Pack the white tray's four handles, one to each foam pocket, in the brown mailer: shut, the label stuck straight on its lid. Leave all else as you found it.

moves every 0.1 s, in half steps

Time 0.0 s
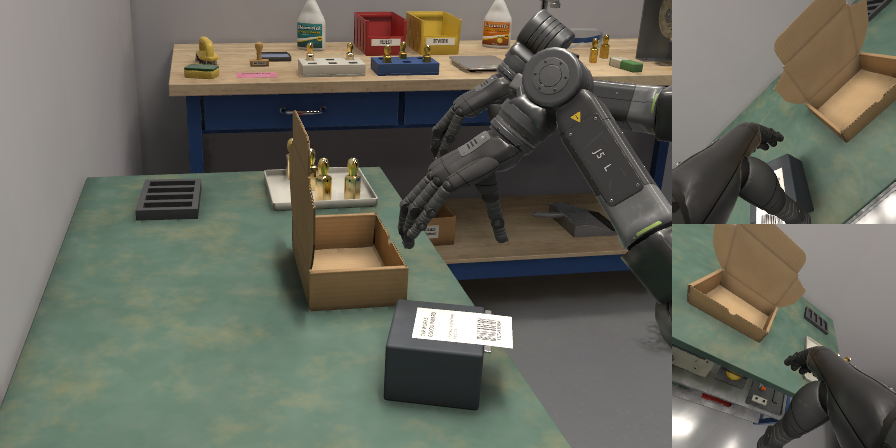C522 R562601581501600500400501499096t515488623i521606624m504606625r487607622l472604602e605591648 L538598485499600501600501502096t515512623i521394624m504394625r487393622l472396602e602601439

R503498501 L503498501
Rm500498500
Ri498500500m500481499r500489501l500498501
Ri496500500m500456485r500458494l502476507
Ri495500500m502446462r502437467l506446496
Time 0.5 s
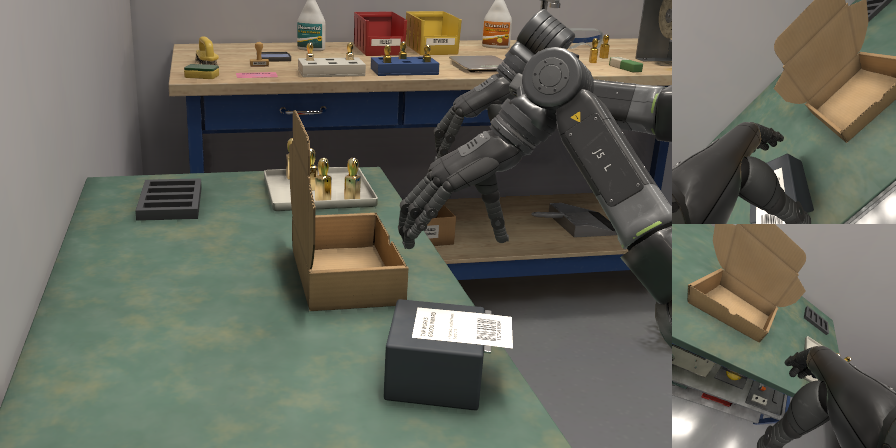C522 R562601581501600500400501499096t515488623i520606624m504592625r487598623l472602604e605591648 L538598485499600501600501502096t515512623i521394624m504394625r487393622l472396602e602601439

Rm502461457r503451448l507440468
Ri498500500m502484471l505464455
Rl501491466
Rm500499494l500501485
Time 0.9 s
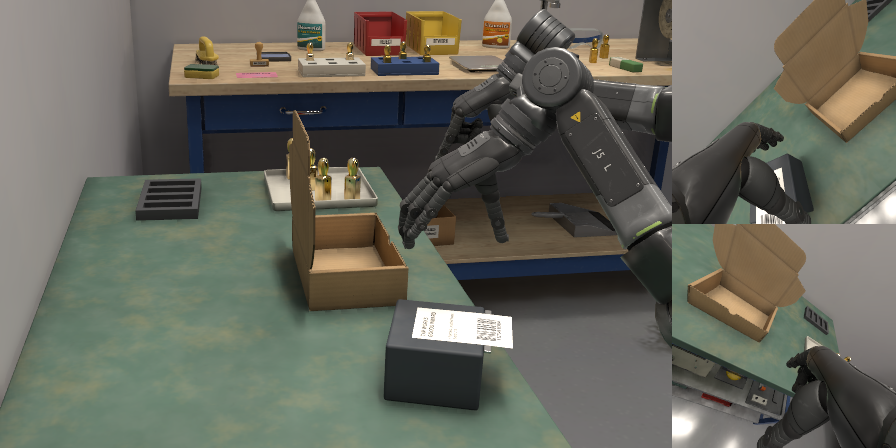C522 R562601581501600500400501499071t515488623i515605624m506543579r490539571l479538565e605591648 L538598485499600501600501502096t515512623i521394624m504394625r487393622l472396602e602601439

Rm500500495r500501495
R503492501l500500497e503490501 L503490501
R504476499e509470503 L504476499e501488509
R504460499499500503500e516448506 L504458499499500503500e504476517
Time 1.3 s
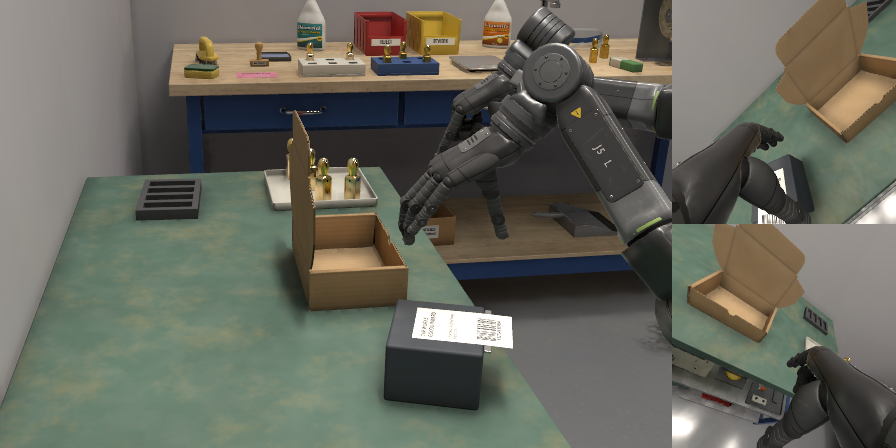C522 R562600581501600500400501499072t515488623i515606624m506543574r490540566l478539560e605588648 L538597485499600501600501502096t515512623i521394624m504394625r487393622l472396602e602599440

R506448501e518436505 L506448501e505466518
R503442501e516434502 L504440499e503456519
R503446501e513440498 L502446499e504456517
R500456500e512448499 L500456500e506460513
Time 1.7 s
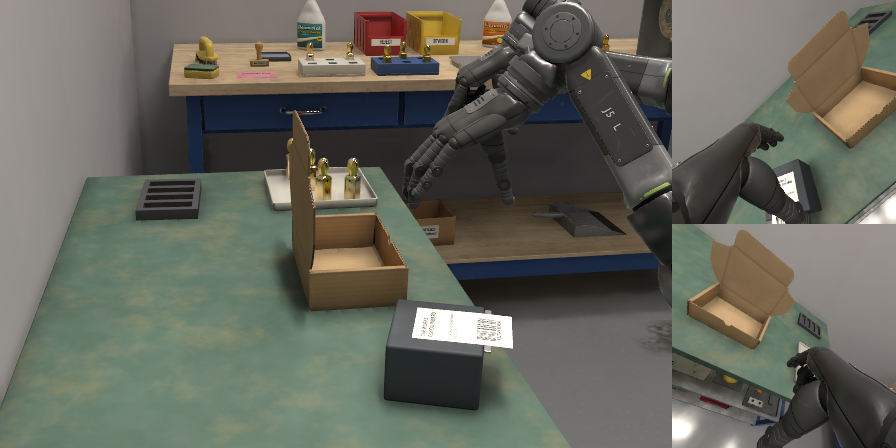C522 R562588581500600500400500499072t515488623i515606624m506543574r490540566l478539559e609574648 L539584485498600501600502502096t515512623i521394624m504394625r487393622l472396602e603590444

R500460500e512452499 L500462500e505464511
R500464500e510456501 L500464500e507468510
R501462502500500500500e510456501 L500462500e505466511
R503464501e510456501 L501464502500500500500e504468514
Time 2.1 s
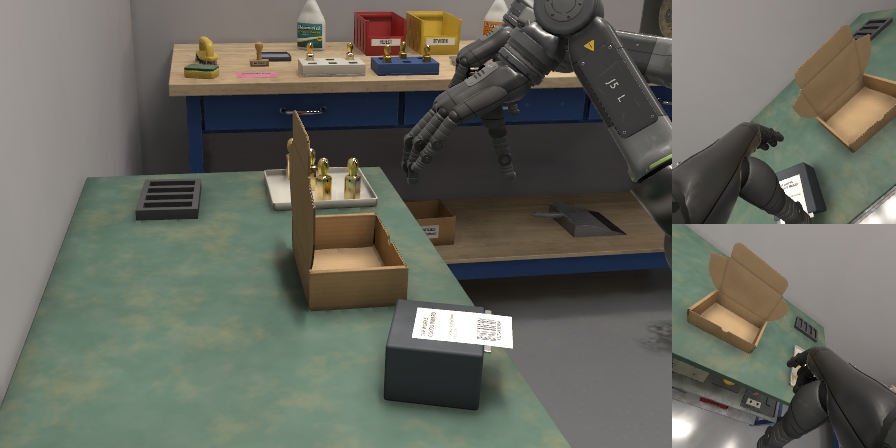C522 R562580581500600500400500499072t515488623i515606624m506543574r490540566l478539559e611564649 L538576485498600501600502502096t515512623i521394624m504394625r487393622l472396602e604583446

R502470499e510458501 L501472502e506474513
R500486500e508472502 Le505486511
hold
hold
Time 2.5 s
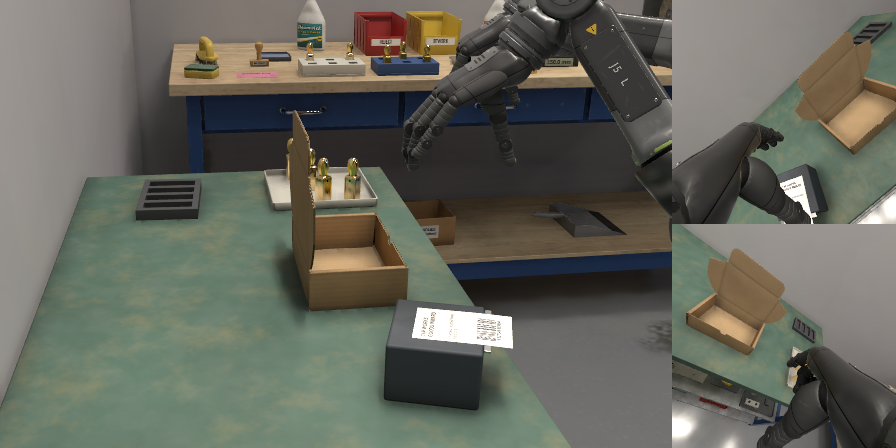C522 R562576581500600500400500499072t515488623i515606624m506543574r490540566l478539559e613558649 L538573485499600501600501502096t515512623i521394624m504394625r487393622l472396602e605580448

R502496499500500500500 L502496499500500500500
hold
hold
B502497503
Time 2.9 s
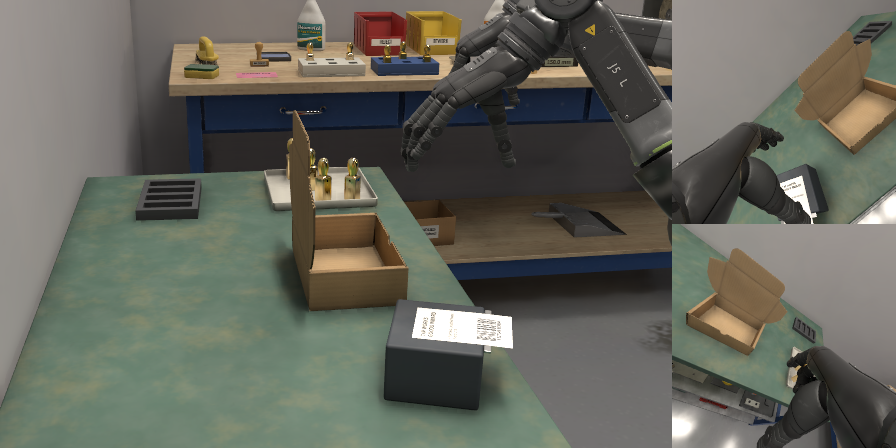C522 R562576581501600500400501499072t515488623i515606624m506543574r490540566l478539559e613558649 L538573485499600501600501502096t515512623i521394624m504394625r487393622l472396602e605580448

B507490510
B515481518
R496502508499500498500 B522472526
R495502511 B528464534
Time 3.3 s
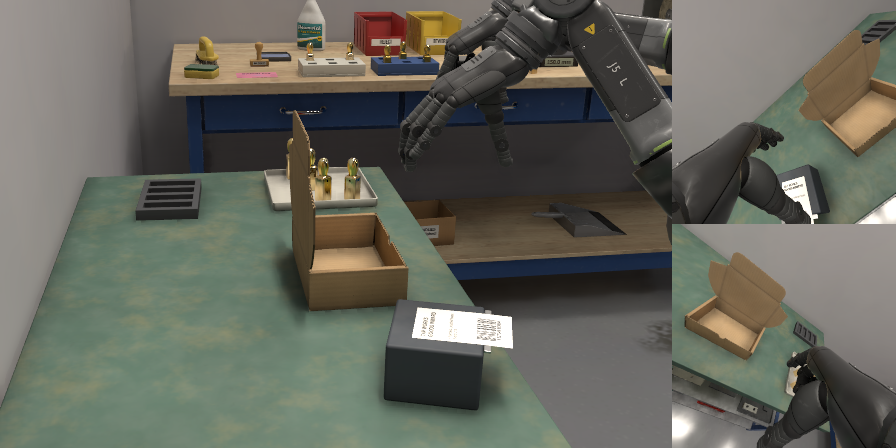C522 R555576581500600500400500494072t515488623i515606624m506543574r490540566l478539559e602558653 L536573485498600501600502507096t515512623i521394624m504394625r487393622l472396602e604580452

B533458541
B538453546
R499498498 B540451549
B543449551
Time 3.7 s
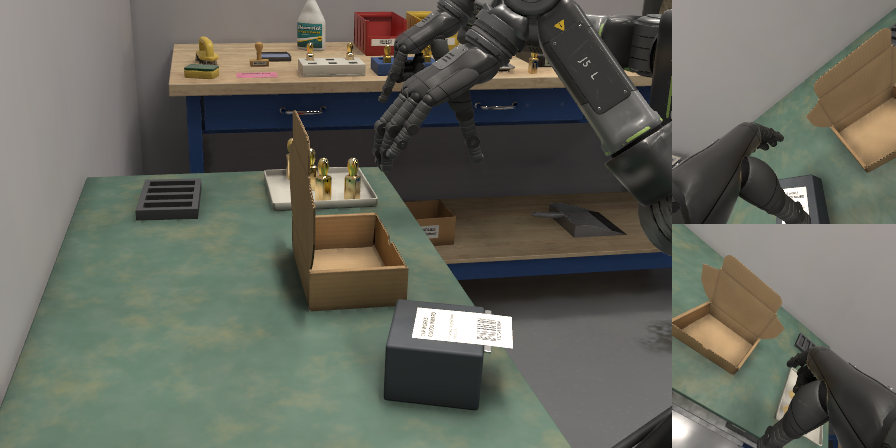C522 R534576585501600500402501481072t515488623i515606624m506543574r490540566l478539559e572558660 L528573486499600500598501520096t515512623i521394624m504394625r487393622l472396602e601580461

B543448551
B542449550
B539452548
B535457543
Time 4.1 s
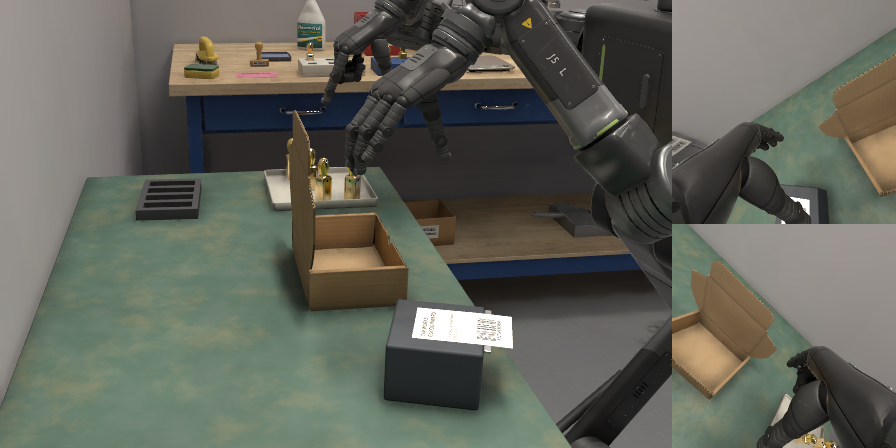C522 R510577583501600500406501467072t515488623i515606624m506543574r490540566l478539559e537558664 L519573485499600500594501535096t515512623i521394624m504394625r487393622l472396602e595580471

B529463536
B523470529
B517478521
B510487513
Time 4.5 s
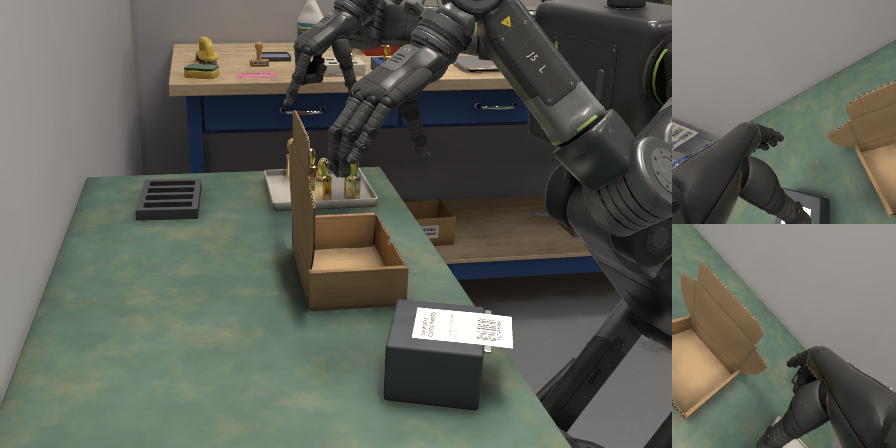C522 R496576581501600500409501458072t515488623i515606624m506543574r490540566l478539559e515558663 L514573484499600500590501543096t515512623i521394624m504394625r487393622l472396602e591580477

hold
hold
hold
hold
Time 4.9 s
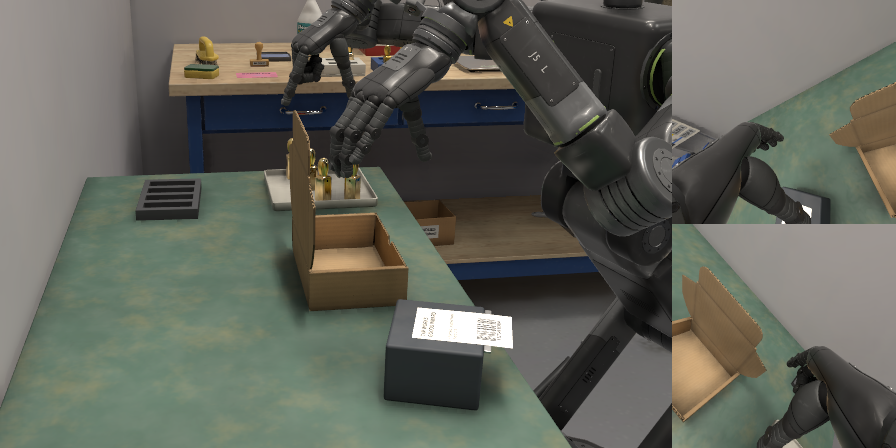C522 R496576580501600500410501457072t515488623i515606624m506543574r490540566l478539559e513558663 L515573483499600500590501544096t515512623i521394624m504394625r487393622l472396602e591580477

hold
hold
hold
hold
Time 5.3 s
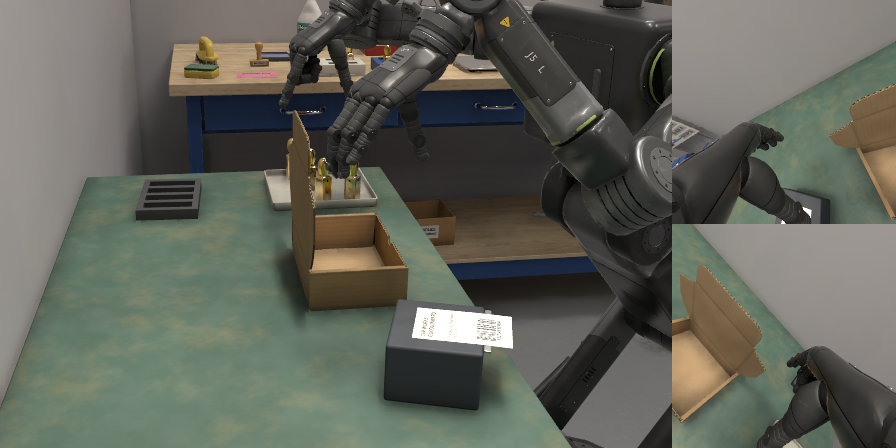C522 R495576580501600500409501458072t515488623i515606624m506543574r490540566l478539559e513558663 L514573483499600500590501544096t515512623i521394624m504394625r487393622l472396602e591580478

hold
hold
R498498508496506498500t500501500i500499500
R495496518492514491500t500506502i500494502
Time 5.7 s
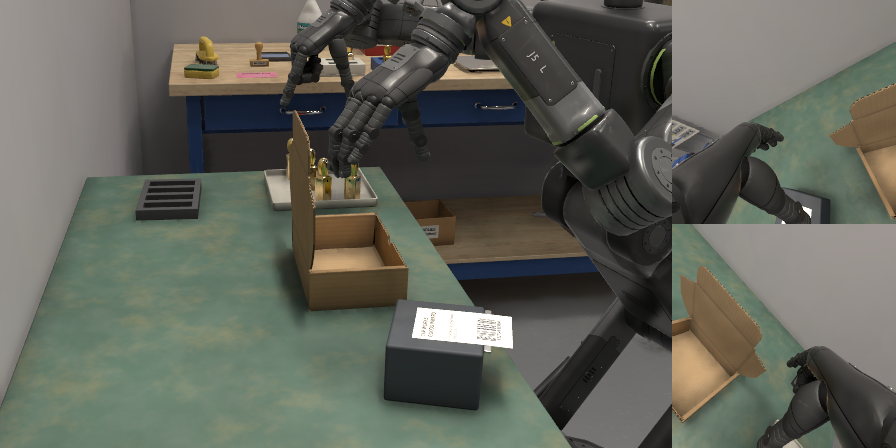C522 R495576581502600499409501459071t515488623i515605624m506543574r490540566l478539559e514558664 L514573483499600500590501544096t515512623i521394624m504394625r487393622l472396602e591580478

R493496533486526486500t500511501i500489501
R489494545480536480500t500515501i500485501
R487492559475546476500i500489500
R484490566470552472500t500510500i500490500
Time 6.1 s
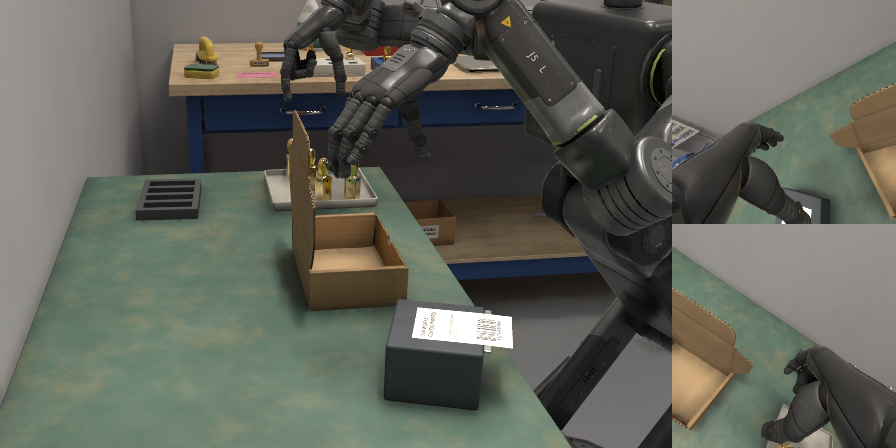C522 R493575589513598483402510482048t515503625i515589626m506543574r490540566l478539559e516560672 L514573483499600500590501544096t515512623i521394624m504394625r487393622l472396602e591580478

R485492568468554471500t500511500i500488500
R486494569467556469500t500512500i500489500
R488496568467556469500t500510500i500489500
R488496565468554471500t500509500i500489500
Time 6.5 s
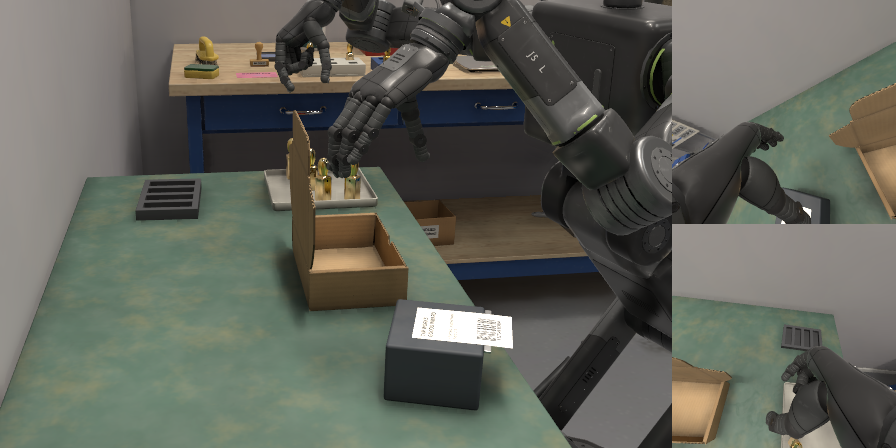C522 R490574601521588457405529513030t515515625i515577626m506543574r490540566l478539559e523563686 L514573484499600500590501544096t515512623i521394624m504394625r487393622l472396602e591580478

R488494565468554471500t500509500i500494500
R487494564470554469500t500501500
R487496559470556469500t501509498i501488497m500500499r500500499l501501499
R487500549472556468500t500502500i500498500m500500501r500501500l501500500
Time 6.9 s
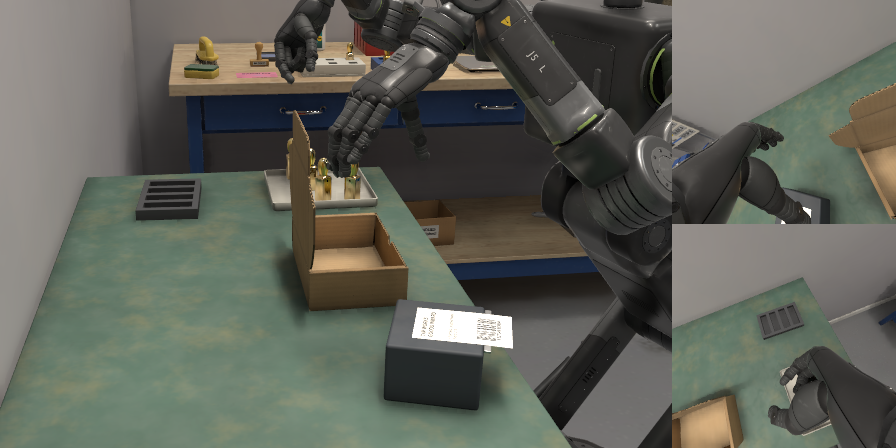C522 R487573613515570430426555539019t515522625i516569626m506543574r490540566l478539559e532564698 L514573484499600500590501544096t515512623i521394624m504394625r487393622l472396602e591580478

R489504541473556467500t500506499i500495499m500501500
R490508535475556469500t501515496i502488496m500500498r500500498l500500498
R489508531475556469500t499500500i499503500m500500501r500499500l500500501
R489510527476556468500m500500501r500500501l500500501
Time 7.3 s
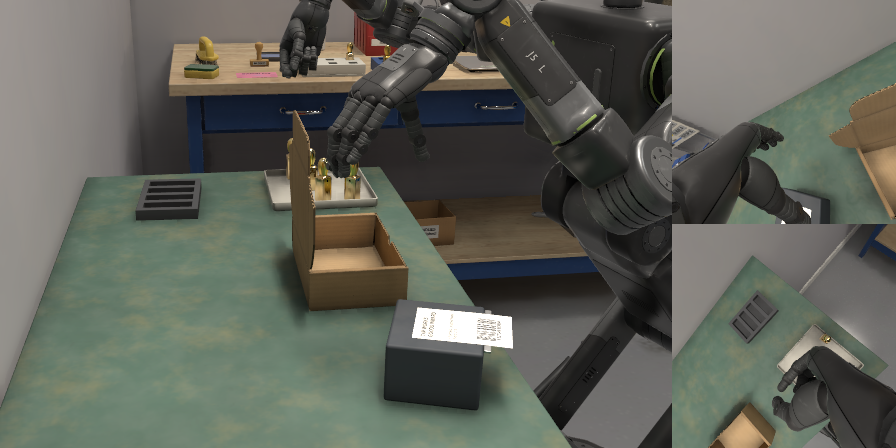C522 R483574622494551414466580549001t516535622i517558623m506543573r490540565l479539558e539564704 L514573484499600500590501544096t515512623i521394624m504394625r487393622l472396602e591580478

R489510524476556468500
R491508523477554469500
R496504515485534481500
R501500504496512493500
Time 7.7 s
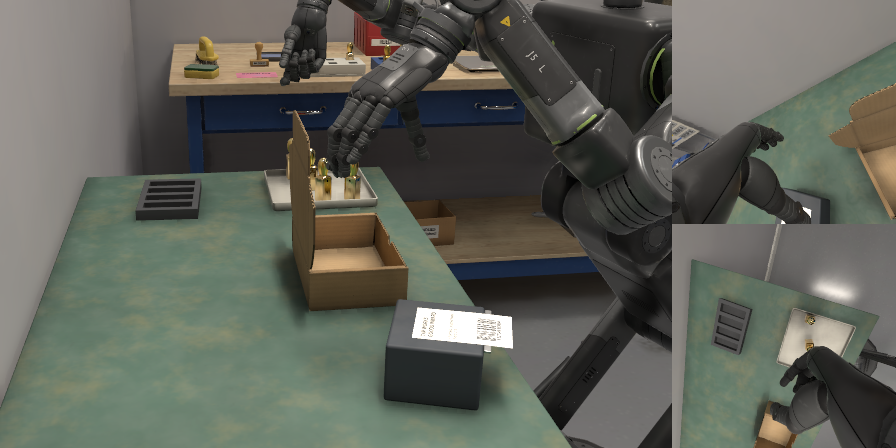C522 R479576627472541413500591542013t515527624i515567625m506544574r490540566l479539560e542564707 L514573484499600500590501544096t515512623i521394624m504394625r487393622l472396602e591580478

hold
R503496498
hold
hold
R506496498
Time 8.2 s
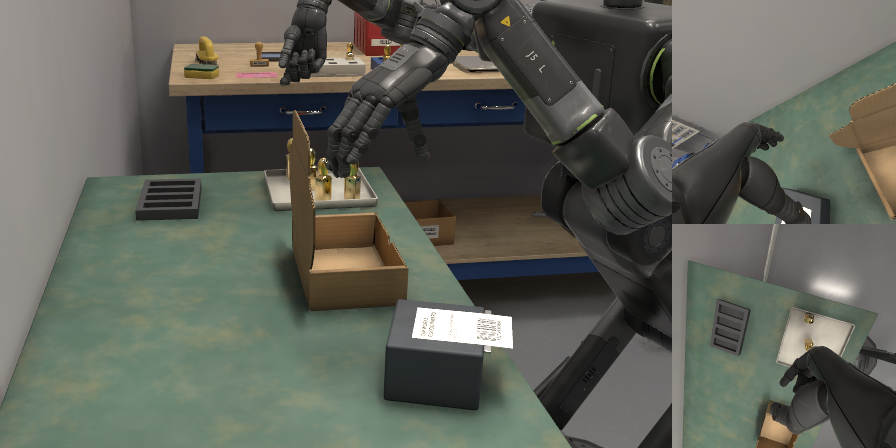C522 R479576627471541413501591542014t515527624i515567625m506544574r490540566l479539560e542564707 L514573484499600500590501544096t515512623i521394624m504394625r487393622l472396602e591580478

R508494497
hold
hold
hold
R497502509488524486500
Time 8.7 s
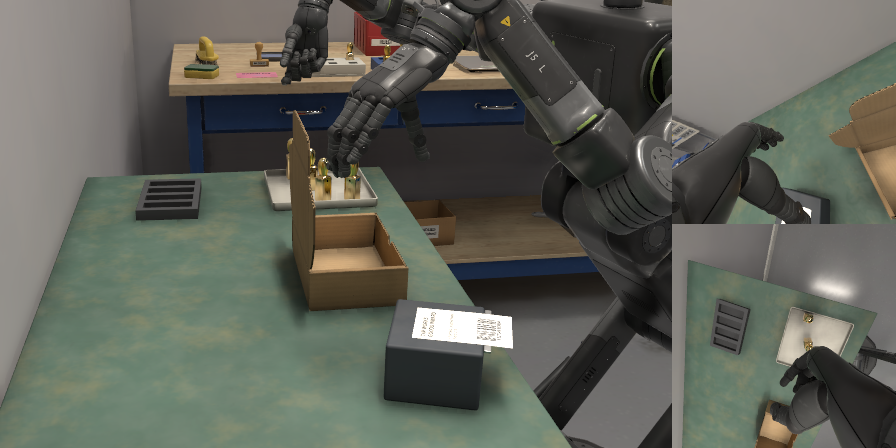C522 R480575627472541413501591543014t515527624i515567625m506544574r490540566l479539560e542564707 L514573484499600500590501544096t515512623i521394624m504394625r487393622l472396602e591580478

R492506520478546474500
R491508523475556469500
R492510520475556466500
R489510517475558466500
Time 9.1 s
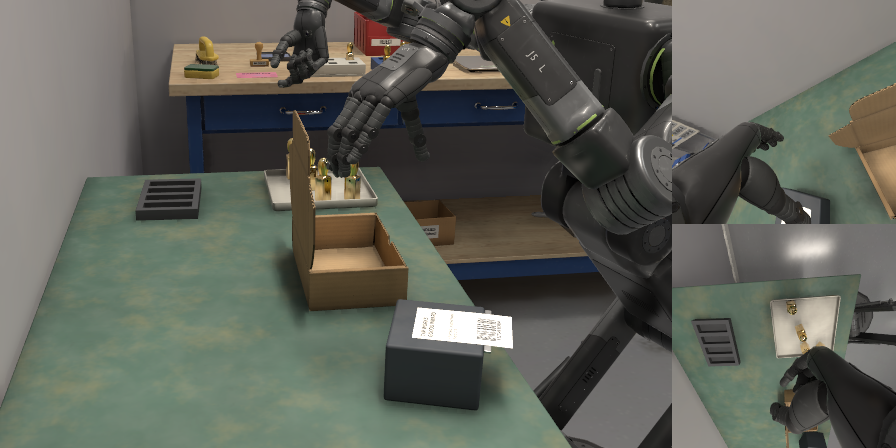C522 R476577631448535422533592520014t515527624i515567625m506544574r490540566l479539560e546563710 L514573484499600500590501544096t515512623i521394624m504394625r487393622l472396602e591580478

R484514513475558466500
R476520504475556466500
R467526493477554465500
R455536482476554463500
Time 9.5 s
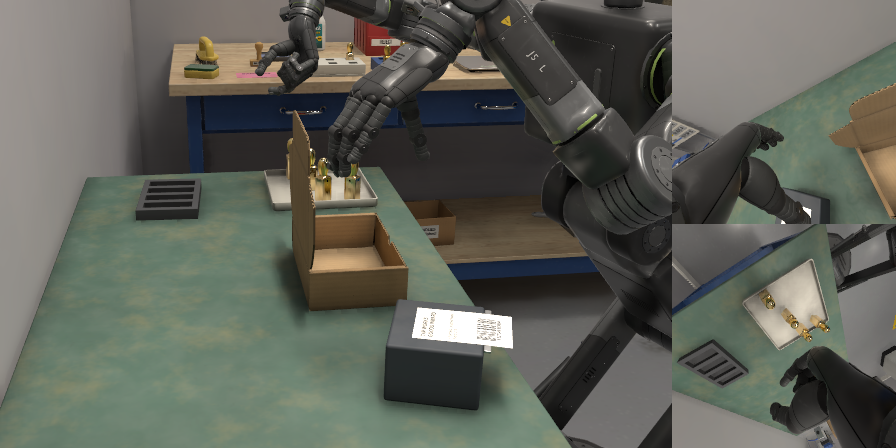C522 R470582633429539441557581485014t515527624i515567625m506544574r490540566l479539560e545565709 L514573484499600500590501544096t515512623i521394624m504394625r487393622l472396602e591580478

R445542474477556462500e459518467
R442544471477554462500
R443542468476554463500
R442546467476556461500
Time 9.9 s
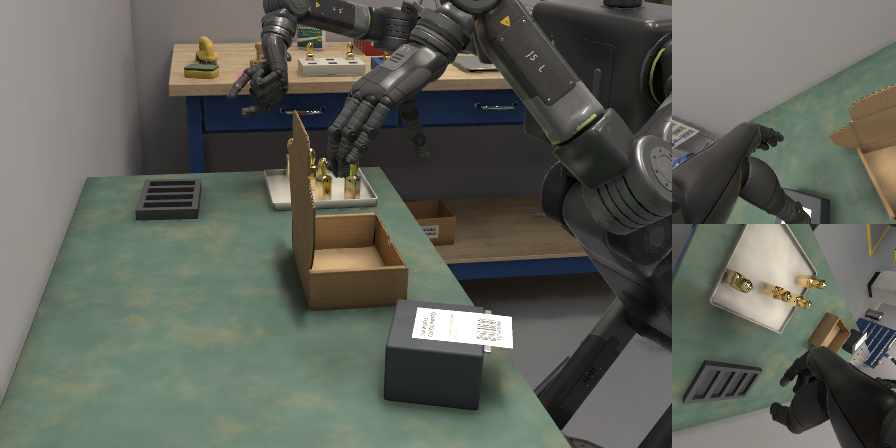C522 R456592628423552464563557447014t515527624i515567625m506544574r490540566l479539560e536569701 L514573484499600500590501544096t515512623i521394624m504394625r487393622l472396602e591580478

R442544467477554462500
R440544468476554463500
R439544469476554463500
R439544469477554462500
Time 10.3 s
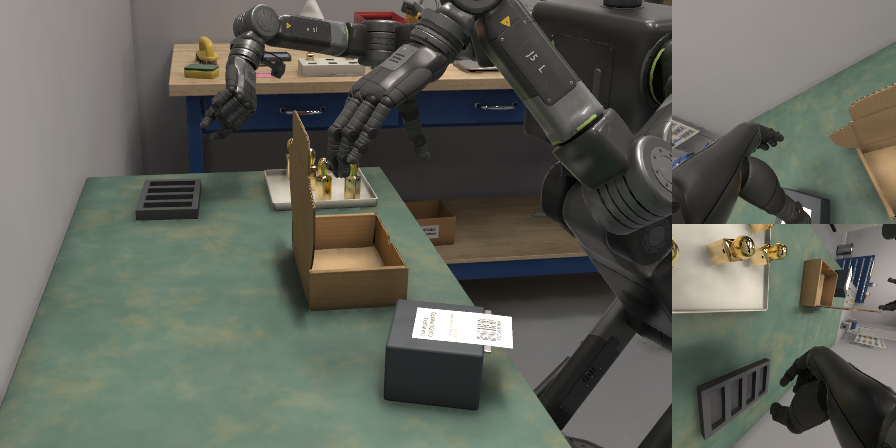C522 R445602623429568481551531420014t515527624i515567625m506544574r490540566l479539560e526575689 L514573484499600500590501544096t515512623i521394624m504394625r487393622l472396602e591580478

R440544470478554464500
R445540472481548467500
R454532478482540473500
R466520484488530482500
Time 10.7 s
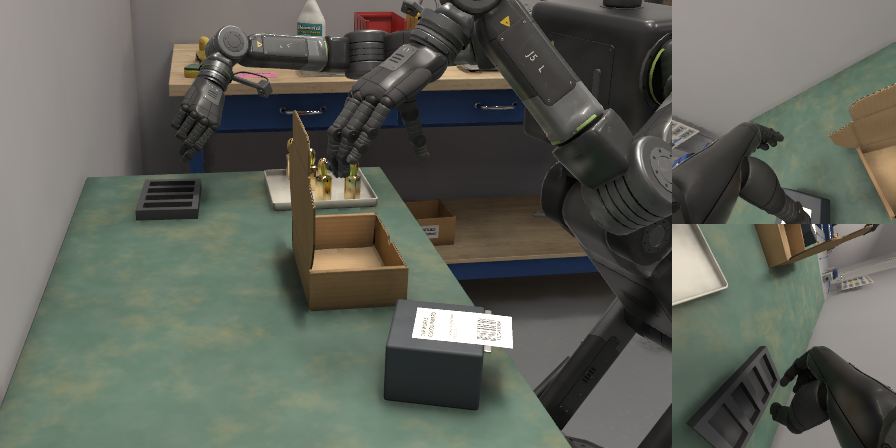C522 R431613617447584494520505402014t514527624i515567625m506544574r490540566l479539560e519578675 L514573484499600500590501544096t515512623i521394624m504394625r487393622l472396602e591580478

R480512492492520488500
R492504496497510495500
hold
hold
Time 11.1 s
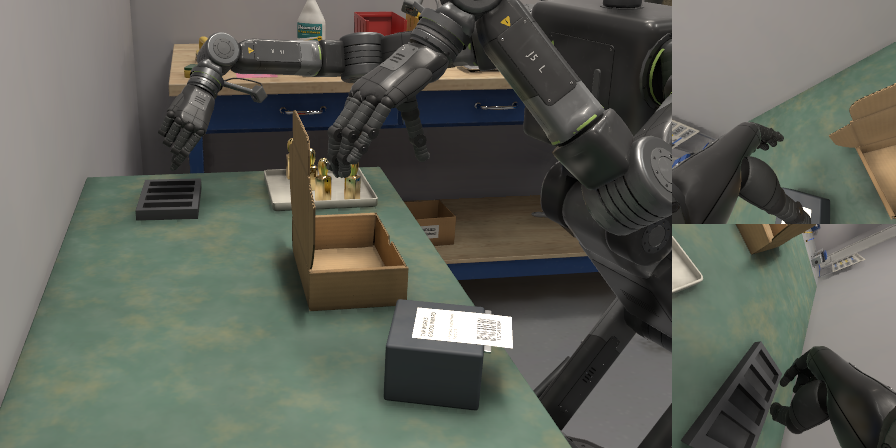C522 R428616616451587496511501401014t515527624i515567625m506544574r490540566l479539560e518578671 L514573484499600500590501544096t515512623i521394624m504394625r487393622l472396602e591580478

hold
hold
hold
R500496500
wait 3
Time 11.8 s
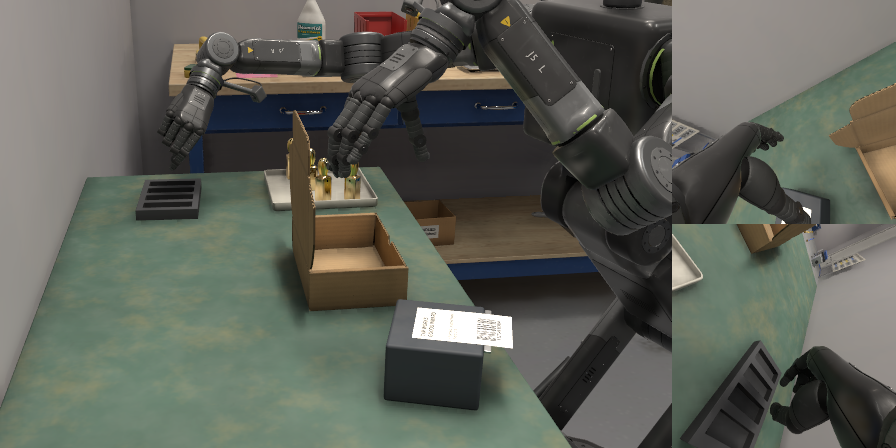C522 R428615616451587496511501401014t515527624i515567625m506544574r490540566l479539560e517578671 L514573484499600500590501544096t515512623i521394624m504394625r487393622l472396602e591580478

R502510499
R499526498
R495544496
R491554494
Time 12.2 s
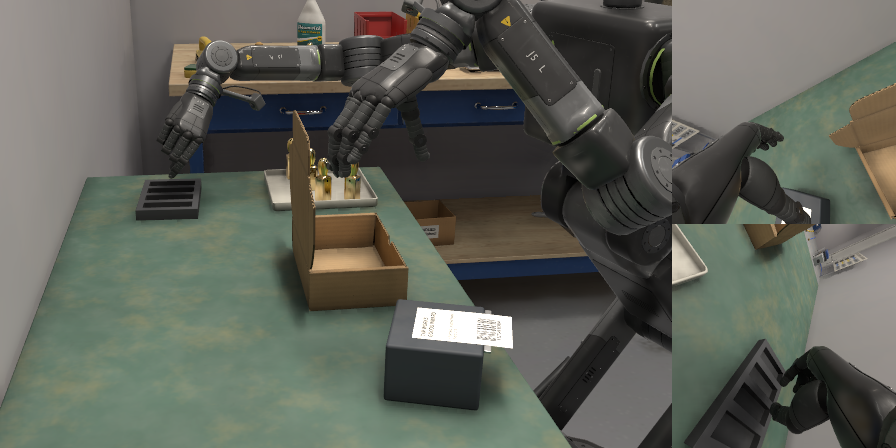C522 R427619616451587495511501401014t514527624i515567625m506544574r490540566l479539560e517580669 L514573484499600500590501544096t515512623i521394624m504394625r487393622l472396602e591580478

R491554497
R492544496
R494528499
R497514499
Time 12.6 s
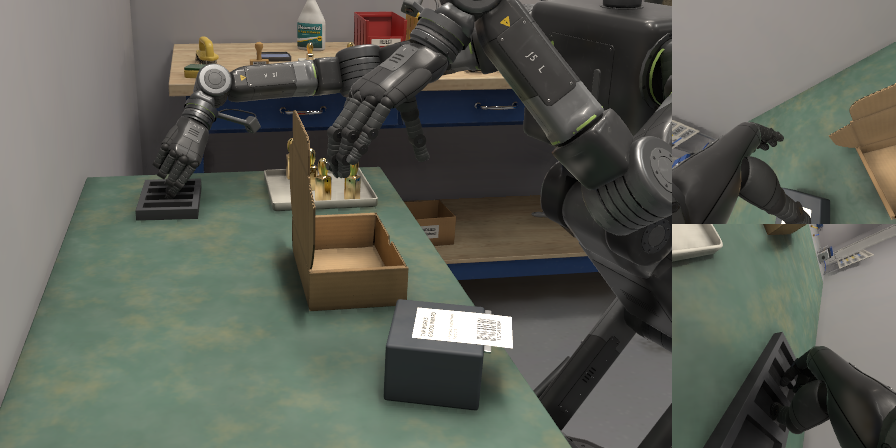C522 R425631615451587496511501401014t515527624i515567625m506544574r490540566l479539560e516583663 L514573484499600500590501544096t515512623i521394624m504394625r487393622l472396602e591580478

hold
R503500501
Rt501500500
Ri500500501
Rt501503501i500499501
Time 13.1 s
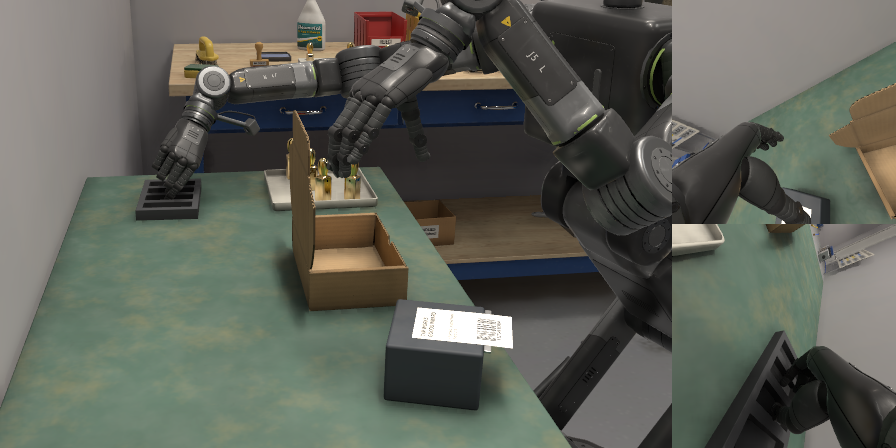C522 R425632615451587495511501401013t514527624i515567625m506544574r490540566l479539560e516584662 L514573484499600500590501544096t515512623i521394624m504394625r487393622l472396602e591580478

Rt501504500i500496500
R503500501500500500500t500505500i500494500
Rt501506500i501494500
R503498501i501494500
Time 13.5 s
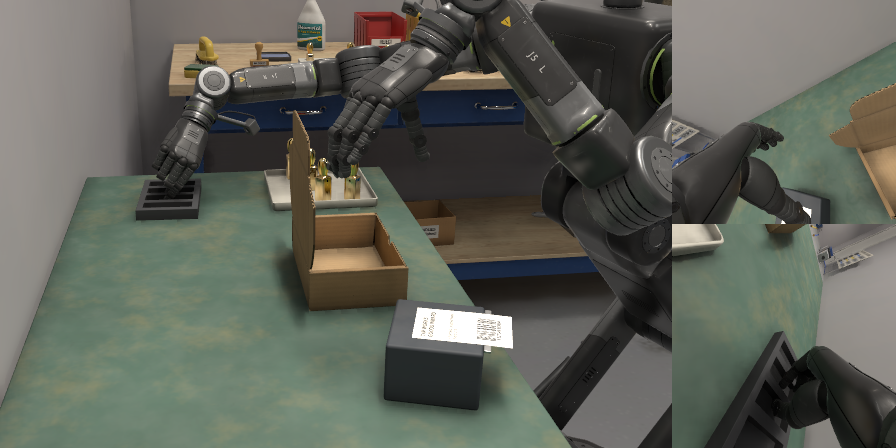C522 R425631615450587495511501401006t515532625i515563626m506544574r490540566l479539560e516584662 L514573483499600500590501544096t515512623i521394624m504394625r487393622l472396602e591580478

R502488503t500505500i501493500
R502474503t500500499i501493500
R501454502t500502499i500497499
R504444499t501507498i501494497m500500499r500500499l500500499
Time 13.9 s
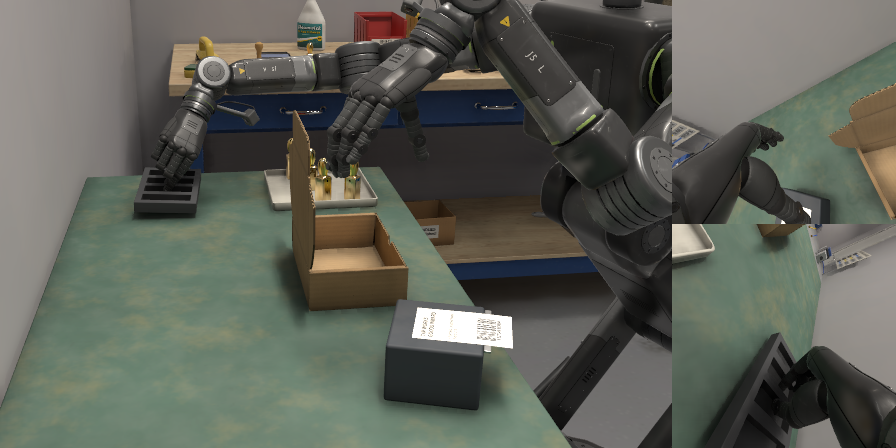C522 R424627616451587495511501401003t515532625i516558626m506544574r490540566l479539560e516582664 L514573484499600500590501544096t515512623i521394624m504394625r487393622l472396602e591580478

R504448499t501513496i501491496m500500497r500500497l500500497
R504462499t502514496i502489496l501500497
R502480499t501513496m500500497r500500497
R502490499m500500497r500500497l501501497
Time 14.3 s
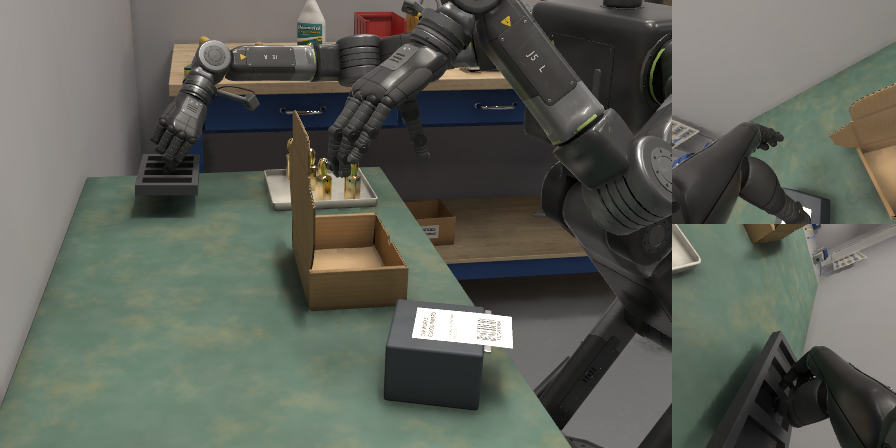C522 R425619616451587495511501401001t515535624i516558625m506544571r490540563l479539557e516578665 L514573484499600500590501544096t515512623i521394624m504394625r487393622l472396602e591580478

Rm500500497
Rm500500497r500500497l500500498
R506496498m500500497r500500497l500500498
R519488497501498502500
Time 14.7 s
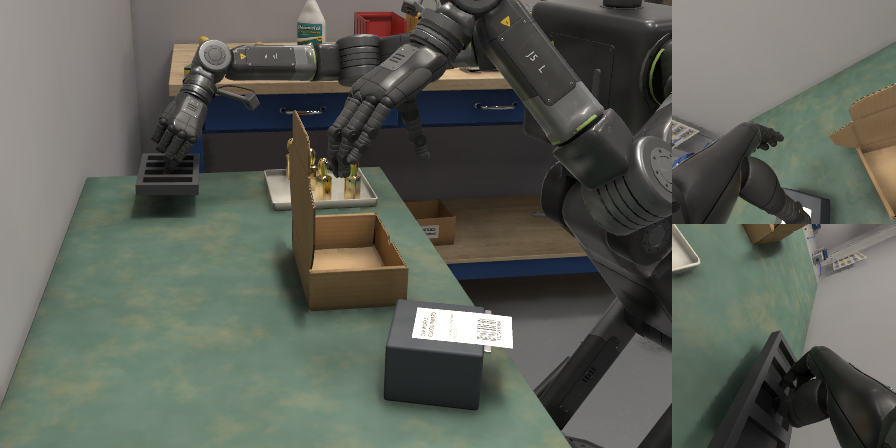C522 R425619616451587495511501401001t515535624i516558625m506544567r491540560l479540554e516578666 L514573484499600500590501544096t515512623i521394624m504394625r487393622l472396602e591580478

R537480495m500500497r499501497l500501498
R562464492502498503500
R587452490503496505500m500500497l500501499
R611442486504494507500
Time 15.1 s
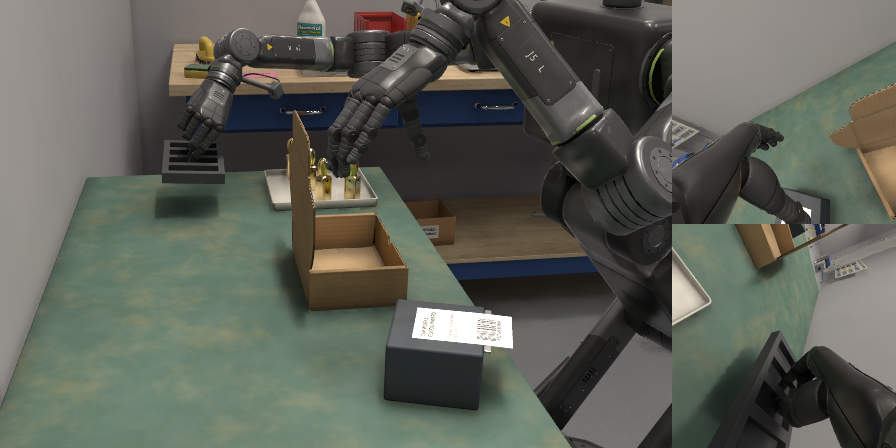C522 R439611614448585496513504401001t515535624i516558625m506544564r490541557l479541552e521578679 L514573484499600500590501544096t515512623i521394624m504394625r487393622l472396602e591580478

R625438482506494508500m500501498r500502499l500501499
R621440480504494507500
R602446483503494505500
R574458489504496502500
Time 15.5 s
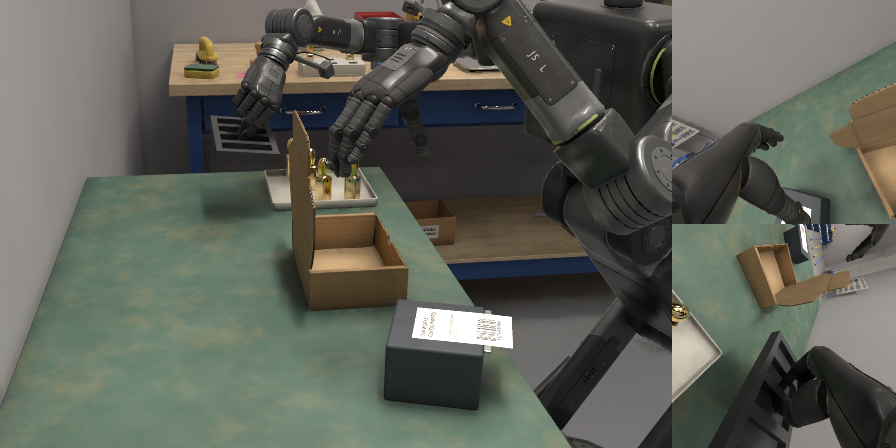C522 R463599610443582497517508402002t515535624i516558625m506545562r490543556l478542551e529572693 L514573484499600500590501544096t515512623i521394624m504394625r487393622l472396602e591580478

R552470495502496503500
R527484497501498502500
hold
R503496498
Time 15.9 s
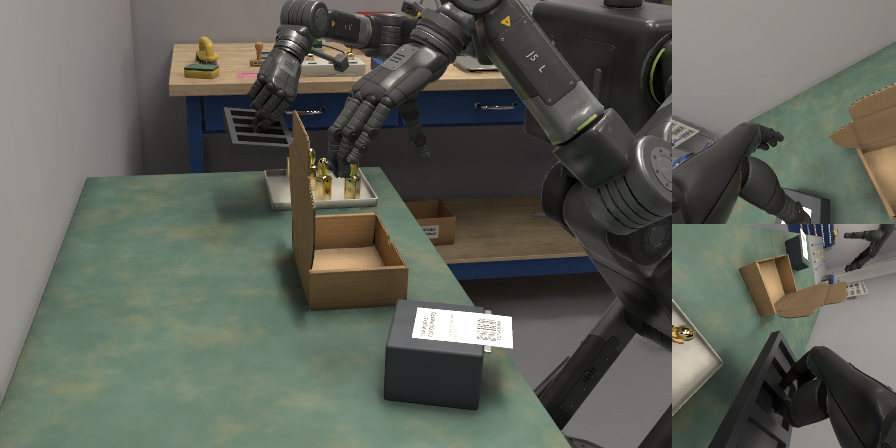C522 R467597610442582497518509402002t515535624i516558625m506545562r490543556l478542551e531571696 L514573484499600500590501544096t515512623i521394624m504394625r487393622l472396602e591580478

hold
hold
Rt502512496 B498505495
B493516485
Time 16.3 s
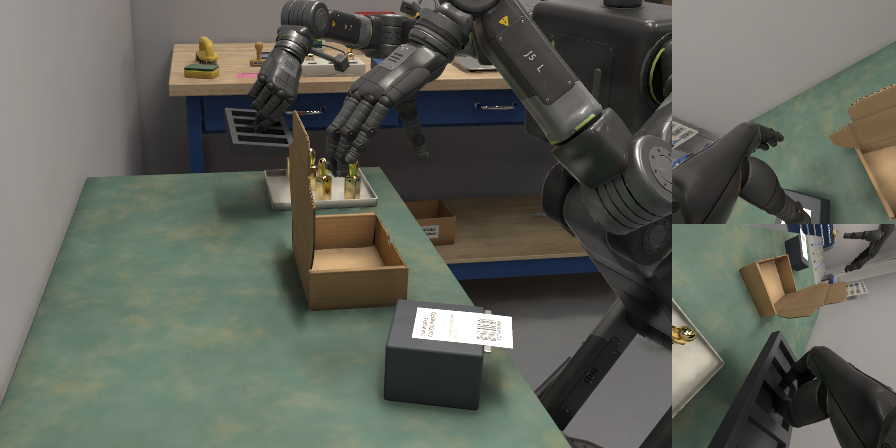C522 R468597611443582497517509402002t515535624i516558625m506545562r490543556l478542551e532571696 L513573484499600500590501543096t515512623i521394624m504394625r487393622l472396602e591580477

B487530473
B482542463
B479551456
B477555451
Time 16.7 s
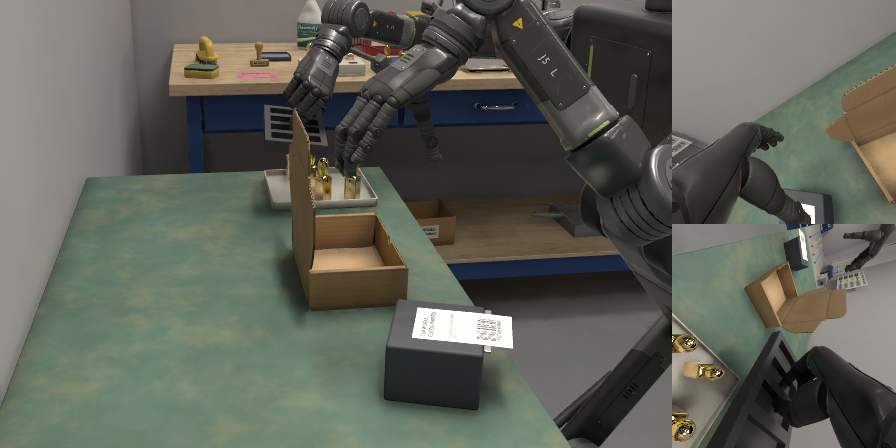C522 R487596613442582504506509401002t515535624i516558625m506545562r490543556l478542551e556571692 L517573482498600500595501532096t515512623i521394624m504394625r487393622l472396602e593580468

B477555451
R496502505 B479552454
B483544461
B486533470
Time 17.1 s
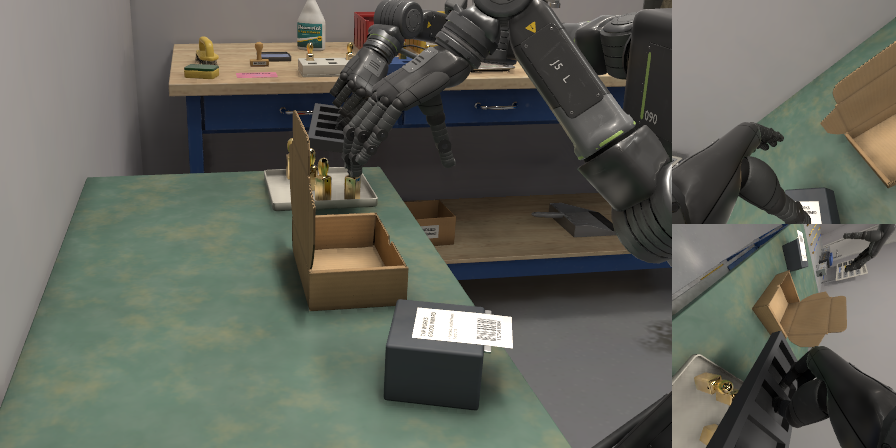C522 R505596614443582511494509401001t515535624i516558625m506545562r490543556l478542551e587571683 L520573481498600501598501521096t515512623i521394624m504394625r487393622l472396602e592580457

B491520482
hold
hold
hold
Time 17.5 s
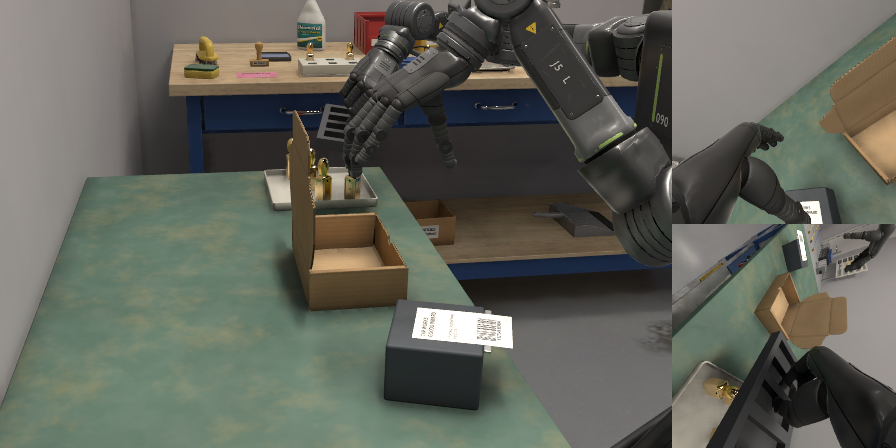C522 R509597615444582513491509401001t515535624i516558625m506545562r490543556l478542551e594571680 L520573481499600500598501518096t515512623i521394624m504394625r487393622l472396602e592580454

hold
hold
hold
hold
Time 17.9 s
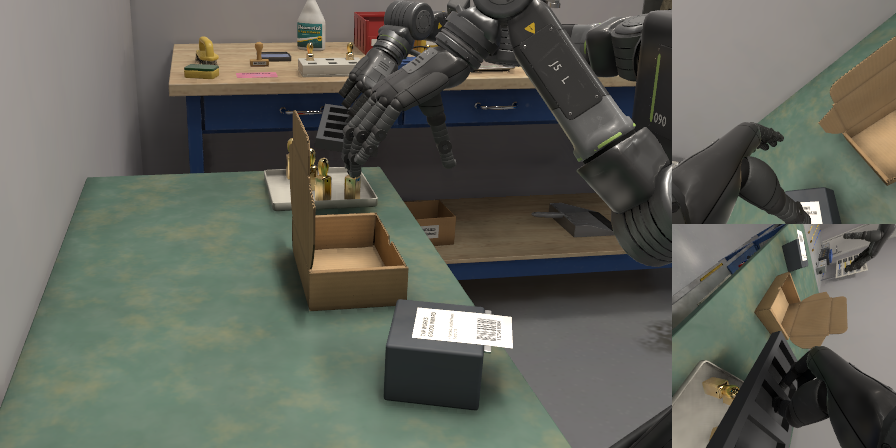C522 R509597615444582513491509401001t515535624i516558625m506545562r490543556l478542551e594571680 L520573481499600500598501518096t515512623i521394624m504394625r487393622l472396602e592580454

hold
hold
hold
R503498483
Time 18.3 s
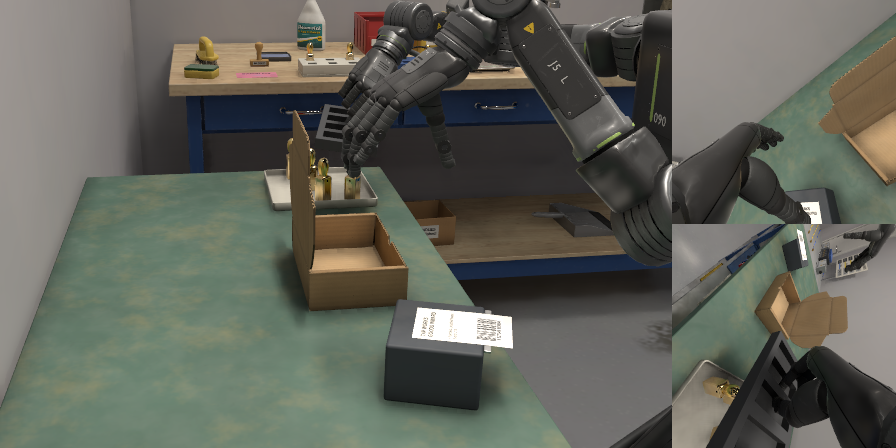C522 R509597615444582513491509401001t515535624i516558625m506545562r490543556l478542551e594571680 L520573481499600500598501518096t515512623i521394624m504394625r487393622l472396602e592580454

R503500465499498498500
R503506440497494499500
R502512420496492498500
R505514399496490498500
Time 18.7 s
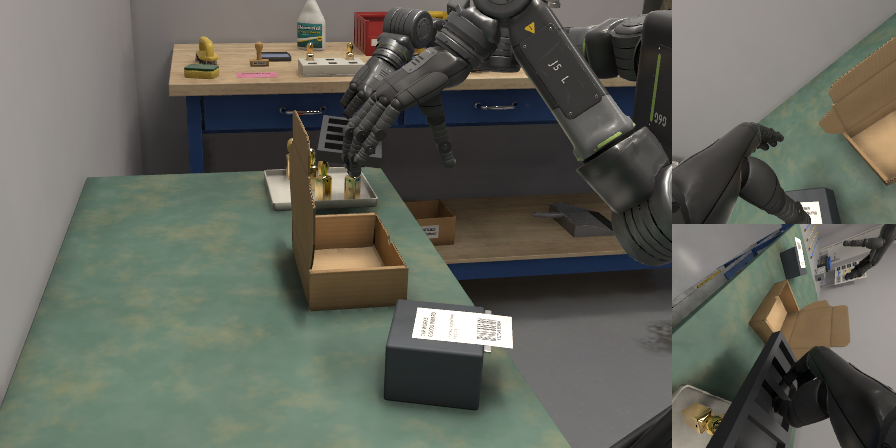C522 R509599601445583509495507400001t515535624i516558625m506545562r490543556l478542551e588573676 L520573481499600500598501518096t515512623i521394624m504394625r487393622l472396602e592580454

R507514385496486498500
R510520378496484498500
R510526378498482497500e444518429
R505526377498484497500e444516422
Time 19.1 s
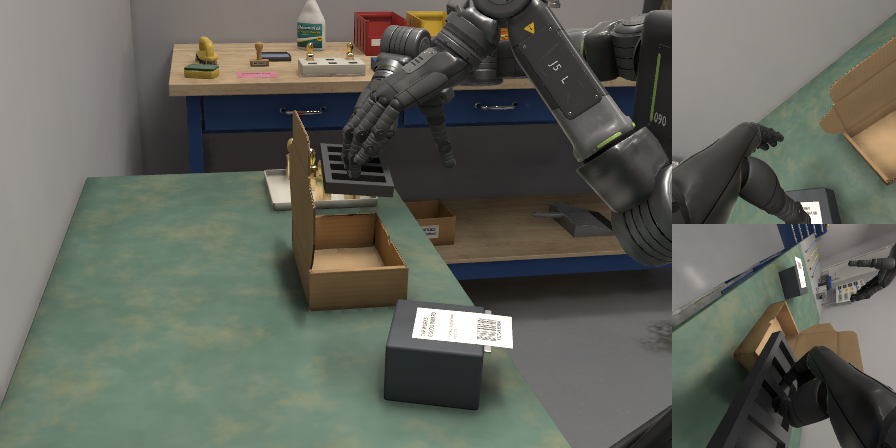C522 R511604575447585500507505400001t515535624i516558625m506545562r490543556l478542551e576578662 L520573481499600500598501518096t515512623i521394624m504394625r487393622l472396602e592580454

R497520380498486497500e446516416
R493518380498488497500t502511497e448516407
R488514383496492498500e456510404
R488512395496496498500
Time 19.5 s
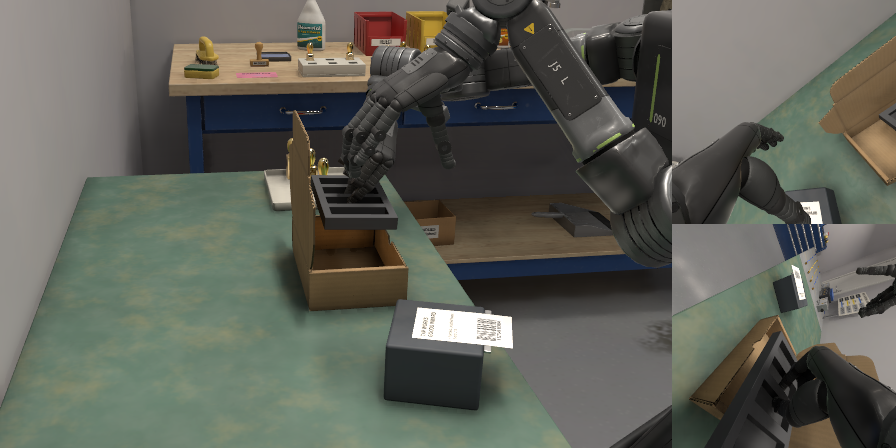C522 R508609549449586495515503401002t515535624i516558625m506545562r490543556l478542551e565581643 L520573481499600500598501518096t515512623i521394624m504394625r487393622l472396602e592580454

R487508412496498498500
R491506436
R492502459497500499500
R498498482
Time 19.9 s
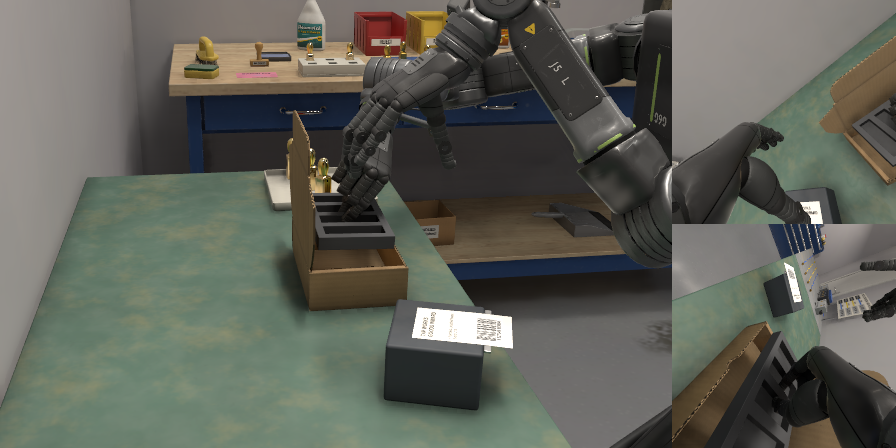C522 R506610537451587494515502401002t515535624i516558625m506545562r490543556l478542551e561581630 L520573480499600500598501518096t515512623i521394624m504394625r487393622l472396602e592580454

hold
hold
hold
hold
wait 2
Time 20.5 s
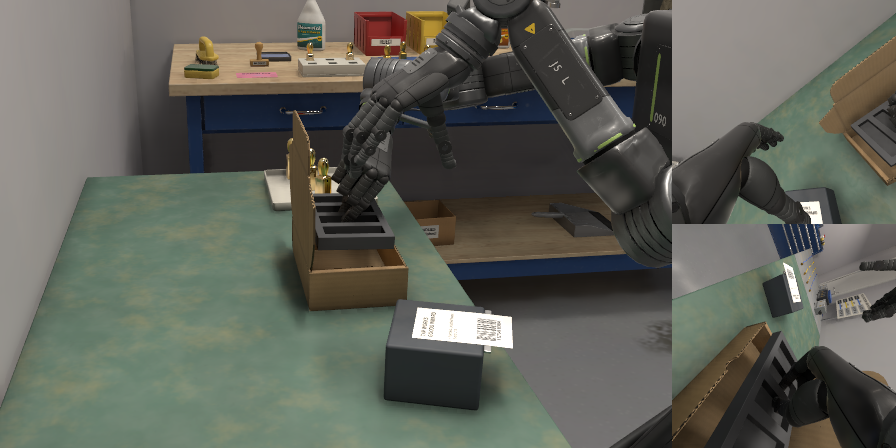C522 R506610536451587493515501401002t515535624i516558625m506545562r490543556l478542551e561581629 L520573480499600500598501518096t515512623i521394624m504394625r487393622l472396602e592580454

R502500503
hold
hold
hold
R501508502
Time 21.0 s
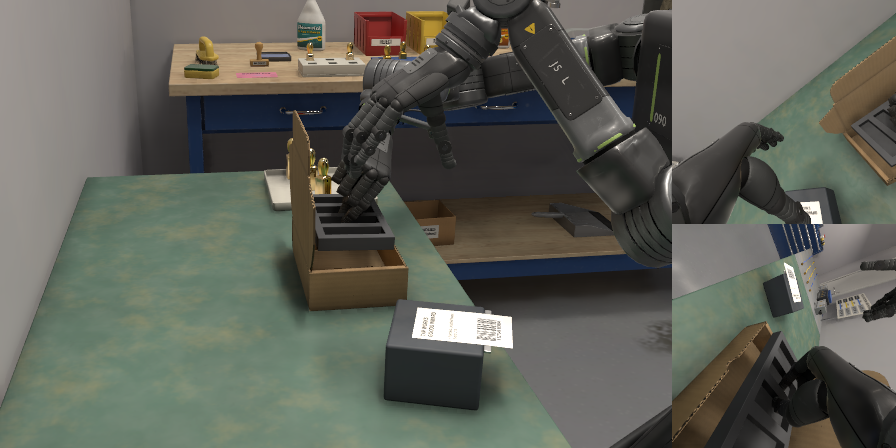C522 R506611537451587493515501401002t515535624i516558625m506545562r490543556l478542551e561582629 L520573480499600500598501518096t515512623i521394624m504394625r487393622l472396602e592580454

R501524502
R501542502500498500500
R501552502
R499556503
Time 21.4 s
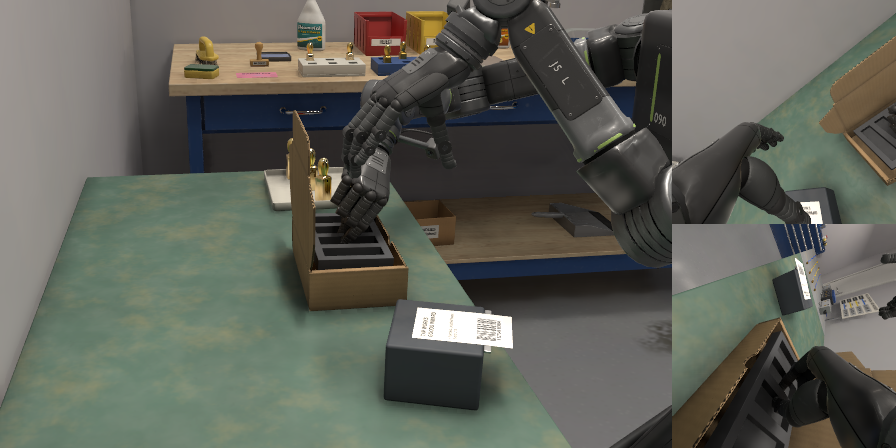C522 R506621537451587493516501401002t515535624i516558625m506545562r490543556l478542551e562586629 L520573480499600500598501518096t515512623i521394624m504394625r487393622l472396602e592580454

R498554501
R497546499
R499534498
R502520499
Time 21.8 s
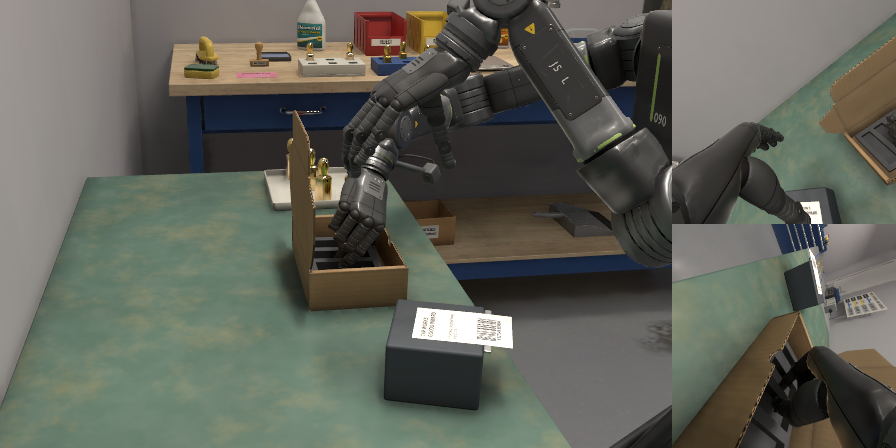C522 R505629536451587493516501401002t516535624i516558625m506545562r490543556l478542551e564591628 L520573481499600500598501518096t515512623i521394624m504394625r487393622l472396602e592580454

R503510501
R502504503
R502500503
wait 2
Rt501506498i501494498
Rt501500500i500500501
Rt500499500i500501500
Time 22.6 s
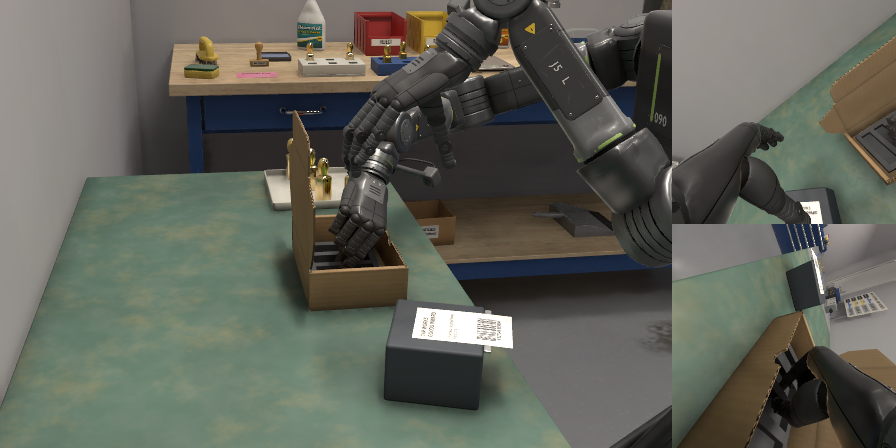C522 R505631536451587493516501401003t516534624i516559626m506545562r490543556l478542551e564591628 L520573480499600500598501518096t515512623i521394624m504394625r487393622l472396602e592580454

Rt500498500i500502500
Rt500498500i500502499
Rt500497500i500503500
Rt500496500i499504500
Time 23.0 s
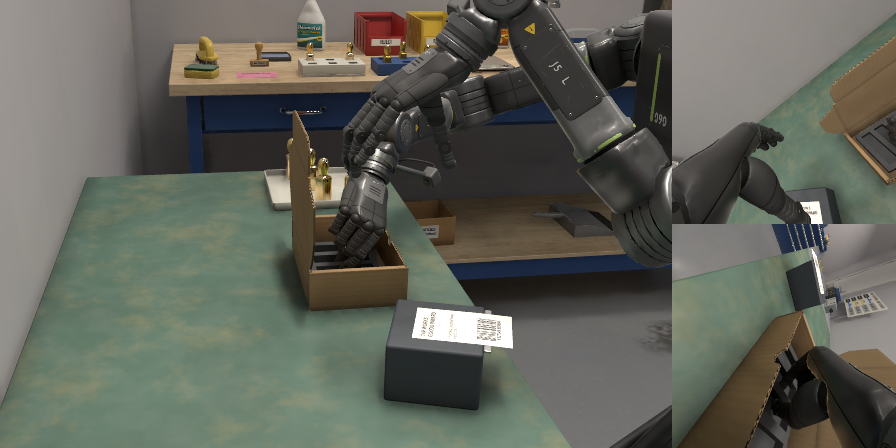C522 R505631536451587493516501401006t515531624i516560625m506545562r490543556l478542551e564591628 L520573480499600500598501518096t515512623i521394624m504394625r487393622l472396602e592580454

Ri499505500
Rt501497500
Ri500503500
R503492501
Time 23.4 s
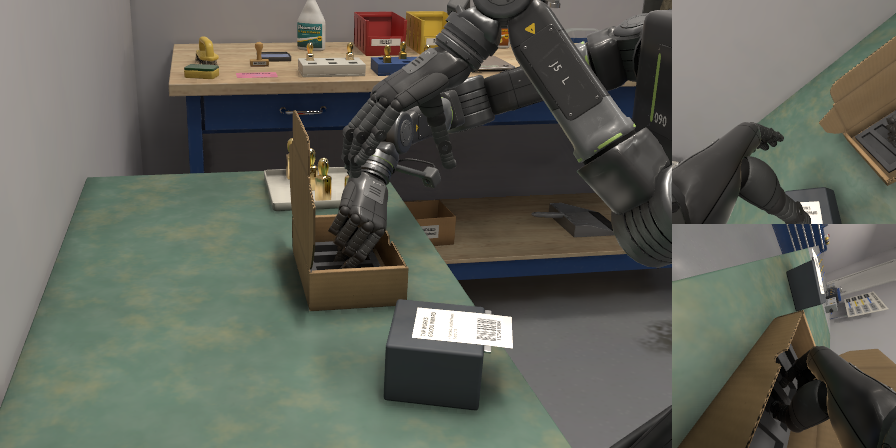C522 R505631536451587493516501401011t515529624i515565625m506545562r490543556l478542551e564591628 L520573480499600500598501518096t515512623i521394624m504394625r487393622l472396602e592580454

R503480501
R507460503t500502500i500499500m500498512r500497510l501497509
R515438504t500507499i501494499m500498511r500498509l501498508
R521432506t499502500i500499500m500500509r500499507l500499507
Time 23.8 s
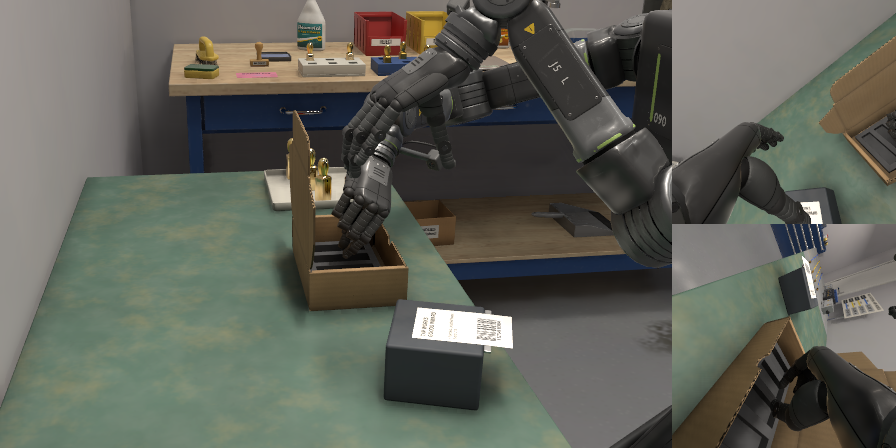C522 R506624537451587493516501401008t516531624i516564625m507543571r490540564l479539557e563588630 L520573481499600500598501518096t515512623i521394624m504394625r487393622l472396602e592580454

R518438502t499505499i500496499m500501502r500500501l500500501e492468510
R513460501t499497501i499502501m500500501r500500501l500500501
R506480501
hold
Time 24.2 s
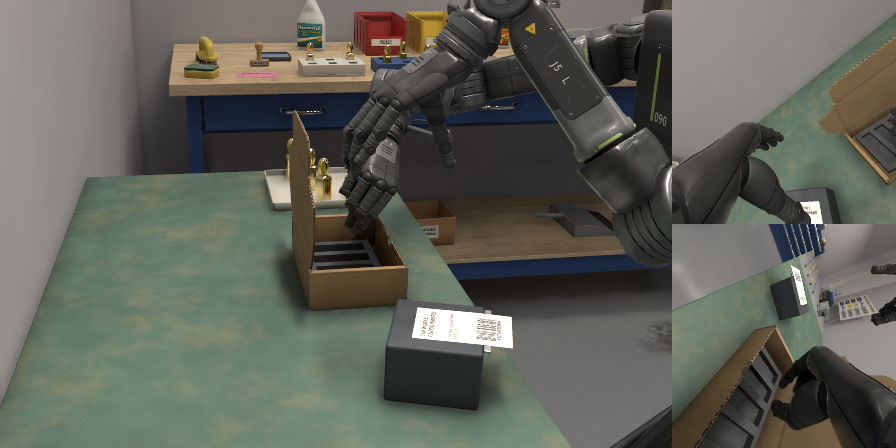C522 R509615537451587493516501401008t515530625i515564626m507543574r490540566l479539560e562584631 L520573480499600500598501518096t515512623i521394624m504394625r487393622l472396602e592580454

hold
hold
R501492516493502500500t500496500i500504500
R500486536486506500500t500490500i500509500
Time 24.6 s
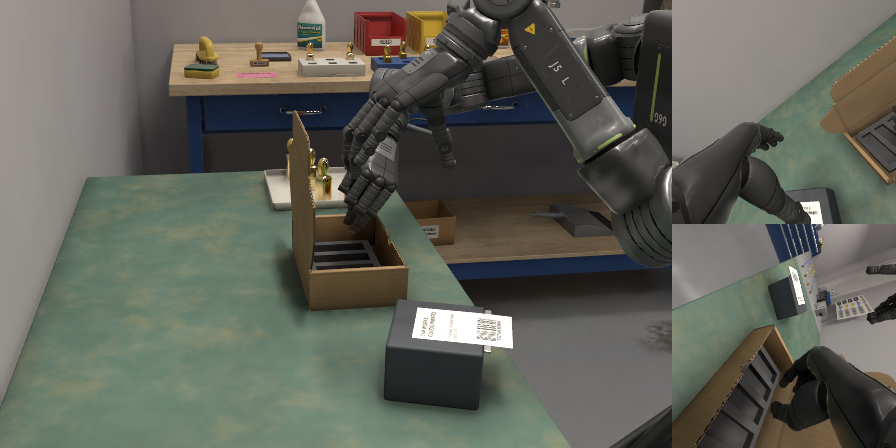C522 R509614539451586491515498401012t515527625i515566626m507543574r490540566l479539560e563584633 L520573480499600501598501518096t515512623i521394624m504394625r487393622l472396602e592580454

R495480568474510500500i500509500
R493474594461514499500
R486466620451518499500
R484460635444520499500
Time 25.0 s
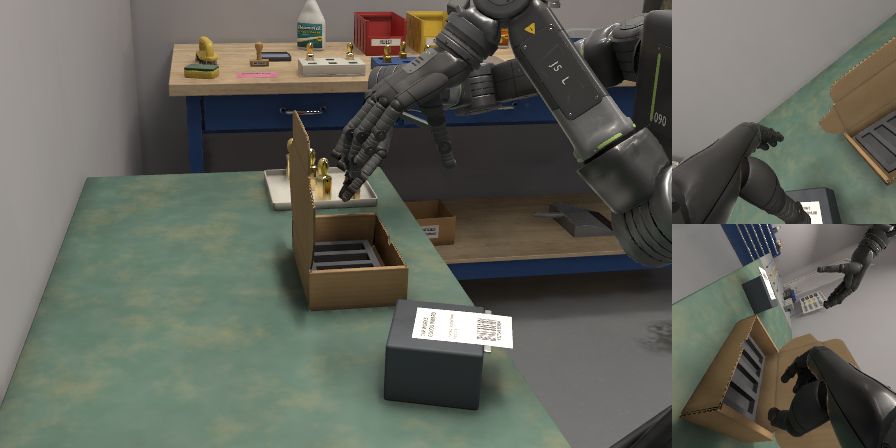C522 R506608559449581471504469405024t514520625i515574626m507543574r490540566l479539560e573589652 L520573481499600500598501518096t515512623i521394624m504394625r487393622l472396602e592580454

R481458642441520498500
R482458646440522499500
R482464644440526499500
R485472637443530497500
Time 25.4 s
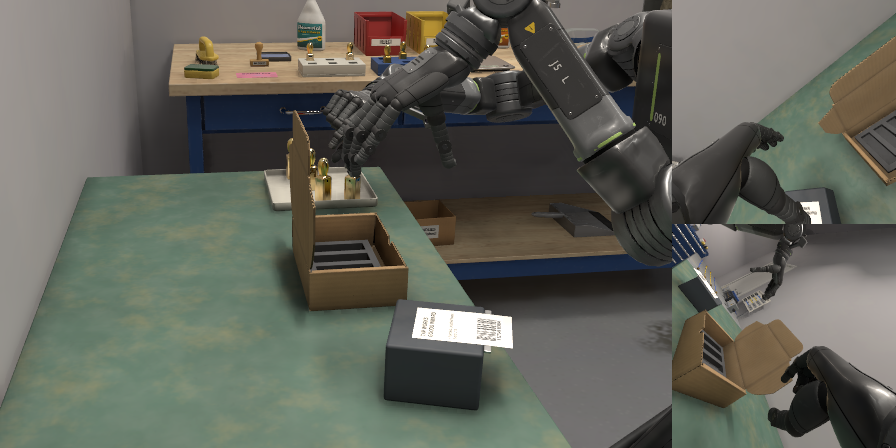C522 R503600589443564449488431428024t514520625i515574626m507543574r490540566l479539560e593597670 L520573481499600500598501518096t515512623i521394624m504394625r487393622l472396602e592580454

R488484630445534496500
R490494626446538495500
R494500624447544489500e578568491
R494502624446548488500e574562485
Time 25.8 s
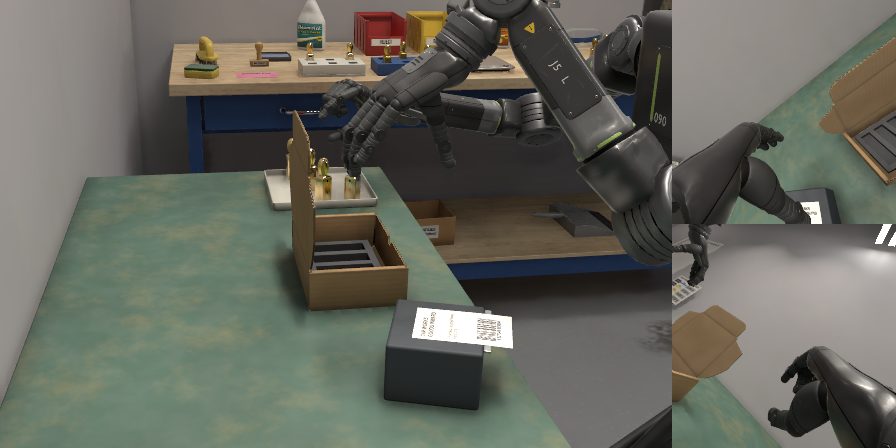C522 R501598616430546446468412466024t514520625i515574626m507543574r490540566l479539560e611610672 L520573481499600500598501518096t515512623i521394624m504394625r487393622l472396602e592580454

R495504623448548487500e565554479
R496504625448550487500e555544478
R496508610450550483500
R494510593452550479500
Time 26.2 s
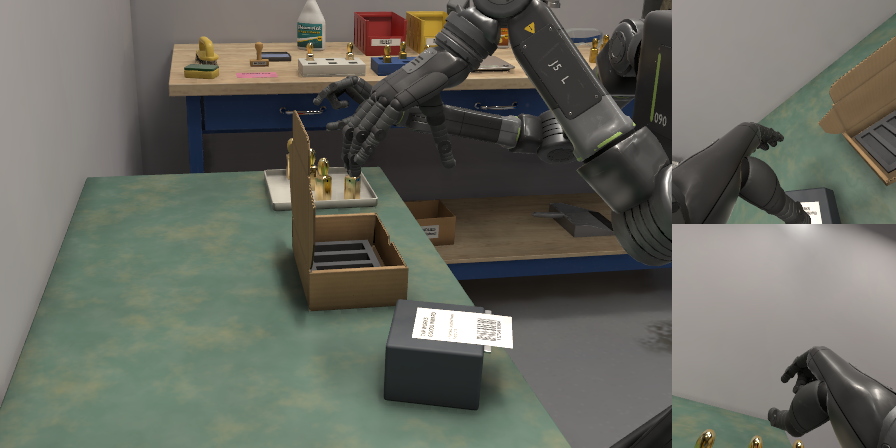C522 R499600641417537458454412513024t514520625i515574626m507543574r490540566l479539560e623618670 L520573481499600500598501518096t515512623i521394624m504394625r487393622l472396602e592580454

R490510564457548471500
R488512544460546464500
R486518526462546461500
R485520517464544457500
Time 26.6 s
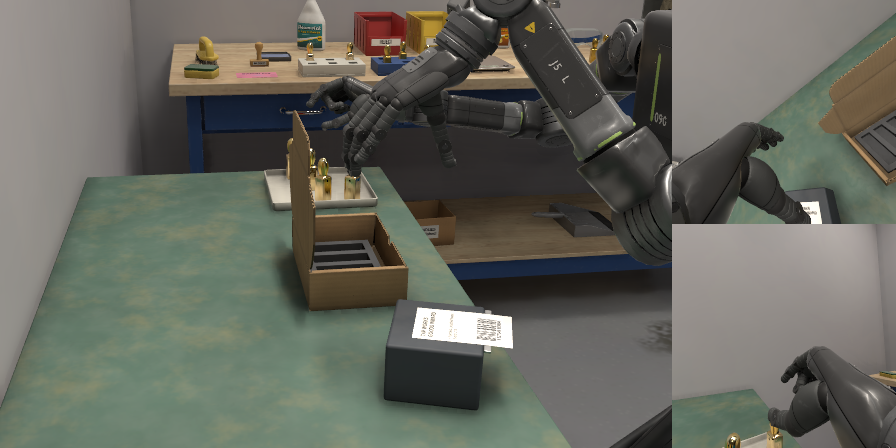C522 R497603650416547472446432549024t514520625i515574626m507543574r490540566l479539560e622611675 L520573481499600500598501518096t515512623i521394624m504394625r487393622l472396602e592580454

R484518513465542454500e439462509
R483516514464544452500e428478490
R484516513466544453500
R485516510466542453500
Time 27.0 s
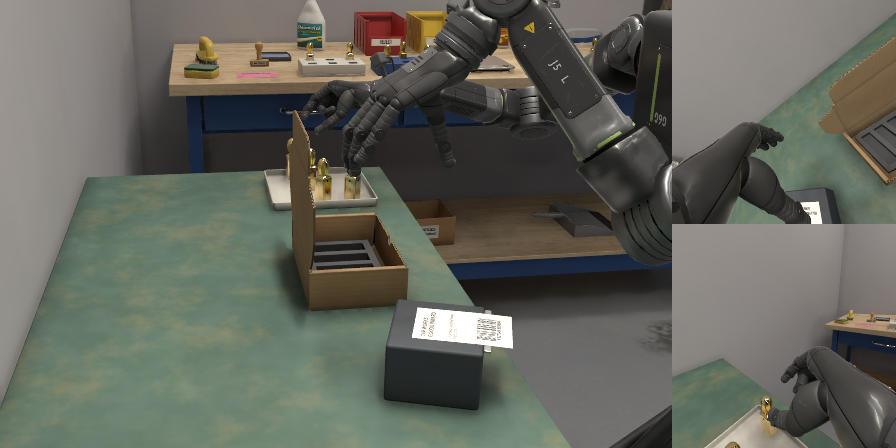C522 R493608653430569482451472583024t514520625i515574626m507543574r490540566l479539560e608607674 L520573481499600500598501518096t515512623i521394624m504394625r487393622l472396602e592580454

R487516509470538458500
R488512508474532464500
R492508506481522474500
R496502505487514484500
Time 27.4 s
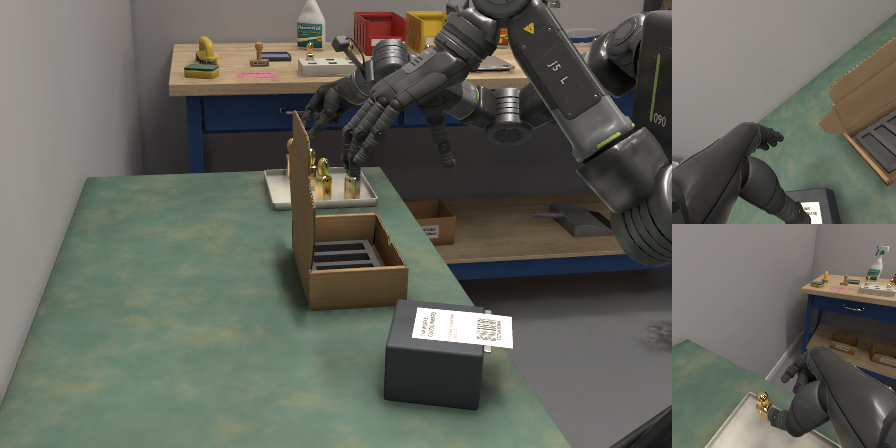C522 R491611654444581481466498594024t514520625i515574626m507543574r490540566l479539560e594606664 L520573481499600500598501518096t515512623i521394624m504394625r487393622l472396602e592580454

R501500502494508492500
hold
hold
hold
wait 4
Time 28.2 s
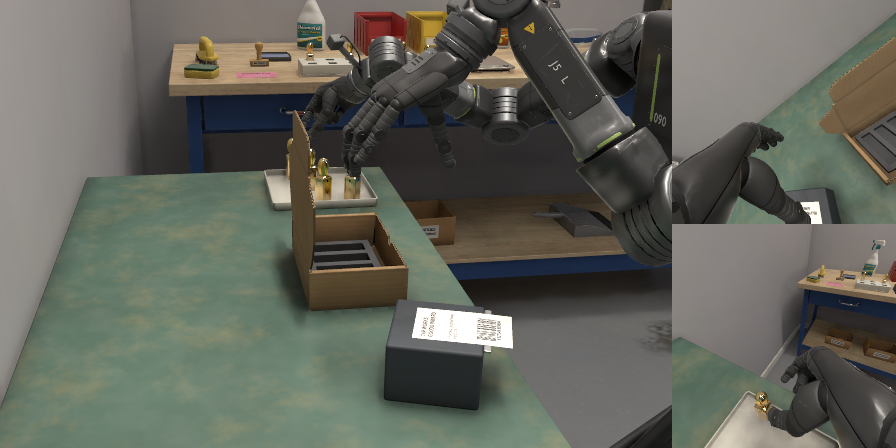C522 R491611655446582481468500595024t514520625i515574626m507543574r490540566l479539560e592606663 L520573481499600500598501518096t515512623i521394624m504394625r487393622l472396602e592580454

R497508492500506500500
R493524486500510500500
R486540483500510500500
R482548488501508502500e493514478
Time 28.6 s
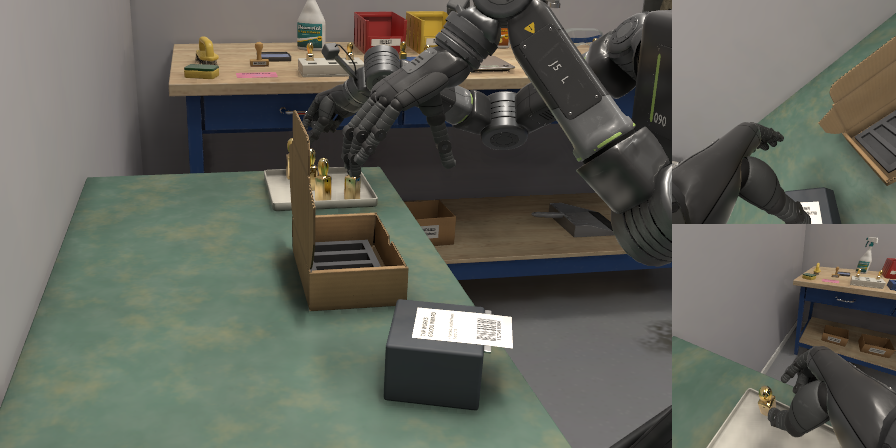C522 R489616652445582484473501596024t514520625i515574626m507543574r490540566l479539560e590608659 L520573481499600500598501518096t515512623i521394624m504394625r487393622l472396602e592580454

R482548491501506502500e493510483
R484538494
R488524496
R493512497
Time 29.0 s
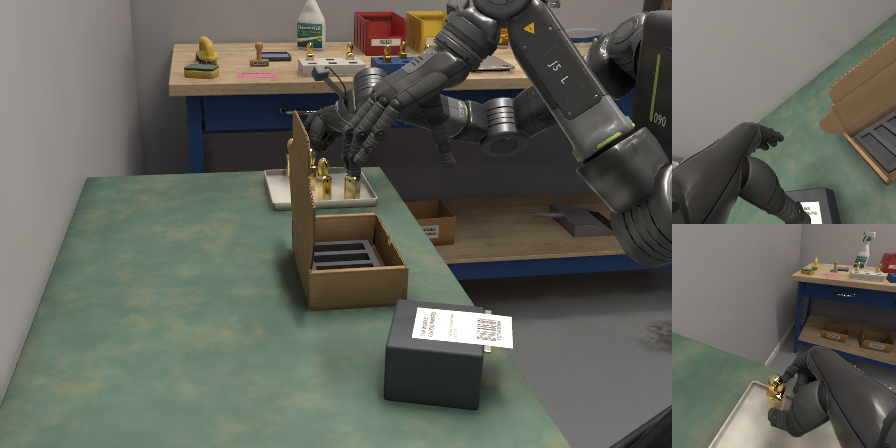C522 R485625651444582486476500597024t514520625i515574626m507543574r490540566l479539560e589610656 L520573481499600500598501518096t515512623i521394624m504394625r487393622l472396602e592580454

hold
R502498499
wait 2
Rt501508500i500493500
hold
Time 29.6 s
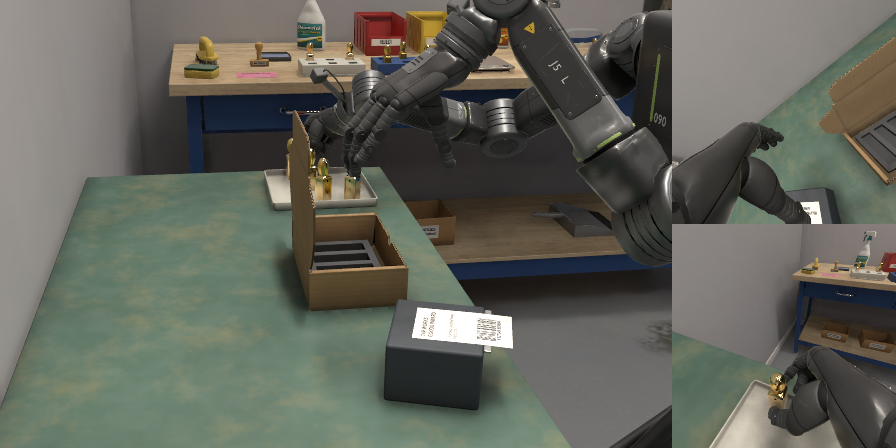C522 R484626651444582486476500597018t515524625i515571626m507543574r490540566l479539560e589610656 L520573481499600500598501518096t515512623i521394624m504394625r487393622l472396602e592580454

Rt500507500i500493500
Rt500506500i500493500
Rt499505500i500493500
Rt500505500i501493500
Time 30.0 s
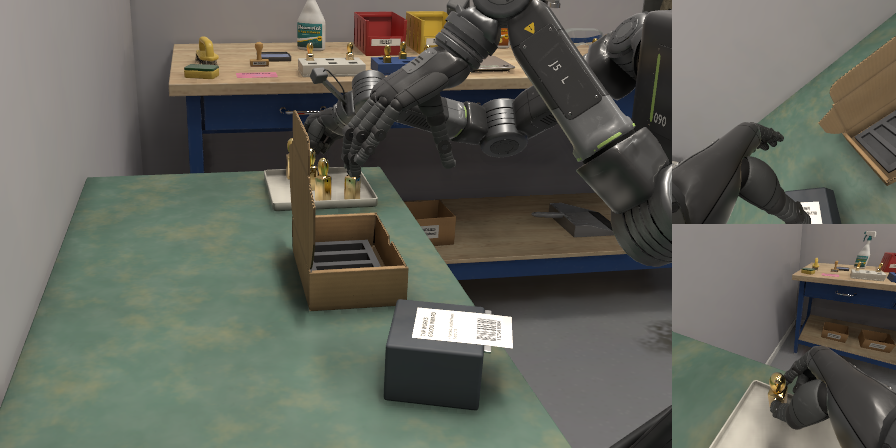C522 R484626651444582486476500597009t515530625i515564626m507543574r490540566l479539560e589610656 L520573481499600500598501518096t515512623i521394624m504394625r487393622l472396602e592580454

Rt500505498i501493498
Rt501512496i502486495m500500498r500500498l500500498
Rt502520493i503480492m500500497r500500497
Rt502521492i503480492m500500497r500500497l501500497
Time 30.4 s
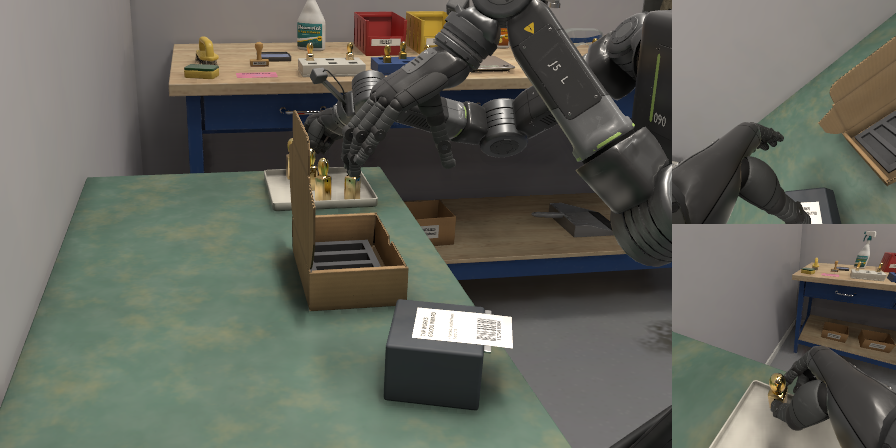C522 R484626651444582486476500597007t515530624i515562626m507543572r490540564l479539558e589610656 L520573481499600500598501518096t515512623i521394624m504394625r487393622l472396602e592580454

R502490499t502521493m500500497r500500497
R503482501m500500497r500500497l501501498
R506468501m500500497r500500497l500500498
R508456502
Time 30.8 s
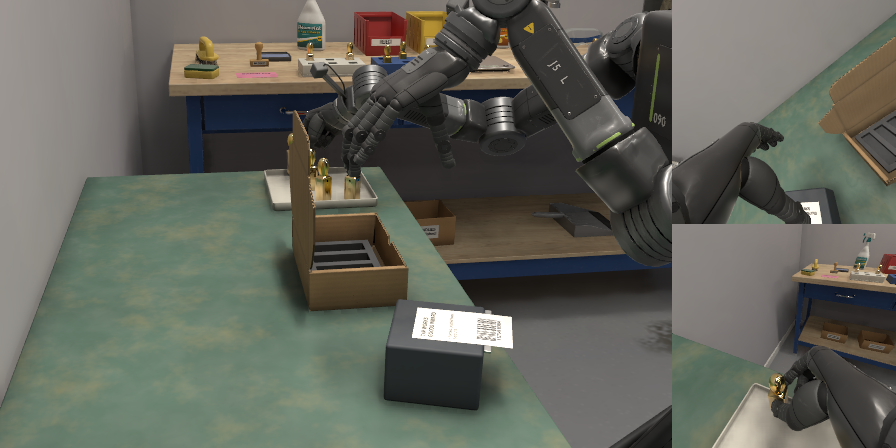C522 R484622651444582486476500597007t514530624i515562626m507544568r490540560l479540555e588609656 L520573481499600500598501518096t515512623i521394624m504394625r487393622l472396602e592580454

R507452500m500500497r500501497l500500498
R507462500
R506474501t503521493m500500497r500501498l500501498
hold
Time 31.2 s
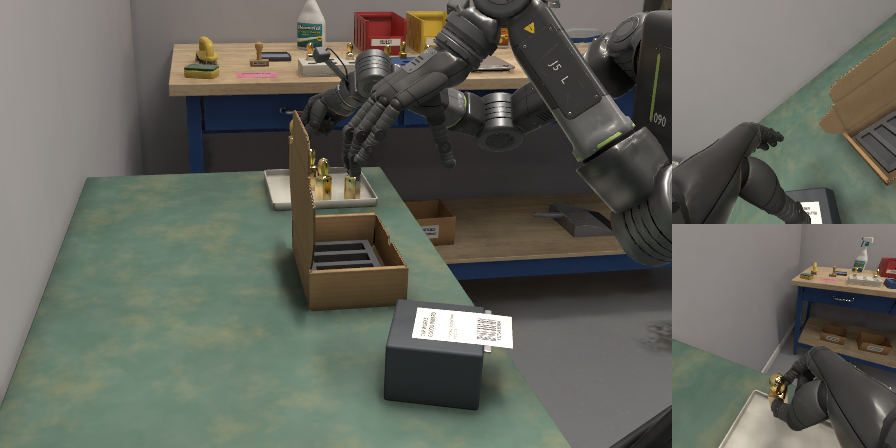C522 R485616652444582486476500597007t514530624i515562626m507544565r490541558l479540553e587607657 L520573481499600500598501518096t515512623i521394624m504394625r487393622l472396602e592580454

Rm500501498r500501498l500501498
R503496498
hold
R501490494503496501500
R498482489507490500500
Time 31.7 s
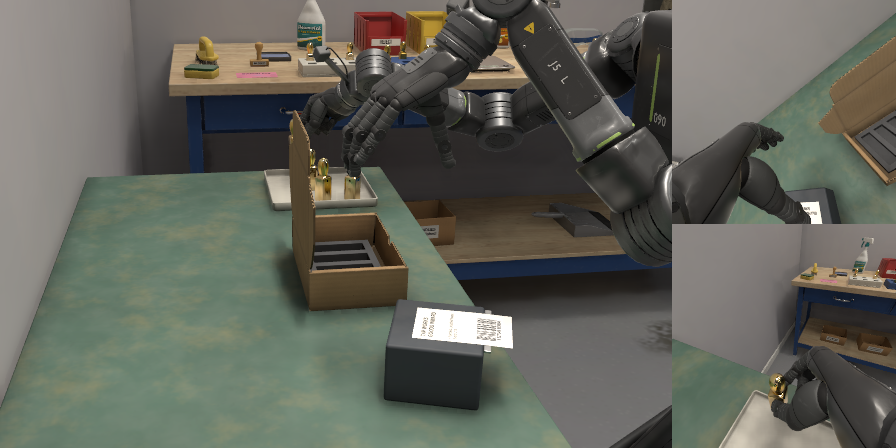C522 R485615651444582486474499597008t514530624i515562626m507545564r490542556l478541551e587607657 L520573481499600500598501518096t515512623i521394624m504394625r487393622l472396602e592580454

R492468481512480499500
R487454473517468501500
R481438464524456501500
R476428456532446501500
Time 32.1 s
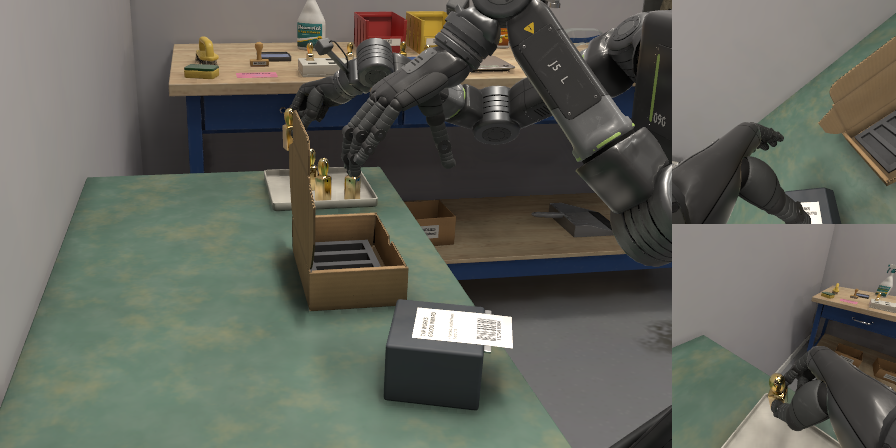C522 R482607646448584484454488588008t514530624i515562626m507545564r490542556l478541551e585603659 L520573481499600500598501518096t515512623i521394624m504394625r487393622l472396602e592580454

R473422453534442501500e480454513
R472420451534440501500e479452512
R474420450532440501500t504520493m500500499r499501500l500501500e474452505
R475420447532440501500e471452495
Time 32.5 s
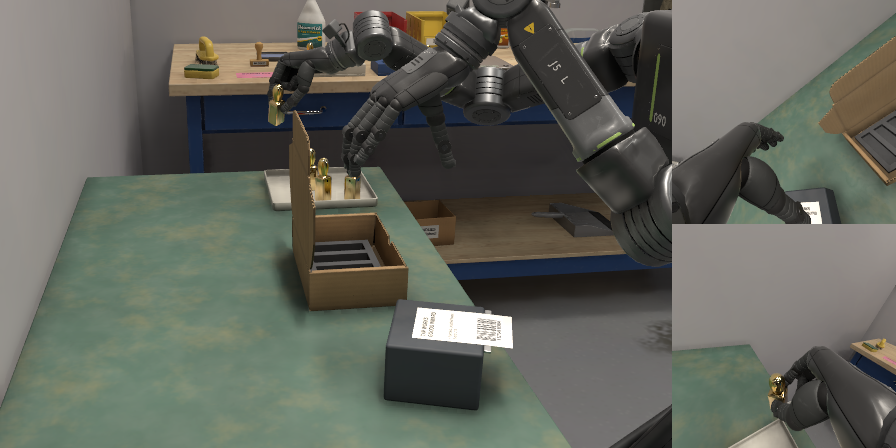C522 R476592637455588485422470555008t515530624i515561625m507545563r490542556l478541551e580593660 L520573481499600500598501518096t515512623i521394624m504394625r487393622l472396602e592580454

R476422446534442501500e470450491
R483426446534442504500
R497440445535442506500
R514456445534442508500
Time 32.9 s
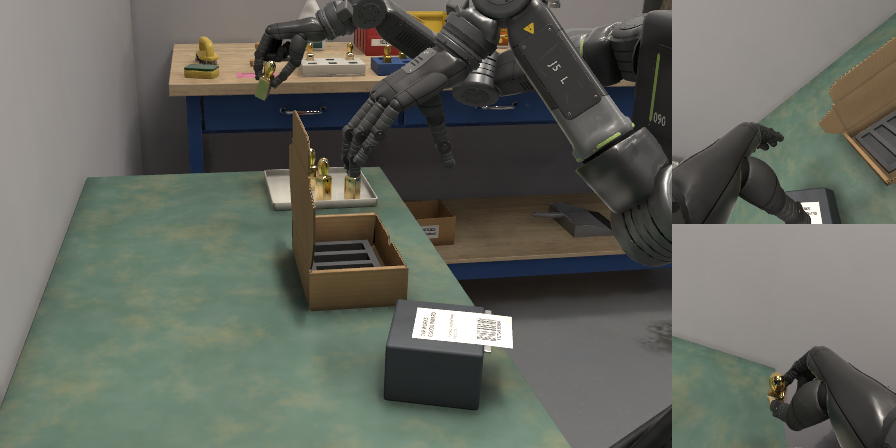C522 R472578626459591490409460508008t516530624i515561625m507545563r490543556l478542551e575584659 L520573481499600500598501518096t515512623i521394624m504394625r487393622l472396602e592580454

R537478444535444513500
R557494441534444518500
R568508440535446520500
R576512440535446520500
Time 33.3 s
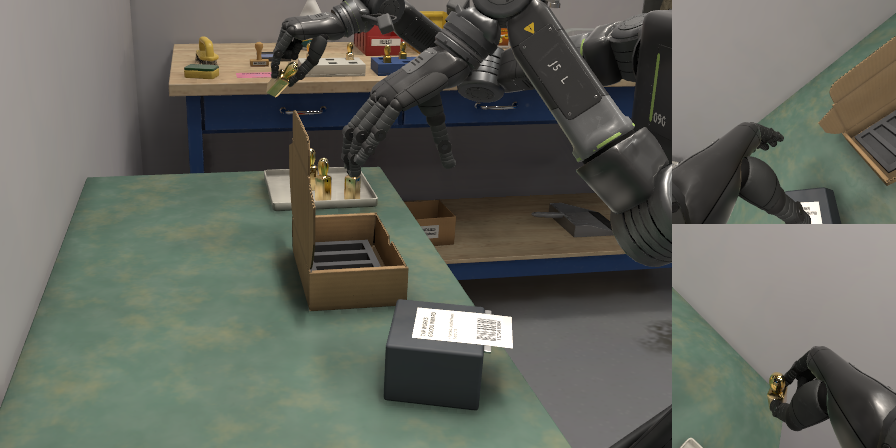C522 R482576615451587496420453461008t516530624i515561625m507545563r490543556l478542551e580584665 L520573481499600500598501518096t515512623i521394624m504394625r487393622l472396602e592580454

R577514439535444520500
R576514438533444521500
R572516435534446518500
R566522432535448517500
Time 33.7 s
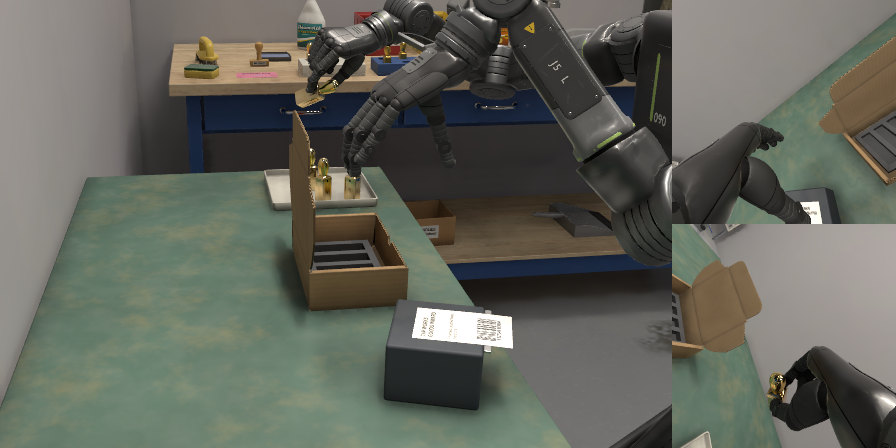C522 R495579604441581496447457427008t517530624i515561625m507545563r490543556l478542551e586584671 L520573481499600500598501518096t515512623i521394624m504394625r487393622l472396602e592580454

R554530426536450515500t500520493
R538542417536452507500
R521552405537456502500
R505564396539460498500
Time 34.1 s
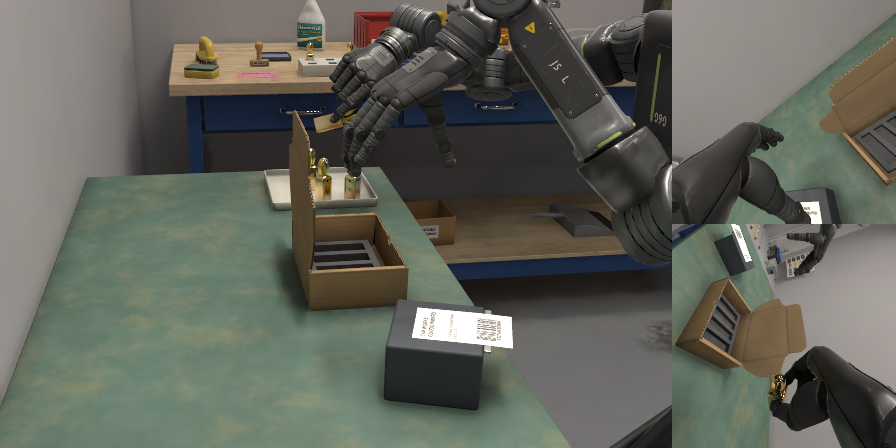C522 R504588585436577495484481403008t516530624i515561625m507545563r490543556l478542551e581585665 L520573481499600500598501518096t515512623i521394624m504394625r487393622l472396602e592580454

R497570391540462495500
R496574390542464494500
R497568398540466495500
R498558410534470497500
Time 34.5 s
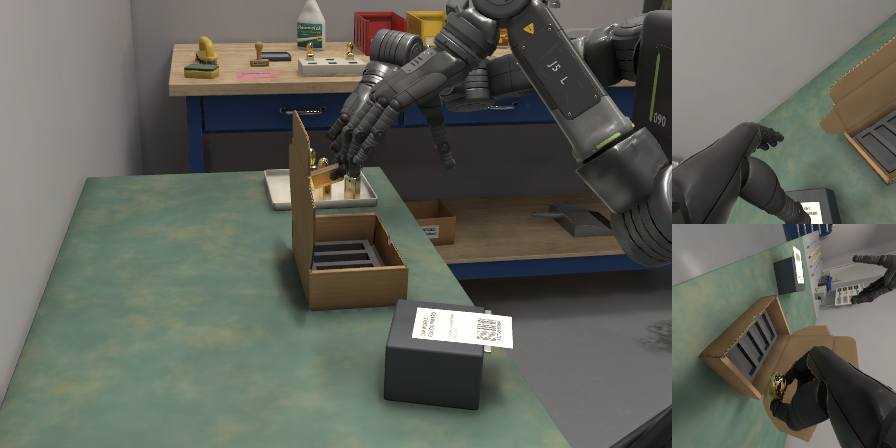C522 R502602564439580501508507401008t516530624i515561625m507545563r490543556l478542551e567586645 L519573481499600500598501518096t515512623i521394624m504394625r487393622l472396602e592580454

R499544429527478497500
R501530451518484498500
R503516472510490501500
hold
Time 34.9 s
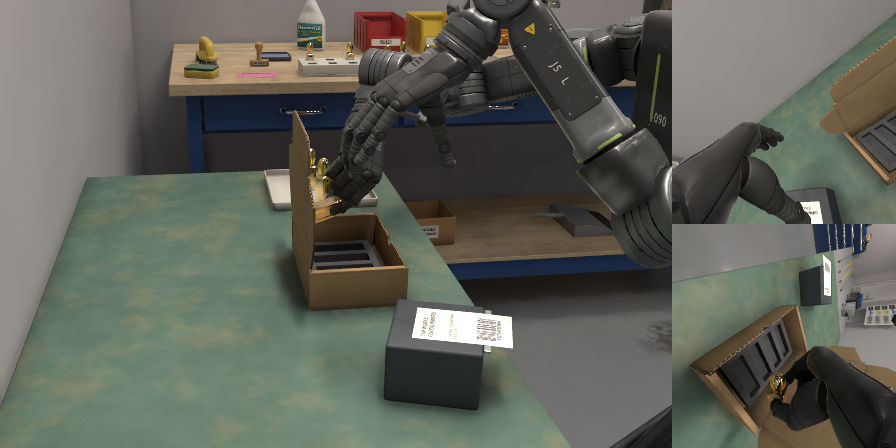C522 R502612550440580506524525406008t516530624i515561625m507545563r490543556l478542551e563585632 L520573480499600500598501518096t515512623i521394624m504394625r487393622l472396602e592580454

hold
hold
hold
hold
hold
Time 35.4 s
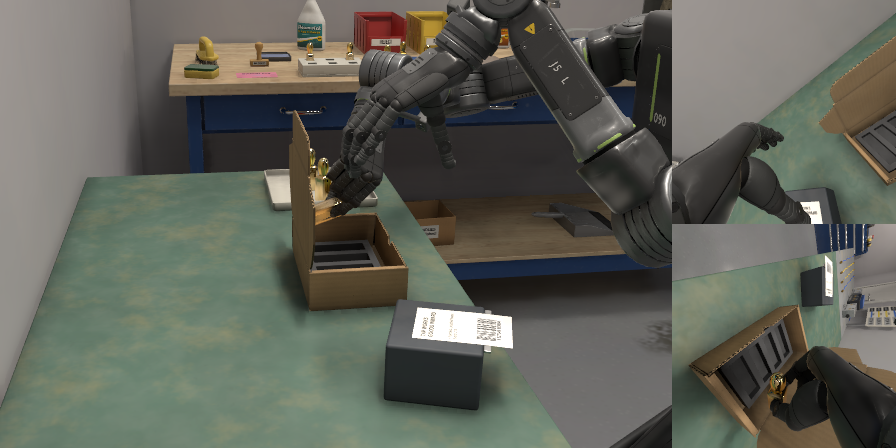C522 R502612550440580506524525406008t516530624i515561625m507545563r490543556l478542551e563585631 L520573481499600500598501518096t515512623i521394624m504394625r487393622l472396602e592580454

R502496503
hold
hold
R503498501502500499500
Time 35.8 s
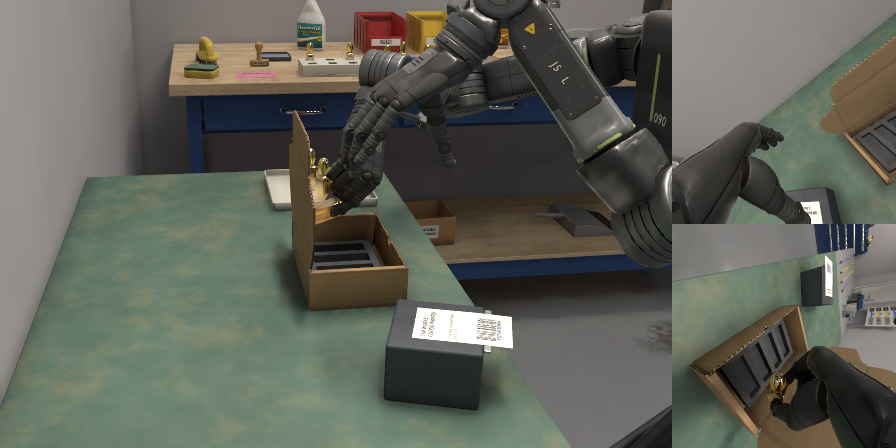C522 R502612550440580506524525406008t516530624i515561625m507545563r490543556l478542551e563585632 L520573481499600500598501518096t515512623i521394624m504394625r487393622l472396602e592580454

hold
R502506499500500500500
R502518499e501504502
R503534501
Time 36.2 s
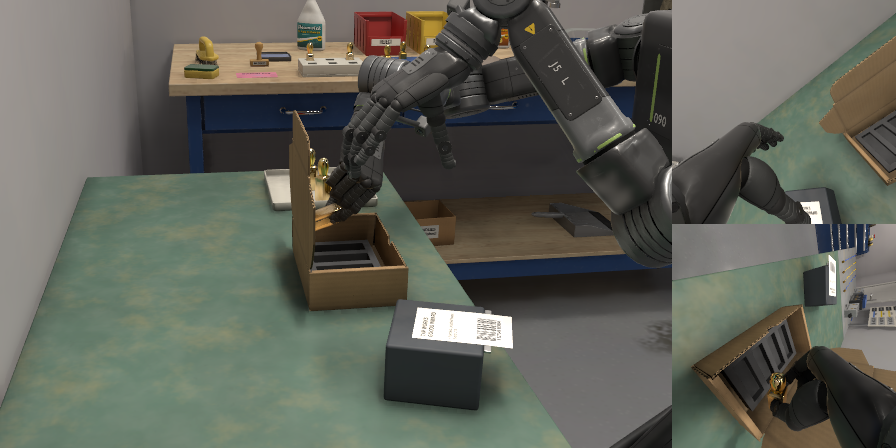C522 R502615550441580507524526406008t516530624i515561625m507545563r490543556l478542551e563585631 L520573480499600500598501518096t515512623i521394624m504394625r487393622l472396602e592580454

R503540505t500520493
R505536504
R507524500
R507514496
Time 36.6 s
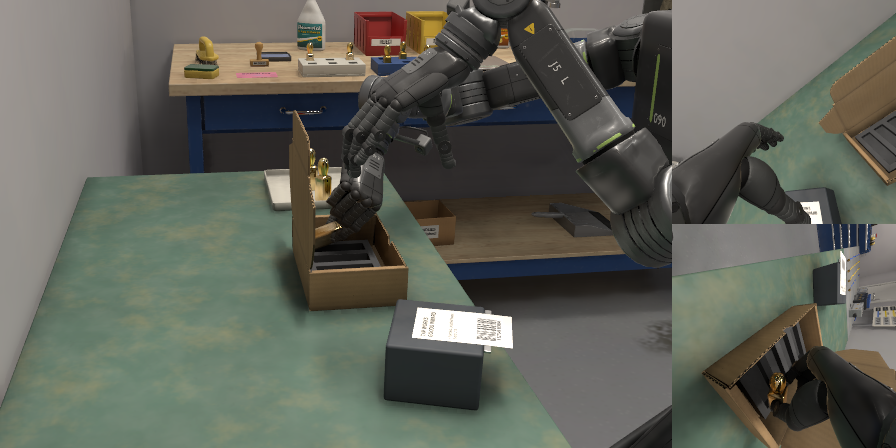C522 R502622550441580507524526406008t515531624i515562625m507545563r490543556l478542551e564589632 L520573481499600500598501518096t515512623i521394624m504394625r487393622l472396602e592580454

R506508494497502499500
R505506497490504499500
R504506502483506499500
R500508507482506498500
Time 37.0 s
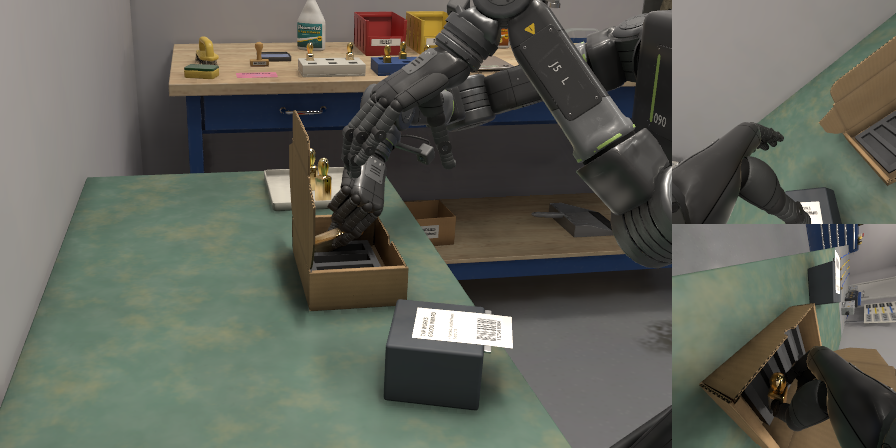C522 R503625549441581502521517404007t515531624i515562625m507545563r490543556l478542551e566592633 L520573480499600500598501518096t515512623i521394624m504394625r487393622l472396602e592580454

R498510508483506497500
R498506504489504498500
R498502501
R498500501
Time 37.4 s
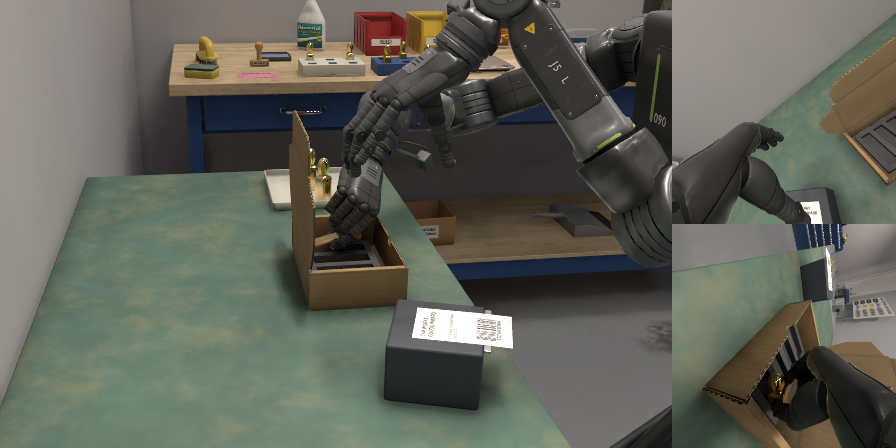C522 R502627550443582498519511402007t515531624i515562625m507545563r490543556l478542551e567595635 L520573481499600500598501518096t515512623i521394624m504394625r487393622l472396602e592580454

hold
hold
hold
R503498501t500510497i502490497
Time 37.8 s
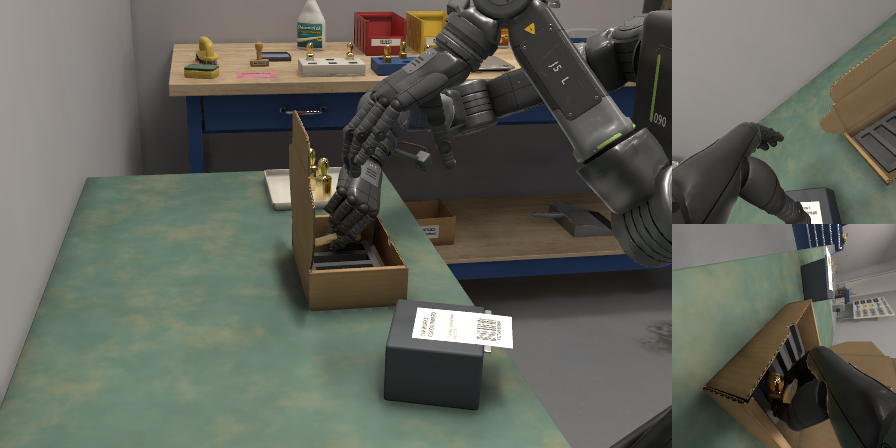C522 R502627550443582498519511402008t515530624i515562625m507545563r490543556l478542551e567595635 L520573481499600500598501518096t515512623i521394624m504394625r487393622l472396602e592580454

Rt501500500i500499500
Rt500499500i500501500
Rt500499500i500502500
Rt500499500i500502500
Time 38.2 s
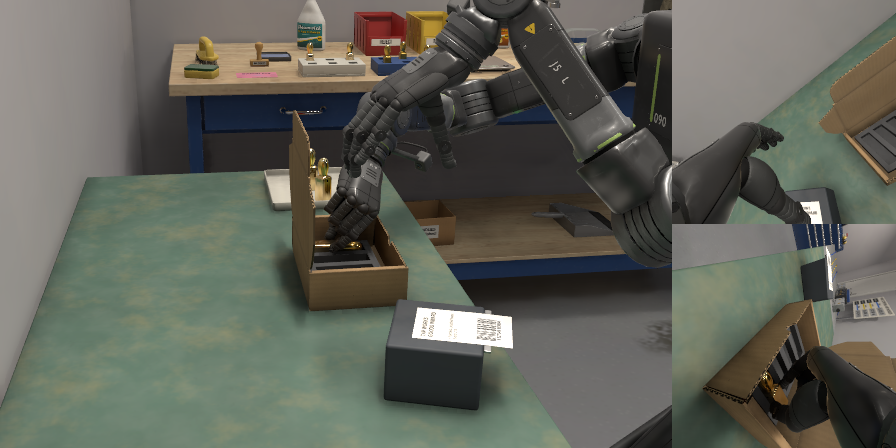C522 R502627550443582498519511402012t516528624i515564626m507545563r490543556l478542551e567595635 L520573481499600500598501518096t515512623i521394624m504394625r487393622l472396602e592580454

Rt500498500i500503500
Rt500497500i500504500
hold
Rt500499500i500503500
hold
R501494502i499502500
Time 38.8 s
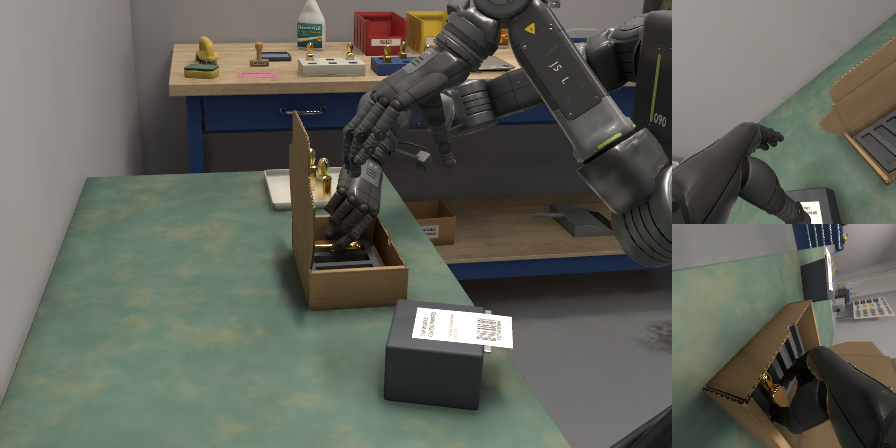C522 R502627550443582498519511402016t516525624i515568625m507545563r490543556l478542551e567595635 L520573481499600500598501518096t515512623i521394624m504394625r487393622l472396602e592580454

R501484502
R506466501m500499503r500499502l500499501
R512448499i500499500m500499506r500498504l501498505
R517440501m499500506r500499503l500499503
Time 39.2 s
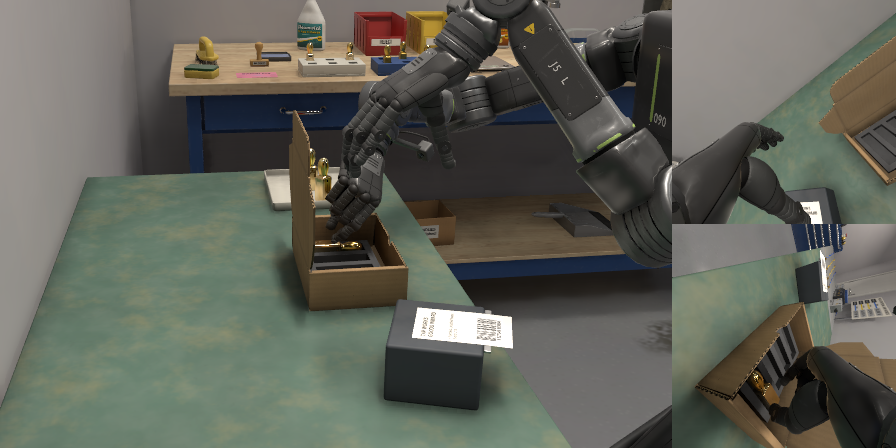C522 R503621550443582498519511402016t516525624i514569625m507544566r490542558l478541553e566592636 L520573481499600500598501518096t515512623i521394624m504394625r487393622l472396602e592580454

R518448502m499500506r500499506l501498503
R515464504m500500505l501498503
Rm500499504r500499505
R501496502m500500502r500500502
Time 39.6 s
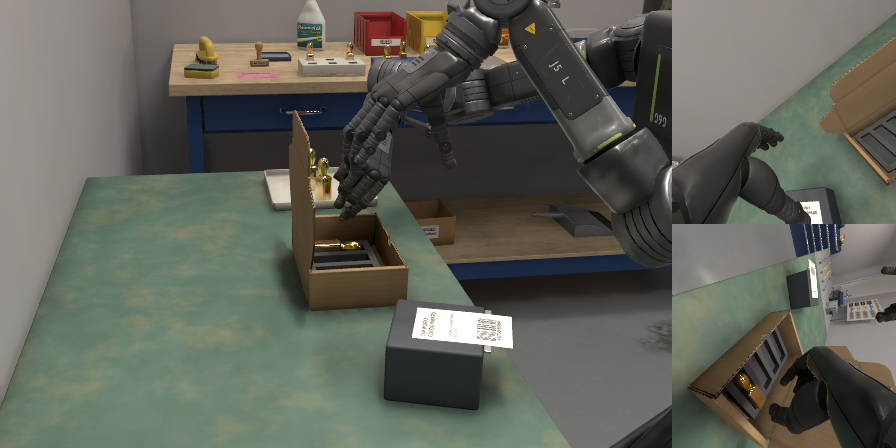C522 R505613550443582498519511402016t516525624i515569625m507543572r490540564l479538557e566590637 L520573481499600500598501518096t515512623i521394624m504394625r487393622l472396602e592580454

Rm500501502r500500502l500500501
Rl500500501
R504494507497502499500t499495500i500505500
R506486520493508497500i500506500l500501501
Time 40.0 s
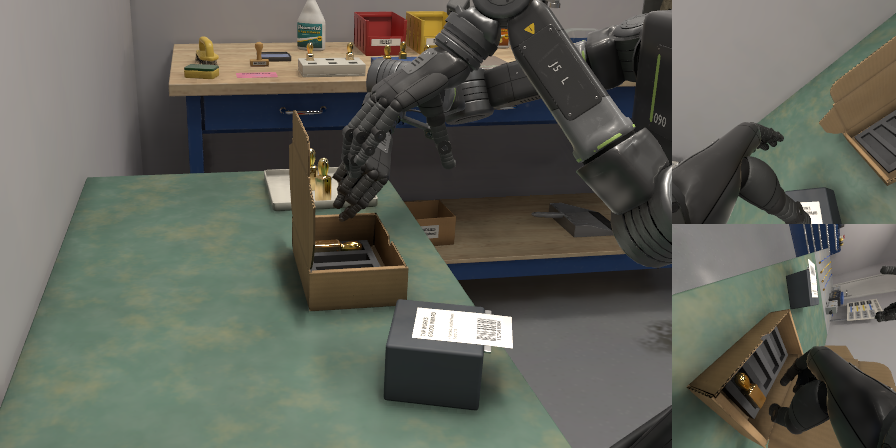C522 R505613551443582498519510402018t515524624i515570626m507544574r490540566l479538559e566590637 L520573480499600500598501518096t515512623i521394624m504394625r487393622l472396602e592580454

R506476542484518494500
R505466566475526491500t500498500
R506456589467534486500
R509446607460542483500
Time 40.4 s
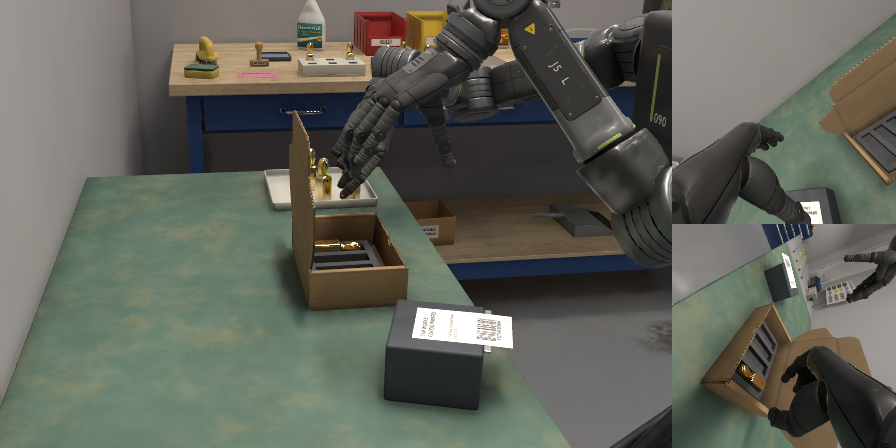C522 R506607563448585493501493400024t515520624i515574626m507544574r490540566l479539559e572591650 L520573481499600501598501518096t515512623i521394624m504394625r487393622l472396602e592580454

R510442616456546481500e565492598
R514444615455548482500
R512450609456548484500
R510458599458548484500
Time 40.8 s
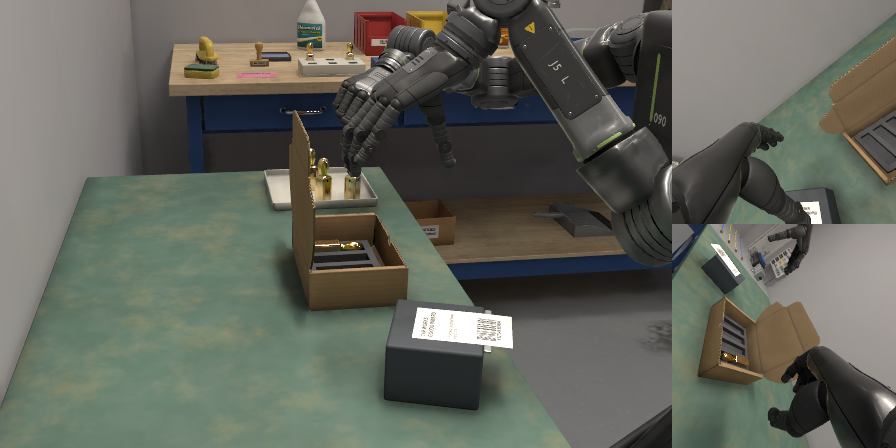C522 R509597585454587483469467411024t515520624i515574626m507544574r490540566l479539559e587589670 L520573481499600500598501518096t515512623i521394624m504394625r487393622l472396602e592580454

R509464593457550485500
R509470585458552487500
R510476580459552489500
R509480575460552490500
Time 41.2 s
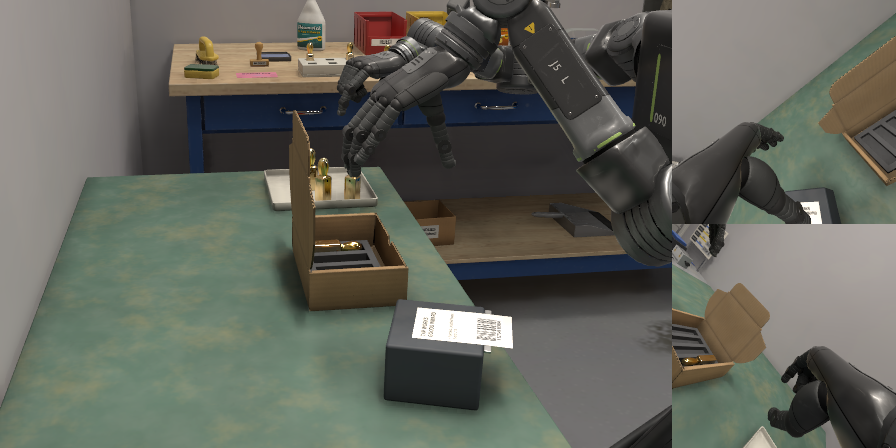C522 R511590606454584472434446448024t515520624i515574626m507544574r490540566l479539559e603585683 L520573481499600500598501518096t515512623i521394624m504394625r487393622l472396602e592580454

R509484571460552490500
R506486568462554489500
R503492565461556488500
R499504560462554487500
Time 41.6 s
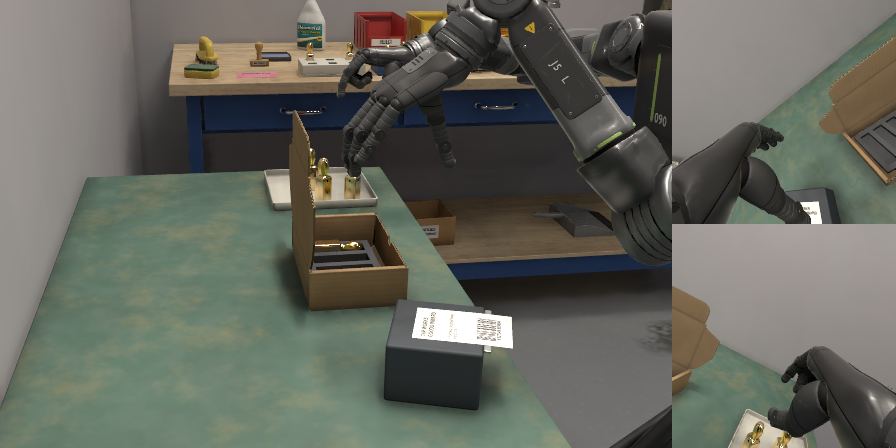C522 R512587621448579467418443494024t515520624i515574626m507544574r490540566l479539559e614583688 L520573481499600500598501518096t515512623i521394624m504394625r487393622l472396602e592580454

R493518550464556485500
R487530542466556482500
R479540533468556478500
R473550528469556475500
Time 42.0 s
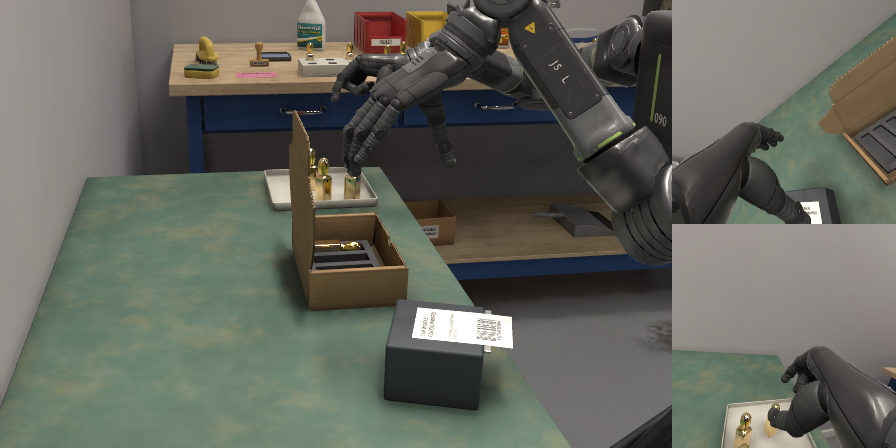C522 R510592630445577468417455534024t515520624i515574626m507544574r490540566l479539559e612596682 L520573481499600500598501518096t515512623i521394624m504394625r487393622l472396602e592580454

R471556524468556473500
R472558523468556473500
R476552521470554477500
R481546518474546479500
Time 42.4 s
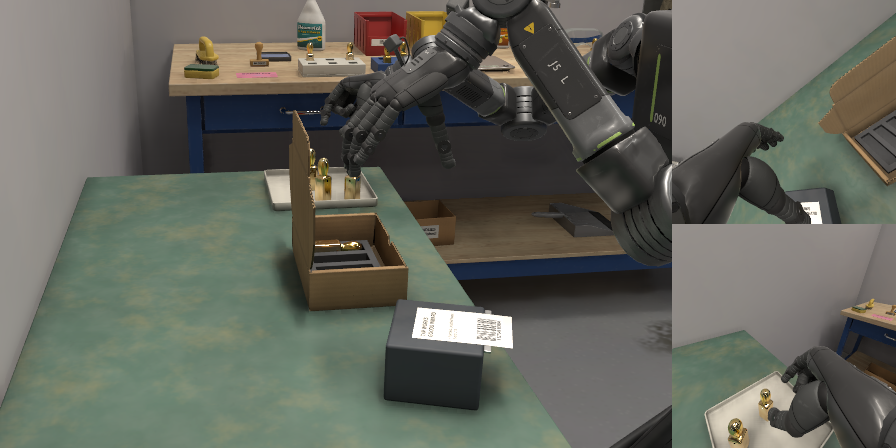C522 R504603635447580471434482573024t515520624i515574626m507544574r490540566l479539559e602607670 L520573481499600500598501518096t515512623i521394624m504394625r487393622l472396602e592580454

R484536513482536483500
R491522508488524489500e473506474
R495510503493514493500e485500488
hold
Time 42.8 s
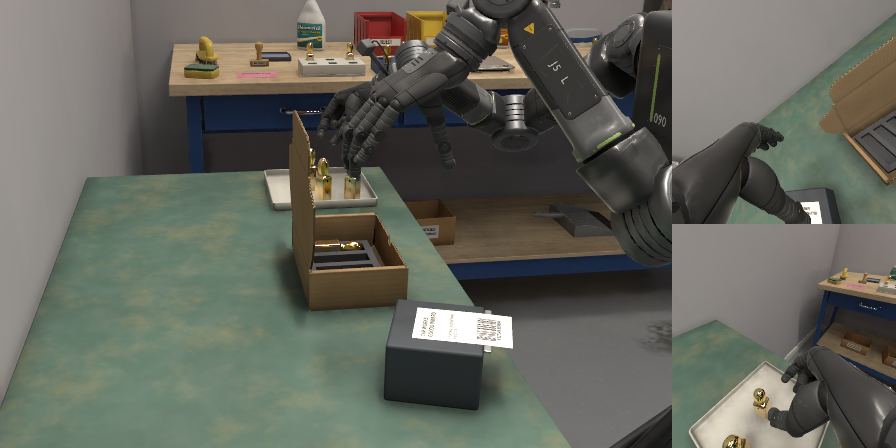C522 R501611638449582473453500588024t515520624i515574626m507544574r490540566l479539559e596610664 L520573481499600500598501518096t515512623i521394624m504394625r487393622l472396602e592580454

R502498499
R503498498500500500500
hold
R499504498
R492516496500502500500
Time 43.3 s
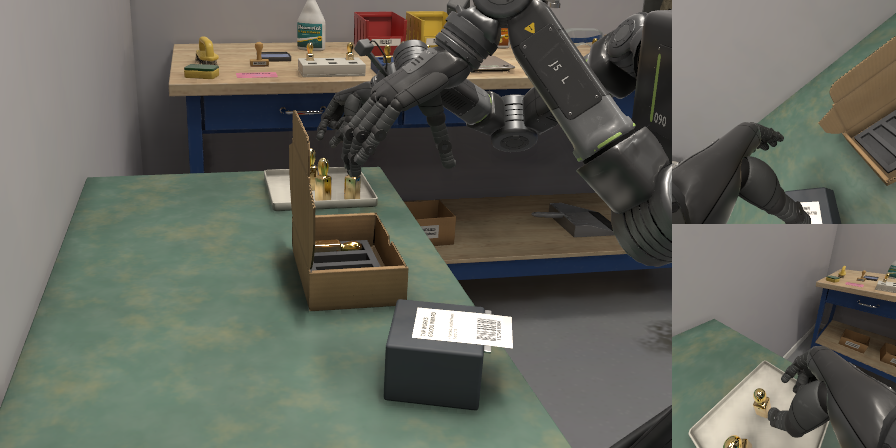C522 R500611638449582473453500588024t515520624i515574626m507544574r490540566l479539559e596610663 L520573481499600500598501518096t515512623i521394624m504394625r487393622l472396602e592580454

R484532491
R477546487
R477550487
R480542487
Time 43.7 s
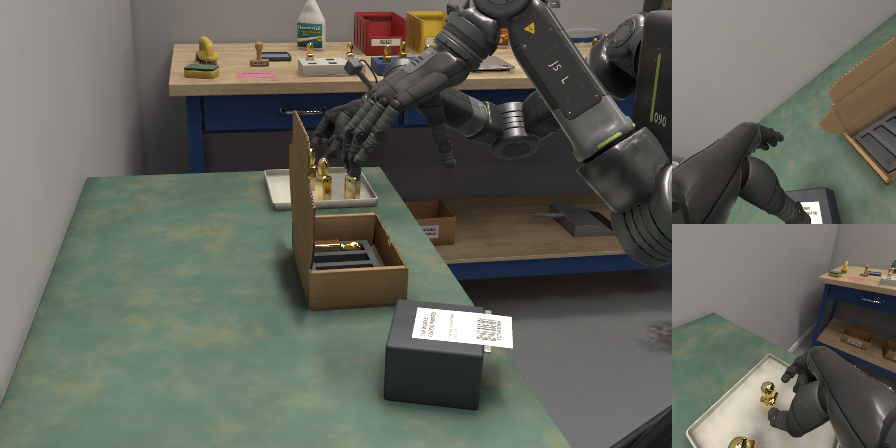C522 R496620636449582473454500589024t515520624i515574626m507544574r490540566l479539559e595613659 L520573481499600500598501518096t515512623i521394624m504394625r487393622l472396602e592580454

R486530490
R491518494
R498508497
hold
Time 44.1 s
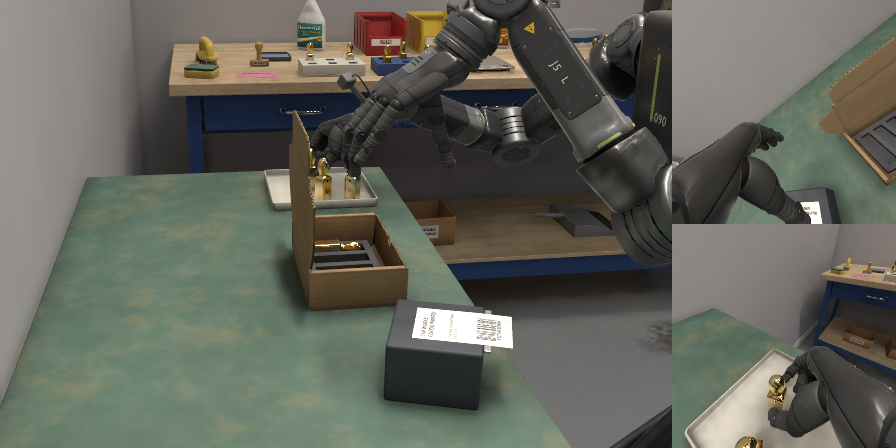C522 R493625634449582473454500589024t515520624i515574626m507544574r490540566l479539559e595615657 L520573481499600500598501518096t515512623i521394624m504394625r487393622l472396602e592580454

R502498499
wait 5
R502496499
hold
hold
hold
Rt500506500i500494500
hold
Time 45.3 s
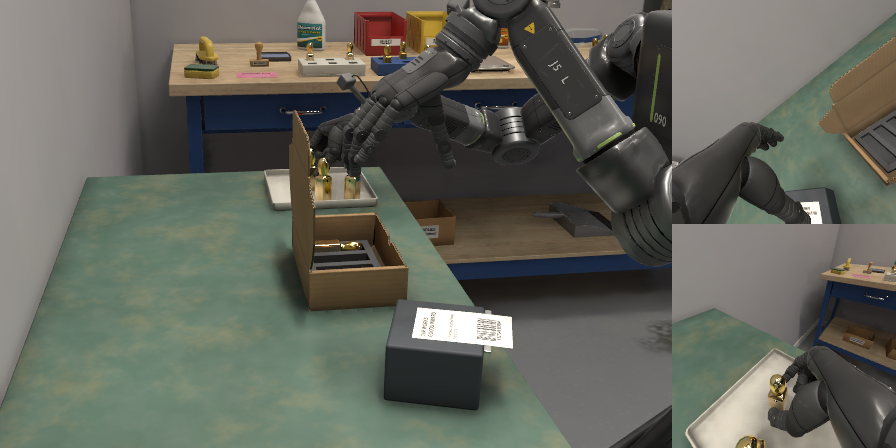C522 R493625634449582473454500589022t515521625i515573626m507544574r490540566l479539559e595615657 L520573481499600500598501518096t515512623i521394624m504394625r487393622l472396602e592580454

Rt500505500i500494500
Rt500505500i500494500
Rt500504500i500494500
Rt500504500i501494500
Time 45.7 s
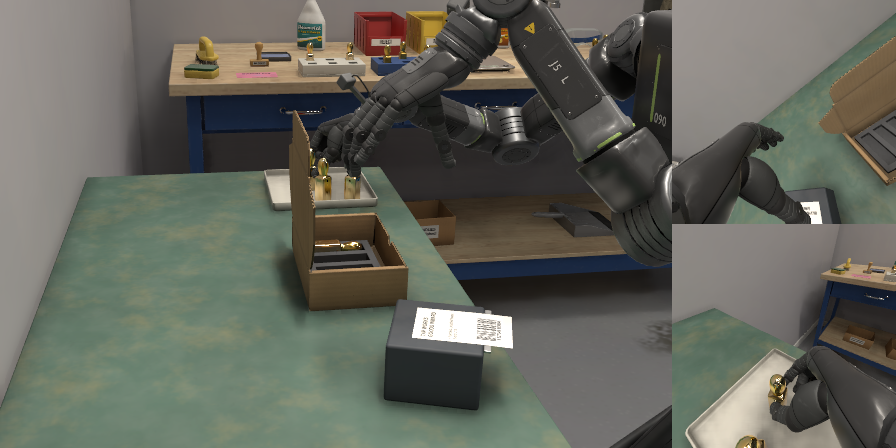C522 R493625634449582473454500589012t515528625i515565626m507544574r490540566l479539559e595615657 L520573481499600500598501518096t515512623i521394624m504394625r487393622l472396602e592580454

Rt500499500i501494500
Rt500499500
R502492499t501508498i501492498m500500499r500500499
R503484498t501518495i502486495m500500497r500500497l500500497
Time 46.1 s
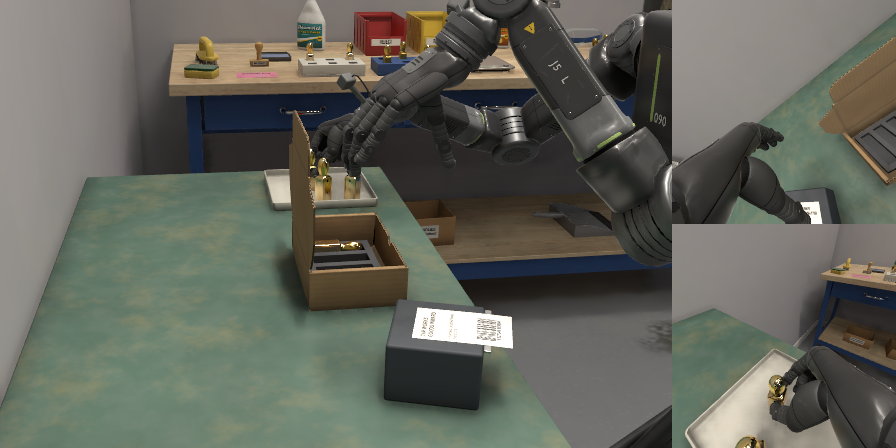C522 R493625634449582473454500589010t515527625i516561626m507544574r490540566l479539559e595615657 L520573481499600500598501518096t515512623i521394624m504394625r487393622l472396602e592580454

R506470498t502523493i503481492l501500497
R507456503m500500497r500500497e489484509
R508454504t504522493i504480492m500500497r500500497l501501498e489482509
R507462503m500500497l500500498e491486504
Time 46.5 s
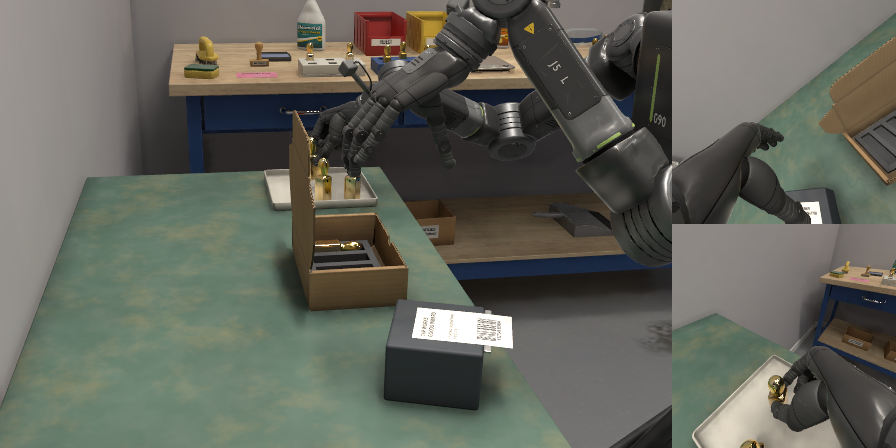C522 R494618635449582473454500589008t514529624i516560625m507544570r490540562l479540556e593612658 L520573481499600500598501518096t515512623i521394624m504394625r487393622l472396602e592580454

R504474502m500500497r500500497l500500498e494492502
Rm500500497l500500498e496496501
Ri501480492m500500497r500501497l500501498
hold
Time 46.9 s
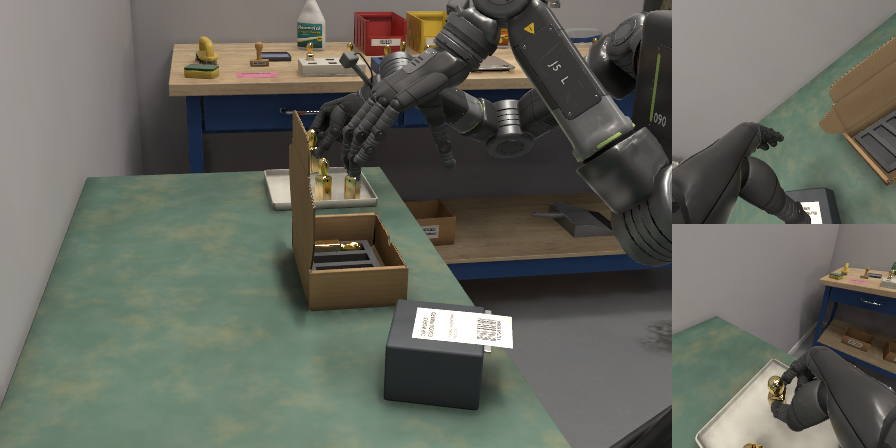C522 R494616635449582473454500589008t514530624i517561626m507544566r490540559l479540553e592611658 L520573481499600500598501518096t515512623i521394624m504394625r487393622l472396602e592580454

Rm500500497r500501498l500501498
R508490502502496499500
R518480505502490496500
R531464511504478492500t504521493i503481493m500501499r500501499l500501499
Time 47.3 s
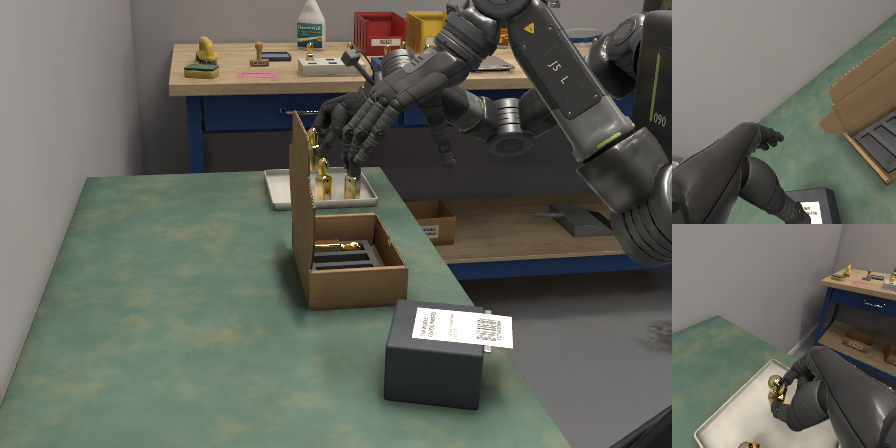C522 R495614635451583472451500587008t514529624i515560625m507544563r490541557l478541551e593610660 L520573481499600500598501518096t515512623i521394624m504394625r487393622l472396602e592580454

R546448515508464487500
R561430520509450482500
R569420521512440478500t504521493r500501499
R574414521512434478500
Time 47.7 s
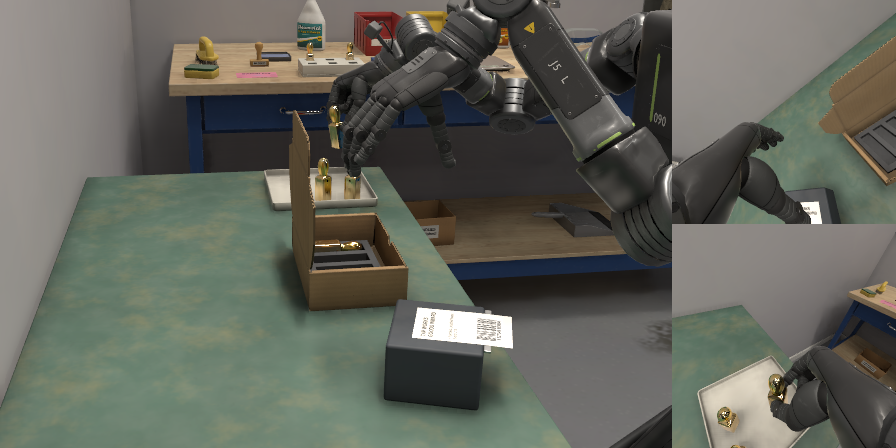C522 R508602640472590466425502566008t516530624i515561626m507545563r490542556l478542551e598600672 L520573481499600500598501518096t515512623i521394624m504394625r487393622l472396602e592580454

R578412516512432478500
R575424501511432481500
R569440478511434488500
R564462448509434499500
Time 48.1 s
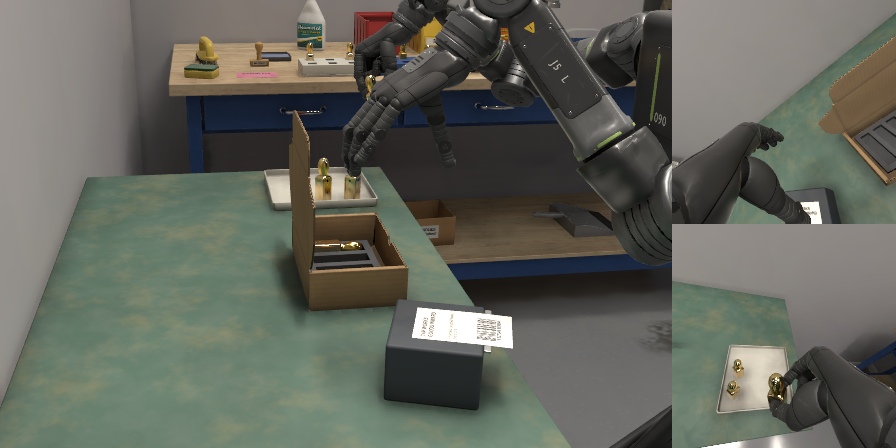C522 R524587640501595468403509524008t516530624i515561626m507545563r490543556l478542550e600589680 L520573481499600500598501518096t515512623i521394624m504394625r487393622l472396602e592580454

R559484415504436509500
R557498388501436519500
R553504374498436523500
R550506366497436524500t501521493i504480492
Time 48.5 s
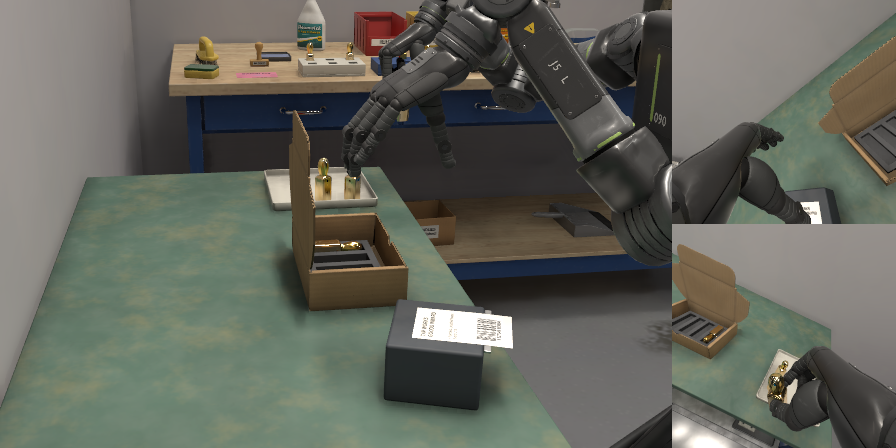C522 R535586620504596472403497477008t517530624i515561626m507545563r490543556l478542550e600593678 L520573481499600500598501518096t515512623i521394624m504394625r487393622l472396602e592580454

R546508364498438526500
R534514363499440527500
R515520367503446529500
R493524370507452532500
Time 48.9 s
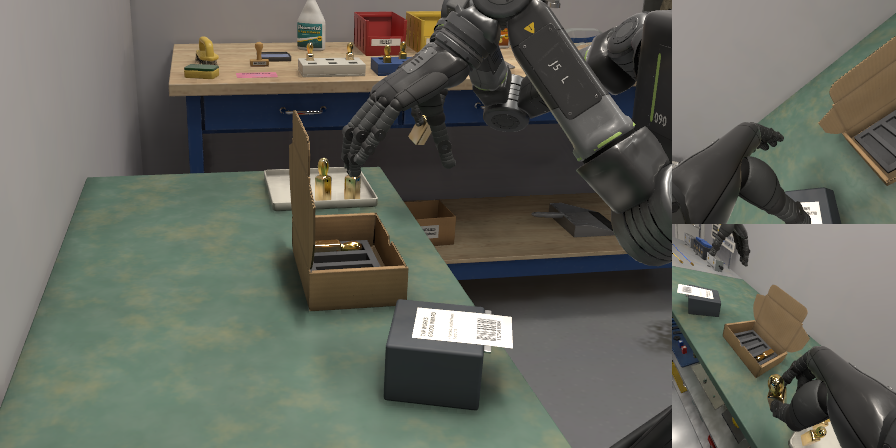C522 R541590592497596473424481439008t515530624i518561626m507545563r490543556l478542550e593601667 L520573481499600500598501518096t515512623i521394624m504394625r487393622l472396602e592580454

R470528376509458535500
R454532377510460537500
R445536378513464537500
R442536376514466539500
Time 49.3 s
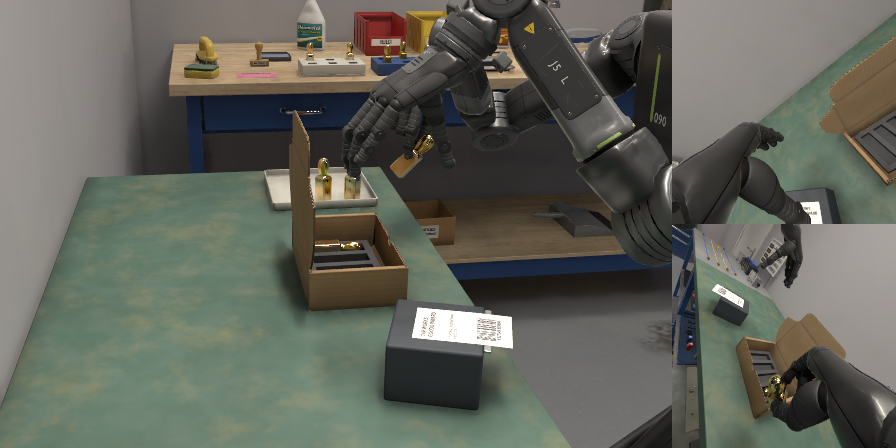C522 R532597566480596478451471417008t515530624i518561626m507545563r490543556l478542550e581606650 L520573481499600500598501518096t515512623i521394624m504394625r487393622l472396602e592580454

R439534375512466540500
R439534375512464540500
R438536378512464540500t504521493
R441534386513468537500
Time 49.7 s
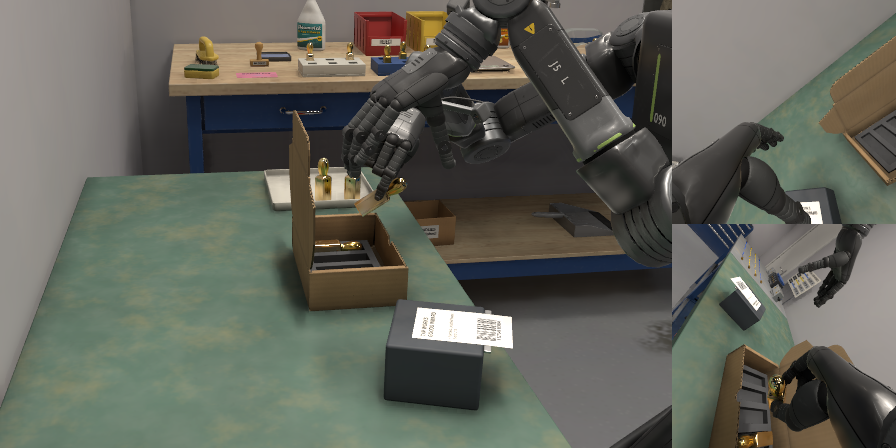C522 R517605540460589479483471406008t516530624i518561626m507545563r490543556l478542550e573606631 L520573481499600500598501518096t515512623i521394624m504394625r487393622l472396602e592580454

R447530398510472534500
R460522421509478528500
R474518446506484520500
R486508471502490513500
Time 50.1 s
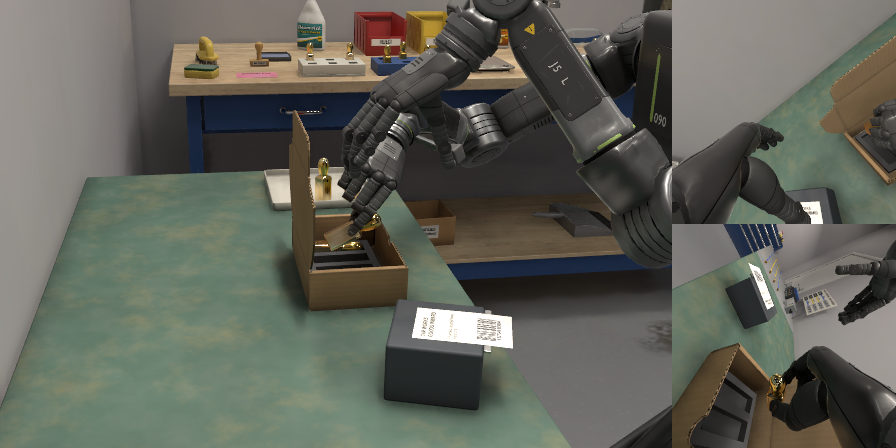C522 R508610523447582478505477403008t517530624i518561626m507545563r490543556l478542550e569603618 L520573480499600500598501518096t515512623i521394624m504394625r487393622l472396602e592580454

R495502489
hold
hold
hold
hold
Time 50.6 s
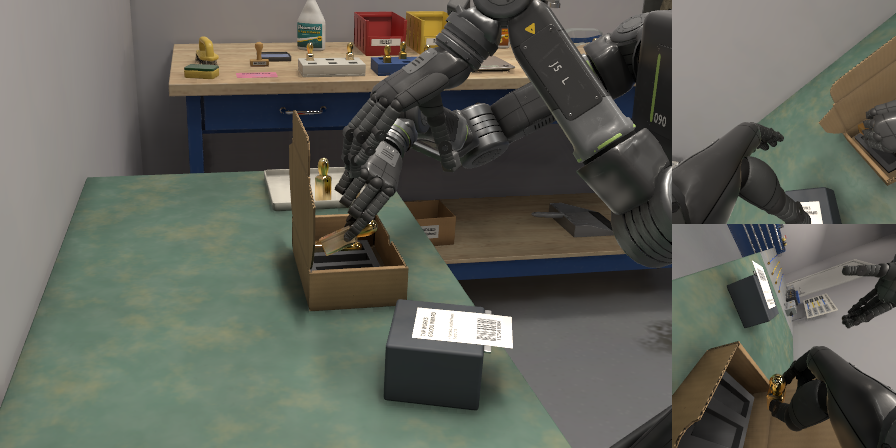C522 R507611521445580477507477403008t517530624i518561626m507545563r490543556l478542550e568603616 L520573480499600500598501518096t515512623i521394624m504394625r487393622l472396602e592580454

hold
R502498503
hold
hold
hold
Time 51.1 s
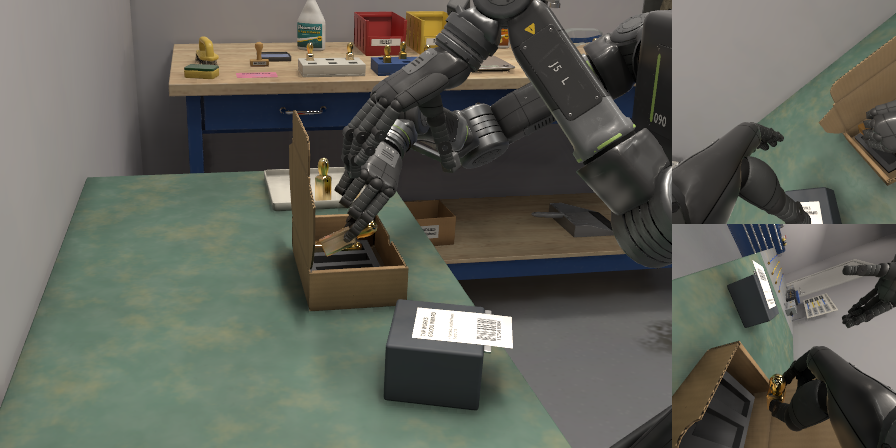C522 R507611521445580477507477403008t517530624i518561626m507545563r490543556l478542550e569604617 L520573480499600500598501518096t515512623i521394624m504394625r487393622l472396602e592580454

R501508502
R499522503
R499534503
R501540502
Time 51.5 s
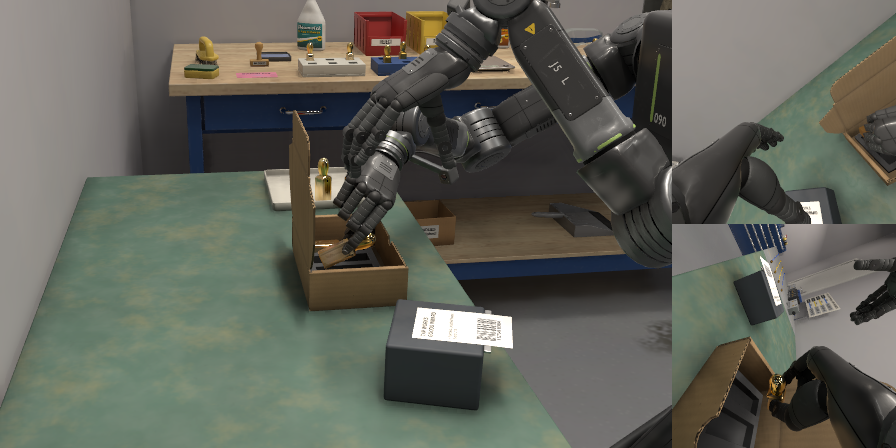C522 R506617521445580477507477403008t517530624i518561626m507545563r490543556l478542550e570605617 L520573480499600500598501518096t515512623i521394624m504394625r487393622l472396602e592580454

R501536502
R503528505
R504514507
R506510508503500501500
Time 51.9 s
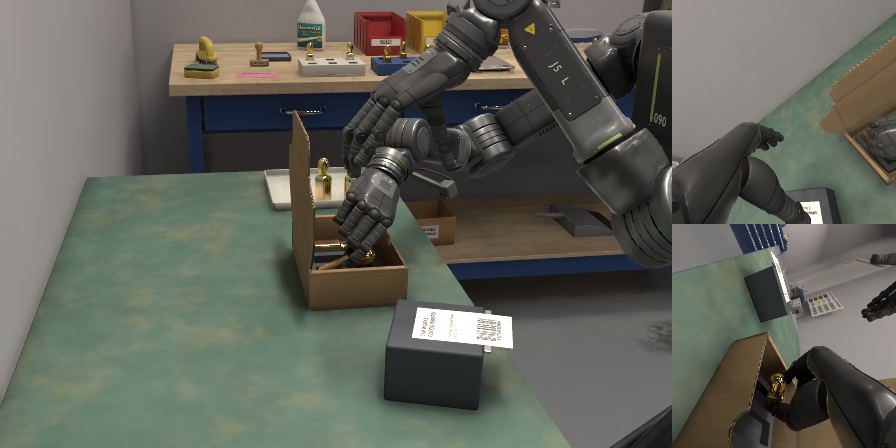C522 R506623522445580477507477403008t517530624i518561626m507545563r490543556l478542550e572608617 L520573480499600500598501518096t515512623i521394624m504394625r487393622l472396602e592580454

R504508507511498502500
R504508502517494503500
R501508497519492504500
R499510496517494503500
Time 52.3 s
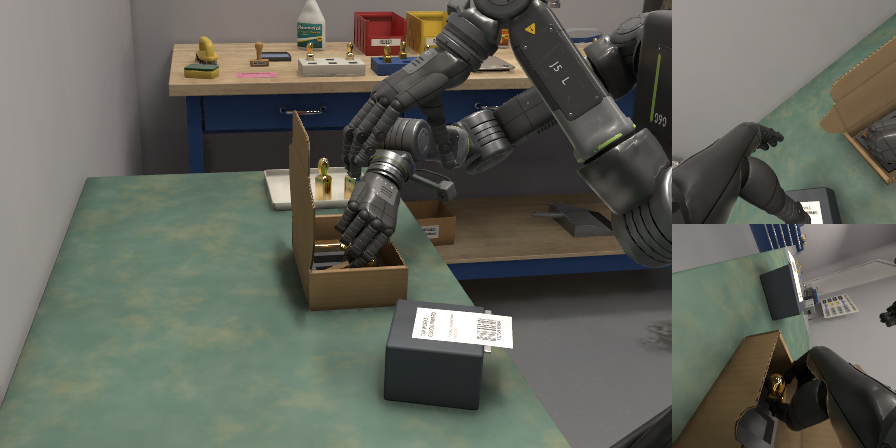C522 R506626522444582484512489401008t517530624i518561626m507545563r490543556l478542550e570606616 L520573480499600500598501518096t515512623i521394624m504394625r487393622l472396602e592580454

R498508497510496501500
R497504499
hold
hold
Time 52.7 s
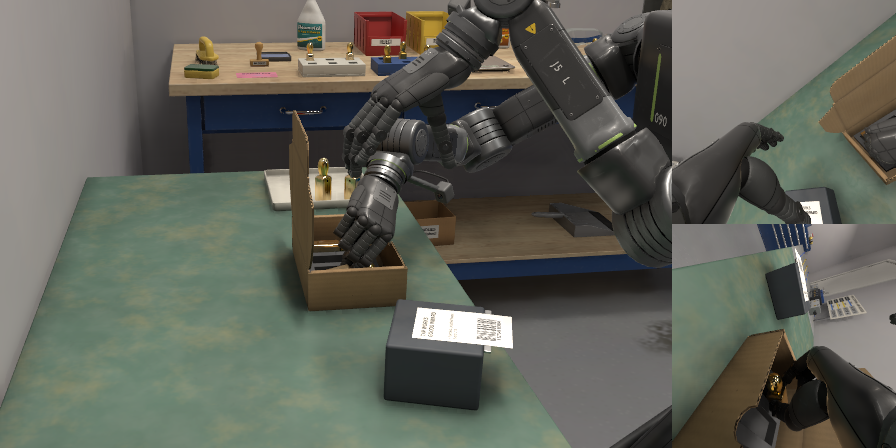C522 R506627521444582486513491401008t517530624i518561626m507545563r490543556l478542550e569605614 L520573480499600500598501518096t515512623i521394624m504394625r487393622l472396602e592580454

R501502502t502516495i501485494
Rt501505499i500495499
Rt500499500i500501500
Rt500498500
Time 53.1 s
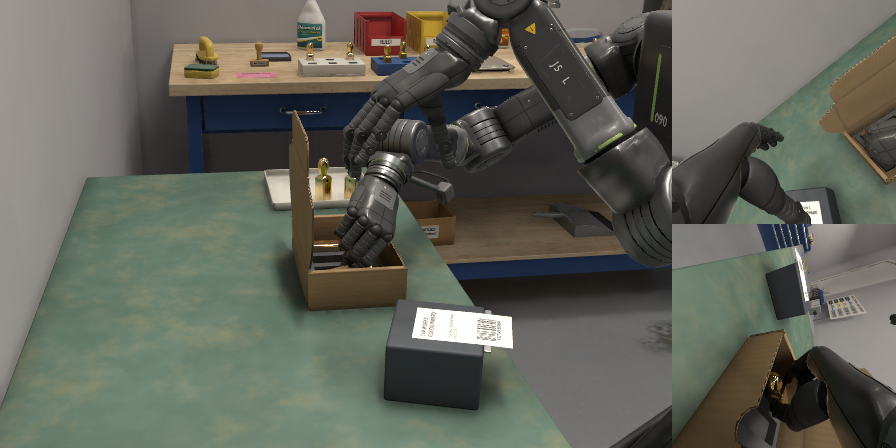C522 R506627521444582486513491401010t516529624i517563626m507545563r490543556l478542550e569605614 L520573480499600500598501518096t515512623i521394624m504394625r487393622l472396602e592580454

Rt500498500i500501500
Rt501497500i500501499
Rt501495500i500505499m500499502r500499502l500499501
Rt500494500i499505499m500499505r500497503l501497503
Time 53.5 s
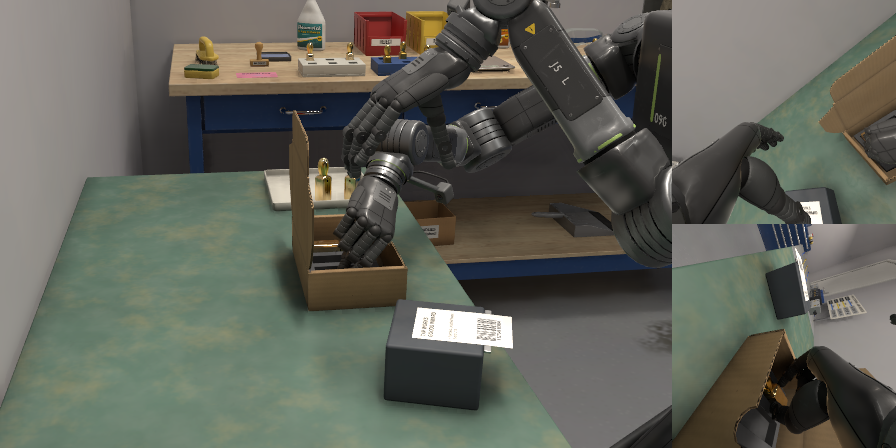C522 R506627521444582486513491401012t516528624i517565625m507545563r490542556l478542551e569605614 L520573480499600501598501518096t515512623i521394624m504394625r487393622l472396602e592580454

R502498503i498503500m500500506r500498506l500499504
R501490502t500495501i498503501m499500506r500499504l500499503
R503476501t500496501i498502501m499500505r500500503l500499505
R508454502t499500501i499500500m500500502r500500502l501499504
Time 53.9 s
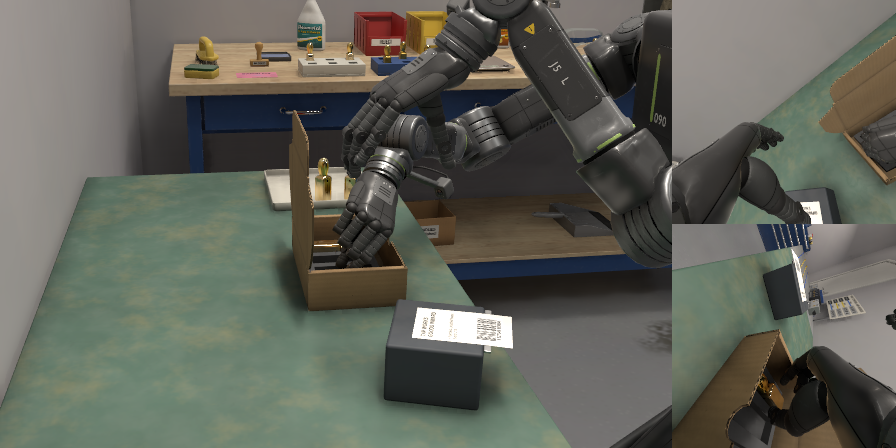C522 R506624521445582486513491401021t515521625i515570626m506544571r490540562l478539557e569604614 L520573480499600500598501518096t515512623i521394624m504394625r487393622l472396602e592580454

R516440506t500504500m500500502r500500502l501500504
R520444508m500500502r500500502
R519456507i500499500r500500502
R512476504m500500502r500500502
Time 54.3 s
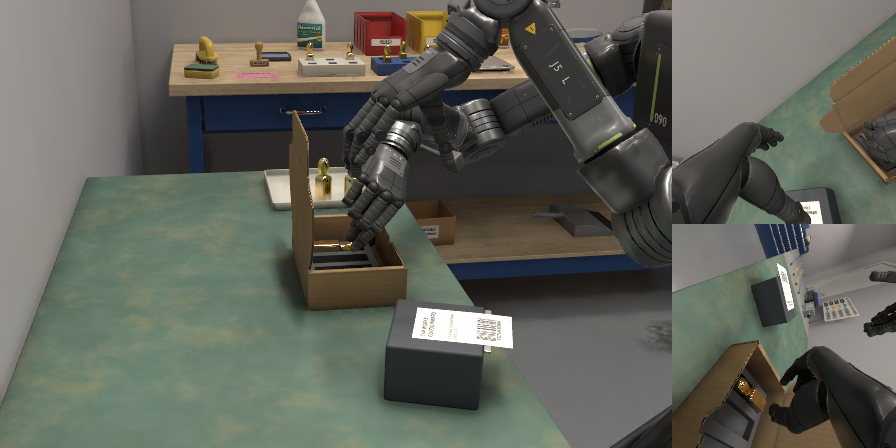C522 R510614522444582486513491401016t515525625i515569626m506544573r490540565l479539560e567601616 L520573480499600500598501518096t515512623i521394624m504394625r487393622l472396602e592580454

hold
hold
R502494513504494499500t499498500i500502500
R503490527509484499500t499494500i500506500
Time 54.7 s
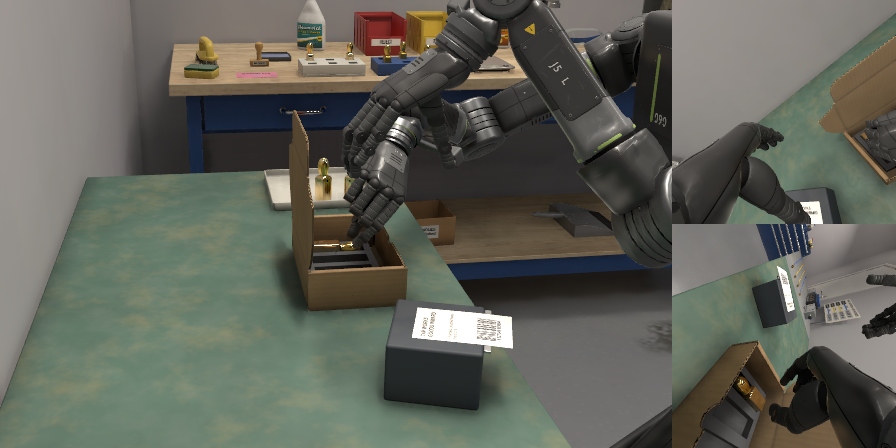C522 R510613524445582486516494401018t515524625i515570626m506544574r490540566l479539560e567600616 L520573480499600501598501518096t515512623i521394624m504394625r487393622l472396602e592580454

R502486547517472496500
R504482560523460495500
R502474575529450493500
R504472586533442492500
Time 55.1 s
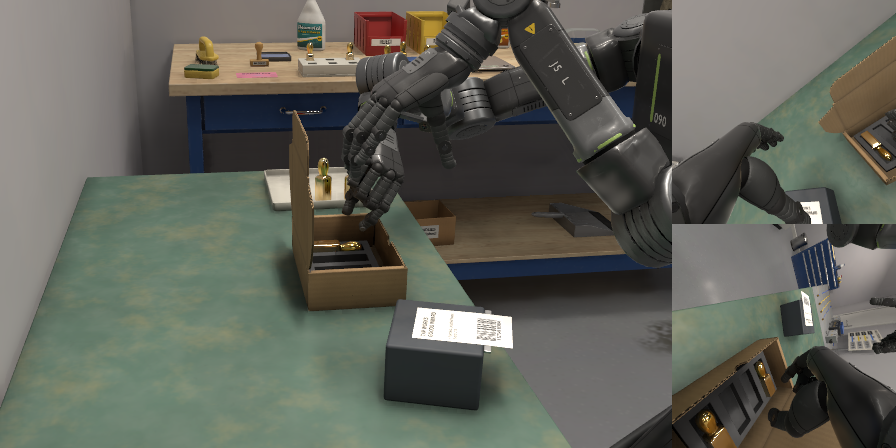C522 R510609537453587485545510411024t514520624i515574626m506544574r490540566l479539560e563592621 L520573481499600500598501518096t515512623i521394624m504394625r487393622l472396602e592580454

R506470592535438491500
R508474591537438490500
R507476594538438492500
R510480594537438495500
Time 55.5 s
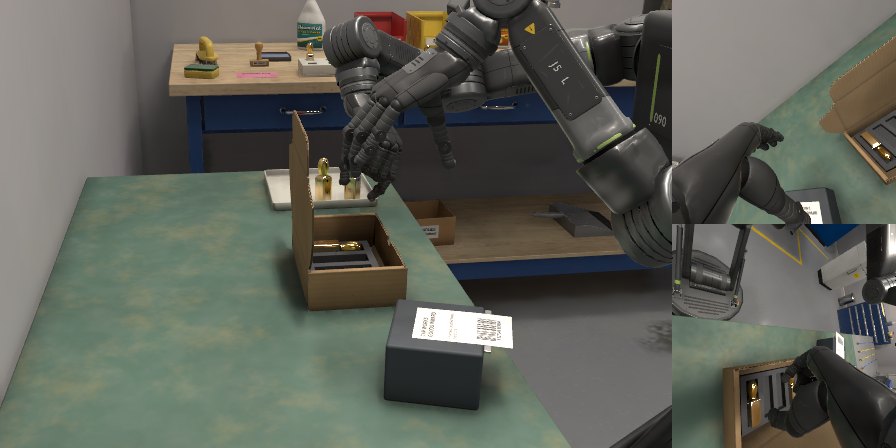C522 R511605556463592490580525445025t514520624i515574626m506544574r490540566l479539560e559579622 L520573481499600500598501518096t515512623i521394624m504394625r487393622l472396602e592580454

R514484597535436498500e492442513
R516486597534436501500e495434532
R518490599537438505500e499432542
R520496599537438505500e505436544
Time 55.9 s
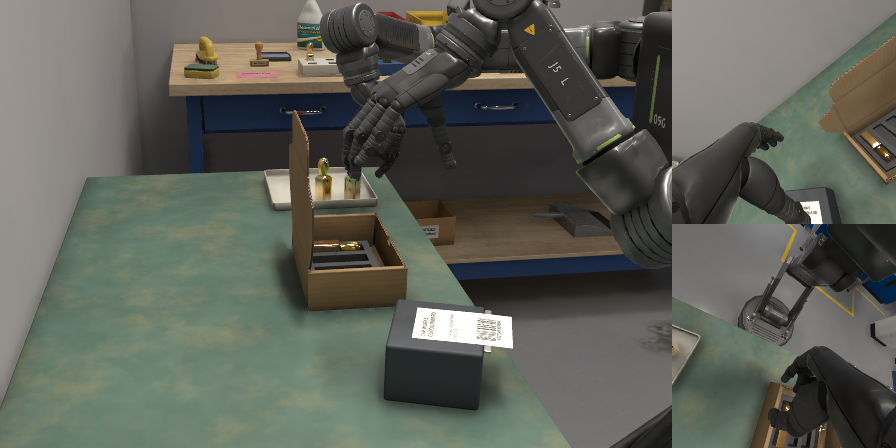C522 R515603575464593497593536494025t514519624i515574626m506544574r490540566l479539560e558567629 L520573481499600500598501518096t515512623i521394624m504394625r487393622l472396602e592580454

R517500594537438502500e509434539
R515506588539440501500e510434529
R511514582543442500500e508440516
R506512575545442499500e508440504 Le498498501
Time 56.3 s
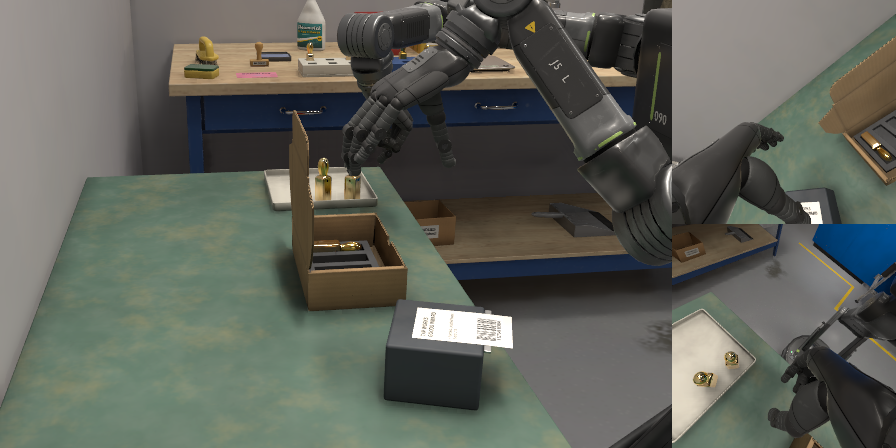C522 R517605593463592507584531545025t514519624i515574626m506544574r490540566l479539560e561553636 L520573481499600500598501518096t515512623i521394624m504394625r487393622l472396602e592579454

R504520572547444498500e508444497
R505518569545446496500e508444494
R505516562541452497500e509448492
R505512552535460498500e508464494
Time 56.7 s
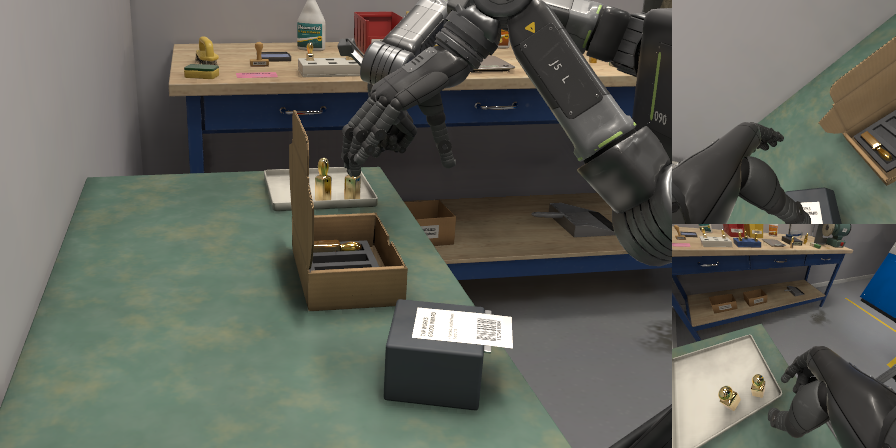C522 R518609606460589520564512576025t514519624i515574626m506544574r490540566l479539560e563541636 L520573481499600500598501518096t515512623i521394624m504394625r487393622l472396602e592579454

R505510540526470500500e504484499
R502506528516480499500
R500500514
R503502505
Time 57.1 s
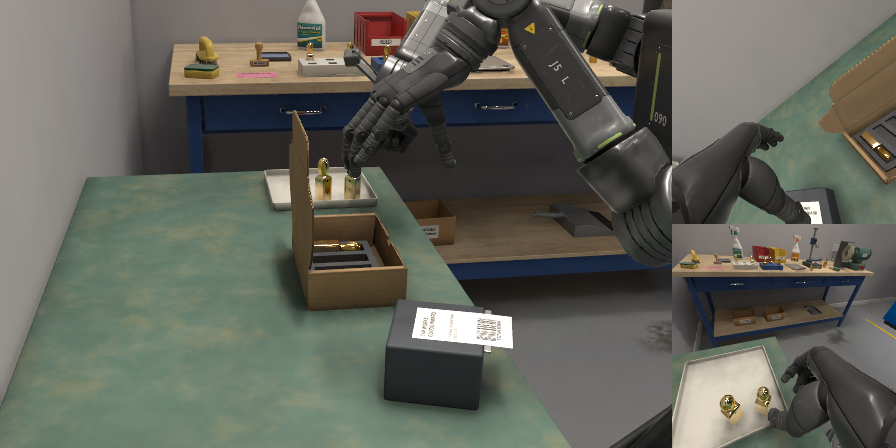C522 R518611613457587525550501586025t514519624i515574626m506544574r490540566l479539560e564539637 L520573481499600500598501518096t515512623i521394624m504394625r487393622l472396602e592580454

R503498501500500500500
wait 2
R498508504
R493522507
R486540512501502502500
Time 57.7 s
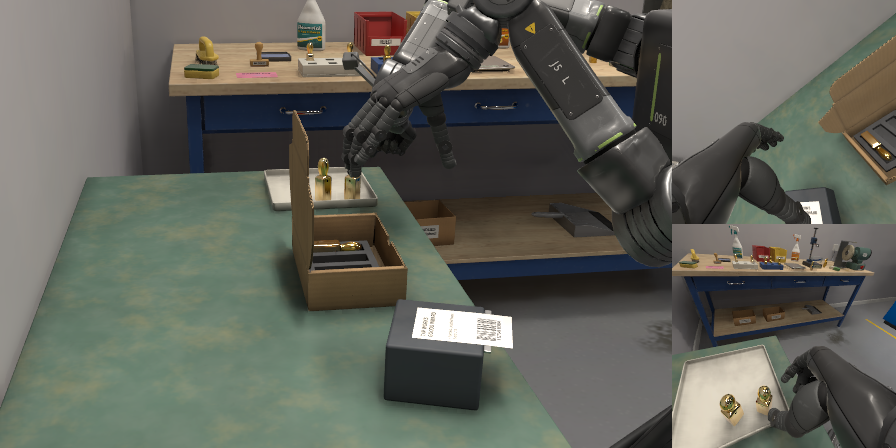C522 R517613613457587525551501586025t514519624i515574626m506544574r490540566l479539560e563541637 L520573481499600500598501518096t515512623i521394624m504394625r487393622l472396602e592580454

R481552515
R483550514
R486540512
R491524508
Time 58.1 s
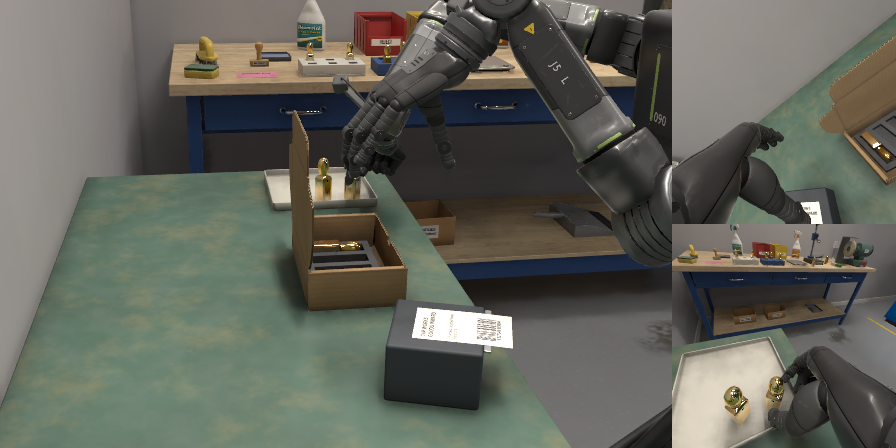C522 R513623616457586526551500586025t514519624i515574626m506544574r490540566l479539560e561547636 L520573481499600500598501518096t515512623i521394624m504394625r487393622l472396602e592580454

R494514506
hold
R501500502
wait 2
Rt501506500i500494500
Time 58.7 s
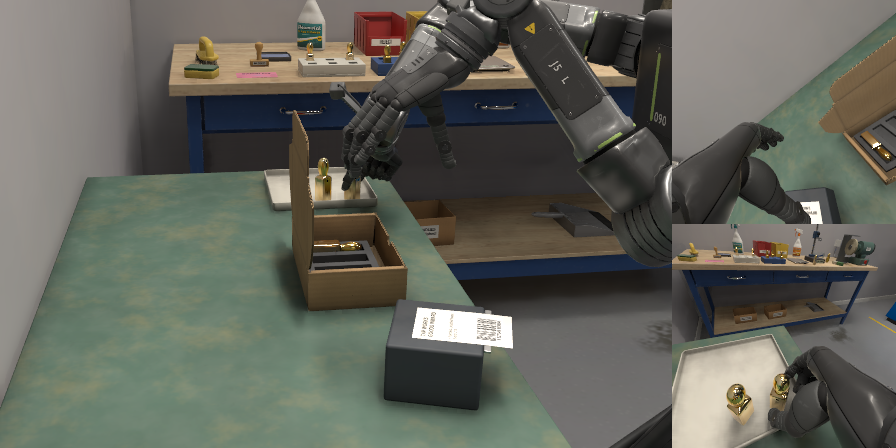C522 R512626617456586526551500586025t514519624i515574626m506544574r490540566l479539560e561549635 L520573481499600500598501518096t515512623i521394624m504394625r487393622l472396602e592580454

hold
Rt500506500i500494500
Rt500505500i500494500
Rt500504500i500494500
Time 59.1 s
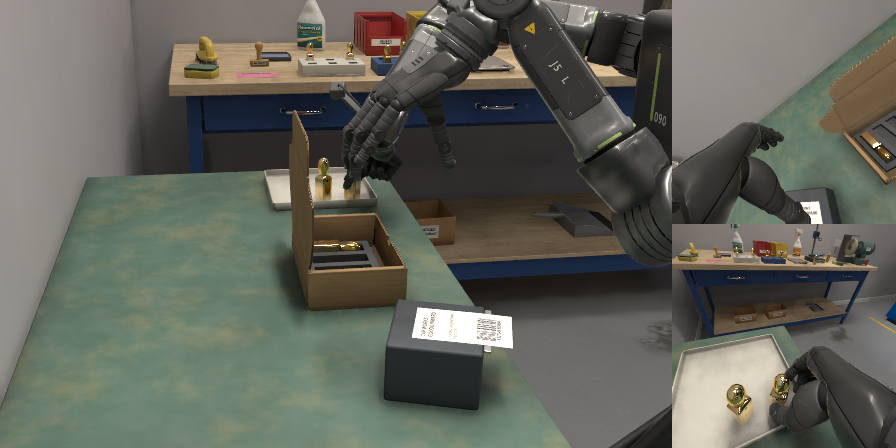C522 R512626617456586525551500586014t515527625i515567626m506544574r490540566l479539560e561549636 L520573481499600500598501518096t515512623i521394624m504394625r487393622l472396602e592580454

Rt500504500i500493500
Rt500504500i501493500
Rt500500499i500497499
Rt500508498i501491497m500500499r500500499l500500499
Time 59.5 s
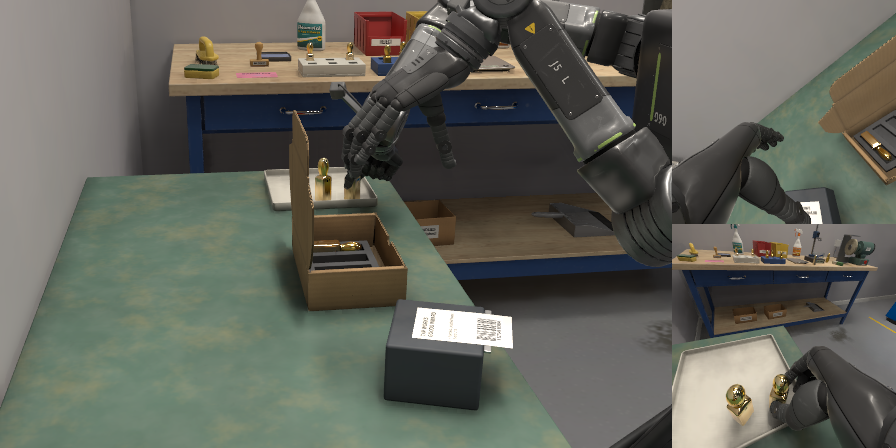C522 R512626617456586526551500586010t515529625i515563626m506544574r490540566l479539560e561549636 L520573481499600500598501518096t515512623i521394624m504394625r487393622l472396602e592580454

Rt501516495i502484494m500500497r500500497l500500497
Rt502521493i503480492
Rm500500497r500500497l501500497
R504492499m500500497r500500497
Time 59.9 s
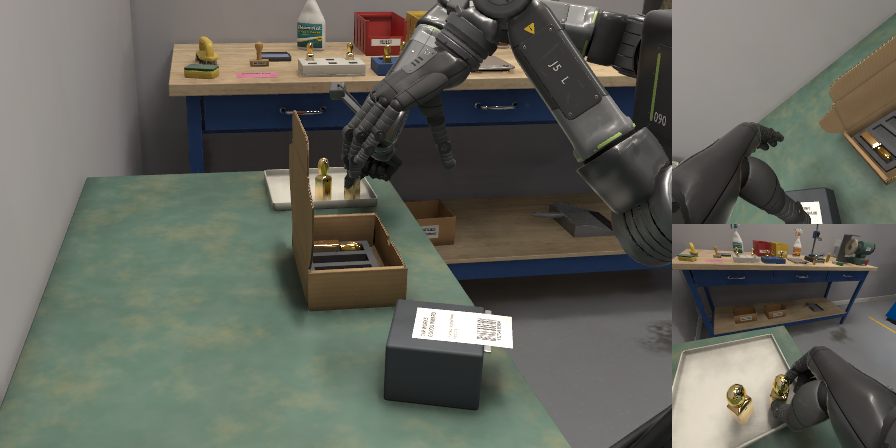C522 R512626617456586525551500586008t515530624i515561625m506544572r490540563l479539557e561549636 L520573481499600500598501518096t515512623i521394624m504394625r487393622l472396602e592580454

R506482498m500500497r500500497l501501498
R506470498500500500500i504480493m500500497r500500497l500500498
R506458498e507472503
R508456497m500500497r500501497l500500498
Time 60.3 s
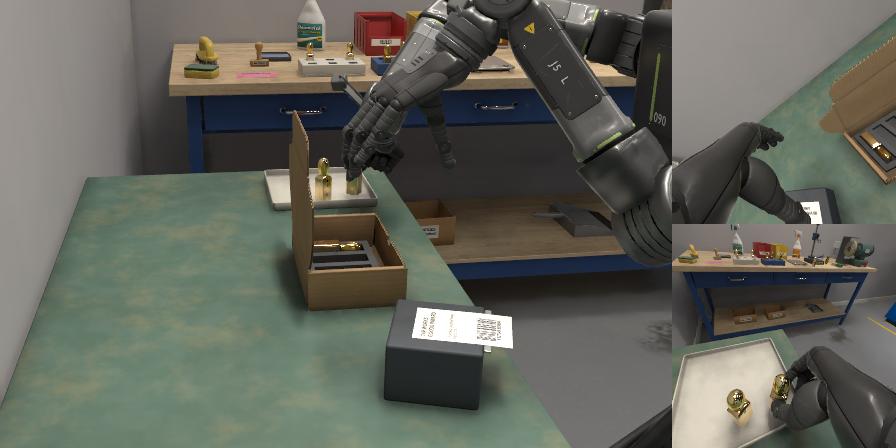C522 R513621617457586525551500586007t515530624i517561626m506544568r491540559l479539554e562545636 L520573481499600500598501518096t515512623i521394624m504394625r487393622l472396602e592580454

R507462496
R503476498t503519494i501479492m500500497l500501498
R502488499
Rt505519494m500500497r499501499l500501499
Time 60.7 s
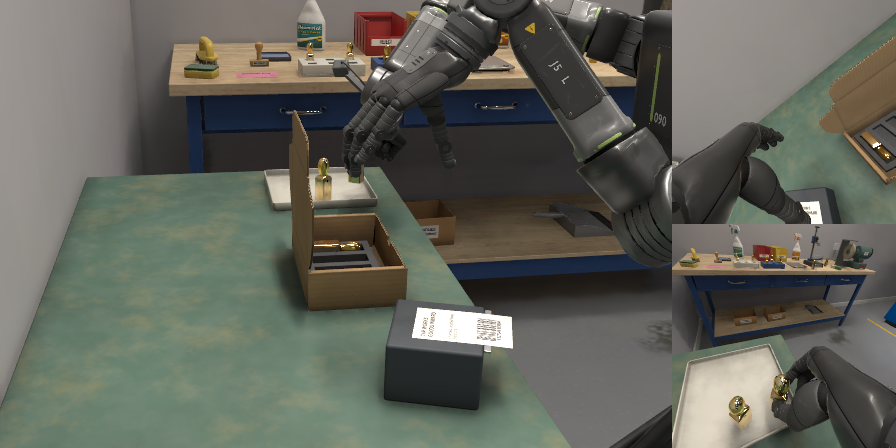C522 R514616616457587525551500586008t514530624i515561626m507544564r491541557l479540552e563543637 L520573481499600500598501518096t515512623i521394624m504394625r487393622l472396602e592580454

R503496501
hold
R504492495498504501500i504480492m500501500r500502499l500501499
R502484484493510500500
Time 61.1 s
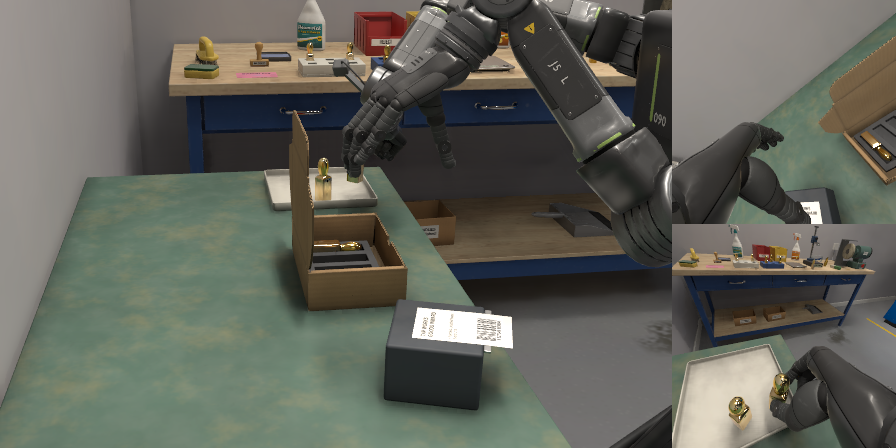C522 R514615616457586526552501585008t516530624i515561626m507545562r490542556l478541551e563542637 L520573481499600500598501518096t515512623i521394624m504394625r487393622l472396602e592580454

R501472468487520502500
R500456452478534503500
R498446436471544503500
R499438422463552505500
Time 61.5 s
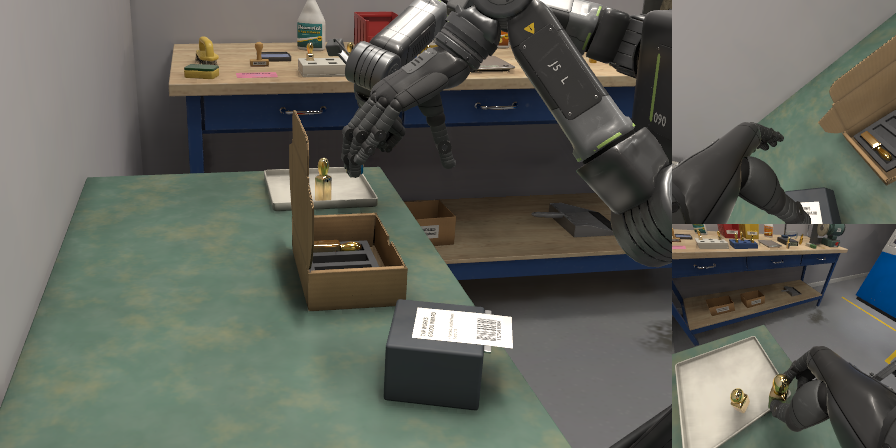C522 R513609608460589522567511574008t516530624i517561626m507545563r490543556l478542550e562541633 L520573481499600500598501518096t515512623i521394624m504394625r487393622l472396602e592580454

R498446417459556510500e496490472
R496460418458554516500e497492481
R494478418457552522500e498498494
R490496420456548527500e500504507
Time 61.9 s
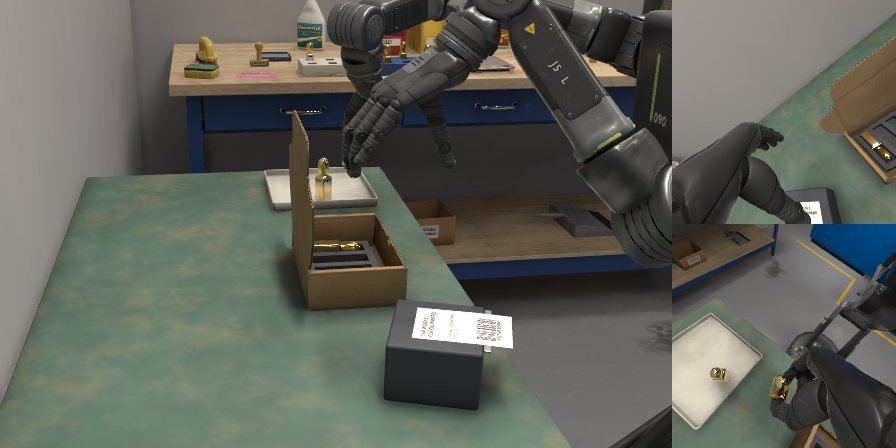C522 R511599588458590510588538530008t516530624i517561626m507545563r490543556l478542550e561540629 L520573481499600500598501518096t515512623i521394624m504394625r487393622l472396602e592580454

R486508421455548530500
R487512420456548532500
R487514422457550529500
R487520422454552525500e499516513
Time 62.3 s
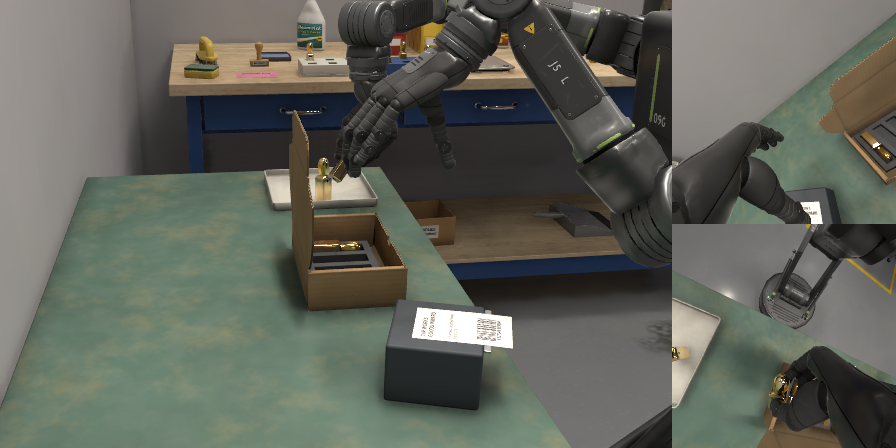C522 R508601573443582502582557490008t516530624i517561626m507545563r490543556l478542550e561543632 L520573481499600500598501518096t515512623i521394624m504394625r487393622l472396602e592580454

R487520422454554518500
R491522425454554511500
R494524425454554507500
R492526423453556505500
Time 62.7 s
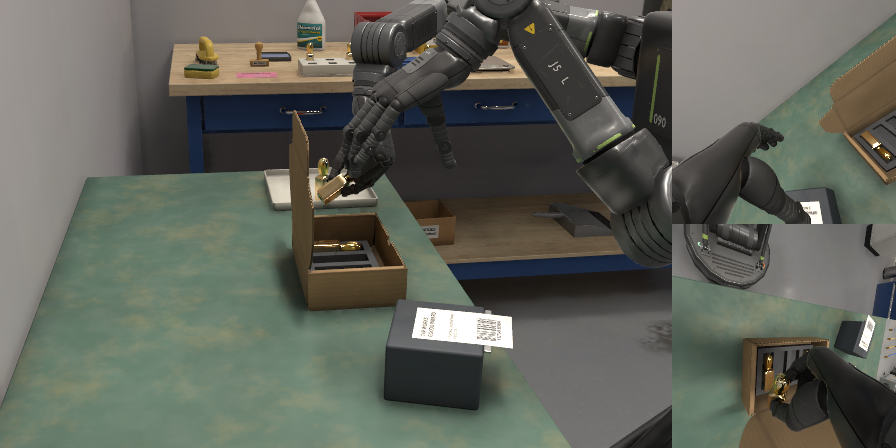C522 R505605557435576502561554442008t517530624i517561626m507545563r490543556l478542550e560547632 L520573481499600500598501518096t515512623i521394624m504394625r487393622l472396602e592580454

R493524428456554505500e494514484
R496518440462546504500
R501512451469536504500
R504512466478524503500
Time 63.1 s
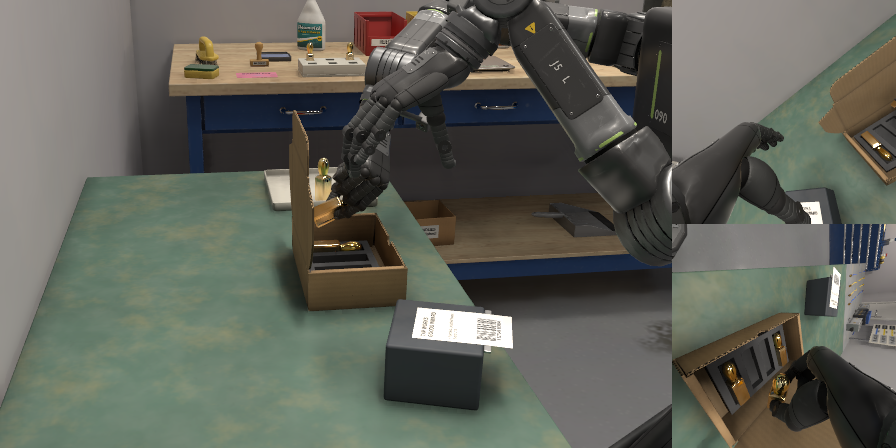C522 R503610543435575504532533411008t517530624i517561626m507545563r490543556l478542550e559550628 L520573481499600500598501518096t515512623i521394624m504394625r487393622l472396602e593579454

R503506479487514502500
R503500493494506502500
hold
hold
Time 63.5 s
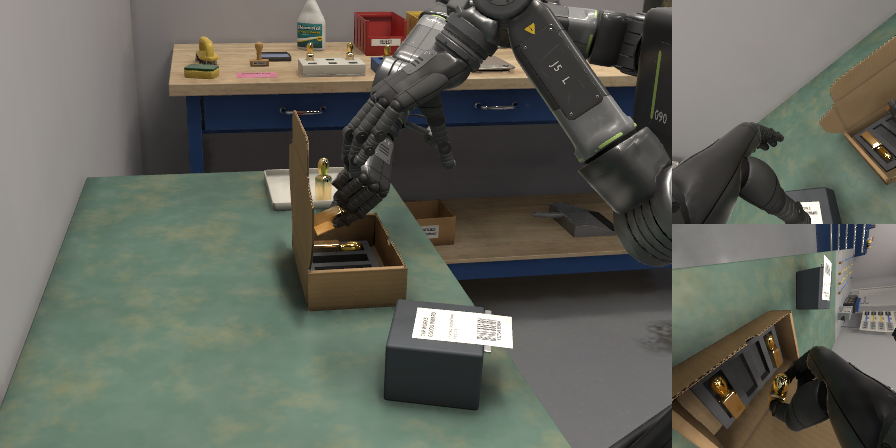C522 R503612539434575504523525406008t517530624i517561626m507545563r490543556l478542550e559550627 L520573480499600500598501518096t515512623i521394624m504394625r487393622l472396602e593579454

R501496502
R501502502
R503514501
R506528501
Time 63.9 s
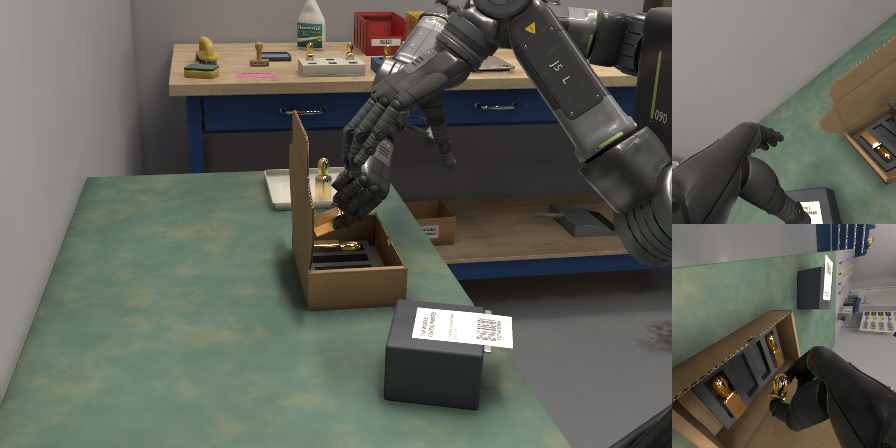C522 R503613539434575504523525406008t517530624i517561626m507545563r490543556l478542550e559551627 L520573480499600500598501518096t515512623i521394624m504394625r487393622l472396602e593579454

R506538501
R504540502
R503532501
R504520499
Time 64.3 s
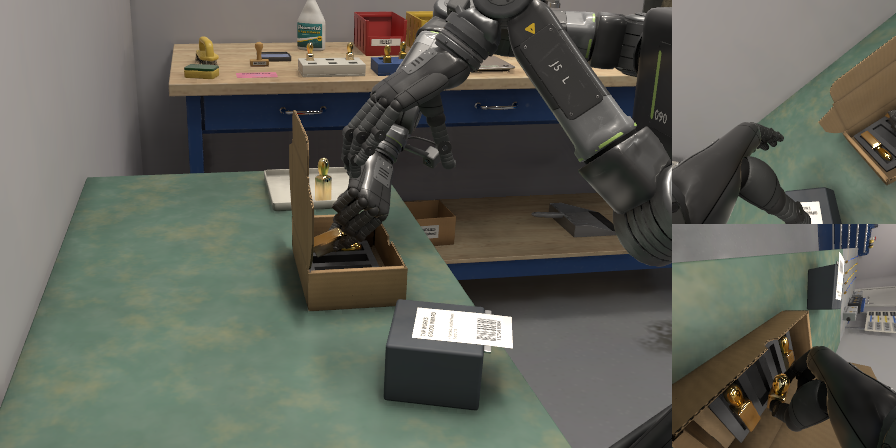C522 R503622539434575504523526406008t517530624i517561626m507545563r490543556l478542550e558556626 L520573480499600500598501518096t515512623i521394624m504394625r487393622l472396602e593579454

R507512496
R507508496496502501500
R506506498487504499500
R505504504479508497500
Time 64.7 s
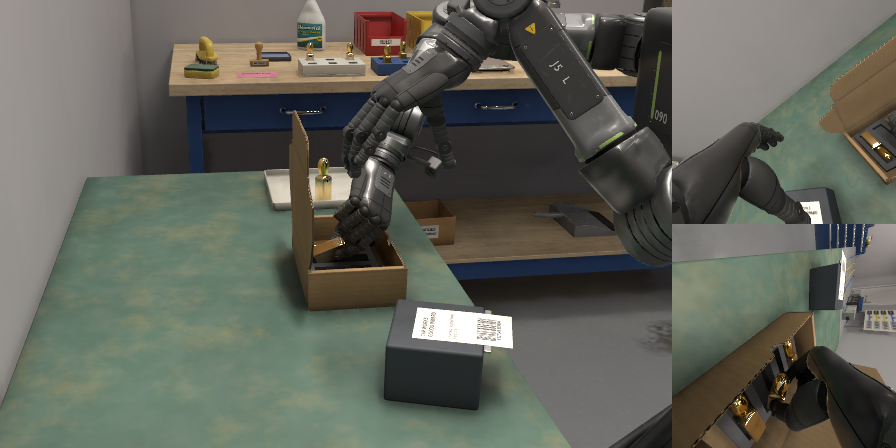C522 R504624538434575502522522405008t518530624i517561626m507545563r490543556l478542550e558558627 L520573480499600501598501518096t515512623i521394624m504394625r487393622l472396602e593579454

R503506508472510497500e507524532
R499508510473510496500
R499508510479508497500
R497506507487504499500
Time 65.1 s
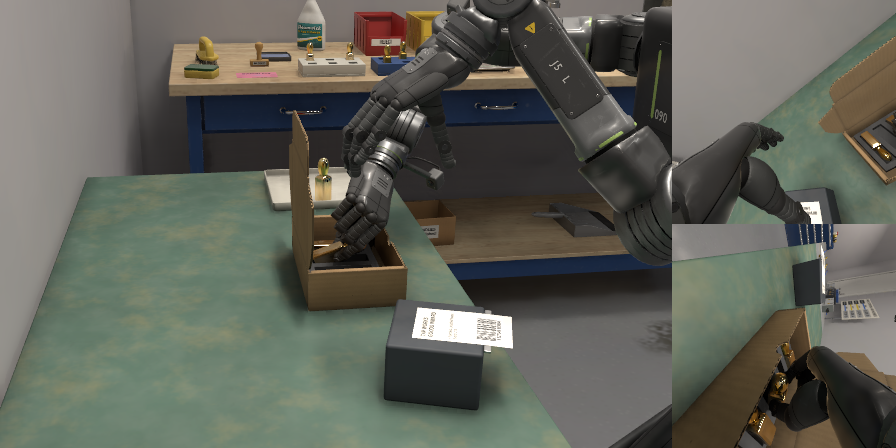C522 R503627540436577493515504401008t518530624i517561626m507545563r490543556l478542550e560564633 L520573481499600500598501518096t515512623i521394624m504394625r487393622l472396602e593579454

R498504504
R497502502
hold
R501502502
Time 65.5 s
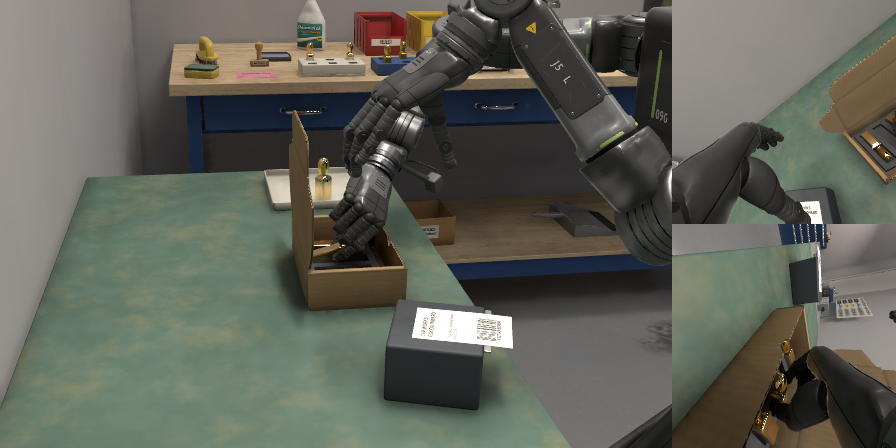C522 R503627540436576491515501401008t517530624i517561626m507545563r490543556l478542550e560565634 L520573480499600500598501518096t515512623i521394624m504394625r487393622l472396602e593579454

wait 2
R501504502t501510498i500490497
Rt501500500i500499500
Rt500499500i500501500
Rt501498500i501501500
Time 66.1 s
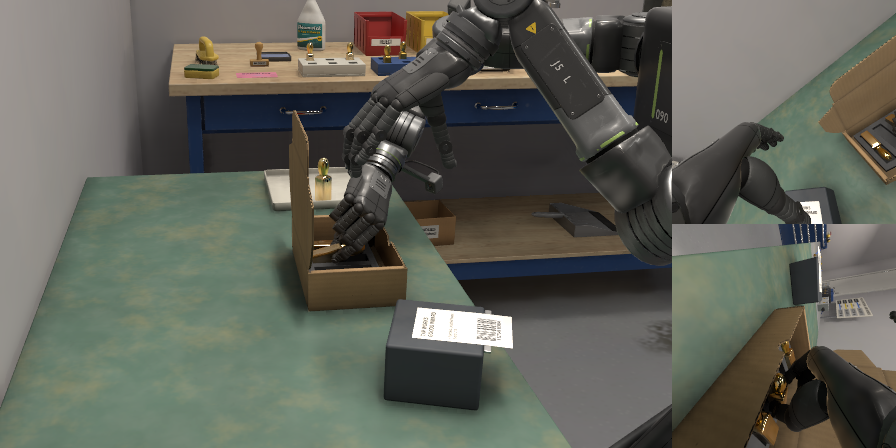C522 R503627540436576491515501401011t517528624i517562626m507545563r490543556l478542550e560565634 L520573481499600500598501518096t515512623i521394624m504394625r487393622l472396602e593579454

Rt501498500i501502500
Rt501498500i500503500
Rt501496500i500505500
Ri500506500
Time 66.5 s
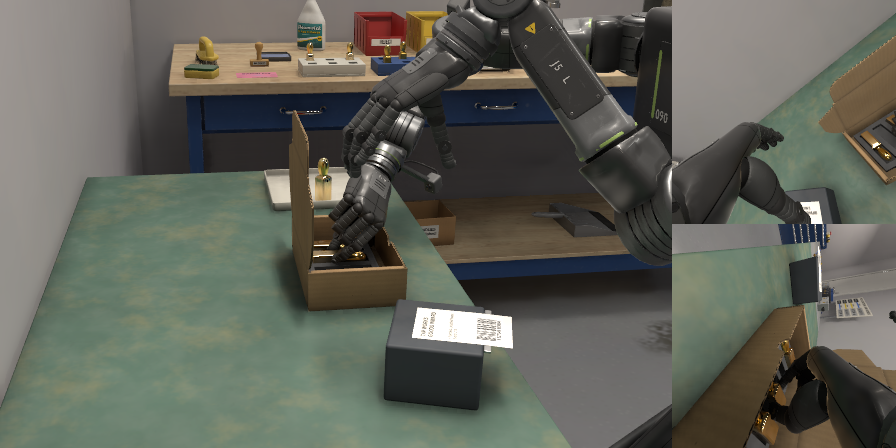C522 R503627540436576491515501401013t517527624i517564625m507545563r490543556l478542550e560565633 L520573481499600500598501518096t515512623i521394624m504394625r487393622l472396602e593579454

Rt501496500
Rt501496500i500504500
R502498503t501496500
R503488501t499498500i498503500m500498512r500497510l501497508
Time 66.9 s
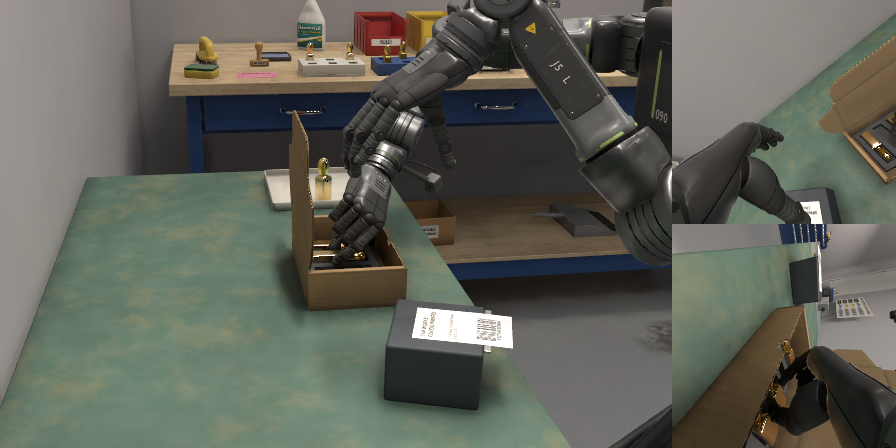C522 R503627540436576491515501401016t517525624i517568625m507545563r490543556l478542550e560565633 L520573480499600500598501518096t515512623i521394624m504394625r487393622l472396602e593579454

R506470501t499505499i499495499m500498511
R516446502t499514497i500487497m500499505r500499505l500499504
R519440504t500520495i502481495m500500497r500500497l500501498
R521448506t499496502i499505502m500500502r500500502l500500502
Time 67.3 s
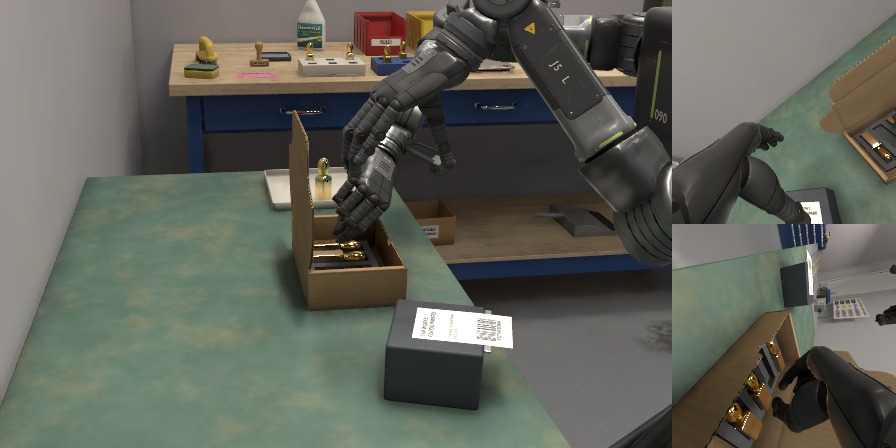C522 R505618540436577491515501401000t516537621i517556622m507543571r490541563l479540556e560560636 L520573481499600500598501518096t515512623i521394624m504394625r487393622l472396602e593579454

R517466503i498512503m500500502r500500502
R508484502r500500502
Rm499500501r500500501
R500498500
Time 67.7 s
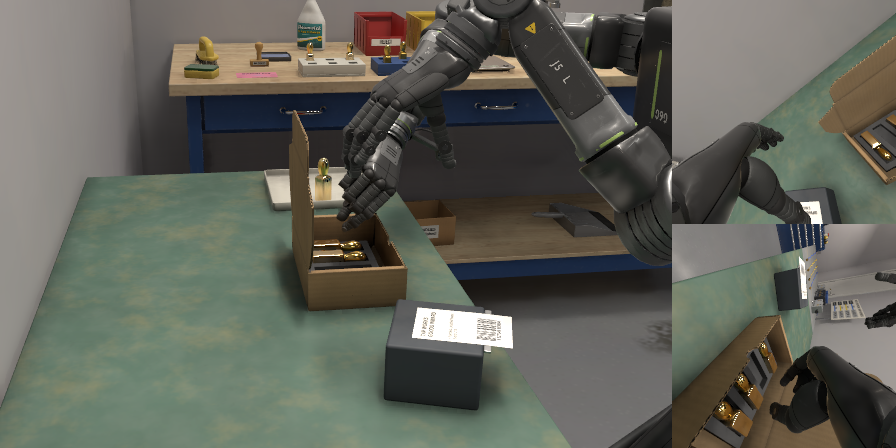C522 R507614541436577491515501401014t515527625i515568625m507543573r490540565l479539559e561558637 L520573481499600500598501518096t515512623i521394624m504394625r487393622l472396602e593579454

Rr500500501
hold
R502494511497504499500t500495500i500504500
R501486523493512497500t500494500i500506500
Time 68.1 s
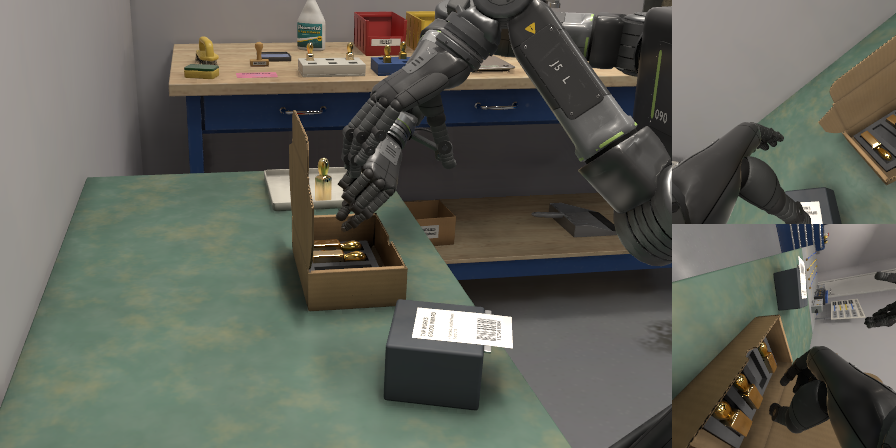C522 R506614540436577492515501401015t515526625i515568625m506543574r490540566l479539559e561558638 L520573481499600500598501518096t515512623i521394624m504394625r487393622l472396602e593579454

R498476544487522494500
R497464567481534493500
R496456592475544491500
R494446610469554489500e549516588
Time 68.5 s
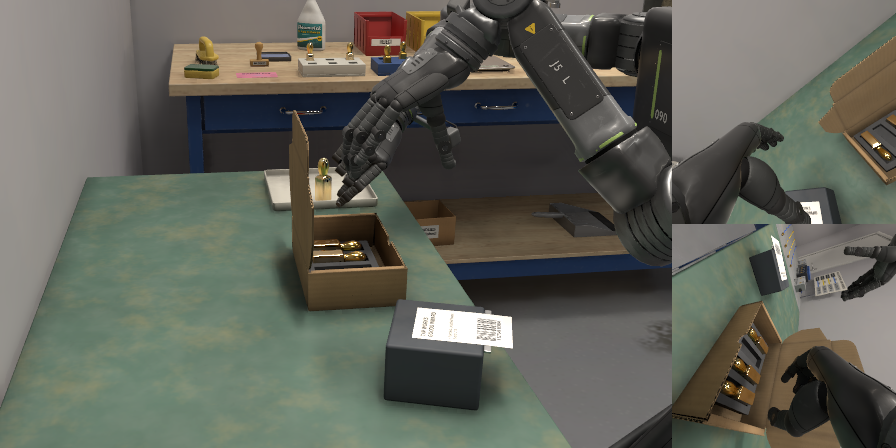C522 R506607555439579496490487401023t515520625i515574625m506543574r490540566l479539559e567561651 L520573480499600501598501518096t515512623i521394624m504394625r487393622l472396602e593579454

R495446611466558489500
R498450602465560490500
R503460594465560490500
R509468585463560491500
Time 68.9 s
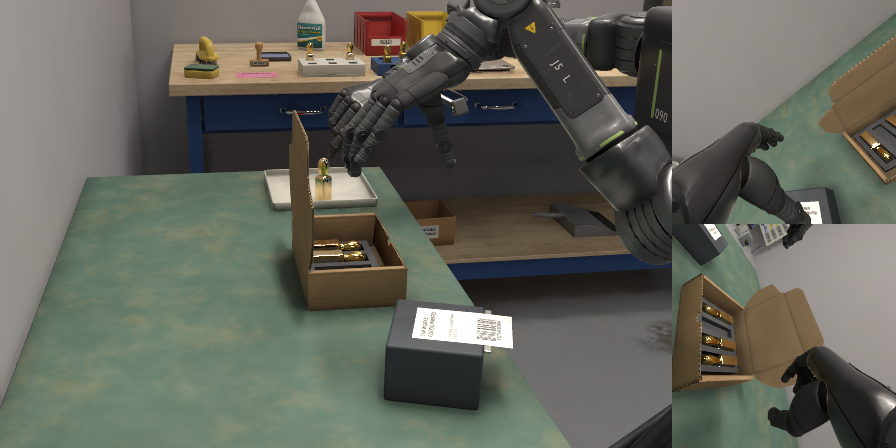C522 R505598578445583500449466421024t515520625i515574625m506543574r490540566l479539559e578566667 L520573481499600500598501518096t515512623i521394624m504394625r487393622l472396602e593579454

R511474579464560493500
R512476576464562493500e532510529
R511476574464562493500e525504524
R510476573465560494500e519502518
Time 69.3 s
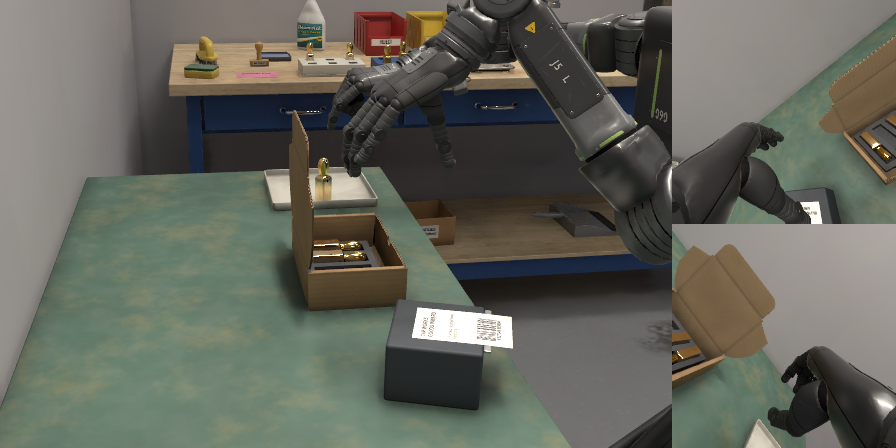C522 R508593592449586500422454457024t515520625i515574625m506543574r490540566l479539559e586568674 L520573481499600500598501518096t515512623i521394624m504394625r487393622l472396602e593579454

R508484569464560493500e515502512
R504492567462558489500
R499512560460554483500
R493534555460552479500
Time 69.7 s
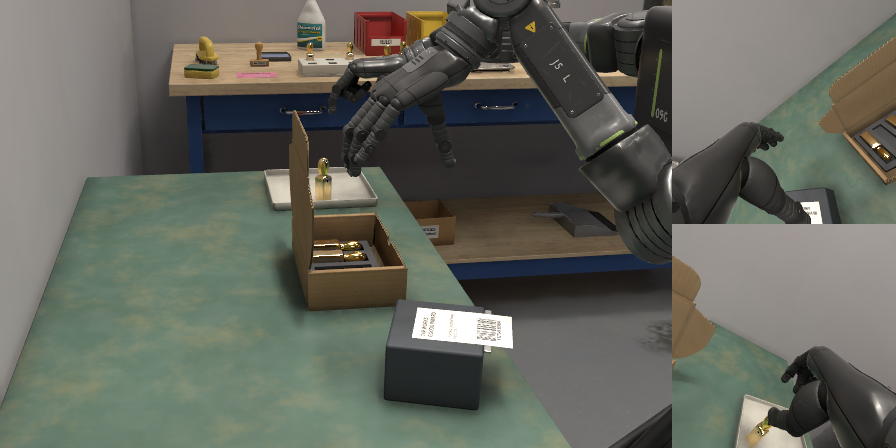C522 R509592608456590495411457512024t515520625i515574625m506543574r490540566l479539559e589569677 L520573481499600500598501518096t515512623i521394624m504394625r487393622l472396602e593579454

R485544553457552478500
R481550551456550477500
R483552547458544477500
R486548540462538479500
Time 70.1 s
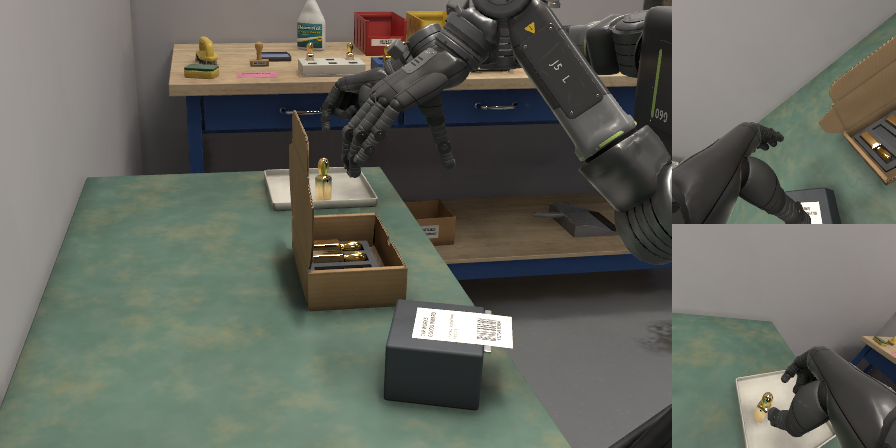C522 R506603619467592480418482554024t515520625i515574625m506543574r490540566l479539559e590572677 L520573481499600500598501518096t515512623i521394624m504394625r487393622l472396602e593579454

R489538531470532484500
R494524521479522490500
R498512511489512495500
R501502504496504498500
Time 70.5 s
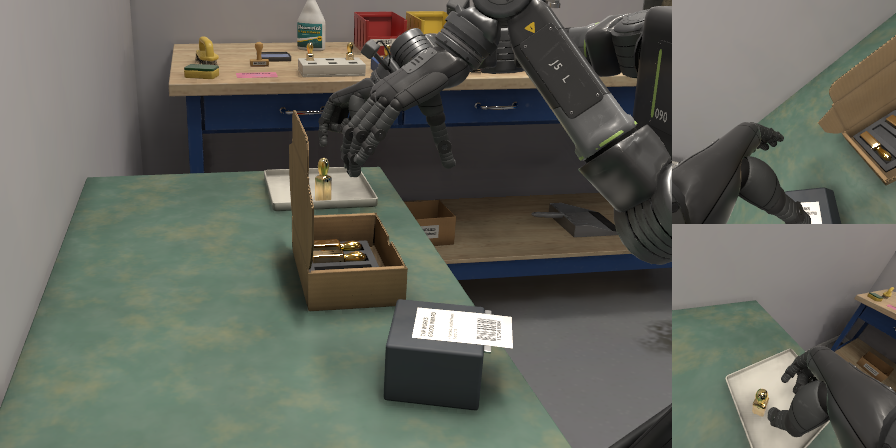C522 R504609623471591469428500569024t515520625i515574625m506543574r490540566l479539559e590574677 L520573481499600500598501518096t515512623i521394624m504394625r487393622l472396602e593579454

R502498499
hold
hold
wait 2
R502496496e496494501
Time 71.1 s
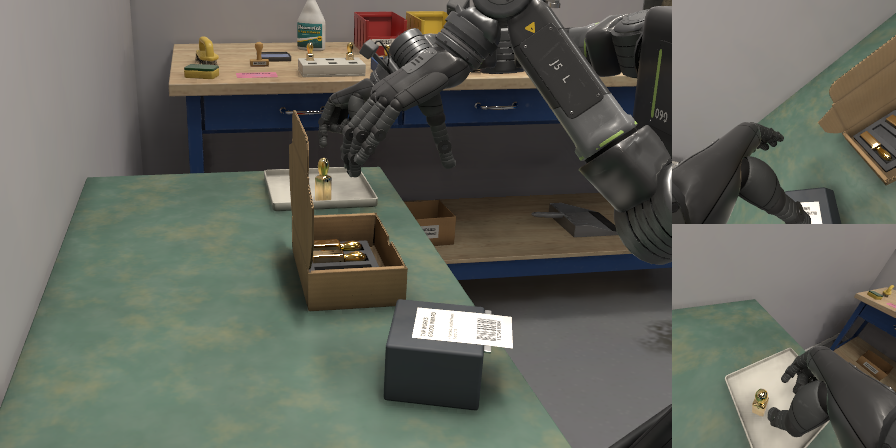C522 R504609623471591469428500569024t515520625i515574625m506543574r490540566l479539559e590574677 L520573481499600500598501518096t515512623i521394624m504394625r487393622l472396602e593579454

Re496494501
hold
hold
hold
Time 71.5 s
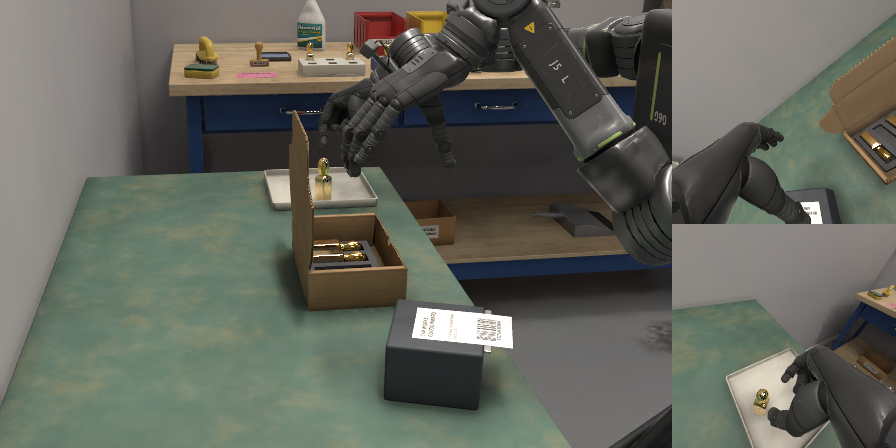C522 R504609623471591469428500569024t515520625i515574625m506543574r490540566l479539559e590574677 L520573481499600500598501518096t515512623i521394624m504394625r487393622l472396602e592579454

R501512497496498505500
R498530497493496507500
R494550494491496508500
R491556489493496507500
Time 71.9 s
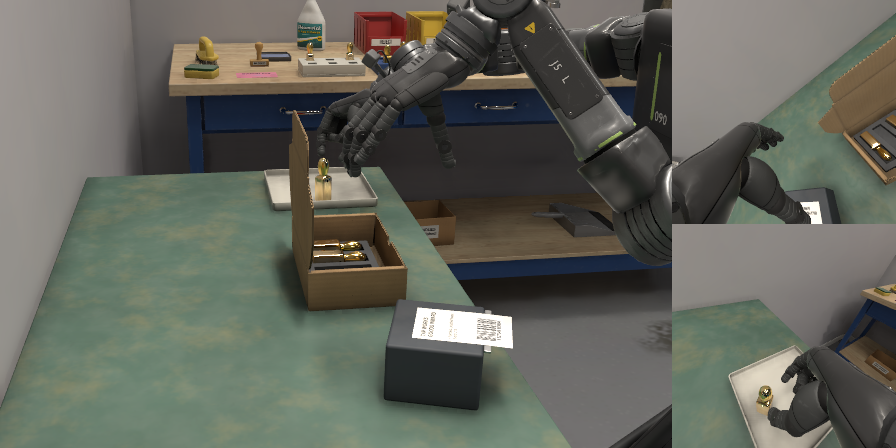C522 R503614623468588466427500568024t515520625i515574625m506543574r490540566l479539559e592576678 L520573481499600500598501518096t515512623i521394624m504394625r487393622l472396602e592579454

R489554483496498505500
R489544483
R492528488
R496514493500500500500
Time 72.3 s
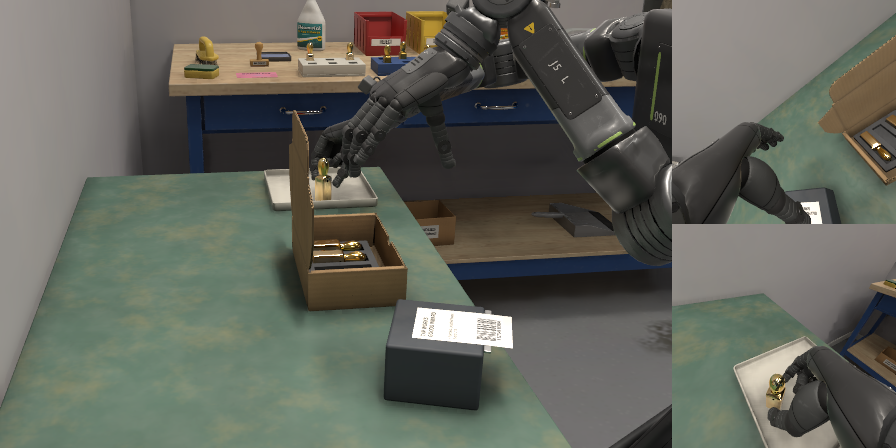C522 R500625619467587463426500567024t515520625i515574625m506543574r490540566l479539559e590581675 L520573481499600500598501518096t515512623i521394624m504394625r487393622l472396602e592579454

R498504497
hold
hold
hold
Rt500507500i500495500
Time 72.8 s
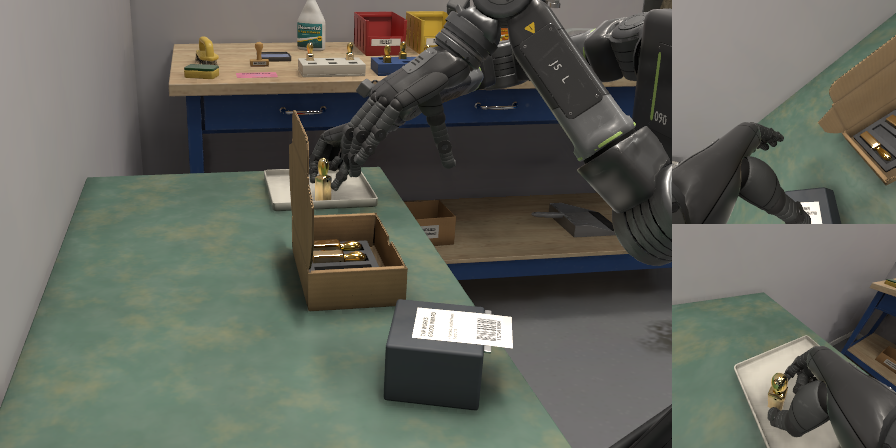C522 R499626619467587463426500567023t515520625i515574625m506543574r490540566l479539559e590581675 L520573481499600500598501518096t515512623i521394624m504394625r487393622l472396602e592579454

hold
Rt500507500i500495500
Rt500506500i500495500
Rt500505500i500495500
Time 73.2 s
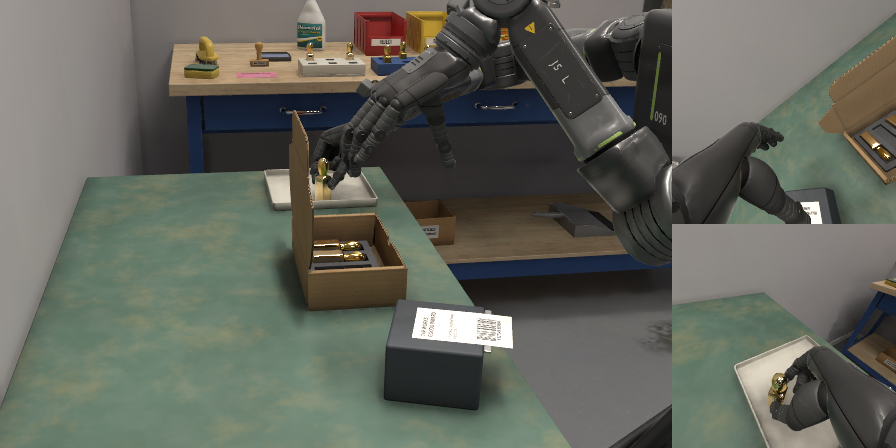C522 R499626619467587463426500567012t515529625i515568625m506543574r490540566l479539559e590581675 L520573481499600500598501518096t515512623i521394624m504394625r487393622l472396602e592579454

Rt500502500i500495500
Rt500499500i500495500
Ri500495500
Rt500503499i500498499
Rt501511497i501492497m500501499r500500499l500500499
Rt501518495i502485495m500500497r500500497l500500497
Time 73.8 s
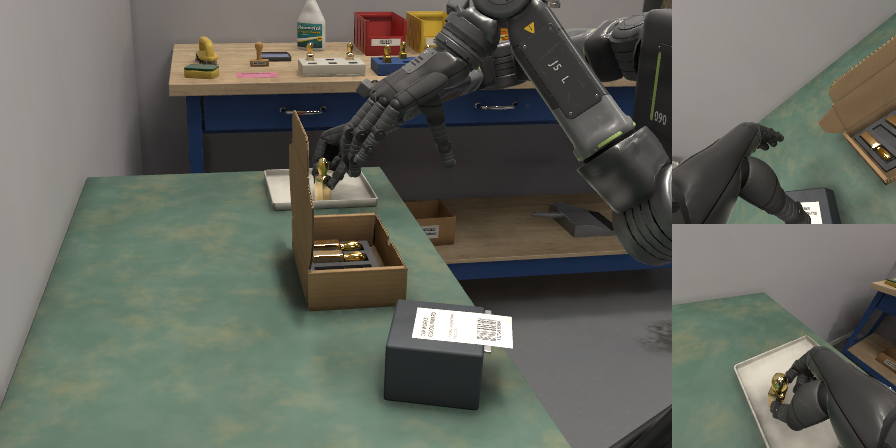C522 R499626619467587463426500567008t515530625i516563625m506543574r490540566l479539559e590581675 L520573481499600500598501518096t515512623i521394624m504394625r487393622l472396602e592579454

Rt502522493i503481493l501500497
R503492501m500500497r500500497
R503482501t502520493m500500497r500500497l501501498
R504466502m500500497l500500498
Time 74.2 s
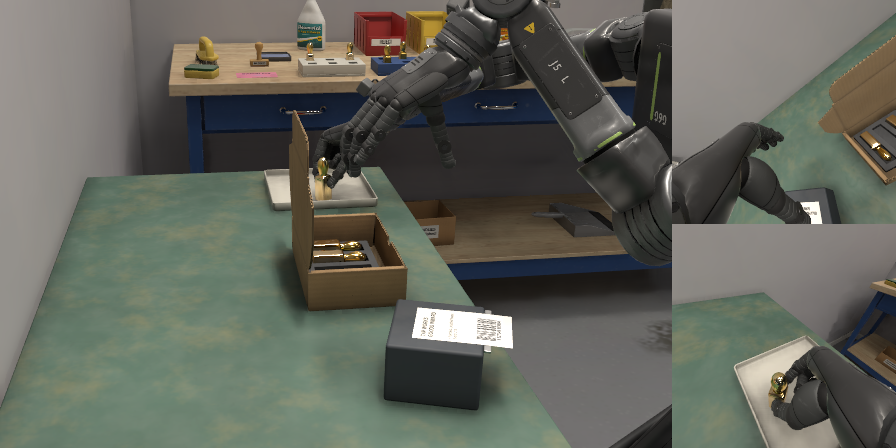C522 R500625619467587463426500567007t514531624i516562625m506544570r490540562l479539556e590581675 L520573481499600500598501518096t515512623i521394624m504394625r487393622l472396602e592579454

R506454501m500500497r500500497l500500498
R507452503m500500497l500500498e501478504
R504462502m500500497r500501497l500501498
R504474502
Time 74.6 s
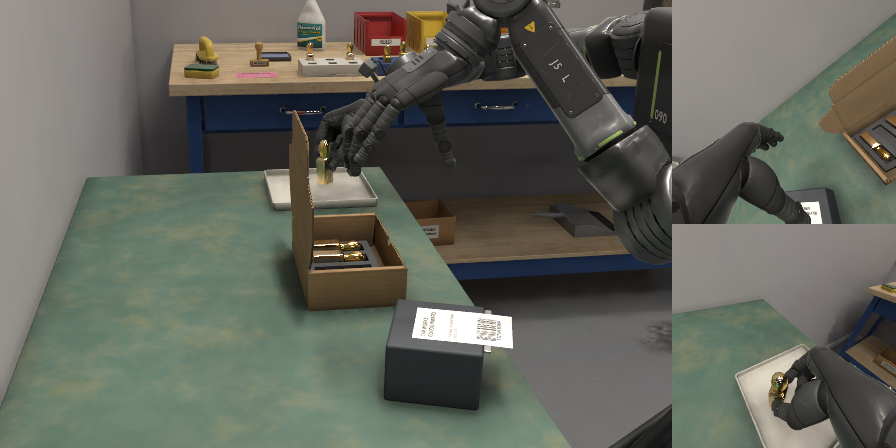C522 R500617620466586463426500567007t514531624i516563625m506544566r490540559l479540553e590577676 L520573481499600500598501518096t515512623i521394624m504394625r487393622l472396602e592579454

R503488501m500500497l500501498
R502492499m500501498r499501498
hold
hold
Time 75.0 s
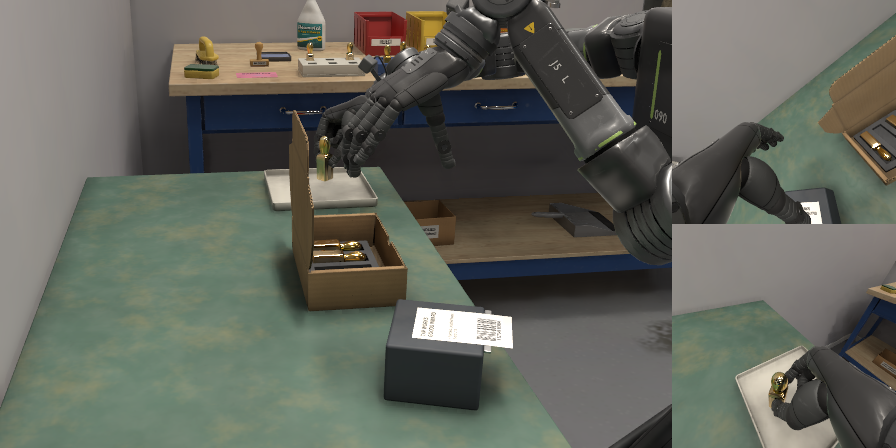C522 R500616620467587463426500567007t514531624i516563625m506545563r490542556l478541551e590577676 L520573481499600500598501518096t515512623i521394624m504394625r487393622l472396602e593579454

R504492488503492501500m500501499r500502499l500501500
R505486475507484500500
R506476458513472498500
R506470443519460497500
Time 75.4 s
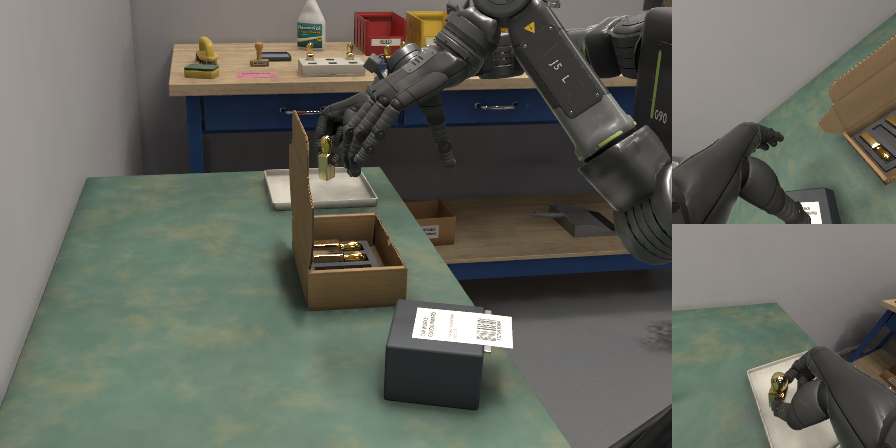C522 R501613614473589464416497555007t514531624i516563625m506545562r490543556l478542551e589576675 L520573481499600500598501518096t515512623i521394624m504394625r487393622l472396602e592579454

R506464426524448496500
R509458415527440497500
R512456410528438498500e458476466
R512458410528438498500e455472461
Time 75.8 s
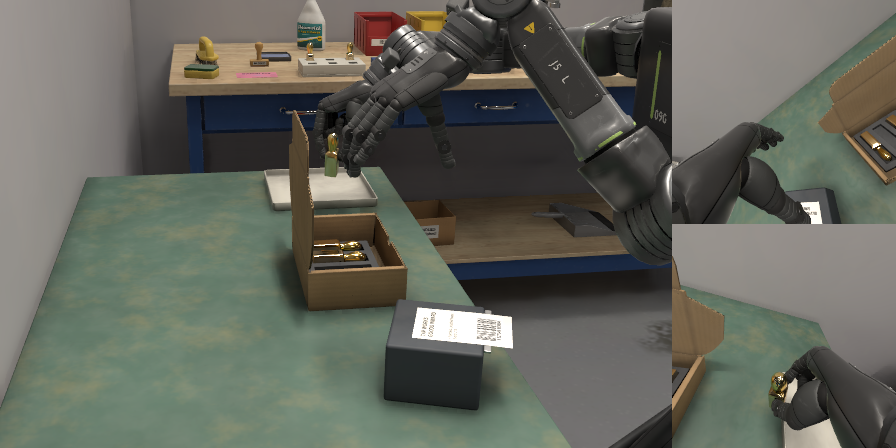C522 R503606597489596475401492513007t514531624i516563625m506545562r490543556l478542551e581573669 L520573481499600500598501518096t515512623i521394624m504394625r487393622l472396602e592579454

R511460409528438498500e455476453
R509466412527438501500e457480449
R511476416524438508500e465484454
R512488420522438514500e472492461
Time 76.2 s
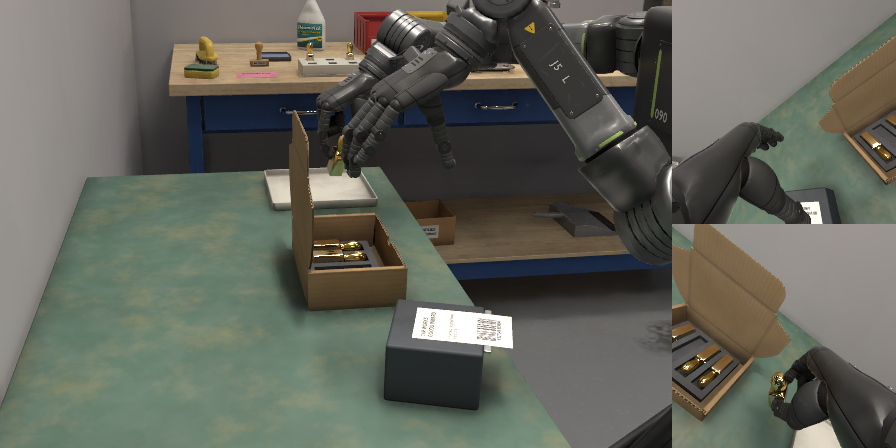C522 R505600579494599491406491466007t514531624i516563625m506545562r490543556l478542551e572568659 L520573481499600500598501518096t515512623i521394624m504394625r487393622l472396602e593579454

R514496423518438519500e479500468
R516506430515438523500e482506473
R517512428515438526500e486508476
R517514428514440529500
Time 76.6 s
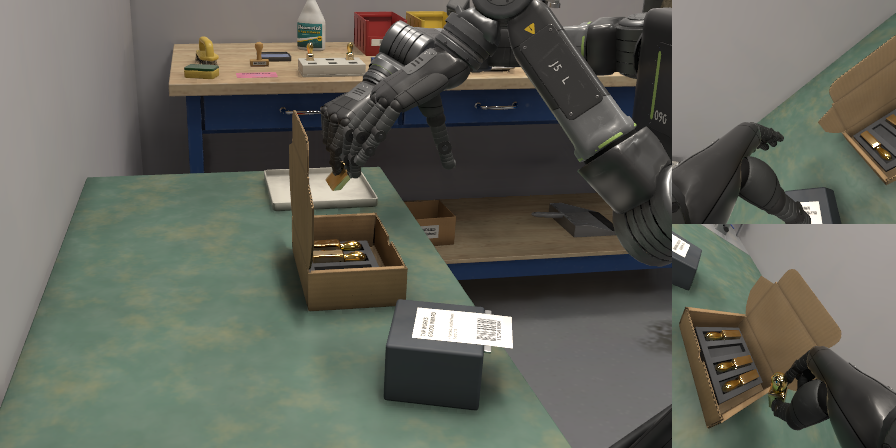C522 R506602564480598497433484427007t515531624i516563625m506545562r490543556l478542551e568569653 L520573481499600500598501518096t515512623i521394624m504394625r487393622l472396602e592579454

R512516425512442533500
R508524418510444537500
R500524413508448541500
R496526411505452544500t504520493
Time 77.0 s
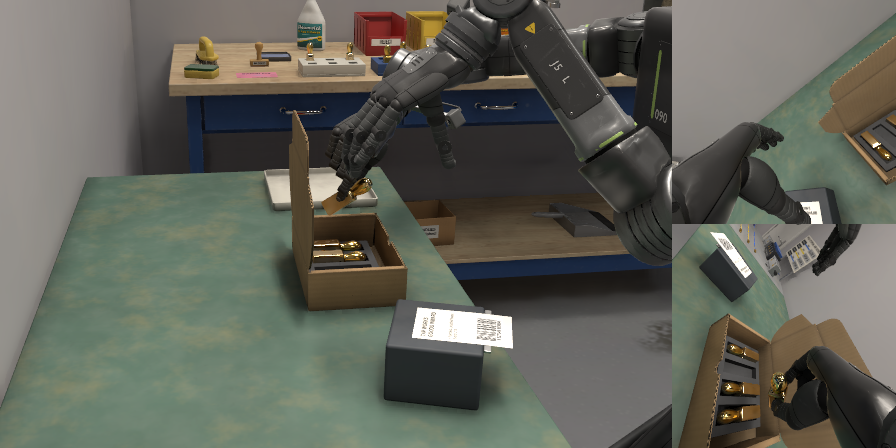C522 R506607546455589491473477406008t515531624i516563625m506545562r490543556l478542551e565573645 L520573481499600500598501518096t515512623i521394624m504394625r487393622l472396602e593579454

R496524418504456543500
R499522433503464537500e487512463
R500514452500474526500
R502508470499482517500t501520493
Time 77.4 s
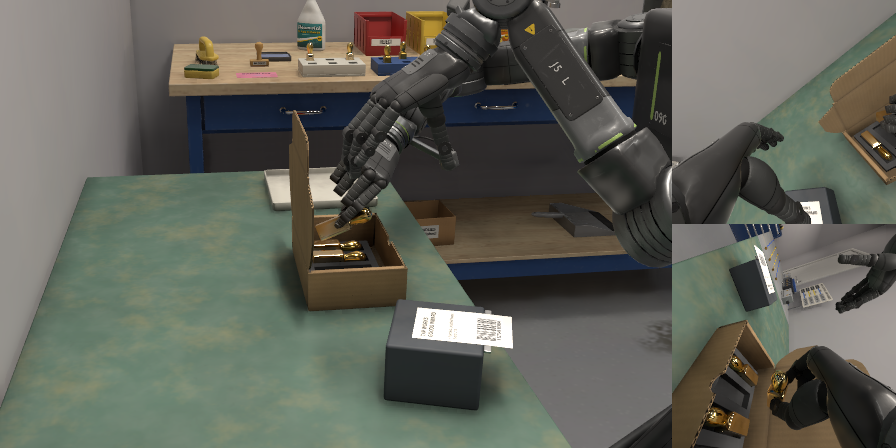C522 R504611533440578481500476403008t517531624i516563625m506545562r490543556l478542551e562576637 L520573480499600500598501518096t515512623i521394624m504394625r487393622l472396602e592579454

R500502486
R502500496499498503500
hold
R504496502500500500500
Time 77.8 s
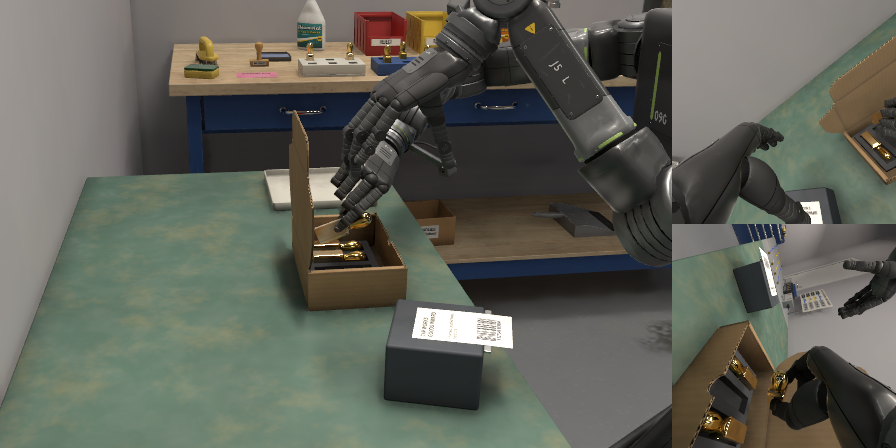C522 R504612531438575479505476403008t517531624i516563625m506545562r490543556l478542551e562577635 L520573481499600500598501518096t515512623i521394624m504394625r487393622l472396602e592579454

R502498503t500520493
R502506503
R503518501
R504532499
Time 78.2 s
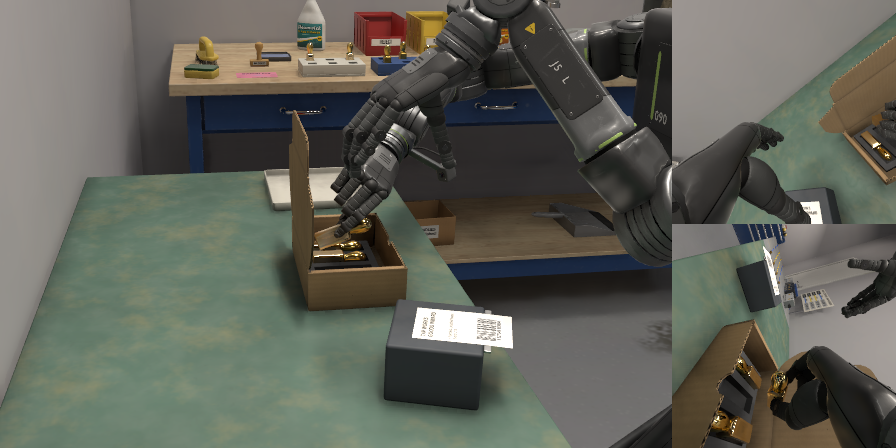C522 R504615531438575479505477403007t516531624i516563625m506545562r490543556l478542551e562578635 L520573481499600500598501518096t515512623i521394624m504394625r487393622l472396602e592579454

R506540501
R505536504
R505524504
R503516505
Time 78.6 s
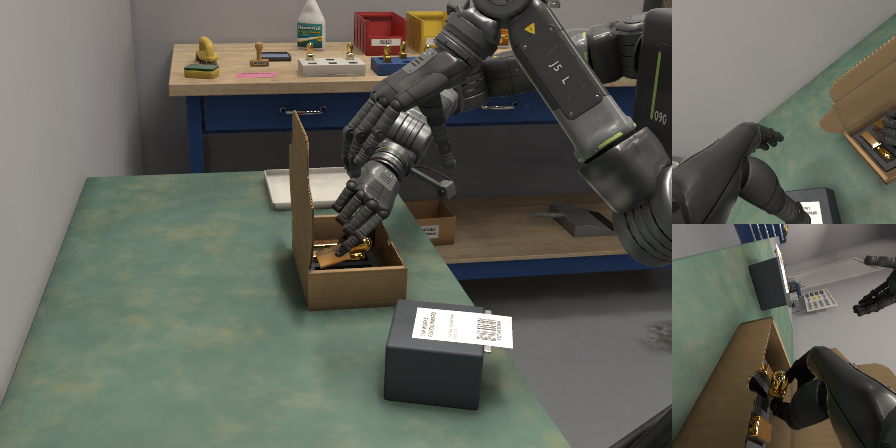C522 R505623531438575479505477403007t516531624i516563625m506545562r490543556l478542551e563583635 L520573481499600500598501518096t515512623i521394624m504394625r487393622l472396602e592579454

R503512508503498501500t500519493
R503508508508496502500
R504506502516494502500
R506506494524492503500
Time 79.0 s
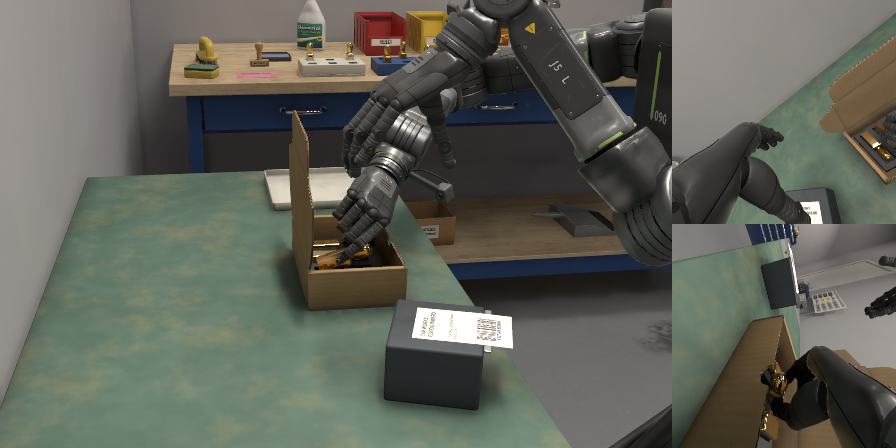C522 R505625532438576483508485402008t516531624i516563625m506545562r490543556l478542551e562581634 L520573481499600500598501518096t515512623i521394624m504394625r487393622l472396602e592579454

R504506492529490505500
R504506492524490503500
R502506496517494503500
R500506500508498502500
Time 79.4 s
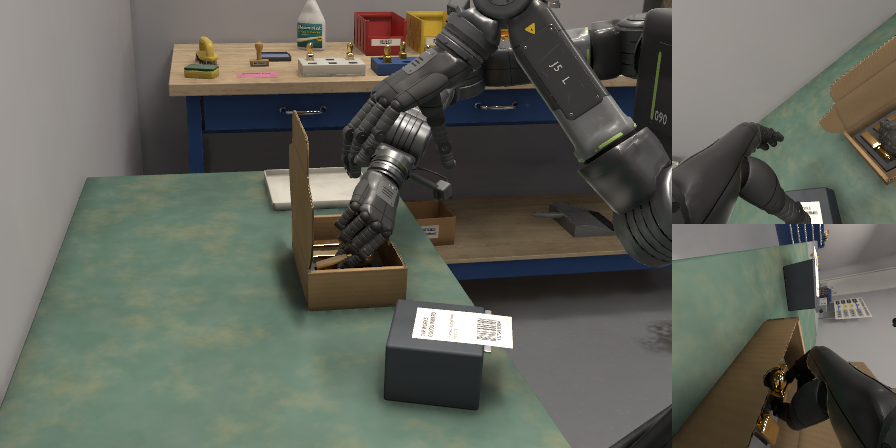C522 R505627530436577491514500401007t515531624i516563625m506545562r490543556l478542551e560575629 L520573480499600500598501518096t515512623i521394624m504394625r487393622l472396602e592579454

R498504501
hold
hold
R501502502t500515495i502486495
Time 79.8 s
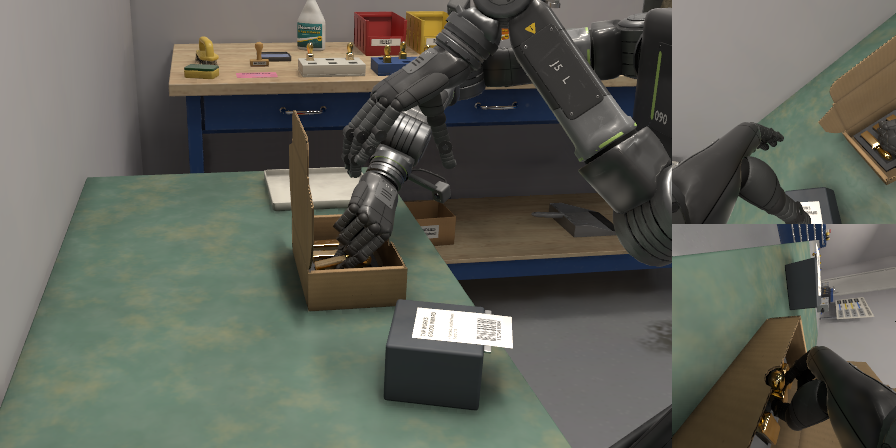C522 R504628530436577492514501401008t515531624i515563625m506545562r490543556l478542551e560575628 L520573480499600500598501518096t515512623i521394624m504394625r487393622l472396602e592579454

Rt500505499i501495499
Rt501500500i500501500
Rt501499500
Rt501499500i500502500
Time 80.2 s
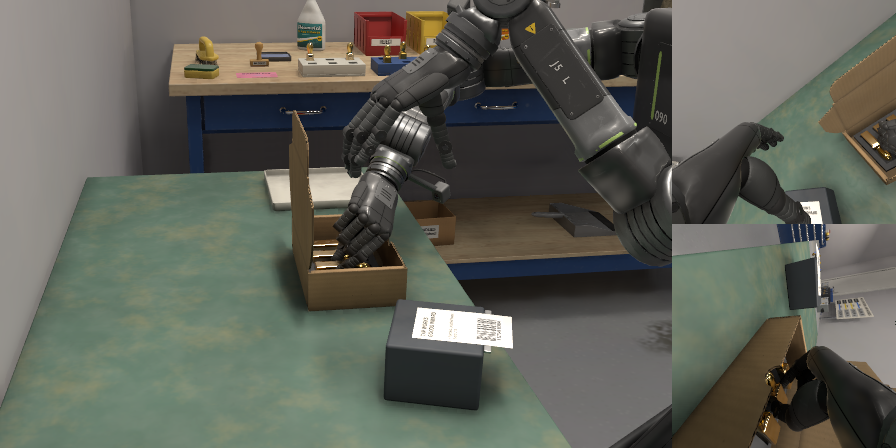C522 R504628530436577492514501401010t514529624i515564625m506545562r490543556l478542551e560575628 L520573481499600500598501518096t515512623i521394624m504394625r487393622l472396602e592579454

Rt501498500i500503500
Rt501497500i500504500
hold
R503498501t501497500i500504501
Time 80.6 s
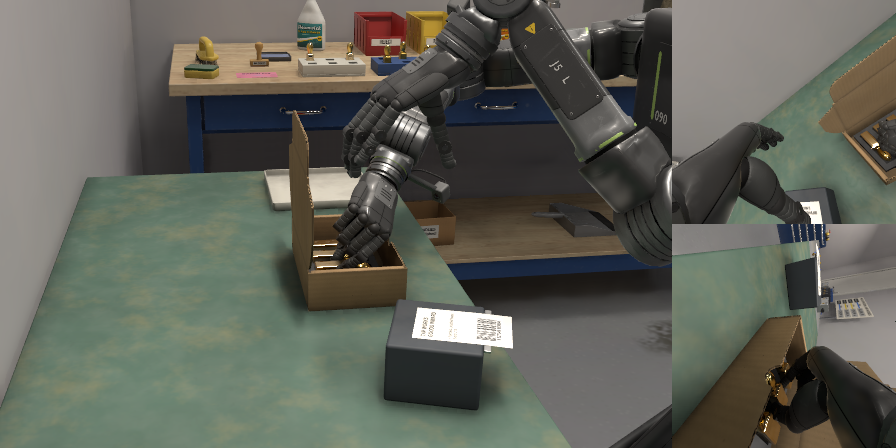C522 R504628530436577491514501401012t514528624i515565625m506545562r490543556l478542551e560575628 L520573481499600500598501518096t515512623i521394624m504394625r487393622l472396602e592579454

R503490501
R503478501i500504501
R508458502i500502500
R514442503i500499500m500499505r500499502l500500502
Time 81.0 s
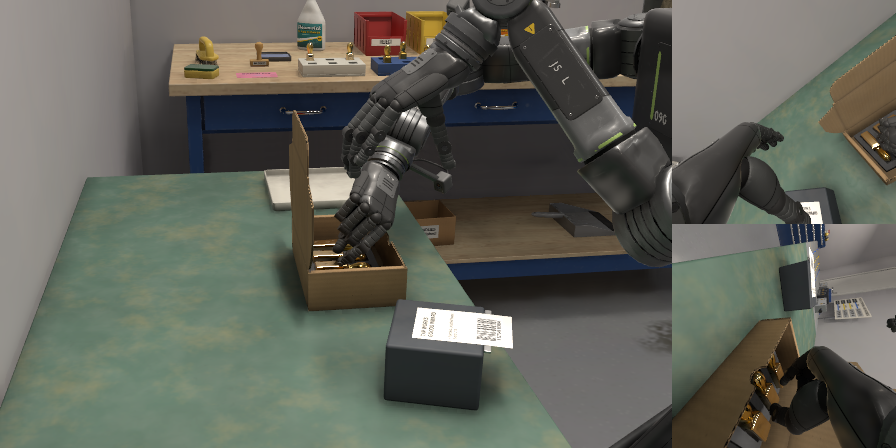C522 R505622530436577492514501401016t515526624i515569625m506545563r490543556l478542551e559573628 L520573480499600500598501518096t515512623i521394624m504394625r487393622l472396602e592579454

R517442503m500498507r500498506l501498505
R517456503m500498507r500498504l500499503e499470506
R511474502m500498504r500497504l501498505e499478503
Rm500499503r500498504e499492498
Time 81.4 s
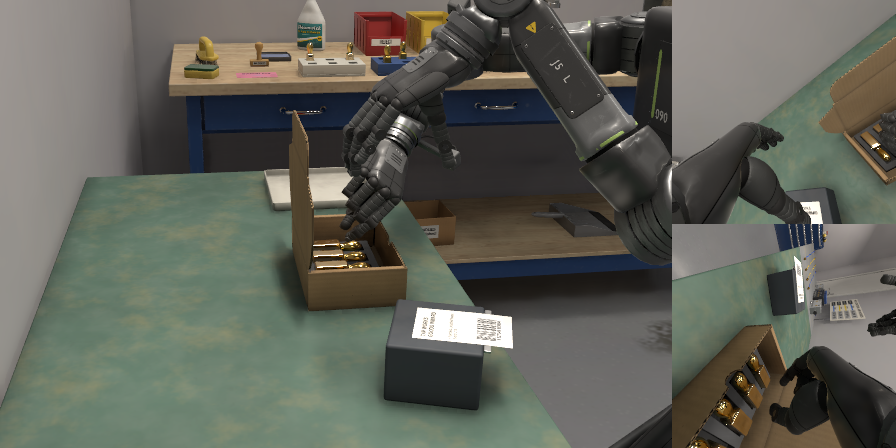C522 R508614531436577492514501401015t515525624i515568626m506542570r490540562l479539557e559567630 L520573481499600500598501518096t515512623i521394624m504394625r487393622l472396602e593579454

Rm500500502
Rm500500502l500500502
Rm500501502r500501502
hold
R504498502
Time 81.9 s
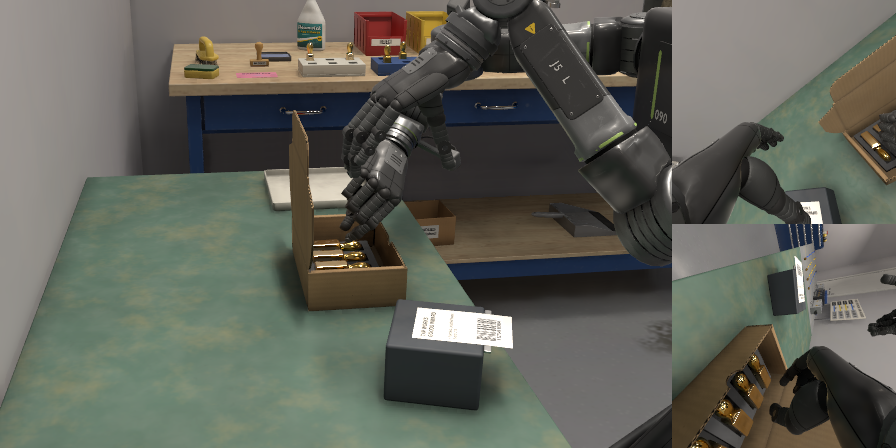C522 R508614531436577492514501401015t515525624i515568626m506542573r490540565l479539559e559567630 L520573480499600500598501518096t515512623i521394624m504394625r487393622l472396602e593579454

Rm500501501
R502498503
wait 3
Lm500501500
Li498500500m500515500r500508501l500501501
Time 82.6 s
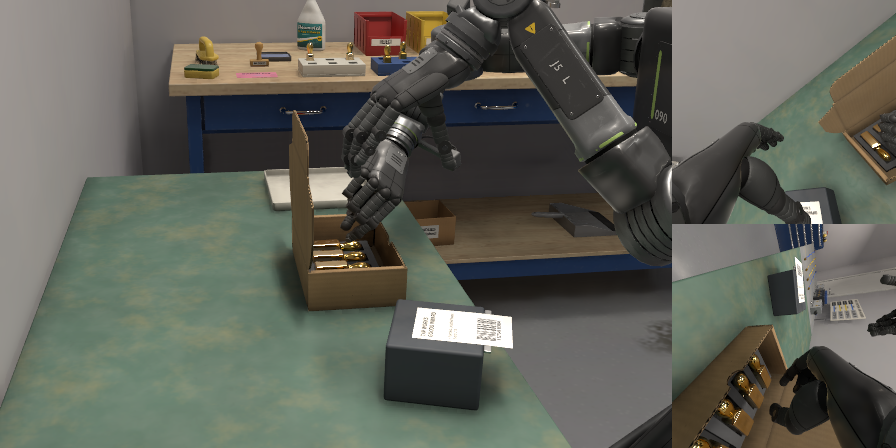C522 R508614531436577492514501401015t515525624i515568626m506543574r490540566l479539559e559567631 L520573480499600500598501518096t515512623i521394624m504394625r487393622l472396602e593579454

Li496500500m500547485r500538496l502520507
Li495500500m501554465r502562471l505552498
Lm502539454r503551451l507561471
Li498500500m502516466r503523453l505538452
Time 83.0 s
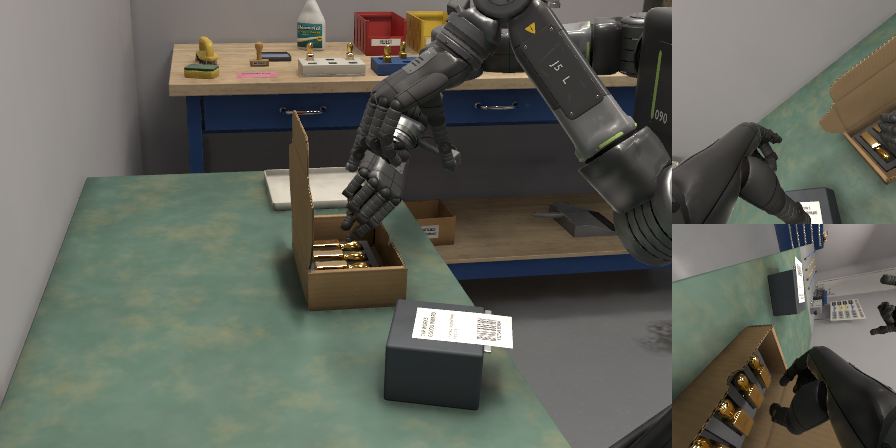C522 R508614531436577492514501401015t515525624i515568626m506543574r490540566l479539559e559567631 L520573480499600500598501518073t515512623i516396624m505452591r489456592l477450598e593579454

Ll502511465
Ll500499484
Lr500500498
R503488501498502501500t500496501i500504500 L498500501502496503500t500495501i500505501r500500499l500500497
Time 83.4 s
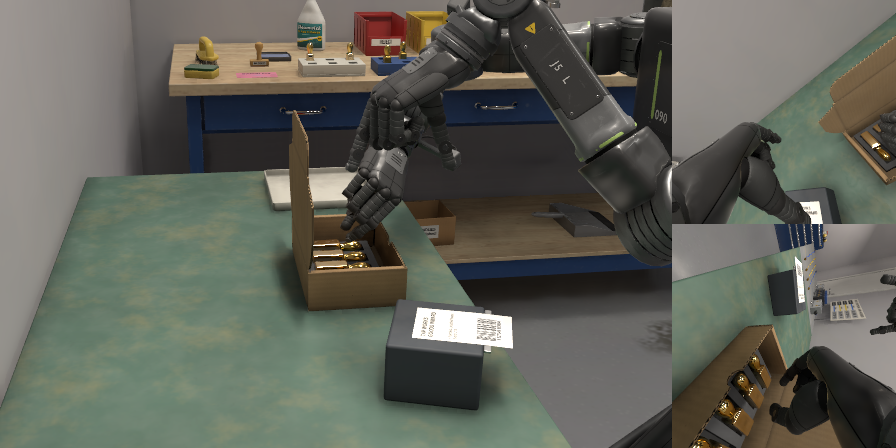C522 R508614531436577492514501401015t515525624i515568626m506543574r490540566l479539559e559567631 L520573480499600500598501518072t515512623i515394624m506457575r490459567l479461561e593579454

R501474497495504503500 L488506501506490506500t500489502i500511502
R498448494486508507500t500497500 L474514500512482511500t500488501i500512501
R496420491478514510500 L457522500519472518500t500488500i500513500
R493396486471522514500 L444530499528464527500t500490500i500511500
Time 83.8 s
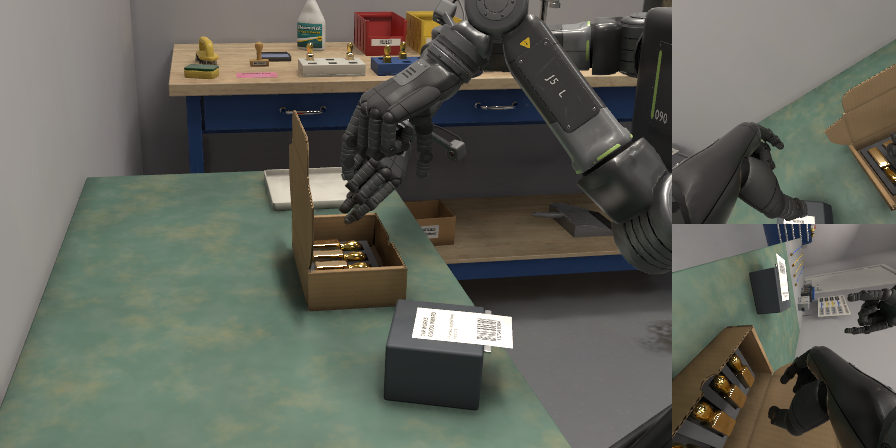C522 R507604529433573489508492401021t515522625i516572626m506544574r490540566l479539559e560567632 L514576480490599508595507531050t515498625i515409625m506457575r490460567l478461560e593583455

R491374479463526517500 L433540497534456533500t500489500i500512500
R491368479458528520500 L432546495540456536500t500488500i500512500
R489366483454530521500 L433550497544458538500t500490500i500511500
R485376488451534520500 L438554498548462536500t500491500i500505500
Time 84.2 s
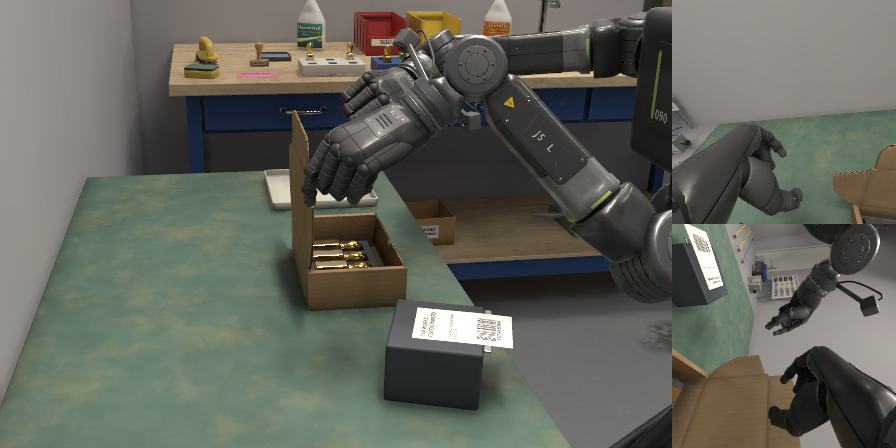C522 R504577525421559484491463408021t515522624i516572626m506544574r490540566l479539559e560572630 L499586480461588528578515561029t515485625i515425625m506457575r490460566l478461560e595596461

R484388494448536520500e501548454 L449562503550468536500t500499500i500504500
R477412501443536516500e503556447 L460564505551474533500t501487497i502516496m500500498r500500498l501500498
R462438508442536510500 L470558505549480530500t500498500i500501500m500499500r500500499l501500500
R445470515441538498500 L478544507538486525500t500491499i500506499m500500499l501500500
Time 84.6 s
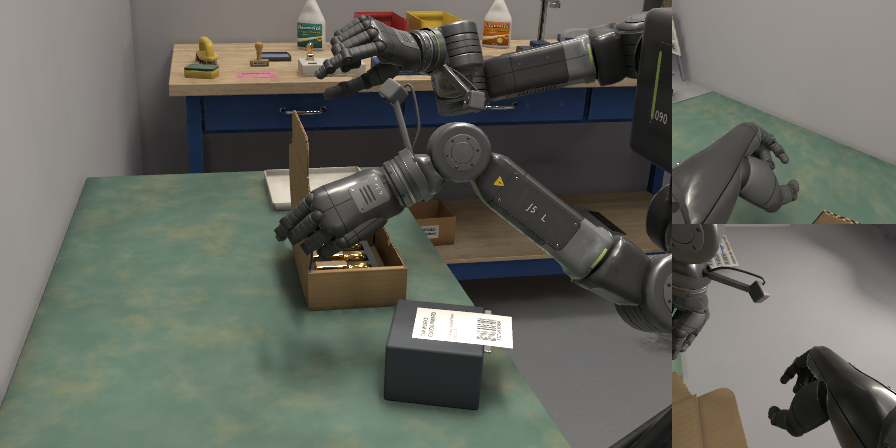C522 R499558525412545485475429434021t515522624i516572626m506544574r490540566l479539559e560583619 L488599481436562546561504579014t516475623i517436624m506457574r490460565l479461559e601612469

R432498521440536489500 L488530508525492517500t499503501i498492502m500500501r500500501l500500501
R431520526445532486500 L496516505516496509500i499495501
R436530530451528484500e517536450 L499504503
R450528526460522486500e513520462 Lt500502500
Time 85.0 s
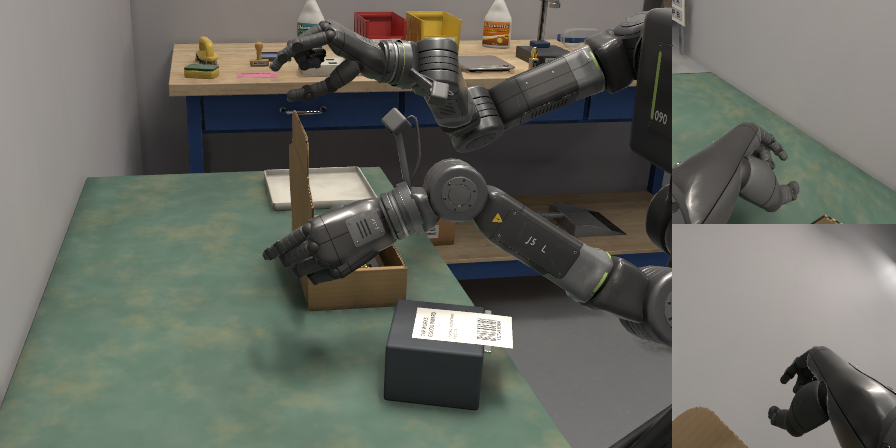C522 R484561530413548487455414475021t515522624i516572626m506544574r490540566l479539559e564594607 L486603482430549551558498581020t515477624i515428626m507457574r490460566l479461559e604616473

R466520518472516490500
R481512510485510496500 L502498503
R493504504494504499500
hold
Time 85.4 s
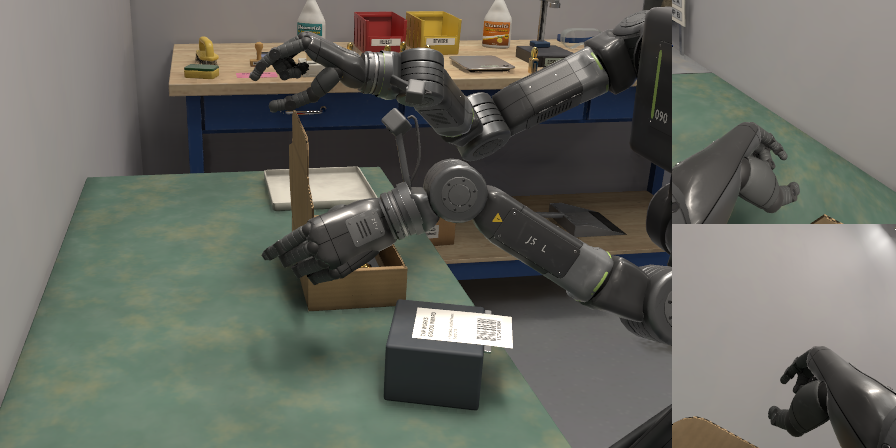C522 R479564532415551487450414491021t515522624i516572626m506544574r490540566l479539559e566595603 L486603482430550551558499581021t515478624i515428626m507457574r490460566l479461559e604616473

hold
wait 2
L502494503
hold
L504494502
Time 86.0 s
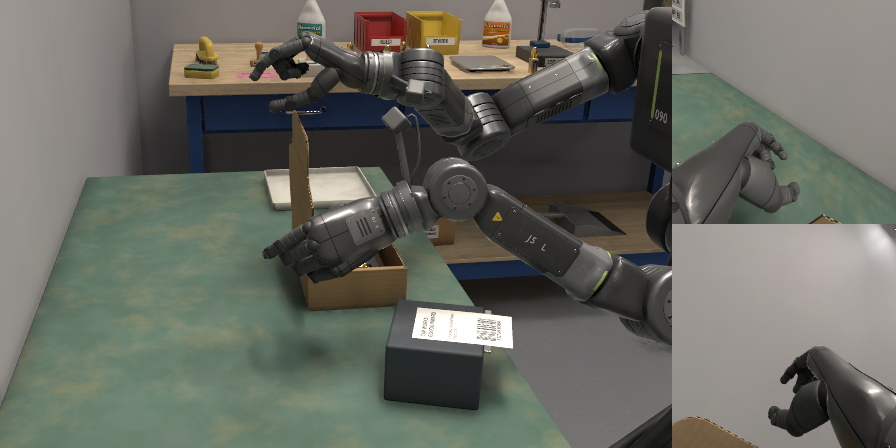C522 R479564532415551487450414491021t515522624i516572626m506544574r490540566l479539559e566595603 L486603482430550551558499581021t515478624i515428626m507457574r490460566l479461559e604616473

hold
hold
R503502501
R506510501
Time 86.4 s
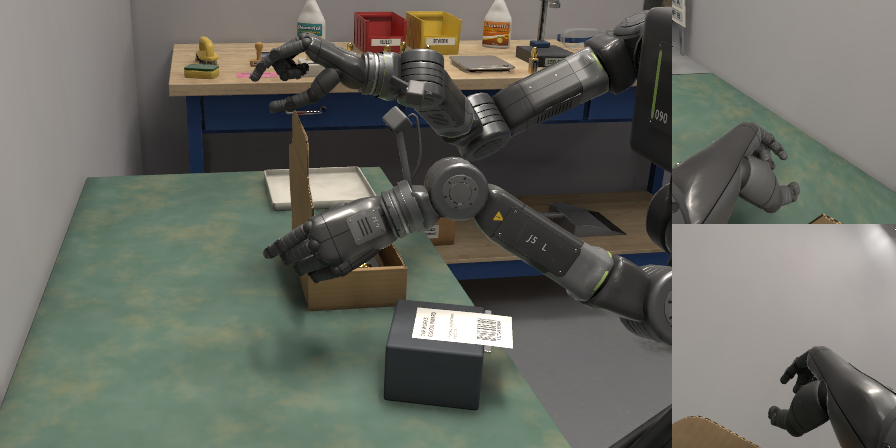C522 R479565532415551487450414491021t515522624i516572626m506544574r490540566l479539559e566596603 L486603482430550551558499581021t515478624i515428626m507457574r490460566l479461559e604616473

R511518502498500501500
R517522503498500504500
R522518504498500508500
R528512506498500511500
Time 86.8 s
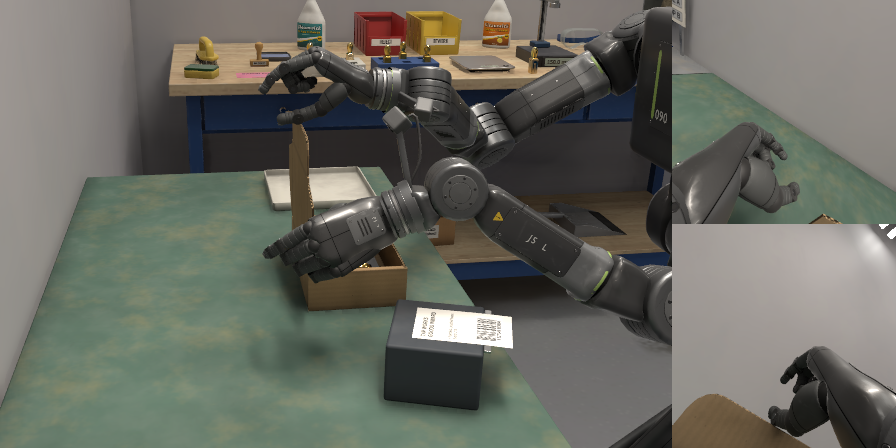C522 R482569532413548487453412492021t515522624i516572626m506544574r490540566l479539559e568600604 L486603482430550551558499581021t515478624i515428626m507457574r490460566l479461559e604616473

R532508508497500517500
R534512508497500521500t500498500
R533514507498500526500
R532518508496500527500t499493501e519532518 L499498503
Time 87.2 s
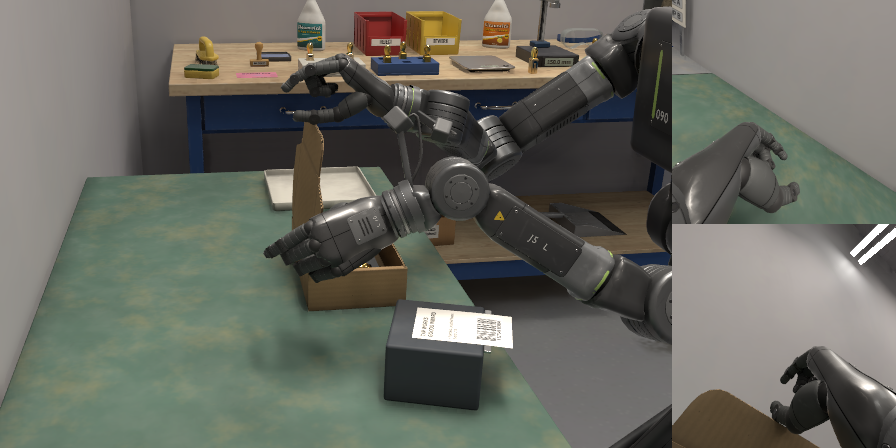C522 R490569533406532485469405494014t515529623i516572626m506544574r490540566l479539559e572607607 L487602482430550551558499581021t515478624i515428626m507457574r490460566l479461559e604616473

R529524507496500527500t499490501e520530520
R527532508497500528500t499487502e522530519
R527542508497502528500t499484502e523530516
R522550507497502524500t499479502
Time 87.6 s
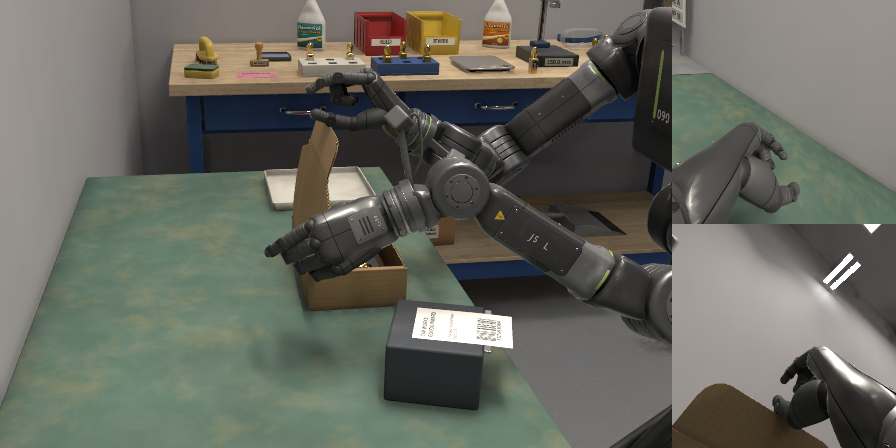C522 R496571534402514485487401497007t516536622i516572626m506544574r490540566l479539559e576613611 L487602482430550551558499581021t515478624i515428626m507457574r490460566l479461559e604616473

R512560504498500518500t498474502
R504570502501500512500t498468503
R493564500501500504500t499464503
R493532500t500477500
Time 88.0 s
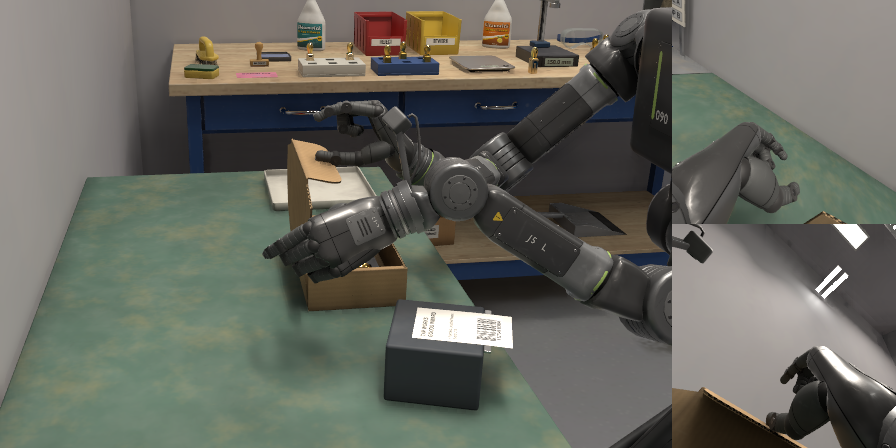C522 R498582534401505485496400499029t515514625i516572626m506544574r490540566l479539559e579616612 L486603482430550551558499581021t515478624i515428626m507457574r490460566l479461559e604616473

hold
R504506502t500489499
Rt500492499
Rt500495500
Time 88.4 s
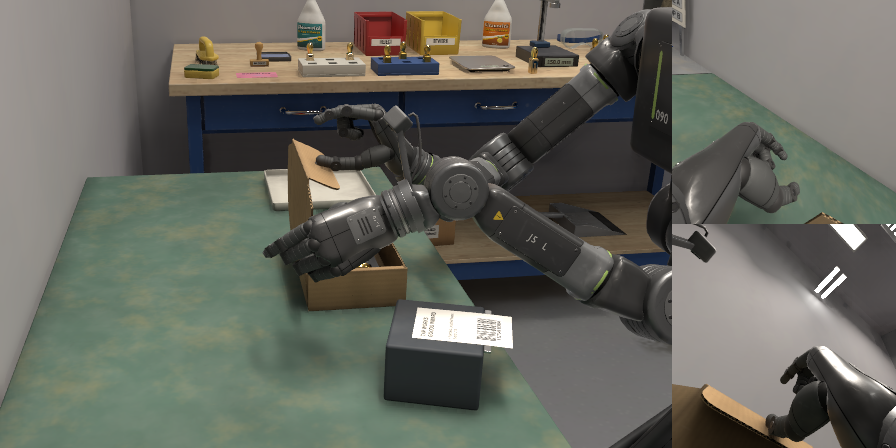C522 R498582534401504485496400499031t515512624i516572626m506544574r490540566l479539559e579617612 L486602482430550551558499581021t515478624i515428626m507457574r490460566l479461559e604616473

Rt500497500
Rt500498501
Rt500499501
R499494503t500498501
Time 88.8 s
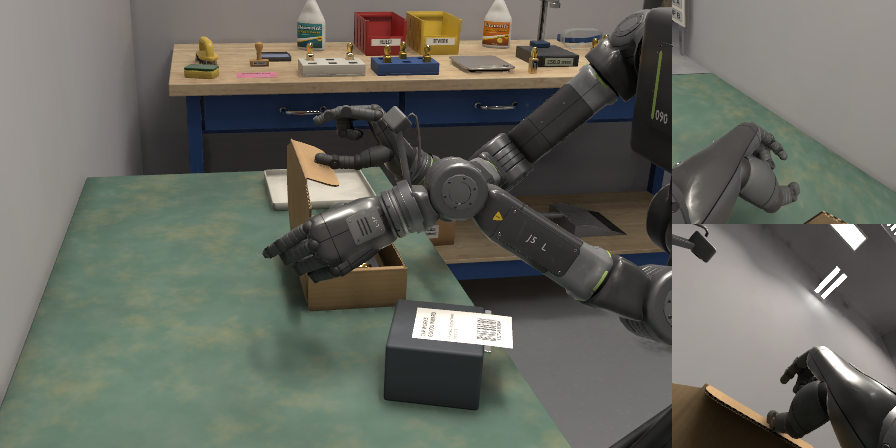C522 R498583534401504485496400498026t515517625i516572626m506544574r490540566l479539559e579617612 L486603482430550551558499581021t515478624i515428626m507457574r490460566l479461559e604616473

R498482504501500497500t500498500
R493466512501500490500t500499500
R490454521499502484500t500501500
R482448541495502477500t500502500
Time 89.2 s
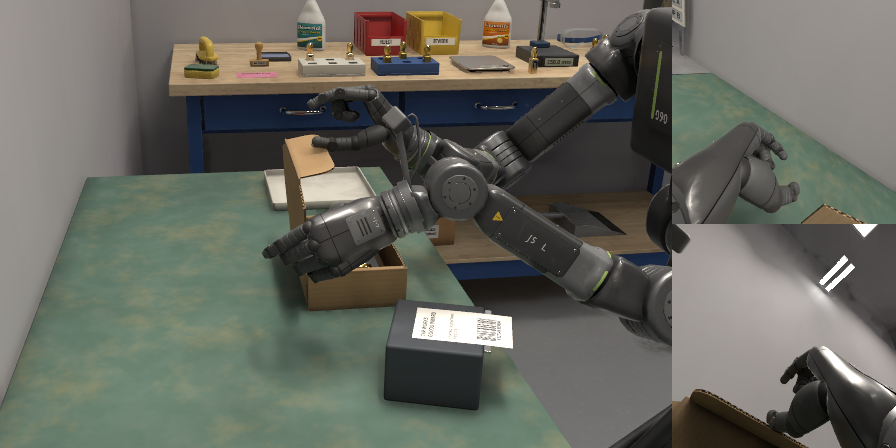C522 R497577536402511485489401499026t515517625i516572626m506544574r490540566l479539559e578616613 L486603482430550551558499581021t515478624i515428626m507457574r490460566l479461559e604616473

R470448563490502471500e486482526
R460460591484500465500t500503500e484478544
R455474609479502461500t500503500e487476557
R459494616475500459500e494482559
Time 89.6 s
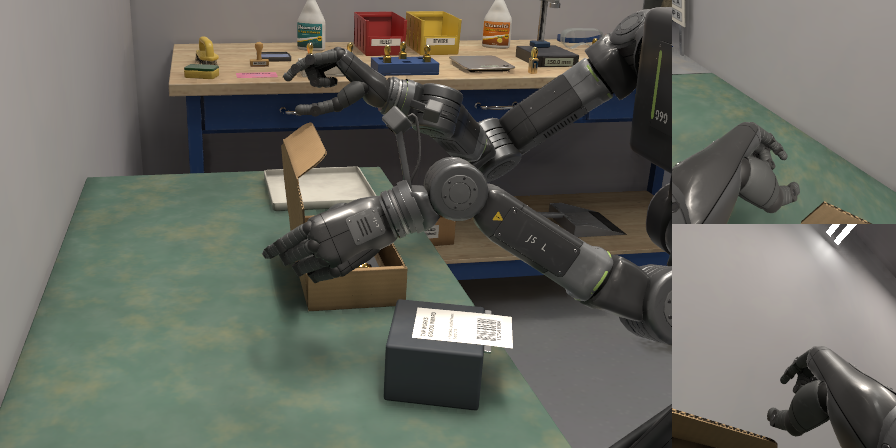C522 R488570557408536483462408511023t515520625i516572626m506544574r490540566l479539559e576612621 L486603482430550551558499581021t515478624i515428626m507457574r490460566l479461559e604616473

R470506614468498456500e500484562
R485522604460496454500t500501500e509492561
R497530593455496453500e513496556
R497544572450494454500
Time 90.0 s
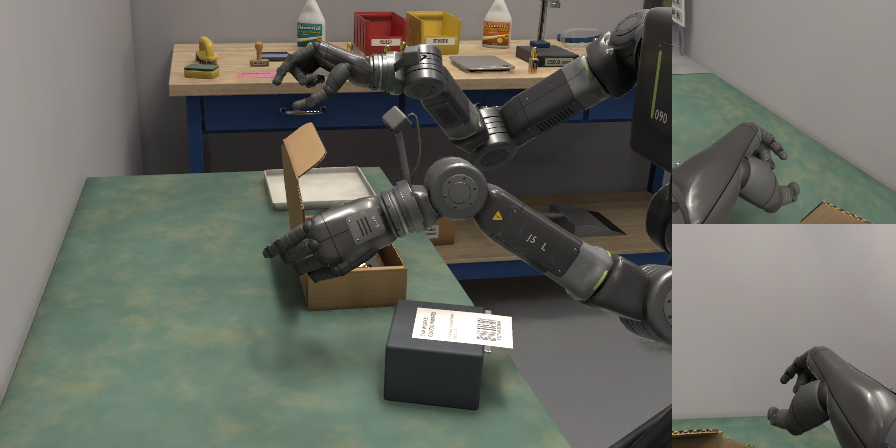C522 R485575575422555469437429531022t515521625i516572626m506544574r490540566l479539559e577610634 L486603482430550551558499581021t515478624i515428626m507457574r490460566l479461559e604616473

R488556551447496456500
R473572525445500457500
R462582504443502461500
R460582490446504466500
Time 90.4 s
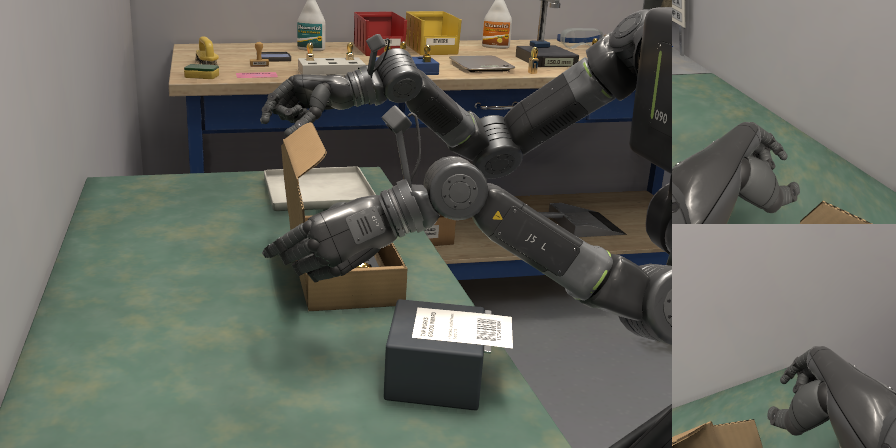C522 R479592580443557441419474553022t515521625i516572626m506544574r490540566l479539559e580614633 L486603482430550551558499581021t515478624i515428626m507457574r490460566l479461559e604616473

R462572487455506472500e500512464
R471556488467504479500
R481536493477502487500
R491518497487502492500
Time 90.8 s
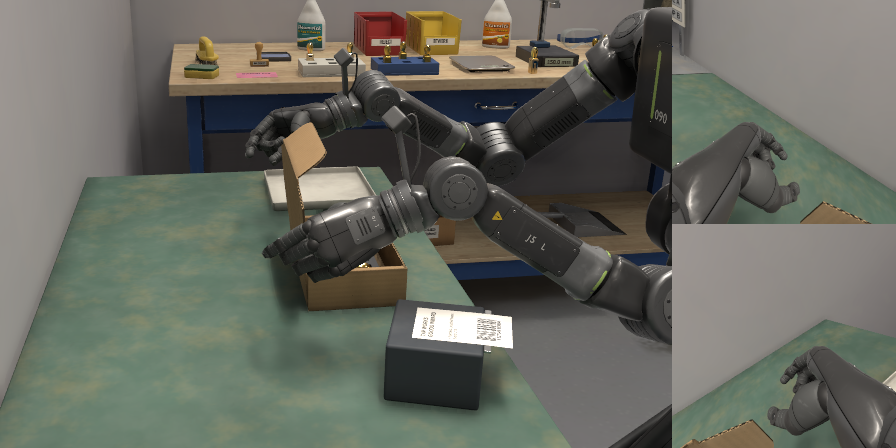C522 R473602578449550430419499558022t515521625i516572626m506544574r490540566l479539559e580615627 L486603482430550551558499581021t515478624i515428626m507457574r490460566l479461559e604616473

hold
hold
hold
R507498496501502502500 L503498512501498502500
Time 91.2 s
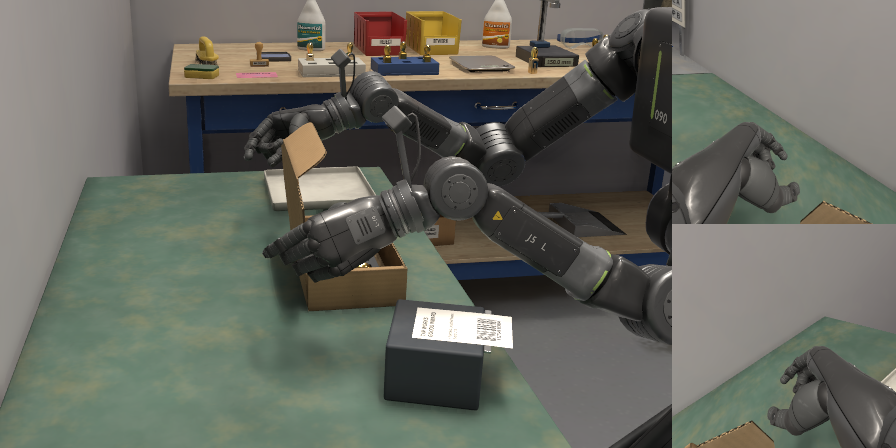C522 R473603578449550430419500559022t515521625i516572626m506544574r490540566l479539559e580615627 L486603482430550551558499581021t515478624i515428626m507457574r490460566l479461559e604616473

R512500489501504502500 L505498523501496502500
R521500484500510500500 L512498528500492500500
R527498482500514500500 L520498527500486500500e504514521
R533498485500520500500 L530498523500480500500e510514515
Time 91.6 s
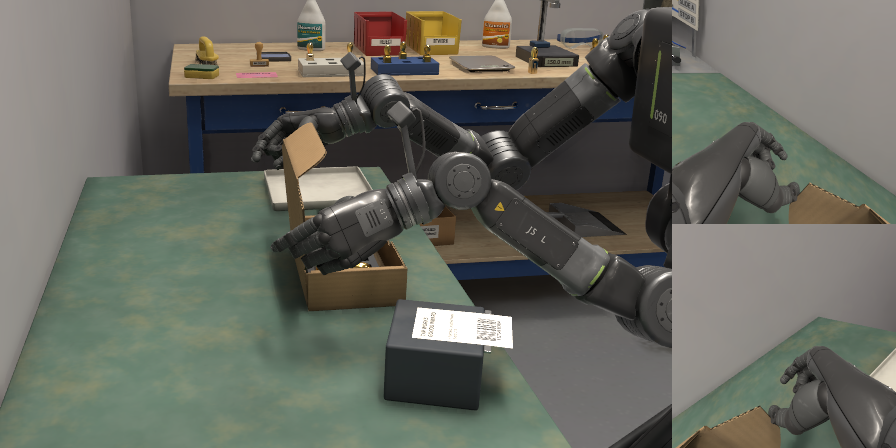C522 R477603575443550434424499565019t515524625i516572626m506544574r490540566l479539559e582618623 L489603488426549545551499586020t515477624i515428626m507457574r490460566l479461559e605619477

R537500487500524500500t500498500 L535498520500476500500e511512509
R539500486500524500500e513516477 L535498520500476500500e507510507
R538500482500524500500t500492501e505508489 L532500522500476500500t501506501e503506505
R535498477500522500500t500488501e498500494 L529498529500480500500t501509502e499500503
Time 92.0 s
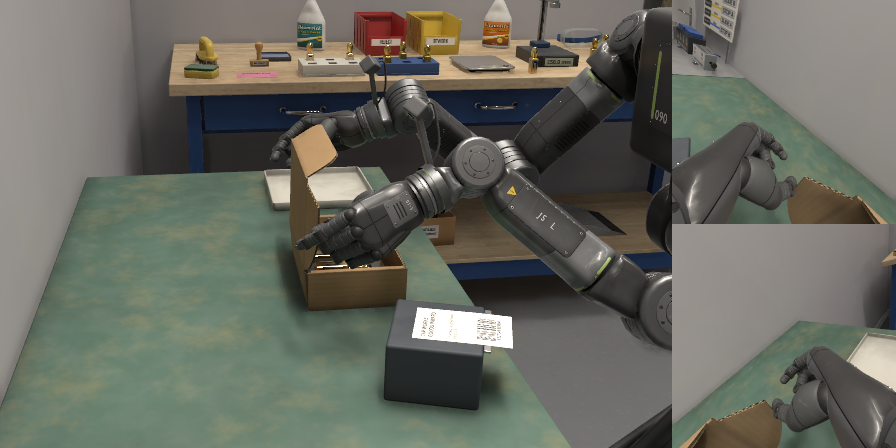C522 R484603574432550446437499578010t514533623i516572626m506544574r490540566l479539559e585622619 L496603490419549530535499594012t515469623i515428626m507457574r490460566l479461559e607621478

R532498469500514500500t500484502e497496495 L523498535500486500500t501512502e496496501
R528498462502502499500t501481502e497496495 L517498539502498499500t501516503e494496502
R517498465503490498500t500483502 L505500537499510496500t500515502e495498503
R503494469506472494500t500489501 L492496532494528492500t500512501e494492494
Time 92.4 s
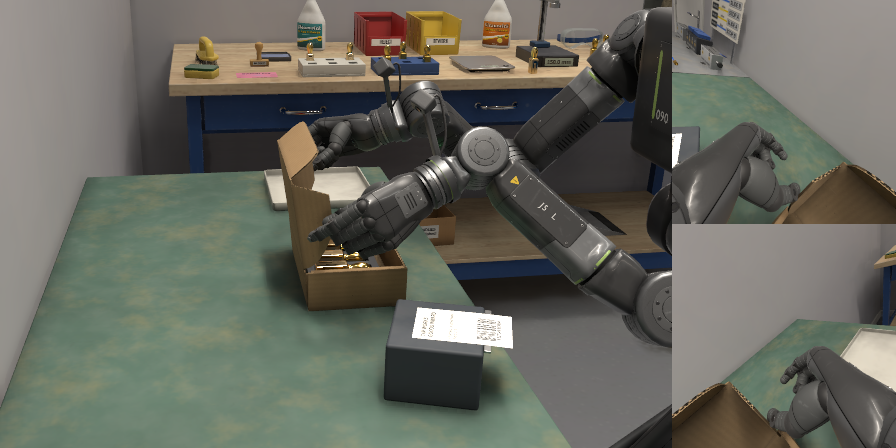C522 R489603567434551445436499577025t515517625i516572626m506544574r490540566l479539559e585621619 L499603497420551532536499593023t515480625i515428626m507457574r490460566l479461559e606621478

R493492476509454492500e483482525 L484492527492546488500t500508500
R488490482512442489500t501495500e474468541 L483488518491558487500
R489488483517436489500t501497500 L483488511488564486500t501504500
R488488486519434492500t501498500 L484488508486566486500t502503500
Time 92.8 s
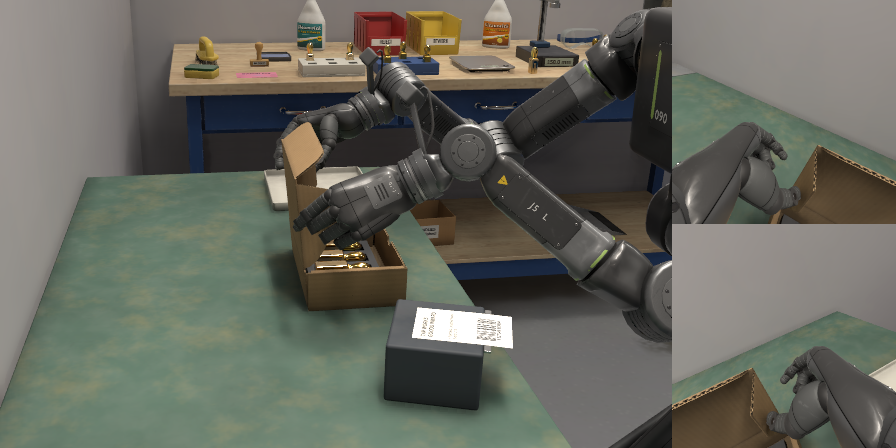C522 R487601563465562430410498543027t514515625i516572626m506544574r490540566l479539559e579614627 L495601502445562556571500570026t514484625i515428626m507457574r490460566l479461559e603613469

R489492488519432492500t501500500 L485492510484568487500t502501500
R489496488516432494500t501501500 L486494512486568490500t502500500
R491496487509432496500t502502500 L487496513491568494500t502499500
R493498486506432498500t502503500 L493496514496568498500t502499500
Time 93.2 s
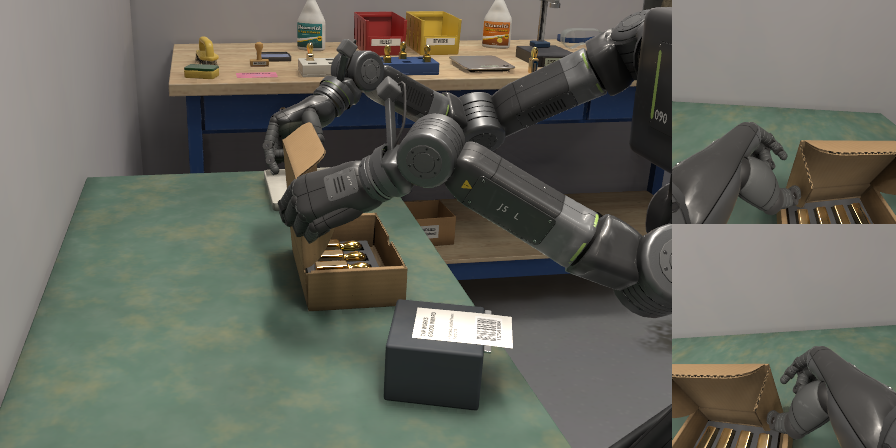C522 R485601561504570429400500495026t514517625i516572626m506544574r490540566l479539559e571602632 L492601504481570569596499527025t515482624i515428626m507457574r490460566l479461559e597600463

R499496484502434499500t502504500 L497494517500568500500t502498500
R512496485498444501500t502504500 L506494516500556500500t502498500
R524496489499456503500t501503500 L517496515499544503500t502498500
R539500498499474506500t501502500 L537500512499526506500t502498500
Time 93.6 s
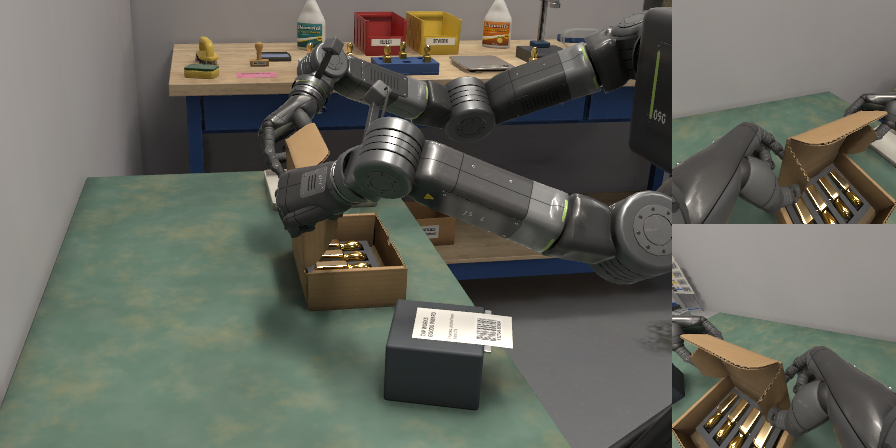C522 R488601559529571435409499458022t515521625i516572626m506544574r490540566l479539559e565593626 L494601508508570571599500490023t515480624i515428626m507457574r490460566l479461559e589592467

R551504505498488508500t501502500 L550502507498510508500
R556510508497498514500 L557508506497502514500t501498500
R553512508497500521500 L553512508499500520500
R547518505497500524500i499498499 L546518508498500523500i500502499
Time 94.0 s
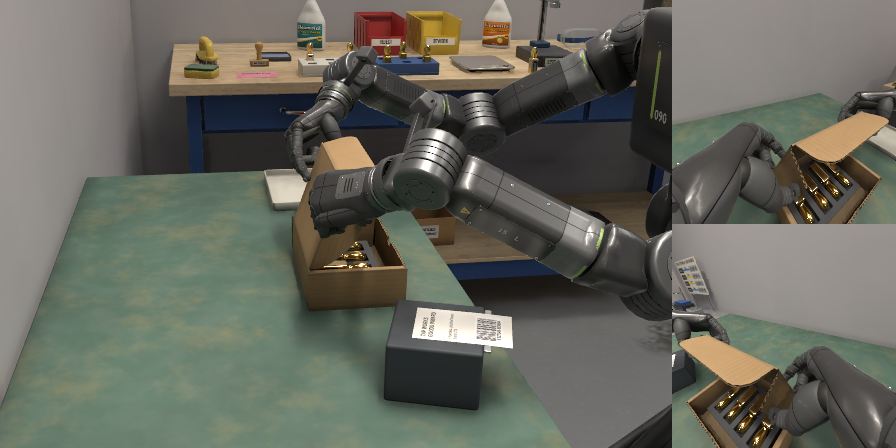C522 R498604560521573435411487456023t515521625i515575626m506544574r490540566l479539559e572602634 L504603509500572569599512488024t515480624i515425626m507457574r490460566l479461559e598601461

R540520502497500524500t502501499 L539520508497500524500i500503499
R534522501497500524500 L533520507495502525500t502498500i500504499
R530522502497500524500t502502500i501497500 L529520507497502524500t502495499i501505499
R523518502497498517500t501507499i501492499m500500499r500500499l500500499 L522516504498500518500t502488498i501511498m500500497r500500498l500499498
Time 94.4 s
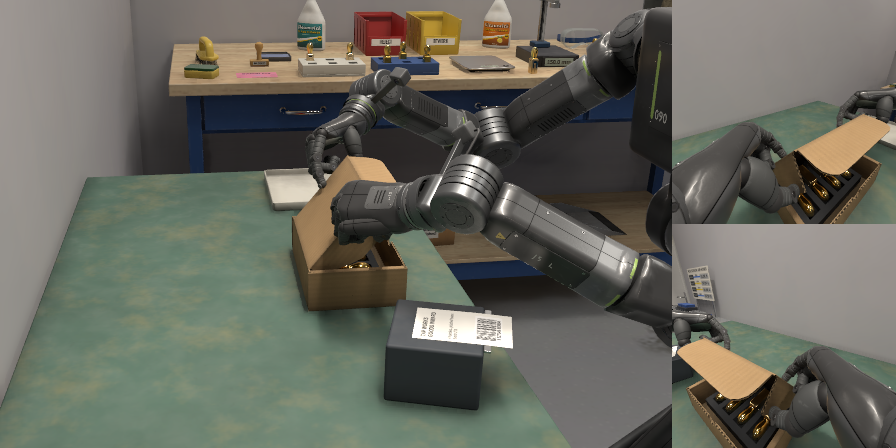C522 R503608561509574433414472457023t515522624i515576625m506544574r490540566l479539559e581611639 L509607510489573567595527487025t514480624i515425625m507457574r490460566l479461559e608610458

R516512502498498511500t501508499m500500497r500500498l500500498 L515510504501500512500t503481496i502518497r500500497l501500497
Rr500500497l500500497 L509504503t504475494i503524495m500500497l501500497
R504504499m500500497 L504502502500500500500m500500497r500500497l501500498
Rr500501498 Lt505478495i502521496m500500497r500500497l500500498
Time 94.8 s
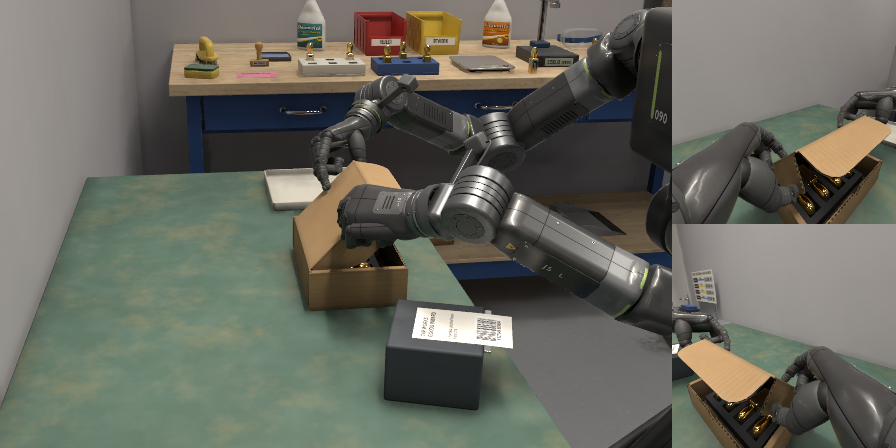C522 R505609561506573432416467457018t514527623i515575625m506544570r490540563l478539557e583614641 L511608510484572567594533487024t513480625i515426625m507456570r491460562l479461556e611613458

Rm500500498l501501499 Lt505482496i501516497m500500497l500500498
R503500501r500501499 Lt505488498i501510499m500500497r500500497l500500498
R502494506 Lt505491499i501507499m500500497l500499498
R502484513502502499500 Lt505493499i500506499m500500497r499499498
R502468521506504501500t501503500i501492499 Lt505494499i500504499m500499499l500499499
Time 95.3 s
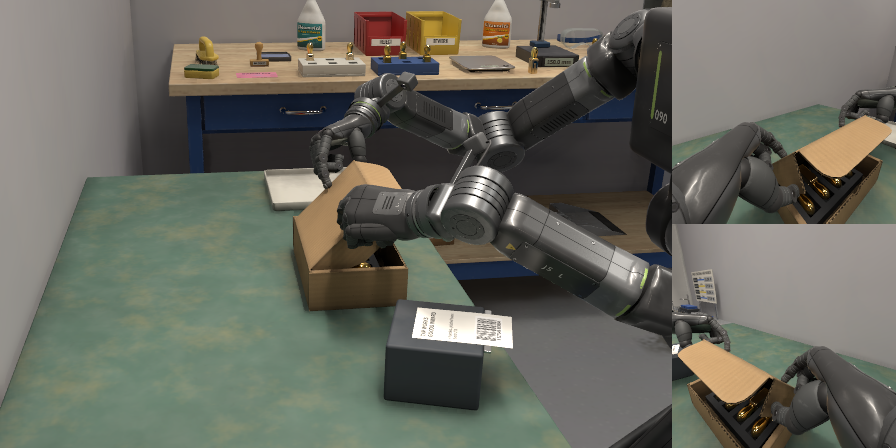C522 R505608562506574433416467457015t514528623i515572625m506544569r490541562l479540556e583613641 L511608510484572567594533487024t513480625i515425625m507456565r490460559l479460553e611613458

R504456524509508503500i501493499 Li500505499m500499501l500499500
R510448519519516507500t501503500i501495500 L504500502t504490498i501510499r500499500
R516446513527524508500t500494501i499502501m500500505r500498504l500499504 Lt504485497i502517497m499500500
R522446507531528511500 Lt504478495i502524495m500500499r500499499l500500499
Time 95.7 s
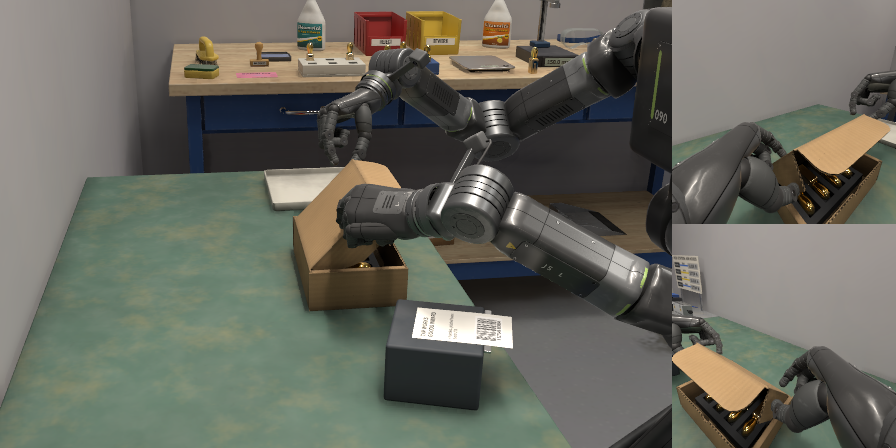C522 R507598567495582443413469462010t515530623i516567625m506543570r490541563l479540557e581608646 L511608510484572567594533487024t514479624i515424625m506456566r490458559l479459553e611613458

R523450502534528511500m500499503r500499503 Lm500500498r500499498
R522454486537530512500i500501500m500500502r500501501 Li502523495m500500498l500499499
R521464462537532512500 Lt504482495i503519496r500499498l500499499
R521478433537532512500 L503502501t504486497i503515498m500499498
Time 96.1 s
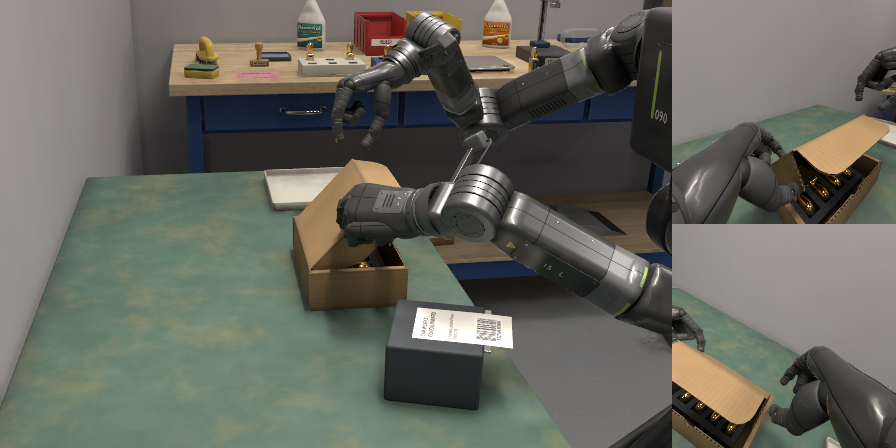C522 R510590566480591465409469473017t515524624i515569625m507543574r490540566l479539560e573601640 L511608510484572567593533487024t514479625i514425625m506456564r490457557l478458552e611613458

R521490409535530513500 Lt503489498i502513499
R521500395528524510500 Lt503490498i501512499
R519506399521516506500 Li501512498
R515504421512510504500 Lt503492498i501510498
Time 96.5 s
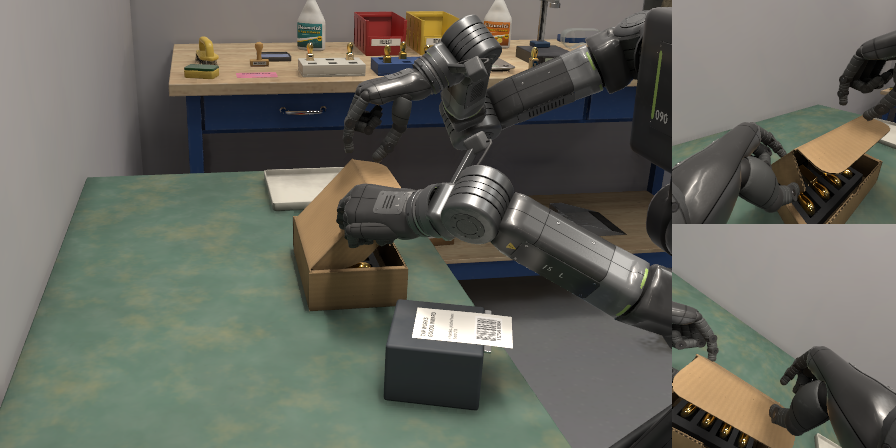C522 R514589544468594493407467485017t515524624i515570625m507543574r490540566l479539560e565595616 L511608510484572567594533487024t514479625i515424626m506455562r490457556l478458551e611613458

R511500447 Lt503493499i501509499m500501501
R506498477 Lt503491498i501511498
Lt503486497i501518497r500500501
Lt504481495i502522495
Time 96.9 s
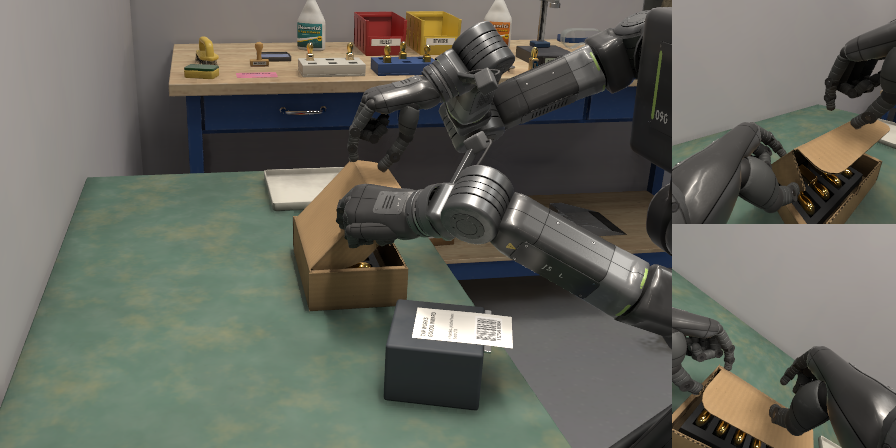C522 R515589537467594496407466486017t515524624i515570625m507543574r490540566l479539560e564594609 L511608510484572567594533487024t515479624i515424625m506455563r490457556l478458551e611613458

Lt504480495i503523495r499500500
Li503522495r500500499
Lt503481496i502521496
R501502502 Lt503482496i502520496m500499499
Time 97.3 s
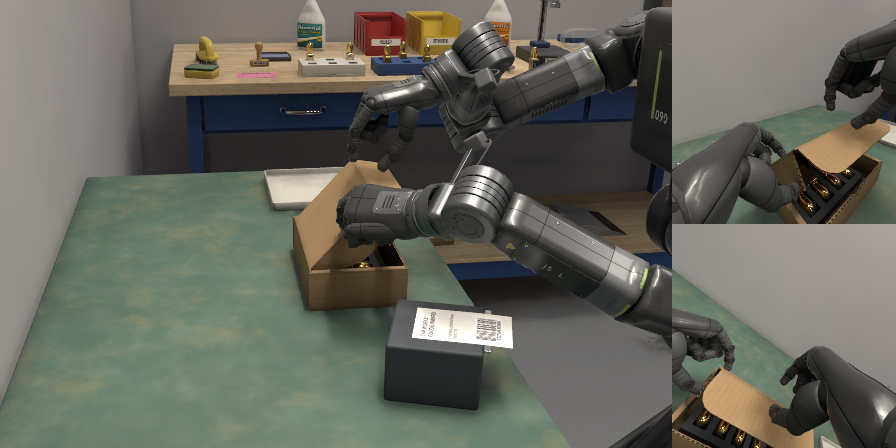C522 R515590537467594495407466486017t515524624i515570625m507543574r490540566l479539560e564594609 L511608510484572567594533487024t515479624i515425625m506456563r490457556l478458551e611613458

R504510502
R505524504 Lt503484496i502518497
R506536506499500503500e509520518 Lt503485497i502517497
R509544506499500506500e512524521 Lt503486497i501516497
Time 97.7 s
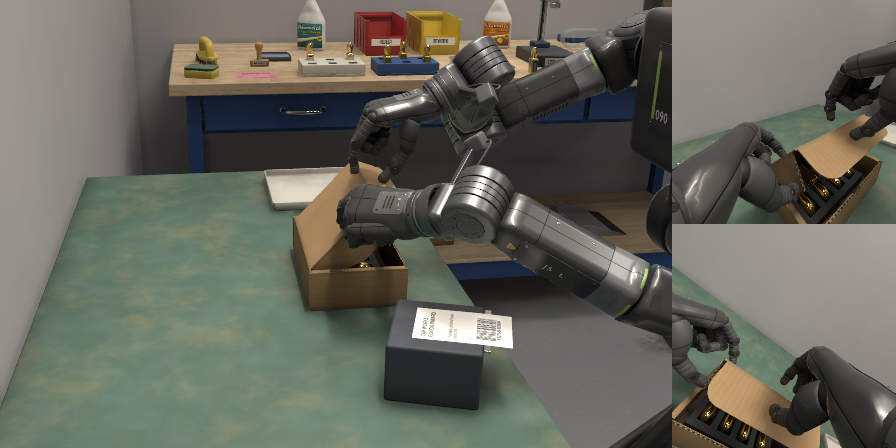C522 R516595537465594495407465486016t515525624i515570625m507543574r490540566l479539560e566597611 L511608510484572567594533487025t514479625i515425625m506455562r490457556l478458551e611613458

R515546504498500508500
R518542505497500514500 L503496501t504486497i501515498
R519536507497500521500 L504490495t505487497i501514498
R517534508498500526500t500499501i500497500 L508478483499500503500t507486497i501513498
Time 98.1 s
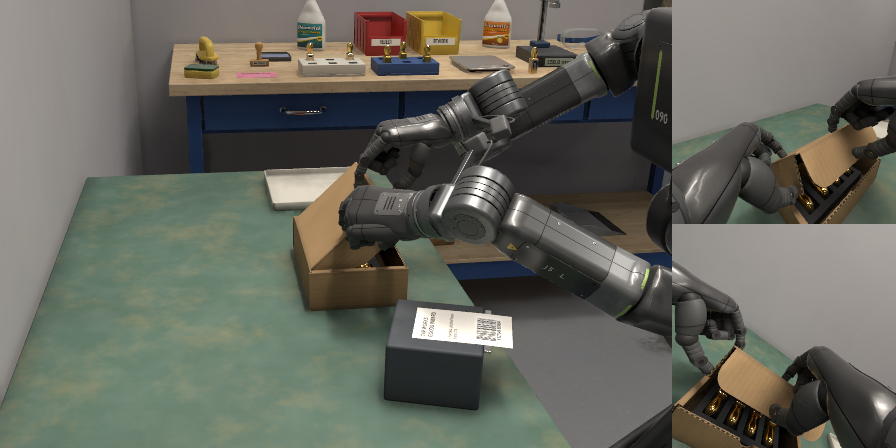C522 R519603538454589493412454487020t515524624i515574626m506543575r490540566l479539560e569603615 L512608510484572567594533487019t513476624i515430625m506455562r490457556l478458551e612613458

R515534504497500528500i500493500 L516460466498500508500t505487498i502512498
R509526503497500531500 L531454448497500517500t500507501i500493501m500502512r500503510l501503509
R507526503495500529500i500495499 L548450432497498528500t498511502
R507530503495500529500t500503500 L566450418497496538500
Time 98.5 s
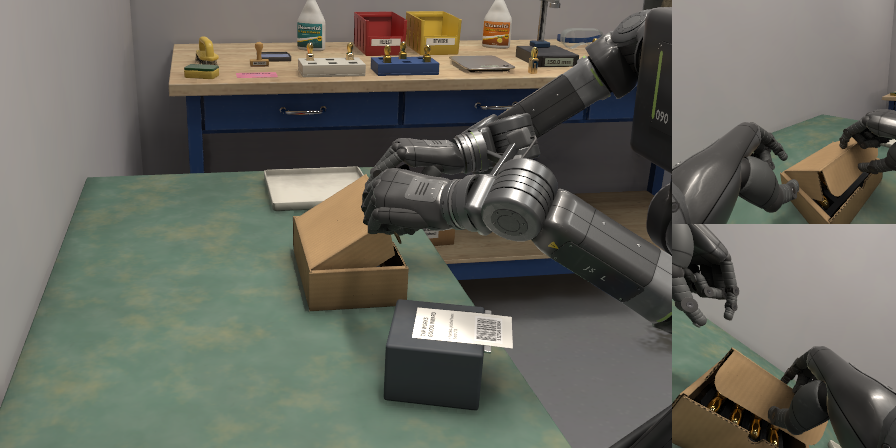C522 R520608538438578491423438488020t515521625i515570626m507543575r490540566l479539560e574610620 L518599499475571566589544487017t516475624i516430625m506457572r490460564l479461558e619612451

R507532503495500529500i501496499e520522520 L580456414497496545500
R507532503496500527500t500504499 L591466416499496549500
R506532506497500524500t500505499 L597474419500494548500
R508528504 L594490425498490544500e614550527
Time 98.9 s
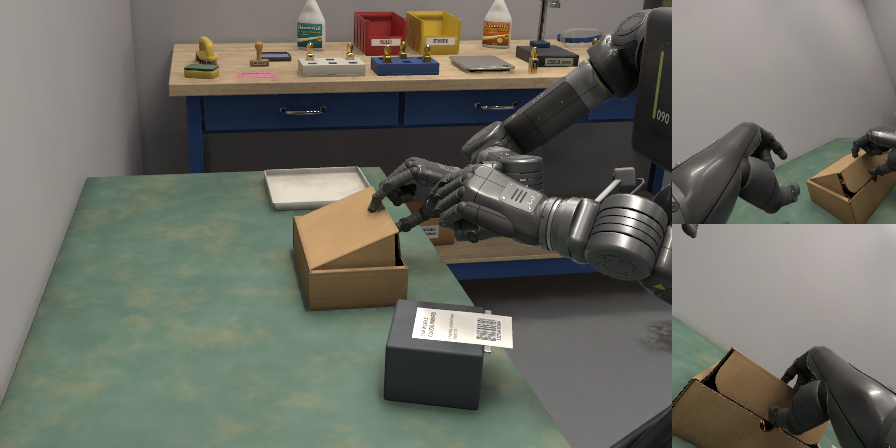C522 R522614538424563489437423490019t515522625i515569625m507543575r490540566l479539560e578614624 L538591478446557562567574489022t515479624i515428625m506457574r490460566l479461560e643618445

R511520505501500502500t500505499i500497500 L590512433495484539500e607558554
R512510504502500489500 L582542439489474531500e607558575
R512506504502500477500 L575568443482464524500
R509506503503500469500t500499500 L567580449479460519500
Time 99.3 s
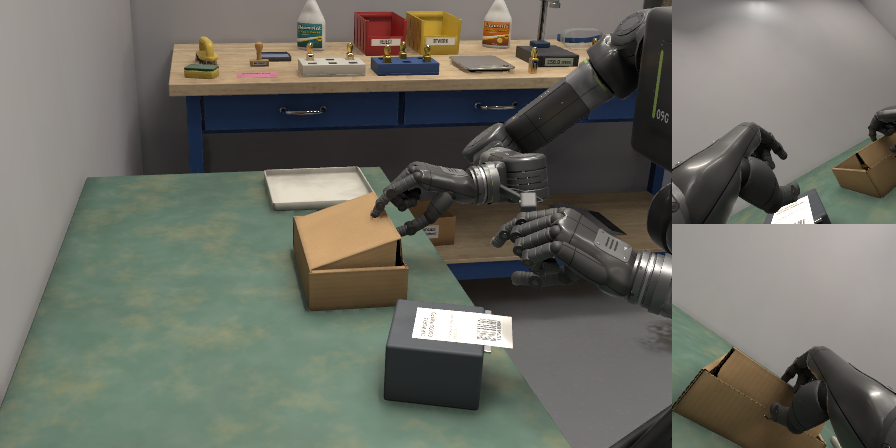C522 R524616539428569489432427490017t515527624i515574626m507543575r490540566l479539560e579615624 L553598466426549547552585493022t515479624i515428625m506457574r490460566l479461560e666629460

R507510503505500468500i501492498 L555578456478460514500
R505516504505500468500t500498500i501489498 L542566465481466510500
R504518502505500471500i501490498 L526550478486474507500
R503520501503500476500i501491499e492494491 L513528487492486503500
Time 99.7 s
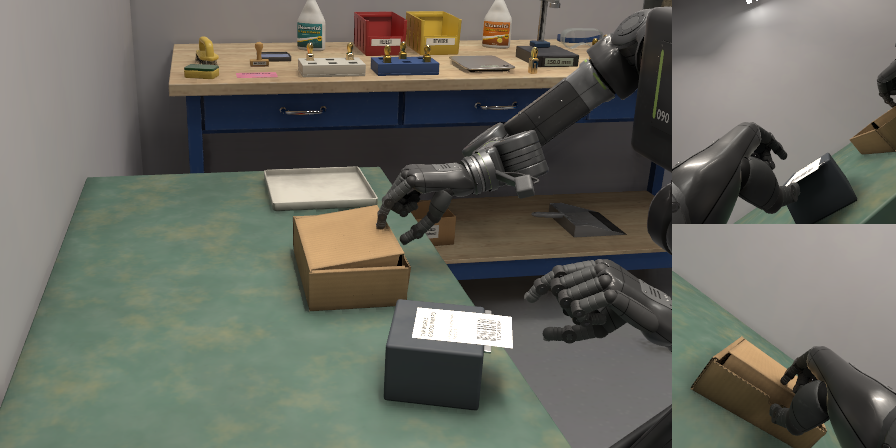C522 R526619539447584492417446487017t515525624i515569625m507543575r490540566l479539560e578614622 L563612457413546519545589494022t515479624i515428625m506457574r490460566l479461560e678636479

R500522500503500483500i501492499 L504512495497494499500
R498518501502500489500
R498512501
R499508503i500497499
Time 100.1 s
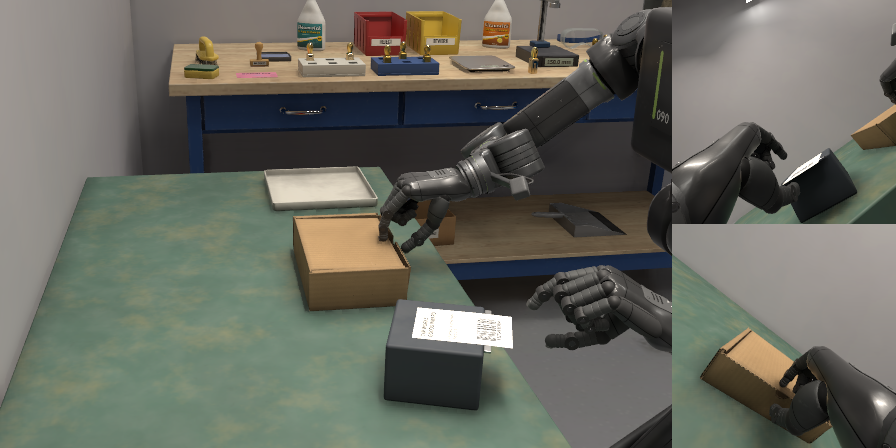C522 R526622539452588493413452487015t515525624i515566625m507543575r490540566l479539560e578614621 L563613457413546517546589494022t515479624i515428625m506457574r490460566l479461560e678636481

Ri500498499
R499502503i500498500
R501496504i500498500
R503484505499500498500
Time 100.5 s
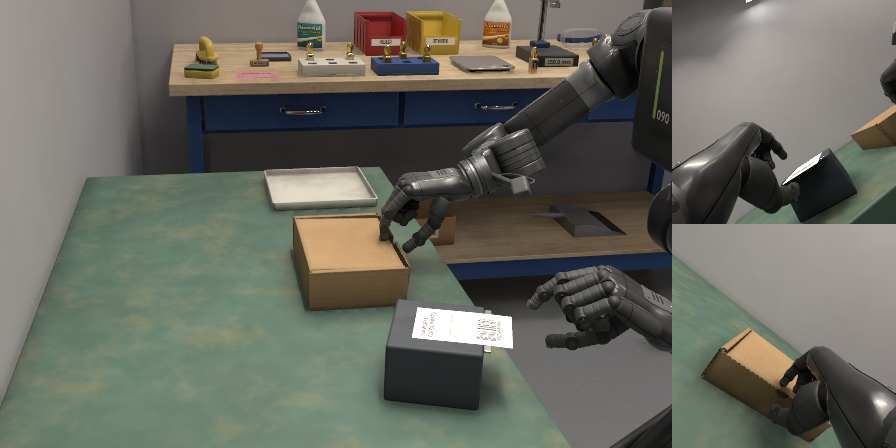C522 R527622539453588493413452486015t515525624i515566625m507543575r490540566l479539560e578614621 L563613457413546518546589494022t515479624i515428625m506457574r490460566l479461560e678636480

R505468504i500499500
R496456508493498493500i500503500
R477452515483496485500
R452460525472492476500
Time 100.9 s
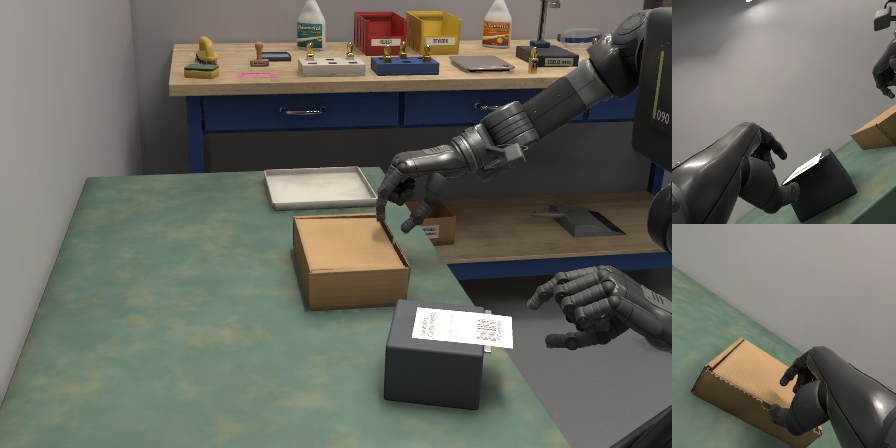C522 R525614541460590484410458488016t515525624i515568625m507543575r490540566l479539560e576612622 L563613457413546518546589494022t515479624i515428625m506457574r490460566l479461560e678636480

R428472533462488468500i499502500e494478552
R411482540452486460500e494476557
R399488543447486456500
R401492542447486456500
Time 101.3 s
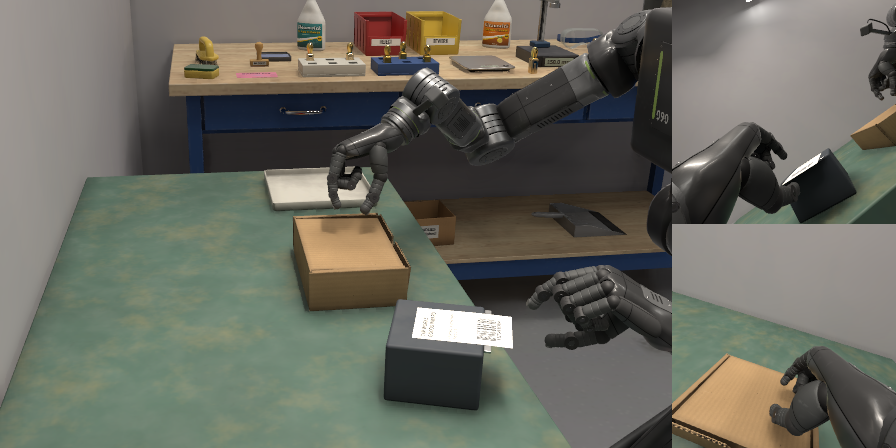C522 R507611547490587451402483489017t515525624i515569625m507543575r490540566l479539560e575607632 L563613457413546518546589494022t515479624i515428625m506457574r490460566l479461560e678636480

R412492537451488463500
R432494531461492471500
R454496521472494480500
R473498513483496489500
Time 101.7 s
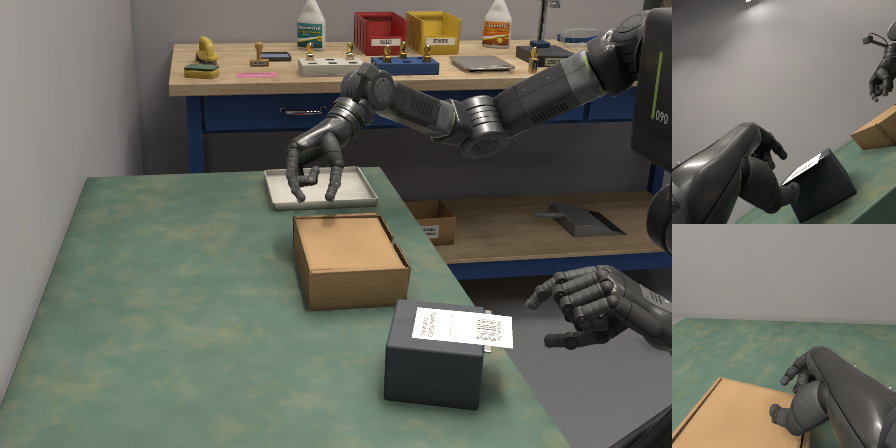C522 R494609552510571431401499485017t515525624i515569625m507543575r490540566l479539560e572604633 L563613457413546518546589494022t515479624i515428625m506457574r490460566l479461560e678636480

R487500506
hold
hold
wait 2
R501500502499500498500
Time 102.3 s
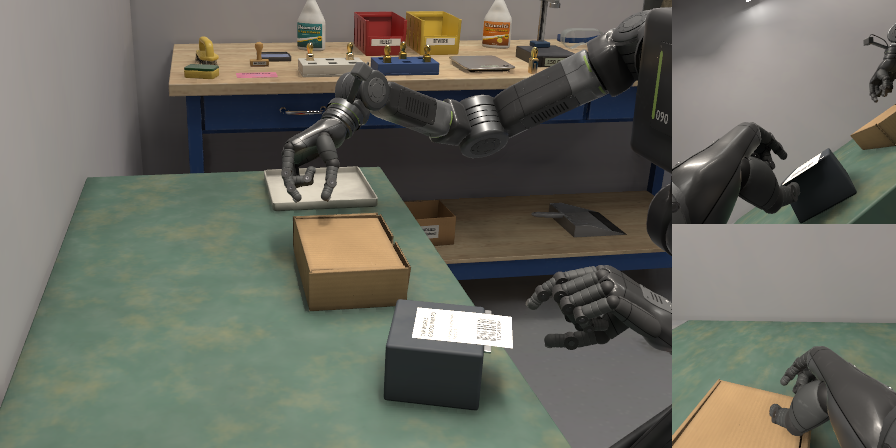C522 R493609552510571430401499485017t515525624i515569625m507543575r490540566l479539560e572603632 L563613457413546518546589494022t515479624i515428625m506457574r490460566l479461560e678636480

L500500500
R498500501
hold
hold
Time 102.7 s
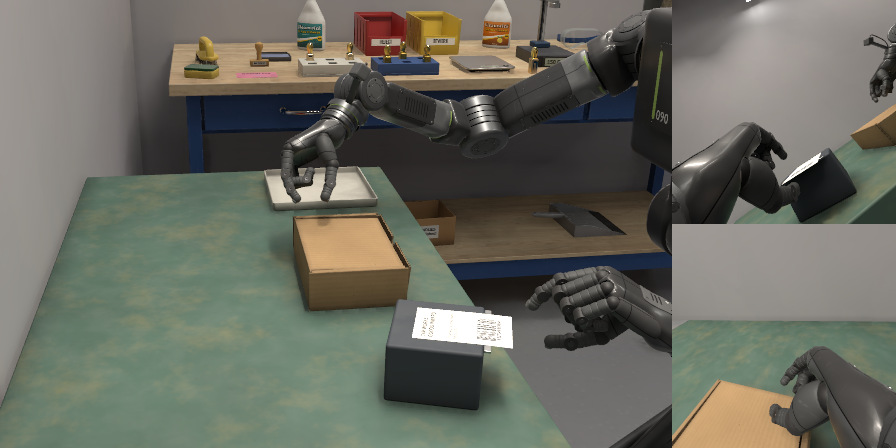C522 R493609552511570430401500485017t515525624i515569625m507543575r490540566l479539560e572603632 L563613457413546518546589494022t515479624i515428625m506457574r490460566l479461560e678636480

hold
L488502503t500495500i500503500
L472508504
L457512507t500495500i500503500
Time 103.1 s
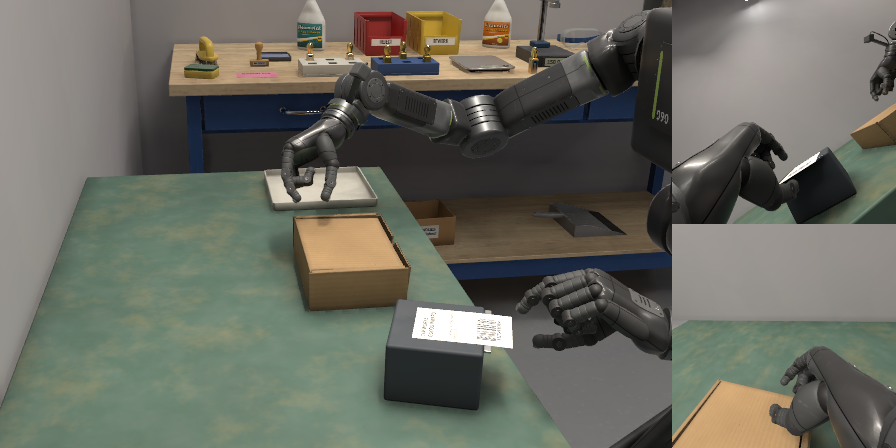C522 R493609552511570430401500485017t515525624i515569625m507543575r490540566l479539560e572603632 L559615457413546518546589494017t515475624i515430625m506457574r490460566l479461560e676637480

L451512509t500497500i500503500
R501500502 L462510508i500503500
L479506504i500503500
L492502503t500492498i500507498m500500499r500500499l500500499
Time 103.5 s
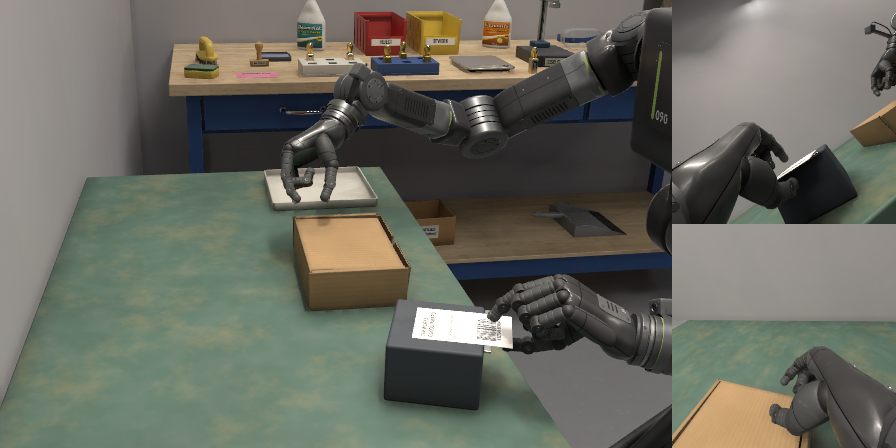C522 R493610552511570430401500485017t515525624i515569625m507543575r490540566l479539560e572603632 L551617458413546518546589494012t515472624i516433625m506457574r490460566l479461560e669638480

L498498501t500499500i499500500m500499500r500499500
Lt500495499i500504499m500500499
Lt501487496i502513496m500500497r500500498l500500498
Lt500500501i500501501m500500501r500501500l500500501
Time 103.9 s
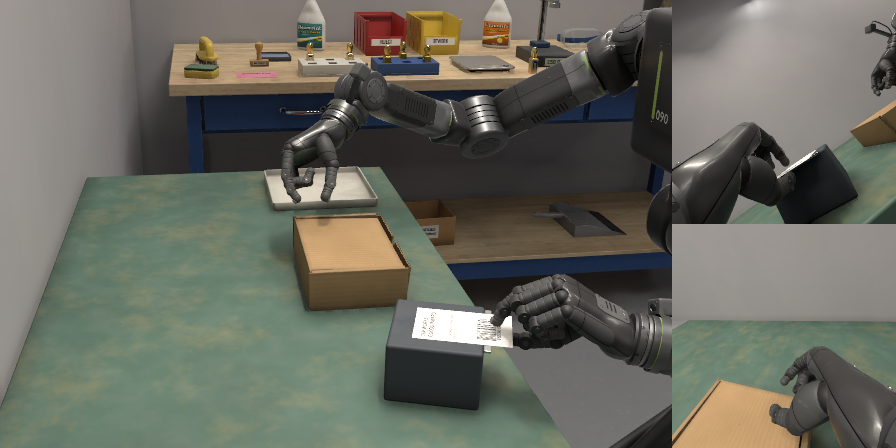C522 R493610552511570430401500485017t515525624i515569625m507543575r490540566l479539560e572603632 L551617458413546518546589494001t516465622i516440623m506457572r490459565l479461559e669638479

Lt499502502i499497502r500500501l500500501
Lt499504503i499496503
Lt500498501i500502501
Lt500495500i500505500
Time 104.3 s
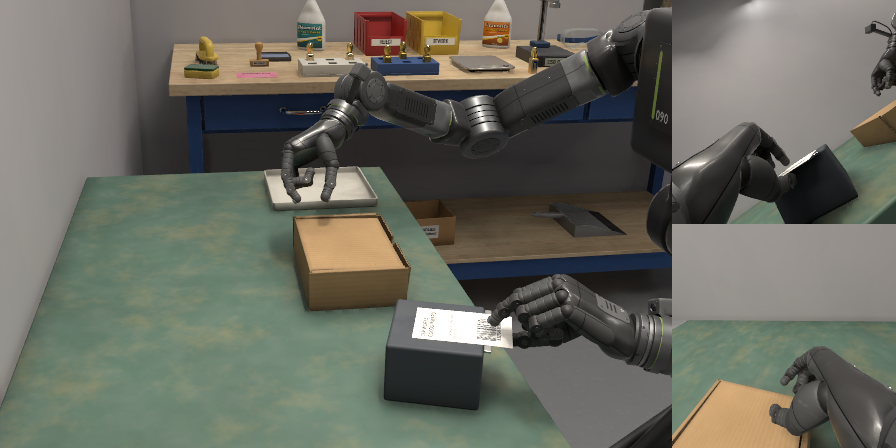C522 R493610552511570430401500485017t515525624i515569625m507543575r490540566l479539560e572603632 L551617458413546518546589494004t515466625i515438626m506456574r490460566l479461560e669638479

Lt500494500i501506500
Lt500494500i501506500
Lt500495500i501506500
Lt500497499i500506499
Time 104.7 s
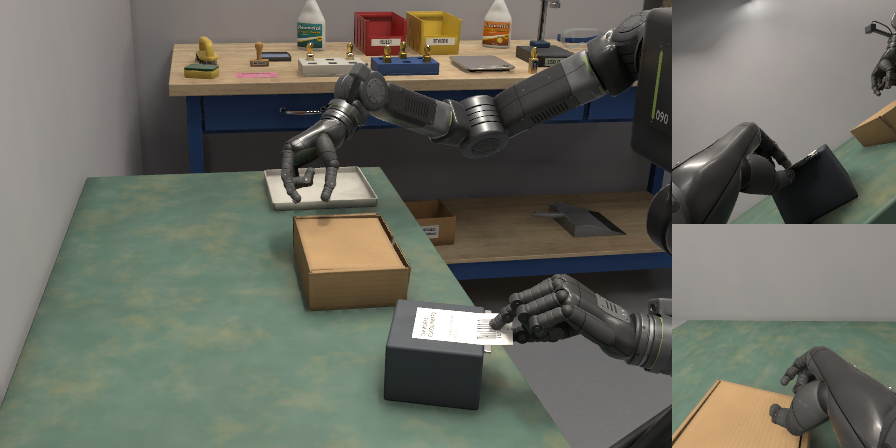C522 R493610552511570430401500485017t515525624i515569625m507543575r490540566l479539560e572603632 L551617458413546518546589494000t515460625i516445626m506456574r490460566l479461560e669638479

Lt501492497i501508497m500500498r500500498l500500499
Lt501487495i502512495m500500497r500500497l501500497
Lt501487495i502513494m500500497r500500497
Lm500500497r500500497l501499497
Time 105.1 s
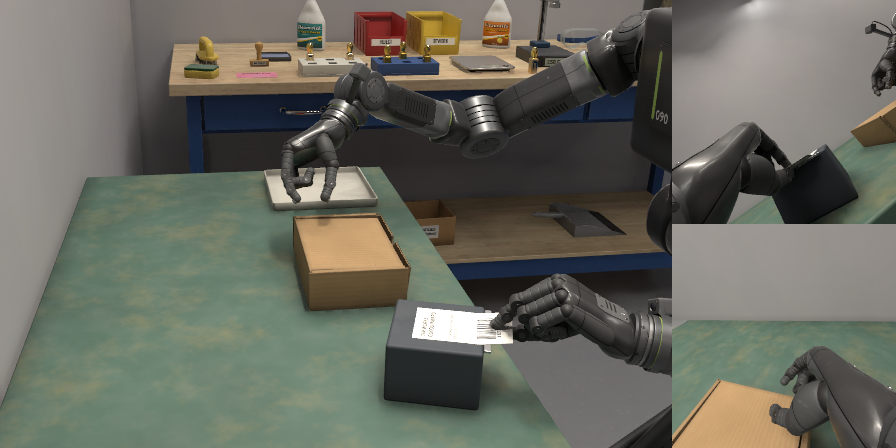C522 R493610552511570430401500485017t515525624i515569625m507543575r490540566l479539560e572603632 L551617458413546518546589494000t515457624i516446626m506456571r490460563l479461557e669638479

Rt500502500i500498500 Lt501489496m500500497r500500497
Rt500504500i500496500 L501494502m500500497r500500497l500500498
R502498499 L503486501m500500497r500500497l500500498
Rt500503500i500496500 L504476502
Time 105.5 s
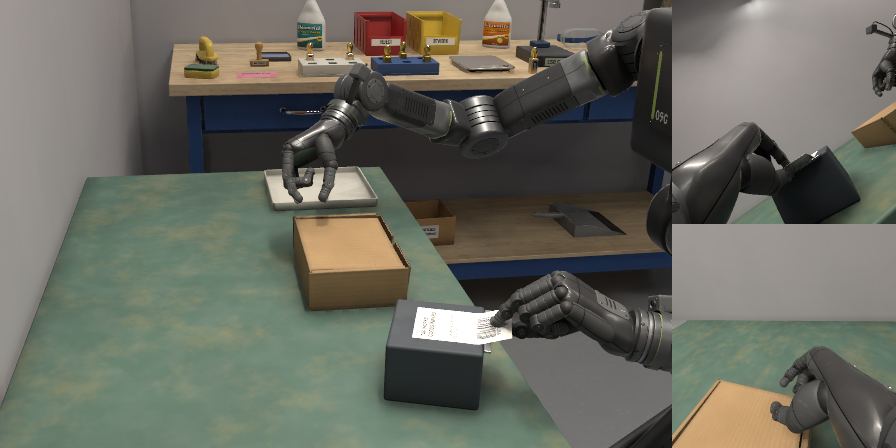C522 R493610552511570430401500485012t515528624i515566625m507543575r490540566l479539560e572603632 L551616458413546518546589494000t515457624i516446625m506456568r490460560l479460554e669638479

R503496501t500503500i500496500 L504464502m500500497r500499497l500499498
Ri500496500 L504452502
Rt500503500i500496500 L501442502m500500497l500499498
Rt500503500i500496500 L497434507499502498500
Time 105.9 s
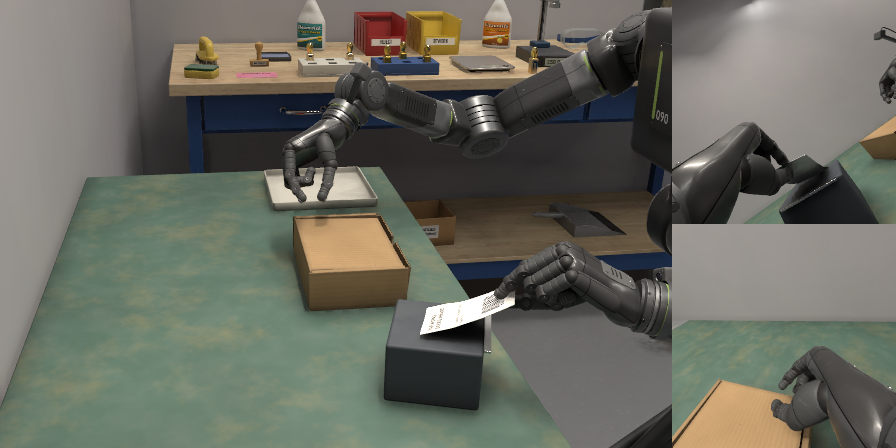C522 R493609552511570430401500485006t515531624i515561625m507543575r490540566l479539560e572603632 L551605459413547518546588493000t515457624i516446625m507456564r490459557l479459552e669636473

Rt500503500i500496500 L493428514499504496500m500499498r499499499l500499499
Rt500503500i501496500 L483428533500508486500
Rt500503500i501496500 L472430555501512476500e437470434
Rt500503500i501496500 L459436580501514466500r500499499e398468443
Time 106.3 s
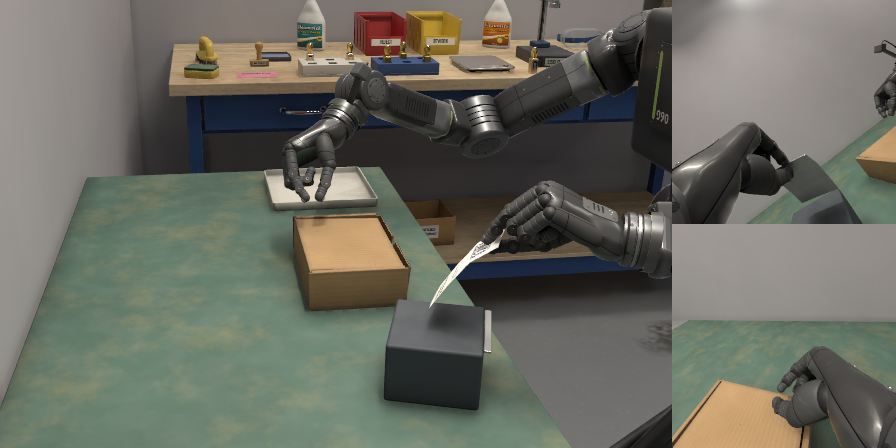C522 R493609552511570430401500485000t515535624i516556625m506543575r490540566l479539560e572603632 L547591467422558523557582490000t515457624i516446625m507455563r490458556l478458551e662630460

Rt500503500i500496500 L454444600502514456500e368462453
Rt500503500i500496500 L454458615501506454500e352460476
Rt500503501i500496500 L458472621498494458500e347464508
Rt500503501 L463488625496480464500e355474546
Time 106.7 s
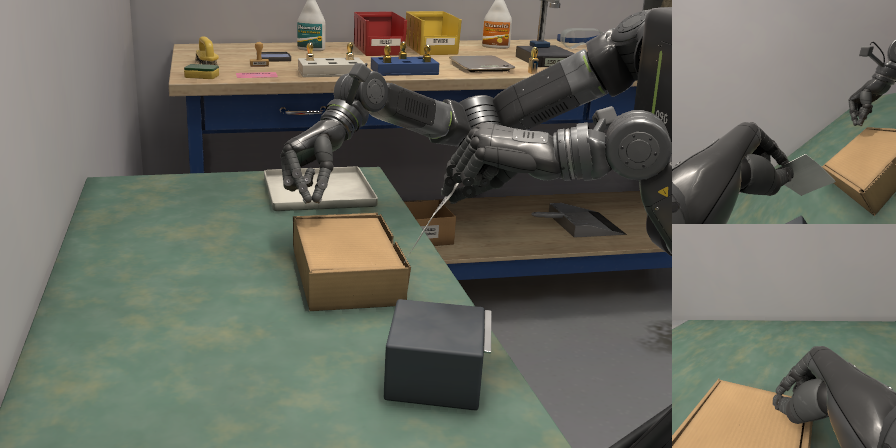C522 R493610552511570430401500485000t515538625i516552626m506543575r490540566l479539560e572603632 L537585491444579524580560489000t515457624i516447625m507455563r490457556l478458551e632623455

Rt500505500 L470498625491470472500e369482575
Rt500505499i501495499 L474508613492468484500
Rt501510496i502489496m500500498r500500498l500500498 L473514597493472497500
Rt501516493i503483493m500500497r500500497l500500497 L472518576493480512500
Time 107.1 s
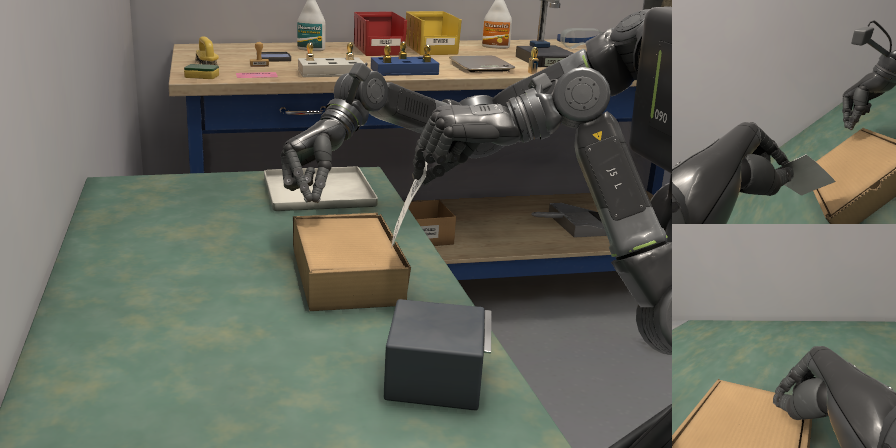C522 R493610553511570430401500485000t515540625i517551625m506543573r490540565l479539559e572603632 L531587514448585508585552504000t515457624i516447625m507455563r490457556l478458551e610621472

Rt502521491i504479491m500500497r500500497 L470520556493486522500
Rm500500497r500500497l501500497 L469522544493488526500
Rm500500497r500500497 L469522540495490529500e522528529
Rt502509497i502492497m500500497r500500497l500501498 L468524538495490532500e522520514
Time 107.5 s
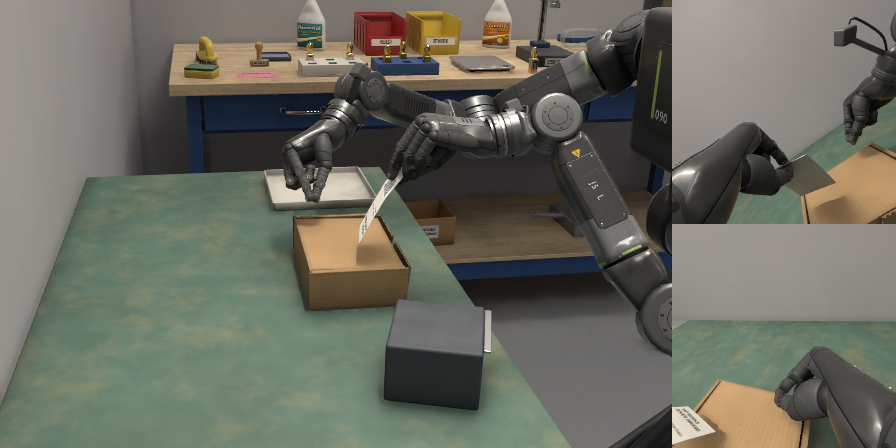C522 R493610552511570430401500485000t514541624i517550625m507543569r490540561l479539555e572603632 L523592523432573499573568508000t515457624i516447625m507455563r490457556l478458551e612626481

Ri501492497m500500497r500501498l500501498 L468524538495492532500e513512506
Rt503518493i503483493 L468520538495492532500e504504507
Rt503521492i504479491m500500497r499501498l500501498 L469518537494492530500e498502511
Ri504480491 L474514534494492528500e501504519
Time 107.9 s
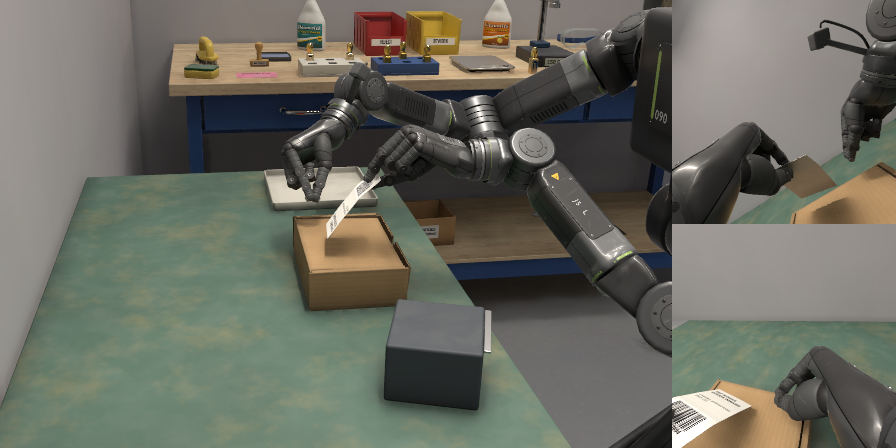C522 R493609552511570430401500485000t514541624i517549625m507543566r490541559l479541553e572603632 L516595530419558493558581509000t515457624i516447625m507455563r490457556l478458551e613627483

Rt502506499i501497499m500501499r500501499 L480516528497494524500
Rt502502500i500502501m500500503r500500503l500499503 L486512519497496517500
Rt503518493i503484493 L492508513498498511500
Rt503522491i503479491m500501500r499500500l500500501 L496500505
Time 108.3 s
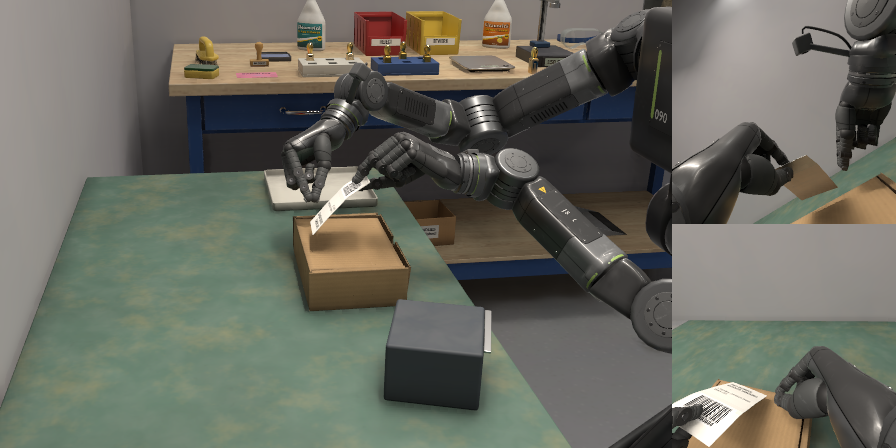C522 R493610553511570430401500485000t513542624i517551625m507543568r490541561l478540555e572603632 L513598535412546489546589508000t515457624i516447625m507455563r490457556l478458551e614629487

Rm500500497r500501497l500501498 L500500500
Rt504520492m500500497 Lt503490496
Rt503510497i500491497m500500498
Rt503505499i500496499m500500502r500500501l501499501
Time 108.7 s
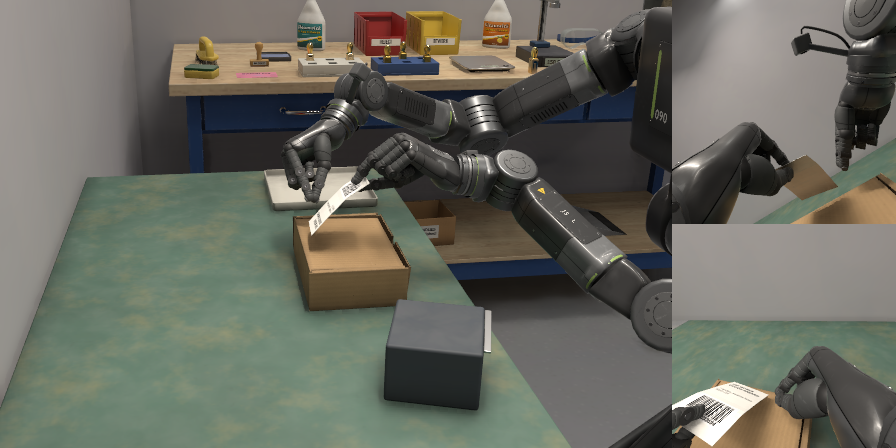C522 R493610552511570430401500485000t513542624i518550625m507544565r490542558l478541553e572603632 L512598535412546489546589509000t515457624i516447625m507455563r490457556l478458551e614629488

Rt503504499i500497499m500500504r500499504l501499503
R503496498t503511497i502491497m500500505r500499504l501499503 L503496498
Rt503518493i502483493m500500501r500500501l500500501 L505496497
R503496498i502483493m500500498r500501498l500501498
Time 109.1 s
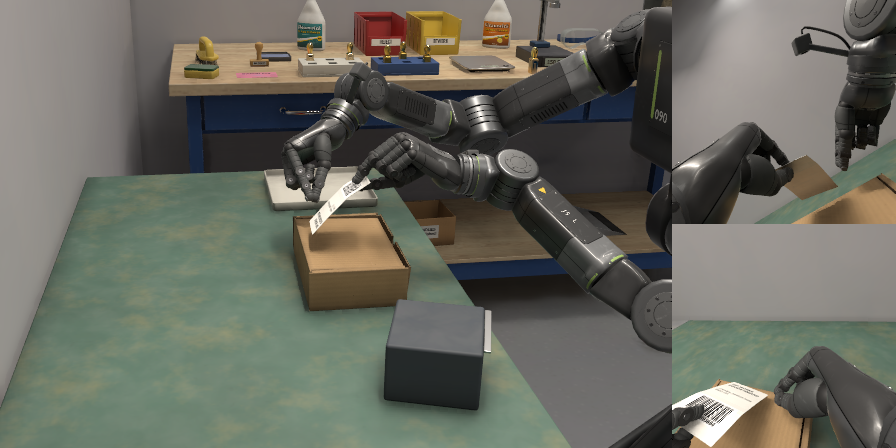C522 R493609552511570430401500485000t514543624i521550625m507544569r490541561l479540555e572603632 L513598535412546489546589509000t515457624i516447625m507455563r490457556l478458551e614629488

Rt502511496i499490496
Rt502508497i497492497r500500499l500500499
Rt503512496i499488495
Rt504517494i503483493m500500499r500500499l500500499
Rt504517494i503484494
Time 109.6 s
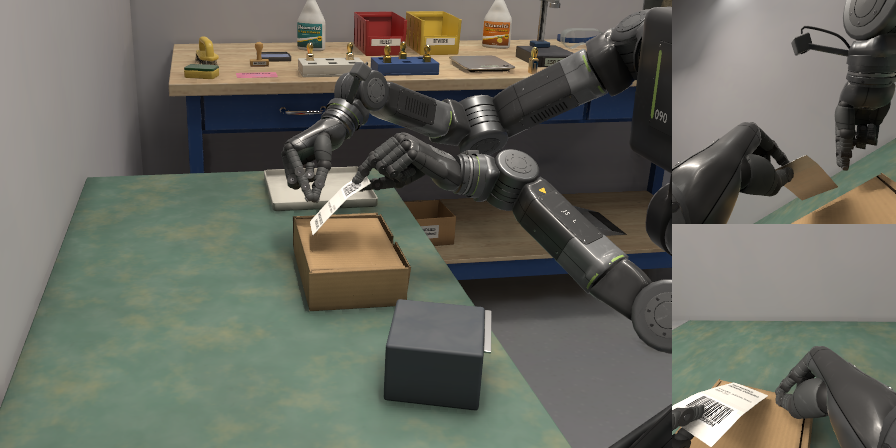C522 R493609552511570430401500485000t512542624i517550625m507544566r490542559l478541553e572603632 L513598535412546489546589509000t515457624i516447625m507455563r490457556l478458551e614629487

Rt505515494i503486494
Rt504502500i500499500m500500501l501500501
Rt504501500i500502501m500500504r500499503l501499503
Rm500500505r500499505l500499504
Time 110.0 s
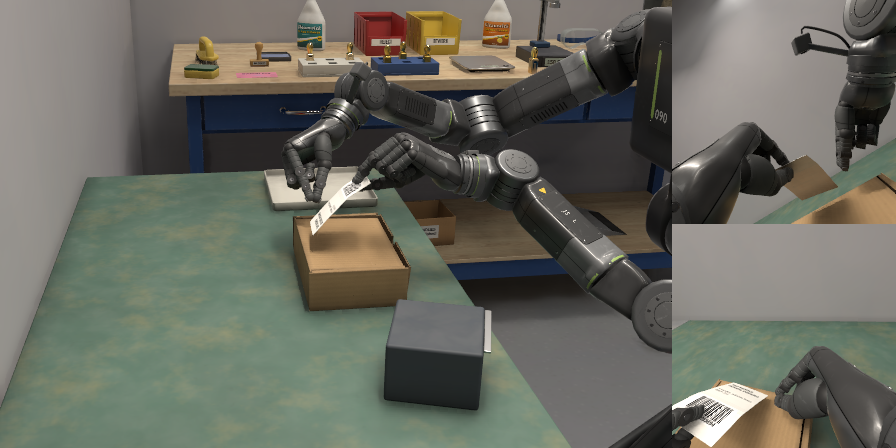C522 R493609552511570430401500485000t513540625i517551626m507544569r490541560l479540555e572603632 L513598535412546489546589509000t515457624i516447625m507455563r490457556l478458551e614629487

Rt504514495i502490496m500500504
Rt504520492i503482492m500500499r500500499l500500499
Rt504522491i503480491m500500497
Ri503480491m500500497r500500497l501501498 L502500499504496502500
Rm500500497r500500497l501501498 L501506497512492504500
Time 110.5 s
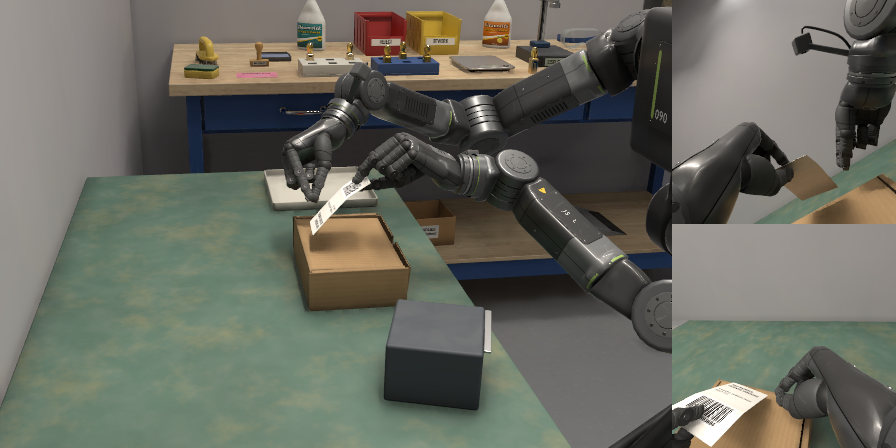C522 R493609552511570430401500485000t511543624i518550625m507544568r490541561l479540555e572603632 L513598535412546488545589510000t515457624i516447625m507455563r490457556l478458551e614629488

Ri503481491m500500497l500501498 L501512497517490503500
Rt506518493i503483492m500500497r500501497l500500498 L502522499516492502500
R504500495m500501498l500501498 L506528498508494502500
R504502485t506520492i503481491m500501498 L512532499
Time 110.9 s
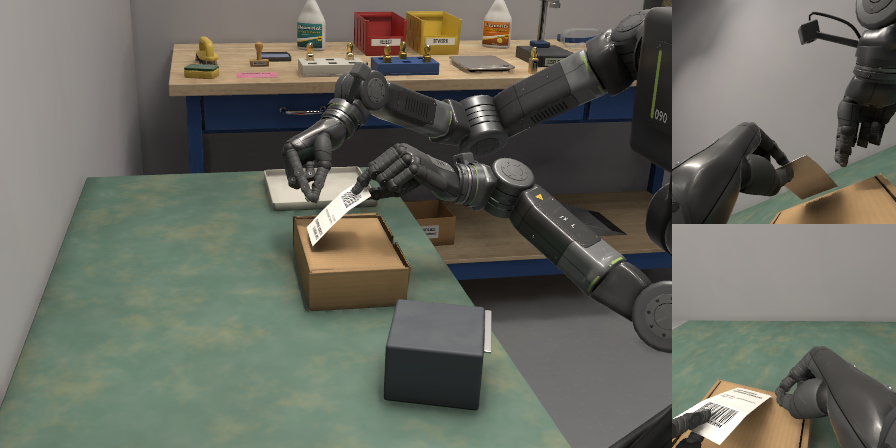C522 R493609552511570430401500485000t511543624i517550625m507544564r490542557l479541552e572603632 L513603535412546488543588521000t515457624i516447625m507455563r490457556l478458551e617631493

R506508472i504480491r499501499l500501499 L516534499
R508512458 L519534499
R512516449i503481491 L517534501
R512518446t506512496i502488495 L514530500
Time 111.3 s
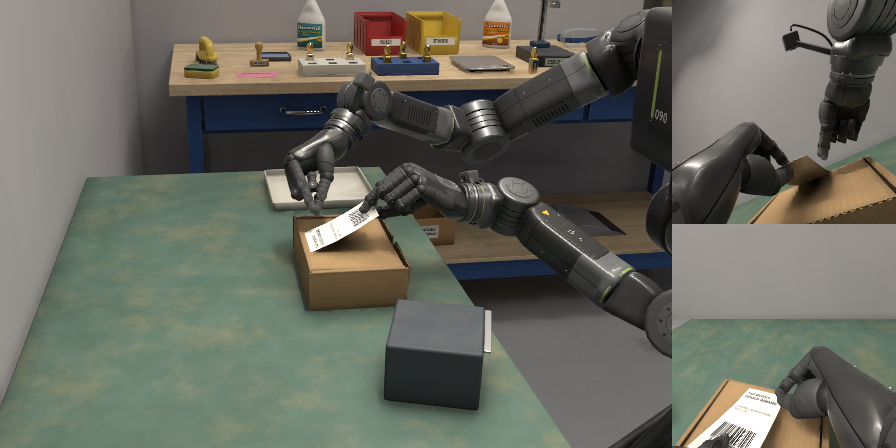C522 R495612544511570430401500484000t510543624i517549625m507545563r490542556l478542551e572605627 L516611535412546487542588521000t515457624i516447625m507455563r490457556l478458551e622634492

R511520455i502489495m500500501r500500501l500499501 L512524499e509504492
R507522464t506518493i503483492 L507516500
R506520477t506521492i504480491 L503508501
R503518491m500500499r500501499l500500499 L503502501
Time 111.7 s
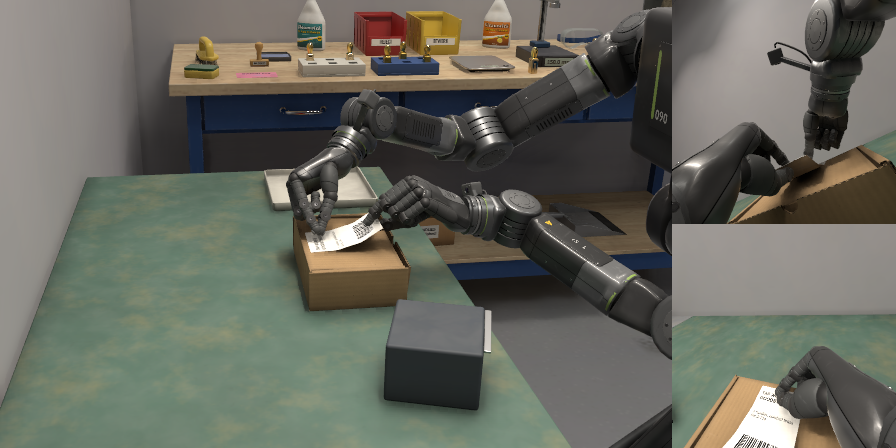C522 R496617537511570430401500484000t510544624i517550625m507545564r490542557l478541552e572607622 L517615535412546487542588521000t515457624i516447625m507455563r490457556l478458551e623635491

R503516498
R503514501t507515495i503485494
R503514498t506513495i502487495m500500501l501500501
R503514498t505507498i501492497m500500502r500499501
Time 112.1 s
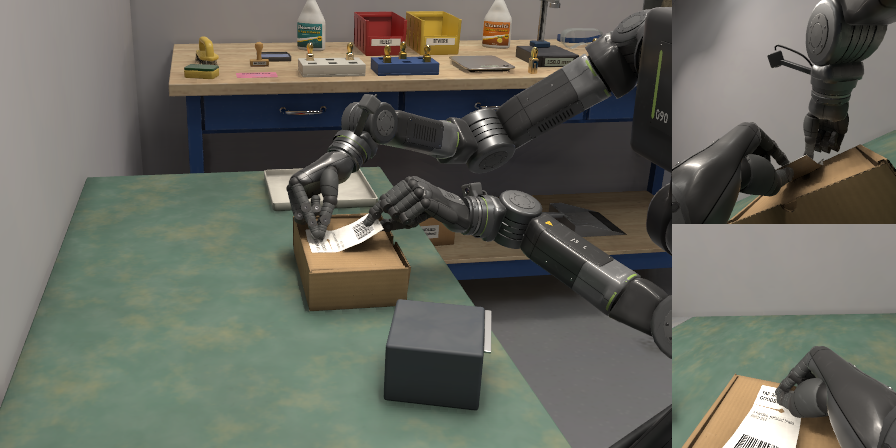C522 R496618536511570429401499485000t511543624i517550625m507545563r490543556l478541551e573608622 L517615535412546487542588521000t515457624i516447625m507455563r490457556l478458551e623635491

Rt504500500i500499500m500499505r500498504l501499503 L502498499502500499500
Rt504500500i500501500m500499506r500498506l501498505
Rt504503499i501497499m500499506r500499506l501499505
Rt504515495i502485494m500500501r500500501l500500501
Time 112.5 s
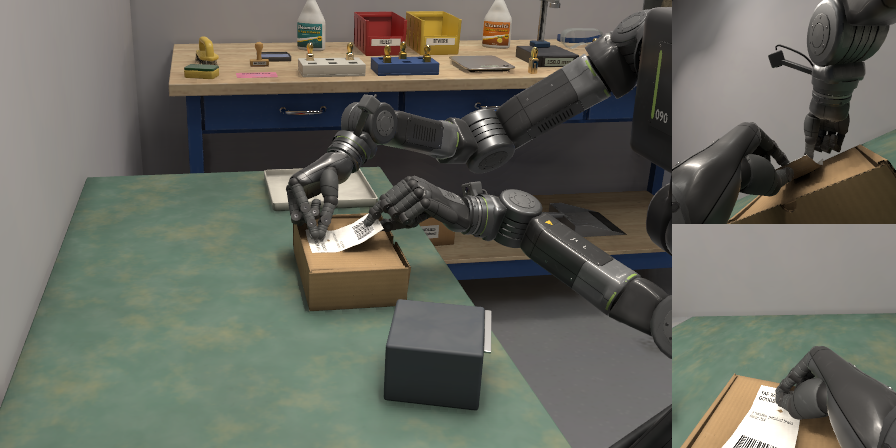C522 R496619537510570429401499485000t512542624i517551626m507543570r490541563l479539556e573608622 L517615535412546488543588522000t515457624i516447625m507455563r490457556l478458551e623635491

Rt503507499i501493498r500500498
Rt503500500i500500501m499500500r500500499l500500499
Rm500500502r500499502l500500502
Rt504514495i502485494m500500501r500500501l500500501
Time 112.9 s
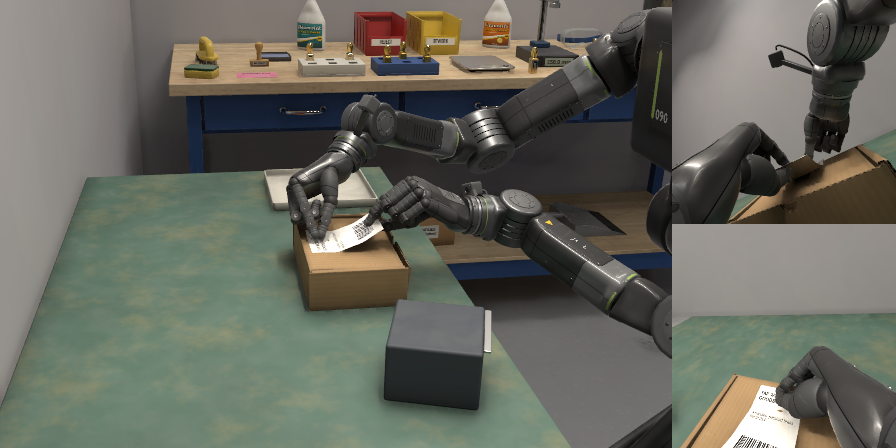C522 R496619537511570429401499485000t513542624i517552626m506543570r490541562l479540556e573608622 L517615535412546488543588522000t515457624i516447625m507455563r490457556l478458551e623635491

Rt504520492i504479491m500500497r500501498l500501498
Rt502505499i498496498m500500497r500500497
R503510498503500501500t502500500i496502500m500500499r500500499l501500500
Rt505518493i503481492m500500501r500500501
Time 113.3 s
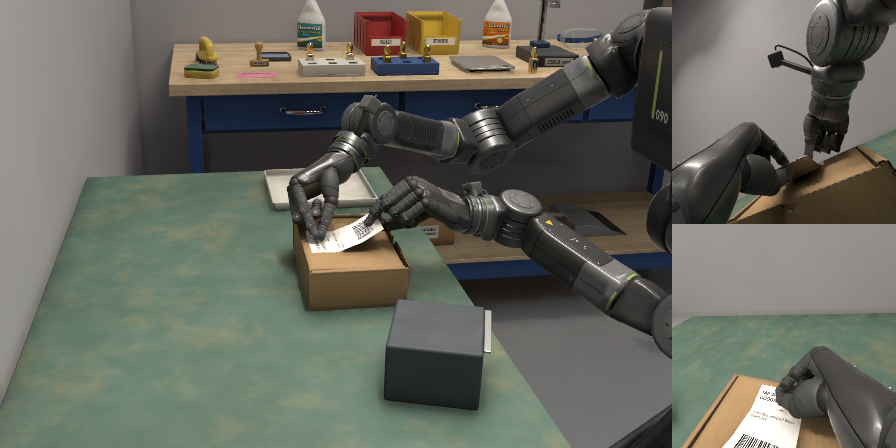C522 R496619536510570429401499485000t513543624i517552626m506544568r490541560l479540555e573608622 L517615535412546488543588522000t515457624i516447625m507455563r490457556l478458551e623635491

R503512498t504520492i504478491m500501498r500501499l500500499 Lt502492497i501508497
Rm500500497r500501497 Lt501498499i501502499
Rt503509497i502490496m500500497l500500498 Lt500501500i500499500
Rt503503499i501497499m500500501r500500501l500500501 Lt500501500i500498500
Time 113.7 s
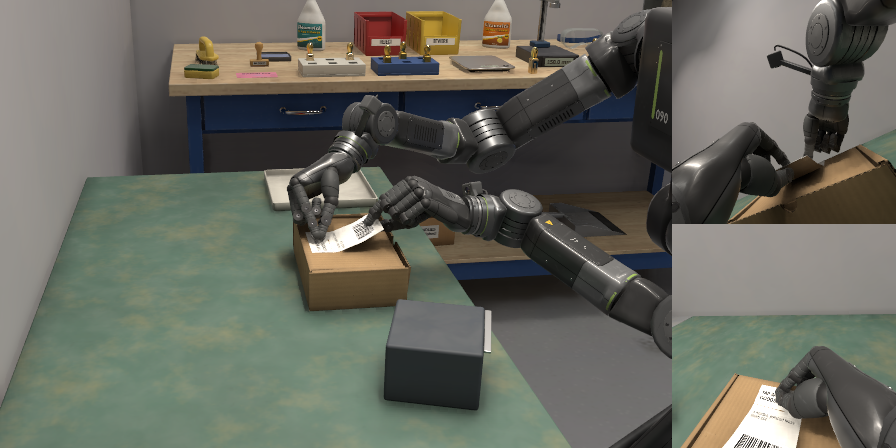C522 R496619536510570429401499485000t512543624i517551625m506544566r490542559l478540554e573608622 L517615535412546488543588522000t515458624i517446625m507455563r490457556l478458551e623635491

Rt504516494i503483493m500500502 Lt500502500i499498500
Rt504520492i504478490m500501500r500500499l500500499 Lt500503500i499497500
Rm500501497l500501498 Lt500507500i499495500m500500502r500501502l500501501
Rt503518493i503480492m500500497r500501497 Lt500508500m500502504r500501504l501502503
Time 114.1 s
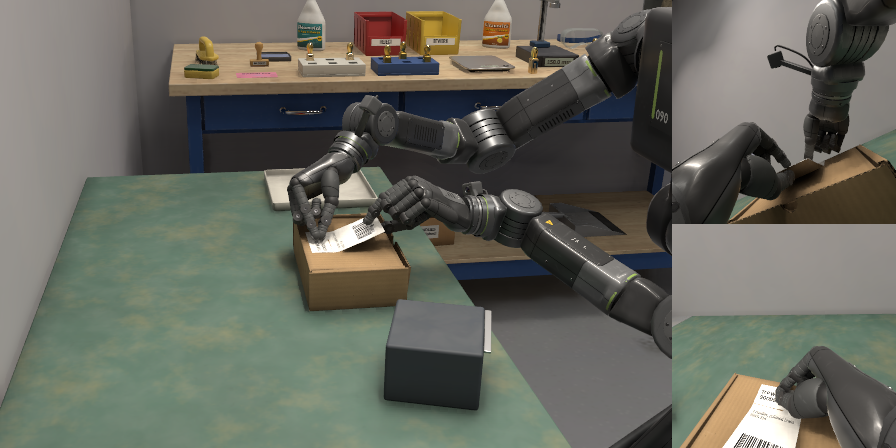C522 R496619536510570429401499485000t513543624i517551626m506545566r490542559l478541553e573608622 L517615535412546488543588522000t515462624i516443625m507455563r490458556l478458551e623635491

Rt504518493m500500498l500501498 Lt501507500m500503505l501502505
Rt504516494i503483493 Lt501505500i500498500m500500505r500501506l500500504
Rt502501500i499499500m500500503r500499502l501499502 Lm500500504l500501502
Rt503511497i501489496m500499504r500499504 Li500499501m500500505r500501505l500500502
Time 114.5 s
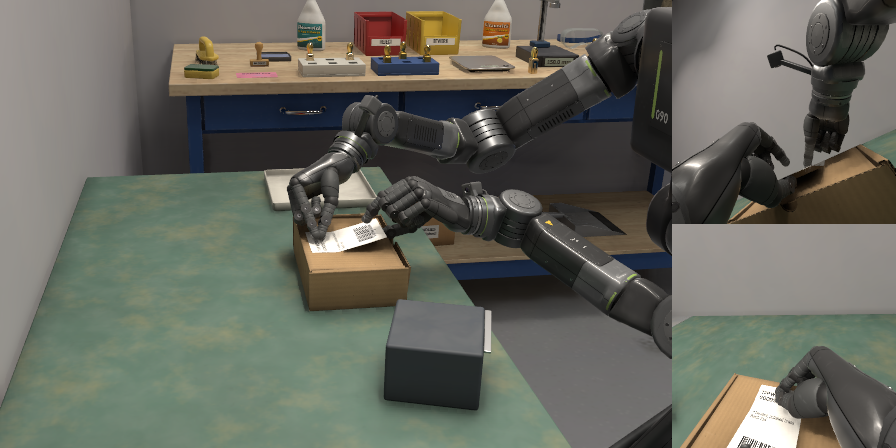C522 R496619536510570429401499485000t513543624i517552626m506545565r490542558l478541552e573608622 L517615535412546488543588522007t514470624i516439625m507457570r490459563l478460556e623635491

Rt503516494i503482493m500499502r500500502 Lr500500502
Rt503516494i503482493m500500499r500501499l500500499 Lt502499500r500500502l500500502
Rt503513495i502486494 Lt502499501m499499501
Rt502508497i500491497r500500499 Lt502498501
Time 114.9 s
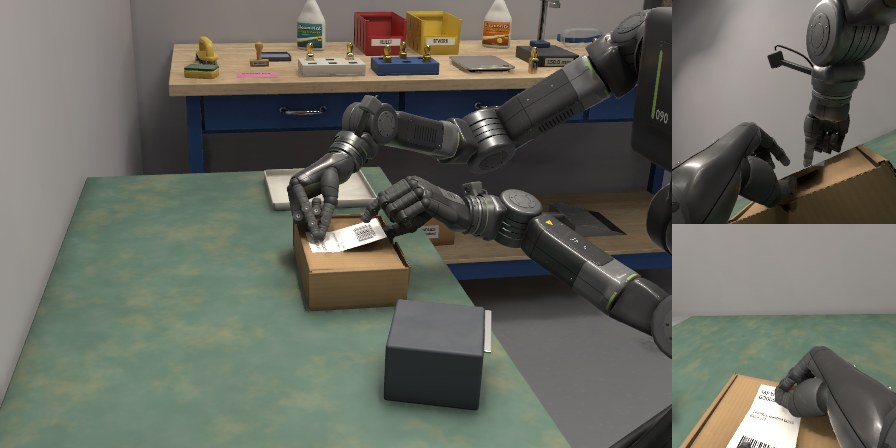C522 R496619537510570430401499485000t514543624i518551626m506544566r490542559l479541553e573608622 L517615535412546488543588522007t515470624i516439626m506457573r490460566l478461558e623635491

Rt501500500i499499500m500500502r500499502l500500502 Ll500500501
Rm500499505r500498504l500499504 L502500499t501498500
Rt503517493i503481492m500500502r500499502l500499502 L507498500
Rt503518493m500500498r500501498l500500499 L514498500
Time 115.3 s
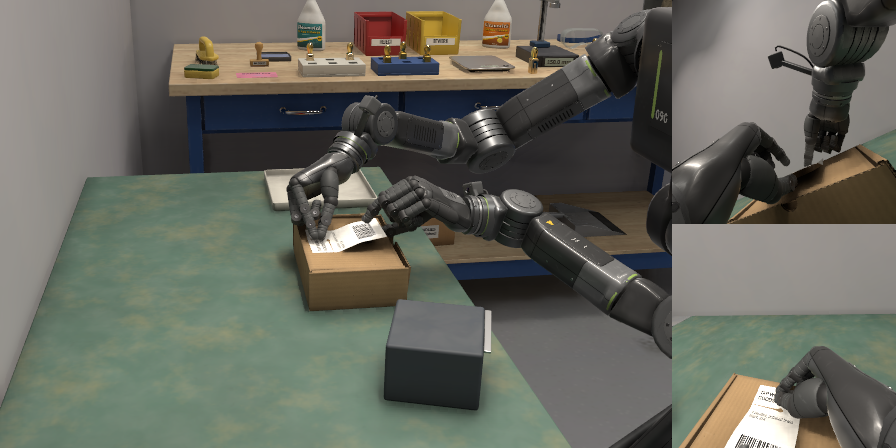C522 R496619537510570430401499485000t514543624i518552626m506543569r490541562l478540556e573608622 L518615535412546488543588522005t516468625i516439626m506456574r490460566l478461559e624635491

Rr500500497l501501498 L522496500
Rt502518493i501481492m500500497r500500497l501501498 L528494503
Rm500501498r500501498l500501498 L532492505t499498499
Rt501515494i501483493m500501498 L528496503
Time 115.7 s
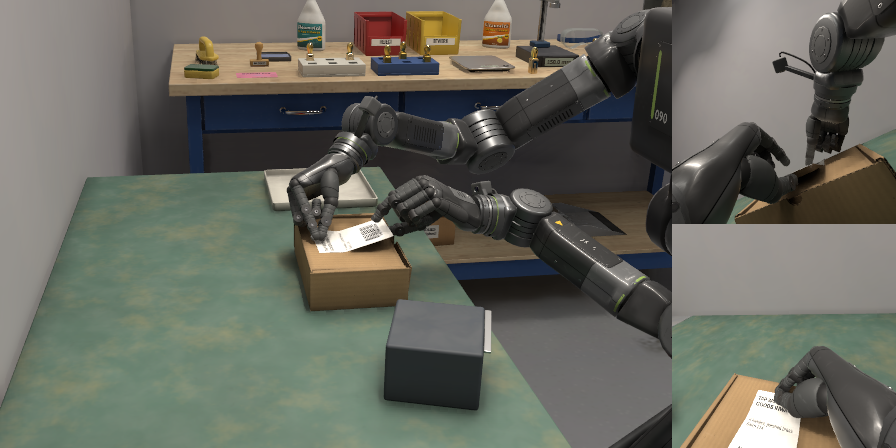C522 R496619536510570430401499484000t515542625i517551625m506544565r490541558l479541553e573608622 L522615536412546488543588522005t516468625i516439626m506456574r490460566l478461559e627636491

Rt501508497i501492497m500501500 L521498503t498499499
Rm500499502r500499502l501499502 L514496503
Rt502518493i503484493 L508496502
Rt502523491i504479491m500499500r499500500l501500500
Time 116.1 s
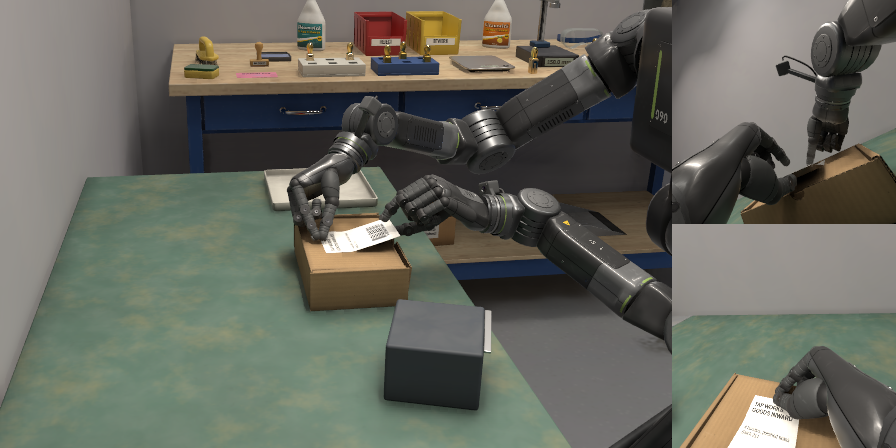C522 R496619536511570429401499485000t516541625i517551625m506544566r490541559l479540554e573608622 L524615536412546488543588522005t515468624i516439626m506456574r490460566l478461559e628636491

Rm500501498r499501498l500501498
Rt501520492i503482492
Rt500503499i500499500m500500501r500500501l500500501
Rt500510497i501492497m500499503r500499503l500499503
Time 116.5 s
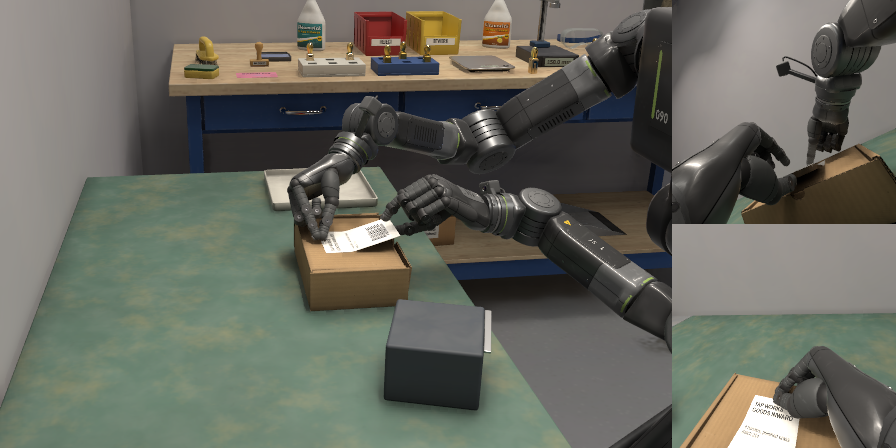C522 R496619536510570429401499485000t516541625i517551626m506544565r490542558l479541553e573608622 L525614536412546488543588522005t515468624i516439626m506456574r490460566l478461559e628637491

Rt501517493i502484493r500500502l500499501
Rt500514495i502486495m500500499r500500499l500500499 Lt500499500
Rt499502499i499500500m500500501r500500501l501500501
Ri499501500m500500504r500499503l501499503 Lt500501500
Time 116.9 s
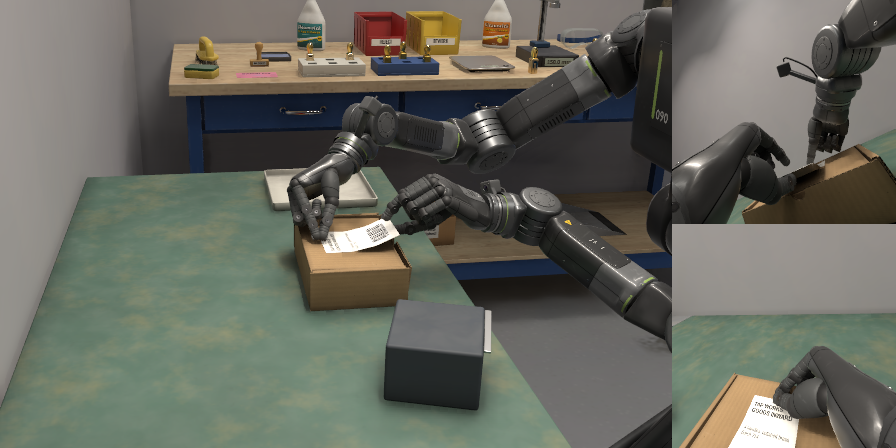C522 R496619536510570430401499485000t516541625i517551626m506544567r490541559l478540554e573608622 L525614536412546488543588522004t515467624i516439626m506456574r490460566l478461559e628637491

Rt501518493i503484493m500500504 Lt500501500
Rt501523491i504477490m500500499r500500499l500500499
Rt501522491i504479491m500500497r500500497 L499498498
Rm500500497l501501498 L494498499
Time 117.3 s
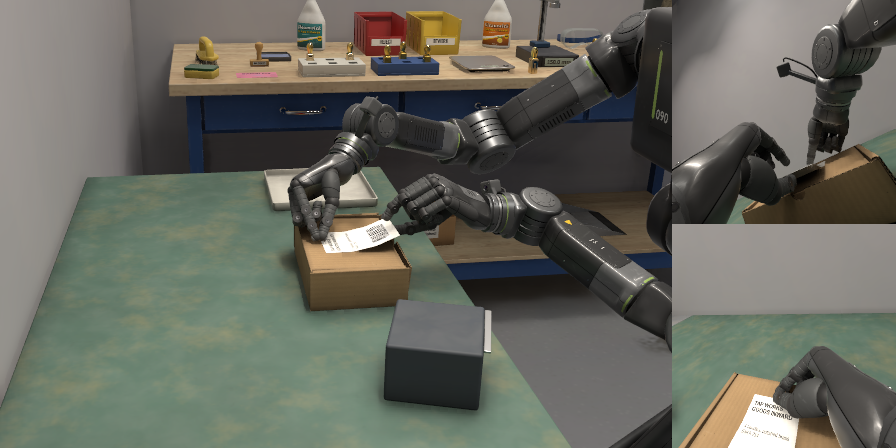C522 R496619536510570430401499485000t517542625i517551626m506544568r490541560l479540555e573608622 L525614536412546488543588522005t515468624i516439626m506456574r490460566l478461559e628637491

Rt500518493i503482492m500500497r500501497l501501498 L489498498
Ri503483493m500500497l500501498 L486498497
Ri503482493m500501498 L488498496
Rt500519492i503481492m500501499r500501499l500501499 L491498497
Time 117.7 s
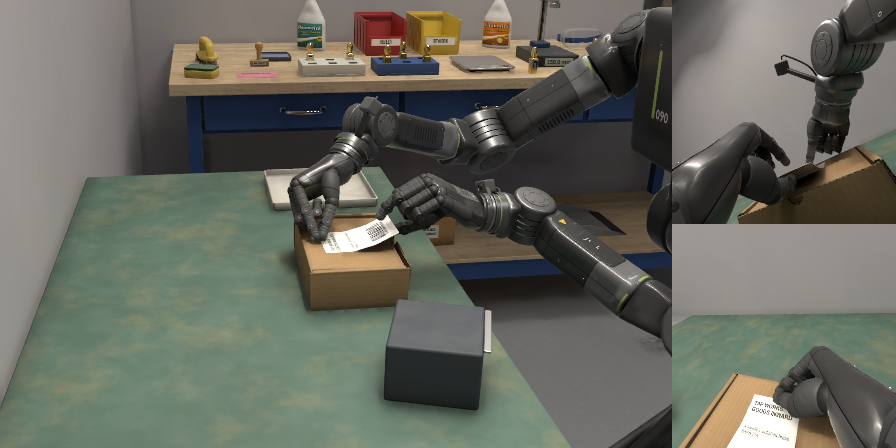C522 R496619536510570430401499485000t517542625i518551626m506544565r490542558l479541553e573608622 L523614536412546488543588522005t515468624i516439626m506456574r490460566l478461559e627636491

Rt500516494i502484494 L493498497
Rt499510497i500491497m500500501r500500501l500500501
Rm500500502
Rm500499503r500499502l500499502
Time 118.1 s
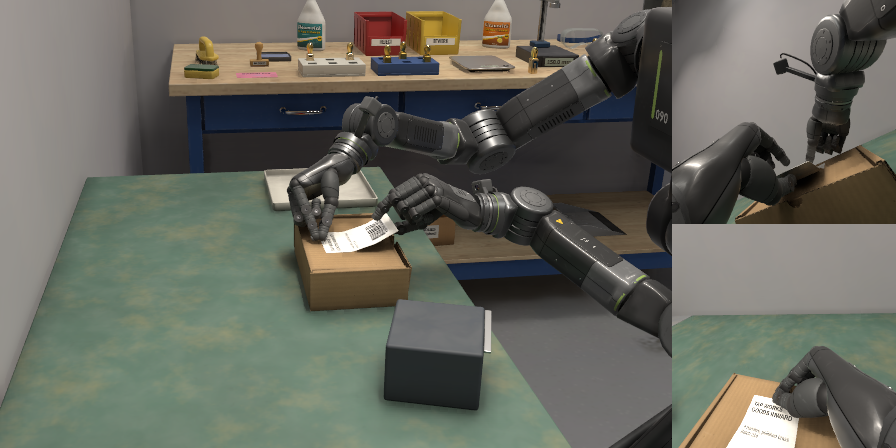C522 R496619536510570430401499485000t517541625i517551625m506545565r490542558l478541553e573608622 L521614536412546488543588522005t515468624i516439626m506456574r490460566l478461559e626636491

Rt499513495i502488495
Rt499514495i502487495m500500501
Rt500517494i503484494m500500499r500501499l501500499 L502500499
Rt501520492i504480492m500501498r500501498
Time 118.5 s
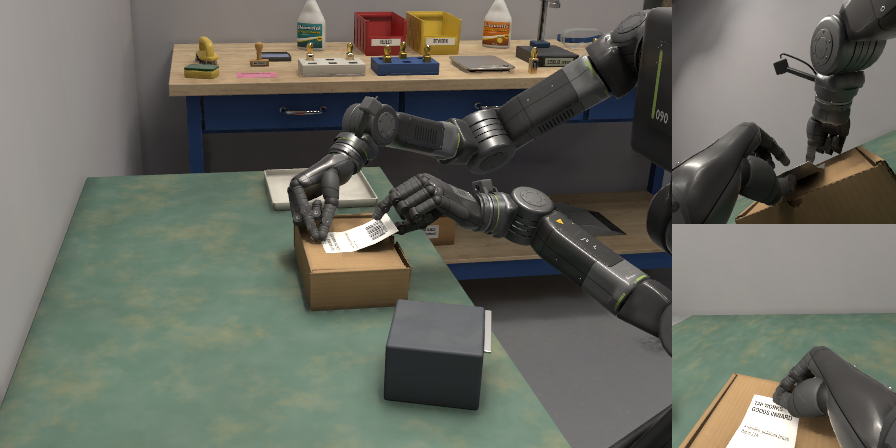C522 R496619536510570430401499485000t517542625i517552626m506544567r490542559l478541554e573608622 L522614536412546488543588522005t515468624i516439626m506456574r490460566l478461559e626636491

Rt500515494i503484494m500501498l500501498 L499500498
Rt499508497i501492497m500500499l500500499 L499500498
Rt498502499i499499499m500499503r500499503l500499502
Rt497501500i497500500m500499505r500499505l501498504
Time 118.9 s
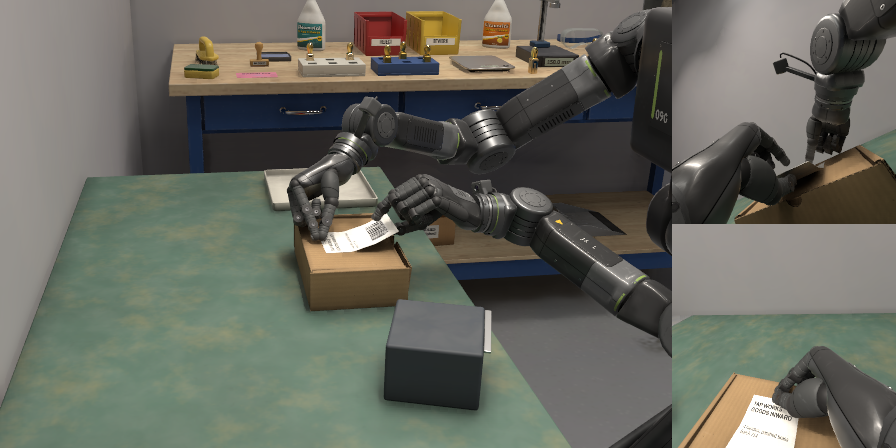C522 R496619537510570430401499485000t517541625i518551625m506544566r490542559l478541553e573608622 L521614536412546488543588522005t515468624i516439626m506456574r490460566l478461559e626636491

Rt498502499m500499506r500499506l500499505
Rt499516494i502485494m500500503r500499503l500500503
Rt499518493i503481493m500500498r500500498l500501499
Rt500520492i504480491
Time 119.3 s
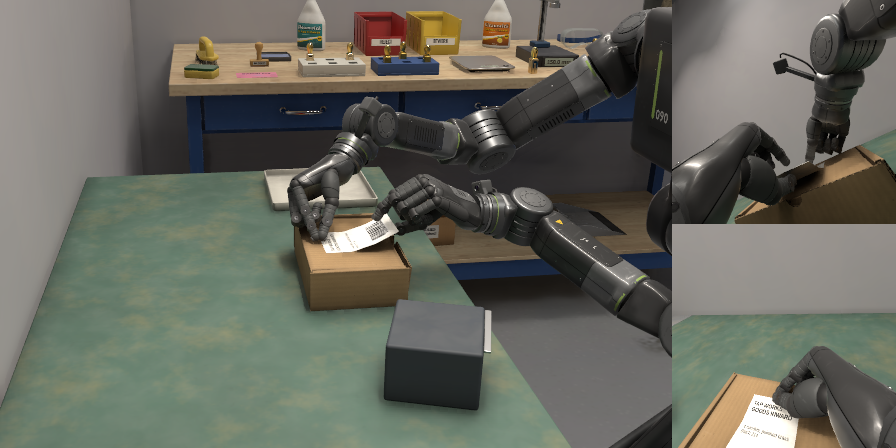C522 R496619536510570430401499485000t517542625i517552626m506543571r490540563l479540557e573608622 L521614536412546488543588522005t515468624i516439626m506456574r490460566l478461559e626636491

Ri504481492m500500497r500500497l501501498
Rt499518493i502482492m500500497r500500497l500501498
Rt500519492i504481492m500500497l500500498
Rm500500497r500501498l500500498
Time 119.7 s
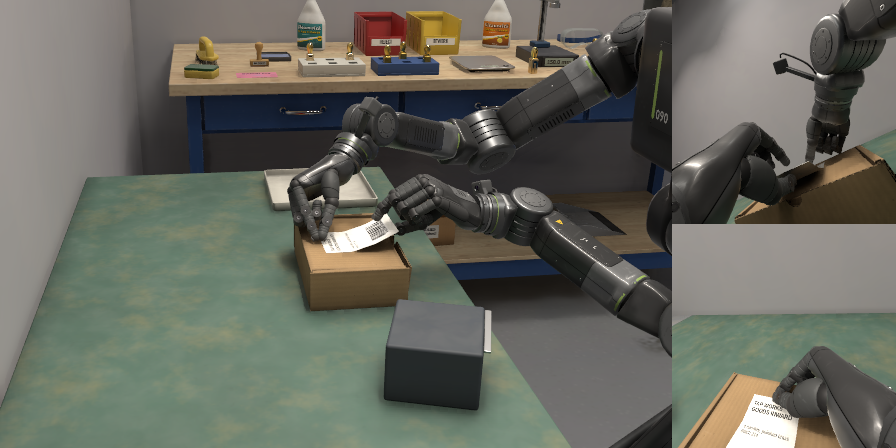C522 R496619536510570430401499485000t517542625i517551626m506544566r490541559l479541554e573608622 L521614536412546488543588522005t515468624i516439626m506456574r490460566l478461559e626636492

Rm500501498r500501498l500501498
Rt499517493i503483493
Rr499501499l500500499
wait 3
Ri501482492
hold
Rt499518493i501481492
Rt499520492i501480491
Rt499518493i501481492m500500499
Rt499516494i501483493m500501500
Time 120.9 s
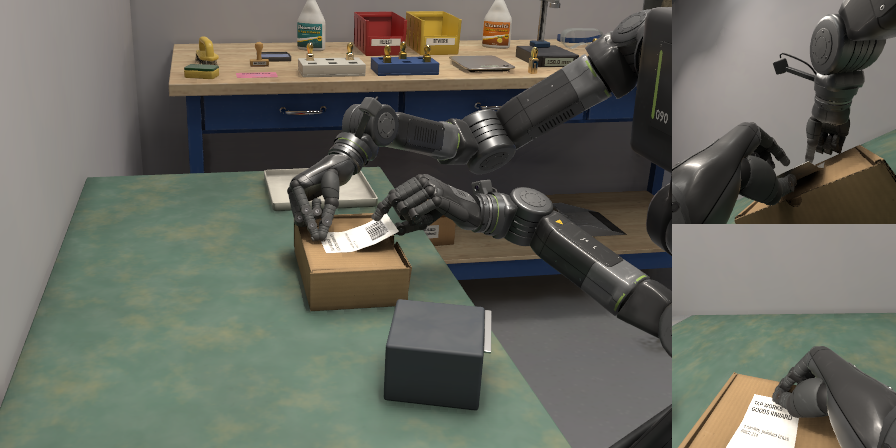C522 R496619536510570430401499485000t518542625i518551626m506544564r490542557l478541552e573608622 L521614536412546488543588522005t515468624i516439626m506456574r490460566l478461559e626636492

Ri502484494m500500501
Rt499516494m500500501
Rt498512495i496488495r500500501l501500501
Rt497501500i493501500m500499503r500499503l501499503
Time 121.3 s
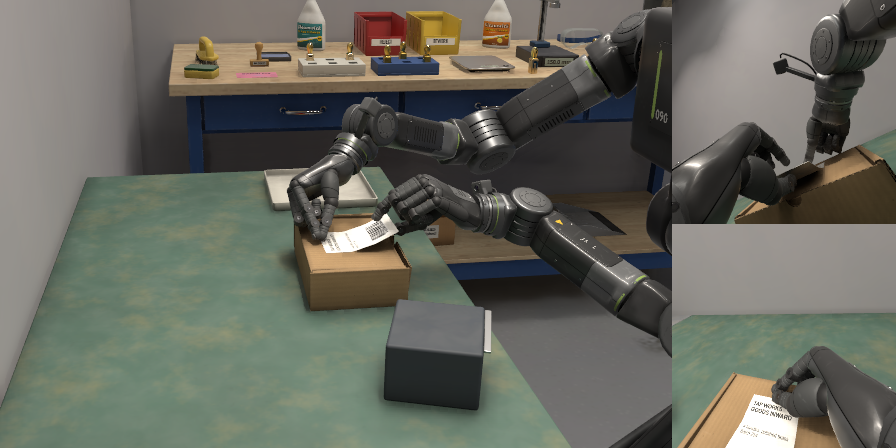C522 R496619536510570430401499485000t518542625i522551626m506545565r490542557l478541552e573608622 L521614536412546488543588522005t515468624i516439626m506456574r490460566l478461559e626636492

Rm500499506r500499505l501498504
Rt498513495i501487495r500499505l500499504
Rt499516494i503483494m500500501r500500501l500500501
Ri503483493m500500497r500501498l500501498
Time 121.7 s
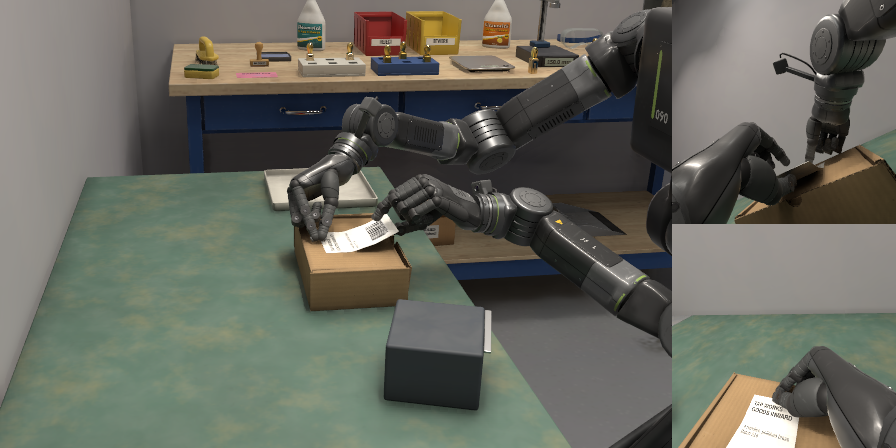C522 R496619536510570430401499485000t518543625i519552626m506544570r490541562l479540556e573608622 L521614536412546488543588522005t515468624i516439626m506456574r490460566l478461559e626636491

Rt499516494i501482493
Ri494486494m500500497r500501497l500501498
Ri497485493m500501498l500501498
Rt500514494i503484494
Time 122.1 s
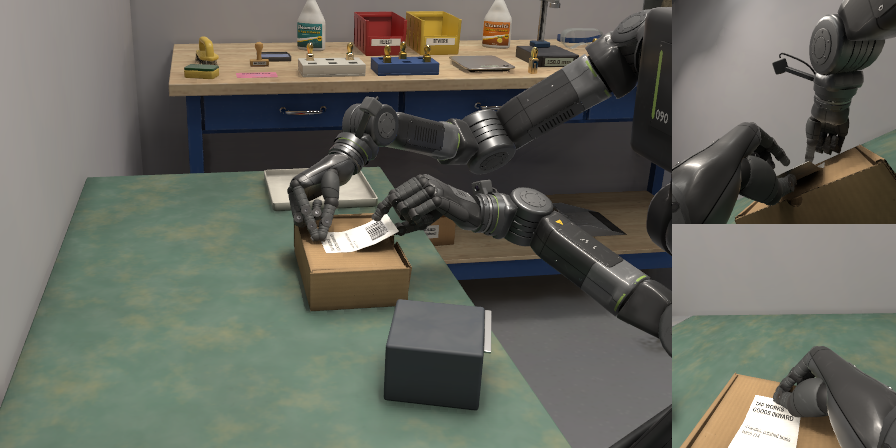C522 R496619536510570429401499485000t516543625i517552626m506544566r490542559l478541553e573608622 L521614536412546488543588522005t515468624i516439626m506456574r490460566l478461559e626636491

Rt500515494
Rt500516494i502482493r500500499
Rt500514495i500485494
Rt500512496i500487495
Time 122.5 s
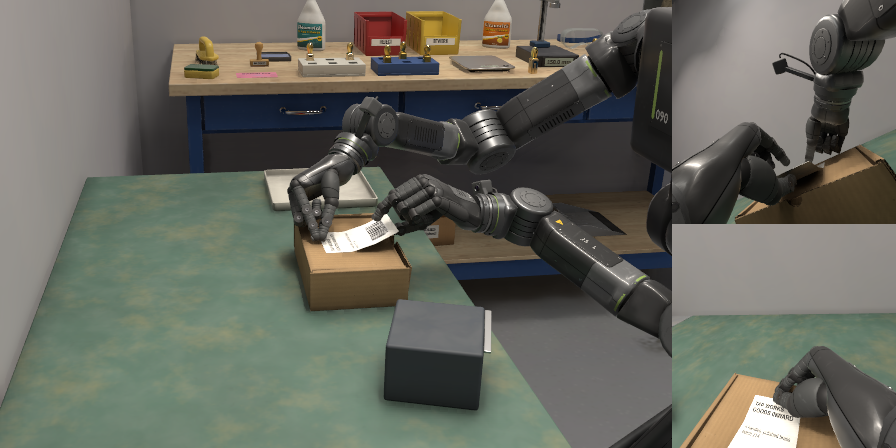C522 R496619536510570429401499485000t516542625i517551625m506545566r490542558l478541553e573608622 L521614536412546488543588522005t515468624i516439626m506456574r490460566l478461559e626636491

Rt499509497i501491497m500500501r500500501l501499501
Rt499501500i500499500m500499504r500499504l501499503
Rt499509497i501491497m500499505r500499505l500498504
Rt500516494i503483494m500500502r500500501l500500501
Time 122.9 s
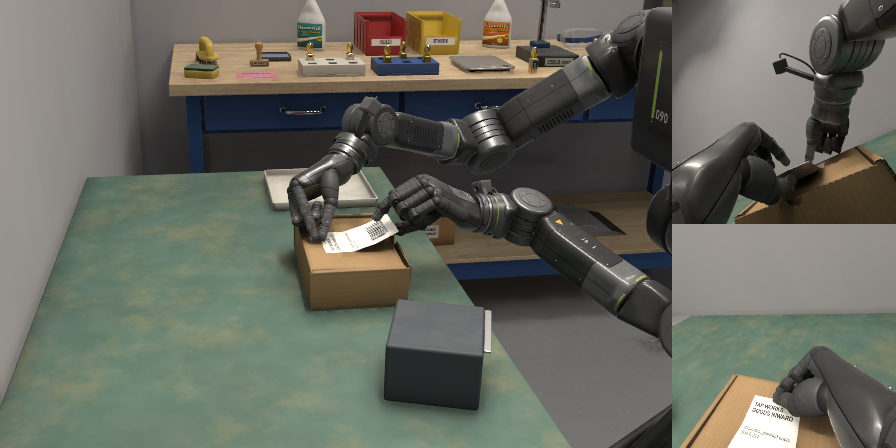C522 R496619536510570429401499485000t517542625i516552626m506544570r490541562l479540556e573608622 L521614536412546488543588522005t515468624i516439626m506456574r490460566l478461559e626636491

Rm500500498r500500498l500500499
Ri503484494m500500497l500501498
Rt500515494m500500497r500501498l500501498
hold
Rt499513495i500486495
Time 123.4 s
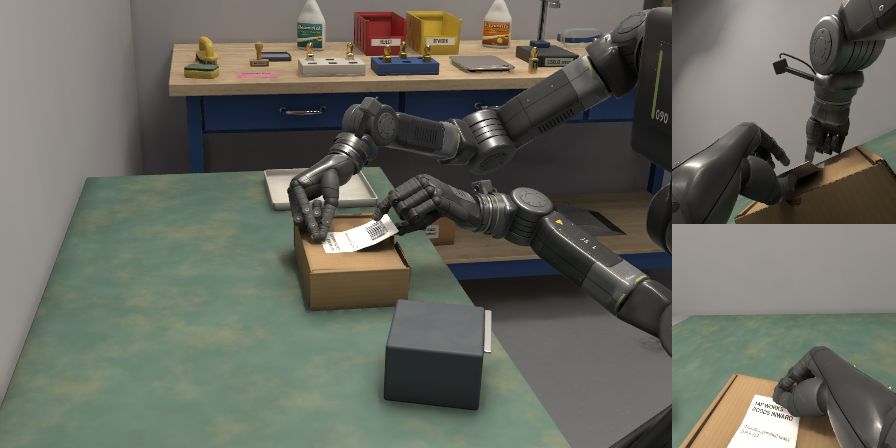C522 R496619536510570430401499485000t517542625i518552626m506544566r490542559l478541553e573608622 L521614536412546488543588522005t515468624i516439626m506456574r490460566l478461559e626636492

hold
Rt499512496i500488496
Rt499510496i501490496m500500501r500499500
Rt499513495i502487495l501499501
Rt500517493i503482492m500501500l501500500
Rt500521491i503478490m500501498r500501499l500500499 Li500502499
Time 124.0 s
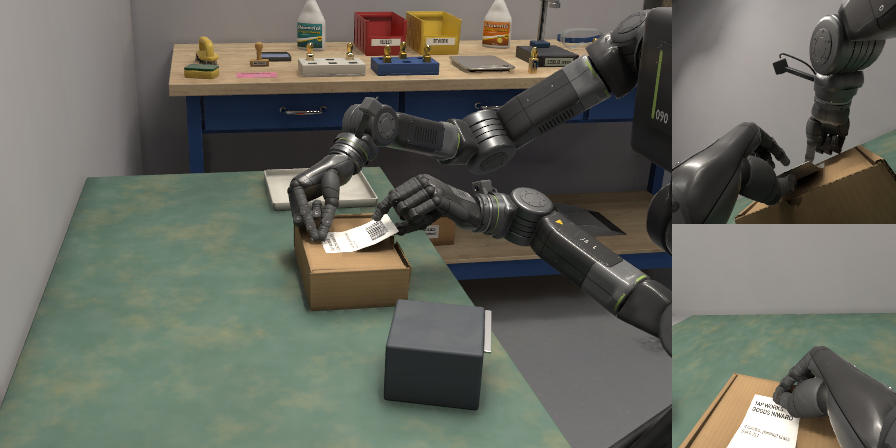C522 R496619536510570430401499485000t517543624i516552626m506544566r490541559l479541553e573608622 L521614536412546488543588522005t515468624i516439626m506456574r490460566l478461559e626636492

R502502499m500500497r500501498l500501498 Lt500496500i500506500
R500496500m500500497r500501498
R501486504r500501498 Lt500496500i500505500
R501476512l500500499 Lt500496500i501506499
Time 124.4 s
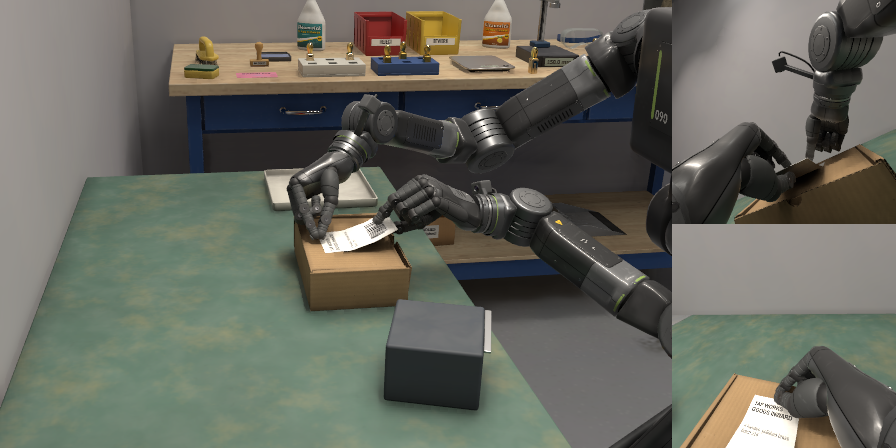C522 R496618537511571430401500485000t515543624i517552626m506545563r490543557l479542552e573607622 L521614536412546488543588522000t515463624i516445626m506456574r490460566l478461559e626636491

R499468527 Lt500496500
R498464544 Lt500496500
R496468555 Lt500495500i500499500
R497472557500498500500e499484542 Lt500497499i500503499
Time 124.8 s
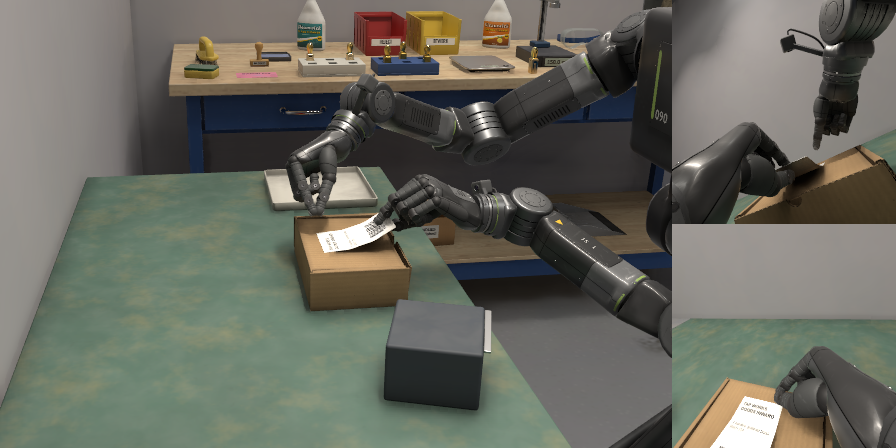C522 R495612545510571430401499485000t515543624i517552626m506545563r490543556l478541551e572605628 L521614536412546488543588522000t515461625i517447626m506456574r490460566l478461559e626636491

R496476548 L500496500t501493497i501508497m501500498r500500498l501500499
R496482534 L497492499t501489495i502514495m501500497r500500497l501500497
R499490517 L493484497t502488495m500500497r500500497
L489478495m500500497r500500497l501500497
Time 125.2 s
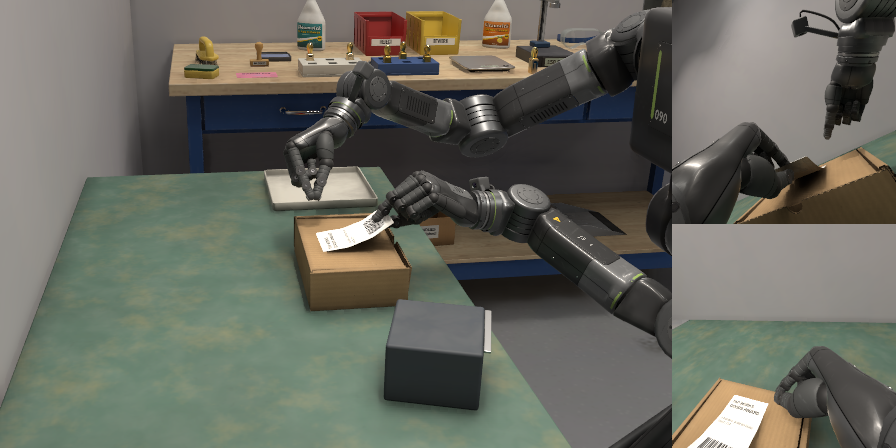C522 R494609553511571430401500484000t515543624i517552626m506545563r490543556l478541551e572603633 L520613536412546488543588522000t515460624i517449625m506456571r490460563l479461557e625635492

L485470496m500500497r500500497e478490496
L486466497m500500497r500500497l500500498
L486464497m500500497r500500497l500500498
L487462499m500500497l500500498
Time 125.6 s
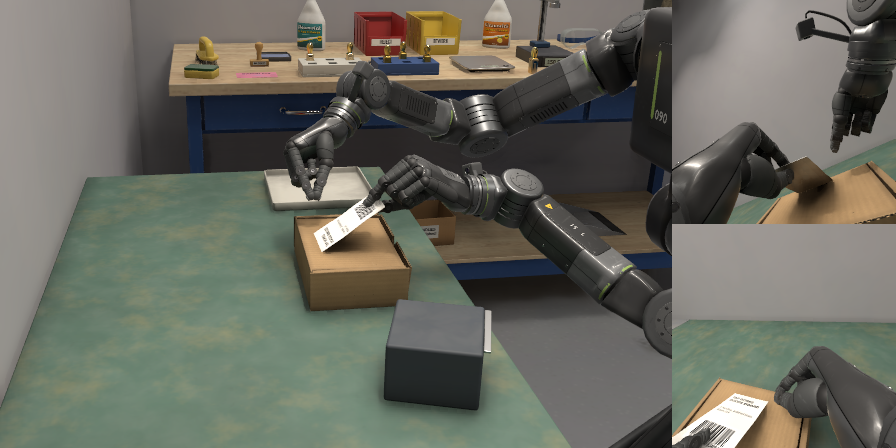C522 R494609553511571430401500484000t515543624i517552626m506545563r490543556l478541551e572603633 L516606535412546488543588522000t515459624i517449625m506456567r490460559l479460554e621633492

R503498498 L488462501m500500497r500499497l500499498
L488462501
L490468499m500499498l500499499
L493478497
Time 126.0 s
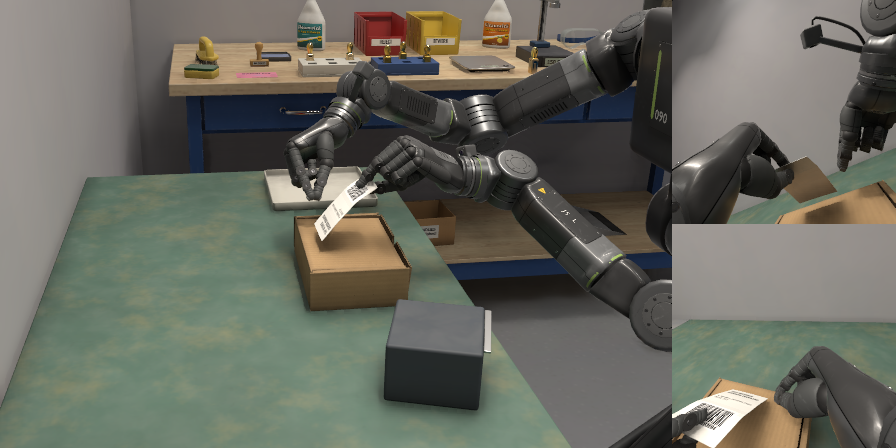C522 R494609553511571430401500484000t515543624i517552626m506545563r490543556l478541551e572603633 L514599536412546488543588522000t515459624i517449625m506455564r490459557l479459552e616631494

L499488498r500499499l500499499
hold
hold
L501504497501502502500m500500499r499499499
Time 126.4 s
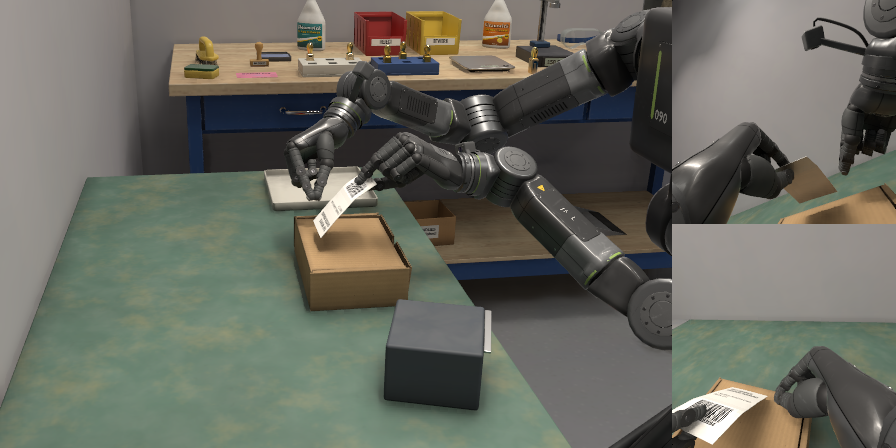C522 R494609553511571430401500484000t515543624i517552626m506545563r490543556l478541551e572603633 L513598536412546488543588522000t515459624i517449625m506455563r490458556l478458551e615631494

L499514496504502502500
L501526494506502501500
R502498496 L506536494506502501500
R504502488 L512542497503502501500e522508486
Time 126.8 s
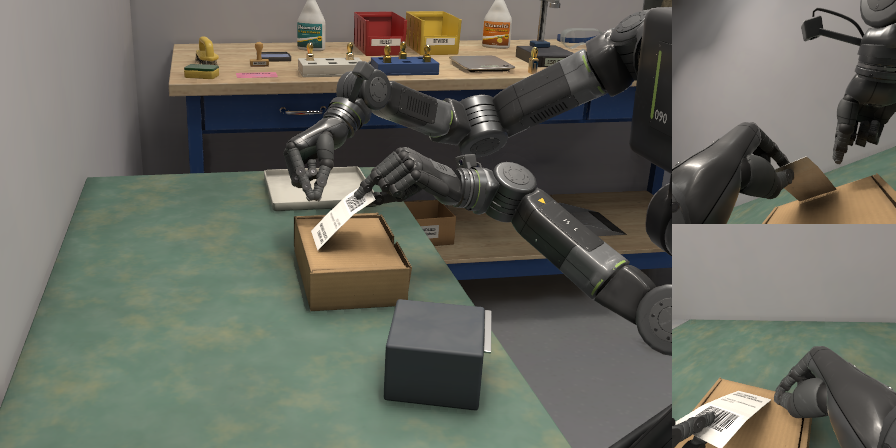C522 R494609552511571430401500484000t515543624i517552626m506545563r490543556l478541551e572603633 L514605535412546491542587524000t515459624i517449625m506455563r490458556l478458551e618632493

R506508477 L519544499e523510487
R506516458 L520542501e523510492
R507520442 L516538499
R506520441 L510526501
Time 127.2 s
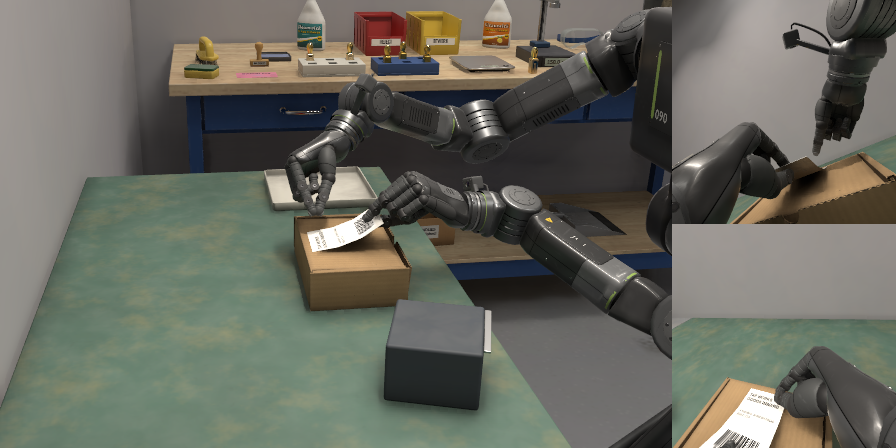C522 R495613543511571430401500484000t515543624i517552626m506545563r490543556l478541551e572605628 L517614535411546491543587524000t515459624i517449625m506455563r490458556l478458551e623634491

R506524448500502500500 L506516501
R507524464
R509524482
R511518495
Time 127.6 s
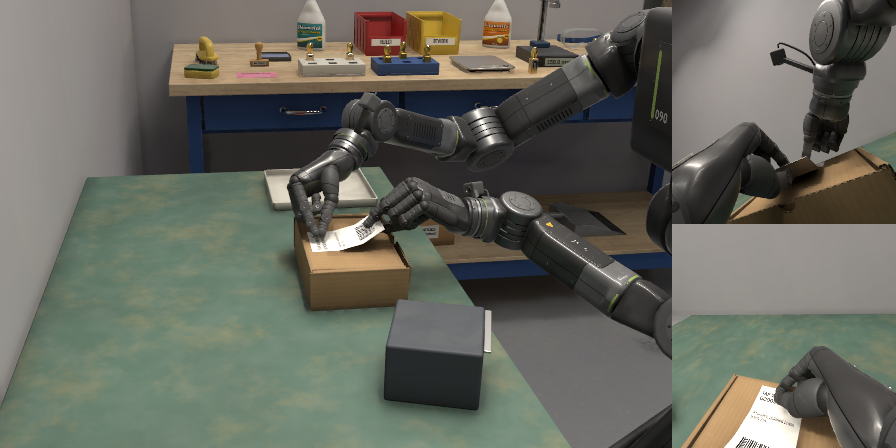C522 R496618537511571430401500485000t515543624i517552626m506545563r490543556l478541551e572607623 L517615535412546491543587524000t515459624i517449625m506455563r490458556l478458551e624635491

R516514499
R520506501
R521504503
R518502502
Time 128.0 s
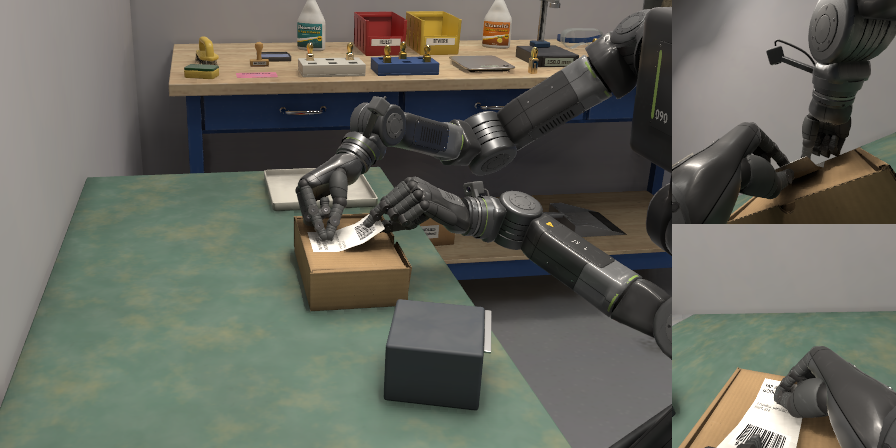C522 R500619537510570430401499485000t516544624i517552626m506545563r490543556l478541551e574609624 L517615535411546491543587524000t515459624i517449625m506455563r490458556l478458551e624635491

R513500501
hold
hold
hold
hold
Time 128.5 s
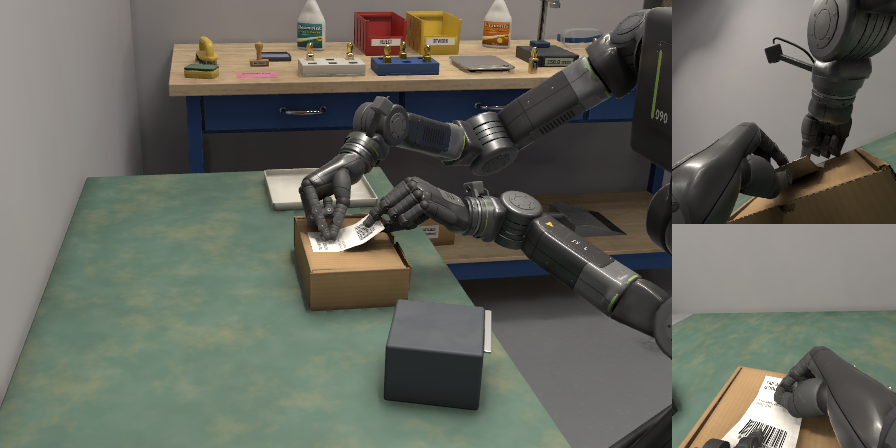C522 R501619537511570430401500485000t516544624i517552626m506545563r490543556l478541551e575610625 L517615535412546491543587524000t515459624i517449625m506455563r490458556l478458551e624635491

hold
Lt501492498i501508497
Lt500498499i500502499
Lt500501500i500499500
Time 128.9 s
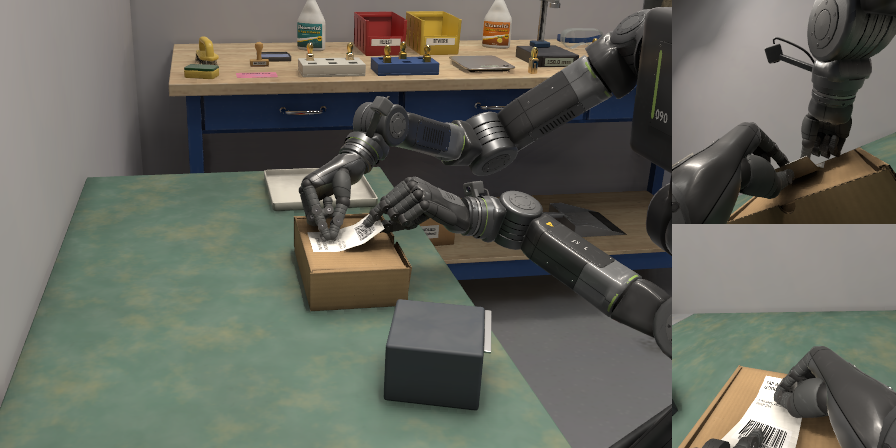C522 R501619537511570430401500485000t516544624i517552626m506545563r490543556l478541551e575610625 L517615535412546491543587524000t515460624i517449625m506455563r490458556l478458551e624635491

Lt500501500i500499500
Lt500502500i500498500
Lt500503500i499497500
Lt500507500i499492500m500500502r500501502l500501501
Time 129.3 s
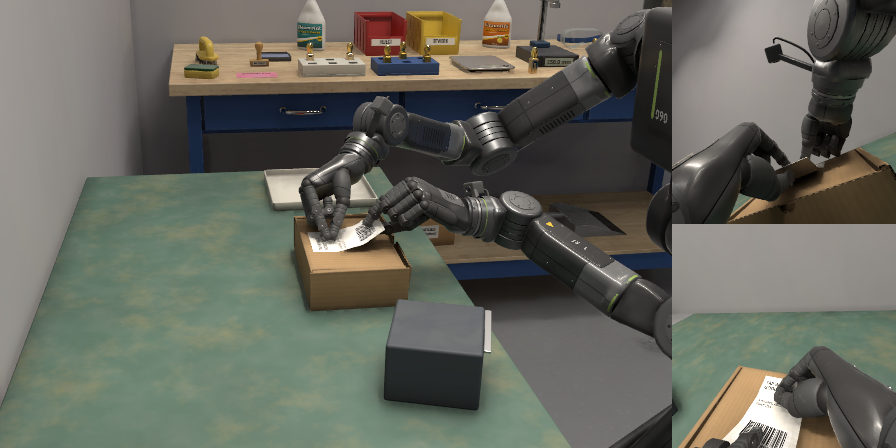C522 R501619537511570430401500485000t516544624i517552626m506545563r490543556l478541551e575610625 L517615535412546491543587524000t514463624i516446625m506455563r490458556l478458551e624635491

Lt501508500i499492500m500501505r500501504l500501504
Lt501508500m500503506l500501503
Lt501506500m500501506r500501506l501501505
L503498501m500499504
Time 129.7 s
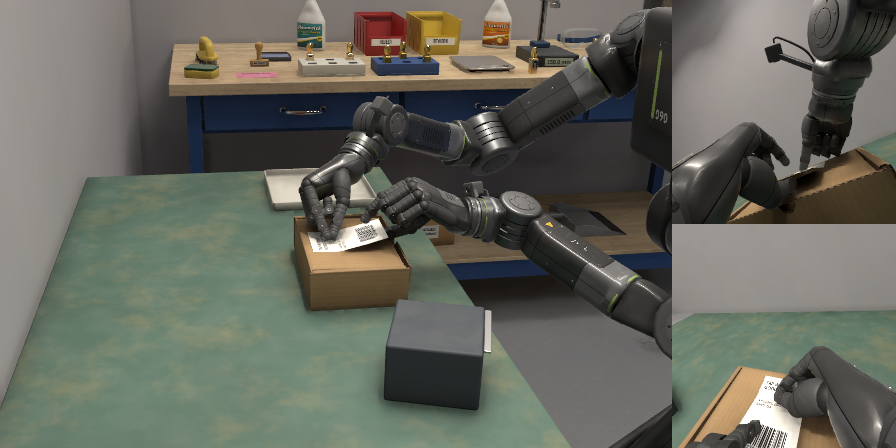C522 R501619537511570430401500485000t516544624i517552626m506545563r490543556l478541551e575610625 L517615535412546491543587524009t514472624i516439625m507457570r490460562l478460556e624635491

Lt502502501m500499504r500501505l500500503
Lr500500502l500500502
Lt502500501r500500502
Lt502499500m500500502l501501501
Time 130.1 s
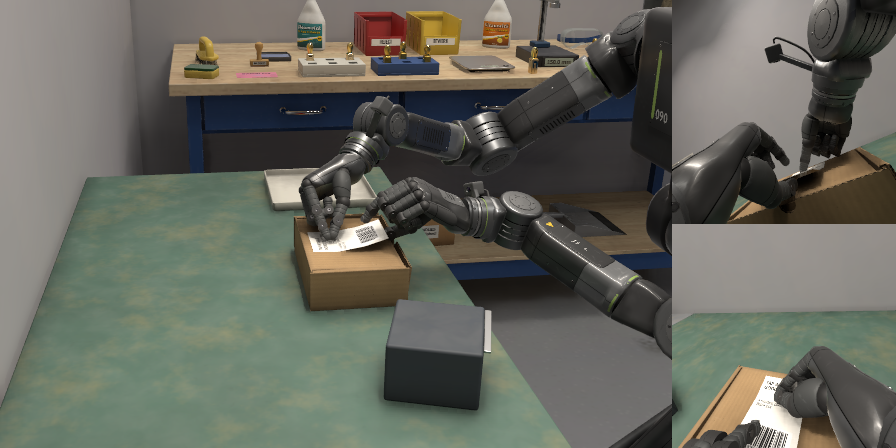C522 R501619537511570430401500485000t516544624i517552626m506545563r490543556l478541551e575610625 L517615535412546491543587524010t514473625i516439625m507456573r490460566l478460559e624635491

Lt502498500
Lt502498500
Lt502498500
L501496502t502498500
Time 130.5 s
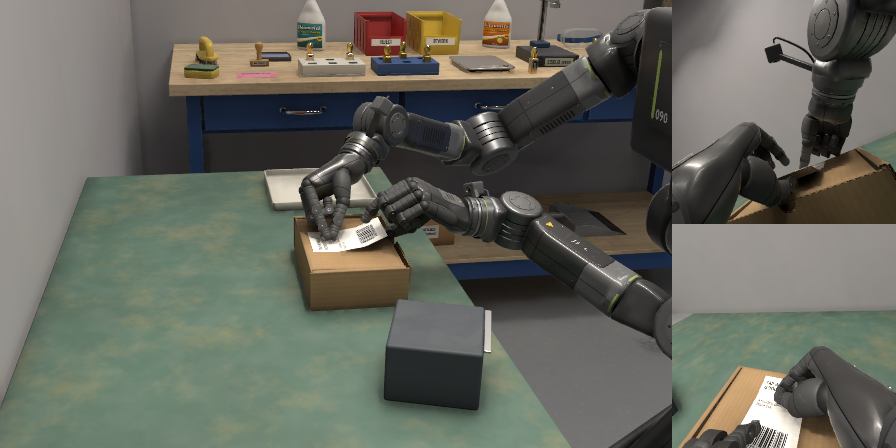C522 R501619537511570430401500485000t516544624i517552626m506545563r490543556l478541551e575610625 L517615535412546491543587524008t515471624i516439625m507456574r490460566l479461559e624635491

hold
hold
Lt500499500
Lt499498500
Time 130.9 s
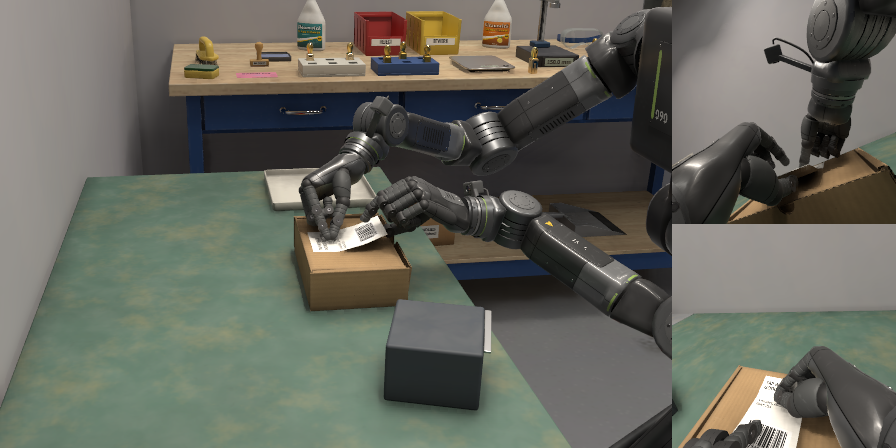C522 R501619537511570430401500485000t516544624i517552626m506545563r490543556l478541551e575610625 L517615536412546491543587524007t516469624i516439625m507456574r490460566l479461559e624635491

hold
Lt499499500
L504498499
L507498500
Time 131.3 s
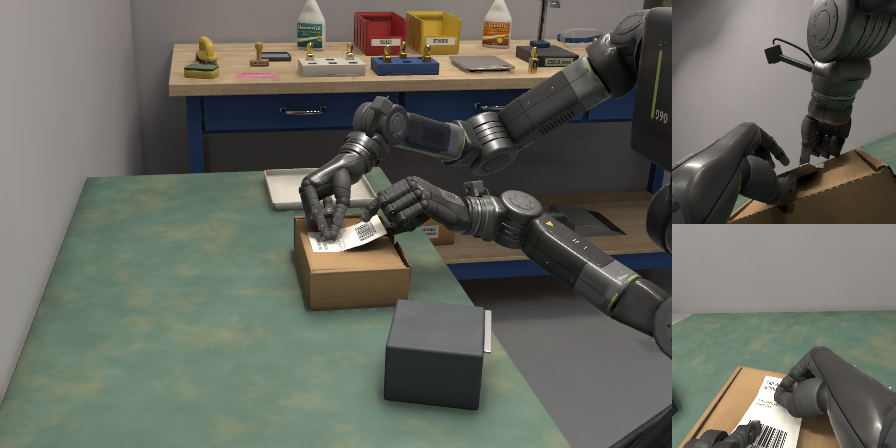C522 R501619537511570430401500485000t516544624i517552626m506545563r490543556l478541551e575610625 L517615536412546491543587524005t515468624i516439625m507456574r490460566l479461559e624635491

L510498501
L516496502
L520496501
L521498503
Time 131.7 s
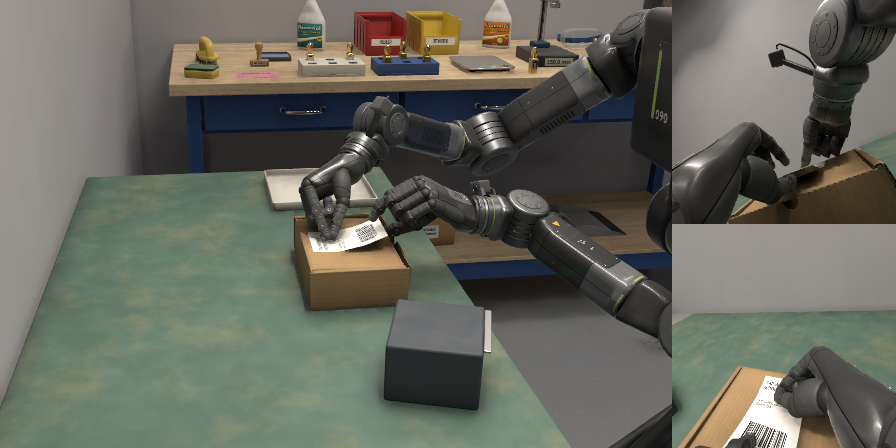C522 R501619537511570430401500485000t516544624i517552626m506545563r490543556l478541551e575610625 L520615536412546491543587524005t515468624i516439625m507456574r490460566l479461559e626636491

L521498503
L521498503
L520496501
L514496500
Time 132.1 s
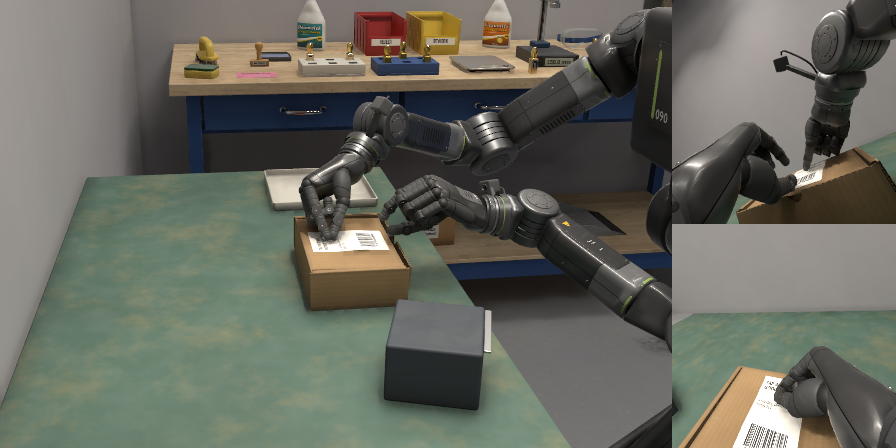C522 R501619537511570430401500485000t516544624i517552626m506545563r490543556l478541551e575610625 L524614537411546491543587524005t515468624i516439625m507456574r490460566l479461559e629637491

L512498499
L507498500
hold
hold
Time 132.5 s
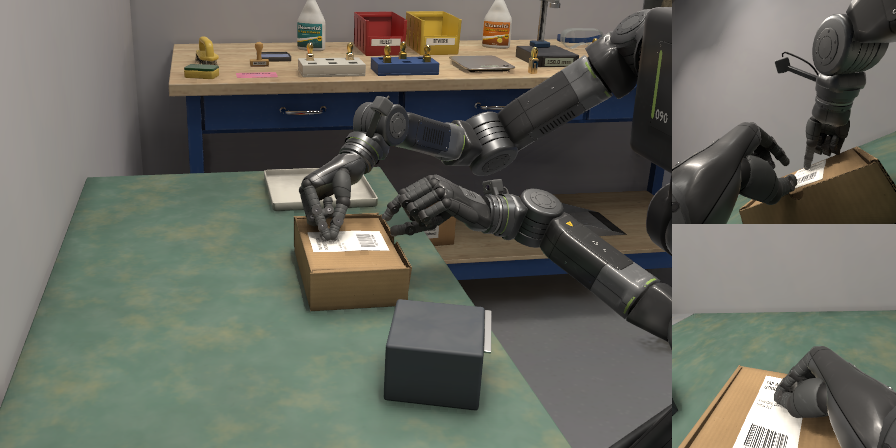C522 R501619537511570430401500485000t516544624i517552626m506545563r490543556l478541551e575610625 L525614537412546491543587524005t515468624i516439625m507456574r490460566l479461559e630637491

hold
hold
hold
hold
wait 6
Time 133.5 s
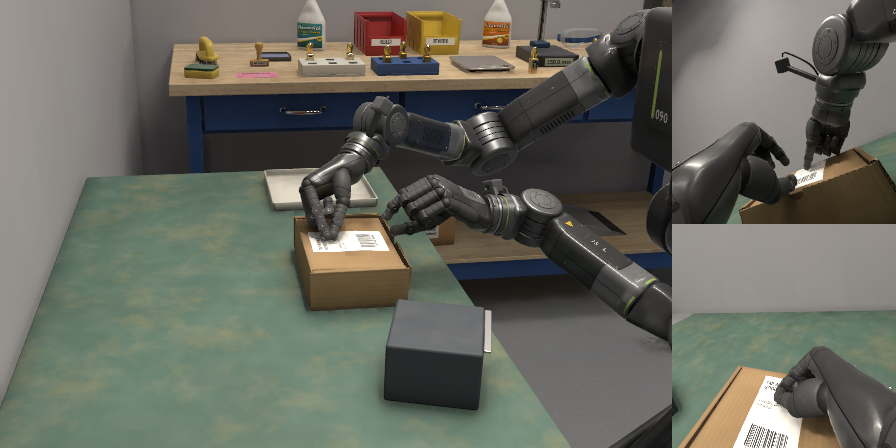C522 R501619537511570430401500485000t516544624i517552626m506545563r490543556l478541551e575610625 L525614537412546491543587524005t515468624i516439625m507456574r490460566l479461559e629637491

hold
hold
hold
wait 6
R503502498 L511494495
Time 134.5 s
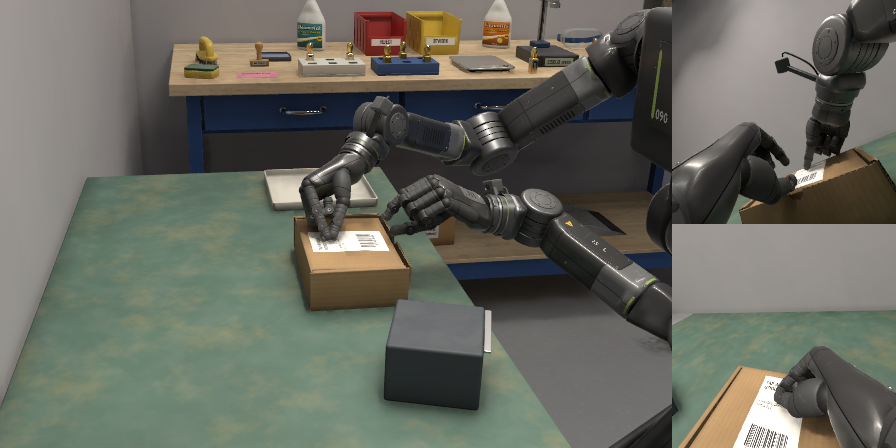C522 R501619537511570430401500485000t516544624i517552626m506545563r490543556l478541551e575610625 L525614537411546491543587524005t515468624i516439625m507456574r490460566l479461559e629637491

R506504498 L523488487
R517506501 L536484474
R530506502 L543478460e529500457
R537506505t501519492 L543476442e532496443
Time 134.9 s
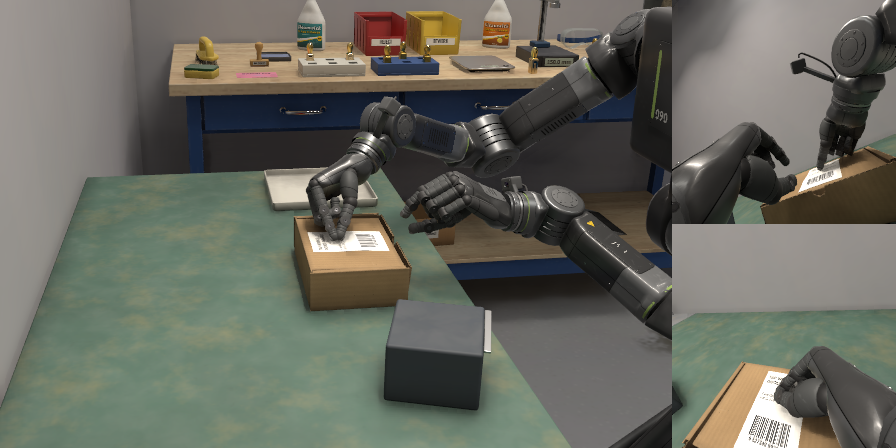C522 R504619537510570430401499485000t516544624i517553626m506545563r490543556l478541551e576611626 L533611530411546491543587524005t515468624i516439625m507456574r490460566l479461559e634637486

R538506506 L540474430e535492436
R538506506 L536474424e535488434
R537508505 L531474427e531484434
R537508505 L522480442
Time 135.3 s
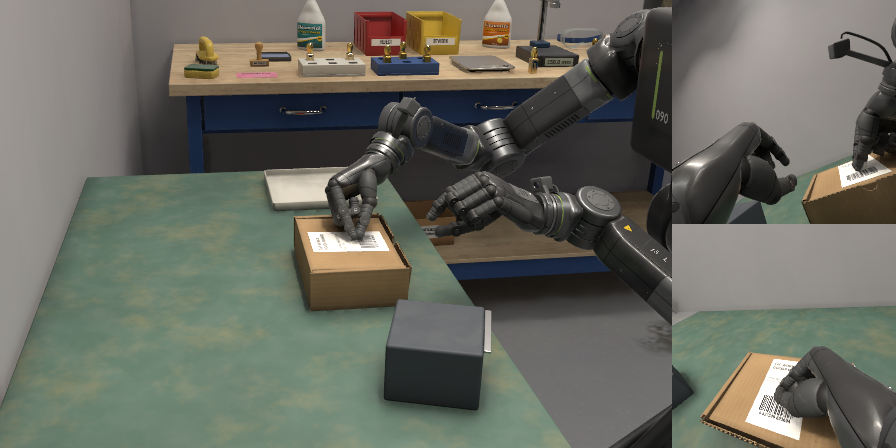C522 R512620539510570429401499485000t516544624i517553626m506545563r490543556l478541551e580614630 L540606515411546491543587524005t515468624i516439625m507456574r490460566l479461559e641635471

R537508505 L513486465
R537504505 L506492484
R533498507
R523480506
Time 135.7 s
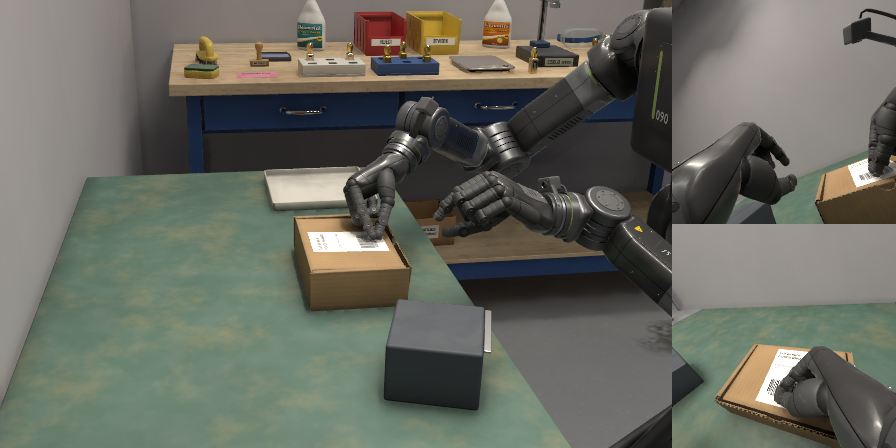C522 R519620540510571430401500485000t515544624i517553626m506545563r490543556l478541551e583617633 L541605511411546491543587524005t515468624i516439625m507456574r490460566l479461559e644633467

R512460504t502519492i504478491e488484508
R506454501t502518492i504479491
R504464499t501515494i503482493
R503478498i503483493m500500501r500500501l500500501
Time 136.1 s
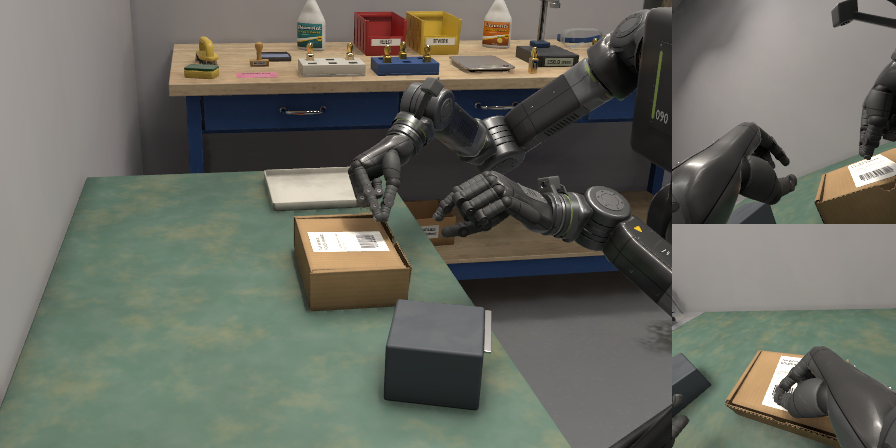C522 R520612540510571430401500485000t515543624i518551626m506545563r490543556l478541551e581614634 L541605512411546491543587524005t515468624i516439625m507456574r490460566l479461559e644633467

R502490499
Rm500500501
Rt502517493i501482492
Rt502518493
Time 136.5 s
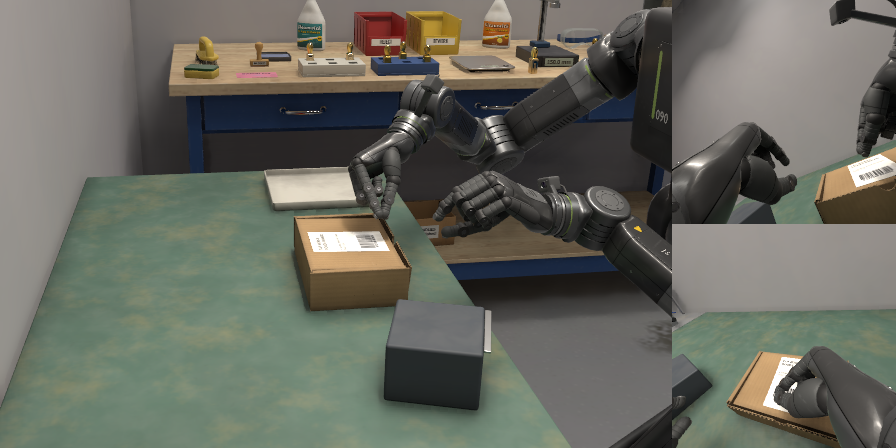C522 R520611540511571430401500485000t515543624i517552626m506545564r490543557l478541552e580613634 L541605512411546491543587524005t515468624i516439625m507456574r490460566l479461559e644633467

Ri502481492
hold
Rt502517494i503482493
Rt502515494i503484493
Rt502512495i501488495m500500501r500499500
Rt501501500i499500500m500499503r500499503l501499502
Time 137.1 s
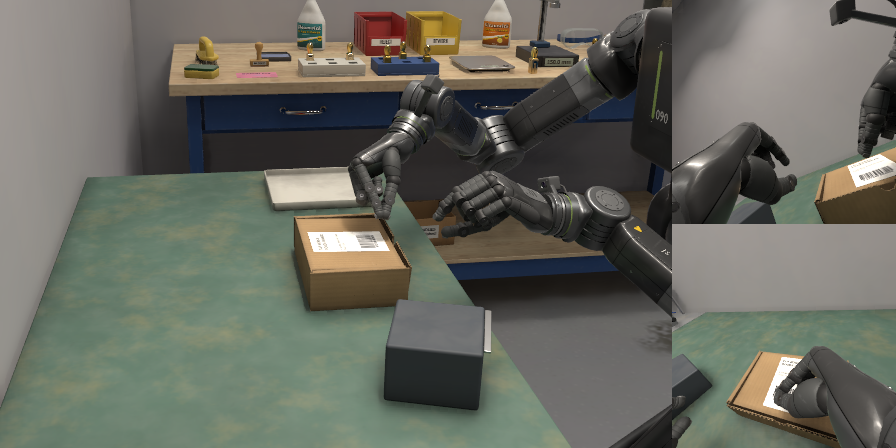C522 R520611540511571430401500485000t514541625i517550625m506545564r490543557l478541552e580613634 L541605512411546491543587524005t515468624i516439625m507456574r490460566l479461559e643633467

R500498500t501504499i500498500m500499506r500498505l501498504
Rt503521492i504479491m500500502r500499502l501499502
Rt502518493i503481493m500501499r500500498l500501499
Rt502517494i503484494m500500497l500501498
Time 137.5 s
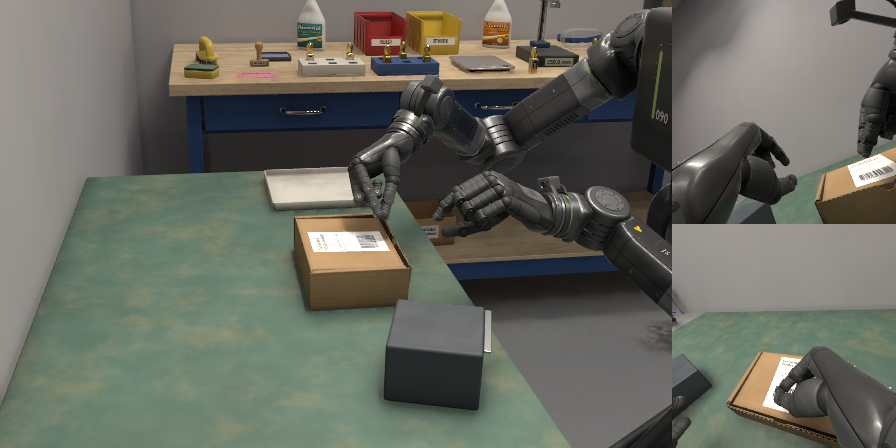C522 R520611540511571430401500485000t514542625i517551625m506544568r490541561l479540555e580613633 L541605512411546491543587524005t515468624i516439625m507456574r490460566l479461559e643633467

Rt501509497i500492497
Rt501501500i498500500m500499502r500500503l500499502
Rt502512496i501490496m500500504r500499504l500499503
Rt503516494i503484494m500500502r500500501l500500501
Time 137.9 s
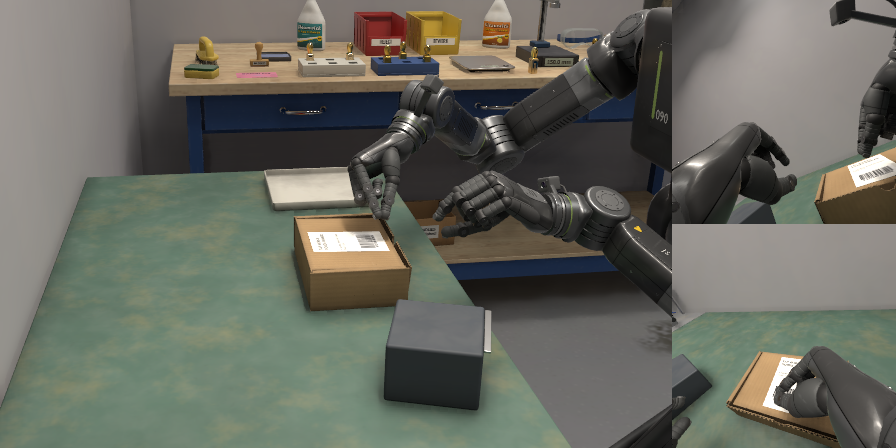C522 R520611540511571430401500485000t514541625i517552626m506543568r490541561l479540555e580613633 L541605512411546491543587524005t515468624i516439625m507456574r490460566l479461559e643633467

Rt503517493i503484493m500501499r500501498
Rm500500497l500501498
Rm500500497r499501498
Rt503520491i501479490m500500497r499501498l500501498
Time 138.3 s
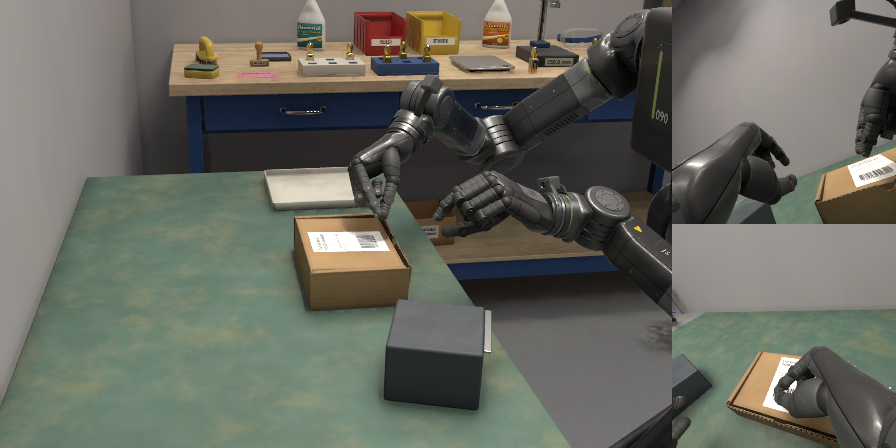C522 R520611540511571430401500485000t514543624i520551626m506544566r490542559l478541554e580613633 L541605512411546491543587524005t515468624i516439625m507456574r490460566l479461559e643633467

R492502498r500501498l500501498
R481506496m500501498r500501498
R463512491
R449518488t505520492i504479491r500500499l500500499
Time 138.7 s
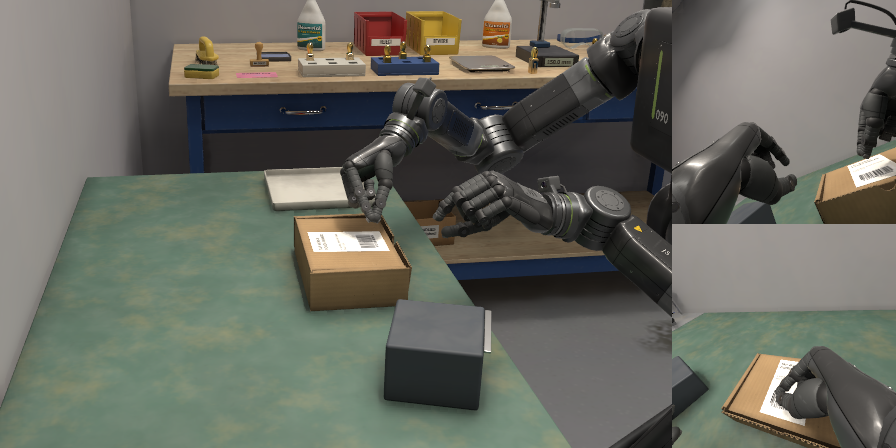C522 R515613539511571430401500485000t512543624i517551625m506545564r490543557l478542552e579613631 L541605512411546491543587524005t515468624i516439625m507456574r490460566l479461559e643633467

R445520489m500500499r500500499
R451520492t505518493i504481492
R465522494t503502500i500499500m500499502r500499501l501499501
R479520497m500499506r500498505l501498504 L503498501
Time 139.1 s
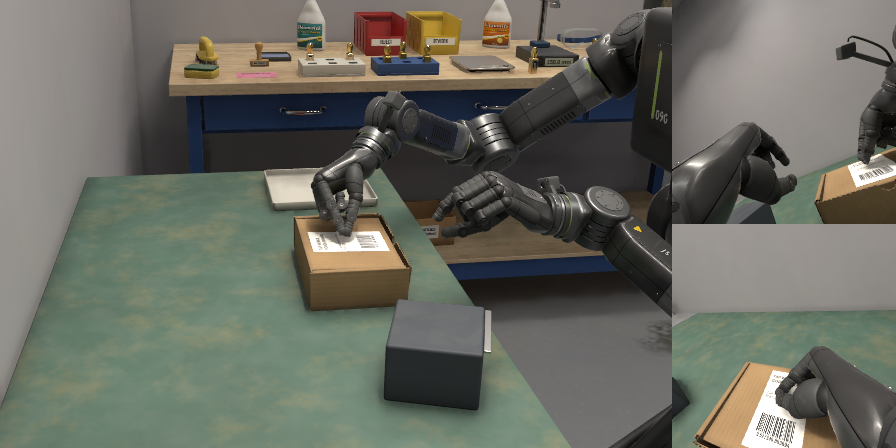C522 R505618537511570430401500484000t512541625i517550625m506545563r490543556l478542551e576611626 L541605511412546491543587524005t515468624i516439625m507456574r490460566l479461559e643633467

R483516499t504514495i502488495l501498504
R482510498t503518493i503483493m500500502r500500502l500500502
R478510496t502520492i503482492m500500498r500501498l500501499
R475508495t502522491i503481491m500500497l500501498
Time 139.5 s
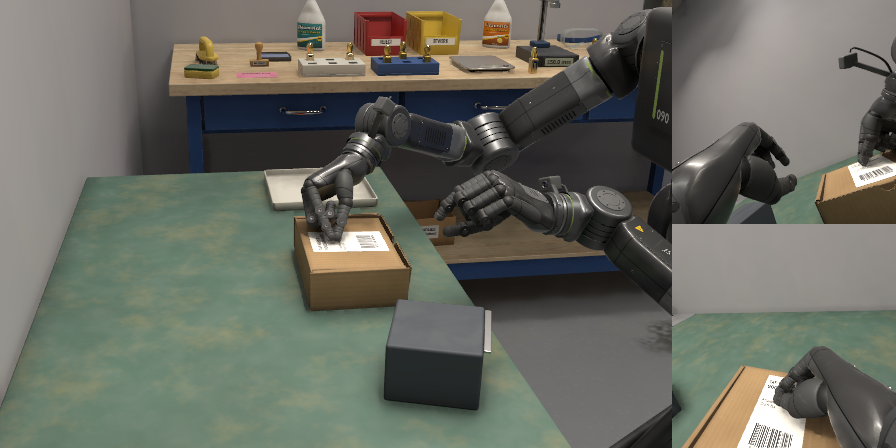C522 R501619536511570430401499484000t515541625i518550625m506544567r490542560l478540554e575610624 L541604512411546491542587524005t515468624i516439625m507456574r490460566l479461559e644633467

R476502497m500500497r500501497l500501498
R480496499i502481491m500501498l500501498
R487480502t502522491i502480491m500501498r500501498
R494462502
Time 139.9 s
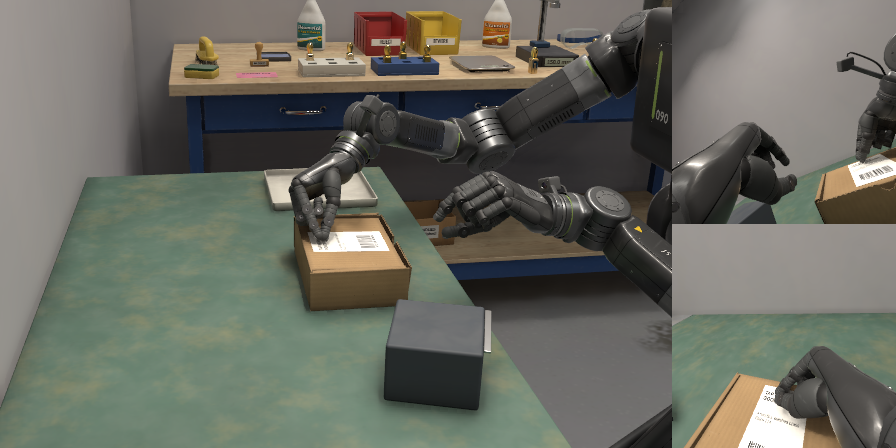C522 R497618535511571430401500485000t513542624i517550625m506545564r490543557l478542552e572607622 L541605511412546491543587524005t515468624i516439625m507456574r490460566l479461559e644633467

R501454502t504519493i503482493
R503462501t503509497i501492497m500500501r500500501
R503478501t503501500i500501500m500499504r500498503l501499503
Rm500499506r500498506l501498505
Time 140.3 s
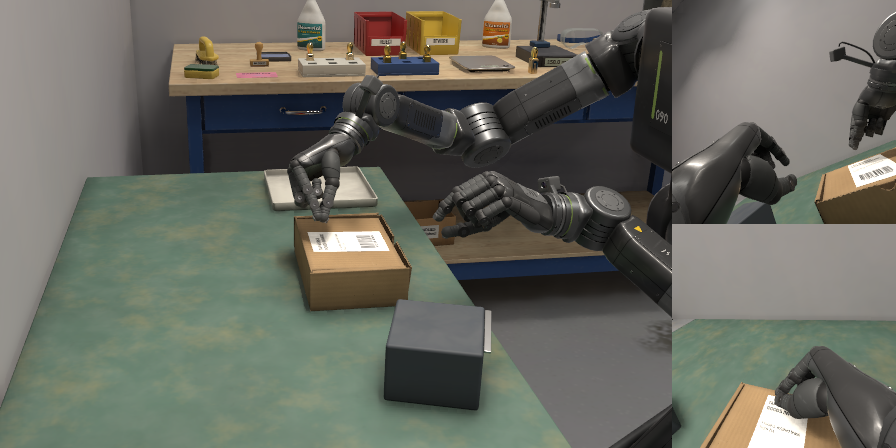C522 R496611535511571430401500485000t513540625i517549625m506544565r490542558l478541552e570604621 L541605511411546491543587524005t515468624i516439625m507456574r490460566l479461559e644633467

Rm500499507r500498506l501498505
Rm500500505r500499505l500499504
Rm500500504
Rr500500502l500500502
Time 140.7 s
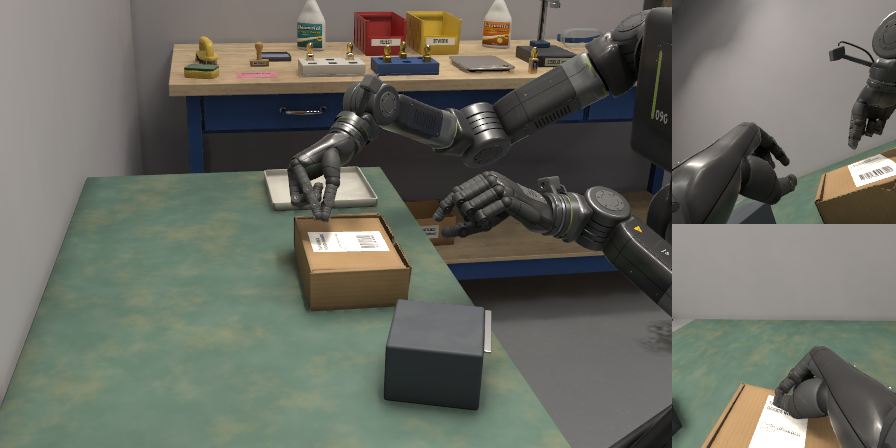C522 R497611535511571430401500485000t514539625i517550625m506544573r490540565l479539559e570604621 L541605511412546491543587524005t515468624i516439625m507456574r490460566l479461559e644633467

hold
hold
hold
Rm500500501
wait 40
R508492512t501503499i499502500 L513486491t500504500i500496500
R518488527t501494500i498511502 L528472481t500509500i500491500
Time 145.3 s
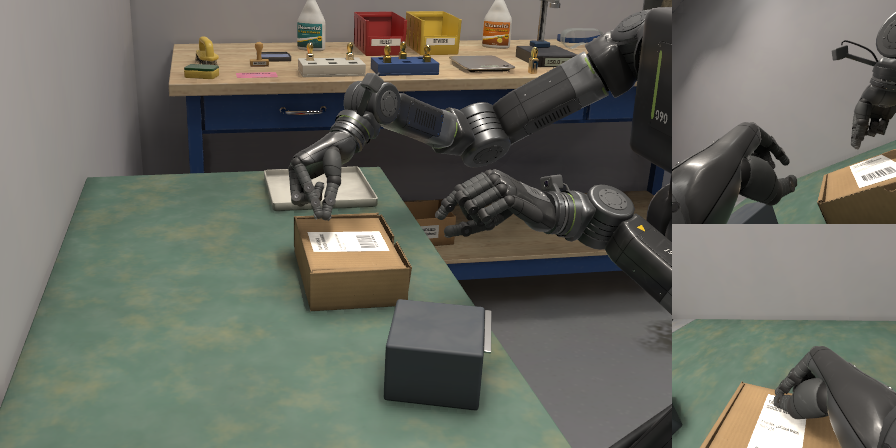C522 R497610537511571430401500485000t514538625i517550625m506544574r490540565l479539559e571605622 L542603510412546491543587524009t515470625i516437625m507456575r490460566l479461559e644633467

R529480548t501479500i497526502 L539462472t500514500i500486500
R540474564t501471500i498533501e518504567 L544458468t500517500i500483500
R551466581t501477499i500526498 L542460472t500516500i500485500
R561462592i500513498 L533466478t500510500
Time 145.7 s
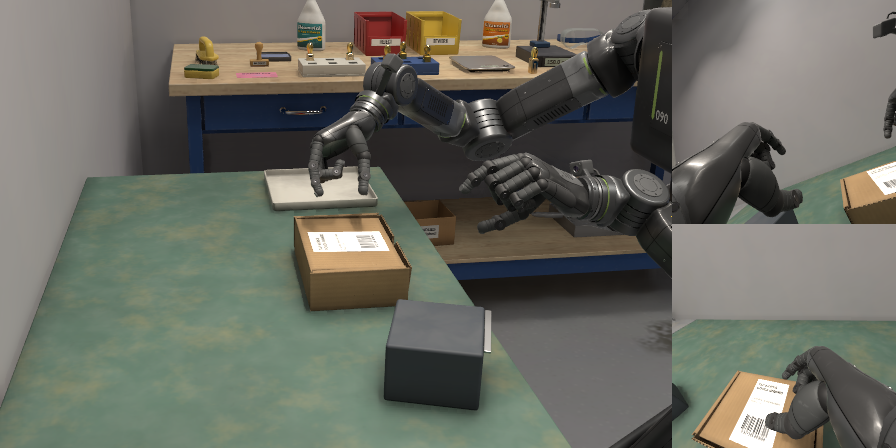C522 R506604551510571430401499485037t515511625i515583626m506544575r490540566l479539559e575606636 L551595504411546491543587524038t515489625i516417625m507456575r490460566l479461559e649630460

R561460596 L518480488
R559460596 Li499499500
R554464584
R546470570
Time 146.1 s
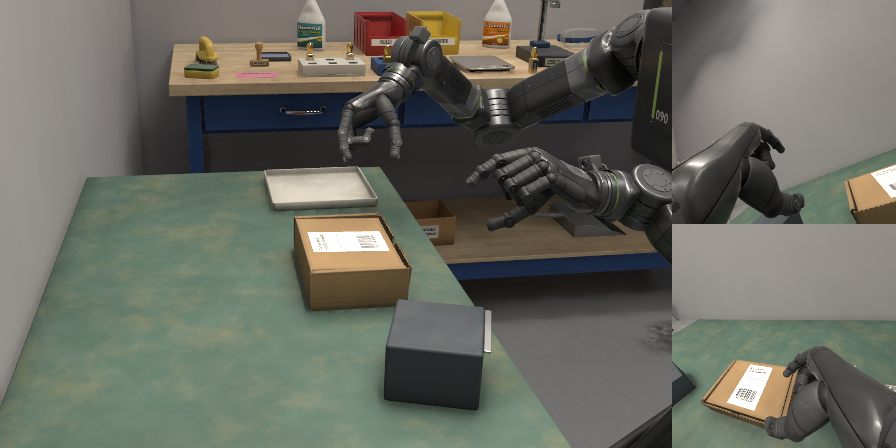C522 R518596570510571430401499485041t515509625i515585626m506544575r490540566l479539559e583604654 L552594503411546491543587524041t515492625i515415625m507456575r490460566l479461559e650629458

R534478552
R522488536
R509494518
hold
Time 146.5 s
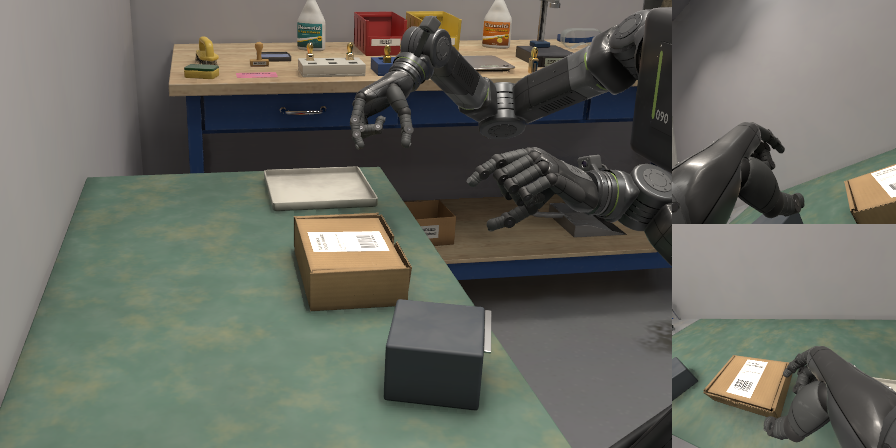C522 R522594577510571430401500485041t515509625i515585626m506544575r490540566l479539559e588603661 L552594503411546491543587524042t515492625i515415625m507456575r490460566l479461559e650629458

R502498499
hold
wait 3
L499500498
hold
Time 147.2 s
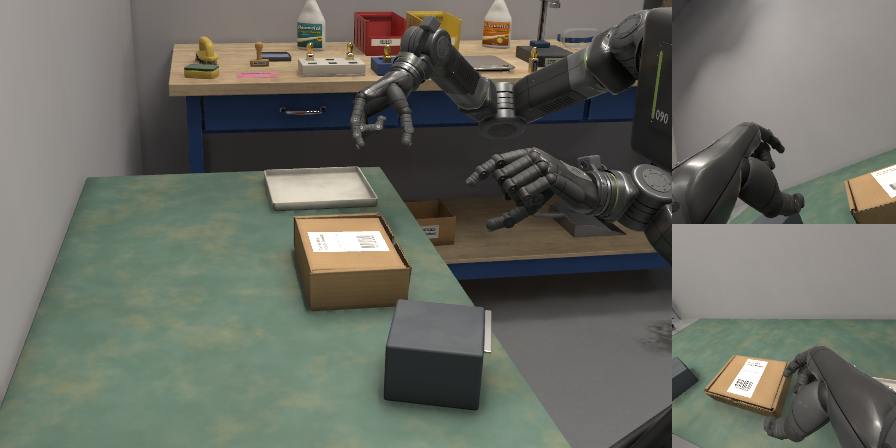C522 R522594577511571430401500485041t515509625i515585626m506544575r490540566l479539559e588602661 L552594503411546491543587524042t515492625i515415625m507456575r490460566l479461559e650629458

hold
hold
hold
hold
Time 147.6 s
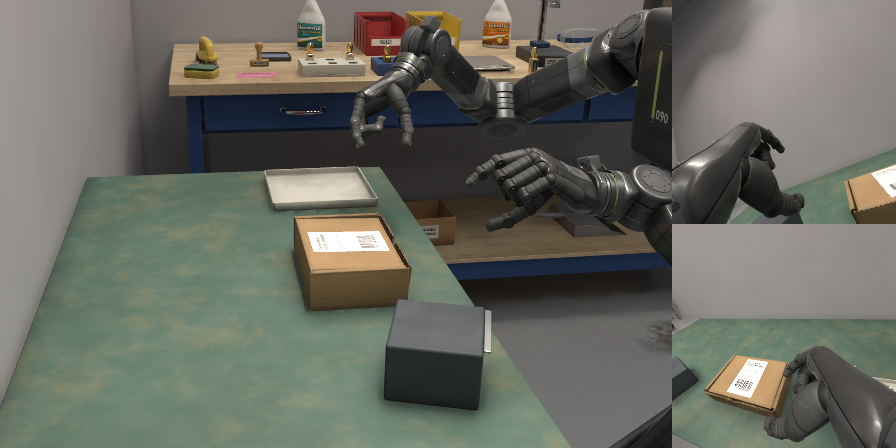C522 R522594577511571430401500485041t515509625i515585626m506544575r490540566l479539559e588602661 L552594503411546491543587524042t515492625i515415625m507456575r490460566l479461559e650629458

hold
hold
hold
hold
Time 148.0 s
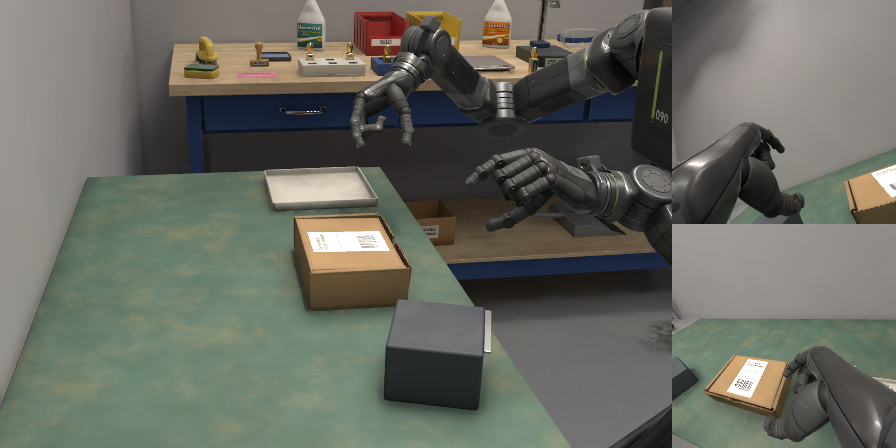C522 R522594577511571430401500485041t515509625i515585626m506544575r490540566l479539559e588602661 L552594503411546491543587524042t515492625i515415625m507456575r490460566l479461559e650629458

done
